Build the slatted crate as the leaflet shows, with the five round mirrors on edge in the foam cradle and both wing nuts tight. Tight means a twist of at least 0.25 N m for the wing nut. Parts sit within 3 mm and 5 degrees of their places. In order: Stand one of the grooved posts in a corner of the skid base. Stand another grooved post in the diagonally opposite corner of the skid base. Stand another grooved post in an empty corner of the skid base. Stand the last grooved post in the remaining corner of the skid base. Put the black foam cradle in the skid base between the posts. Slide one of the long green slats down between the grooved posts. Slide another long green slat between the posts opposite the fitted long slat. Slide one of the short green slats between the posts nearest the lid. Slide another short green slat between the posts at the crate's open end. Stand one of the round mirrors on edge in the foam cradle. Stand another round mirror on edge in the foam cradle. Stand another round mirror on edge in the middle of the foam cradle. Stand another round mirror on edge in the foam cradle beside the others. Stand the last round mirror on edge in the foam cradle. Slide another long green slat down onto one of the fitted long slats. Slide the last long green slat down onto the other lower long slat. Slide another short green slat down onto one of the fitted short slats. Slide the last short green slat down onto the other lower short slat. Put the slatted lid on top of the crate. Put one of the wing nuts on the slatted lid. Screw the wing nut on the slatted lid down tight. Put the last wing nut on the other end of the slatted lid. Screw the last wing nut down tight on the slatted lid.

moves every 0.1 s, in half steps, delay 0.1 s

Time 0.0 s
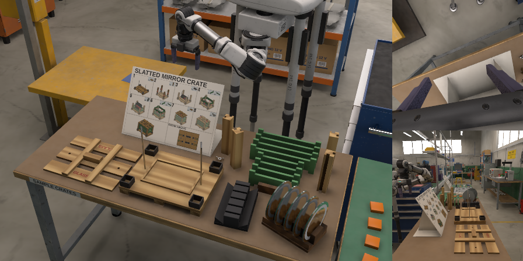C537 R489743698500600500585500447110e555715645

hold
R500496500
R500486500e500486500
R500470500e500470500
R500456500e500456500
R500448500e500450502
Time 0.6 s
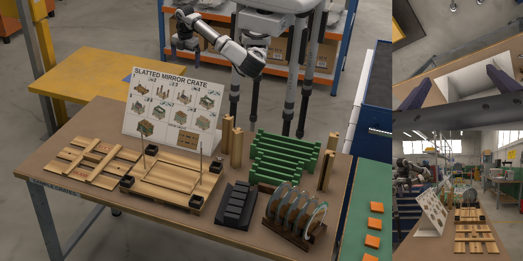C537 R489740698500600500585500447110e555712645

R500446500e500450502
R500452500e498454502
R500454500e498456500
R500456500e500454500
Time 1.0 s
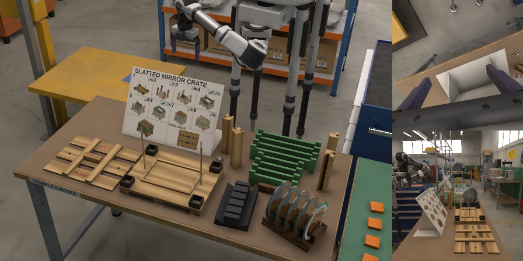C537 R489730698500600500585500447110e555702646

R500454500e500454500
R500454500e500454500
R500456500e500454500
R500456500e500454500
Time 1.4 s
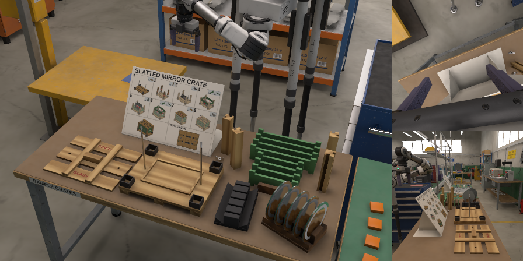C537 R489720698500600500585500447110e555693646

R500458500e500456500
R500464500e500460498
R500478500e500472498
hold
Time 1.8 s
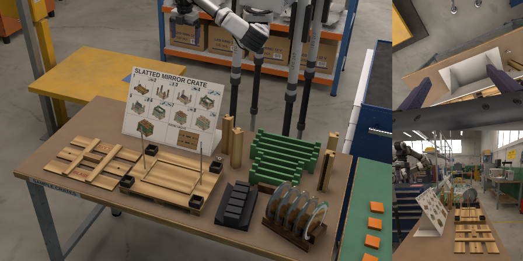C537 R489712698500600500585500447110e555684646

hold
hold
hold
hold
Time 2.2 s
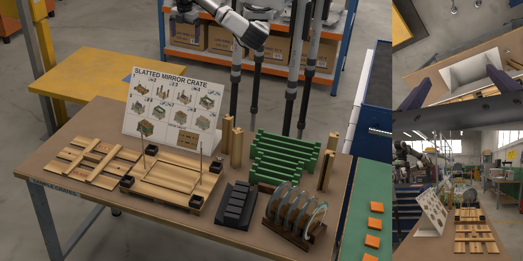C537 R489711698500600500585500447110e555682645

R504502491e515496499
R511506478500500500460e533490499
R524512458500500500460e564482500
R534516440500500500460e581494495
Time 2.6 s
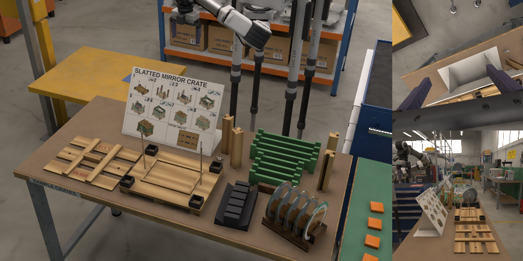C537 R490712695500600500585500447110e558681645

R543522415500498500460e603498498
R551528397500498500463e613514500
R560532386e620506512
R563534383e613516515
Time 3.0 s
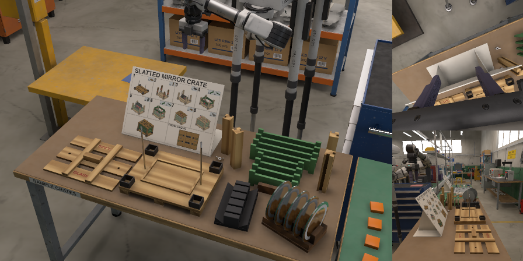C537 R500717678500600500585500448065e577681645

R561532380e605502525
R561534380500498500500e591510524
R561536380e577520521
R560540384e564530516
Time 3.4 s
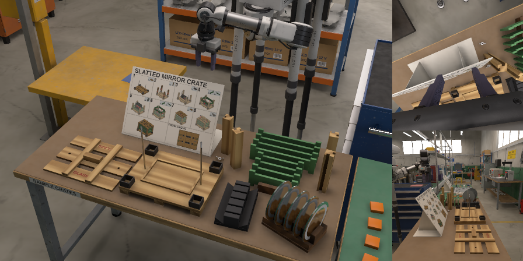C537 R513724654500600501586500448056e598683649

R558546386e555516520
R558552388498498500500e545514518
R554562395e537530510
R547572406e528540504
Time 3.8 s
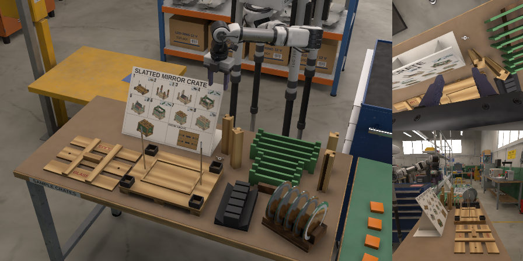C537 R525734631500600501586500449056e610688653

R534576430e518542500
R522570454
R509554477
R502536490
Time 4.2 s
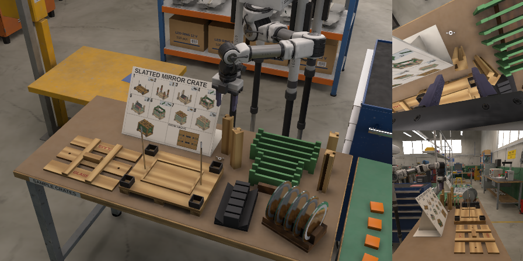C537 R532748618500600500586500449056e614696653

R498518498
hold
hold
hold
R502508500500498500500
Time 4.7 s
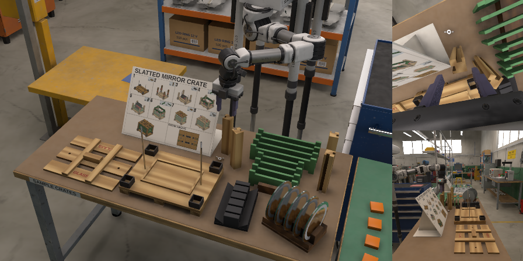C537 R532751618500600500586500449056e614698653

R506518501
R508536502500498500500
R506550501
R502560500500498500500
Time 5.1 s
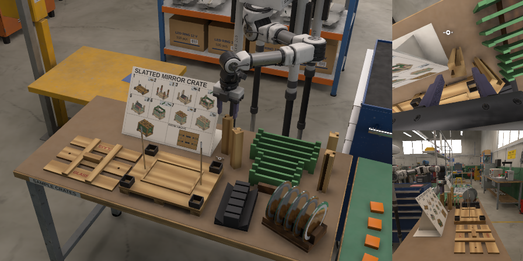C537 R533756618500600500587500450056e615700653

R500558498
R500544500
R500530500
hold
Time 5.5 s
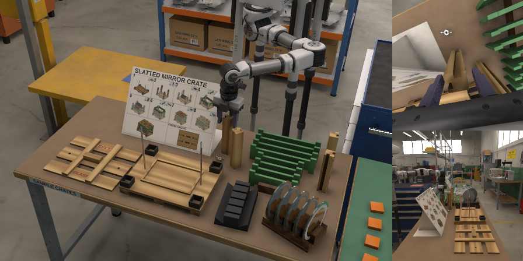C537 R533767618500600500587500451056e616705653

R500506500
hold
R500500500500500500467
hold
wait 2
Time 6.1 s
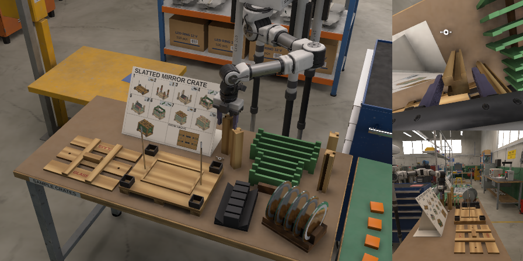C537 R533768618500600500587500451056e616706653

hold
hold
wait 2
R500490500
R500476500
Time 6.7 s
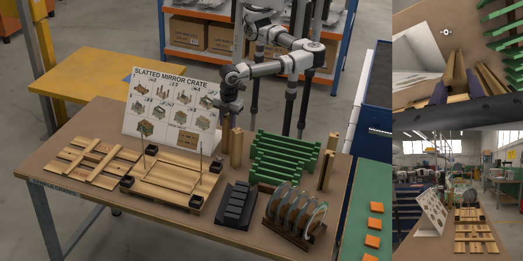C537 R533768618500600500587500451034e616706653

R500456500
R500442500
R498426500
R493418496500496500500
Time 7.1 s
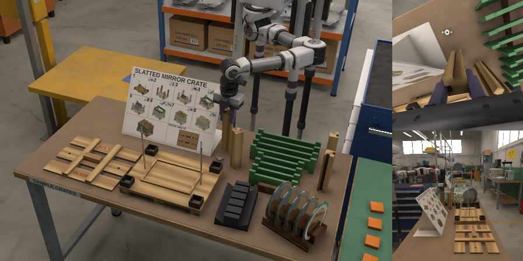C537 R533760618500600500587500451034e616702653

R481412485500484500500
R469416475500470500500
R461432463500448500500
R457454454500432500500
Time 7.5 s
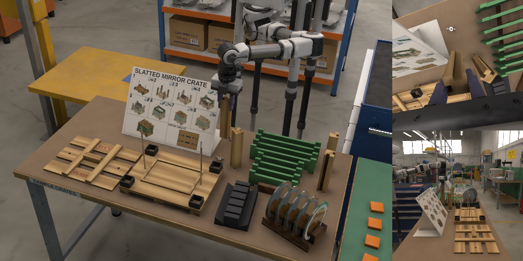C537 R530743615500600500592500460034e611693652

R462478449500420500500
R468494450500416500500
R476504450498414500500
R483508449498414502500
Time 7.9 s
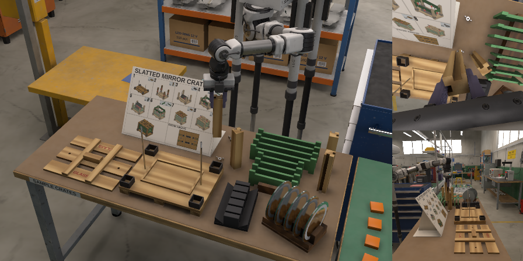C537 R522737605501600500599499512034e600688648

R490512444500414502500
R494516441500416502500
R504522435500418500500
R509528432500422500500
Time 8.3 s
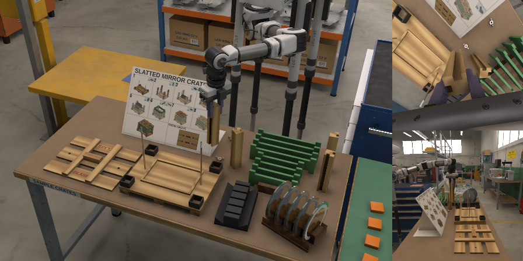C537 R520740594500600500575500566034e593688646

R513538439500438500500
R513546452498458500500
R510542474498480500500
R505530489
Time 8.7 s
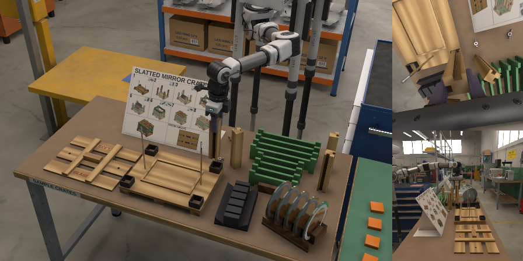C537 R522747582500600500540500592034e587691644

R500516498
R500504500500500500500
hold
hold
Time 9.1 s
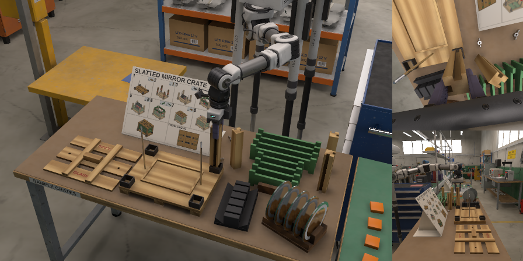C537 R523751581500600500537500593034e587694643

hold
R500500500
R502504500
R503510503
R505512503
R504512501
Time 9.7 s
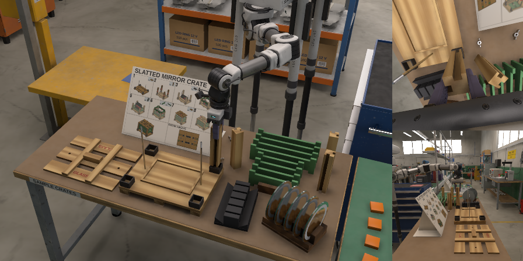C537 R523752581500600500537500593034e588694643

R502510500
R500512500
R500512500
R500512500
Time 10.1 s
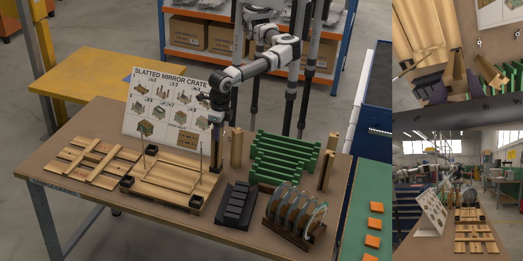C537 R523754581501600500537500593034e589695643

R500512500
R500512500
R500512500
R498510502
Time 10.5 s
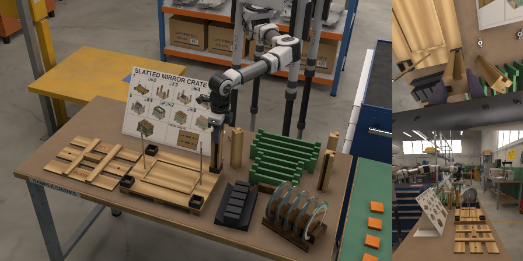C537 R523757581500600500537500593034e589696643

R500512502
R500512500
R500508500
hold
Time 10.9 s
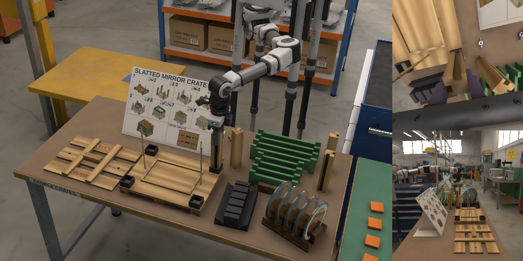C537 R523759581501600500537500593034e589697643

hold
R500500500500500500500
hold
R500500500500500500516
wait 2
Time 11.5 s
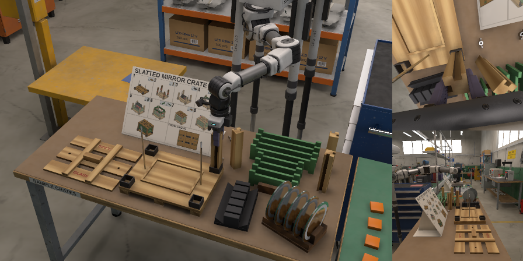C537 R523760581501600500537500593034e589697643

hold
hold
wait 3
R500492500
R500482500
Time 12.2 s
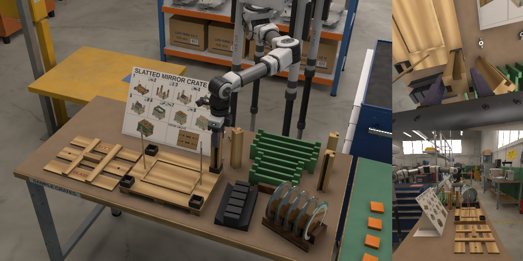C537 R523760581501600500537500593050e589697643

R500464500
R500450500
R500440500
R498442500
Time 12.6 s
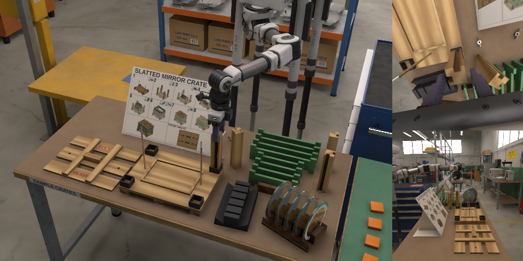C537 R523752581501600499537500593050e589694643

R500456500
R500474500
R500488500
hold
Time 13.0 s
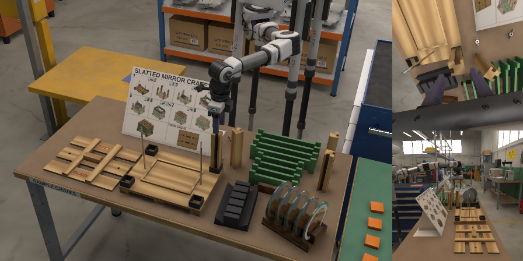C537 R523744581501600500537500593050e588690644

hold
hold
B502498502
B508493510
B517485521
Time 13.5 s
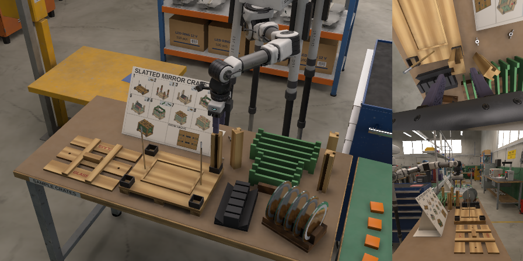C537 R524744581501600500537500593050e587690644

B526478533
B534471542
B540466550
B544463555
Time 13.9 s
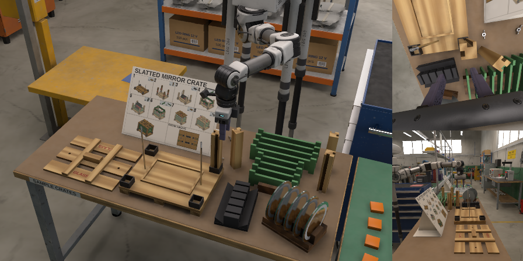C537 R529744570501600500528500596050e587690639

B547461558
B547461558
B546462556
B541466551
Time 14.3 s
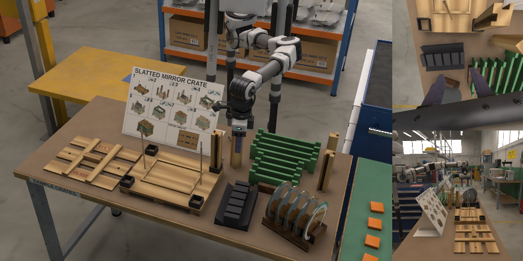C537 R541744553501600500512500599050e587690631

B536470544
B528476535
B520483525
B510491513
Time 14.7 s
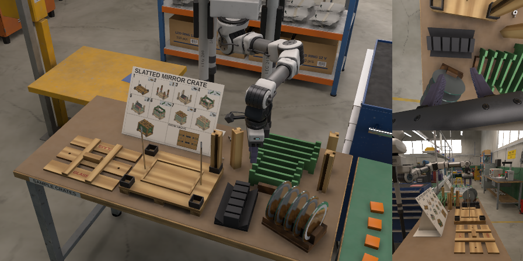C537 R551744541501600500500500600050e588690624

hold
hold
hold
R500500500
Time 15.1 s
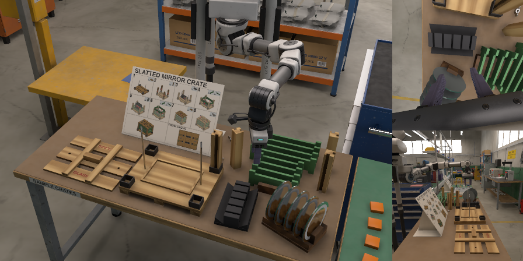C537 R553744541501600500499500600050e588690623

hold
hold
R509500506
R518500512500502500506
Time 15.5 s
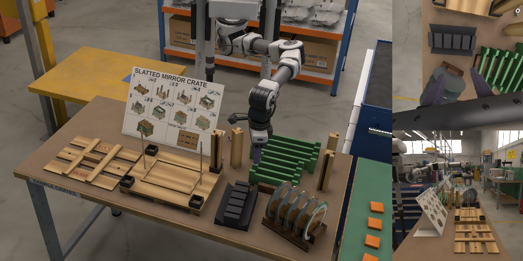C537 R553744541501600500499500600050e588690623

R538500523
R554500534500504500500
R577500550500506500500
R591500559500510500500
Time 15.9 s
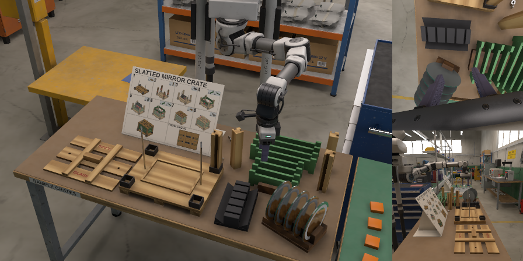C537 R561744546501600500501500600056e594689628

R602500566502512500500
R608500569502512500500
R609502571502512500500
R609502571502514500500
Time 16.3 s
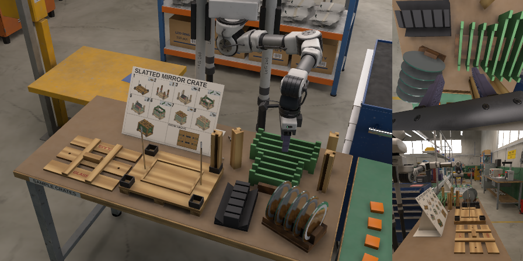C537 R582744560501600500509500600056e608689642

R609502571502514500500
R610504569500514500500
R612506570500514498500
R609508571502514498500
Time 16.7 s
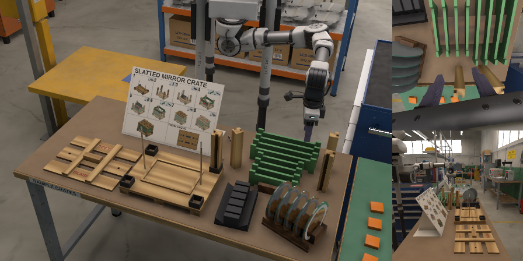C537 R604745574500600500519500598056e619690660

R606512568502512500500
R599516563500510500500
R583520553500506500500
R563524540500504498500
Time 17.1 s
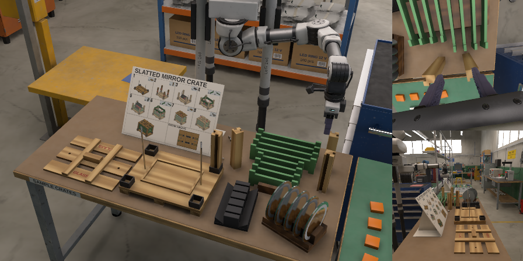C537 R624747588500600500527500596056e624692676

R538524525
R520522513
R507514504502500500500
hold
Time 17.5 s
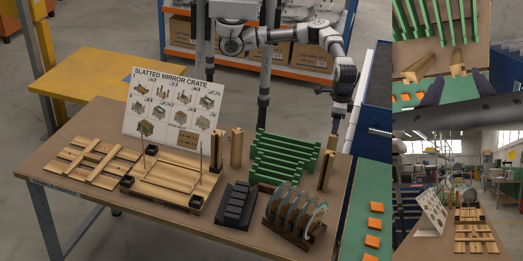C537 R631752592501600501528499596056e626695682

hold
hold
R500508500
R500518500498500500500
R500536500
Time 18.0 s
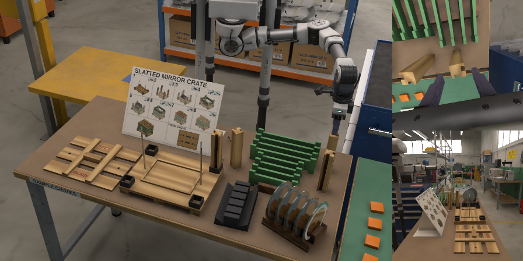C537 R631752592501600501528499596056e626695681

R500548500
R500556500
R500554500
R500542500
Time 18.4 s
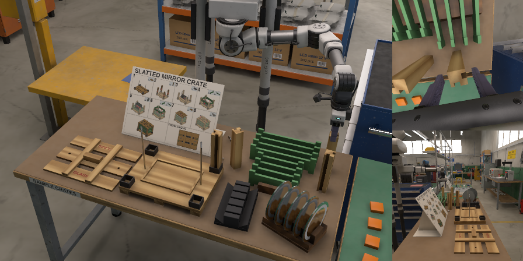C537 R631761592501600500528499596056e627700682

R500528500
R500512500
R500504500
hold
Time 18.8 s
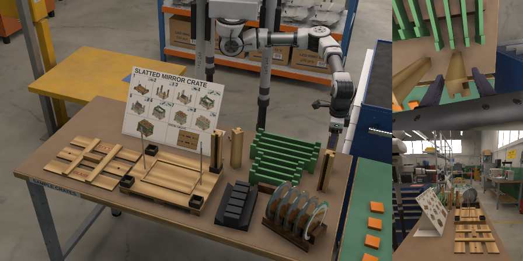C537 R631767592501600500528499596056e627703682

R500500500500500500467
hold
hold
hold
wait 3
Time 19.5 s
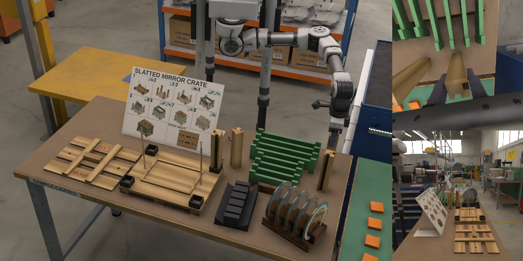C537 R631767592501600500528499596034e627703682

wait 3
R500490500
R500476500
R500456500
R498440500
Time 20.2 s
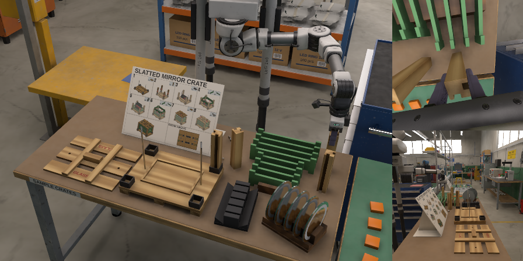C537 R631766592501600500528499596034e627702682

R495424497
R490416492
R474410480
R452410467500502500500
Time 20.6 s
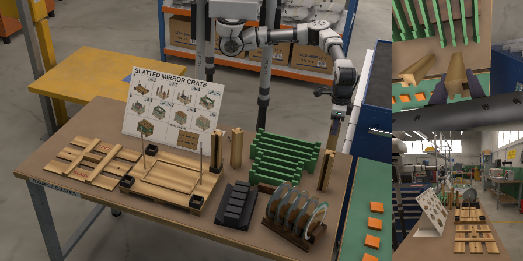C537 R631752592501600500528499596034e626695681

R426424453
R407444441
R389466435
R384482433500502500500
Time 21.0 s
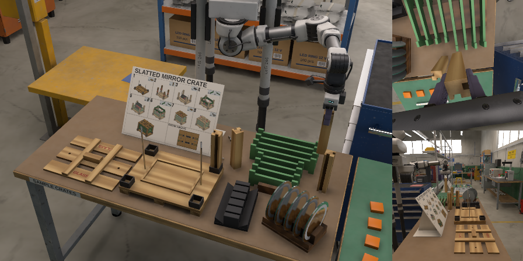C537 R617736583501600500529499596034e622687672

R379494436
R378500440500502502500
R375502444500502502500
R374502448
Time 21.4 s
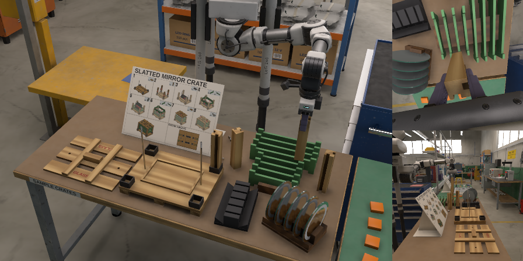C537 R593734570501600501529499596034e615685656

R371502451500502500500
R370500457
R369500461500504500500
R368500465
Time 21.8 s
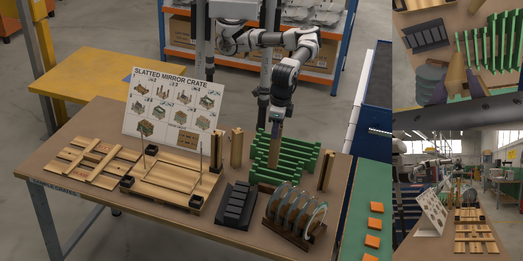C537 R568734559501600501531499595034e604684640

R367502471
R366502475498502502500
R365502479
R365502482500502500500
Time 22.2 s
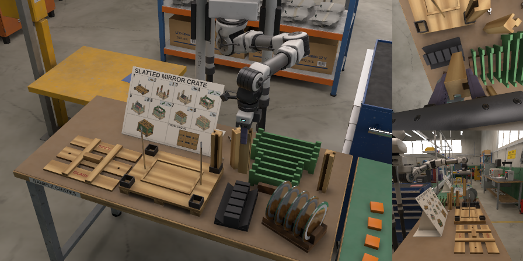C537 R541735553501600501532499595034e590684627

R363502490500502500500
R364502495500504500500
R365504499
R364506503
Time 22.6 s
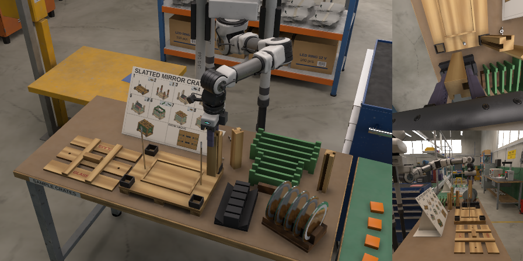C537 R514735550501600501534499594034e573684616

R365508509498502500500
R364508513
R365508517498502502500
R367512520500502502500
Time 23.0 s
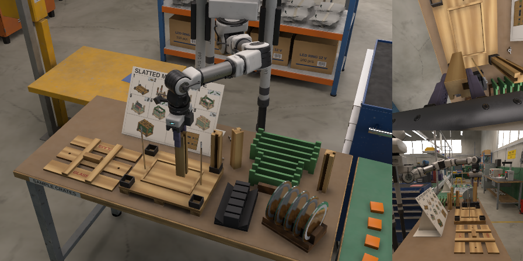C537 R486737551502600500535499594034e553685610

R368516524
R369520528500502500500
R372524531
R382528531
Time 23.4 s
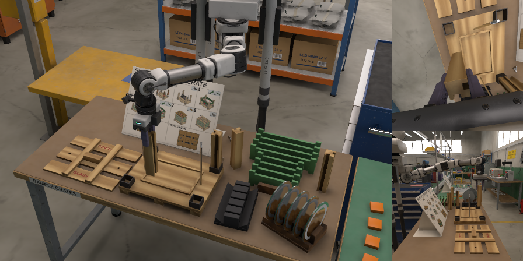C537 R459740556501600500536499593034e531688608

R406536528
R432540522
R462538512
R485530505
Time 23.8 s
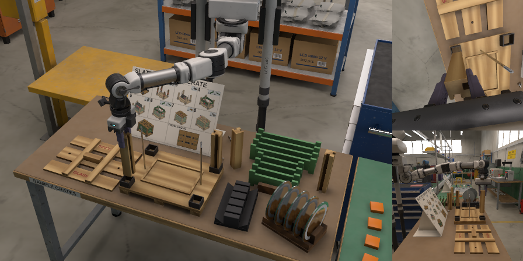C537 R439747561501600500537500593034e514693610

hold
R500504500500502500500
hold
hold
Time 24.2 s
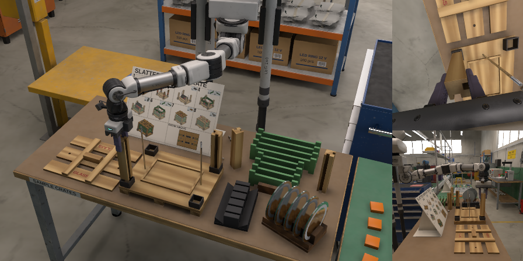C537 R437751562501600500537500593034e513695610

hold
R502502500
R500506500
R500510500
R500512500
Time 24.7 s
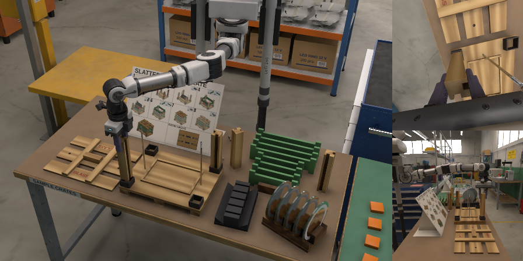C537 R437751562501600500537500593034e513695610

R500512500
R500512500
R500512500
R500512502
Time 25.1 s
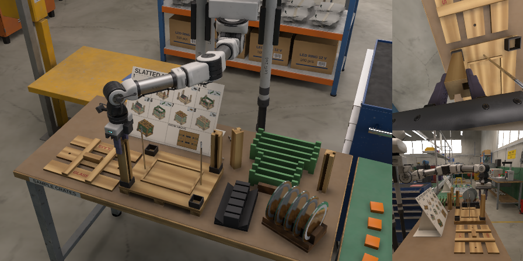C537 R437754562501600500537500593034e513696610

R500512500
R500512500
R500512500
R500512502
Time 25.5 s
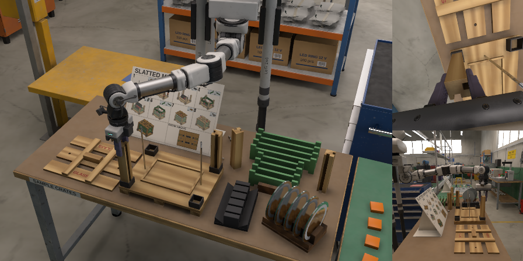C537 R437756562501600500537500593034e513698609

R500512502
R500512500
R500510500
hold
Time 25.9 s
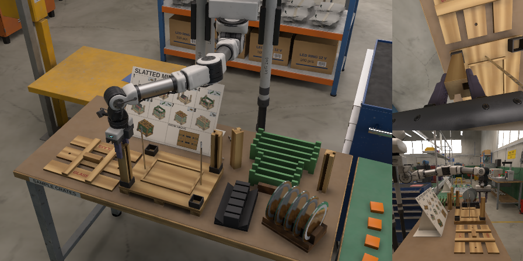C537 R437759562501600499537500593034e513699609

hold
R500502500500500500516
hold
hold
hold
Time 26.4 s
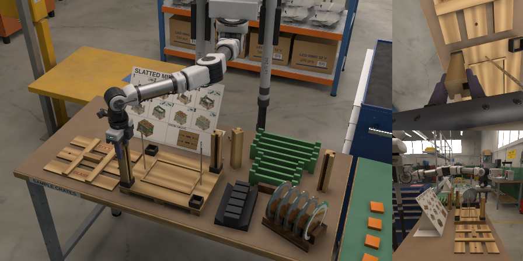C537 R437759562501600499537500593036e513699609

hold
hold
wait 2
R500490500
R500476500
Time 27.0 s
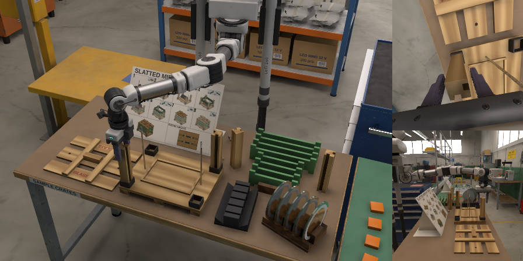C537 R437760562501600499537500593050e513699609

R498454500
R500438502
R504430501
R514434501500500500506
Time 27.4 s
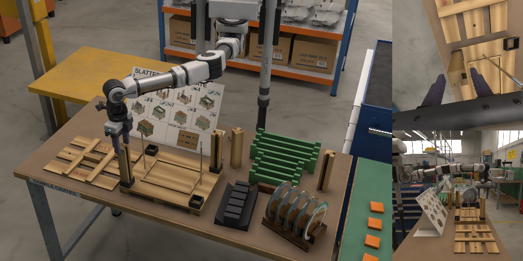C537 R437750562501600499537500593050e513695610

R541446499
R572458499500502500500
R605470499
R625478501
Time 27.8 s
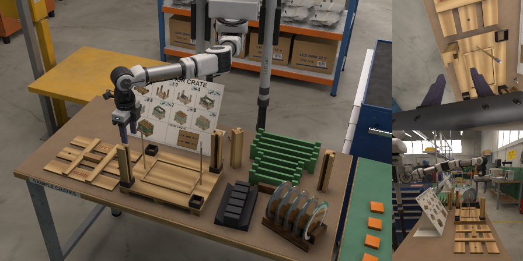C537 R447739562501600499538501592056e520689609

R635486499e633472503
R637490502
R639496500500502498500
R639500502
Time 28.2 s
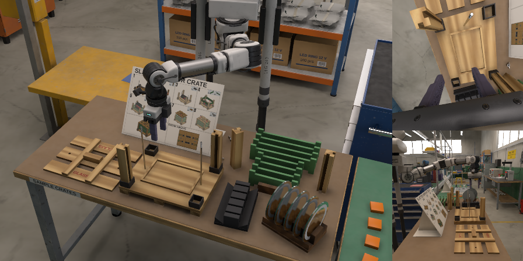C537 R474737562501600499538501592056e547683609

R639502500502502500500
R639504500502502500500
R639506500502504500500
R637506502
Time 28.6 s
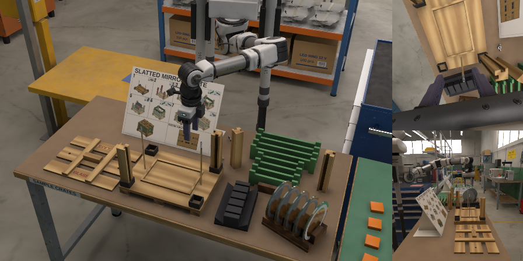C537 R502737563501600499540501592056e571683616

R637508500
R637508500500502498500
R639510502
R639510502502502498500
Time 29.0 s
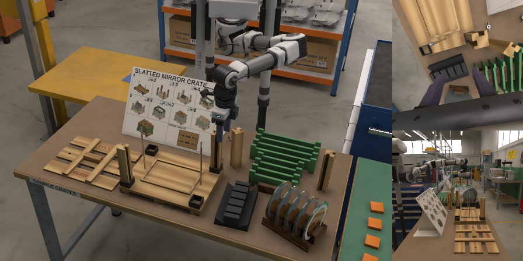C537 R530739563501600499542500591056e590684626

R637510502502502500500
R637510500
R637512502500502500500
R637512502
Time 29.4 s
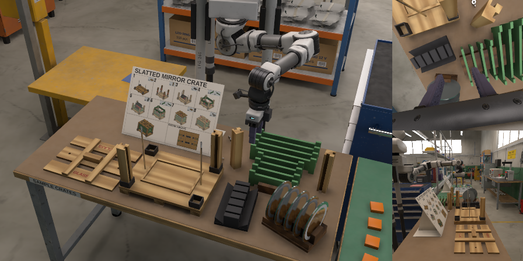C537 R558741564500600500543500590056e604687638

R637512502500502498500
R637514500500502498500
R637516500
R637518502500502500500
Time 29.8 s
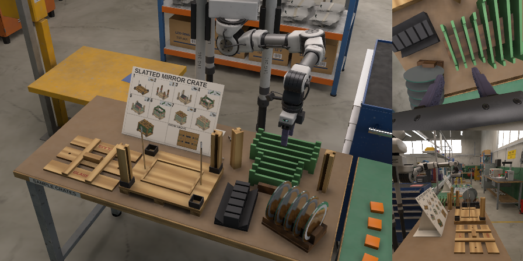C537 R585743564500600501544499590056e612690648

R633520501
R625522501
R606522501
R586524501
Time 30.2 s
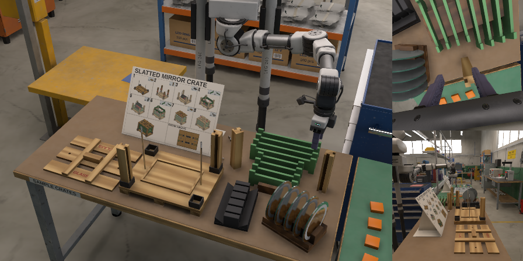C537 R611747565500600501545499589056e616694653

R553522499
R529520498
R511512498500502498500
hold
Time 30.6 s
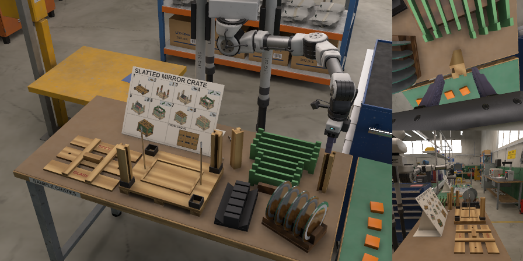C537 R622752565500600501545499589056e617697654

R500500500
hold
hold
R500508500
R500518500498498500500
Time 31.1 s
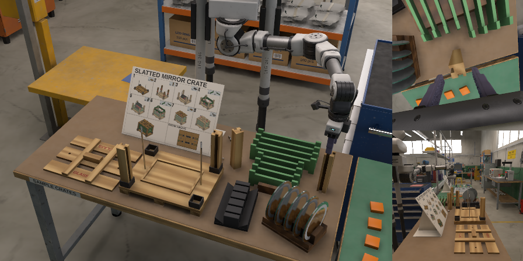C537 R622752565501600501546499589056e617697654

R500536500
R500548500
R498556500
R500556500
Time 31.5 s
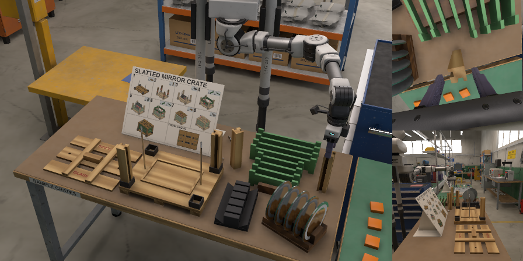C537 R622758565501600500545499589056e618700654

R500544500
R500528500
hold
R500504500
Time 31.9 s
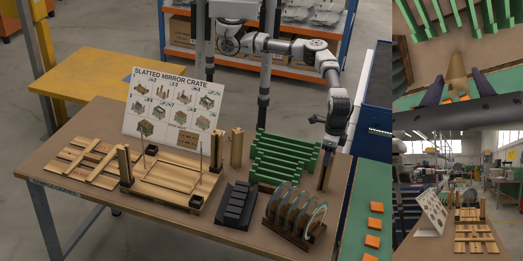C537 R622767565501600500545499589056e618704654

hold
R500500500500500500467
hold
hold
hold
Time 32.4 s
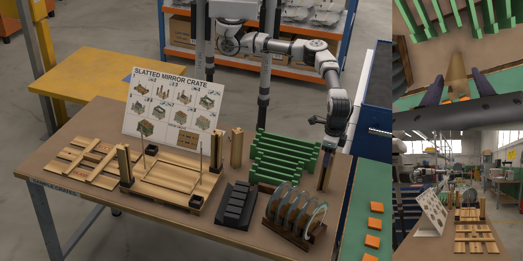C537 R622768565501600500545499589053e618705654

hold
hold
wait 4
R500490500
R500478500
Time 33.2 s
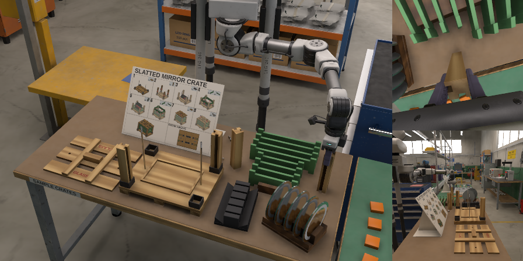C537 R622768565501600500545499589034e618705654

R500458500
R500442502
R496426501
R491418504
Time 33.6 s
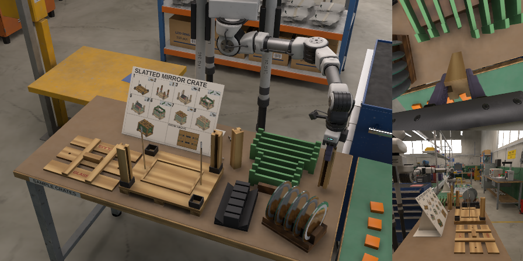C537 R622760565501600500545499589034e618701654

R477412509
R464408517
R445412525
R432420532
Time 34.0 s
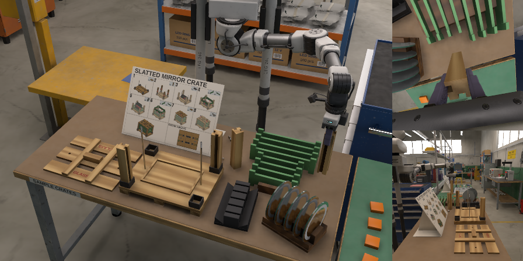C537 R617743566501600500545500589034e617692656

R414428538
R401436542
R390446545502498500500
R383454546
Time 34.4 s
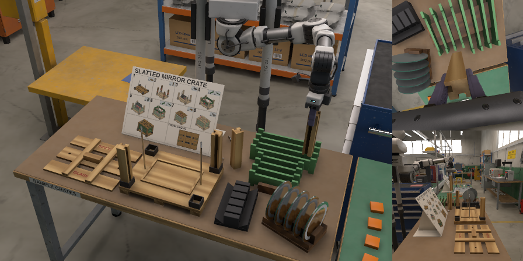C537 R601728573501600500545500589034e617683661

R379464545502498502500
R375470546e484464500
R373476546500498502500
R372478543500498500500e480482477
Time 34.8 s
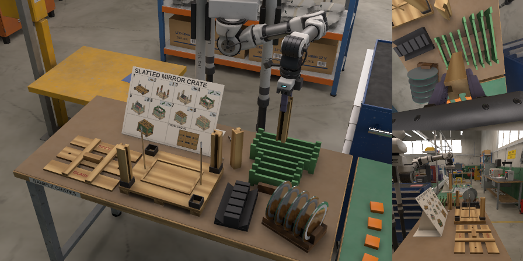C537 R577720582501600500544499590034e615676662

R372482541e480500459
R371488539502498502500
R369490537502496502500e467492448
R369492535e459500434
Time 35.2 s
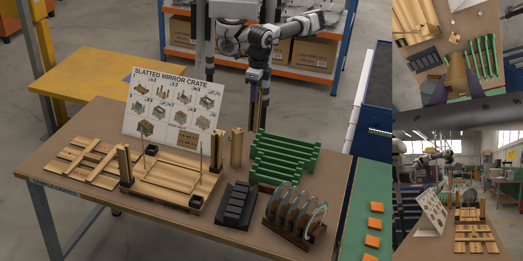C537 R552716591501600500542499591034e610673656

R368496534500498500500e452496432
R370500533500498500500e443500426
R368500530500498502500e433504422
R369502528500498502500e425504422
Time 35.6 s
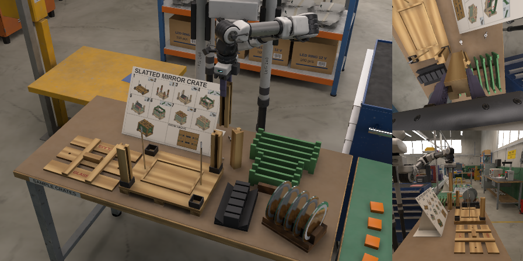C537 R525715597502600500540499591034e600672643

R369508526e414512417
R369514526500498500500e406508424
R370522525500498502500e400502435
R372526521500498502500e393518436
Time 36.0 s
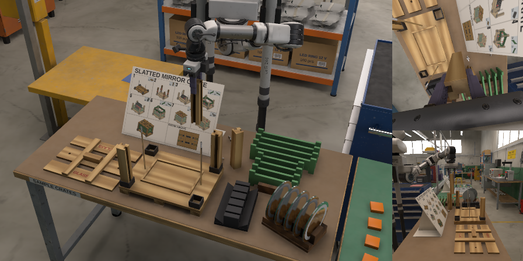C537 R499717603501600500539499592034e583674626

R375536518500498502500e393530439
R382546515e394528450
R395556514500498500500e405518465
R412562511
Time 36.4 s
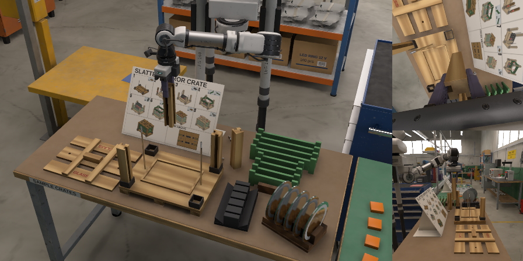C537 R474724606501600500538500593034e561677615

R431574507
R446582502
R465582500
R482574500
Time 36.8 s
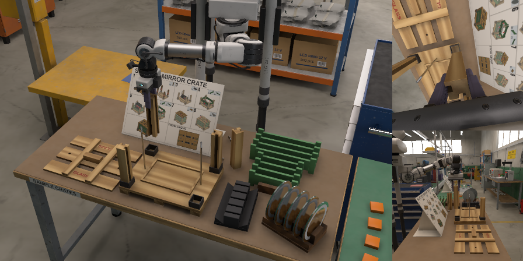C537 R458738608502600500537499593034e547683610

R494556501
R498536500
R500516500
hold
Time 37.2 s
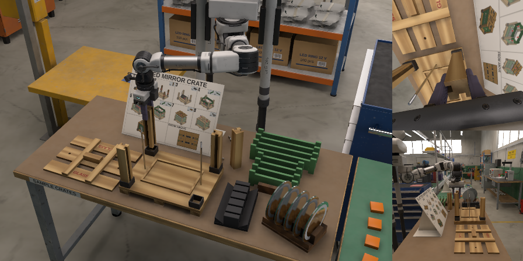C537 R456750608501600500537500593034e545688608

hold
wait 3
R502504500
R502508498
R502512498
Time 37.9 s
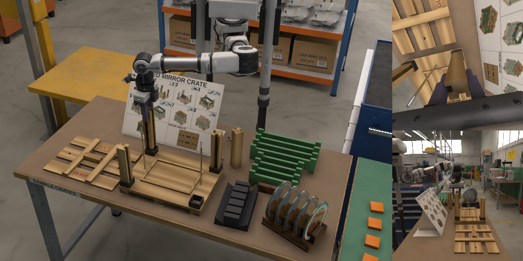C537 R456751608501600500538500593034e545688608

R500512500498498500500
R500512500
R500512500
R500512500
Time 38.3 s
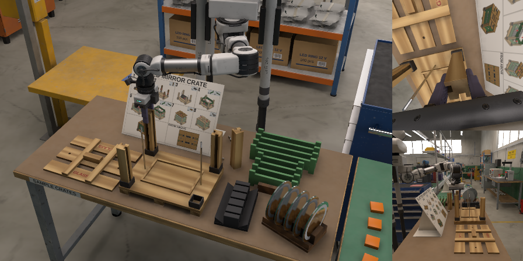C537 R456754608501600499537501593034e545689608

R500512500
R500512500
R500512500
R500512500
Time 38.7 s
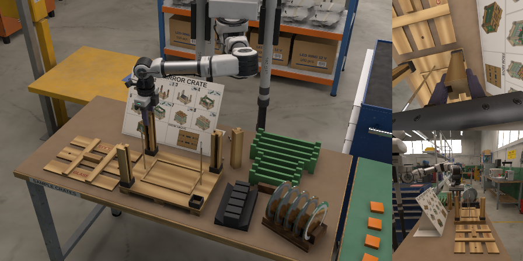C537 R456756608501600499537501593034e545691607

R500510500
R500512500
R500510500
R500506500
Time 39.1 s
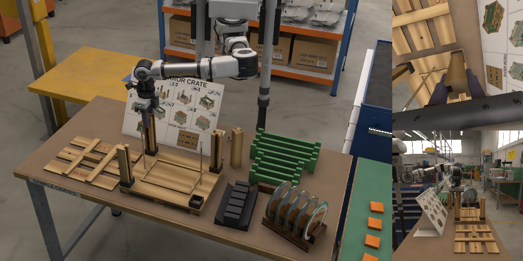C537 R456759608501600499537501593034e544692607

hold
hold
R500500500500500500516
hold
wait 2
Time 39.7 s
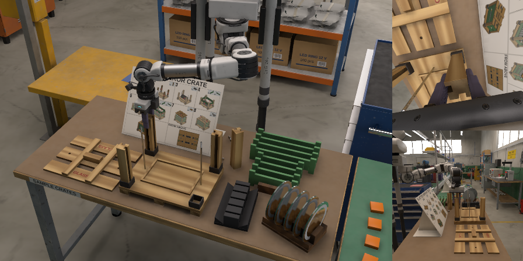C537 R456760608501600499537500593035e544692607

hold
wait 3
R500490500
R500476500
R500454500
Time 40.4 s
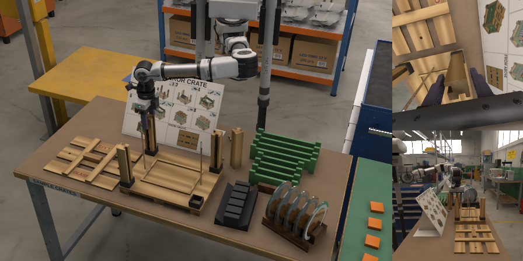C537 R456759608501600499537500593050e544692607

R502438500
R504432499
R515440499500498500506
R540454495500494500500
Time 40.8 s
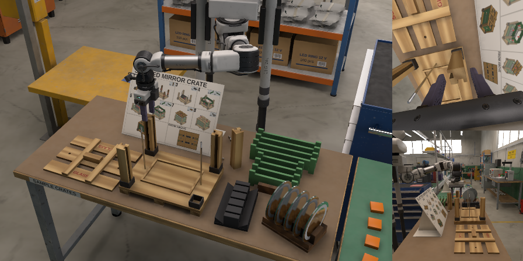C537 R456748608501600499537501593050e545687608

R570468491500488500500
R600480483502478500500
R621490482502468500500
R631498480500460500500
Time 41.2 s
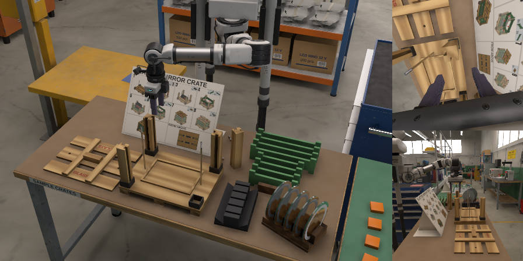C537 R469741606501600499529501596056e558683612

R635504483500456500500
R635508483502454500500
R637512481502454498500
R638514479500454498500
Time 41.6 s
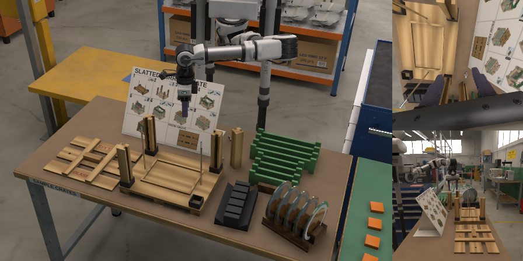C537 R496741603500600499500501600056e583682622

R635516481500456498500
R631520482500460500500
R623524482500466500500
R604528484500474500500
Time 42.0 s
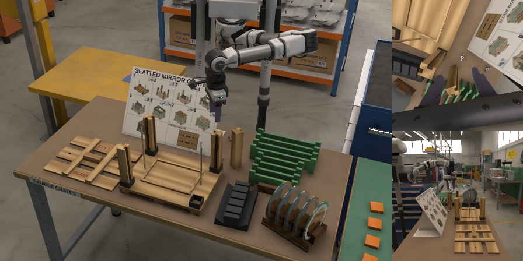C537 R523744599500600500469500595056e603684639

R581530487500484498500
R549530492500492498500
R526524495500496498500
R508514500
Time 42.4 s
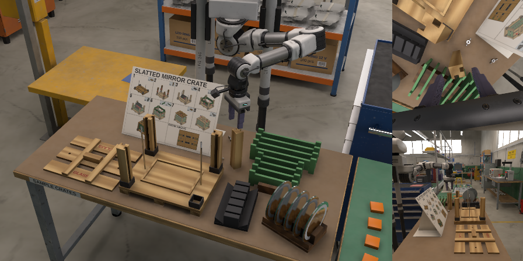C537 R540750597500600500457500590056e612688649

hold
R500502500500500500500
hold
hold
R500508500
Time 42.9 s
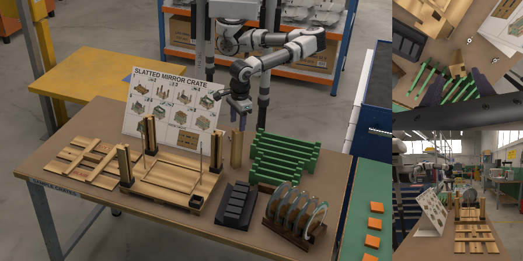C537 R541752597501600500456500590056e613689650

R500518500
R500534500
R500546500
R500556500
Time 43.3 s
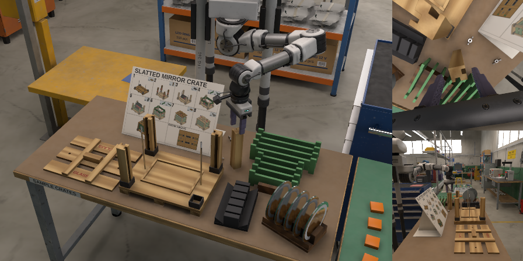C537 R541757597501600501456500590056e613690649

R498554500
R498542500
R500528500
hold
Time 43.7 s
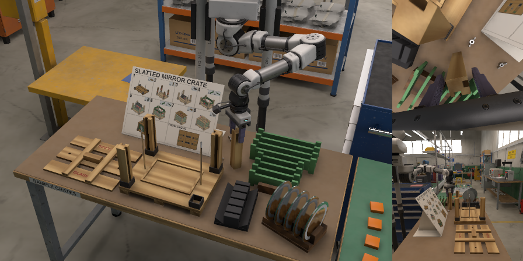C537 R541766597501600501456500590056e613695648

R500504500
hold
R500500500500500500467
hold
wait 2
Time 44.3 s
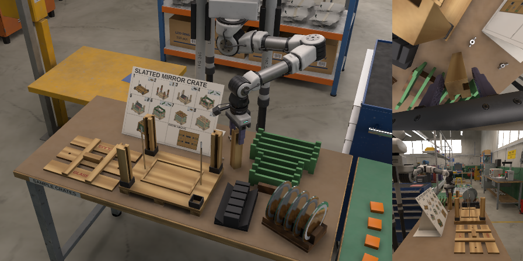C537 R541768597501600500456500590050e613696648

hold
hold
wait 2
R500490500
R500476500
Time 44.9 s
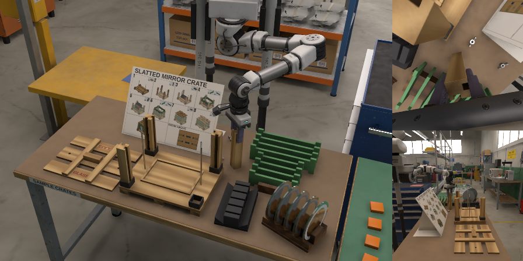C537 R541767597501600501456500590034e613696648

R500456500
R500442498
R497432487500498500500
R492430472500494500500
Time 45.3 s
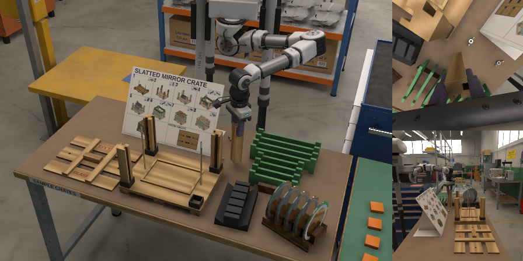C537 R541758596501600500456500590034e613692649

R483436439500486500500
R474446406500478500500
R462462385500470500500
R453474379500462500500
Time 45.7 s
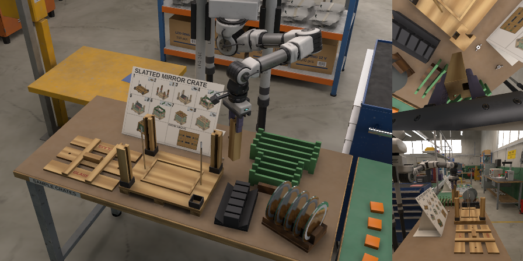C537 R537746582500600501446499584034e607686642

R441484378498456500500
R432490381498452500500
R423496387498452500500
R415500393498454500500
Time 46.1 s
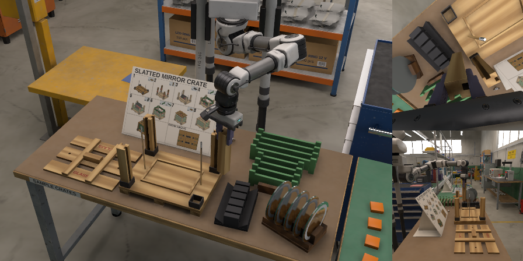C537 R525743558500600501423499564034e589685625

R410508404498460500500
R412516415498466500500
R426528435498476500500
R442534455498486500500
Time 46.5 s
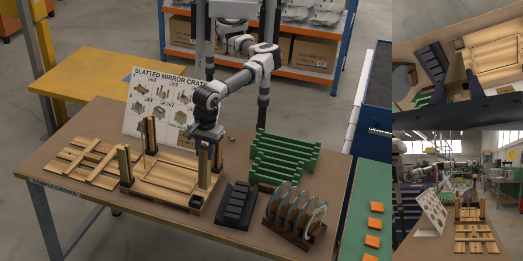C537 R508744540500600501409499542034e565688612

R469534475498492500500
R488528489
R500518498
hold
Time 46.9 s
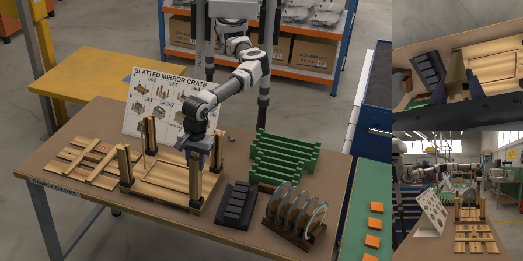C537 R502750535500600501407500537034e554693608

hold
hold
R500502500
R500506500
R500510498500500498500
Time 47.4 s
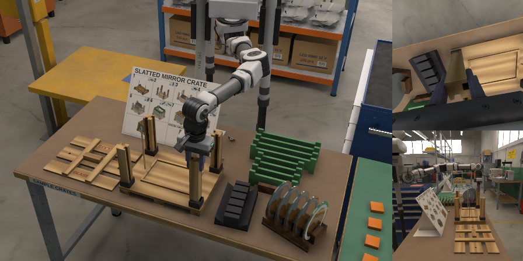C537 R503751535500600501407500537034e554693608

R500512498
R500512498
R500512500
R500512500
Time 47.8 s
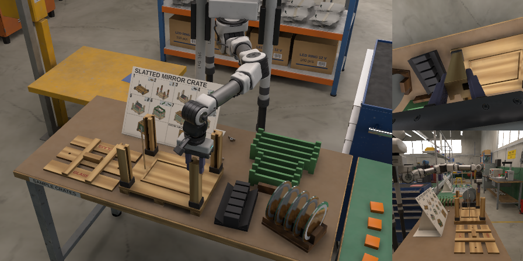C537 R503754535501600501407501537034e554694608

R500512500
R500512500
R500512500
R500512500
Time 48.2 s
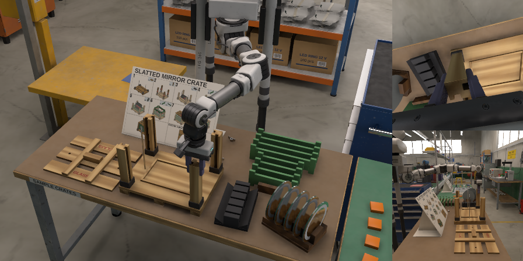C537 R503756535501600501407501537034e554695608

R500512500
R500512500
R500512500
R500510500
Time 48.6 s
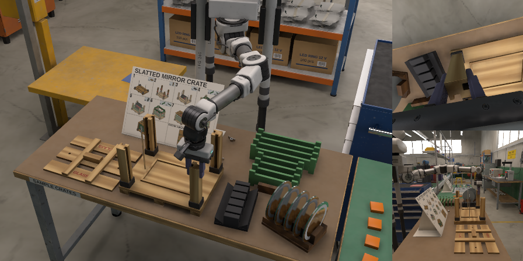C537 R503759535501600501407501537034e554697607

R500506500
hold
hold
R500504500500500500516
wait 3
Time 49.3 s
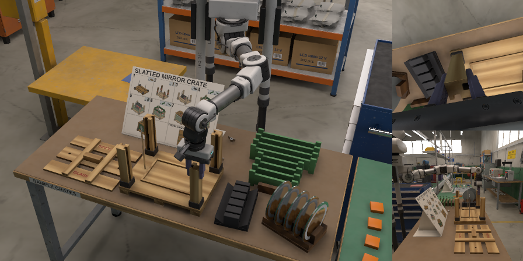C537 R503760535501600500407501537034e554697607

hold
hold
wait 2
R500498500
R500490500
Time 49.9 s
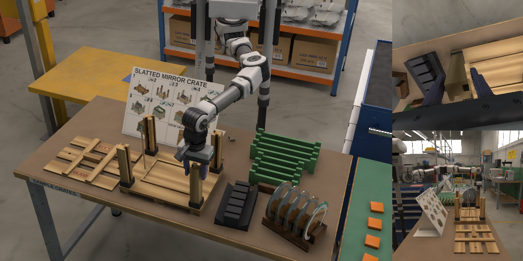C537 R503760535501600501407501537050e554697607

R500478500
R498458500
R500442500
R502432500
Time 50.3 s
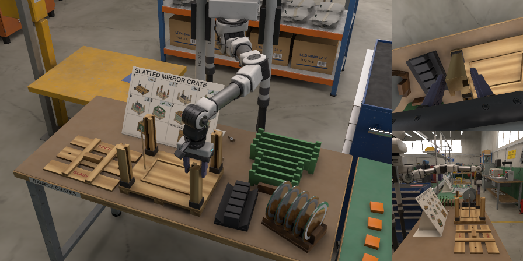C537 R503756535501600501407501537050e554695608

R508434500500500500524
R527452498498500502500
R552472495493498503500
R580500491487494505500
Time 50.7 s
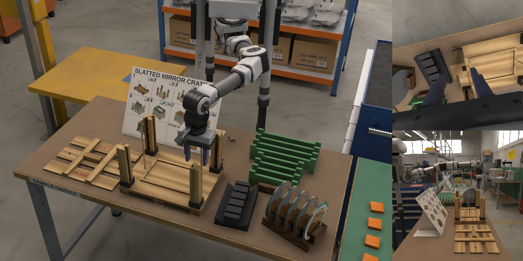C537 R505743535501600500407501537050e555689609

R596518491482492506500
R603532490482492508500
R596540491482492508500
R580564491487494505500
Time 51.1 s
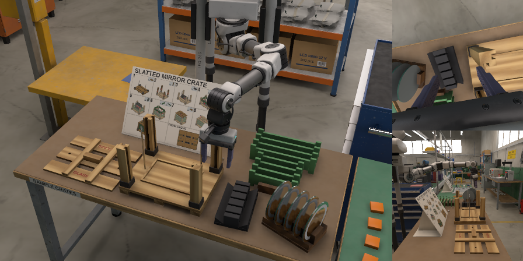C537 R522746533497599489406501533074e573689615

R563590493491496504500
R542608497496498501500
R527612498496498501500
R513600499
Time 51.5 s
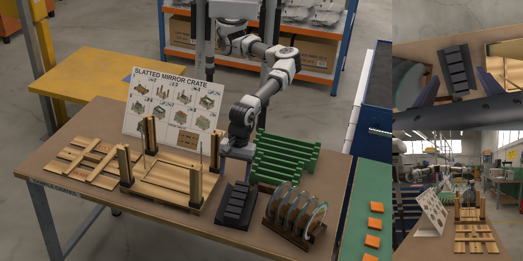C537 R536762532495598482404500530074e585697619

R506580499
R502554500
R502534500
R500516500
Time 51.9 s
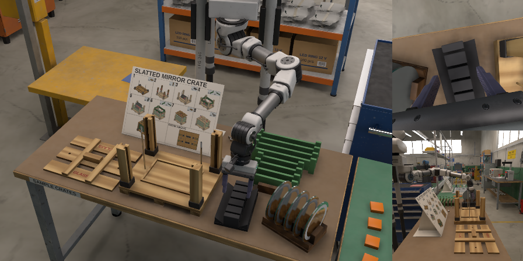C537 R538779532494598481404500529074e586705619

hold
hold
hold
R500506500
R500516500
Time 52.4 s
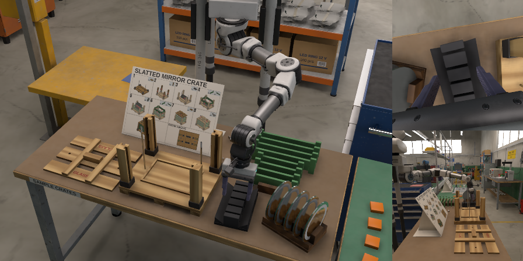C537 R538781532494598480404500529074e586706619

R500532500
R500542500
R500550502
R500548500
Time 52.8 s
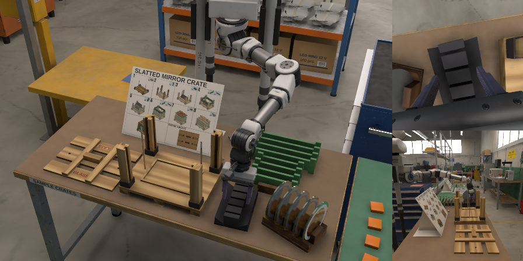C537 R538786532494598481404500529074e586709619

R500538500
R502524500
R500510500
hold
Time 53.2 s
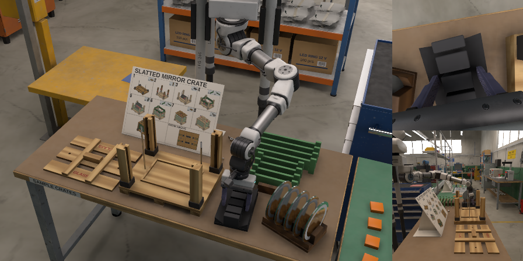C537 R538794532494598481404500529074e585713618

hold
R500500500500498500470
hold
hold
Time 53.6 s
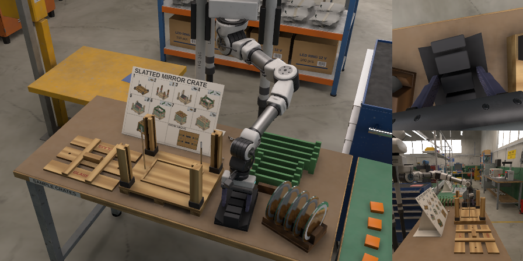C537 R538795532495598480404500529074e585713618

hold
hold
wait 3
R500490500
R500476500
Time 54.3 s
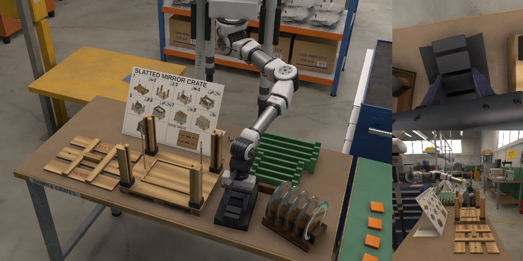C537 R538795532495598480404500529053e585713618

R500456500
R500436500e505472503
R500414500e507460506
R498394502500502500500e505450505
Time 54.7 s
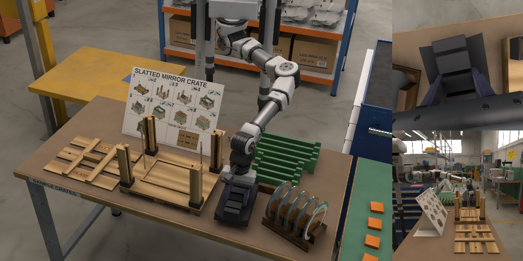C537 R538787532495598480404500528053e586709619

R495376503e501440504
R493372505502504500500
R486368507502506500500
R479368510500508500500
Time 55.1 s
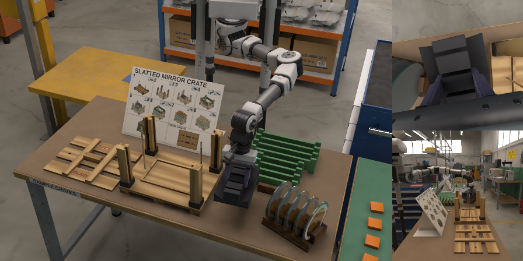C537 R537763532494598480405500530053e587698620

R471370518500514500500
R464376525500520500500
R452392530500528500500
R441408536500536500500
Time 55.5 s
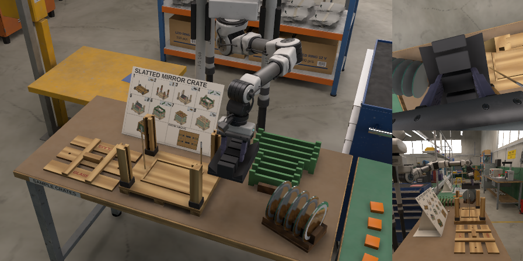C537 R532737536492598481408500538053e585686622

R431432544502550500500
R421452552502560500500
R414468557500572500500
R409474560500580500500
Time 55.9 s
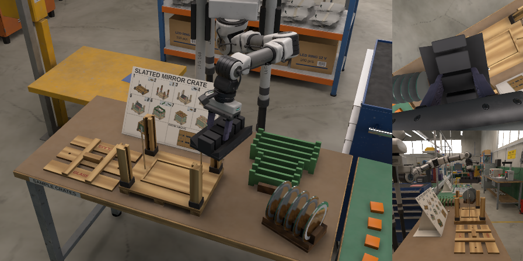C537 R518722544487598485425500566053e581680622

R406476563500584500500
R408476564500584500500
R408476566500582500500
R408476566502580500500
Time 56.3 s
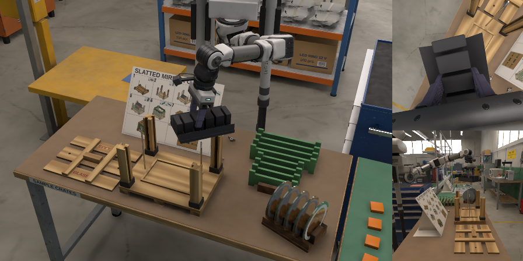C537 R499717556481598494473501596053e575681619

R415478559502568500500
R427482552500556500500
R444490541500540500500
R456504531500526500500
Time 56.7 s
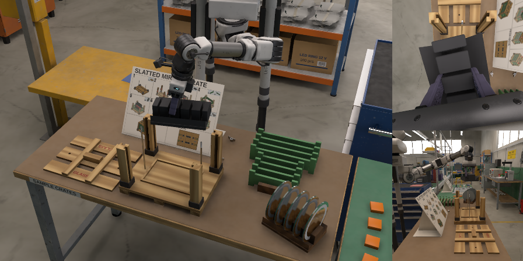C537 R482713568481598504521500598053e565681614

R471532520502516500500
R481560512500510500500
R488590508500506500500
R490610506
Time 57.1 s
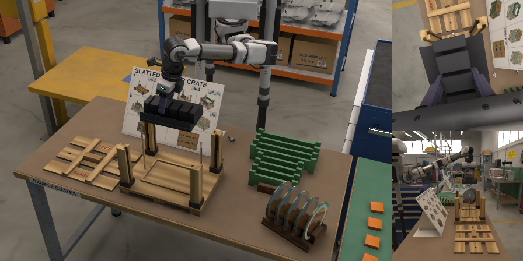C537 R475718573482598507535499594053e561684612

R495626505500502500500
R495632503500502500500
R498634502
R498632502
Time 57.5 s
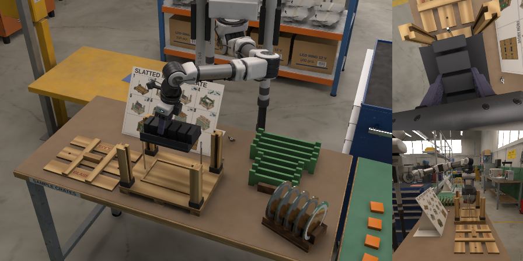C537 R474742574482598508537499593053e564696610

R500628500
R500622500
R502604500
R502584500
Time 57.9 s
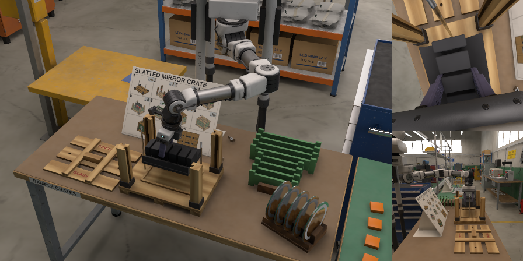C537 R474769574482598508537499593053e565709609

R502556500
R500534498
R500514500
hold
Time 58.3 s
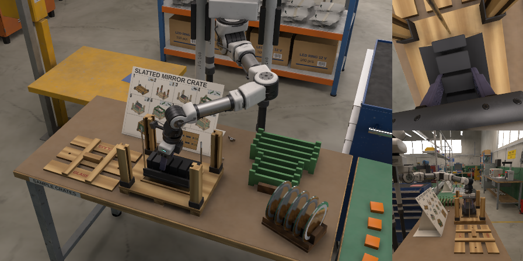C537 R474782574482598508537500593053e565715609

R500500500
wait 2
R500502500
R500506500
R498510500
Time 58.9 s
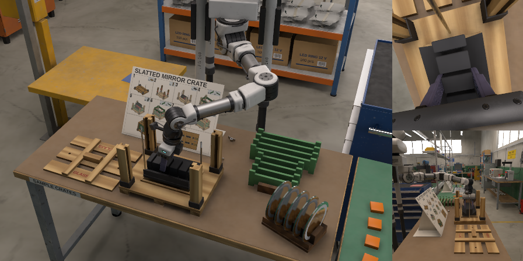C537 R474782574482598508537500593053e565716609

R498512500502500500500
R500512500
R502512500
R500512500
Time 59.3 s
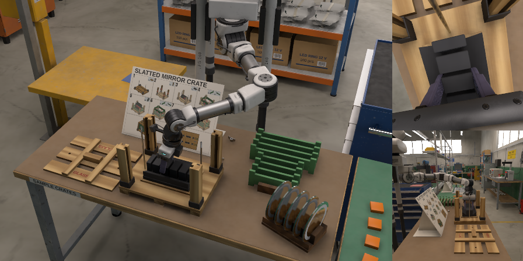C537 R474785574481598509537499593053e564717609

R500510500
R500506500
hold
hold
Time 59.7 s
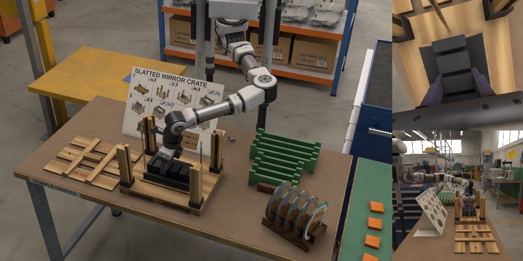C537 R474787574482598508537499593053e564718609

hold
R500500500500500500517
hold
hold
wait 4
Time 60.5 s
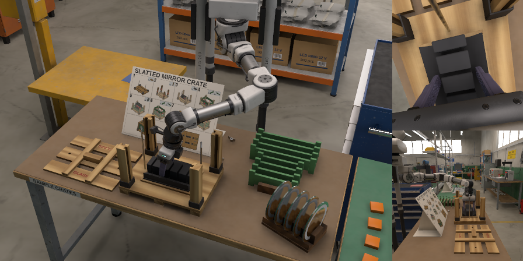C537 R474787574482598508537499593070e564718609

hold
R500490500
R500476500
R500452500
R502434502
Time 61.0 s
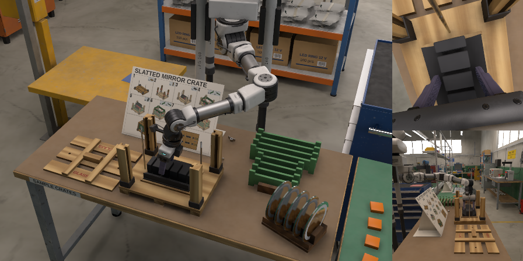C537 R474783574482598508537499593070e564717609

R507422516
R519422533500500500460
R538432560500500498460
R560444583499500496460
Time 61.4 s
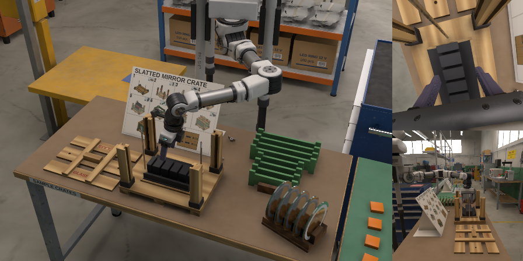C537 R476768579482598508537500593070e568709610

R575460596499500496500
R587472599499500496471
R598482593499500494500
R608490587498500491500
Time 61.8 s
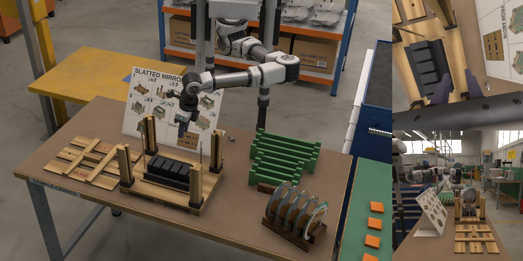C537 R491761598484599506537500593028e584702618

R619496575498500489500
R625500562498500489500
R632504543498500491500
R636508526498500491500
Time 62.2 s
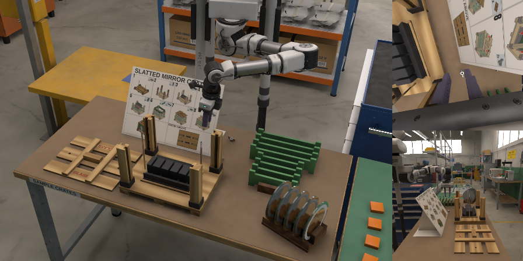C537 R515759612490599504537500593028e604698635

R639514510498500489500
R638516496498500489500
R636522479498500491500
R632528468497500493500
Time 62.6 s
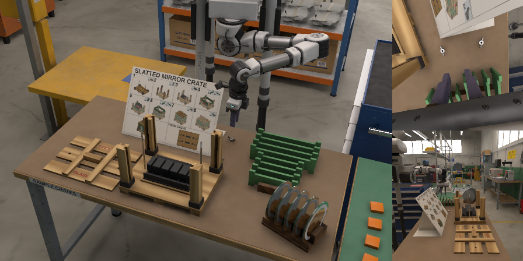C537 R543762614496600502537500593028e619699658

R624538458e524524567
R612546455499500496500e515530544
R586554462499500496500
R559556472
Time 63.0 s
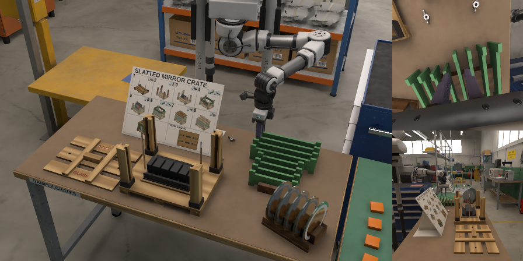C537 R566770606499600501537499593028e625703672

R533548483
R514534491
R503516497
R500506500
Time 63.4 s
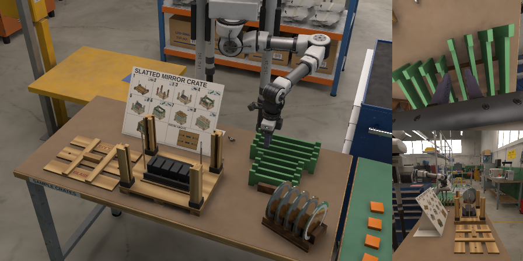C537 R573779603500600501537499593028e626708674

hold
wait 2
R500506500
R500516500
R500530500
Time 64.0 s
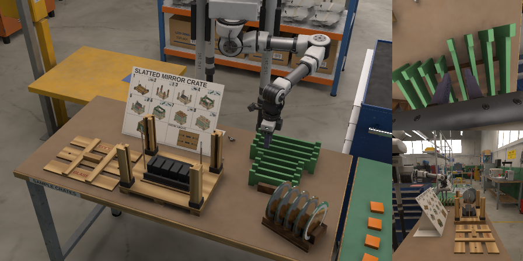C537 R573779603500600501537499593028e626708674

R500542500500498498500
R500550500
R498548500
R500536500
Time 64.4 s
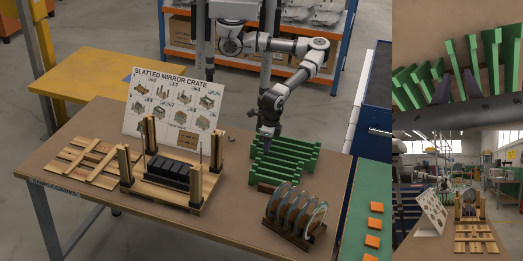C537 R573787603501600501536499593028e626712673

R500524500
hold
hold
hold
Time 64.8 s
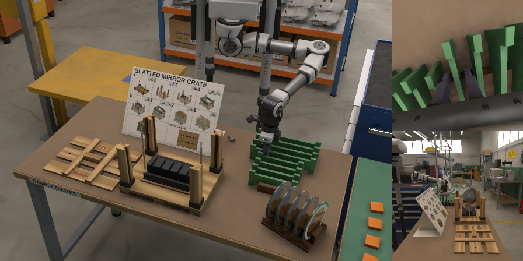C537 R573792603501600501536499593028e625715672

R500500500500500500472
hold
hold
hold
hold
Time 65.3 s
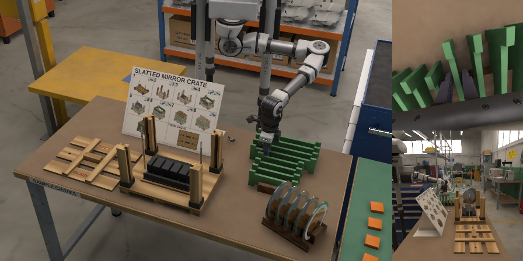C537 R573792603501600501536499593011e625714672

hold
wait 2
R500490500
R500478500
R500458500
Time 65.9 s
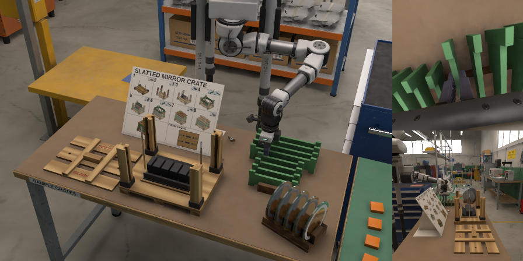C537 R572791603501600501536499593009e625714672

R498444500e505480507
R496430499e501470504
R488424499e500462500
R461418500e496460483
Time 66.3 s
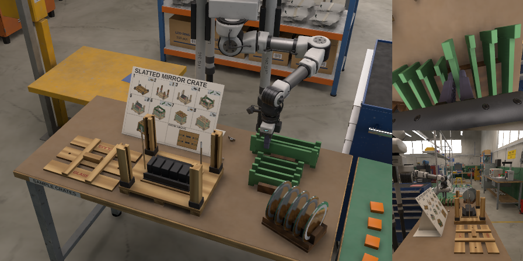C537 R572779603501600501536499593009e626710673

R433416499e485460458
R408420500500502500500
R396426500
R385432499
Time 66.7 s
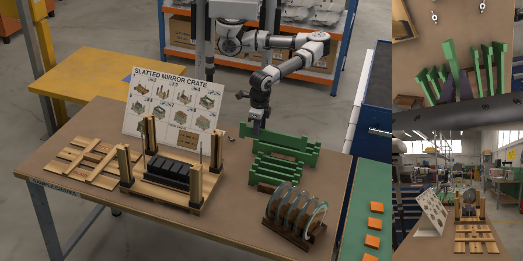C537 R558763603501600500536499593009e623701666

R383436501
R381440500
R382442498
R380446498
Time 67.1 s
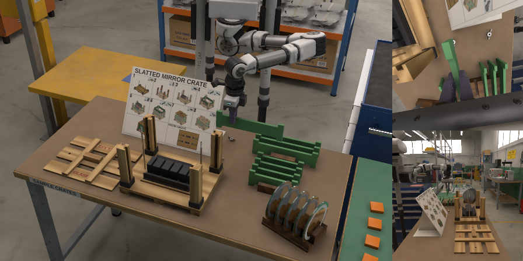C537 R534750603501600500536499593009e613693649

R380448498
R379448500
R377450500
R375454499500502502500
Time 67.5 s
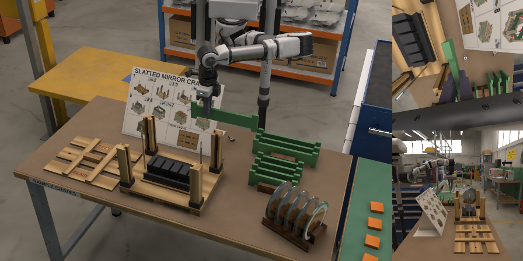C537 R510740602501600500536499593009e597684632

R375460499
R381472500
R391484501e400500451
R416506500e422530456
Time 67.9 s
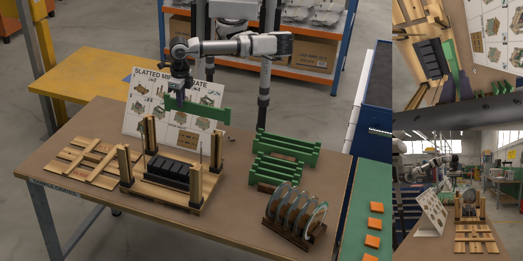C537 R485732602501600500537499593009e575678620

R441524499e446536468
R470532497
R488524499
R500514500
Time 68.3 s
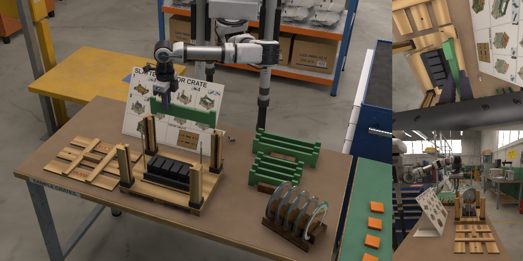C537 R475737602501600500537500593009e563683613

hold
hold
hold
R500504502
R500510502498500498500
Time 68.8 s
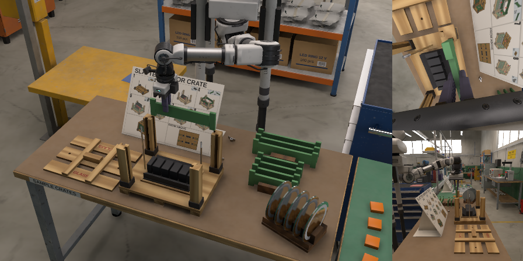C537 R475738602500600500537500593009e563684613

R500514500
R500514500
R500514500
R500512500
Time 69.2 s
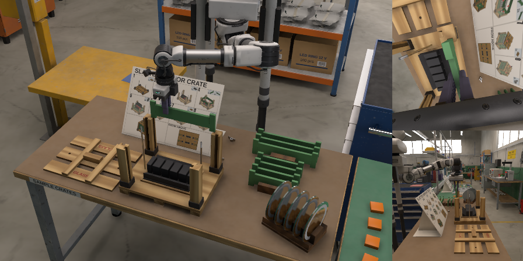C537 R475741602501600499537500593009e563685612

hold
R500502500
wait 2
R500510500
R500524500
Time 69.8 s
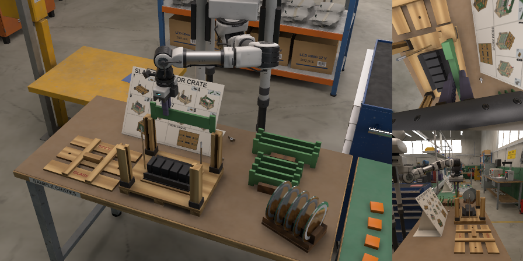C537 R475742602501600499537500593009e563686612

R500546500
R500566500
R500580500
R500586500
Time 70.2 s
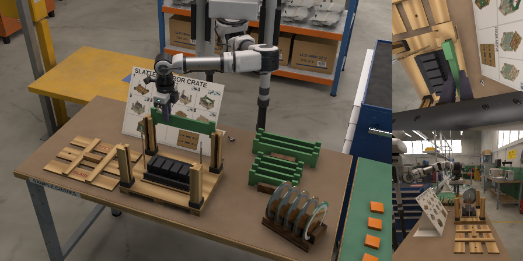C537 R475750602501600500537500593009e563689611

R500586500
R500586500
R500576500
R500562500
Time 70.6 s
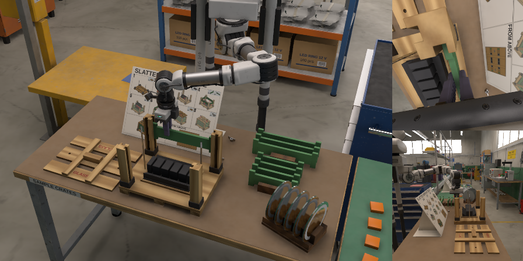C537 R475768602501600500537500593009e562698609

R500542500
R500528500
R500514500
hold
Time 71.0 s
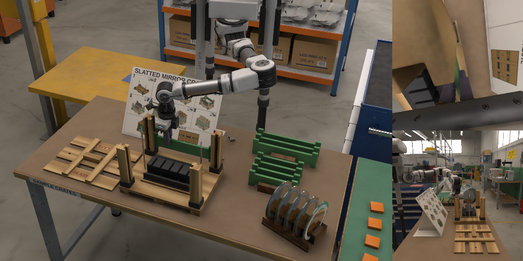C537 R475778602501600500537500593009e562703608

hold
R500500500500500500514
R500500500500500500513
hold
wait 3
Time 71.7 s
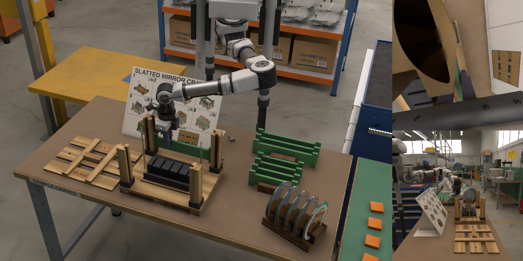C537 R475779602501600500537500593021e562703608

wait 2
R500490500
R500476500
R500456500
R502444500
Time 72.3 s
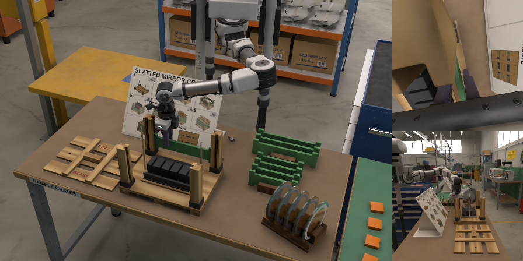C537 R475777602501600499537500593022e562702609

R516446501
R534458503500500500506
R564472506
R590484508
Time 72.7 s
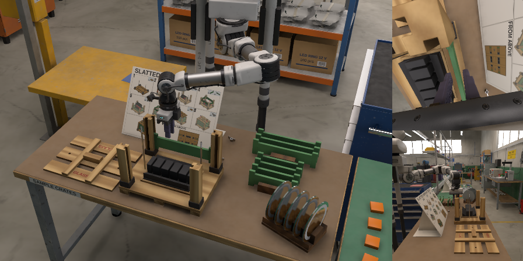C537 R478766602501600499537500593022e566696610

R615492509
R626500512e617504565
R633506511
R632508513
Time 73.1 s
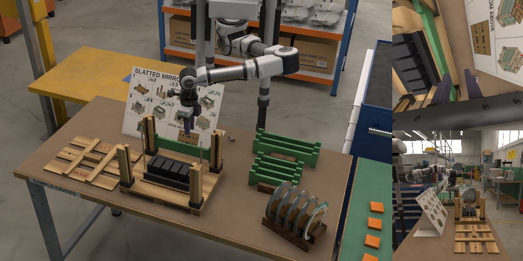C537 R499764604501600499537500593028e586695620

R632510513
R632512513
R635514511502498498500
R633516511
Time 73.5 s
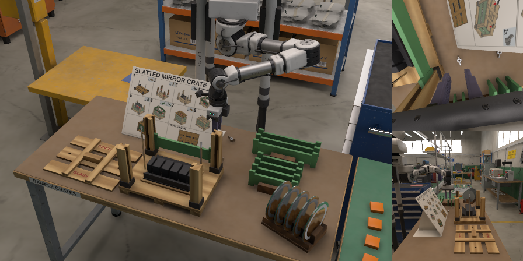C537 R525766607501600499537500593028e608696640

R633518511
R630520512500500500500
R626524512
R619528510
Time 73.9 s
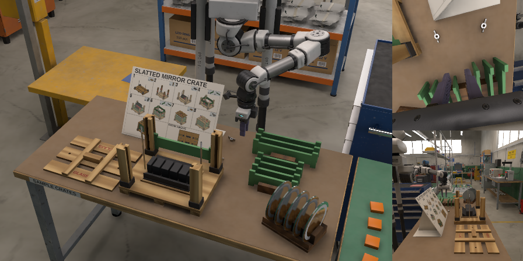C537 R552770610500600500537500593028e622698664

R601530508
R578530507
R548528504
R524524501
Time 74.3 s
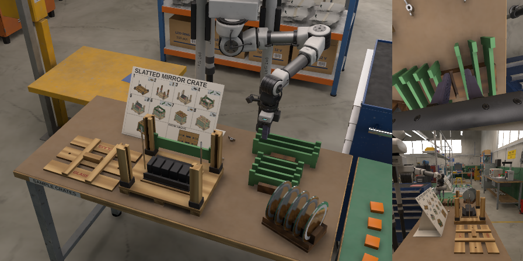C537 R573776612500600500537500593028e627701681

R508514500
hold
hold
R500506500
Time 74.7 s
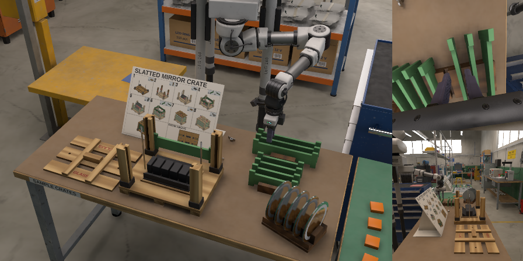C537 R576779612500600500536500593028e627702683

R500516500
R500532500
R500544500e500528492
R498550500e501534494
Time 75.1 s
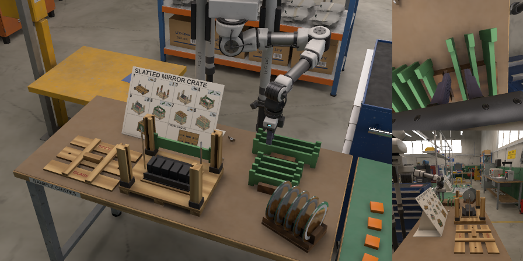C537 R576783612501600500537499593028e627704683

R498548500
R500536500
R502524500
hold
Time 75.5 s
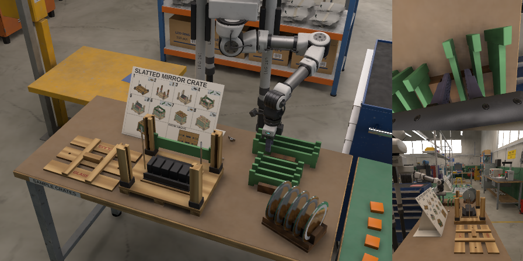C537 R576792612501600500537499593028e627709681

R500504500
hold
R498500500500500500472
hold
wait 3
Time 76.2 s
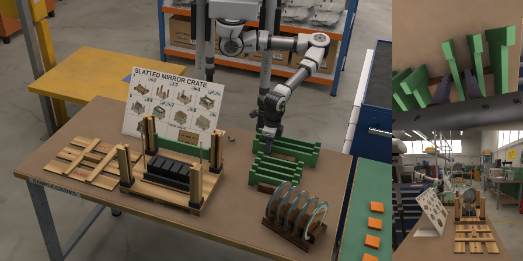C537 R576793612501600500537499593028e627710681

hold
hold
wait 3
R500490500
R500478500
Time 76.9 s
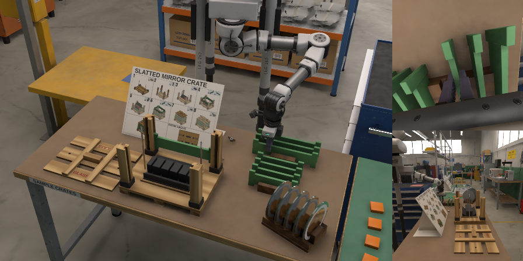C537 R576793612500600500537499593009e627710681

R500458500
R500442500
R498426500
R495416497
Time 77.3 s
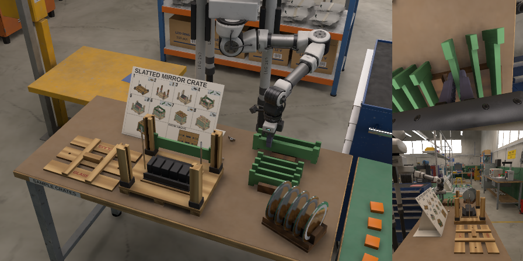C537 R576785612500600500536500593009e627706682

R483404492
R470396485e490452479
R450394477e483452455
R431398468
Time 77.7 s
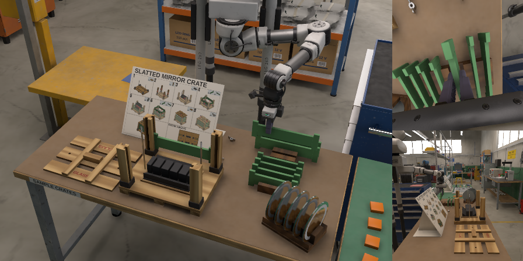C537 R573766610501600500536500593009e626696681

R414412461
R404424454
R396436450
R390444449
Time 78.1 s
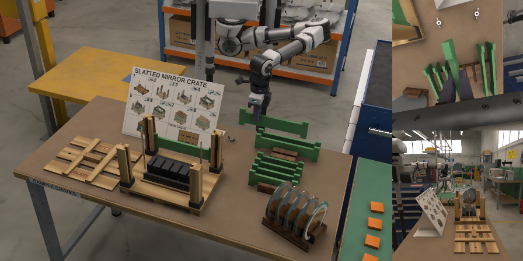C537 R557748603501600501536499593009e620686666

R388454449
R385460446
R383466444e419502394
R383472444e414516397
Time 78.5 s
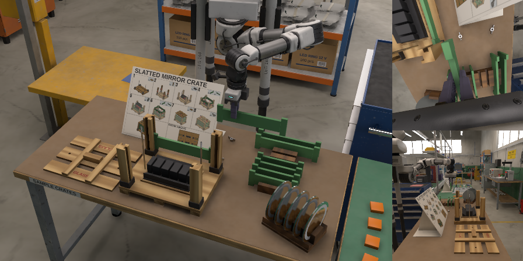C537 R535738592501600501536499593009e606679645

R383478444
R381480445
R381482445
R381484443498502500500
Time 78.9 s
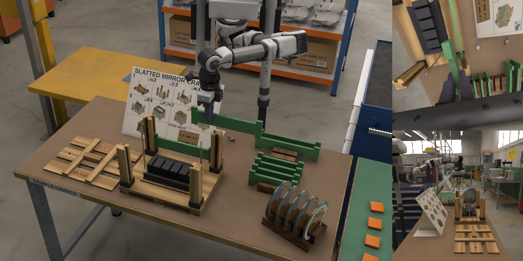C537 R511733580501600501536499593009e587681626

R382486441
R381488443
R381494443
R381498443
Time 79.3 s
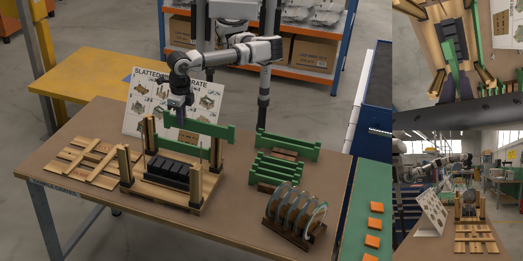C537 R487730569501600501537499593009e563680614

R385506444
R393514448
R415528457
R439538468e422520499
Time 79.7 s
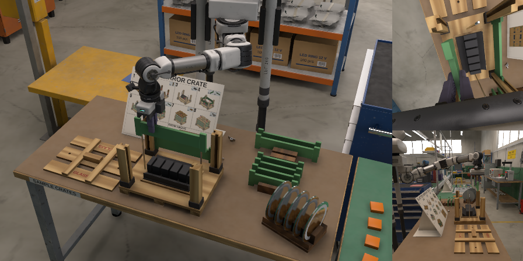C537 R464730558501600501537499593009e535684609

R470538479e461514500
R490528490
R503518497
hold
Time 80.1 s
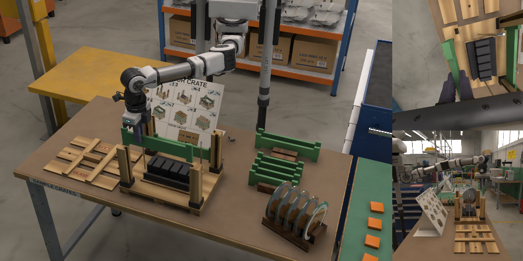C537 R455737554501600500537500593009e525687609

hold
hold
R500504500
R500510498
R500514498
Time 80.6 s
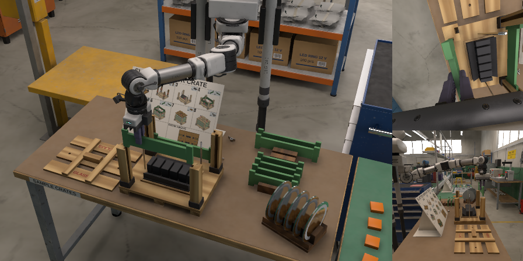C537 R455738553501600500537500593009e525688609

R502516500
R502514500
R502512500
R500508500
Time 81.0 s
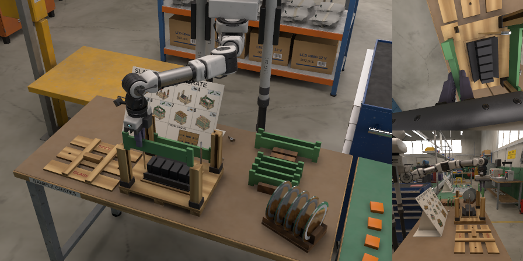C537 R456741553501600500537500593009e526689608

hold
hold
hold
R500510500
R500524500
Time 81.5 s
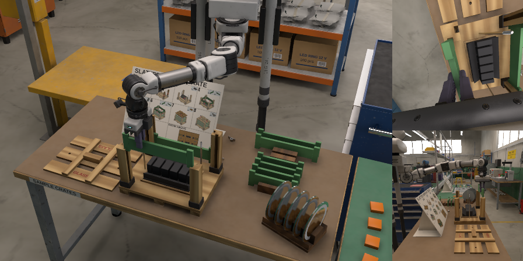C537 R456743553501600500537500593009e526690608

R500546500
R498564500
R500580502
R500586502
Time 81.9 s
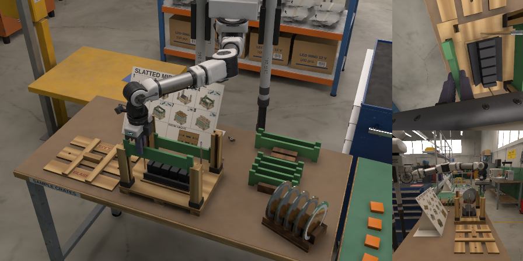C537 R455751553501600500537500593009e527694607

R500588500
R500586500
R500576500
R500562500
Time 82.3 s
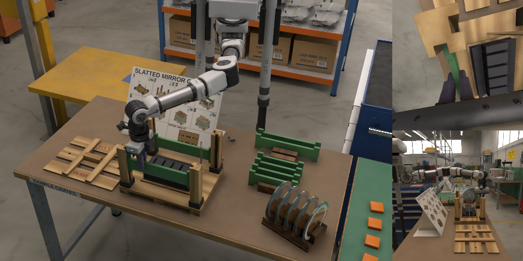C537 R455768554501600500537500593009e527702606

R500542500
R500528500
R500514500
hold
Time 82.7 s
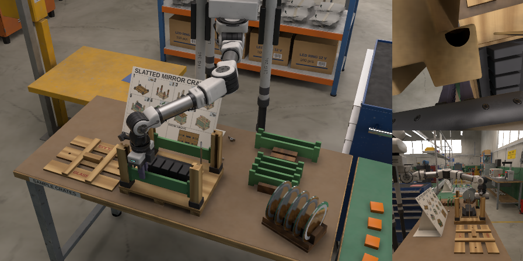C537 R455778554501600500537500593009e527707606

hold
R500502500500500500514
R500502500500500500513
hold
hold
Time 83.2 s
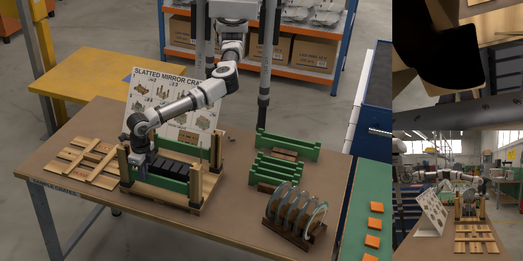C537 R455779554501600499537500593009e527707606

hold
hold
R500498500
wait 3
R500490500
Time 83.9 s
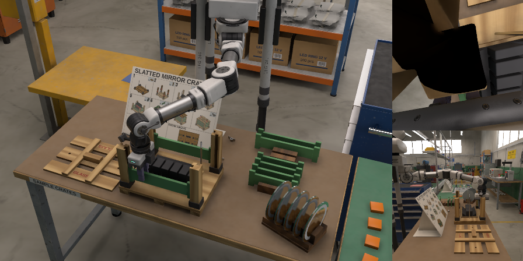C537 R455779554501600500537500593022e527707606

R500476500
R500452500
R502432500
R509412496
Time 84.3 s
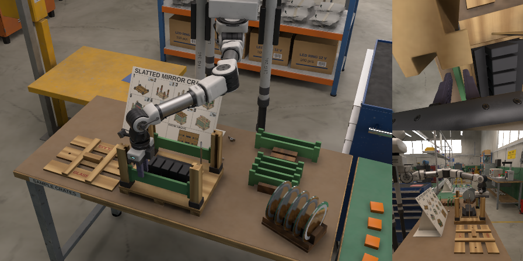C537 R455773554501600499537500593022e527705606

R520404492500500500506
R545404481
R569412474
R597428468
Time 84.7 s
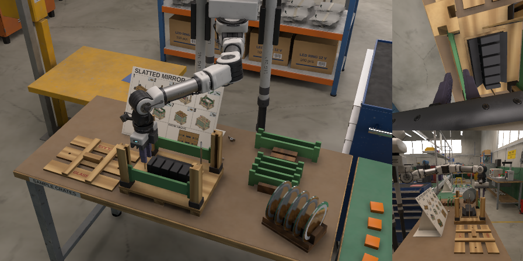C537 R461754551501600499537500593022e531696606

R614446468
R627466471
R632480476
R636492485
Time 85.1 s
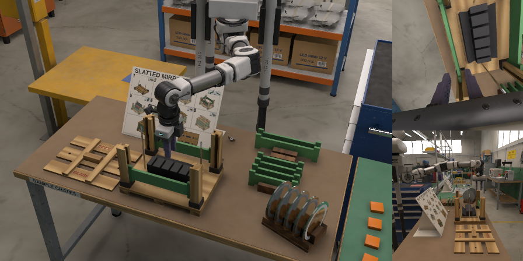C537 R485744545501600499537500593028e546690608

R637500493
R636506503
R636512514
R634518523502498500500
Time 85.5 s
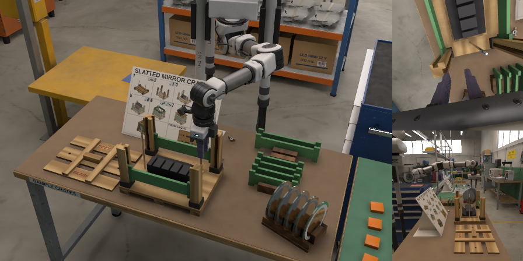C537 R512744545501600499537500593028e567688613

R632526531
R629534539e597502560
R625542546
R616552550
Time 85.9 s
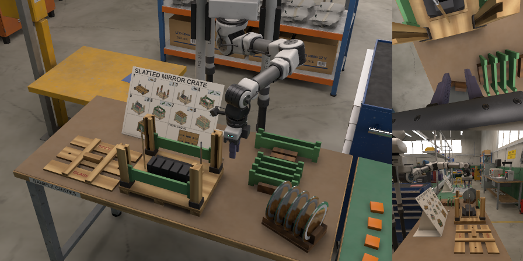C537 R539750552500600500536500593028e588689623

R607564552
R590578548
R571586540
R545586528
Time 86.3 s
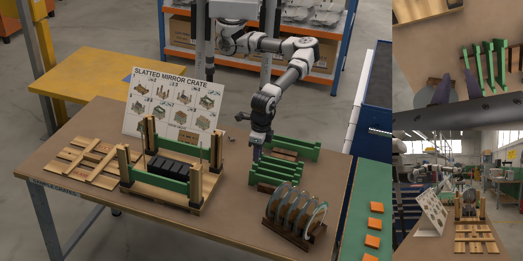C537 R559763562500600500536500593028e605693637

R527578516
R512558509
R505538503
R502516500
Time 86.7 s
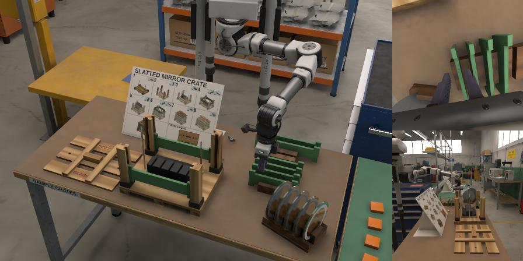C537 R564777566500600501537499593028e609701640

hold
hold
R500506500
R500516500
R500532500
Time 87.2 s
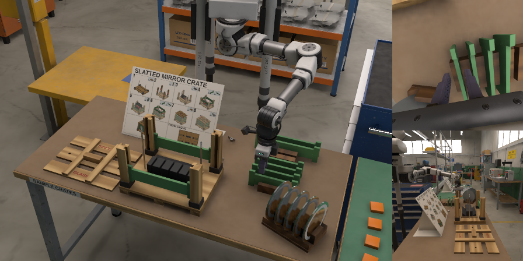C537 R564779566501600501537499593028e609702640

R500544500
R500550500
R500548500
R500536500
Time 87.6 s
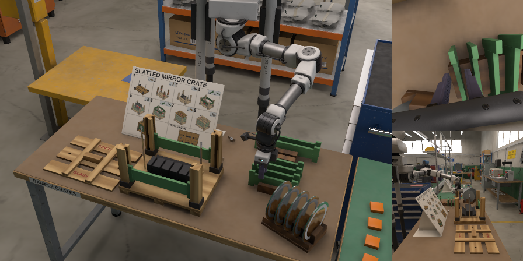C537 R564787566500600501536499593028e609706640

R500524500
R500512500
hold
hold
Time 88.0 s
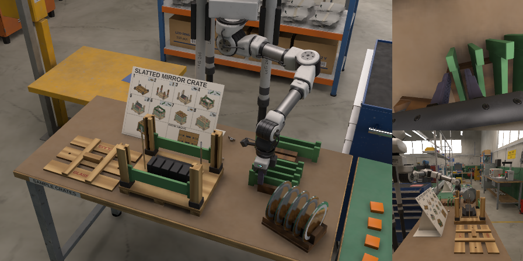C537 R564793566500600501537499593028e609709639

R500500500500500500472
hold
R500500500
hold
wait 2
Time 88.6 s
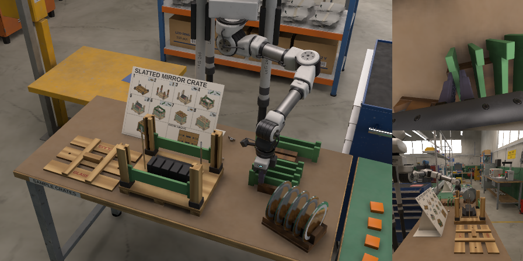C537 R564793566500600501537499593010e609709639

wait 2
R500488500
R500476500
R500456500
R500442502
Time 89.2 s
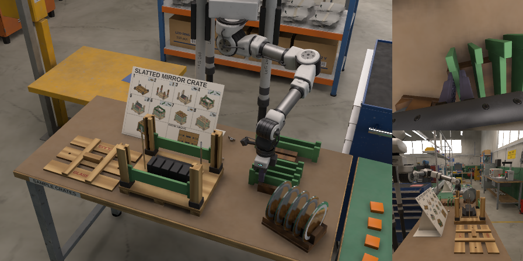C537 R564790565500600500537499593009e609708639

R498424502
R494410501
R485394503500502498500
R474384507500506498500
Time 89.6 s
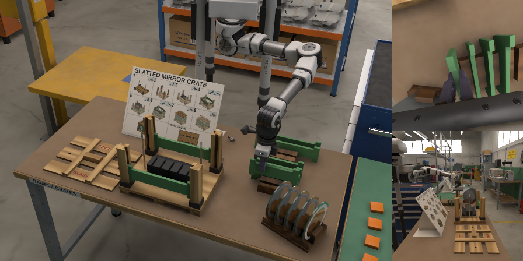C537 R564776566500600500537499593009e609700641

R459384511500510500500
R446390515500514500500
R430400519502520500500
R415410522502528500500
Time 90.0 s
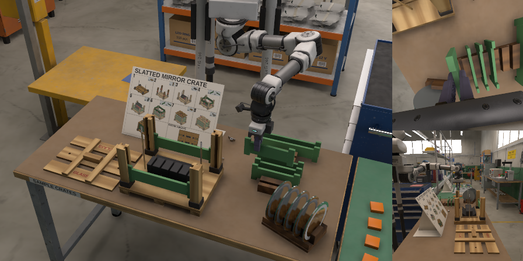C537 R556753567501600500542500591009e607688641

R402422526500536500500
R394430528500542500500
R384442532500548500500
R378452533502554500500
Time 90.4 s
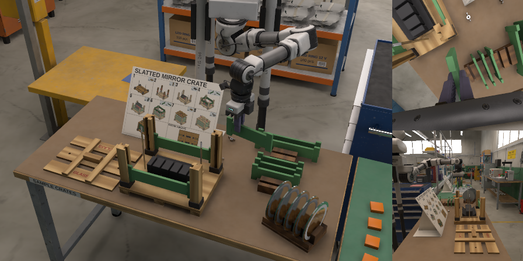C537 R537737572501600500562499578009e599680636

R374462534502558500500
R374468534500562500500
R372474533500562502500
R372478533500564502500
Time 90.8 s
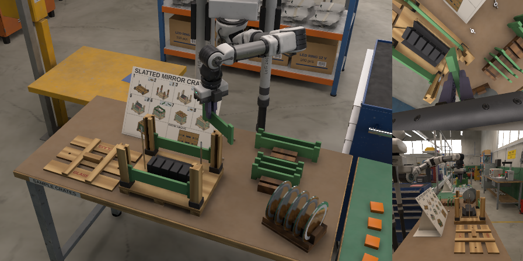C537 R512728579501600500588499548009e587677627

R370482533500562500500
R369486535500562500500
R369490535500558500500
R371494535500554502500
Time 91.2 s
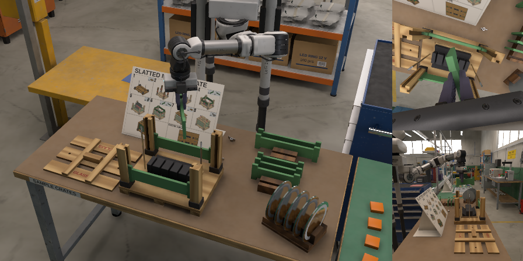C537 R486724585501600500600499506009e568677617

R374500534500548502500
R381510531500542502500
R400524527500530500500
R426540521500520500500
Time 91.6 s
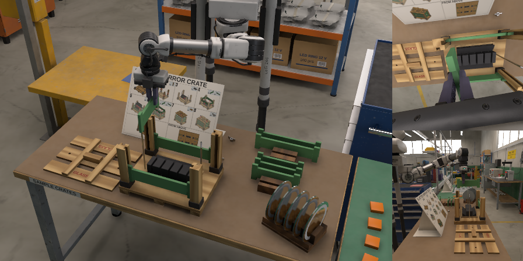C537 R461724592501600500596499471009e547679611

R459554511
R483560504500504502500
R496550499
R500534498
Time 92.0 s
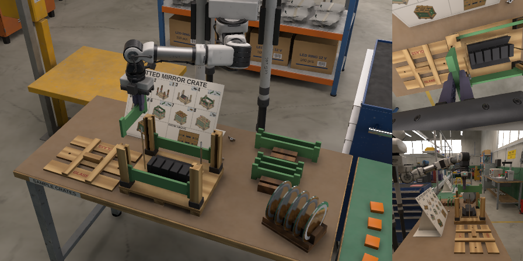C537 R450734595501600500593499463009e538684609

R500516500
R502506500
hold
hold
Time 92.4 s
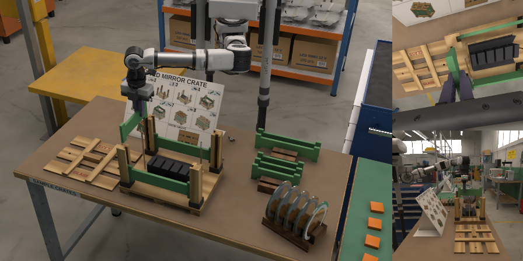C537 R450739595501600500593499462009e538687608

hold
R500506500
R500514500e500498500
R500518500
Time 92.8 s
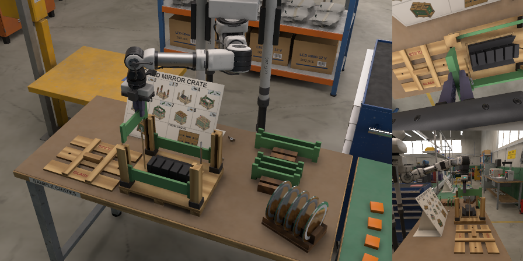C537 R450739594501600500593499462009e538687608

R500516500
R502512500
hold
R500500500
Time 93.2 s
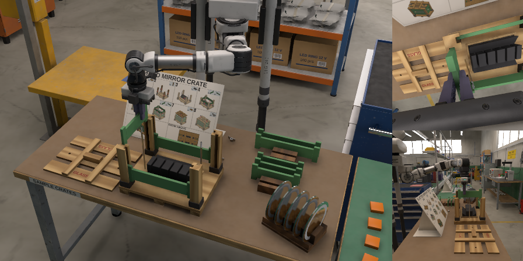C537 R450742595501600500593499462009e539687608

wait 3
R500510500
R500524500
R500548500
R500566500
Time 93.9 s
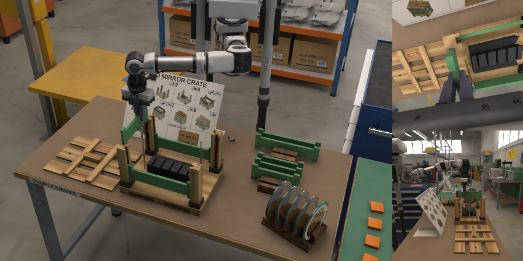C537 R450744595501600500593499462009e539688608

R500580500
R500586500
R500588500
R500586500
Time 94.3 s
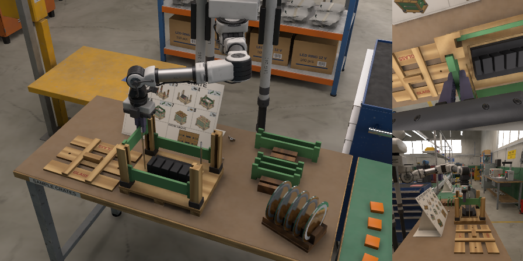C537 R450759595501600500593499462009e539695606

R500574500
R500562500
R500544502
R500530500
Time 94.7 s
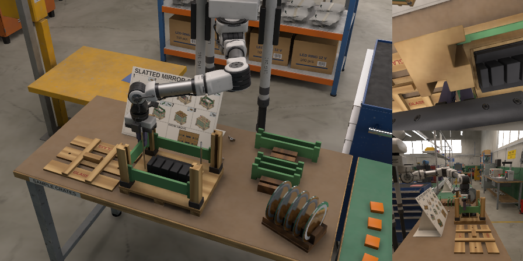C537 R450775595501600500593499462009e538703605

hold
R500504500
hold
hold
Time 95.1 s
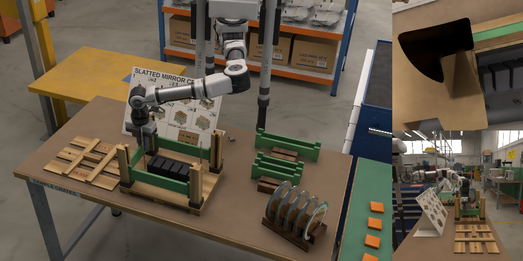C537 R450779595501600500593499462009e538705605

R500500500500500500514
R500500500500500500513
hold
hold
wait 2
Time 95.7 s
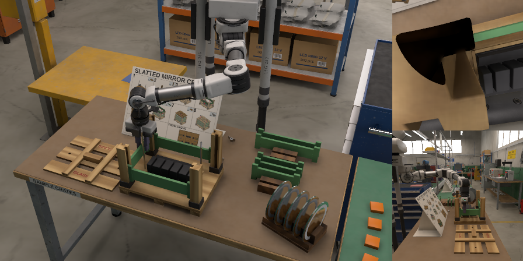C537 R450779595501600500593499462022e538705605

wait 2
R500488500
R500476500
R500452500
R500434500
R500418500
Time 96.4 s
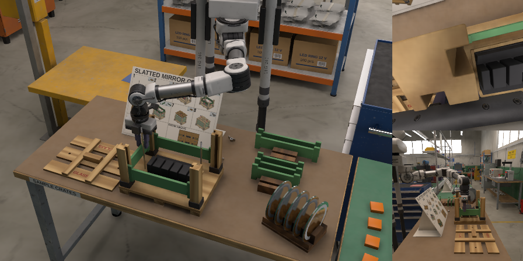C537 R450774595501600500593499462022e538703605

R506414499500498500506
R530422494500492500500
R560436489500486500500
R592448483500474500500
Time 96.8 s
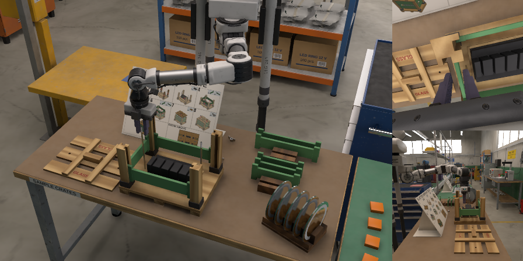C537 R452758594500600500593499464023e541694606

R613458480500464500500
R628468477502456498500
R633476474502450498500
R635482474500444500500
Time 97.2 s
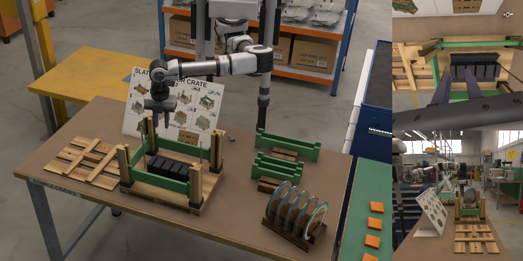C537 R473749591500600500599500486028e561688611

R637486475500438500500
R636488477500436498500
R635490474500436498500
R635494474500436498500
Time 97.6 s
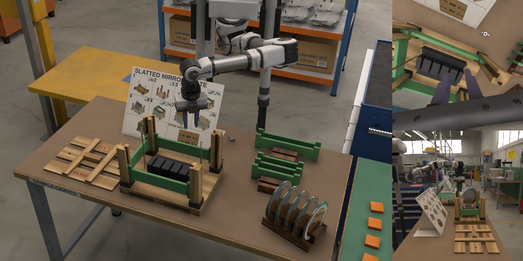C537 R501746586500600500596500528028e583685621

R637500475500436500500
R637508475500438500500
R635516474500440500500
R630528475500446498500
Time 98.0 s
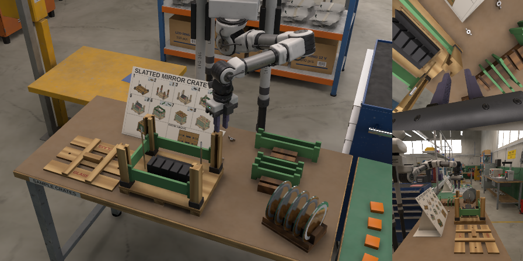C537 R528745581500600500575500567028e600684635

R624540476500452498500
R611552479500460498500
R596566482500470500500
R577580486500478500500
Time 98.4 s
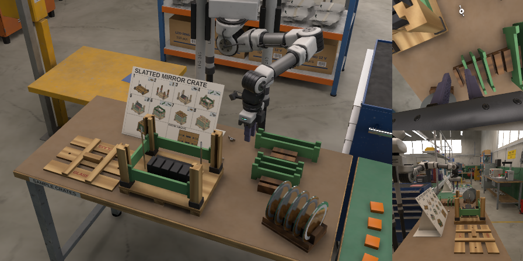C537 R553753577501600500548499588028e610687646

R560590489500486500500
R539588492500492498500
R522580495498496498500
R509558498498498500500
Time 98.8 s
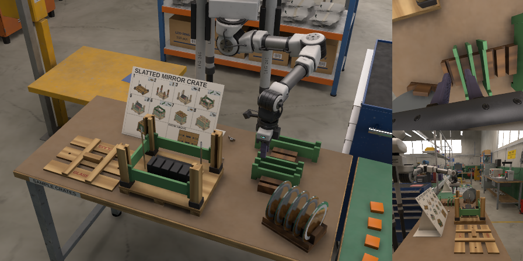C537 R566770575501600501537499593028e614696648

R504538501
R502518500
hold
hold
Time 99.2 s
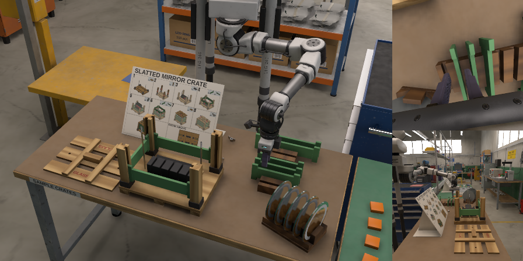C537 R568779575501600500536500593028e615701648

hold
R500506500
R500516500
R500530500
R500542500
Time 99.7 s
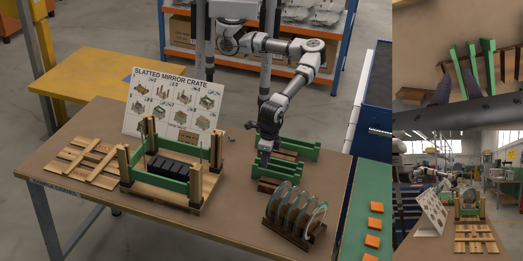C537 R568780574501600500536500593028e614701648

R500548500
R500548500
R500538500
R498524500
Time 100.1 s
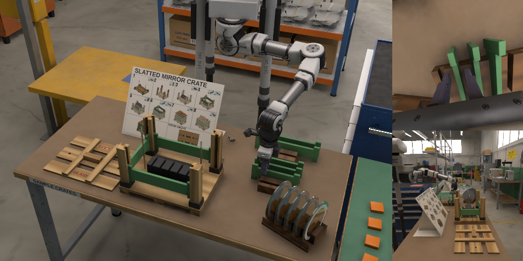C537 R568789574501600500536499593028e614706647

R498512500
R500504500
hold
R500498500500500500472
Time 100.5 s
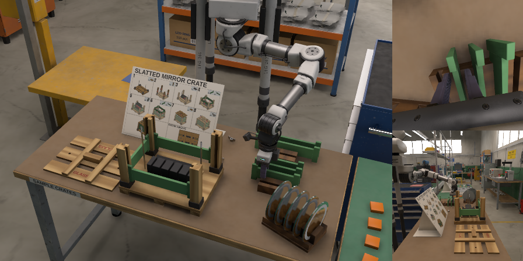C537 R568793574501600500536500593028e614708646

hold
R500500500
hold
hold
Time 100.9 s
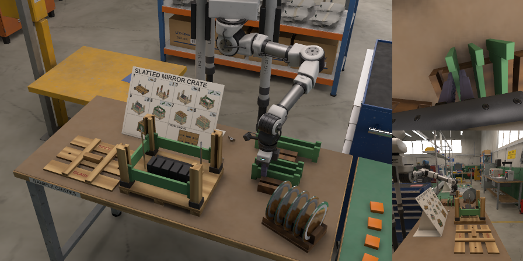C537 R567792574501600500536500593009e614708646

hold
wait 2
R500490500
R500478500
R500458500
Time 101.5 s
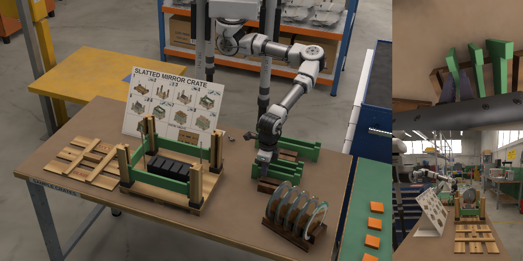C537 R568791574501600500536500593009e614707646

R498442500
R493424496500498500500
R483414492500492500500
R461404483500480500500
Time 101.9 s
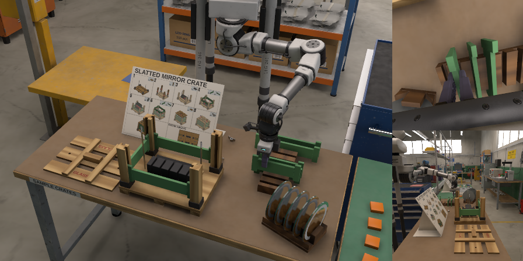C537 R567779574501600500535500594009e614702647

R438400474502466500500
R419402466502448500500
R412410462500434500500
R408416461500424500500
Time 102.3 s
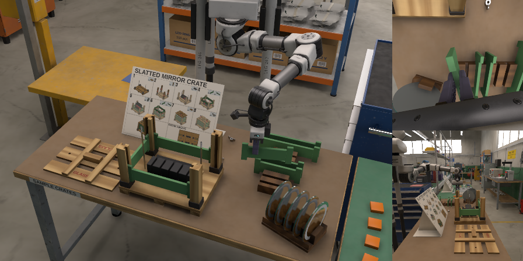C537 R554759568501600501508499600009e608691641

R408422461500418500500
R408426461500414500500
R408430461498414500500e427478449
R408432461498416500500e423484450
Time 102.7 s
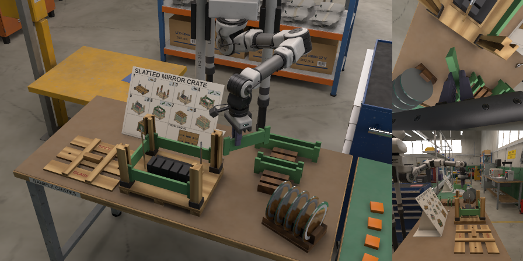C537 R536743560501600501452500588009e594682630

R409438459500420500500e419492449
R414444463500430500500e420496454
R421458466500444500500e425500461
R436478474498460500500
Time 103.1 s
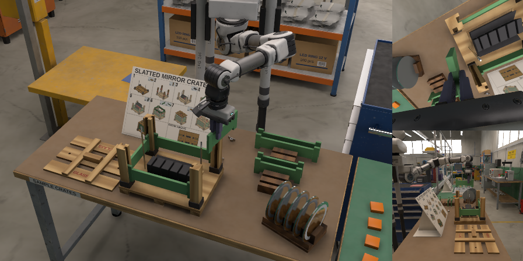C537 R518731552501600501415500552009e578680620

R453498479498474500500
R474526488500486500500
R491546494
R498546500
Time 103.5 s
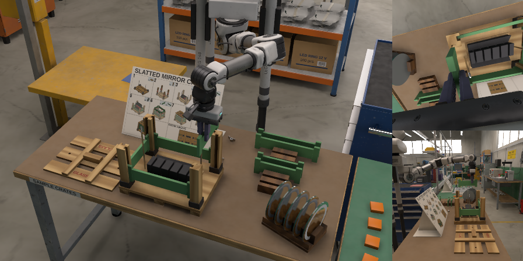C537 R509733549501600501407501537009e568680616

R500532500
R500516500
hold
hold
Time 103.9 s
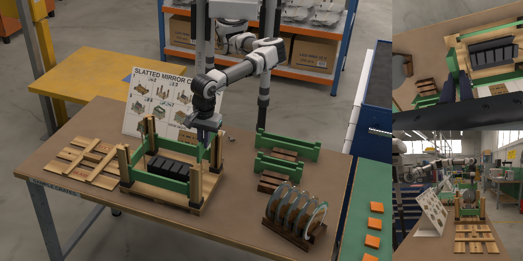C537 R509739549501600501407500537009e569683615

hold
R500506500
R500512500
R500518500
R500516500
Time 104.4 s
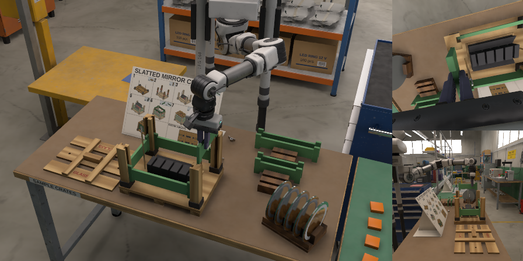C537 R509740549501600501407500537009e569684615

R500510500
hold
hold
R500510500
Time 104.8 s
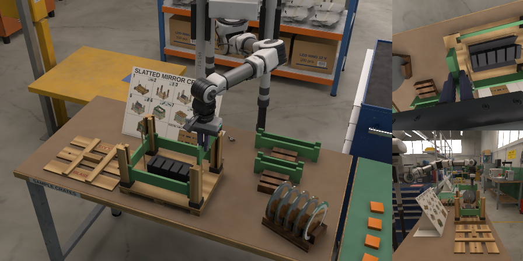C537 R509742549501600501407500537009e569685615

R500524500
R500548500
R500566500
R500582500
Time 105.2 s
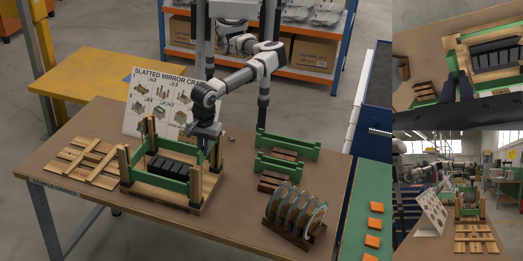C537 R509748549501600501407500537009e570687614

R500586500
R500588500
R498586500498500500500
R498576500
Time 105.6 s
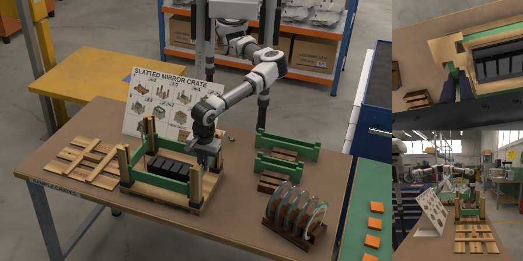C537 R509766549501600501407500537009e571695612

R500562500
R500544500
R500528500
R500514500
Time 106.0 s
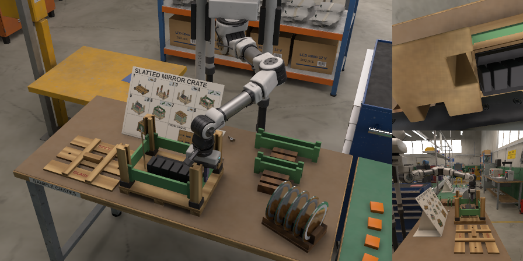C537 R509778549501600500407501537009e570702611

hold
hold
R500500500500500500514
R500500500500500500513
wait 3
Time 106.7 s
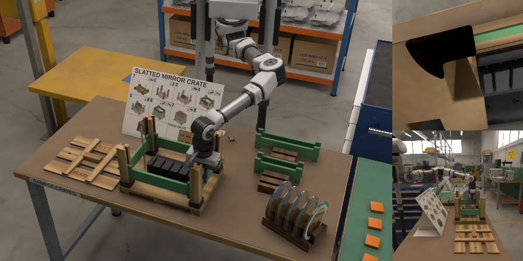C537 R509779549501600500407501537009e570702611

hold
hold
hold
R500490500
R500478500
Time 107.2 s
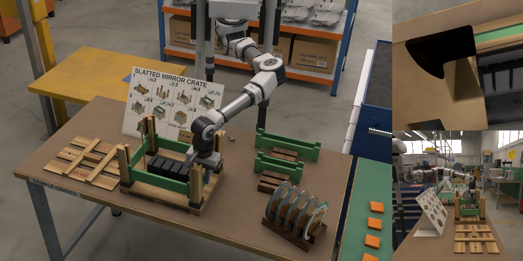C537 R509779549501600500407501537022e570702611

R500456500
R500436500
R500416500
R500404500
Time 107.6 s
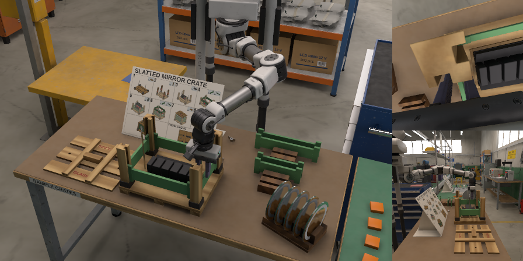C537 R509769549501600500407501537022e571698612

R500398500
R500398500
R500410500
R500424500
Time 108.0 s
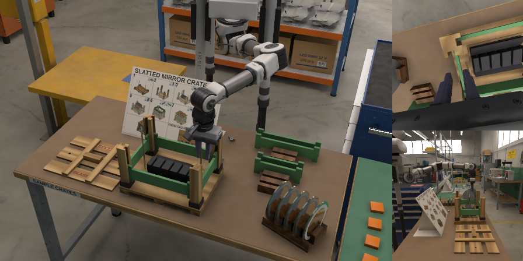C537 R509748549501600500407501537022e570689614

R500446500
R500464500
hold
R500496500
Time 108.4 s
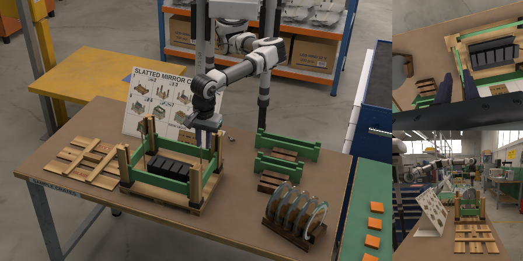C537 R509738549501600500407501537022e569683615

hold
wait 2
B500502500
B501506500
R500500500 B502513500
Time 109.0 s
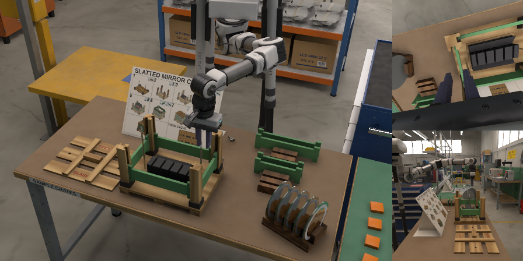C537 R510738549501600500407501537022e569683615

B504521500
B505527500
B507533501
B508537501
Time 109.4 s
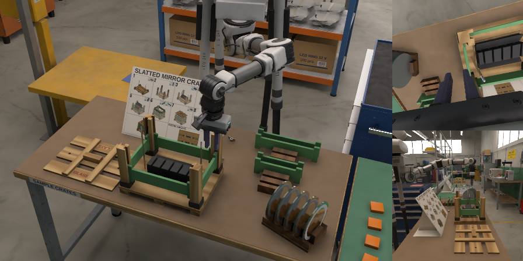C537 R518738545501600500407501537022e576683612

B508541501
B508542500
B509544500
B509543500
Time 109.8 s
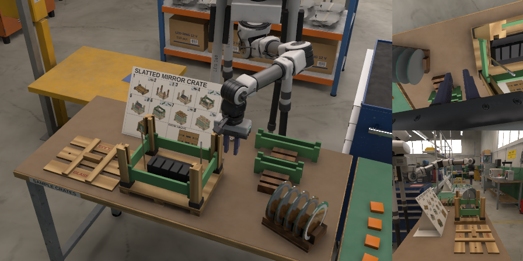C537 R534738539501600500407501537022e591683607

B508542501
B507539501
B507535501
B506530500
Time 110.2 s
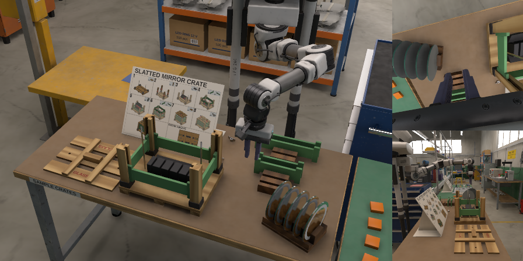C537 R550738533501600500407501537022e608683601

B505525500
B504518500
B503511500
hold
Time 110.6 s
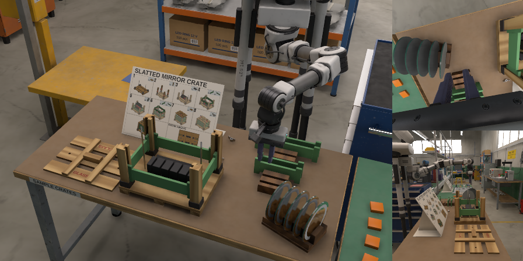C537 R559738530501600500407501537022e618683597

hold
hold
hold
hold
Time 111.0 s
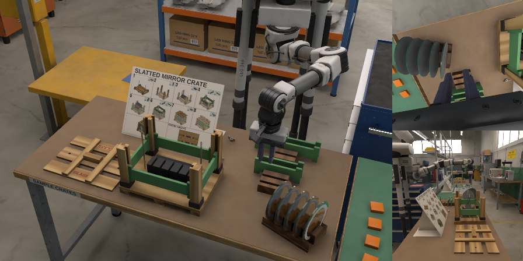C537 R559738530501600500407501537022e619683596

hold
hold
R506504499500502500505
R515510497500508500500
R529520496500518500500
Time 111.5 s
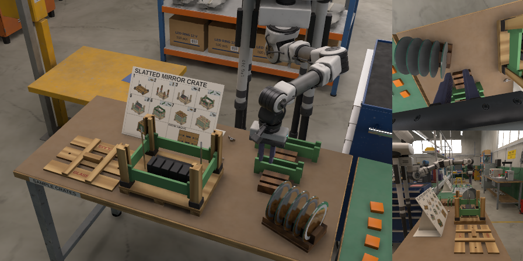C537 R560738529501600500407501537022e619683596

R540528495500528500500
R551540493500538500497
R555550492500542500500
R546556494500534500500
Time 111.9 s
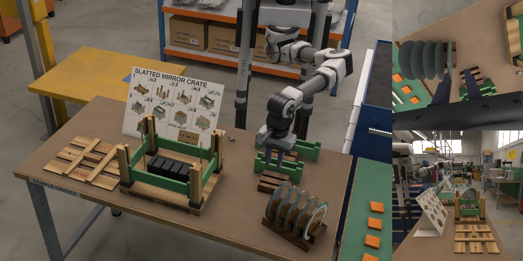C537 R567744528501600500415501553027e624686597

R532556495500522500500
R515544497
R508528500
R502514500
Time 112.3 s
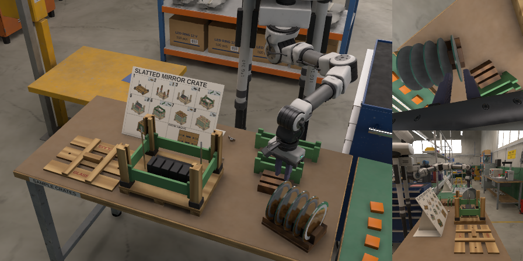C537 R574754528501600500426501567024e629692598

hold
hold
hold
R500510500
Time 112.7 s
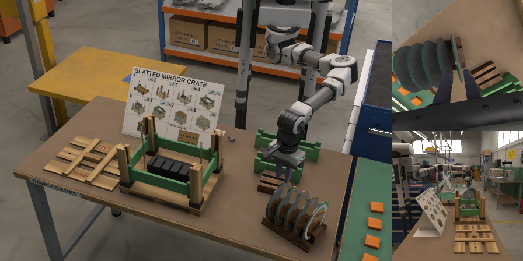C537 R575756528501600500426501567024e629693598

R500524500
R500544500
R498554500
R498550502
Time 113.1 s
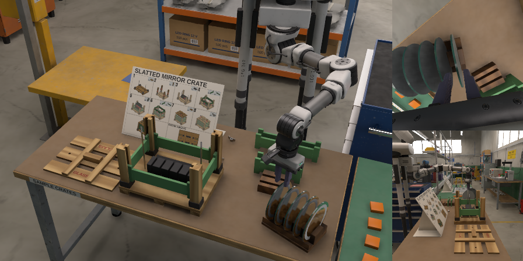C537 R575762528501600500426501567024e629695598

R500536502
R500518500
hold
hold
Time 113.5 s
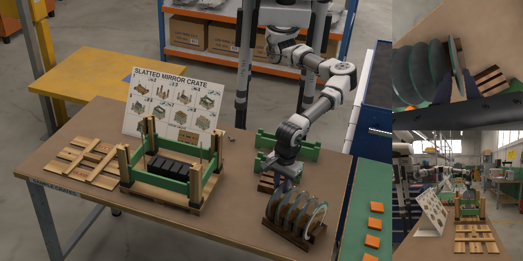C537 R574769528501600500426501567024e630699597

R500500500500500500476
hold
hold
hold
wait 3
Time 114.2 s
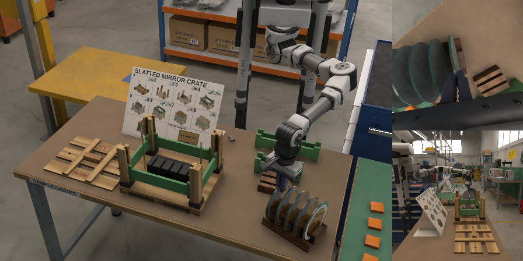C537 R574769528501600500426501567004e630699597

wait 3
R500490500
R500476500
R500456500
R500440500
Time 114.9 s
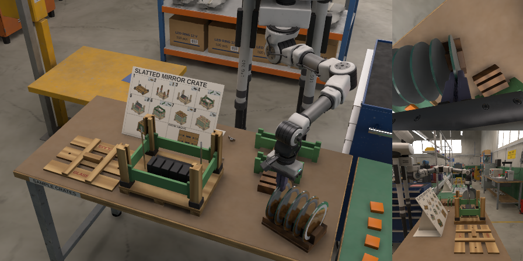C537 R574767528501600500426501567004e630698597

R500426500
R498418502
R489404504
R477394509
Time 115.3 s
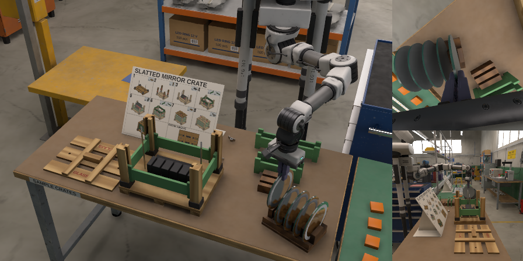C537 R574753528501600500426501567004e629691598

R461390518500498500500
R445396527
R427406533500496500500
R416418539500494500500
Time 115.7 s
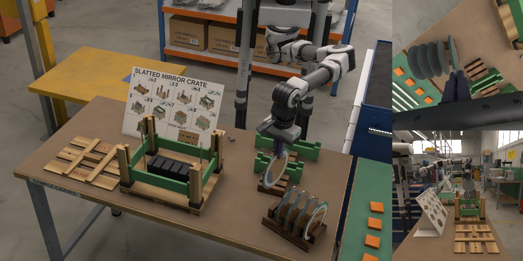C537 R567732531501600500425501566004e624681599

R402430546500492500500
R393438550500490500500
R386448553500490500500
R384458554500488500500e430494484
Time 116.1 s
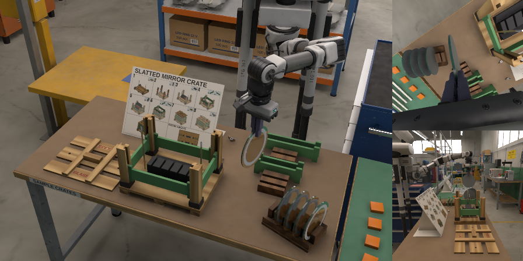C537 R548717539501600500422501562004e613673598

R381466556500488502500e426502482
R381474558500486502500
R379478557500486500500
R376484559500486500500
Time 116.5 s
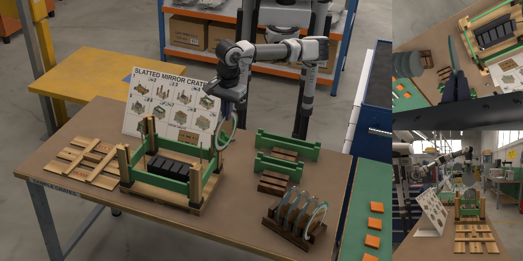C537 R524710550501600500417501555004e599671596

R377492557500488500500
R379500557500488502500
R381510556500488500500
R381520556500488500500
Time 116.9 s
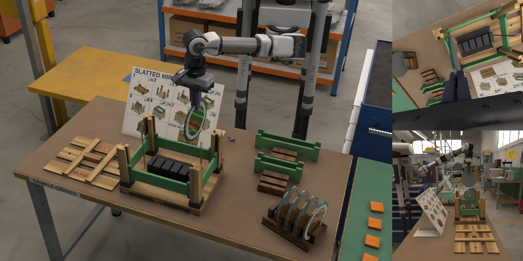C537 R499708562501600500412501547004e579670596

R386540553500490500500
R395556549500492502500
R413570540500494502500
R432580532500494502500
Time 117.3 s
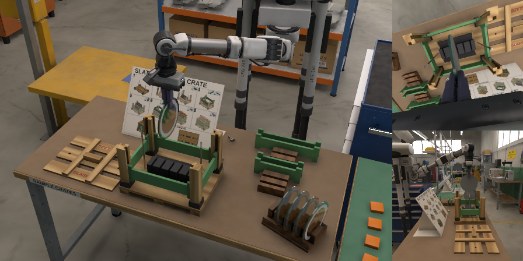C537 R476715572501600500409501541004e560673599

R450596524
R463606519500498500500
R477598511
R489582506
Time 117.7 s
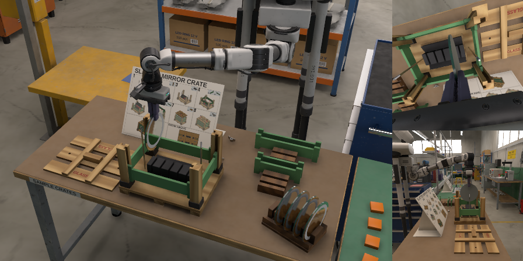C537 R465734578501600500407501538004e551682599

R498556502
R500536500
R500514500
hold
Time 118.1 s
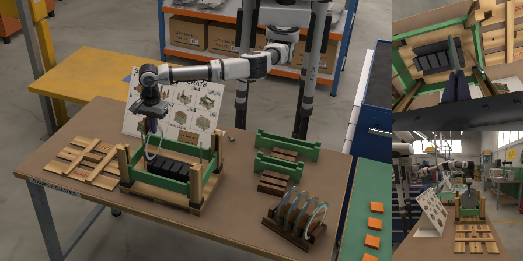C537 R463747578501600500407501538004e551688597

hold
hold
hold
R500502500
R500506498
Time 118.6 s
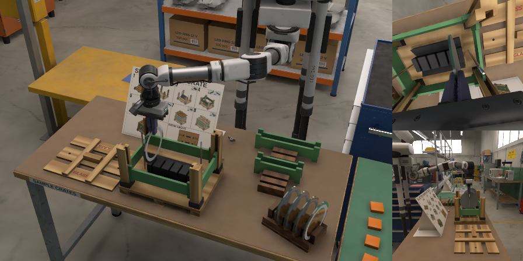C537 R463748578501600500408501538004e551688597

R500510498
R500510500
R500512500
R500512500
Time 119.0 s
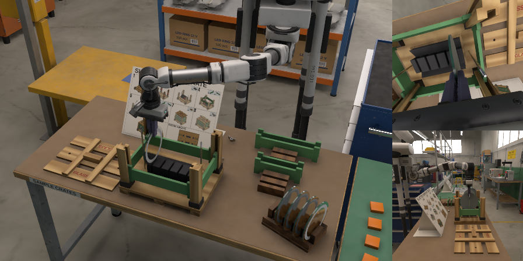C537 R463750578501600500408501538004e551689597

R500512500
R500510500
R502510500
R502512500
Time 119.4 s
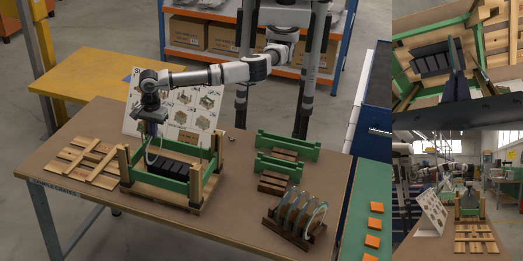C537 R463752578501600500408501538004e551690597

R500512502
R500512500
R500510500
R500510500
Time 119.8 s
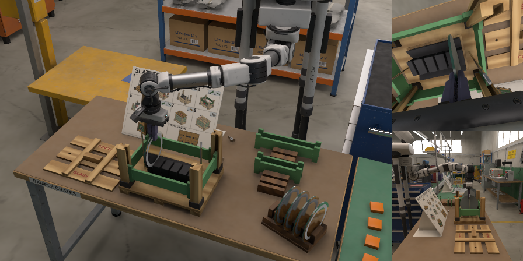C537 R463755578501600500408501538004e551692596

R500510500
R500510500
R500512500
R500512500
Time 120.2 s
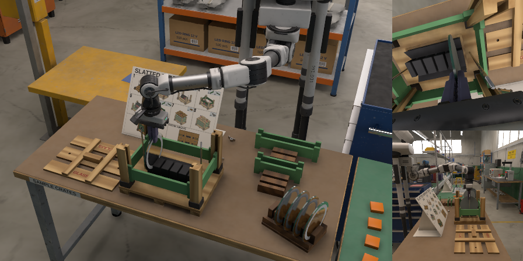C537 R463757578501600500408501538004e551693596

R500512500
R500510500
R500510500
hold
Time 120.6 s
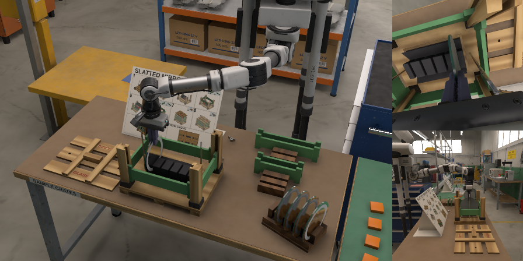C537 R463760578501600500408501538004e551694596

hold
hold
R500500500500500500515
R500500500500500500505
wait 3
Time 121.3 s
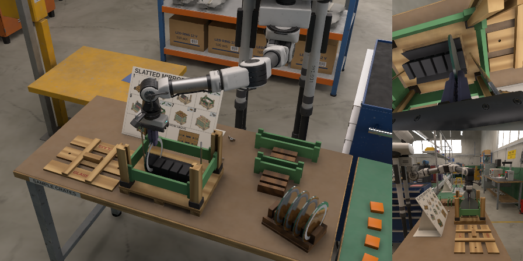C537 R463761578501600500408501538005e551694596

hold
R500500500500500500509
hold
hold
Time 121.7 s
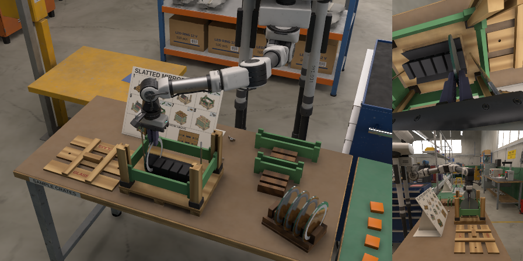C537 R463761578501600500408501538007e551694596

hold
hold
hold
hold
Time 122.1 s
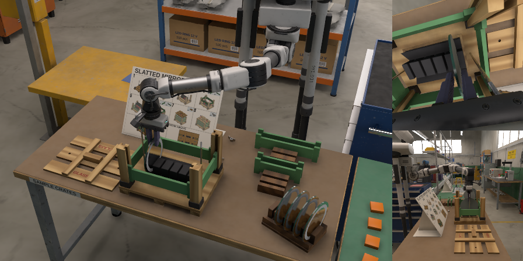C537 R463761578501600500408501538016e551694596

hold
R500490500
R500476500
R500454500
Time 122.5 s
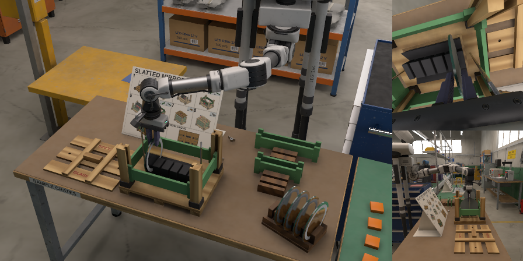C537 R463760578501600500408501538016e551694596

R502438500
R513428495
R530428484500502500508
R560440468
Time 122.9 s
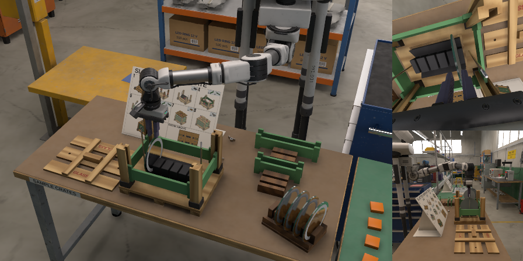C537 R464749578500600500408501538016e552689597

R587454458500504500500
R610472446500508498500
R617484444500510498500
R620494440500510500500
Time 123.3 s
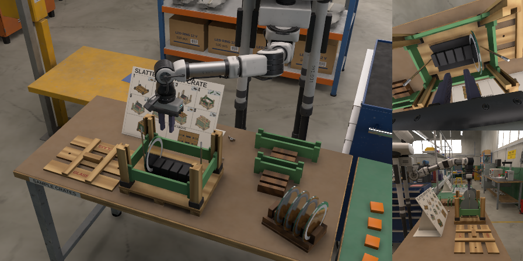C537 R480739570500600499409501541024e566683593

R622500441500510500500
R622506441500512498500
R622510441500512498500
R620514440502512500500
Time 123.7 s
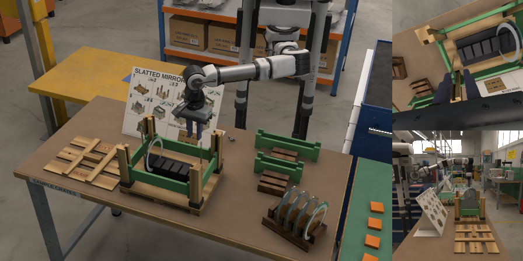C537 R504739558501600499412501548024e588681591

R622516441502512500500
R622516441500512500500
R620518440500512498500
R619520442500512498500
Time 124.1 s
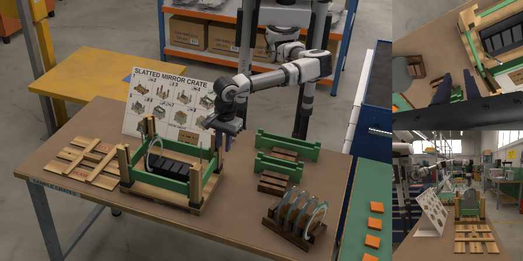C537 R529741547500600500417500555024e606684592

R619522442500512498500
R622522441500510500500
R619522442500510500500
R615526443500508500500
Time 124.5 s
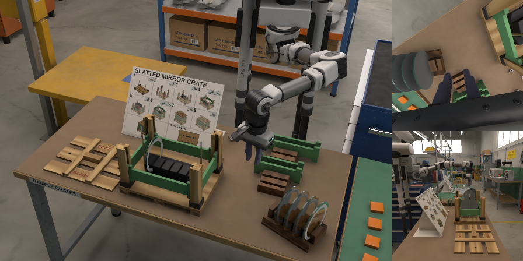C537 R553746535501600501421500562024e619687595

R608528446500508500500
R592532455500506500500
R571532465498504500500
R544528479
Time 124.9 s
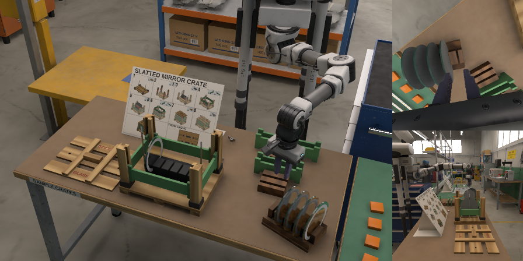C537 R575751525500600501425500566024e627692597

R523522489
R509512496
R502506498500500498500
R500500500
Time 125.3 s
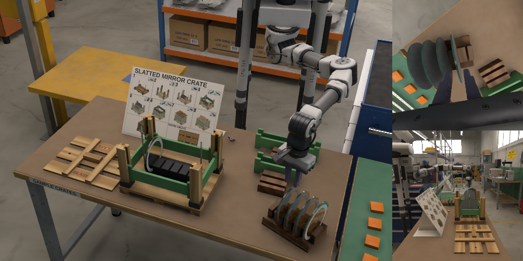C537 R581756522500600500426500567024e629695598

hold
hold
R500512500
R498526500
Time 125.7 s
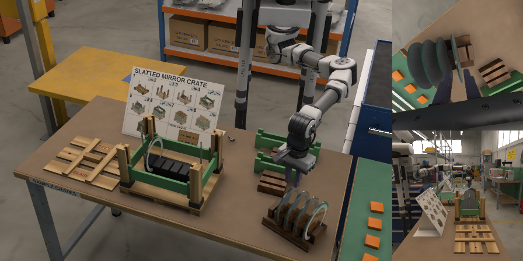C537 R581756522501600501426501567024e629695597

R498546500
R498554500
R500550500
R500536500
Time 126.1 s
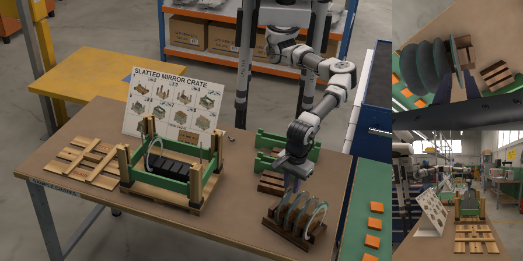C537 R581764522501600501426500567024e629698597

R500518500
hold
hold
R500500500500502500476
hold
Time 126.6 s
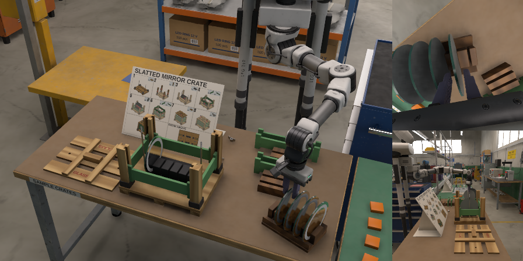C537 R581768522501600500426501567024e629701597

hold
hold
hold
hold
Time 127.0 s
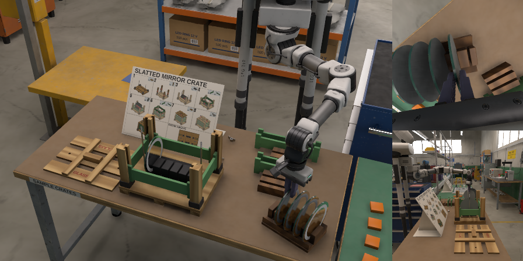C537 R581768522501600500426501568004e629701597

hold
hold
R500490500
R500476500
R500456500
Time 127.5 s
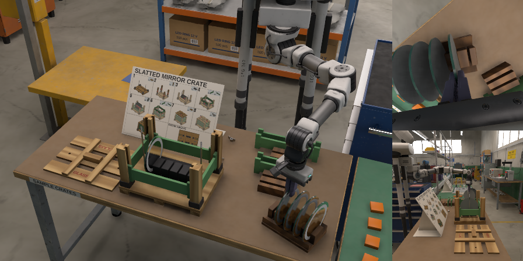C537 R581768522501600501426501568004e629701597

R500440500
R498428500
R493422503
R473414512500498500500
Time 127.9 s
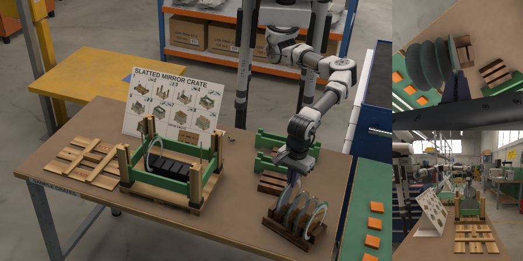C537 R581755522501600500426501567004e629695597

R452408524500496500500
R426410537500496500500
R410416544500494500500
R399426549500492500500
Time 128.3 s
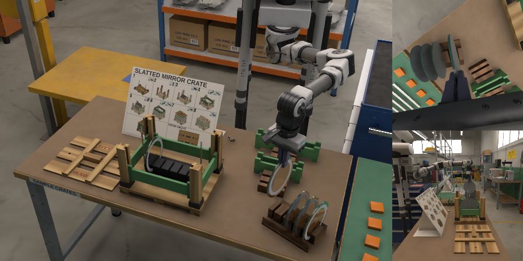C537 R570738527501600500424501565004e625686598

R394432552500492500500
R392438554500490500500
R392440554500490500500
R389444556500488502500
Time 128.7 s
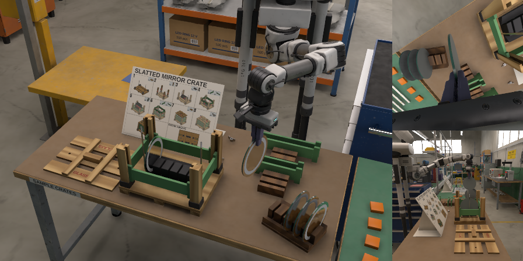C537 R549724537501600500420501560004e616678597

R388448555500488502500
R387450557500488500500
R388452555500488500500e418486492
R385458557500486500500e416500492
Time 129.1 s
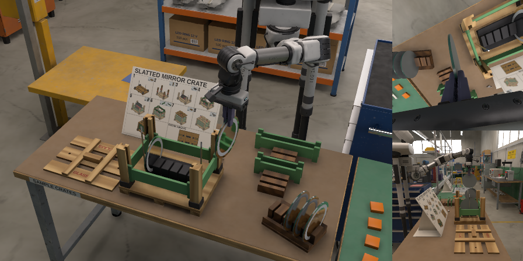C537 R526714548501600500415501553004e602672596

R385466557500486500500
R385476559500488500500
R387486557500488502500
R394500552500490502500
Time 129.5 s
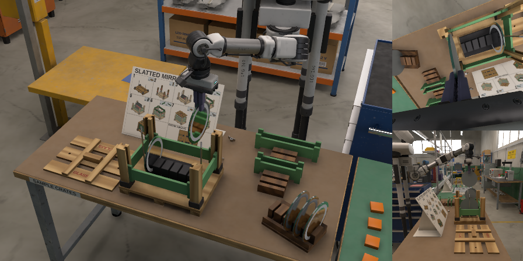C537 R502708560501600500411501545004e584670596

R401516548500490500500
R410536544500492500500
R420556540
R433574532500496502500
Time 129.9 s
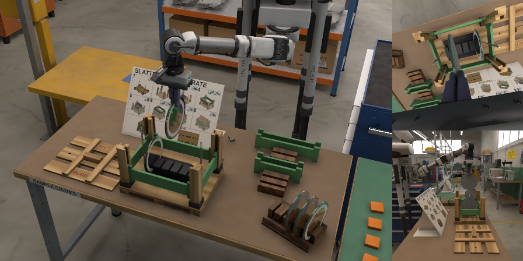C537 R483712569501600500408501539004e567672598

R447590527
R461602520500496500500
R473608512
R484598507
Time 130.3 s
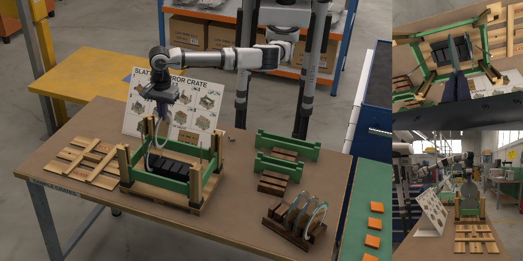C537 R473731574501600500407501537004e559679597

R493582505
R500556502
R502534500
R500514500
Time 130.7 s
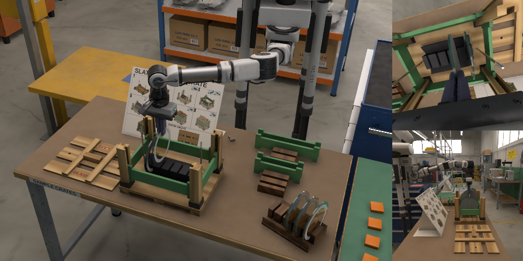C537 R471747575501600500407501537004e558687594

R500504500
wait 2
R500500500
R500506500
R500510500
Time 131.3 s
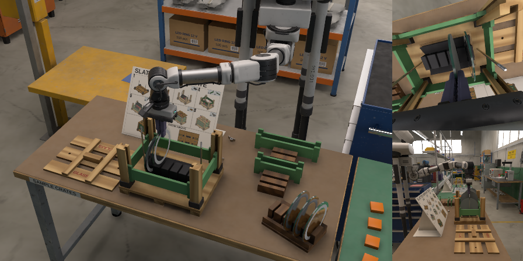C537 R471748575501600500407501537004e559688594

R500512500
R500510500
R500512500
R500512500
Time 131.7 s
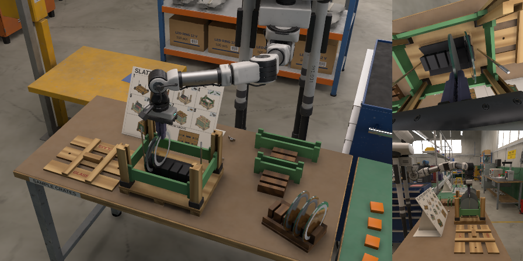C537 R471750575501600500407501537004e559689594

R500512500
R500510500
R500510500
R500512500
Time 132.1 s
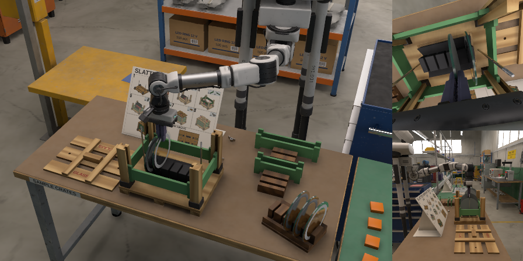C537 R471753575501600500407501537004e559690593

R500512500
R500510500
R500510500
R500510500
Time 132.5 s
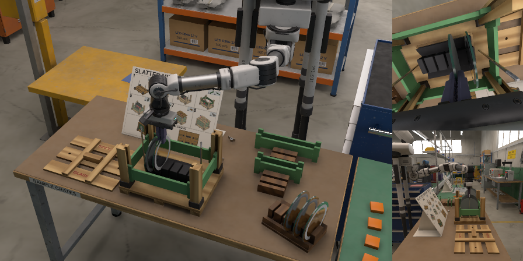C537 R471755575501600500407501537004e559692593

R500512500
R500512500
R500512500
R500510500
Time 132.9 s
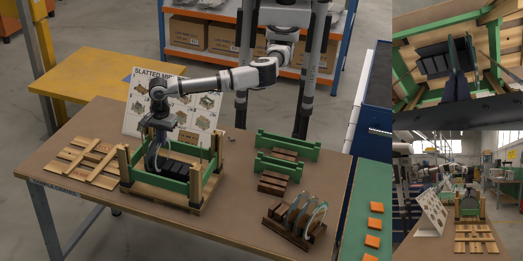C537 R471758575501600500407501538004e558693593

R500510500
R500510500
R500508500
hold
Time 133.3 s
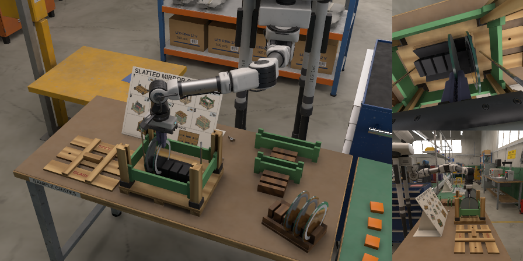C537 R471760575501600500407501537004e558694593

hold
hold
R500500500500500500500
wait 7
R500500500500500500514
R500500500500500500505
hold
hold
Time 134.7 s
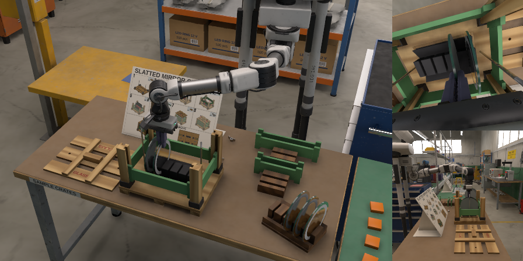C537 R471760575501600499407501537004e558694593

hold
hold
hold
hold
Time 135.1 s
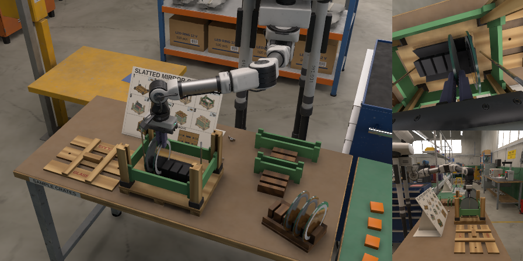C537 R471760575501600499407501537007e558694593

R500500500500500500509
hold
hold
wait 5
R500492500
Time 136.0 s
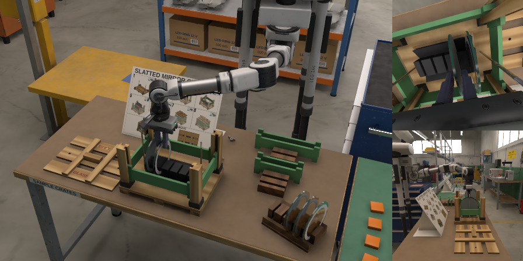C537 R471760575501600499407501538016e558694593

R500480500
R500456500
R502438498
R514428493
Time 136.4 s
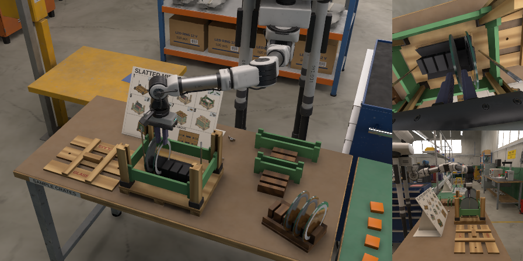C537 R471754575501600499407501537016e559692593

R532432485500502500508
R558444470502504500500
R583456457502506500500
R605472443500508500500
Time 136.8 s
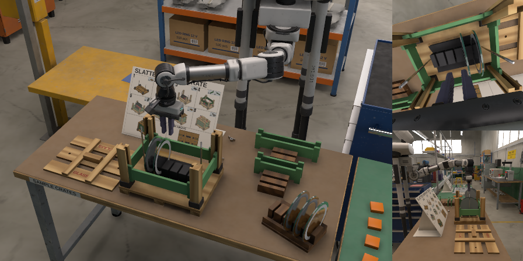C537 R479742570500600500408500539016e564685593

R615484441500508500500
R618494438500510498500
R620500438500510498500
R620506438500512498500
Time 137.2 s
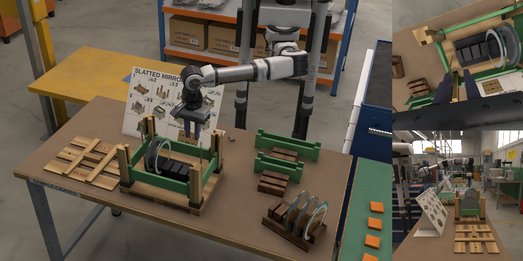C537 R502739559501600499411501545024e584682591

R620510438500512500500
R619514436500512500500
R621516436500512500500
R620518438500514498500
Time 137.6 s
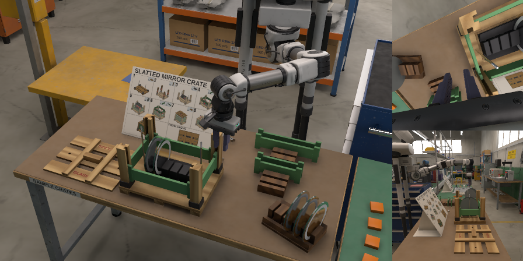C537 R527741546500600500415500552024e602684591

R620518440500514498500
R618518440500512500500
R618520438500510500500
R618522438500510500500
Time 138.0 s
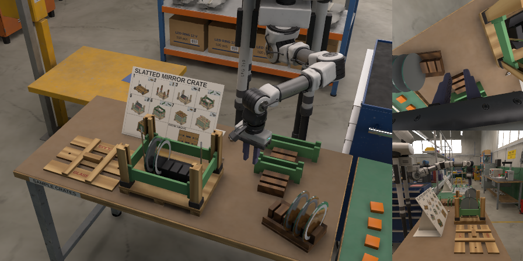C537 R551744534500600500420500560024e616687594

R618524438500510498500
R616526439500510500500
R607530444500508500500
R590532452500506500500
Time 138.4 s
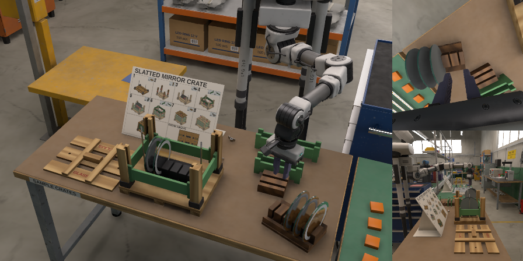C537 R575749522500600501424500565024e624692596

R569532464
R544526477
R523522489
R507514495
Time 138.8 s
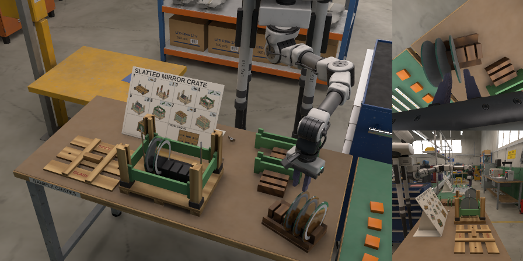C537 R587755516500600501426500567024e627696596

R502506498
hold
hold
R500510500
R500524500498502500500
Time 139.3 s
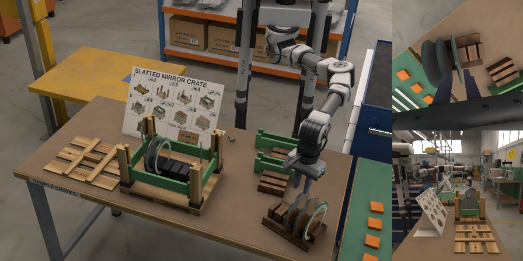C537 R588757516501600501426500567024e627697596

R500544500
R500556500500500500500
R500550500
R498536500
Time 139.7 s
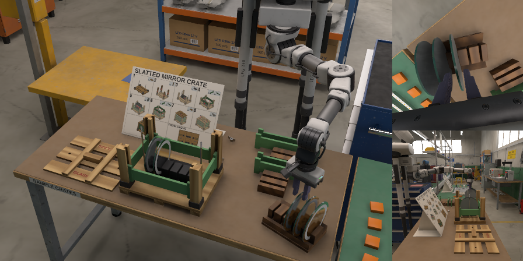C537 R588766516501600500426500567024e628701596

R500518500
hold
hold
R500500500500500500476
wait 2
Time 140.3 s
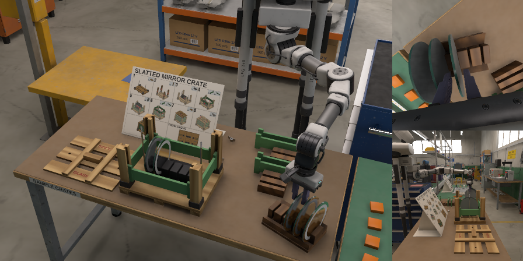C537 R588769516501600500426500567024e628703596

hold
hold
hold
hold
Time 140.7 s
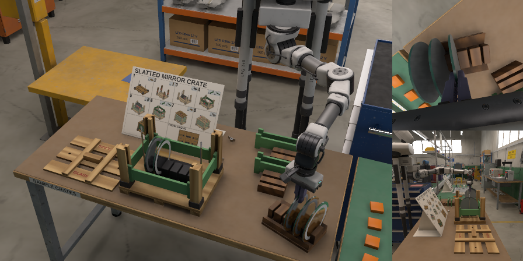C537 R588769516501600500426500567004e628703595

hold
R500490500
R500476500
R500456500
R500442500
R498432502
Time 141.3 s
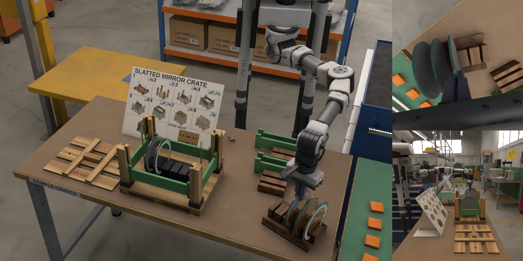C537 R588765516501600500426500567004e628701596

R491426502
R475422513
R451420526500498500500
R426420539500496500500
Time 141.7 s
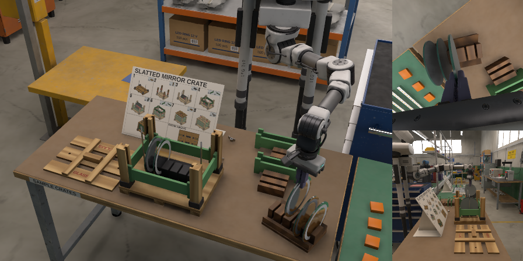C537 R586751516501600500426500567004e626694596

R410424548500494500500
R398430553500492500500
R398434555500490500500
R396438555500490500500
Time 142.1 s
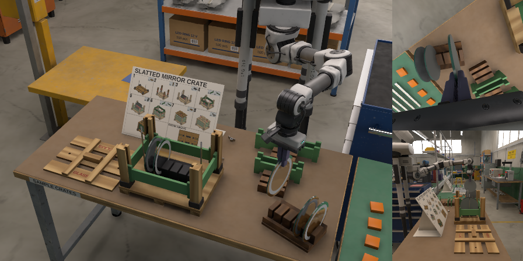C537 R569735525501600500423501564004e622685597

R395440557502490500500
R393444558502490500500
R391444556500488500500
R391448558500488500500
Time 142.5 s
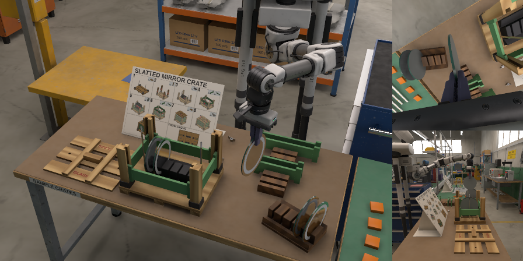C537 R548723536501600500419501558004e613677596

R391448558500488500500
R391454558500488502500
R389458557500488502500
R389468559500488500500
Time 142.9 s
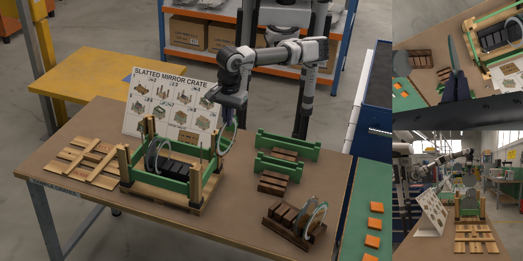C537 R525713548501600500414501551004e599671596

R389480559500488500500
R391496558500488500500
R396512555500490500500
R407530549500492500500
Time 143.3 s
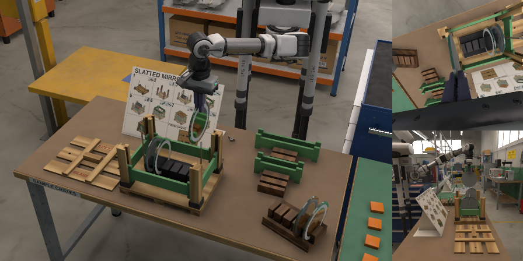C537 R503709559501600500410501543004e582669597

R421548542500494502500
R437572535500496502500
R446592529500496500500
R461606520
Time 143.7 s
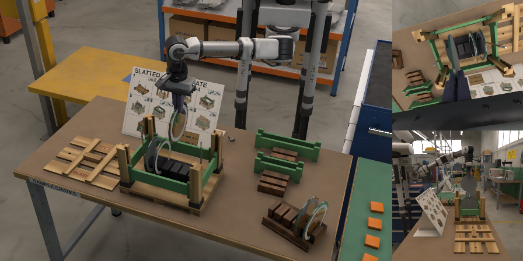C537 R486718568500600500408500539004e570672596

R472608514
R486596507
R493578505
R498554502
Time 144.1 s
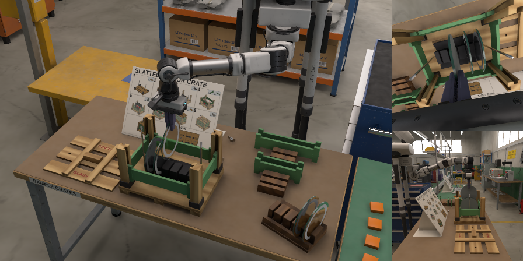C537 R480740571501600500407501538004e566681594

R502534500
R502514500
hold
R500498500
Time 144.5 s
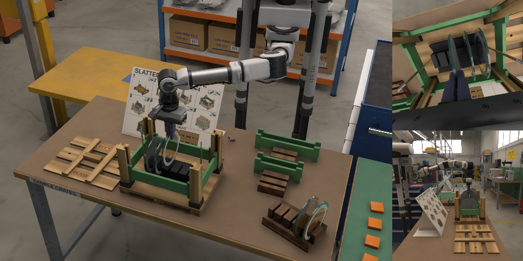C537 R480748571501600500407501538004e566685592

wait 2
R500502500
R500506500
R500510500
R500512500
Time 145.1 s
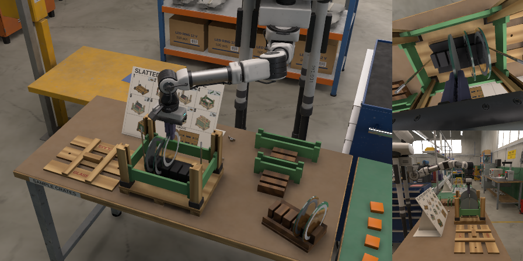C537 R480749571501600500407501538004e566685592

R500512500
R500510500
R500510500
R500512500
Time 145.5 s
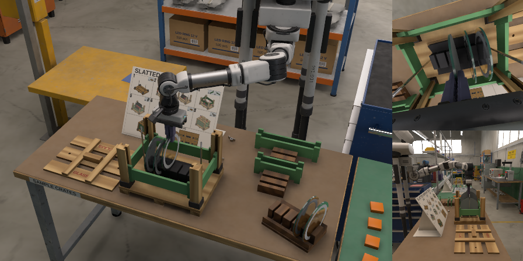C537 R480751571501600500407501538004e566687592

R500512500
R500510500
R500510500
R500512500
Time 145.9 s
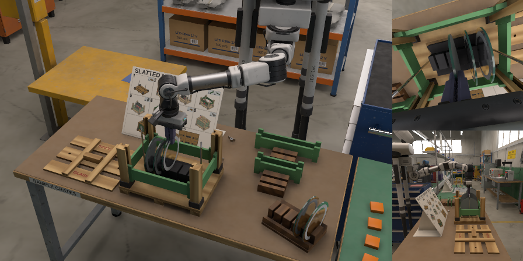C537 R480754571501600500407501538004e566688592

R500512500
R500510500
R500510500
R500510500
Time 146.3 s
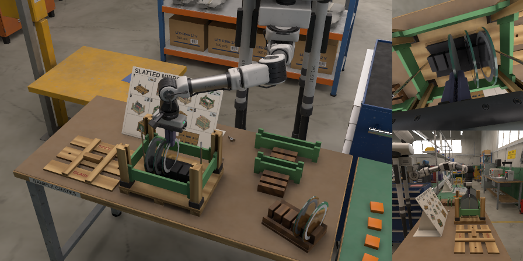C537 R480756571501600500408501538004e566689591

R500510500
R500510500
R500512500
R500512500
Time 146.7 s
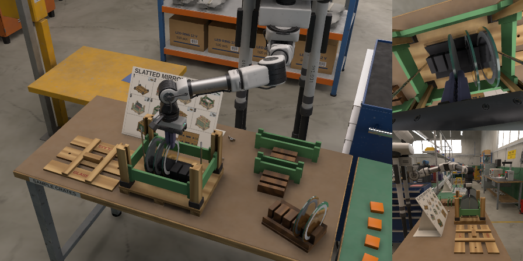C537 R480758571501600500407501538004e566690591

R500512502
hold
hold
hold
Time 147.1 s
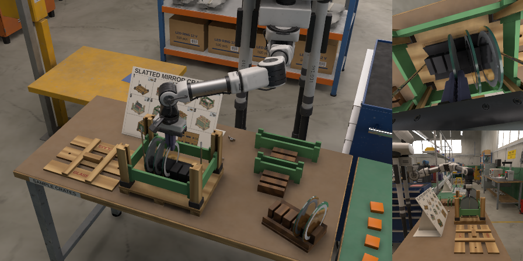C537 R479761572501600500407501538004e566691591

R500498498500500500514
R500500498500500500505
R500500500
hold
R502500500500500500509
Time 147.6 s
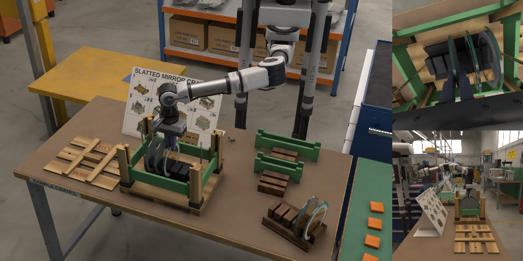C537 R479761571501600500407501538007e566691591

R502500500
R500500500
hold
hold
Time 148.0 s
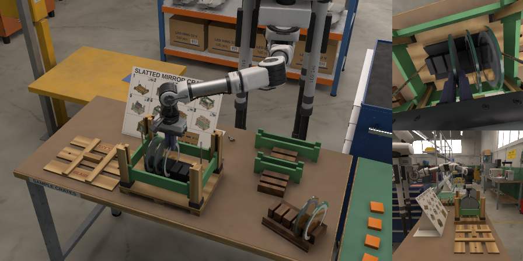C537 R480761571501600500407501538007e566691591

hold
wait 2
R500490500
R500476500
R500454500
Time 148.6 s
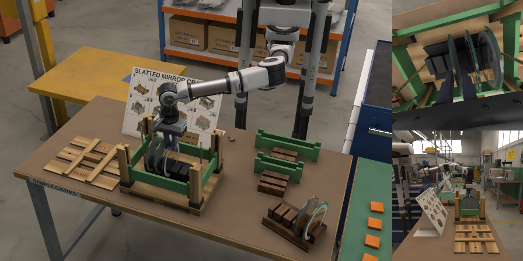C537 R480760571501600500408501538016e566691591

R502438498
R512428492
R528430484500500500508
R556442469500502500500
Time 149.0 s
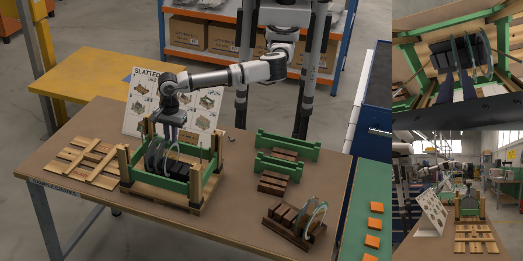C537 R480749571501600500407501538016e567686592

R582458455500506500500
R605474443500508500500
R614486439500508500500
R617498436500510500500
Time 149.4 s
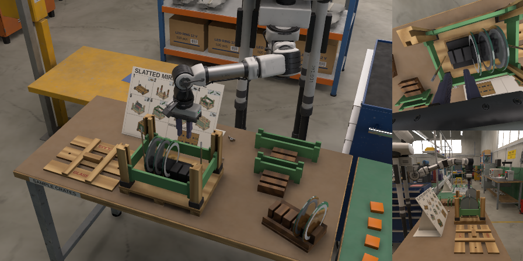C537 R495740563501600500409501541024e580681591

R617504434500512500500
R617510436500512498500
R617514436500512498500
R617518436500512498500
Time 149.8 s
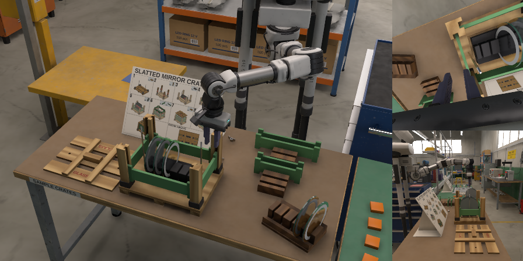C537 R519740550500600500412501548024e598681592

R617518436500512500500
R617520436500512500500
R617520436500512500500
R617522436500512500500
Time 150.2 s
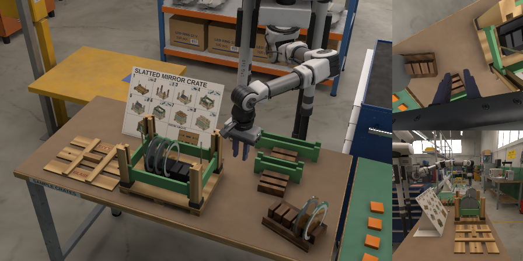C537 R543743537501600500417500555024e613685593

R617522436500512500500
R616524438500512500500
R614524437500510498500
R612524437500508498500
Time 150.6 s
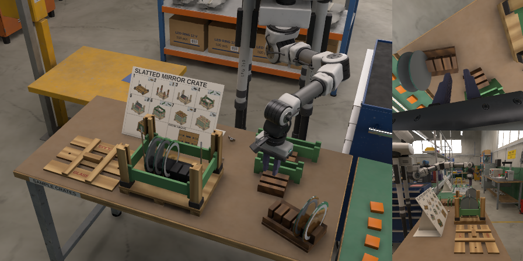C537 R566748525500600501422500562024e622689595

R605524441500508500500
R591524450498506500500
R572522461498504500500
R547518473
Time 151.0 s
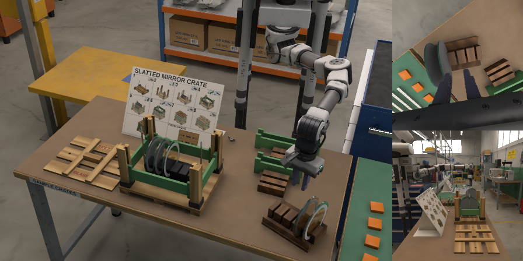C537 R588753513500600501425500566024e624695595

R526516485
R510510494
hold
hold
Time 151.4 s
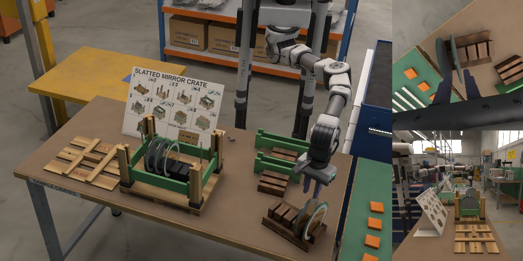C537 R594756510501600501426500567024e624697594

hold
R500510498
R500524498
R500544500
R500556500
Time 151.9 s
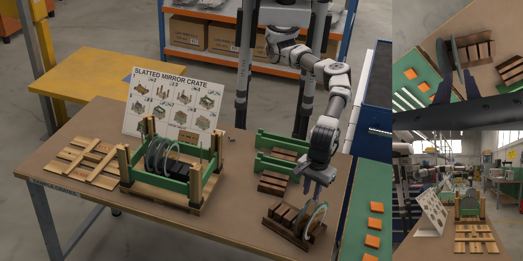C537 R595758509501600500426500567024e624698594

R500552500
R500536500
R500518502
R500506500
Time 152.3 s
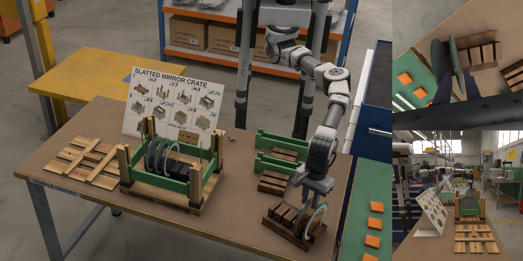C537 R595768510501600501426500567024e624703594

hold
R500500500500500500476
hold
hold
hold
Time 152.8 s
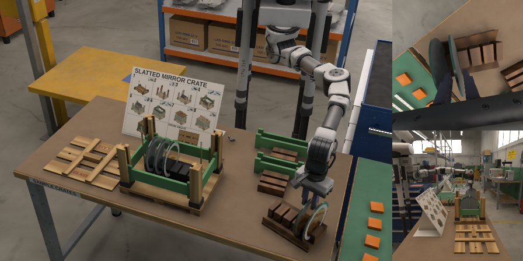C537 R595769510501600500426500567015e624703594

hold
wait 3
R500488500
R500476500
R500456500
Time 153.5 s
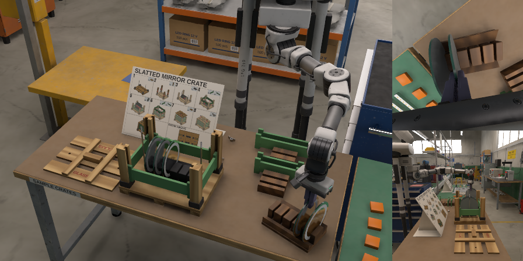C537 R595768510501600501426500567004e624703594

R500440500
R498424500
R494414501
R484404509
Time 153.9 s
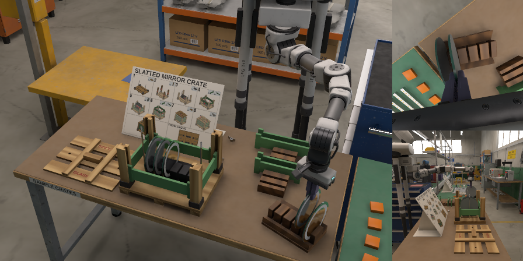C537 R595757510501600500426500567004e624698594

R469396518
R451396528500498500500
R435400537500496500500
R416410545500494500500
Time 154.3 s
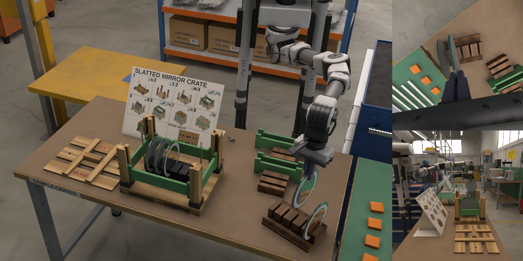C537 R589737513501600500425500566004e621688596

R406418553500492500500
R397428559500490500500
R393436560500490500500
R390444562500490500500
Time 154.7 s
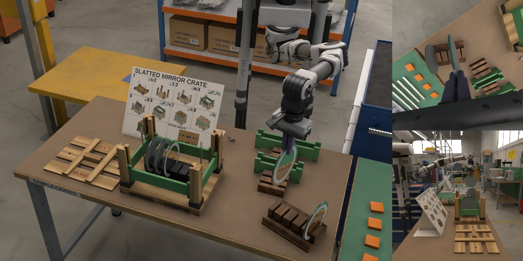C537 R571720522501600500422501562004e617678598

R390450564502488500500
R387454565502486500500
R385460565500486500500
R383466564500488500500e442490493
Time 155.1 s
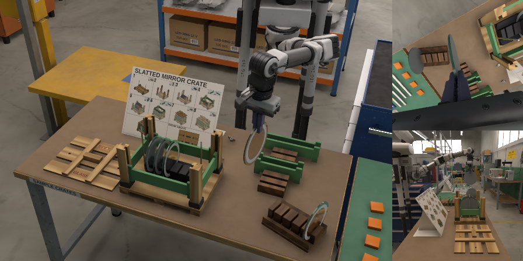C537 R548710535501600500417501555004e608671598

R383472566500488500500e437498490
R381482566500488502500
R383492566500486502500
R388506563500488500500
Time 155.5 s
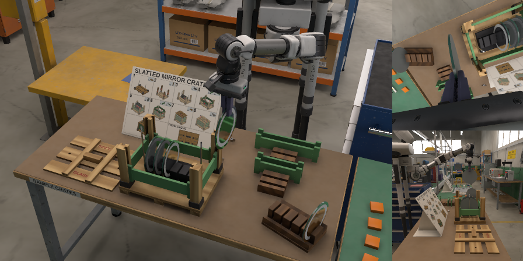C537 R524705548501600500412501548004e596669597

R394522561500490500500
R404546555500492500500
R413564550500492500500
R427584541
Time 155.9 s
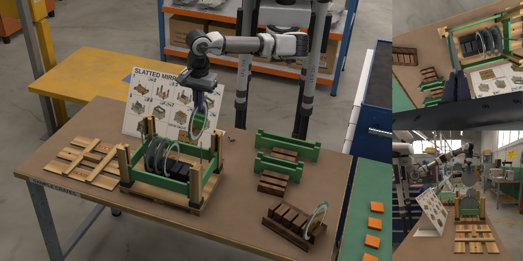C537 R502709560501600500409501541004e582669596

R442598532500496502500
R460610522
R474610515
R486602507
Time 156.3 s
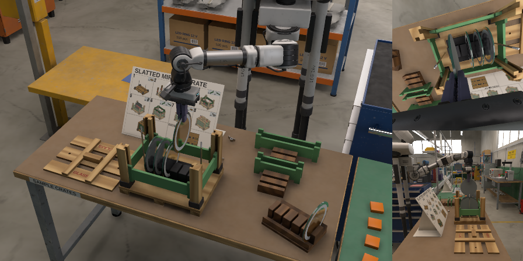C537 R490728567501600499407501538004e575676594

R493584505
R498558502
R502536500
R500514500
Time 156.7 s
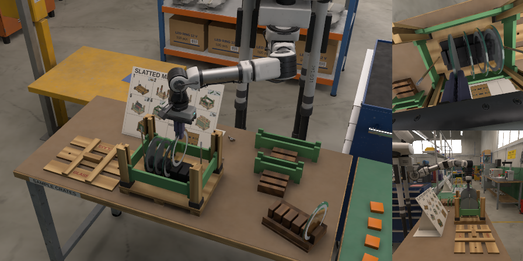C537 R488746568501600499408501538004e574684591

R500504500
R500498500
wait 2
R500500500
R500506500
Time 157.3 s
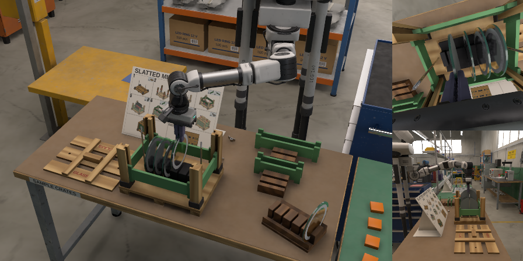C537 R488748568500600499408501538004e575685591

R500510500
R500512500
R500512500
R500512500
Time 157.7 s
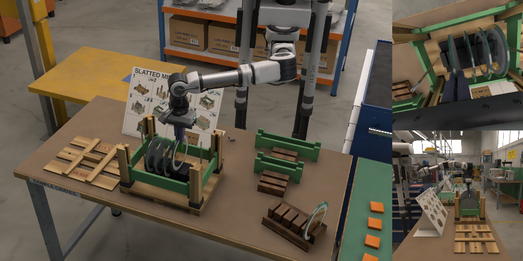C537 R488750568500600499408501538004e575686590

R500510500
R500510500
R500512500
R502512500
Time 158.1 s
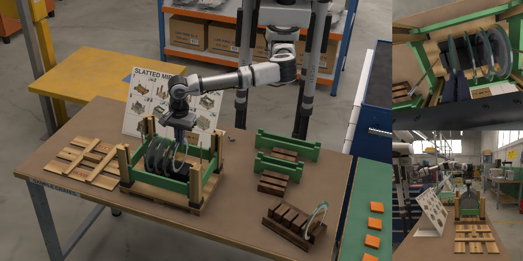C537 R488752568500600499408501538004e575687590

R502510502
R500510500
R500510500
R500512500
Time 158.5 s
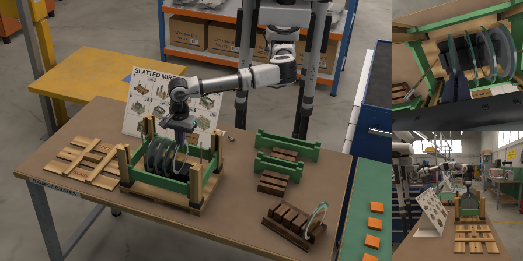C537 R488755568501600499408501538004e575688590

R500512500
R500512500
R500510500
R500510500
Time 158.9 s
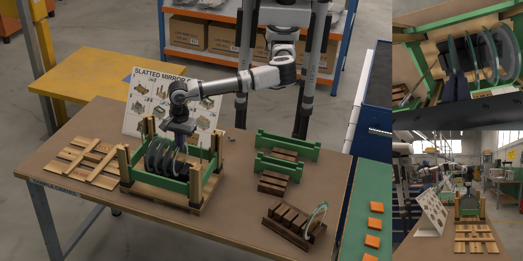C537 R488757568500600499408501538004e575690589

R500510500
R500512500
R500510500
R500506500
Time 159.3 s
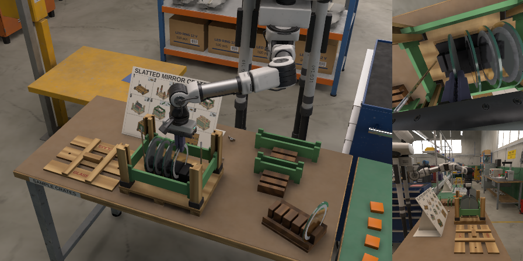C537 R488760568500600499408501538004e575691589

hold
hold
R500502500500500498514
R500502500500500498505
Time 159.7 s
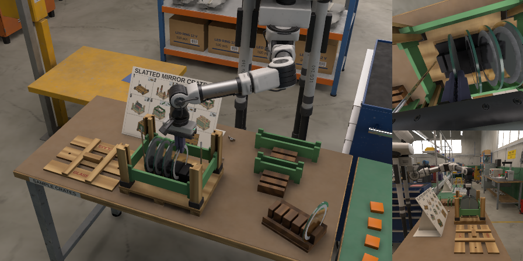C537 R488761568501600499408501538004e575691589

hold
hold
hold
hold
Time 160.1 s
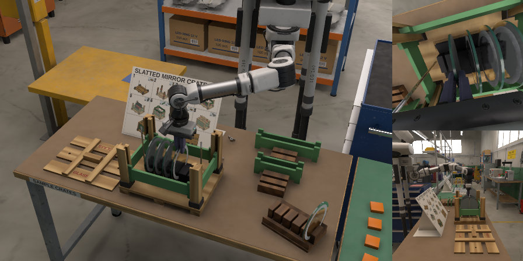C537 R488761568501600499408501538007e574691589

R500498502500500500509
hold
hold
hold
hold
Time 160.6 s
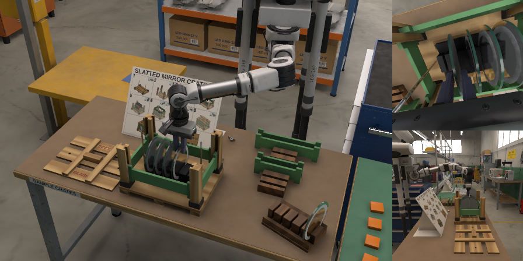C537 R488761568501600499408501538016e574691589

hold
R500490500
R500476500
R500454500
R502436498
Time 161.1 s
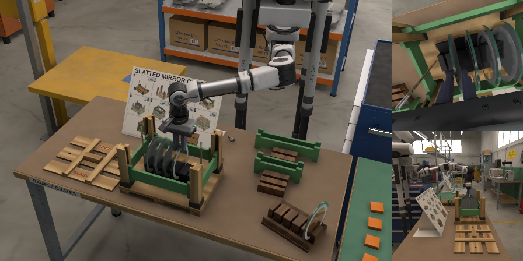C537 R488758568501600499408501538016e574690589

R512422492
R526418483500500500508
R554430467498502502500
R580448452498506502500
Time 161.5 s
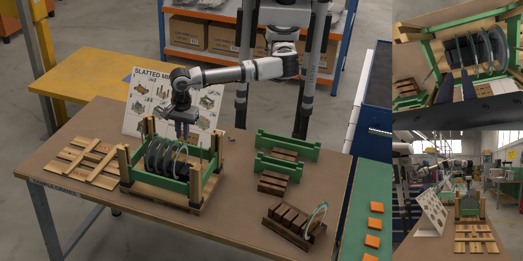C537 R491742566501600499408501538016e576683591

R604472439498508502500
R611486434496508501500
R616500431495510503500
R616508431495512503500
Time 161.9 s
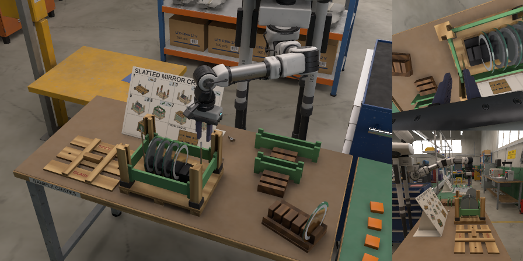C537 R512737554499600496410501543024e593680592

R616516429495512503500
R616518431493512503500
R616518431493512503500
R616516431493512503500
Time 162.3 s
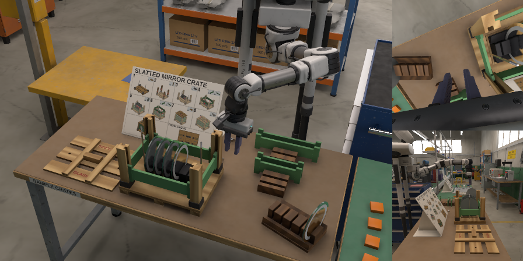C537 R536740541497600493414501551024e611682594

R616516431493512505500
R615518433493512505500
R616518431493512505500
R614520431495512503500
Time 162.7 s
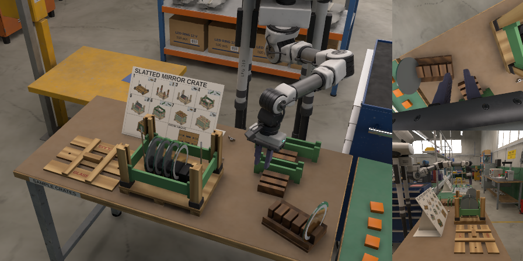C537 R559743527493599489419501558024e625687597

R614522431495510503500
R613524433495510503500
R611526434495508503500
R606530439495508503500
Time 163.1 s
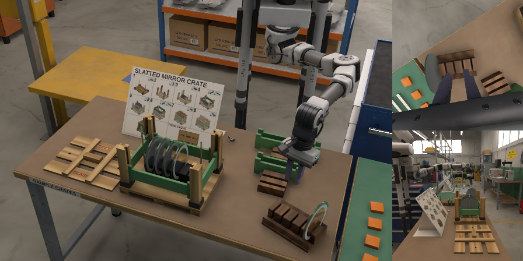C537 R582748513489599487423500564024e632693599

R587532448
R568532460498504502500
R540528476
R521522486
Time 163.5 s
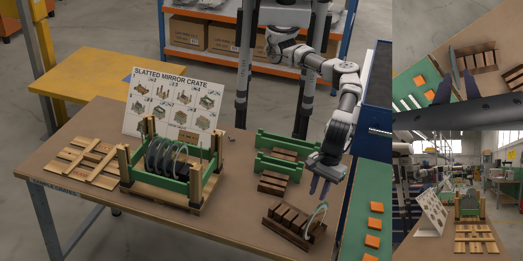C537 R599754504487598486426500567024e632699599

R507512495498500500500
R502506498
hold
hold
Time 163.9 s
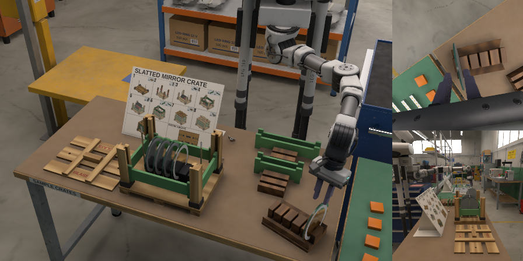C537 R601756503487598485426500567024e633701598

hold
R500510500
R500524500
R500544500
R500554500
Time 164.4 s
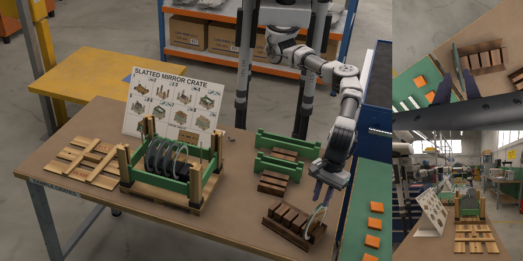C537 R601759503487598485426500567024e633702598

R500552500
R500536500
R498518502
hold
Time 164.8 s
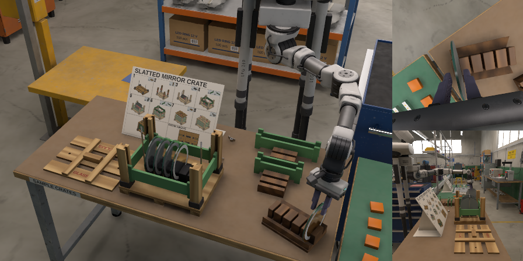C537 R601768503487598485426500567024e633707598

R500500500
R502500498500500500476
hold
hold
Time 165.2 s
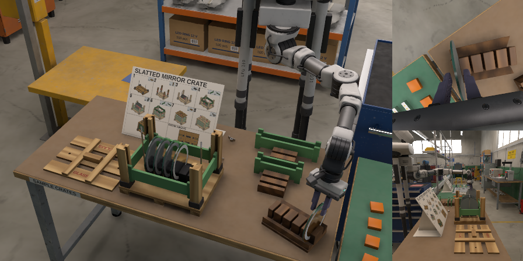C537 R601769503487598485426500567024e633707598

hold
hold
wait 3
R500488500
R500476500
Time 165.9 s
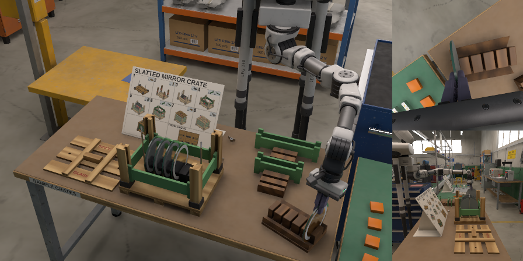C537 R601769503487598485426500567004e633707598

R498454500
R498440502
R498428502
R493426505
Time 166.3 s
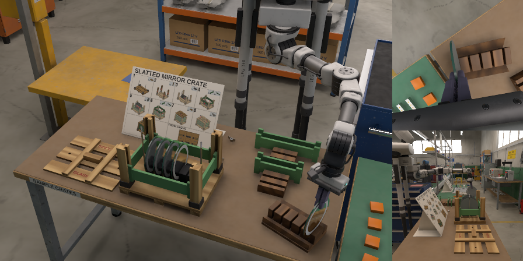C537 R600761503487598485426500567004e633703598

R469422518
R444422533500498500500
R420424546500494500500
R406430557500492500500
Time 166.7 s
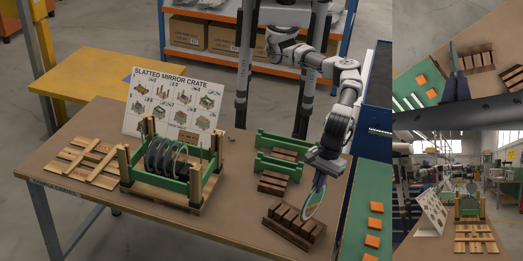C537 R595746506487598485425501567004e633695599

R396438563500492500500
R394442565500490500500
R392446564502488500500
R390450564502488500500
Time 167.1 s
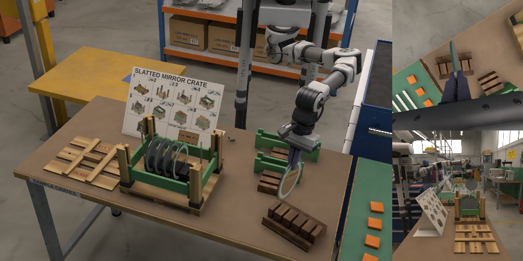C537 R575733518488598483421501562004e632686601

R389452566500488500500e463470492
R391452566500488500500e462486487
R391454566500488502500e455494482
R389456566500488502500e446498478
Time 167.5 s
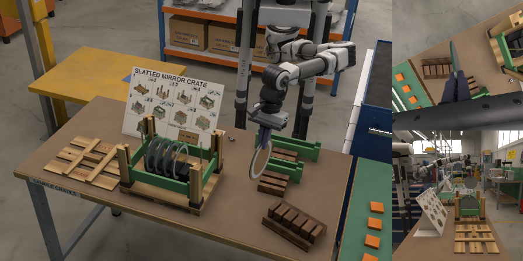C537 R552723531490598482416501555004e625679600

R389456566500488500500e437488480
R389456566500488500500
R389456566500488500500e421484485
R391458566500488500500e416492483
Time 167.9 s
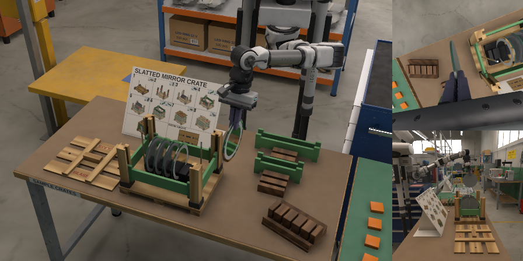C537 R530714544491598481412501547004e612676596

R398466562502490500500
R408476555500492500500
R422506548500494502500
R434538541500496502500
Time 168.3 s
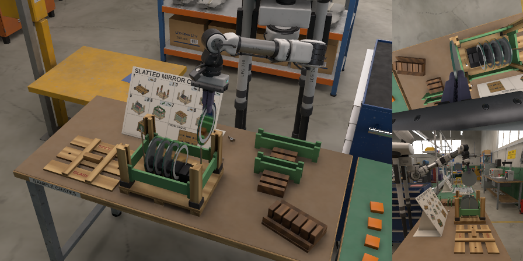C537 R509708556493598481409501540004e596674594

R450580530500496500500
R462606522
R474620515
R486620509
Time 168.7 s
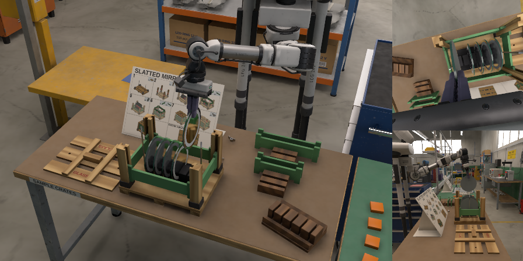C537 R498721563493598480407501538004e589678592

R493606505
R498586502
R500558502
R502536500
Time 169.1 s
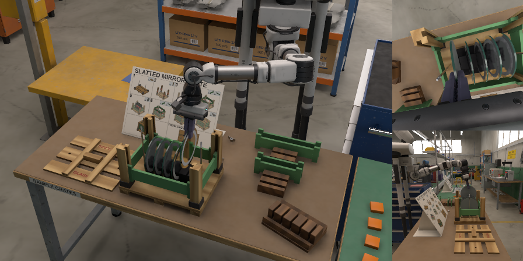C537 R496743564493598480408501538004e589687589

R502514500
R500504500
hold
hold
hold
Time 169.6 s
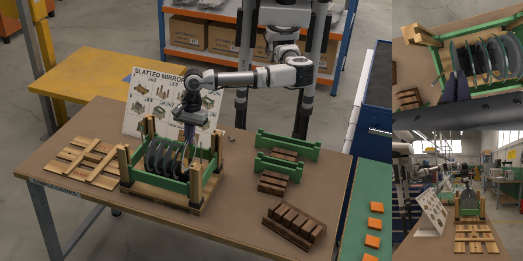C537 R496748564493598481408501538004e589690588

R500500500
R500506500
R500510500
R500512500
R500510500
R500510502
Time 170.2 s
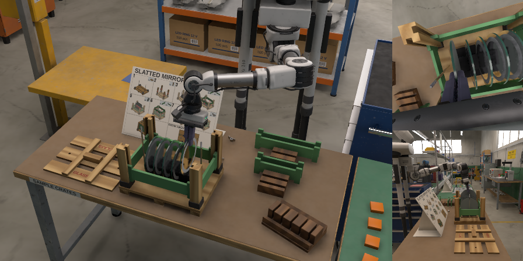C537 R496750564493598481408501538004e589690588

R500510500
R500512500
R500512500
R500512500
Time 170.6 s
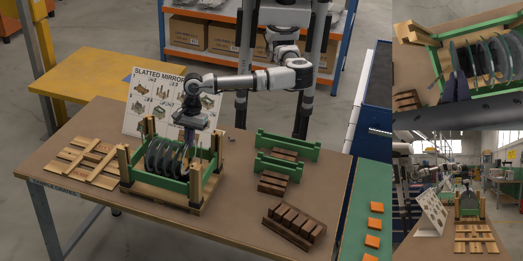C537 R496752564493598480408501538004e589692588

R500512500
R500512500
R500510502
R500510500
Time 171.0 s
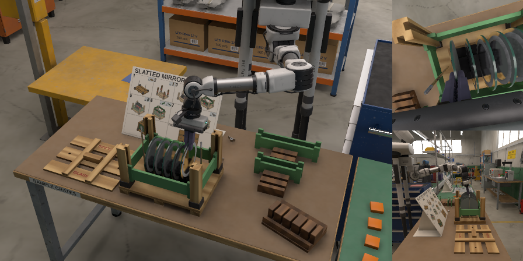C537 R496755564493598481408501538004e589693588

R500510500
R500512500
R500510500
R500510500
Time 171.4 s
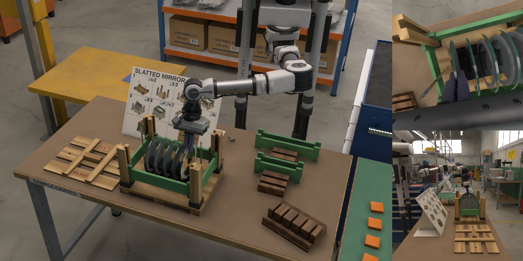C537 R496757564493598481408501538004e589694587

R500510500
R500512502
R502512502
hold
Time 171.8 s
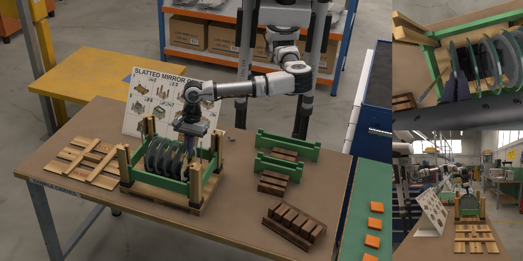C537 R496760564493598480408501538004e588695587

hold
hold
R500500500500500500515
R500500500500500500505
hold
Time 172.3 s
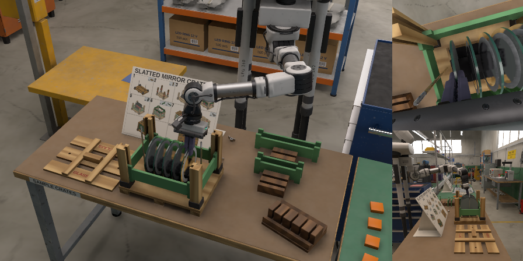C537 R496761564493598481408501538004e589696587

hold
R500500500500500500509
hold
hold
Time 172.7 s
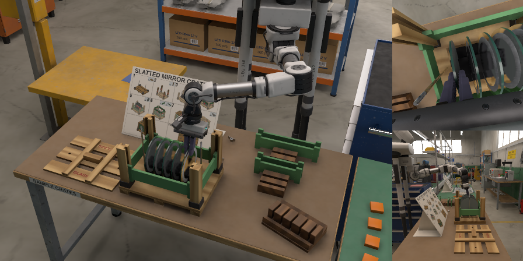C537 R496761564493598481408501538007e589696587

hold
hold
hold
hold
hold
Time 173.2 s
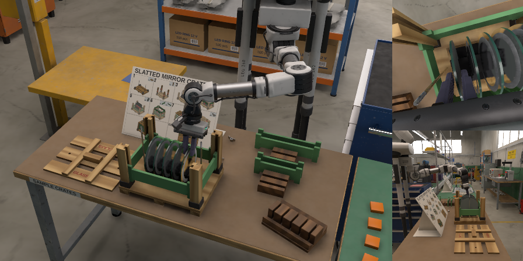C537 R496761564493598481408501538016e589696587

R500488500
R500474500
R500448500
R500428500e501472506
R500414498e498468508
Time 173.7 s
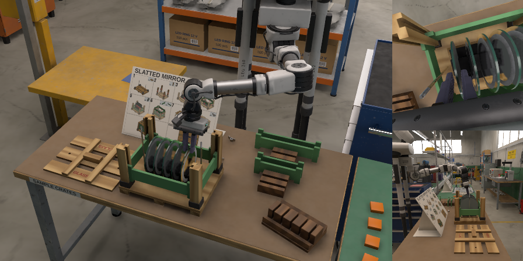C537 R496756564493598481408501538016e589693588

R500418500
R500436500
R500460500
R500482500
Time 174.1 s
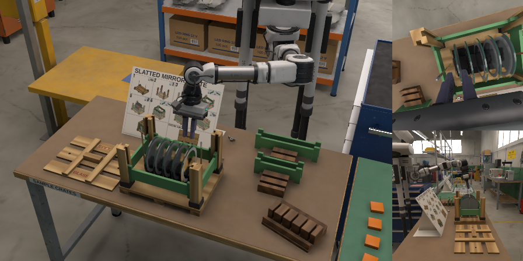C537 R496740564493598480408501538016e589687589

hold
hold
hold
B500499500
B499495500
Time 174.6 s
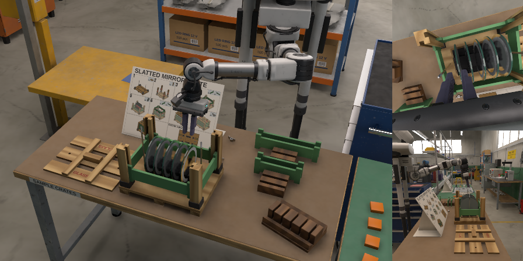C537 R496738564493598481408501538016e588686590

B498490500
R498500500 B496484500
B495478500
B494473500
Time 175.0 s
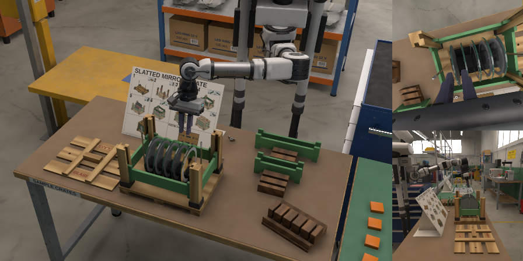C537 R491738566493598481408501538016e585686591

B494468500
B493464500
B492461500
B491459499
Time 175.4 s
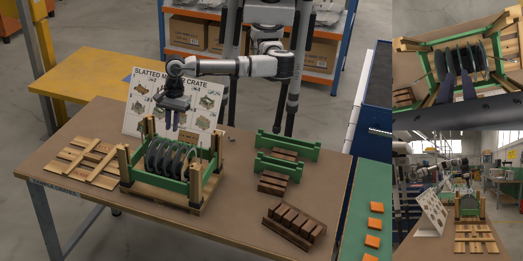C537 R479738570493598481408501538016e573686595

B490456499
B490455500
B490454500
B491454500
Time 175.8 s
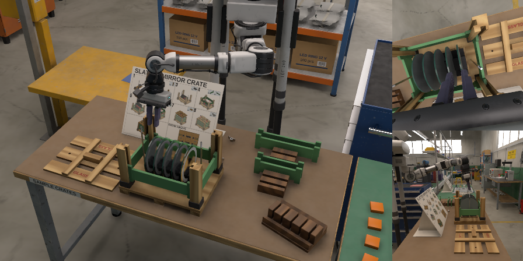C537 R462738577493598481408501538016e557686602

B491455500
B491457500
B491459499
B492462499
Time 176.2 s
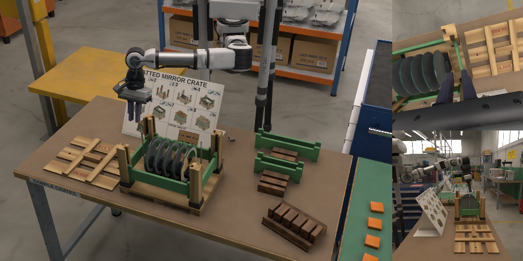C537 R444738584493598481408501538016e539686609

B493466500
B493470500
B494474500
B495479500
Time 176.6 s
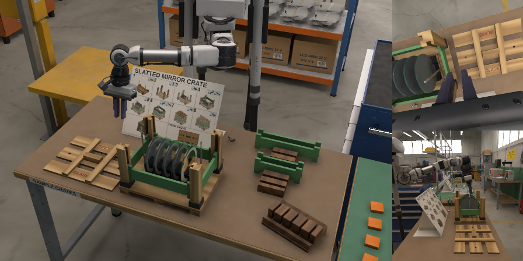C537 R432738589493598481408501538016e526686614

B497485500
B498491500
hold
hold
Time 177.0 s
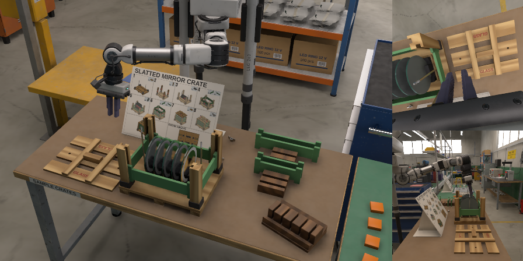C537 R426738592493598481408501538016e519686617

R502500500
R510502500500498500500
R524504503500496500512
R548508504500494500500
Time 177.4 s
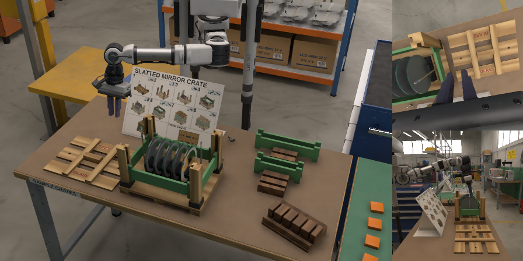C537 R428738592493598480407501538016e520686617

R571512505502490500500
R599518505502484498500
R617522509504478499500
R630522512504474499500
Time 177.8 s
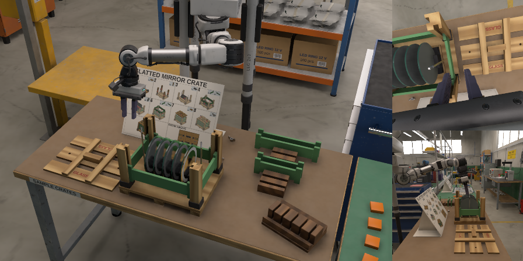C537 R444741593495598481404501529028e532685618

R636524514504470499500
R639526512505466497500
R639526512507464497500
R639526512506462499500e608514559
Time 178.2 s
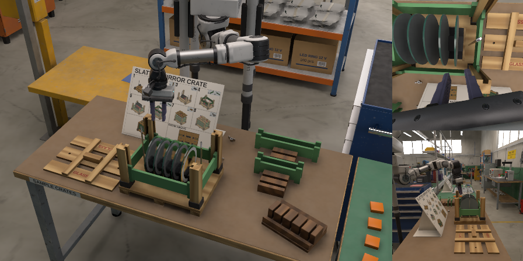C537 R471746596499598483400501508028e556686625

R638526514506462499500
R636526514506460499500
R636524514506458499500
R637526512506458501500
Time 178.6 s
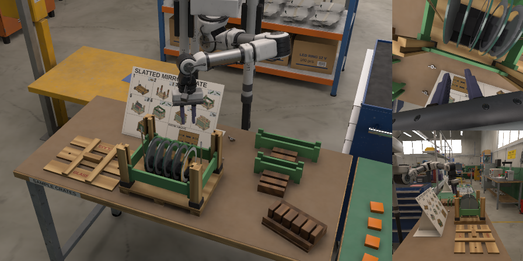C537 R498751599503599487402500481028e577688639

R637526512506458501500
R636526514506458501500
R636524514506458501500
R634526513505458503500
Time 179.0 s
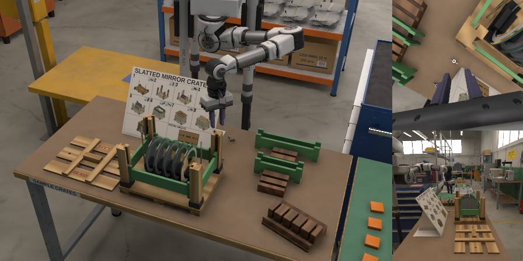C537 R526756602504600492412500453028e594691657

R634528513505458503500e545524592
R634528513503460503500e536524588
R634528513504462501500e529520582
R635528511503462503500e522522575
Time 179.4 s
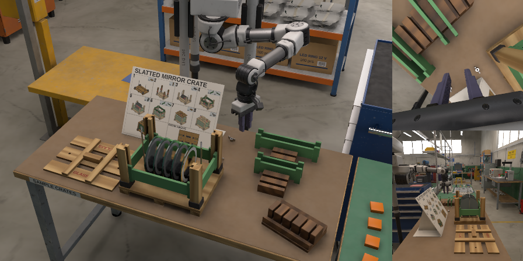C537 R553761605503600496429500430028e604695677

R635530511503464503500
R634534513503466503500
R632534513502470502500
R628534512502474502500
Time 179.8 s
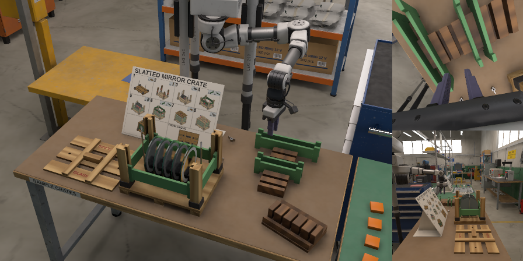C537 R580768608501600500448500415028e608700691

R623536509502476502500
R603536508502482500500
R581534506500486500500
R550530505
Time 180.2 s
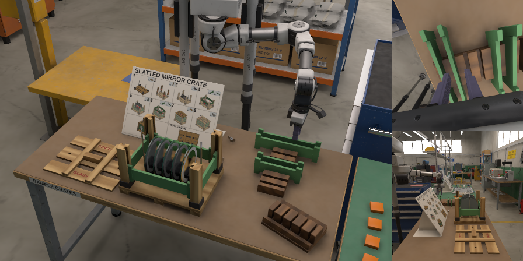C537 R603775610500600501461501408028e609704698

R528522502
R512512501500498498500
hold
hold
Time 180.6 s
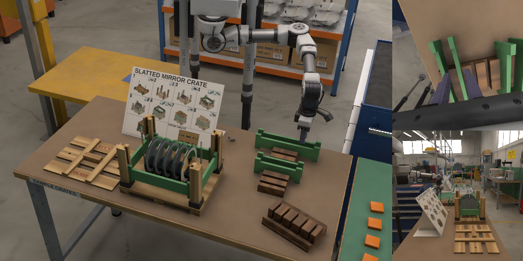C537 R608779610500600501464501407028e609706699

hold
hold
hold
R498500500
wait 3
R500506498
R502516498
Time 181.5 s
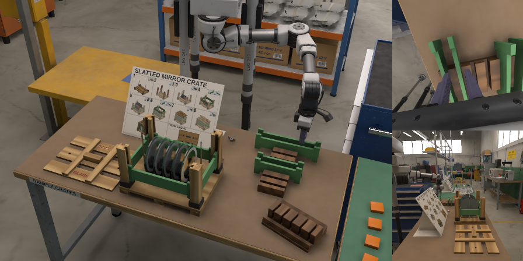C537 R608779610500600501464501407028e609706698

R503530497
R503542497
R503550497
R502548498
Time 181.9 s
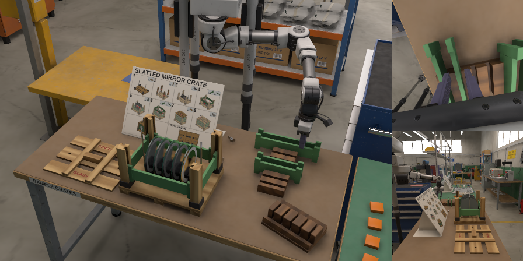C537 R609786610500600501464501407028e609709697

R500538500
R500524500
R500510500
hold
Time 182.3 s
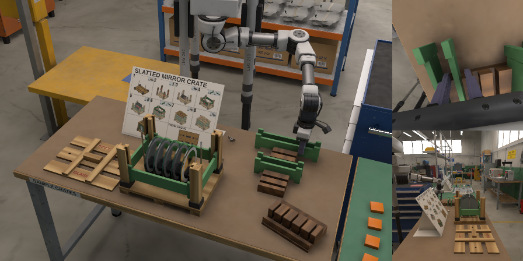C537 R609792609500600501464501407028e609713696

hold
R500500500500500500472
hold
hold
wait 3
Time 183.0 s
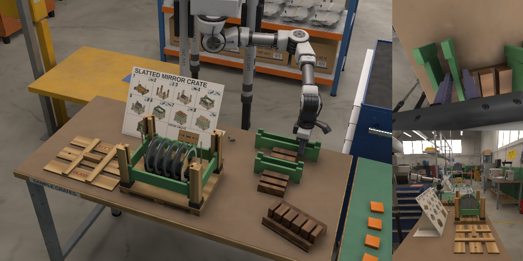C537 R609792610500600501464501407014e609713696

hold
hold
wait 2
R500490500
R500476500
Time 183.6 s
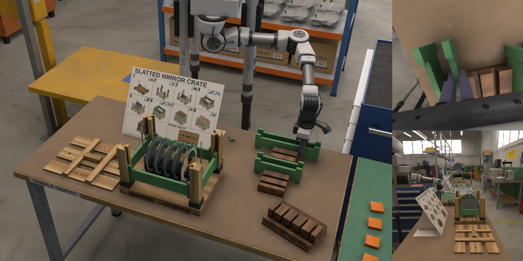C537 R609792610500600501464501407009e609713696

R500456500
R498440500
R492428498e500472510
R478422497500500502500e499466506
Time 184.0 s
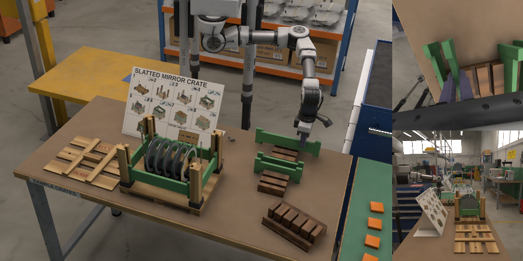C537 R609783610500600501464501407009e609709697

R448418493e497460495
R417418486
R396422481
R387428481500502500500
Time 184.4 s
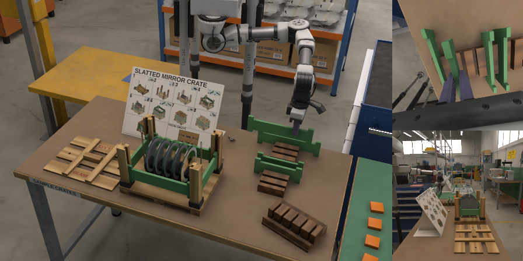C537 R597767607500600500464500407009e608701697

R382434480
R378438479
R376440479
R376444479
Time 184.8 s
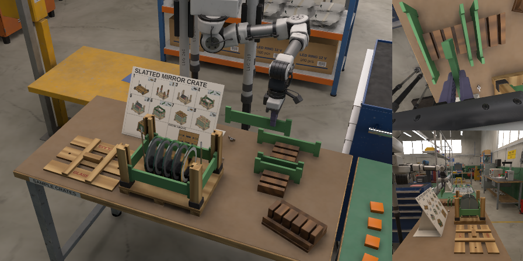C537 R573753603500600500463500407009e606692688

R376446479e473472428
R376448479e467470425
R373450480e460468422
R374452478
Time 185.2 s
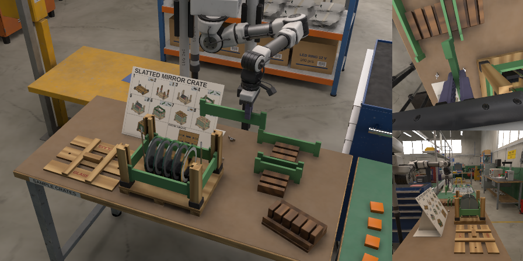C537 R548742599500600500463500407009e600686674

R372456478
R372460478e442486411
R375470481e440508409
R383482480e438508417
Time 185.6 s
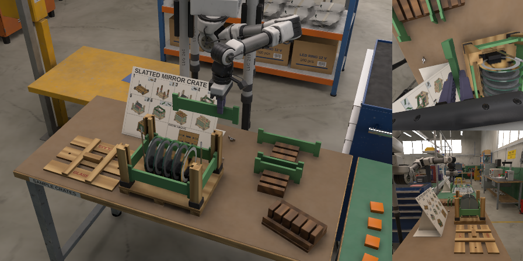C537 R522734594500600500463500407009e589679657

R407502484e445502435
R433520489500502500500
R464530494
R486526497
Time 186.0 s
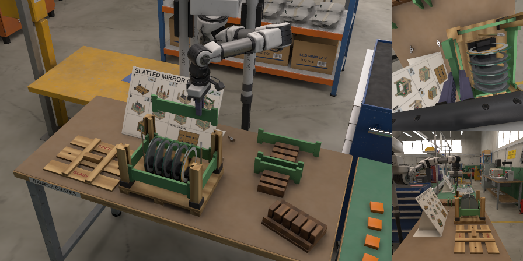C537 R505735591501600500463500407009e578680643

R498516500500500502500
hold
hold
hold
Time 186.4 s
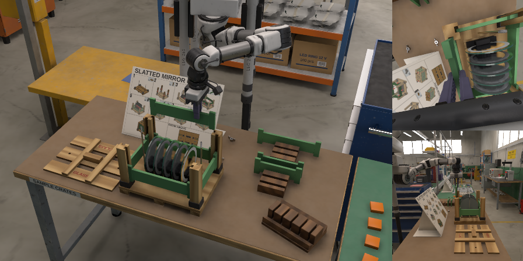C537 R504738591500600500463500407009e578682642

R502504498
R502508498
R500514498
R500514500500500502500
R500514500
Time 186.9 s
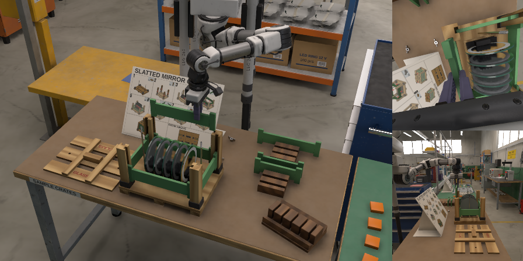C537 R504739591500600500463500407009e578683642

R500512500
hold
hold
hold
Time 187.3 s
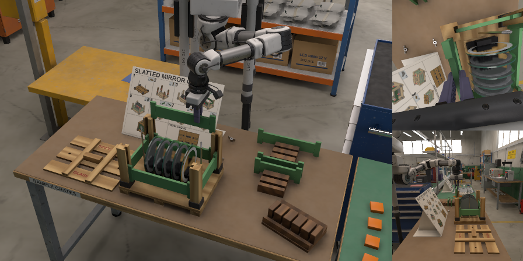C537 R504742591499600500463499407009e578684641

R500508500
R500522500
R500546500
R500562500
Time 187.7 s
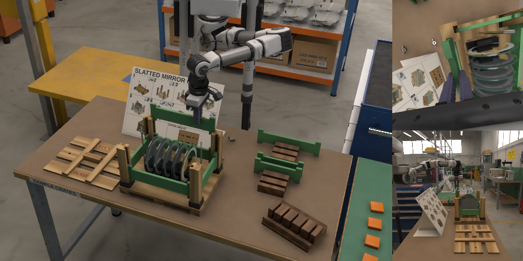C537 R504745590499600499463499407009e579685641

R500564500
R500556500
R500542500500500500500
R500528500
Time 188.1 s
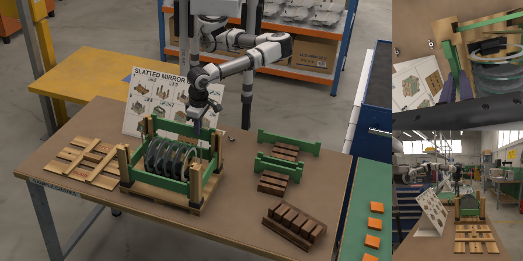C537 R504757591499600500463500407009e579690640

R500514500
hold
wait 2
R500500500500500500514
R500500500500500500513
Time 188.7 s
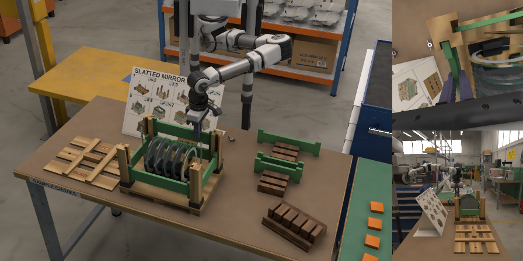C537 R504760591500600500463500407009e579692639

hold
hold
hold
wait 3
R500490500
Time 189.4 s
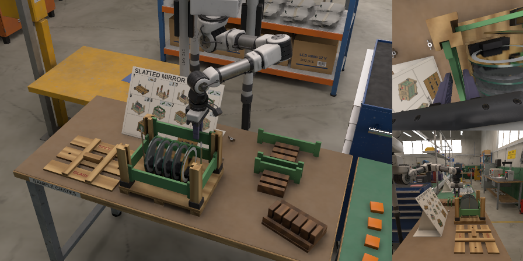C537 R504760591500600500463500407022e579692639

R500476500
R500454500
R502440500500500500506e500478508
R518440504
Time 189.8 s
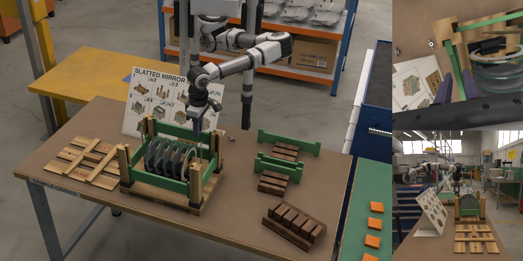C537 R504754590500600500463499407022e579689640

R537450508
R570466517
R597484523
R618502530
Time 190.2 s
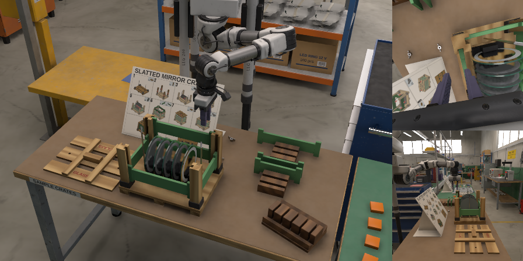C537 R514745593500600499463499407028e583685646

R626512532
R630520533
R630526531e553530594
R628530532502498498500
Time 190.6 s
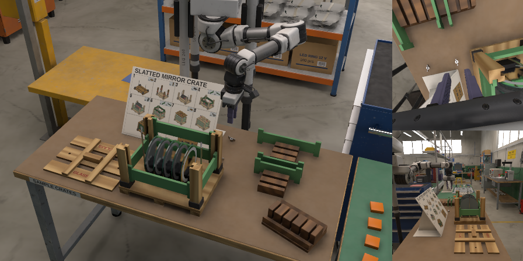C537 R539747599499600500463499407028e597688665

R626532532
R626532532
R626534532
R627538530
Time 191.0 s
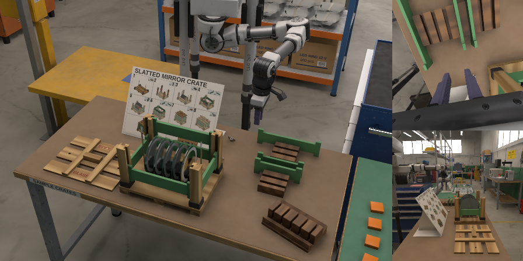C537 R565753606499600501463500407028e605694684

R625540530
R624544531
R622548531
R617552528
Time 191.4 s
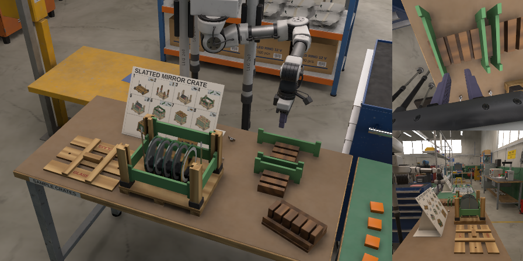C537 R590762613499600501463500407028e608699699

R607556526
R584558520e503538525
R560556515
R533544507
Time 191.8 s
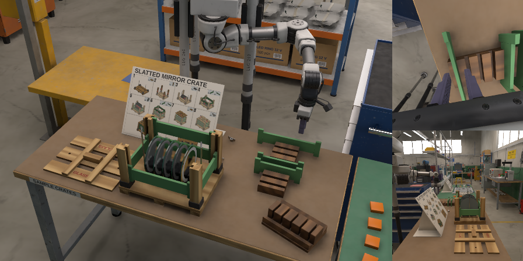C537 R609773618499600501463501407028e609706706

R516530503
R504514501
hold
R500500500
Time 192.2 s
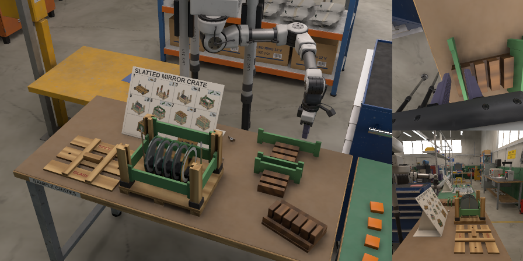C537 R612779619500600501463501407028e609710707

R500500500
hold
R500504500
R500510500
R500524500
R500538498
R500546498
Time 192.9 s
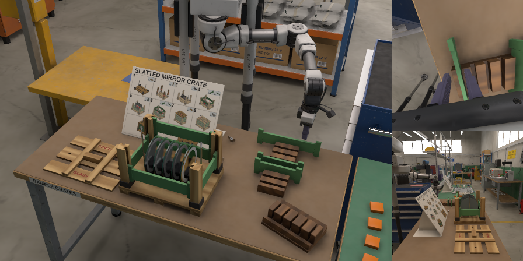C537 R612781619500600501463501407028e609711707

R500550500
R500544500
R500530500
R500516500
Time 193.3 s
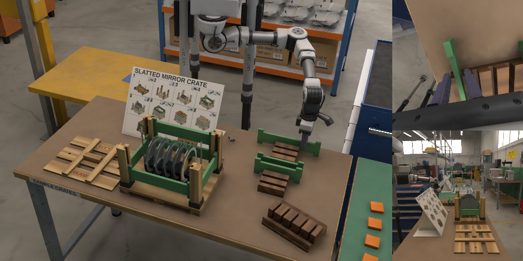C537 R612790619500600501463501407028e609715706

hold
R500502500
hold
R500500500498498500472
hold
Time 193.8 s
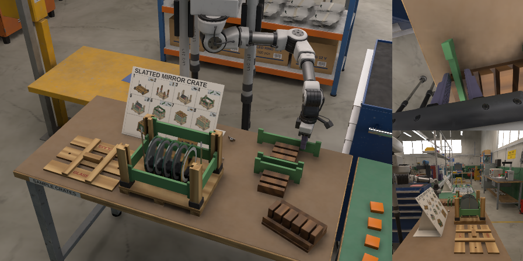C537 R612793619500600501463501407028e609716706

R500500500500500500500
hold
hold
hold
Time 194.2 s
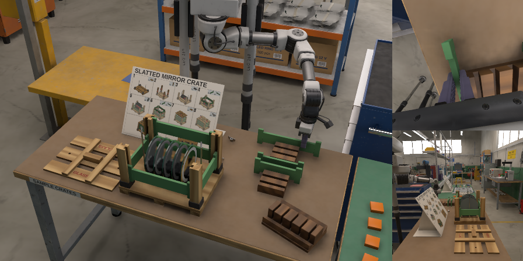C537 R612793619500600500464500407010e609716706

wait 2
R500490500
R500478500
R500458500
R498442500
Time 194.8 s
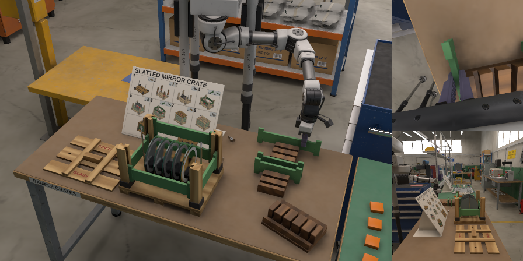C537 R612791619500600500464500407009e609715706

R496424499
R491414494
R478408487
R460406477e498460481
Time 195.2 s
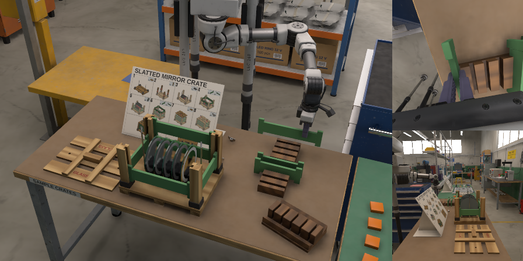C537 R612777618500600500464500407009e609708707

R438408464
R422412454
R409422447
R402432444
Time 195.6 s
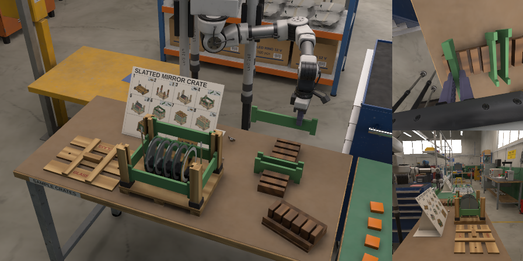C537 R601758611500600500464500407009e608699701

R396440440
R395446438
R391454437
R389458437500502500500
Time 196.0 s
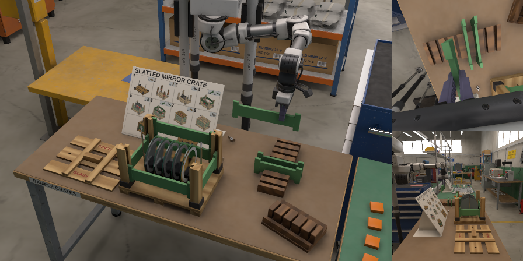C537 R581745599500600501464501407009e605691685

R389462435
R389464435
R388468434
R388470434
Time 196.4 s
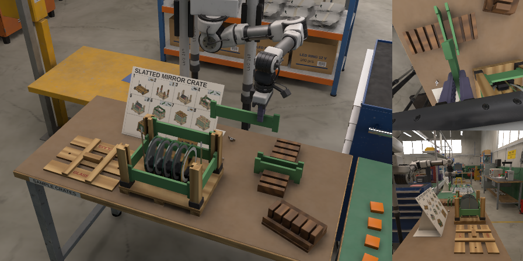C537 R558737586501600501463501407009e597685666

R388474434
R388474434e426494410
R386476434
R386478432
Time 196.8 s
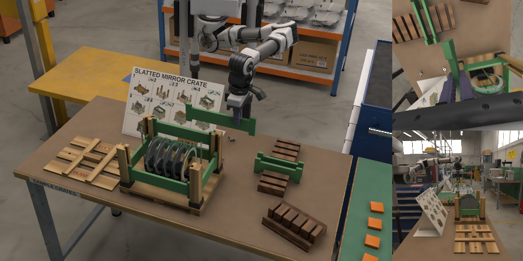C537 R536732572501600501463501407009e583682647

R386482432
R386486434
R386492434
R386498432
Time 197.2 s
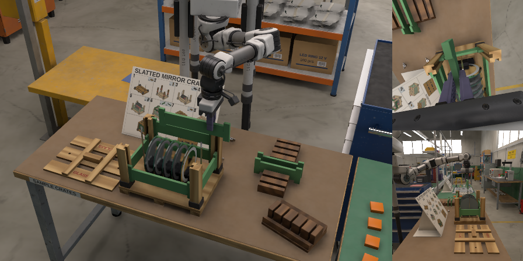C537 R513728559501600501463501407009e563681631

R393510436
R404522442
R429536458
R455546472
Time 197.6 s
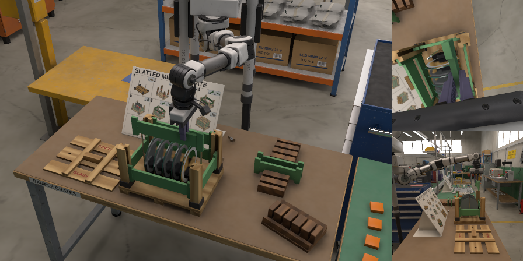C537 R491729546501600501463501407009e539684620

R481544484
R493532492
R500516498
hold
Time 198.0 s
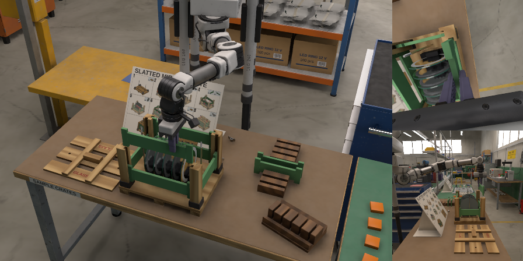C537 R485737542501600500463500407009e532689617

hold
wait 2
R500504500
R502510500502502502500
R502514500
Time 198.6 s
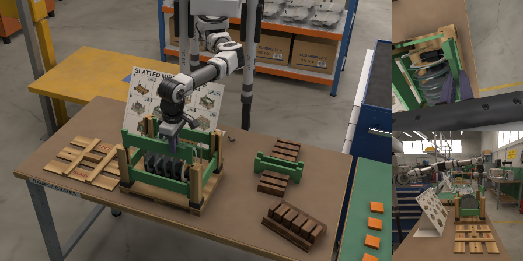C537 R485738542501600500463500407009e533689617

R500514498
R500514500
R500512500
hold
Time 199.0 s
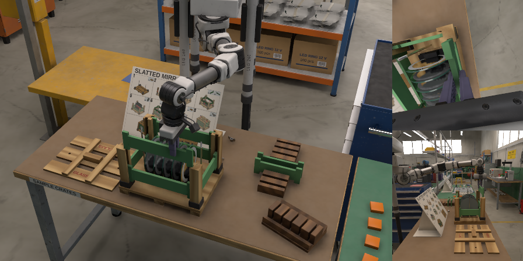C537 R485741542500600501462501407009e533691617

hold
hold
R500510500
R500524500
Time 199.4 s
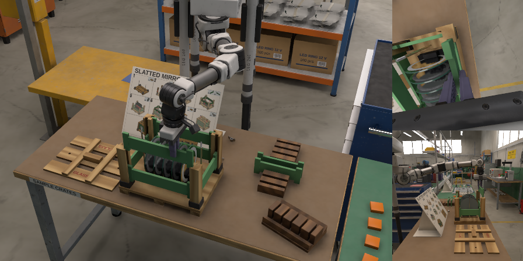C537 R485742542500600501462500407009e534691617

R500546500
R500560500
R500564502
R500556502
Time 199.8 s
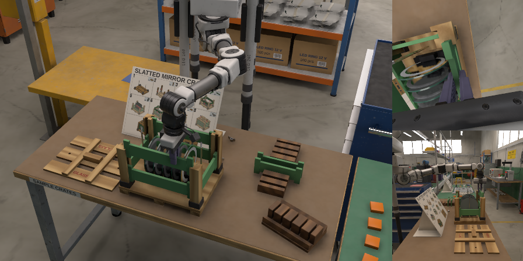C537 R485752542500600501462501407009e535695616

R500542500
R500528500
R498514500
hold
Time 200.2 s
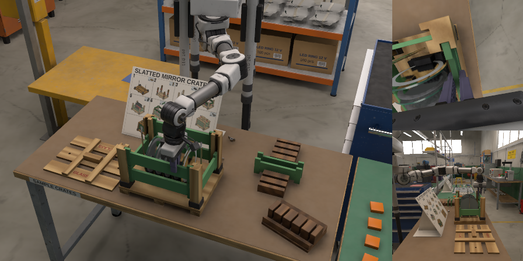C537 R485760542500600501462501407009e536699616

R500500500
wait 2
R500500500500500500514
R500502500500500500513
hold
R500500500
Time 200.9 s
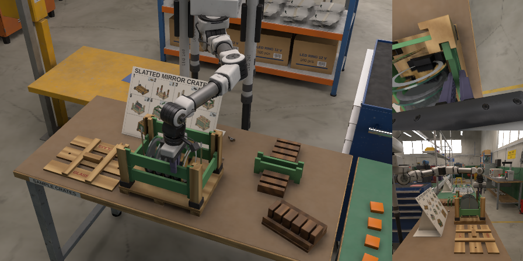C537 R485760542500600500462500407011e536700616

hold
hold
R500500500
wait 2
R500490500
R500476500
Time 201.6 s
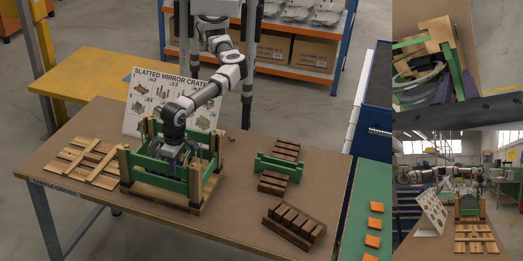C537 R485760542500600501462500407022e536700616

R500454500
R502438500
R516430501
R536434502500498500506
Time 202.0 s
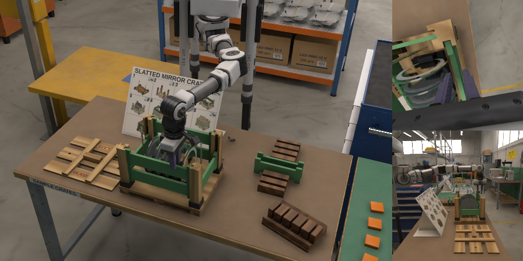C537 R485752542500600501462500407022e536696616

R569454505
R595476507500500500500
R618498512
R627512518
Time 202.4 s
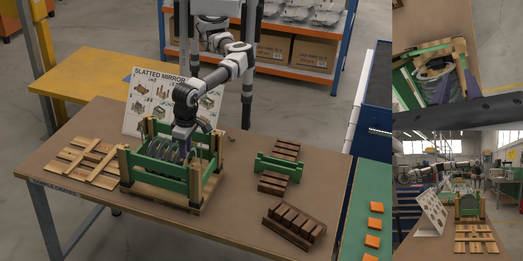C537 R497742543500600500463500407028e544691619

R630526523
R628532524
R627538528500498500500
R626540534
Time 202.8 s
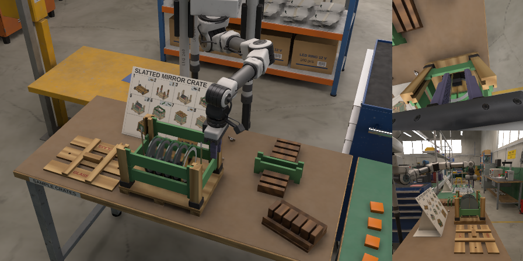C537 R523746547500600500463500407028e563691627

R623544537e580524555
R620546541
R618548542
R616548548
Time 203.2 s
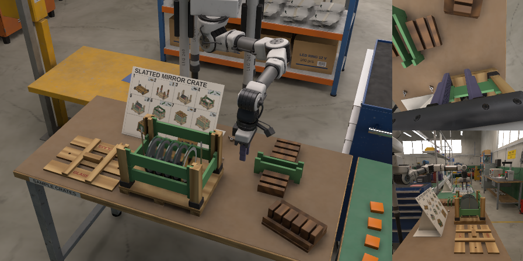C537 R548755555500600500463500407028e580695639

R615548552500500498500
R613550554
R607554554
R599554553500498500500
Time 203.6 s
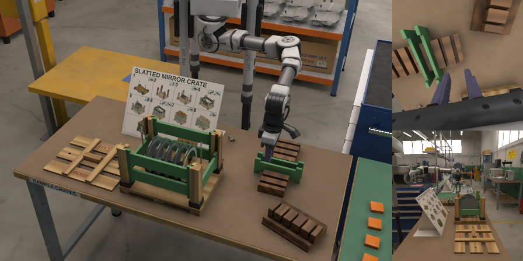C537 R571765565500600500463500407028e592700652

R582552547
R562546536
R538538523
R520526511
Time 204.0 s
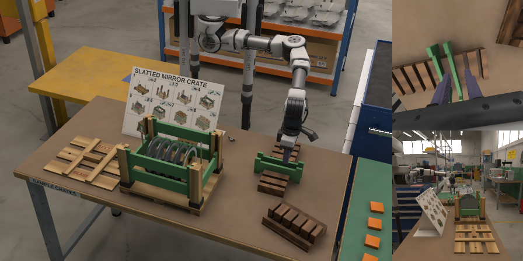C537 R588775575500600500464500407028e599704663

R507514504
hold
hold
R500506500
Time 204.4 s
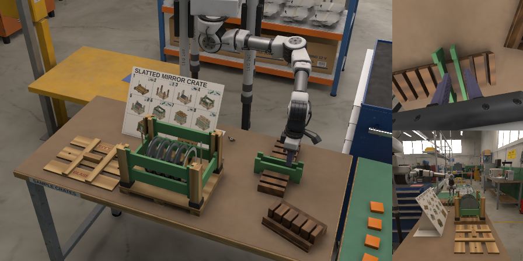C537 R590779576500600500464500407028e600706664

R500516500
R500532500
R500542500
R500550500
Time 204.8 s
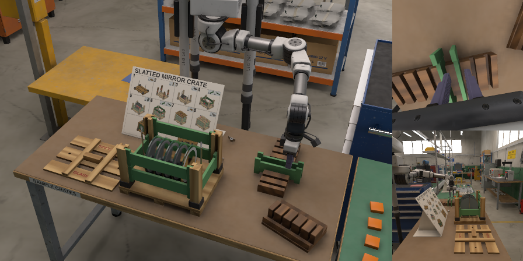C537 R590783576500600500464500407028e600708664

R500548500
R500538500
R500524500
R500512500
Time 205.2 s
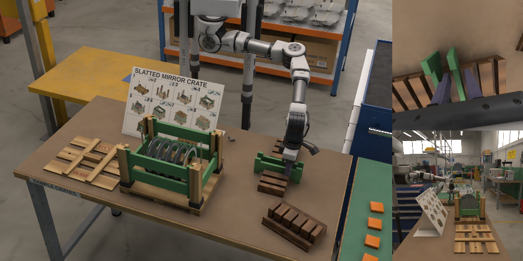C537 R590792576500600500464500407028e600712663

R500504500
hold
R500500500500500500472
hold
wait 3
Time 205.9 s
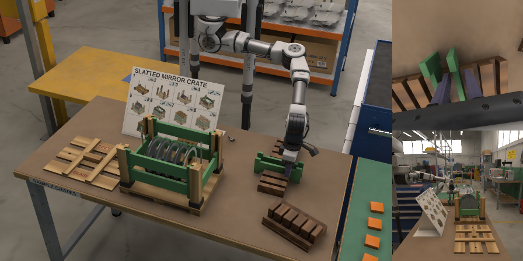C537 R591793576500600500464500407028e600713663

hold
hold
hold
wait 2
R500488500
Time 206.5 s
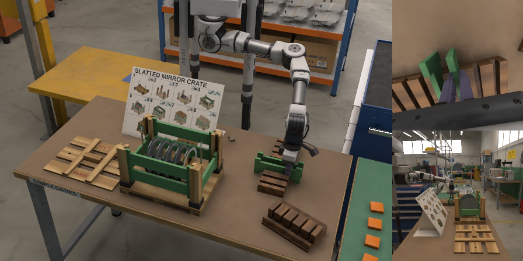C537 R590793576500600500464500407009e600713663

R500476500
R500456500
R498442500
R493426496500502500500
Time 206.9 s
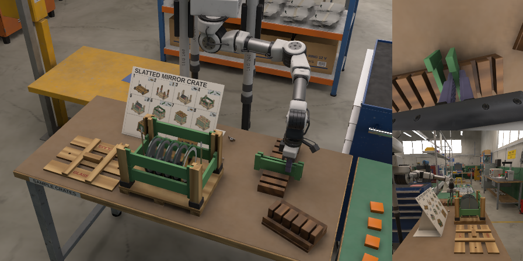C537 R590787576500600500464500407009e600711663

R481420494500506500500
R456412486500516500500
R429410478502528500500e481462473
R408412470502542500500
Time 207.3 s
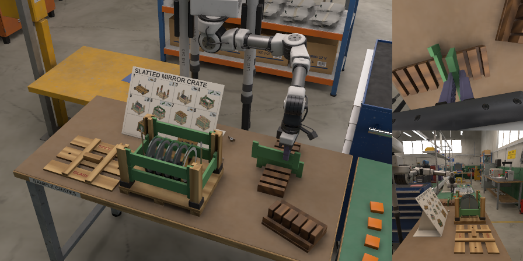C537 R585770574500600500457500410009e599702663

R399420467502552500500
R395426467500562500500
R391430466500568500500
R389432465500572500500
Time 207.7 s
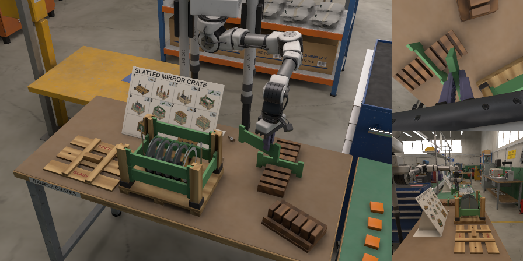C537 R564754568501600501427501432009e593695654

R387434463500576500500
R387438463500576502500
R385440462500576502500
R385442462500574500500
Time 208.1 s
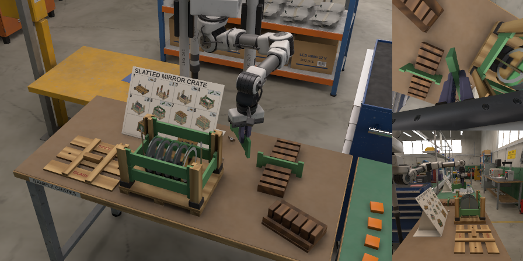C537 R542741560501600501402501478009e581690642

R385444462500570500500
R393454466500558500500
R404466471500546500500
R424484475498534500500
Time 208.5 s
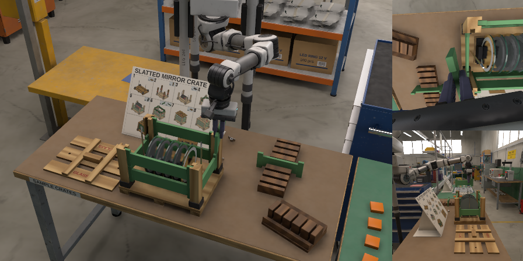C537 R519731552501600501403501523009e565687630

R443502481500522500500
R468528489500512502500
R487546495
R500546500
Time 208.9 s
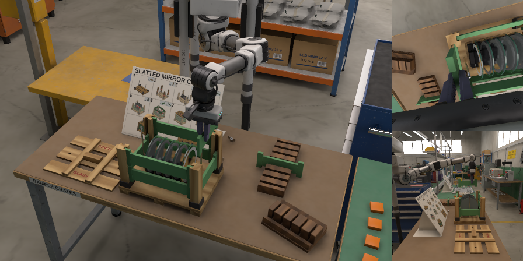C537 R509733549501600501407500537009e555687624

R502532500
R500516500
hold
hold
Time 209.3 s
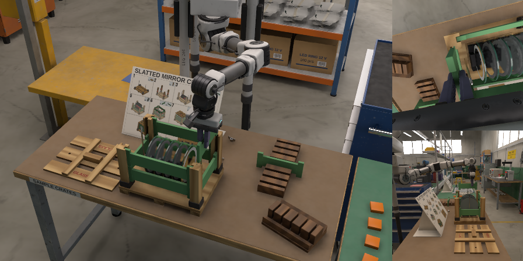C537 R509739549500600500407500537009e557691624

hold
R500506500
R498514500
R498518498
R500518498
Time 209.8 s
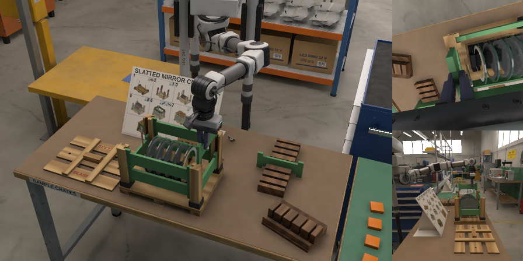C537 R509740549500600500407500537009e557691624

hold
hold
R500500500
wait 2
R500510500
R500522500
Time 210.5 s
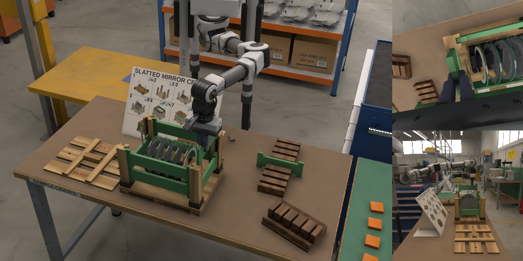C537 R509742549500600500407500537009e557693624

R502544500
R500560500
R500566500
R500558500
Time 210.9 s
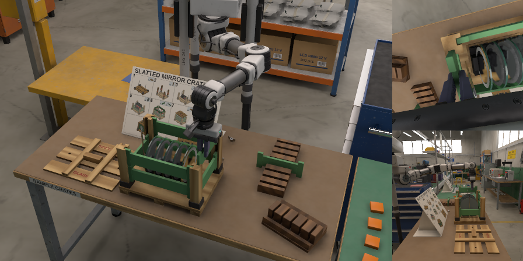C537 R509750549500600500407500537009e558696624

R502542500
R500526500498500500500
R500514502
hold
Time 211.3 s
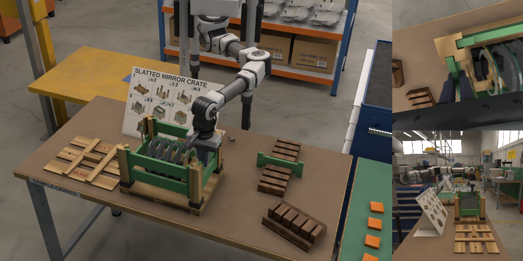C537 R509759549500600500407500537009e559701623

R500500500
hold
hold
R500500500500500500515
R500500500500500500513
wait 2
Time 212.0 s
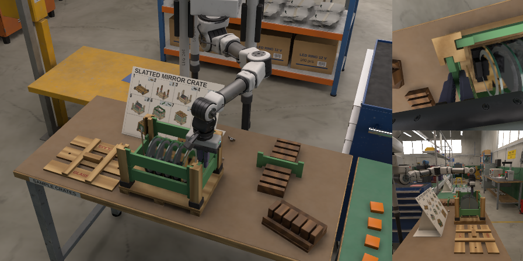C537 R509760549501600500407501537009e559701623

hold
hold
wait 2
R500488500
R500474500
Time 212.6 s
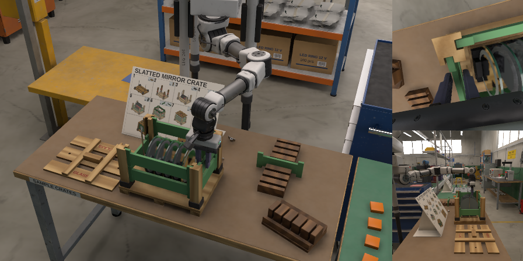C537 R509760549501600500407501537022e559701623

R500450500
R500434502
R505420505500502500500
R516420512500506500506
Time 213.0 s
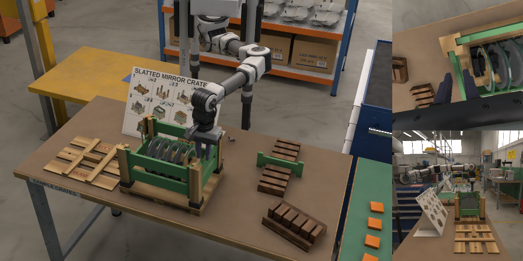C537 R509749549501600500407501537022e559697624

R540442525500518500500
R563470540500532500500
R588504556502550500500
R600526565502566500500
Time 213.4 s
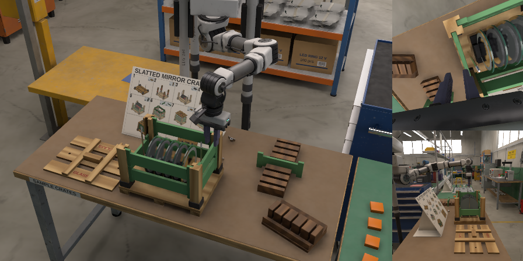C537 R518739555501600499414501551025e565691629

R606548568502578498500
R606558568500584498500e591544578
R606564568500586500500
R604566568502586500500
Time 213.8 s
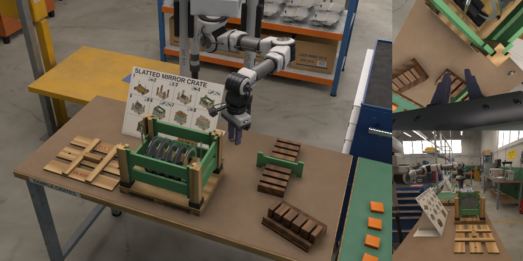C537 R539749569501600499453501588028e584696643

R602568568502584498500
R600572565502580498500
R597572562502568500500
R588572556500556500500
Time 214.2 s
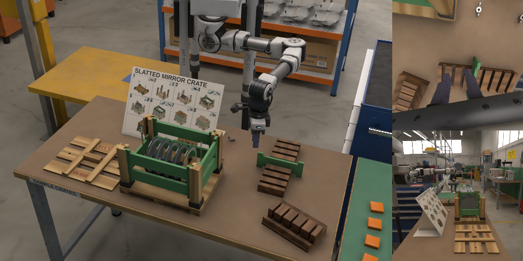C537 R560763583501600500509500600028e598705661

R572566547500542500500
R553560536500528498500
R534546522500514498500
R516532512500506500500
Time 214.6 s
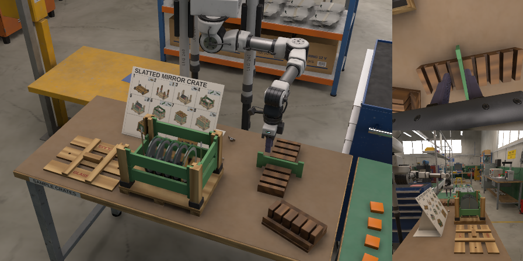C537 R573776592501600500535500594028e604712674

R505516503
hold
hold
hold
R500506500
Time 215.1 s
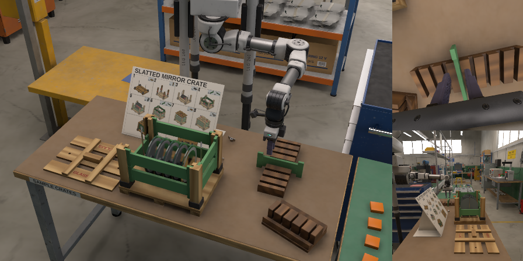C537 R574779593501600500536500593028e605714676

R500514500
R502530500
R502544498
R500550498
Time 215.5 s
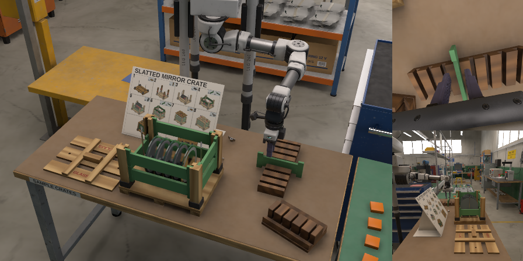C537 R574783593501600500536500593028e605716676

R500548500
R500536502
R500524500
hold
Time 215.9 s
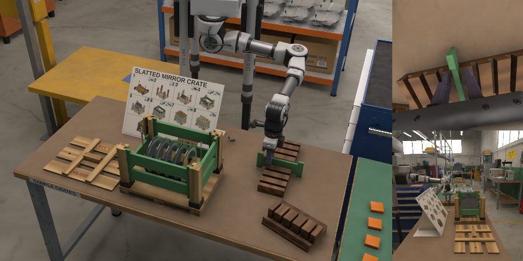C537 R574791593501600500536500593028e604720676

R500504500
hold
R500500500500500500472
hold
hold
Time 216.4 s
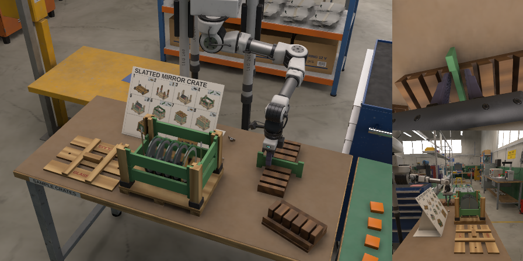C537 R574792592501600500536500593028e604721676

hold
hold
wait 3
R500490500
R500476500
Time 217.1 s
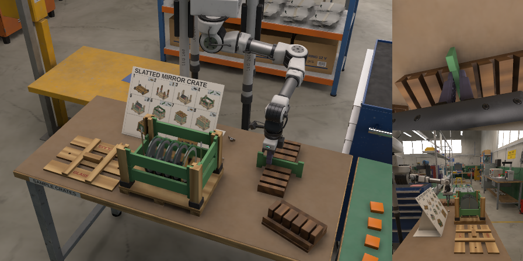C537 R574792592501600500536500593009e604721676

R500456500
R500438500e502474500
R498420500e502466500
R492406500e501456496
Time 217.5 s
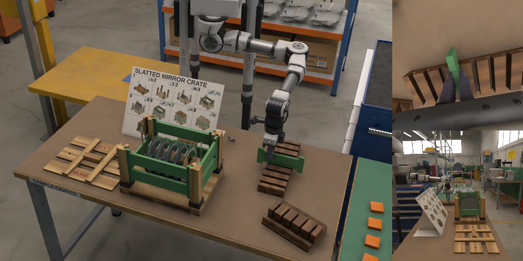C537 R574785592501600500536500593009e605717676

R482392498500498498500e496446489
R468384497502494500500
R450388495502490500500
R434396492500486500500
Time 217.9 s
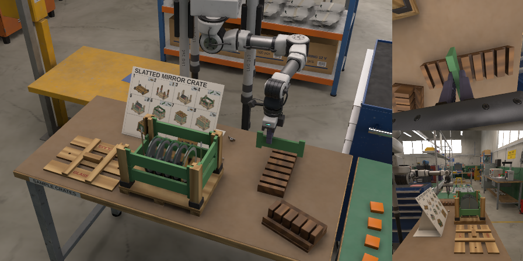C537 R571764592501600500534499594009e604707675

R416408490500480500500
R403416487500474500500
R388428486500466500500
R378438485500460500500
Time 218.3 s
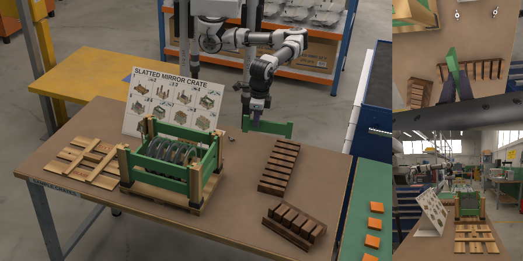C537 R555744590501600500521499598009e600696666

R372450486500456502500
R368460485500452502500
R366470485500446500500
R365476482500444500500
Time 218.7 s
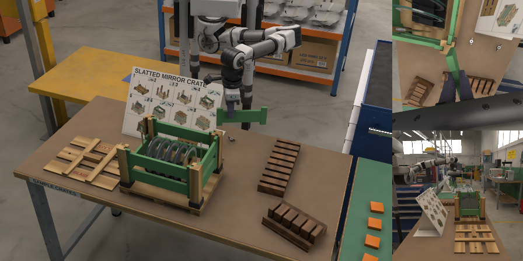C537 R530733587501600500491500600009e589686653

R364482484500442500500
R364486484498442502500
R362488484498442502500e406476434
R363486482498444502500e403502429
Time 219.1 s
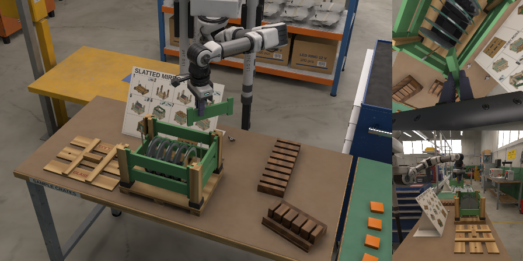C537 R503729583501600501453500588009e572678639

R362488484500446500500e396510434
R364490484500448500500
R364488484500452500500
R364490484498456500500
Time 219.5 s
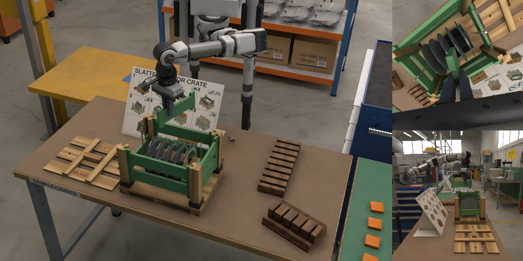C537 R475727579501600501423500564009e550678626

R372506484498464502500
R387524485498472502500
R419546488500480502500
R450558493500488500500
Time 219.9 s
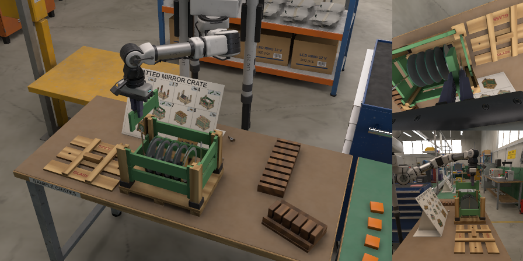C537 R449728576501600500409501542009e526678620

R480554496
R495536497
R500518498
R502506500
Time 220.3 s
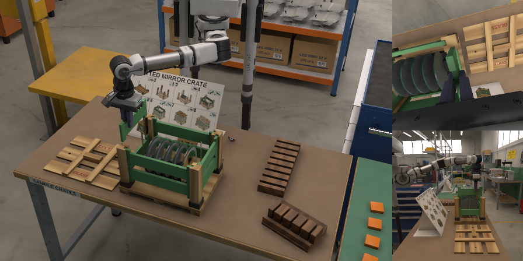C537 R442738575501600500407501537009e521683618

hold
hold
hold
R500506500
R502512500498500502500
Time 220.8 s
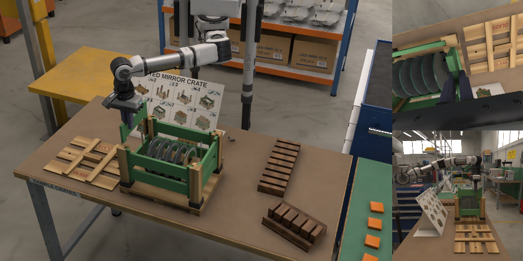C537 R442739575501600500407501537009e521683618

R502518500
R502516500
R500510500
hold
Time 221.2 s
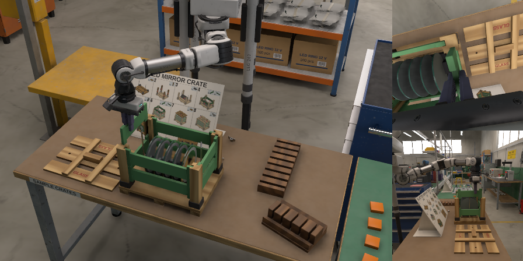C537 R443741575500600499407500537009e522684617

hold
hold
R500510500
R500524500
R500546498
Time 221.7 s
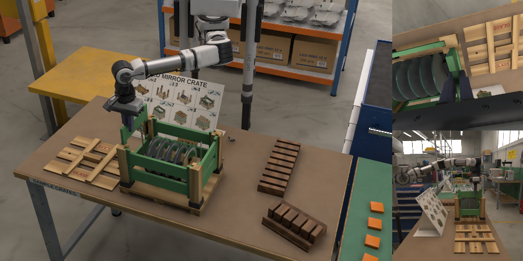C537 R442742575500600499407500537009e522685617

R500560498
R500564500
R500558500
R500542500
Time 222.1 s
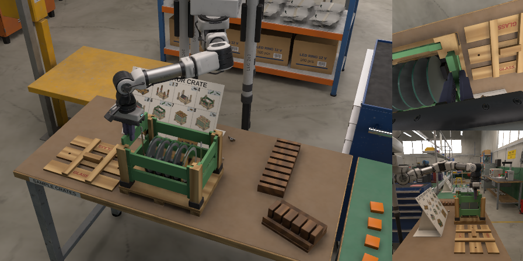C537 R443753575500600499407501537009e523690616

R500528500
R500512500
hold
hold
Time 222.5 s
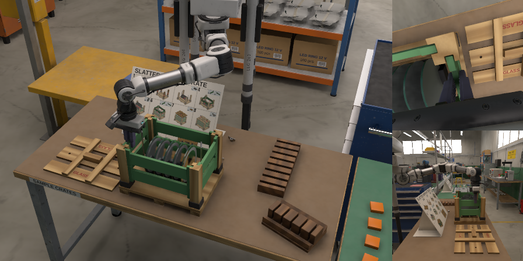C537 R443760575500600500407501537009e523693615

R498502500500500500514
R498502500500500500513
hold
hold
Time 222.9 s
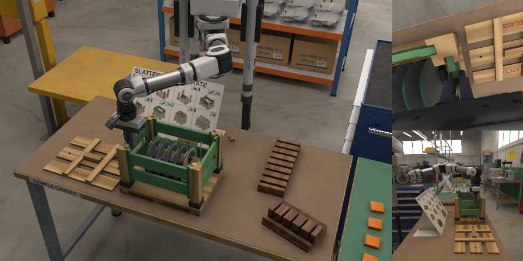C537 R442760575501600500407501537009e522693615

hold
hold
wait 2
R500490500
R500476500
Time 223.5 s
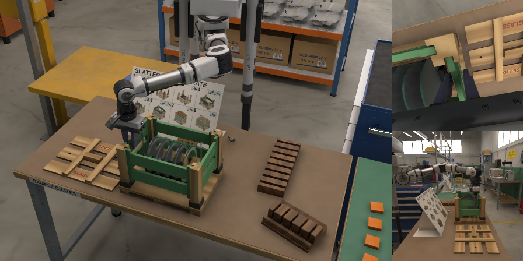C537 R442760575500600500407501537022e522693615

R500456500
R500440500
R497434503
R490442506500496500526
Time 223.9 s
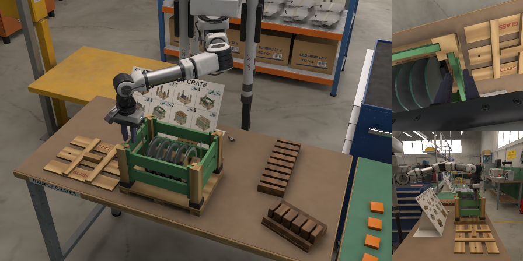C537 R442752575500600499407500537022e522689616

R476466515500484500500
R460496524500470500500
R444524533500452500500
R435542537500438500500
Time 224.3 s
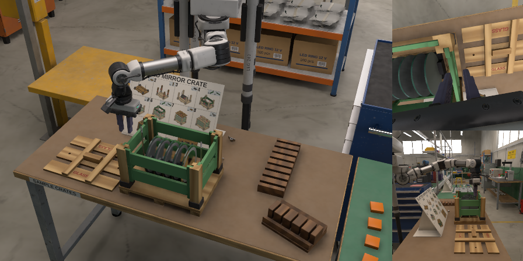C537 R438745578500600499404500527030e519685617

R429552542500426500500
R429556542500420500500
R430556540500418500500
R430556540500416500500
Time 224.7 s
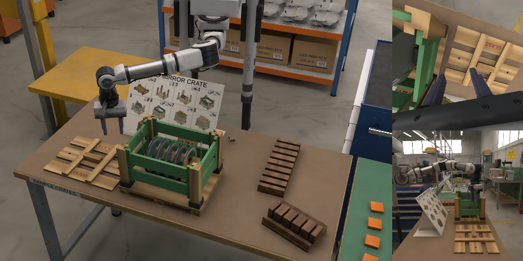C537 R424754586501600499402501479048e508687617

R430560540500416500500
R429564542500418502500
R430568540500424502500
R434570539500434502500
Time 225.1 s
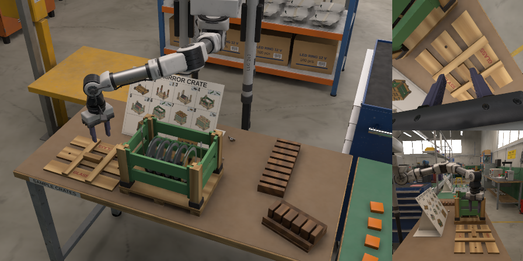C537 R410766594501600499429500429048e494692619

R444568533500452500500
R460560524500470500500
R477544513500484500500
R489530506500492502500
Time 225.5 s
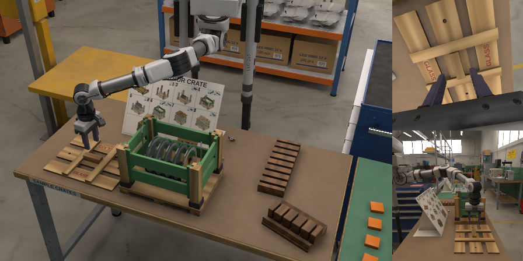C537 R399780600501600499459500409048e483699622

R496516501
R500506502
hold
hold
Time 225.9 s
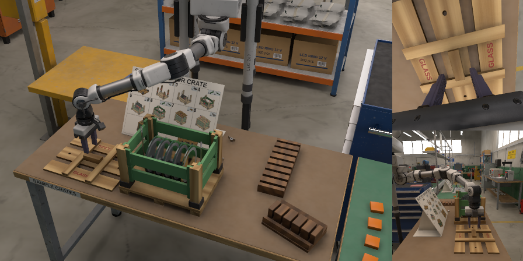C537 R397784601500600499462500407048e481702622

hold
R500508500
R500518500
R502534500
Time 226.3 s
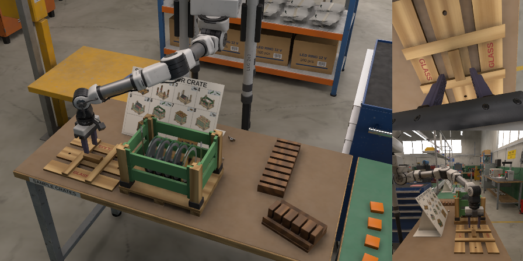C537 R397785601500600499462499408048e481702622

R502546500
R502554500
R500552500
R498540500
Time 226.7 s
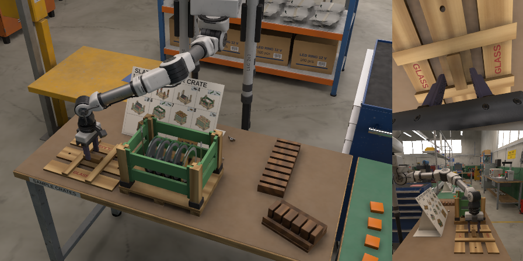C537 R397794601500600499462500408048e480706622

R500526500
hold
R500504500
hold
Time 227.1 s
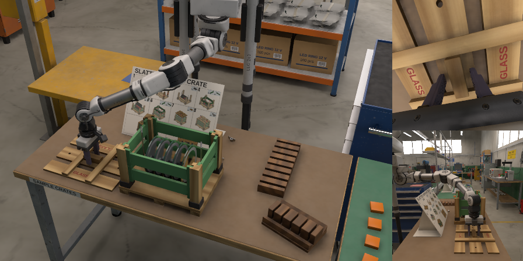C537 R397799601500600499462499408048e479710622

R500500500500500500466
hold
hold
hold
hold
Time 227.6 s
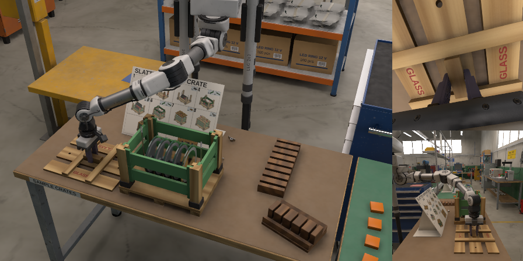C537 R397799601500600499462499408026e479710622

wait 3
R500490500
R500476500
R500452500
R500432500
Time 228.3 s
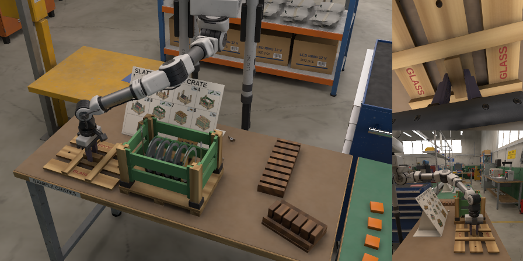C537 R397796601500600499462500408026e480709622

R500406500
R500388502
R502372500
R504366499
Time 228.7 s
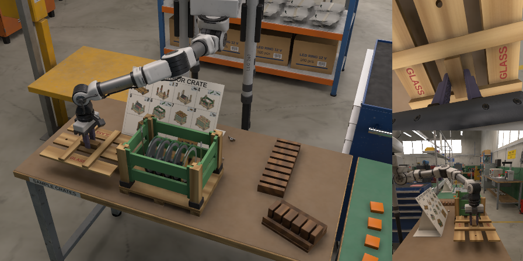C537 R397777601500600499462499408026e482699622

R506364499
R509366498
R513376497
R518394494
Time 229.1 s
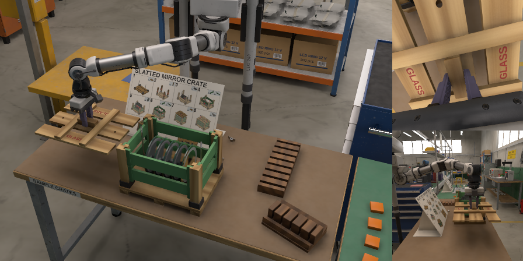C537 R399750601500600499462499408026e485686624

R527424490
R538450486
R560470476e556488486
R580478471e577504476
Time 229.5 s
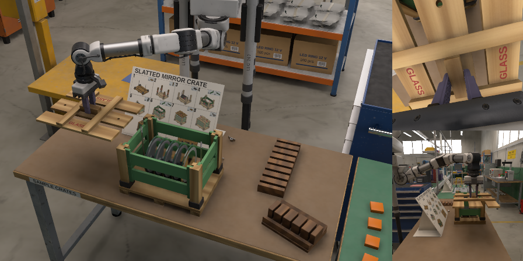C537 R405736599500600499462499407026e490678625

R603480461e595502476
R616480456e606496482
R625476452e610506485
R627478454e608510491
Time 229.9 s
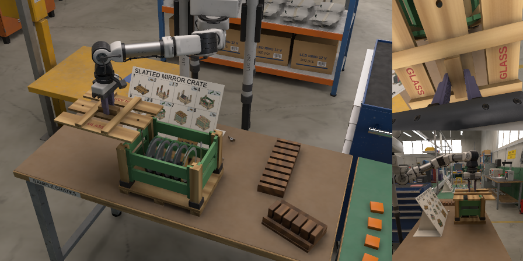C537 R426733591500600499462499408026e508677620

R627478454
R625478454
R625478454
R625484454
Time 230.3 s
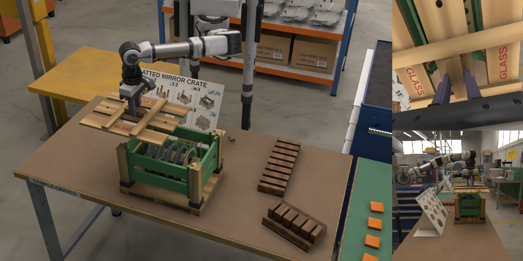C537 R452728582500600500462500408026e530678620

R621498455500498498500
R609514461
R580534471
R551548481
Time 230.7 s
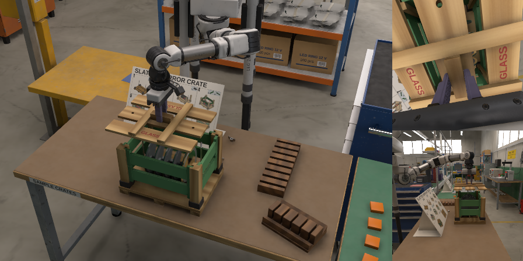C537 R475729574501600500463500407026e547678624

R523544491
R507532497
R500514502
hold
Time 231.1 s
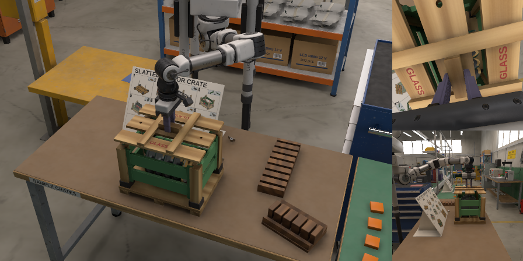C537 R479738572501600500463500407026e552682625

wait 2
R500502500
R500506500
R500510500
R500510500
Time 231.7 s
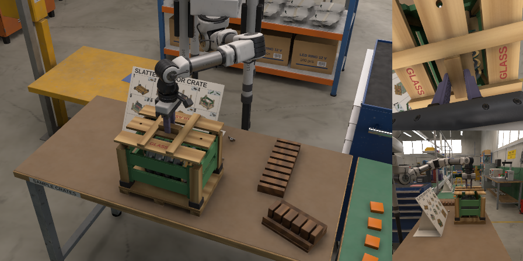C537 R479739572501600500463500407026e552683625

R500510500
R500510500
R502510500
R502510500
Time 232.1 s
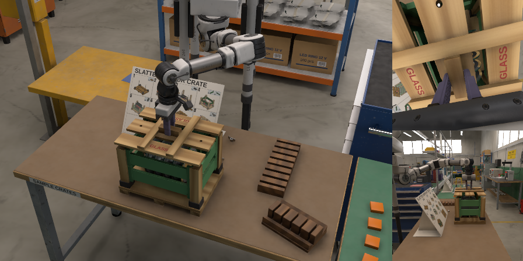C537 R479741572501600500463500407026e552684624

R500510500
R498510500
R500510500
R500510500
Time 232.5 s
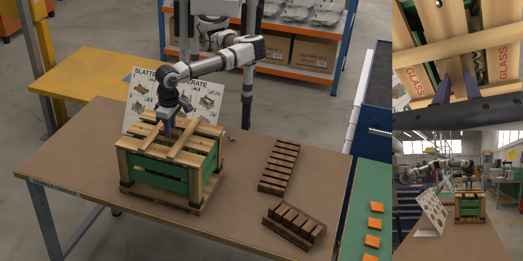C537 R480744572501600500463500407026e552685624

R500508500
R500504502
hold
hold
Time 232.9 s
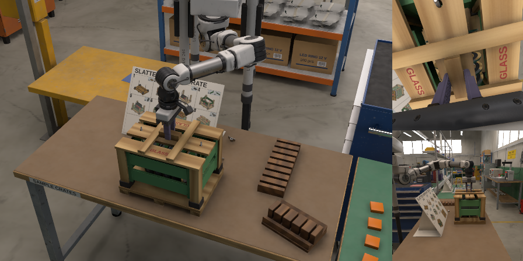C537 R479746572500600500463500407026e552686624

R500500500500500500516
R500502500
hold
hold
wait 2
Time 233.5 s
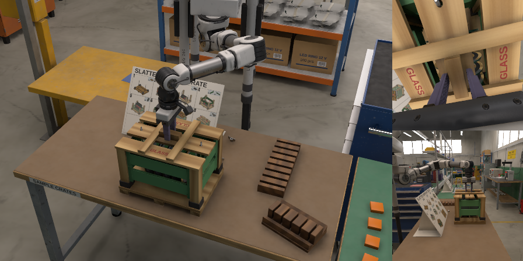C537 R479746572501600500463500407041e553686624

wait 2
R500490500
R500476500
R500454500
R503442503500500500492
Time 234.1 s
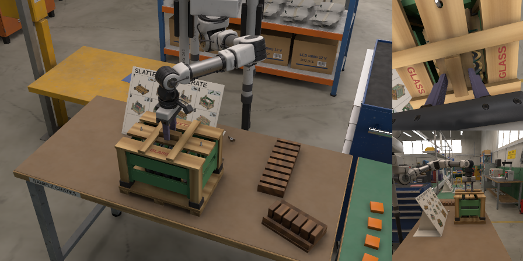C537 R480744572501600500463500407042e552685624

R516446512
R536460524e534484522
R562478544500498500500
R585494560500496500500
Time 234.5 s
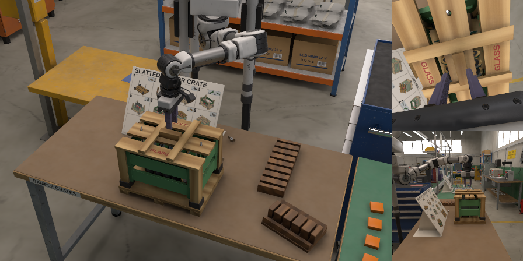C537 R483734574501600500463500407034e555680627

R601510571
R606518577502496500500
R608526579502496500500
R608534579502496500500
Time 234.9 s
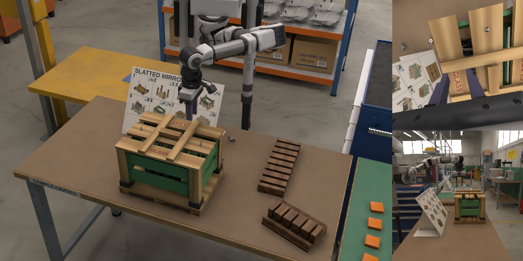C537 R501735588500600499465499406034e574679640

R597554571502496500500e583530586
R581576559e566542570
R558602542502498498500e547550545
R537616527e532554523
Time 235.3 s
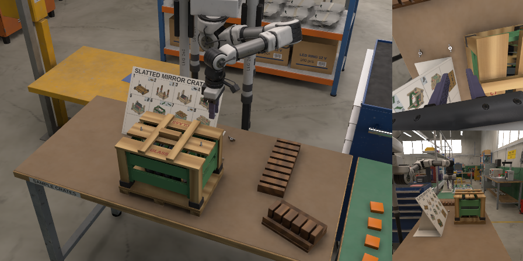C537 R520745602500600500467500405034e591684657

R518616512
R507606504
R502600500
R500596500
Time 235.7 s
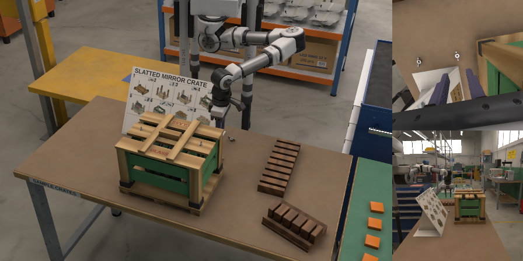C537 R525767606500600501468501405034e596695659

R500590500
R500580500
R500558500
R500536500
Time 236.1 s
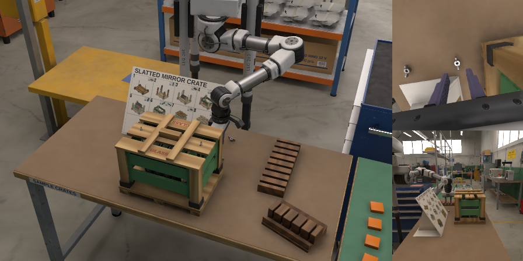C537 R525786606500600501467501405034e595704656

R500516500
hold
hold
hold
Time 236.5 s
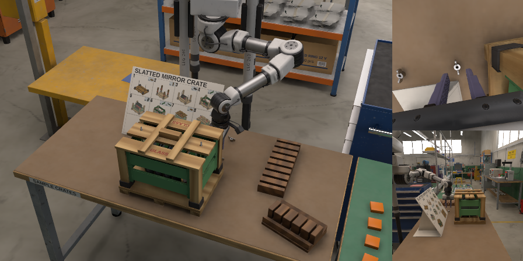C537 R525791606500600500467501405034e595706656

R500510500
R502522500
R502540500
R502550500
R500546500
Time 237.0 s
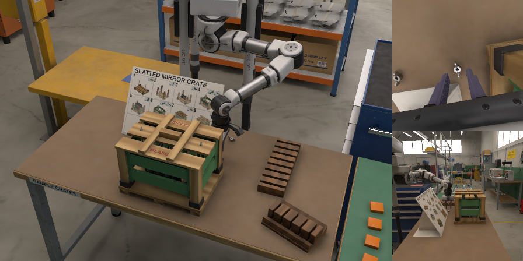C537 R526795606500600500468501405034e595708655

R500532500
R500516500
R500506500
hold
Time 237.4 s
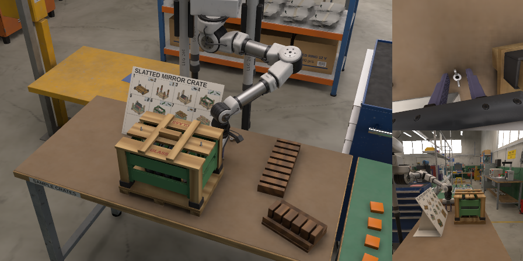C537 R526802606500600501467501405034e595712654

R500500500500500500474
hold
hold
hold
hold
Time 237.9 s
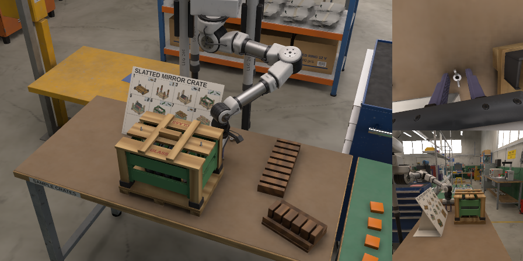C537 R526802606500600500467501405025e594712654

hold
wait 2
R500488500
R500474500
R500452500
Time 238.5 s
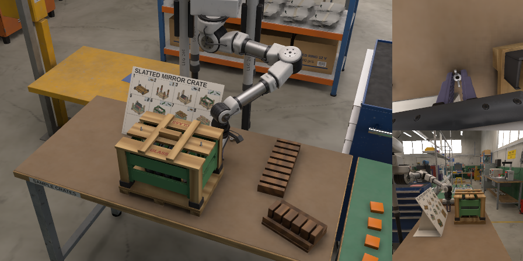C537 R526802606500600500467501405015e595712654

R500430500e508466512
R500402500e507454516
R500384500500500500500
R500372500
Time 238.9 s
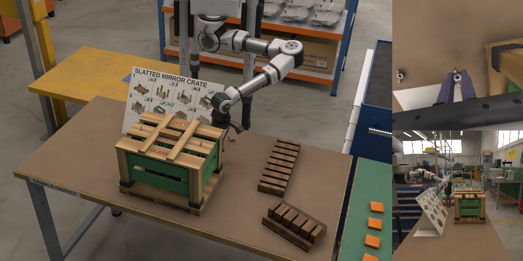C537 R526788606500600500468500405015e596705656

R498364500
R495366493500504500500
R492370482500508500500
R482384459502520500500
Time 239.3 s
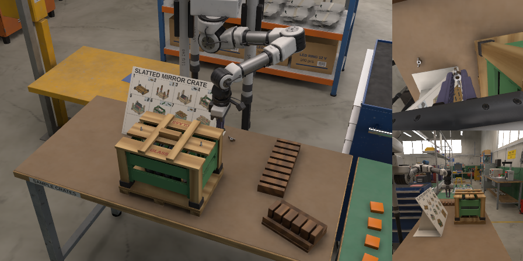C537 R525761605501600500467500406015e596691660

R473400439502534500500
R463422418500554500500
R458442405500570500500
R457462396500582500500
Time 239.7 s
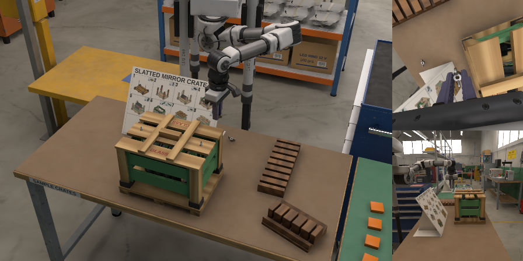C537 R521741594500600500446500416015e588684653

R457476396498584500500
R459490399498578500500
R459500405498566500500
R468516423498548500500
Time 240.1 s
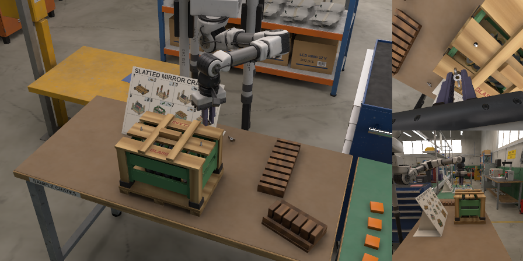C537 R512735574500600501410501457015e574686637

R476530443498530500500
R488534469498514500500
R497530487
R500516498
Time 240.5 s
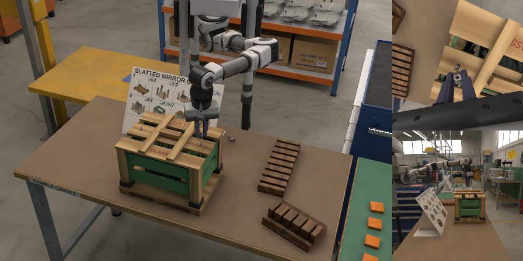C537 R507739562501600501402501480015e565690629

R500506500
hold
hold
hold
R500502498
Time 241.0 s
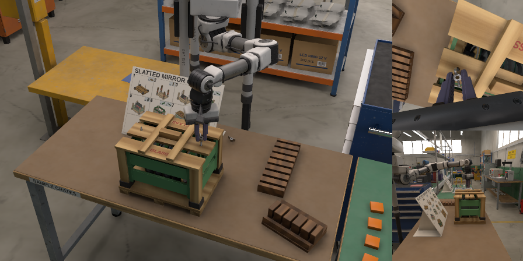C537 R507741561501600500402501481015e565691629

R500504498
R500506500
R500508500
R500506500
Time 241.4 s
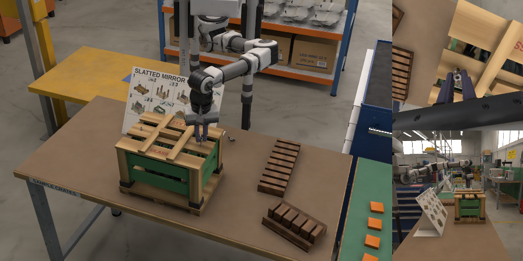C537 R507742561501600500402501480015e565692629

R500506500
R500504500
R500506500
R500506500
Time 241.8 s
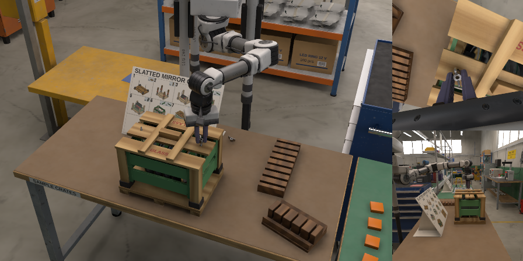C537 R507743561501600500402501480015e565692629

R500508500
R500510500
R500508500
R500508500
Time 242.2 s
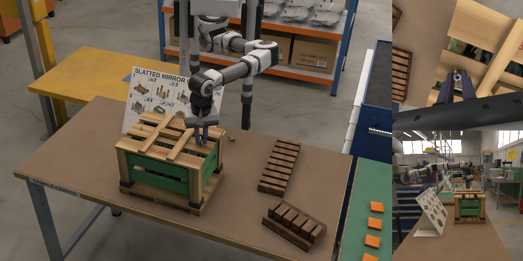C537 R507745561501600500402501480015e566693628

hold
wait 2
R500500498500500500514
R500500498500500500510
hold
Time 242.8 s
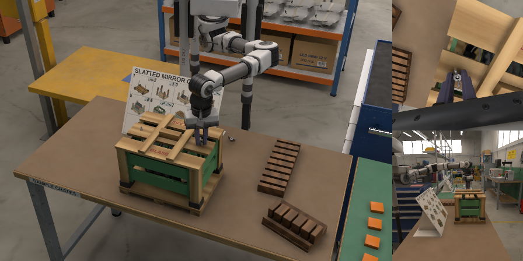C537 R507746561501600500402501480015e566693629

hold
hold
hold
R500492502
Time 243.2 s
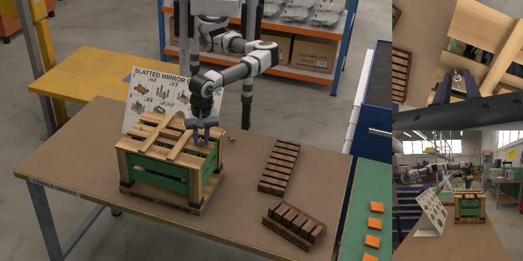C537 R507746561501600500402501480025e566693628

R500478502e500498500
R502468502
R504470501
R516480501500498500475
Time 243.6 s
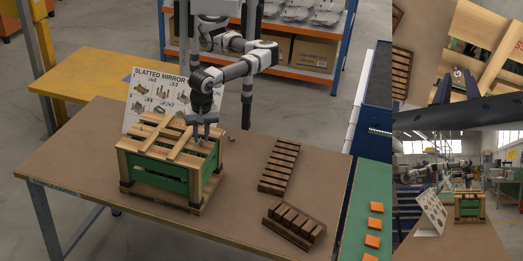C537 R507741562501600500402501480025e566693629

R534494505500492500500
R540510503500486500500
R533522491500484500500
R510524475500486500500
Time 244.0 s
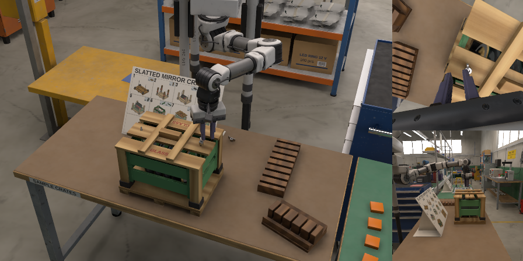C537 R513741562501600500403501474014e569692631

R482514461500486500500
R459504464500484500500
R441500481500484500500
R441500507500486500500
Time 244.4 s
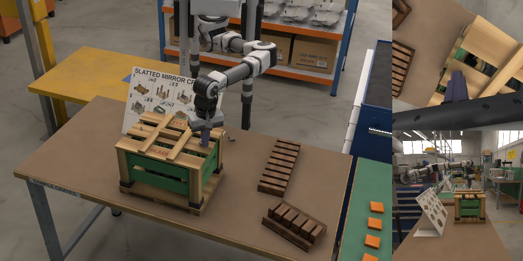C537 R509743556501600501407501464000e564693627

R449500536500486500500
R473500556500486500500
R505498562500486500500
R535498547500484500500
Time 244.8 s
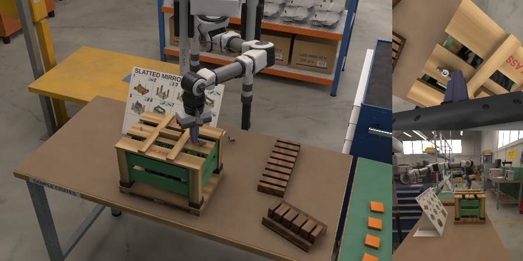C537 R501744563501600500411501455000e562692626

R558500523500484500500
R561500493500484500500
R549500464500486500500
R523502444502486500500
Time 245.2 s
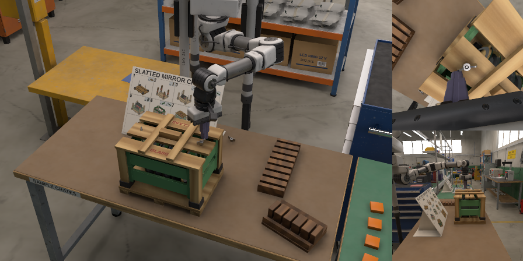C537 R511743566500600500416500446000e571691632

R493502437500484500500
R463502453500484500500
R442500477498486500500
R441500509500486500500
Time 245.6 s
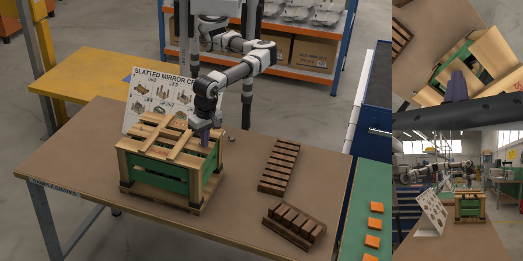C537 R509744555500600501422500437000e564692627

R453500539500486500500
R479500557500484500500
R511500562500484500500
R539500545500484500500
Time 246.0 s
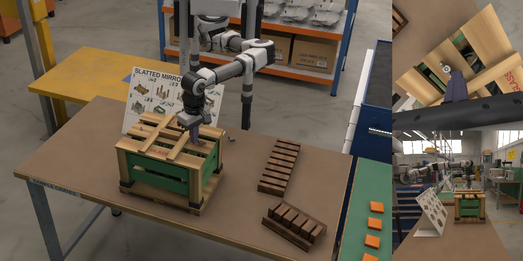C537 R501744563501600500429500429000e562691627

R559500521500486500500
R558500486500486500500
R546500459502486500500
R519500443502484500500
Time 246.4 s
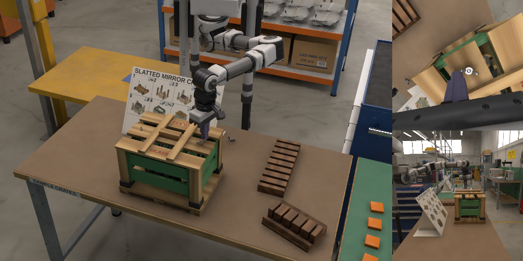C537 R511744565500600500437500423000e570690633

R489500440500484500500
R458502456498484500500e450510466
R441502481498486500500
R440502513498486500500
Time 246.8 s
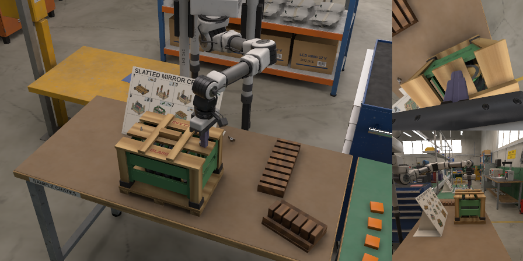C537 R508744555500600500446500416000e563691627

R456500543500486500500
R483500558500486500500
R518500559500484500500
R544500542500484500500
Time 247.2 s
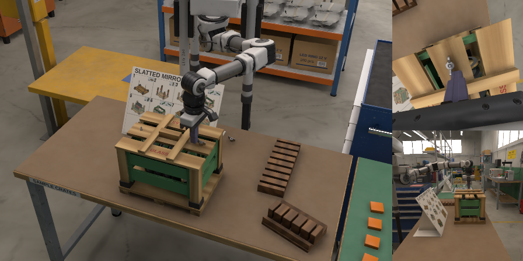C537 R502744563500600499454500411000e562690627

R560498515502484500500
R558500480502486500500
R543500452502486500500
R515502442500486500500
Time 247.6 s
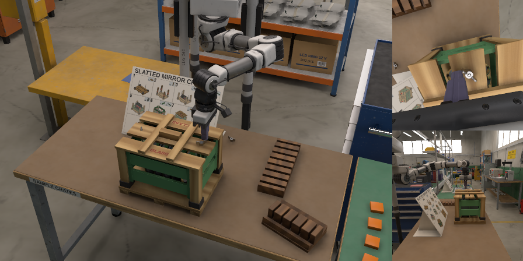C537 R512744565500600500464500407000e570689633

R480502442500484498500
R456502460498484498500
R438500486498486500500
R442500520498486500500
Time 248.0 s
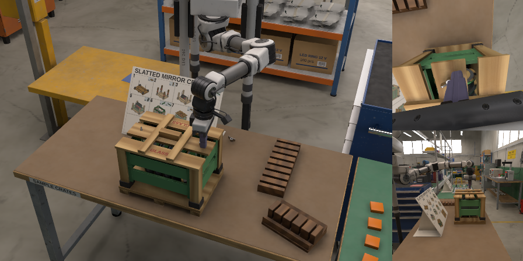C537 R508744555501600501474501403000e562690627

R457498548500486502500
R491500559500484500500
R522500556500484500500
R547500537500484500500
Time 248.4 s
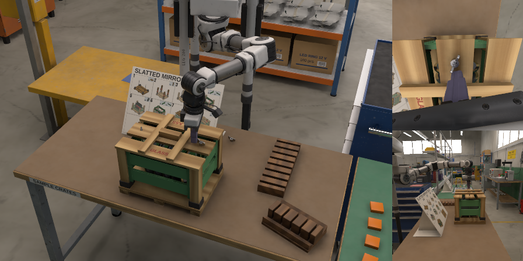C537 R502744564501600499484500401000e563688628

R560500507502486500500
R550494486502486500500e518506510
R527482481502484500500
R500476484500484500522
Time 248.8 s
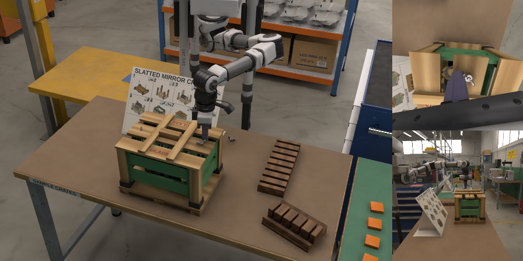C537 R511744565500600500494500400000e570688633

R485480484500486500500
R479492485500486500500
R481500485500486500500
R484504488500488500500
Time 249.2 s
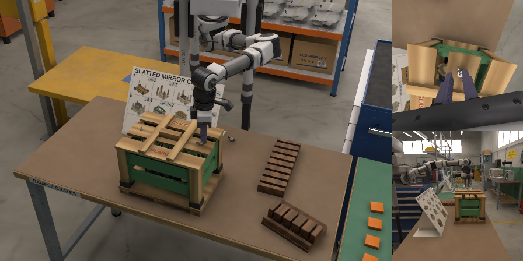C537 R509740562500600500505500400022e567687631

R491508494
R497514497
R500518500
R500520500
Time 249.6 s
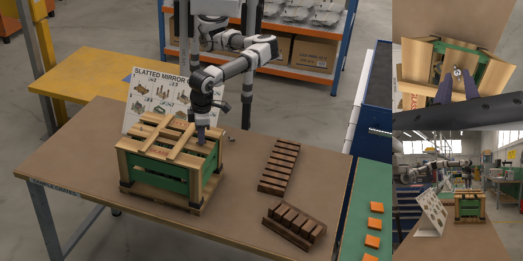C537 R507742561500600500509500400022e565687630

R500520500
R500516500
hold
R500502500
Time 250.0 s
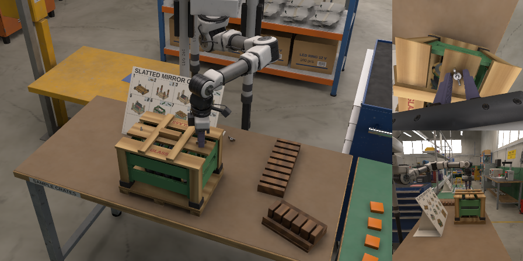C537 R507746561500600500509500400022e565689629

hold
hold
R500500500500546500500
R500500500498592500500
R500500500498618500500
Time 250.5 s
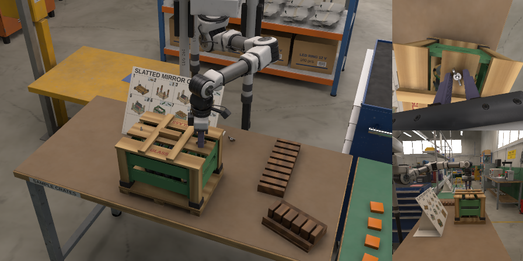C537 R507746561500600500489500401022e565689629

R500500500500620498500
R500500500500620498500
R500500500500620500500
R500500498500620502500
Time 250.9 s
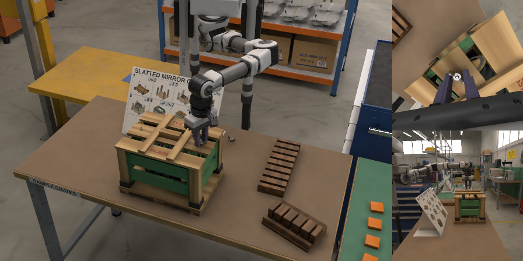C537 R507746561501600500419501441022e565692629

R500500498500620500500
R500500498498620500500
R498500500498616500500
R498500500500602500500
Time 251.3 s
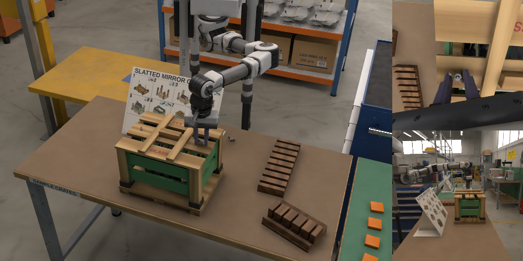C537 R507746561501600500402501520022e566695628

R498500500500588500500
R498500500500578500500
R498500500500576500500
R498500500500576500500
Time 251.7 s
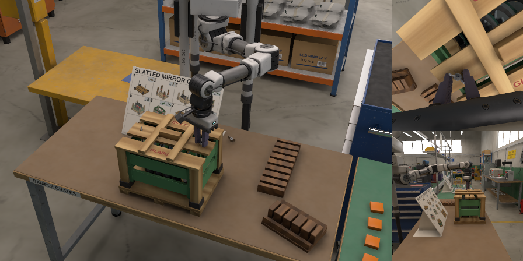C537 R507746561501600500431501572023e566696628

R498500500500576502500
R498500500500576502500
R498500500500572500500
R498500500500558500500
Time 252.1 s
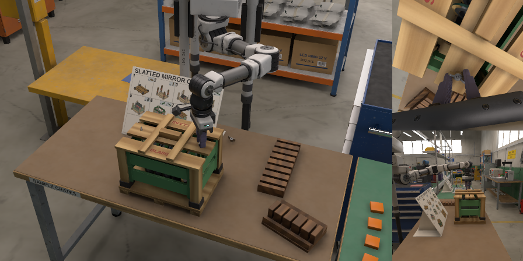C537 R507746561500600500476500597024e566698628

R498500500500540500500
R500500500500530500500
R500500500500526500500
R500500500500526500500
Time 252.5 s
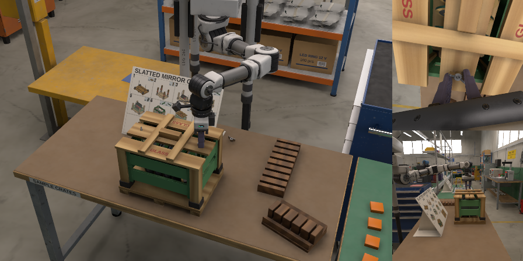C537 R507746561501600500502500600024e566698628

R500500500500528500500e502510500
R500500500500498500500
hold
hold
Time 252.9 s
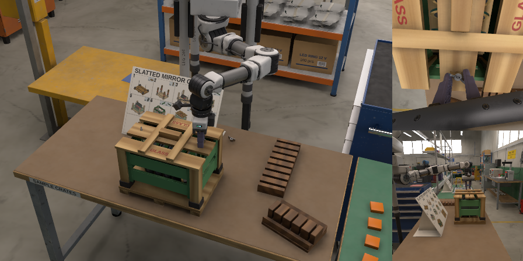C537 R507746561501600500507500600023e566699627

hold
hold
R500500500500484500506
R500496500500470500500
R500488500500462500500
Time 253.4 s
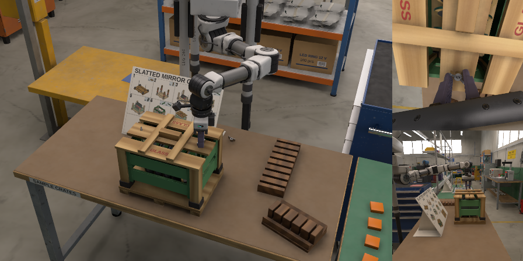C537 R507746561501600500500500600022e566699627

R500478500500466500500
R500474500500478500500
R500472500
R503460505500498500500
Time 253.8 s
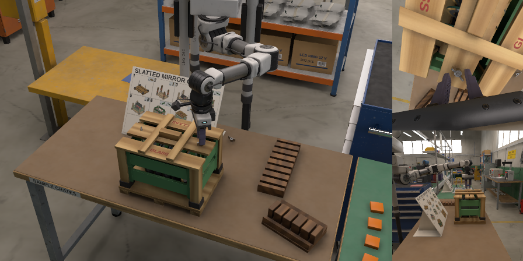C537 R507742561501600500480500598028e565697628

R506446511500496500506
R516448530500484498500
R524466550501472496500
R535490571504456493500
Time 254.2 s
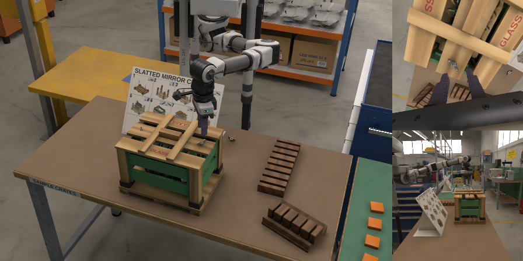C537 R509732565501600500473500596034e566692629

R540510587504444491500
R545526594506430489500
R544536596508422490500
R542542595512418490500
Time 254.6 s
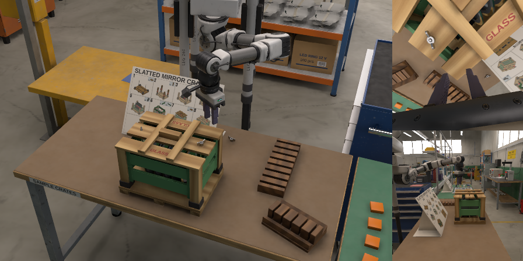C537 R517735582507600504437501577034e577689638

R539546593514416493500
R537548590513416495500
R536550588513416497500
R534554587515418497500e548500568
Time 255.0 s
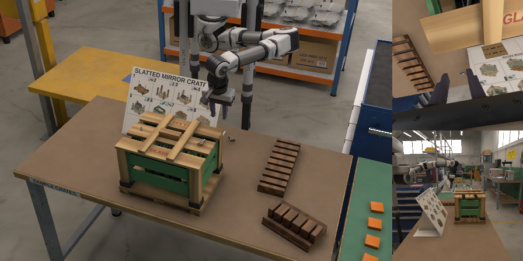C537 R525744601506599516405501530034e587688649

R534558587516418500500e549508574
R535566592516418501500
R535574592514420503500
R536582590511428505500
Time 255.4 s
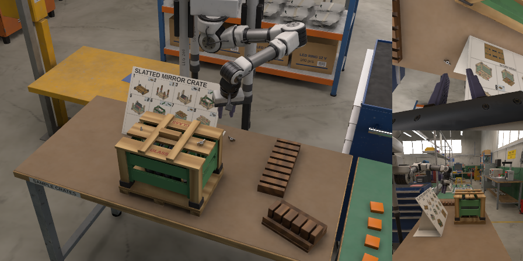C537 R532756619493596526404500473034e597690664

R533588583509440506500
R530596570507454504500
R522598556505466503500
R516590538503480503500
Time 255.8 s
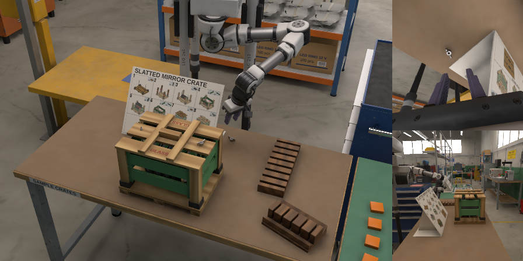C537 R538775635480594526421500438034e606698684

R509576523502490500500
R506554510500496500500e503530505
R503534503e502526502
R502514500
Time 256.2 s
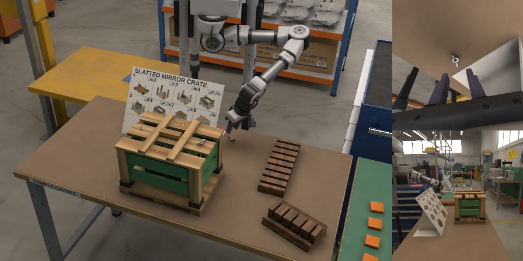C537 R539789639477594526426500432034e608705690

hold
hold
R500500500
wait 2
R500508500500494500500
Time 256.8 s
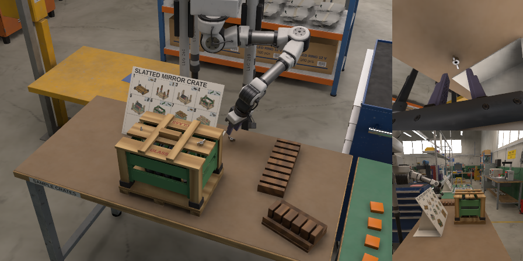C537 R539790639477594525426500433034e608707690

R500520500500490500500
R500538500500488500500
R500550500500490498500
R500548500
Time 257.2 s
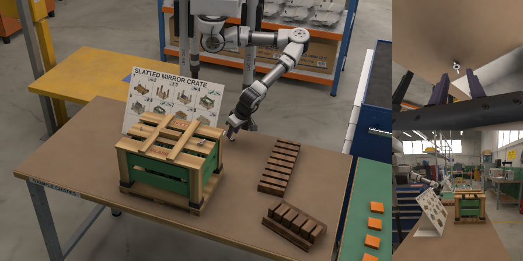C537 R539795640475594524431500428034e608709691

R500534500
R500516500
R500506500
hold
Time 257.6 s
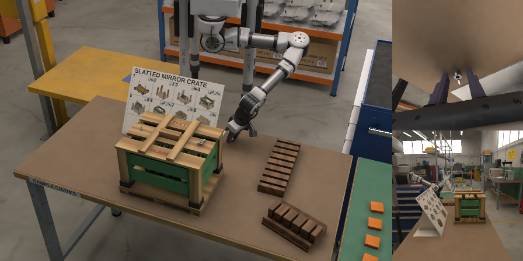C537 R539801640476594524432501427034e608713689

R500500500500500500473
hold
hold
hold
hold
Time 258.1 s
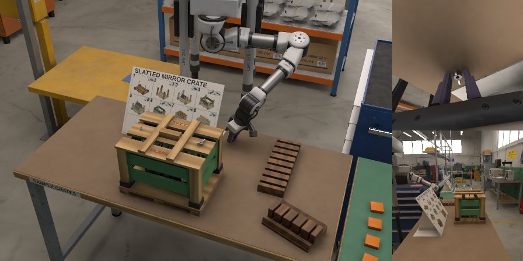C537 R539801640476594524432501427018e608713689

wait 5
R502500498
hold
hold
hold
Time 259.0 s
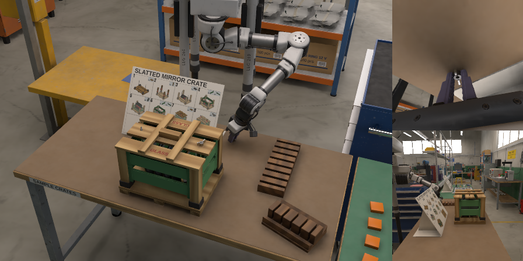C537 R540801639476594524432501427015e608713689

R500490500
R500478500
R500456500
R498434500
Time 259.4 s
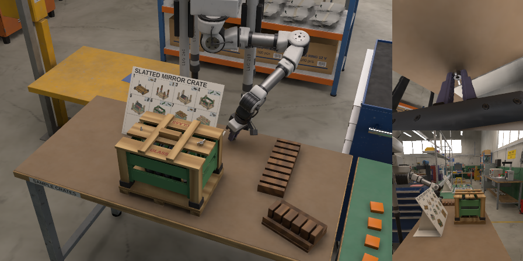C537 R540798639476594524432501427015e608711690

R497408497e501452515
R495390493500502502500e497448514
R493378486e493444505
R488374479502504500500e492442492
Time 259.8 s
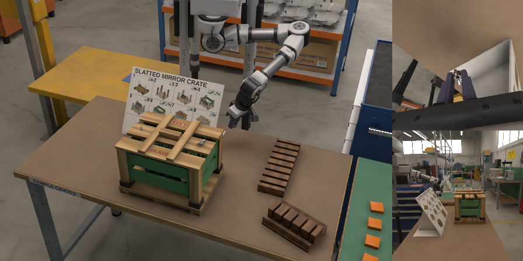C537 R539779638476594523431500427015e608702692

R480374469502504500500
R473380457502506500500
R463390445502510500500
R455404435502512502500
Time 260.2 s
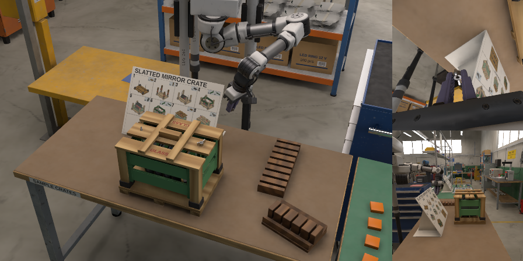C537 R535754631477594525429501430015e605690688

R445424426500516502500
R438442421500518500500
R426462418500524500500
R416476416500528500500
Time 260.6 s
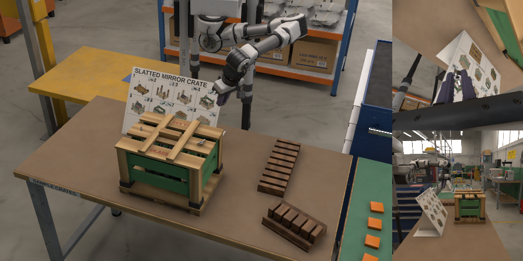C537 R524740616479594528421501438015e598683670

R405484418500530500500
R399486420498532500500
R395488428498532502500
R389488435498534502500
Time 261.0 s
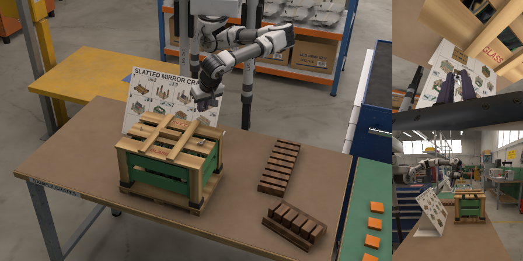C537 R505736600486594532410501457015e581682645

R386490442498532502500
R382494451498532500500
R378496459498528500500
R376500467500526500500
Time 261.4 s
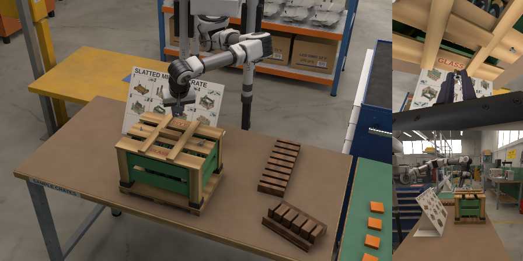C537 R482734589493594534402501478015e559683627

R380504476500522500500
R391512484498518500500
R412520489498512502500
R438526494
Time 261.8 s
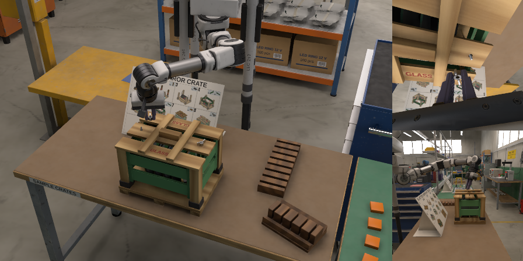C537 R459735584498594535400501493015e534686618

R468528497500502500500
R488524497
R496514499
R500506500
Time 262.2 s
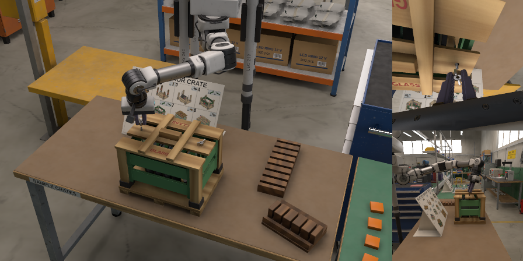C537 R453740583499594535400501495015e525689616

hold
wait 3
R500502498
R500504498
R500506498
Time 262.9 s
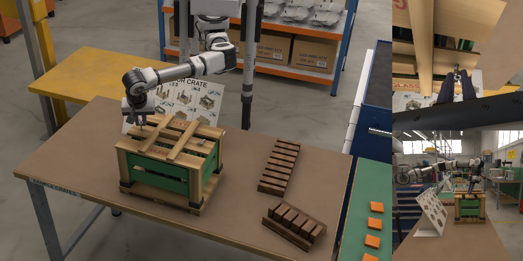C537 R453740583499594534400501495015e526689616

R500508500
hold
R500506500
R500504500
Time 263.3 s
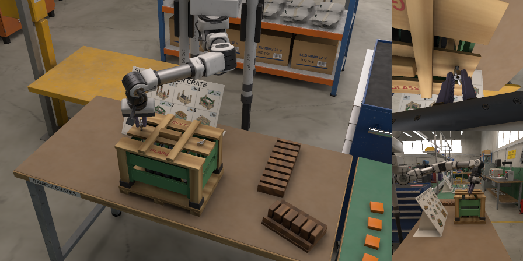C537 R453742583499594535400501495015e526690616

R500506500
R500506500
R500508500
R500510500
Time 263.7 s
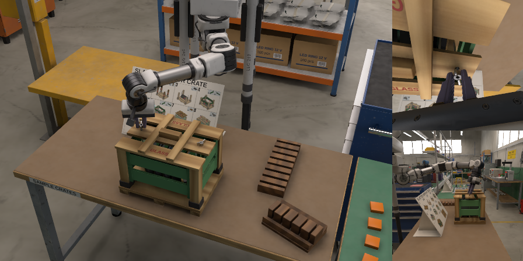C537 R453743583499594535400501495015e526691616

R500510500
R500508500
R502504498
R500500500500500500500
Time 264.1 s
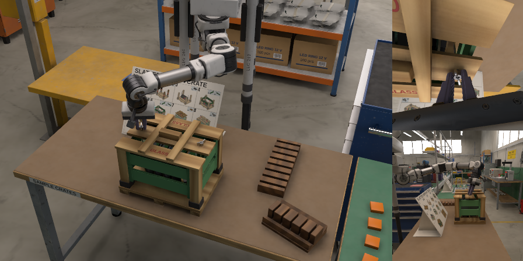C537 R452745583499594535400501495015e526692616

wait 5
R502500498500500500514
R502500498500500500510
hold
hold
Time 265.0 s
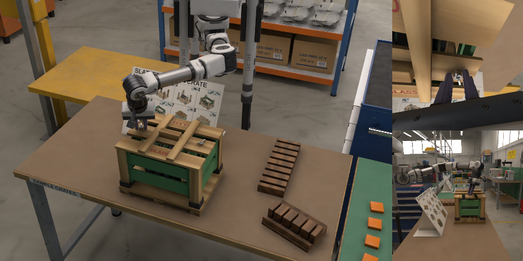C537 R453745583499594535400501494027e526692616

R500498500498500500500
R498490502488500499500
R500478502476500499500
R502472502467502499500
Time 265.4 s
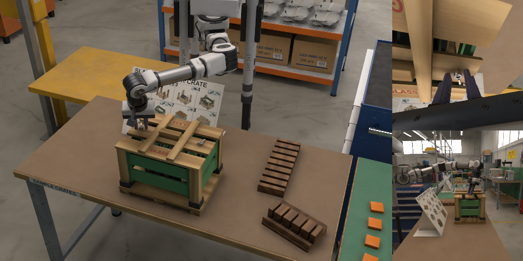C537 R453744583499595530400501494025e527690616

R508474500466500499475
R523486499466496499500
R539500498468488497500e559478519
R539514492480486498500e551508509
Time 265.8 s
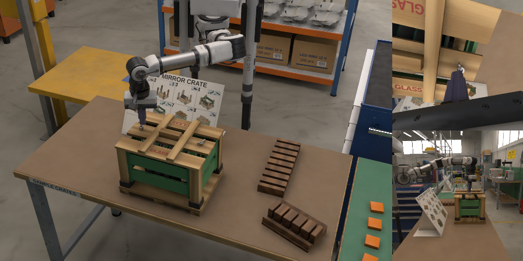C537 R456740583500600506400501493000e534681620

R522524482492486500500e523524497
R492520470500486500500e486522489
R467510464500484500500
R446502478500484500500
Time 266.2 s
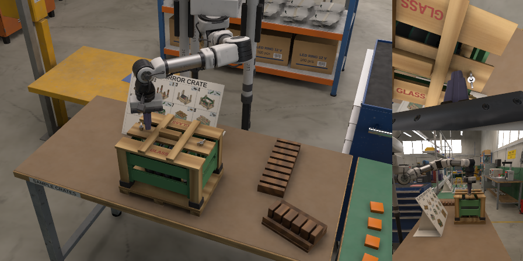C537 R458743579500600500402500483000e539684620

R439502499500484500500
R445500527500486500500
R464500551500486500500
R495500560500486502500
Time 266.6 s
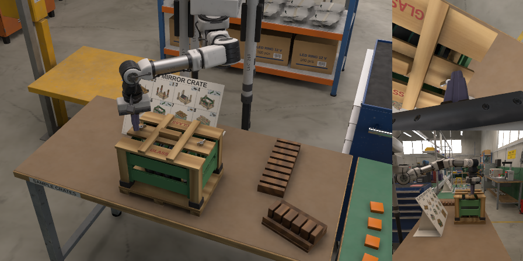C537 R448743580501600500404501472000e529685618

R524500559500486502500
R550500532500484500500
R562498506500484498500
R555498471502484498500
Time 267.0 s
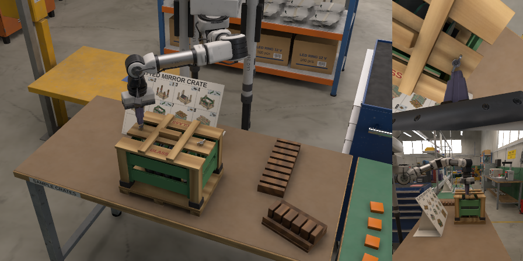C537 R453743589500600499407500462000e535681620

R536500449502486500500
R501502439500486500500
R473502445500484500500
R447500470500486500500
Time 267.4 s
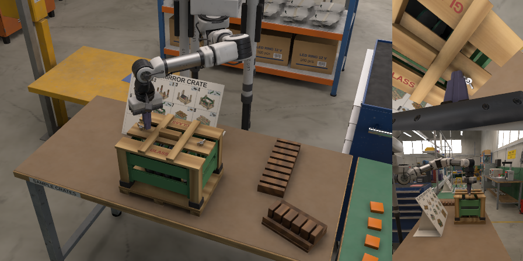C537 R458743580500600500412500453000e539682620

R437502496498486500500
R448502532498486500500
R468500554498484500500
R499498561500484500500
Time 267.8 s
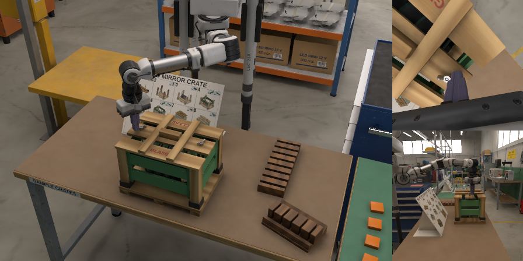C537 R448744580501600500417501444000e528682618

R529500554500486500500e547500508
R554500526502486502500e563522504
R564500500502486500500e560522505
R552500467500484500500
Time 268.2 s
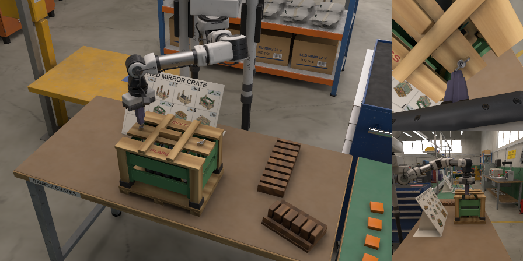C537 R453744589500600500423500436000e536682620

R530502445500484498500
R497502438500484498500
R467502448500486500500
R444500473500486500500
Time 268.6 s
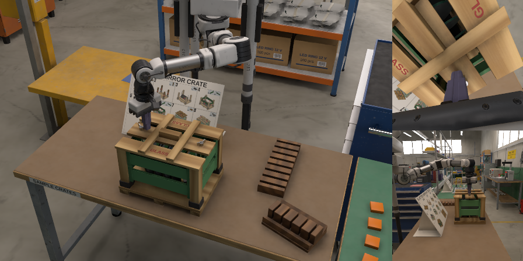C537 R457744579501600500431501428000e538684620

R438500503500484500500
R451500536498484500500
R471500557498486502500
R505500561500486502500
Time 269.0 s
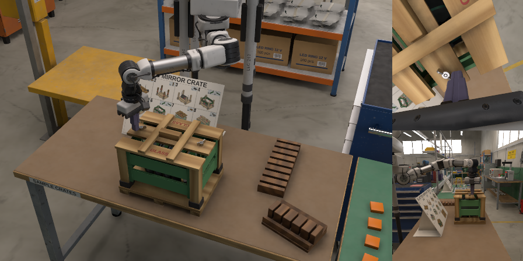C537 R447744581501600500439500421000e528684618

R536500551500486500500
R556500523500484500500
R561498493500484500500
R547500461502484500500
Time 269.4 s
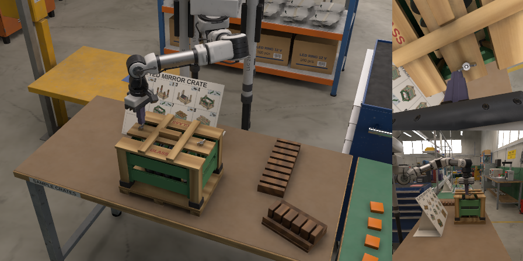C537 R454744589500600499447499415000e536681620

R525502442502486500500
R491502441500486500500
R464502451500486498500
R443500479498484498500
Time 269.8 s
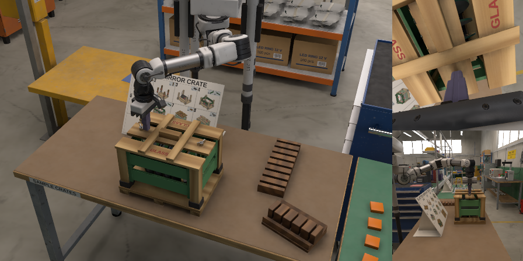C537 R457744579500600500456500410000e538682620

R439500509498484500500
R455500539498486502500
R477500558500486502500
R514500558500486500500e533492507
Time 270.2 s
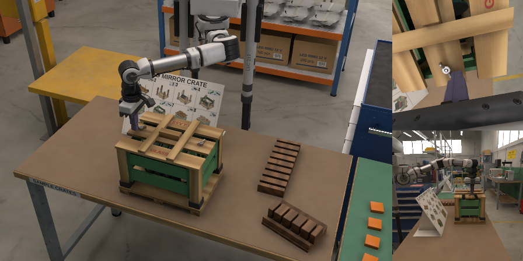C537 R447744581500600499466499406000e528682618

R539500547502486500500e551490511
R556500516500484500500e556490514
R558498488500484500500e544494512
R540490478502484498500
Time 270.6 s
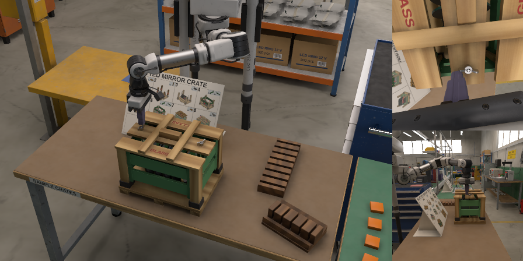C537 R454744588500600499476499403000e536680621

R515480479502484498522
R489478485500486500500
R478482487500486500500
R476494489500486500500
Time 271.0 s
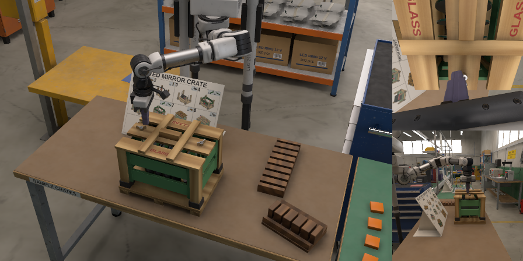C537 R456741584500600500486500401000e538679622

R480502489500486500500
R487508495500490500500
R495512497
R498516500
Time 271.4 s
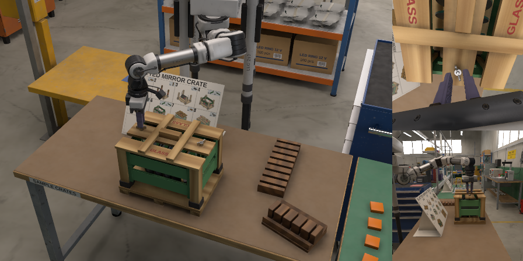C537 R453741583500600500495500400022e534679621

R498518500
R498520500
R500518500
R500512500
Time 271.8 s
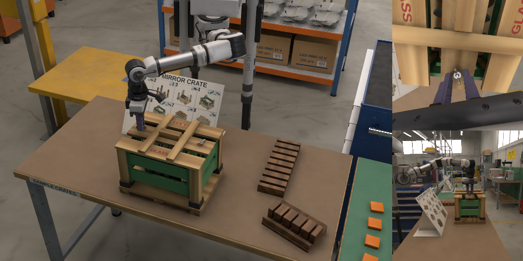C537 R452745583500600500495500400022e534680620

hold
hold
hold
R502500500500546500500
R502500500500592500500
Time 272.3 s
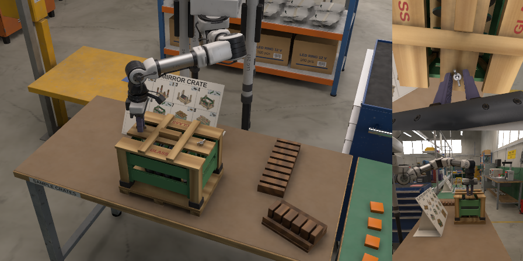C537 R452746583500600500495500400022e534681620

R500502500498618500500
R498500500498620500500
R500500500500620500500
R500500498500620500500
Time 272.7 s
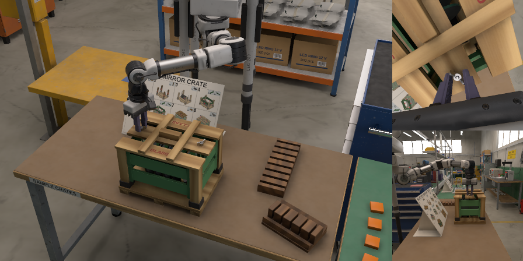C537 R452746583500600499430500428022e535685619

R500500498500620500500
R500500498498620500500
R500500500498620500500
R500500500500616500500
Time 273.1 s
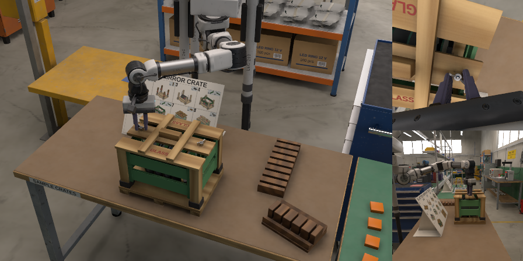C537 R452746583500600500400500503022e535689618

R500500500500602500500
R500500500500588500500
R500500500500578500500
R500500500500576500500
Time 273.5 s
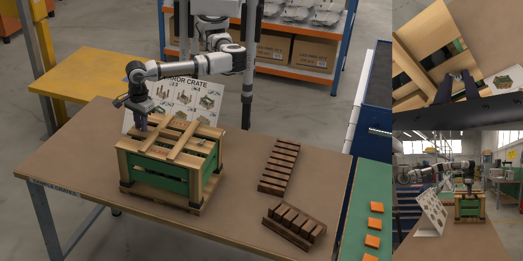C537 R452746583500600499427501569023e535692617

R500500500500574500500
R500500500500576500500
R502500500500576500500
R502500500500576500500
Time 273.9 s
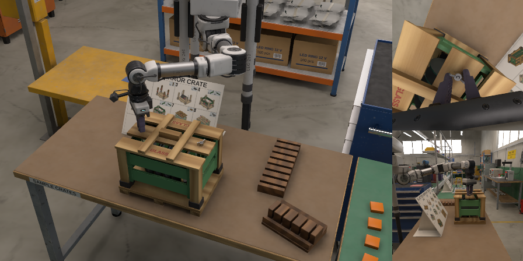C537 R452746583500600500471500596023e535694616

R502500500500576500500
R502500500500572500500
R502500498500556500500
R502500498500540500500
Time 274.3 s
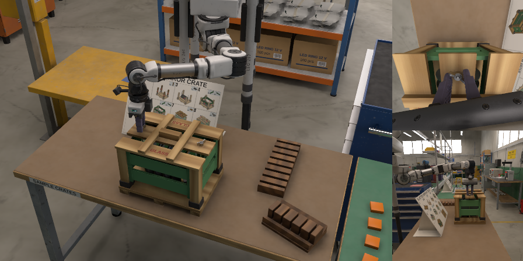C537 R452746583500600500522500598024e535696616

R502500498498530500500
R502500498498526500500
R502500498500526500500
R502500498500526498500
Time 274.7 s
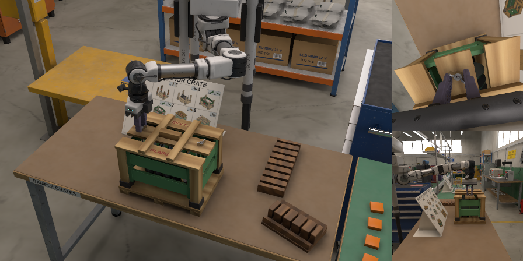C537 R452746583500600499544501590024e535696616

R502500498500526498500
R502500498498528500500
R502500498500528500500
R502500498500528500500
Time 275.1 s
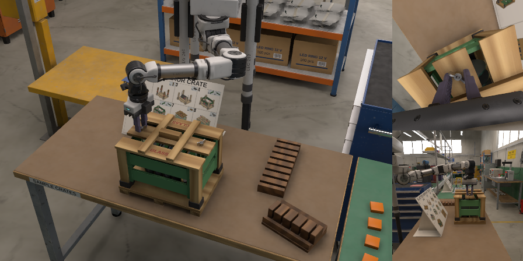C537 R452746583500600500558500581024e535697616

R502500498500526500500
R500500498498526500497
R500500500500500500500
hold
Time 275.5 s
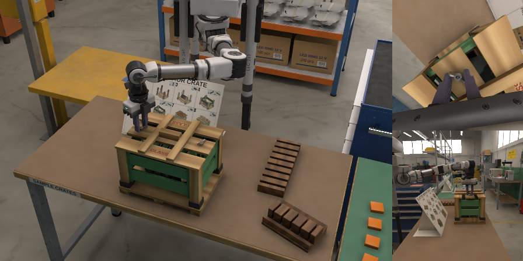C537 R452746583500600500571500570025e535697616

hold
hold
hold
R500500500500498500505
R500500500500486500500
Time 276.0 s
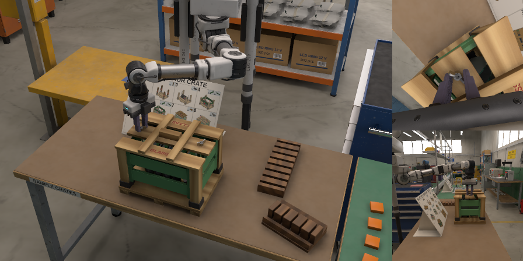C537 R452746583500600500568500573023e535697616

R500496500500472500500
R500488500500464500500
R500478500500466500500
R500474500500478500500
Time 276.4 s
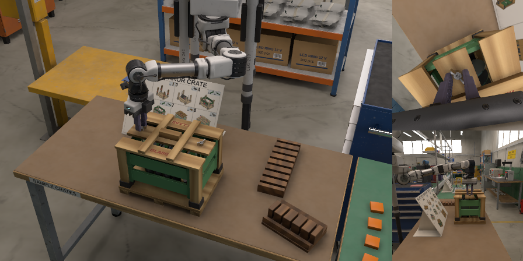C537 R452745583500600500552500585023e535696616

R500472500
R502460502
R504442509500502500540
R516426530500502500540
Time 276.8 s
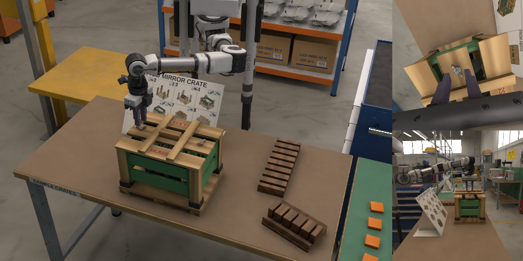C537 R453737583500600500547500588035e535693617

R529420554500500500540
R544428577500500500540
R554440592500500498539
R558454599
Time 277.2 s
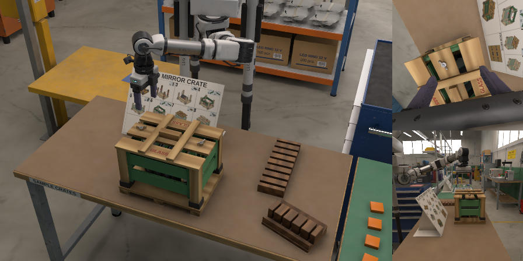C537 R459722595500600499547501588092e541685620

R555464594
R547472582
R539478566
R527486545
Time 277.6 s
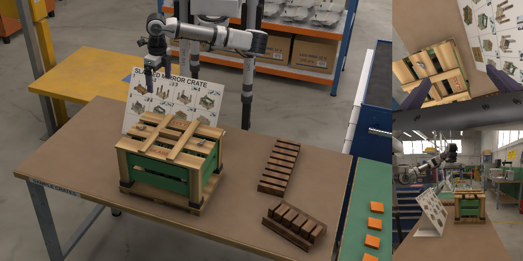C537 R469715613500600499547501588110e553680626

R516492528
hold
R501498504
hold
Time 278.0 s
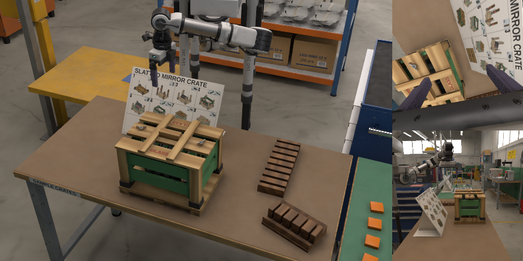C537 R472714618500600500547500588110e557679629

hold
hold
hold
hold
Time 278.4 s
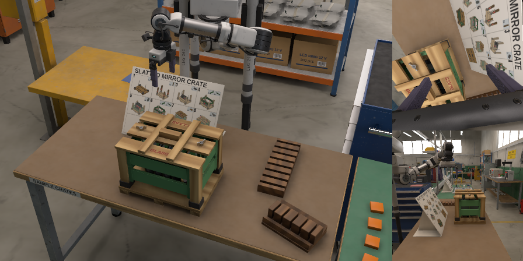C537 R472713618501600500547500588110e557679629

hold
hold
hold
hold
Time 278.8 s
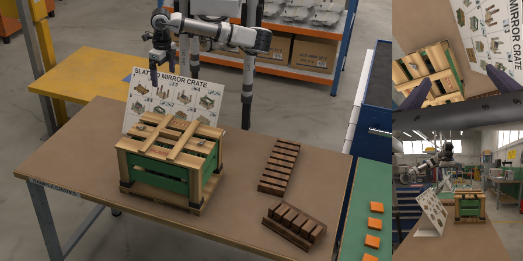C537 R472714618501600500547500588110e557679629

done
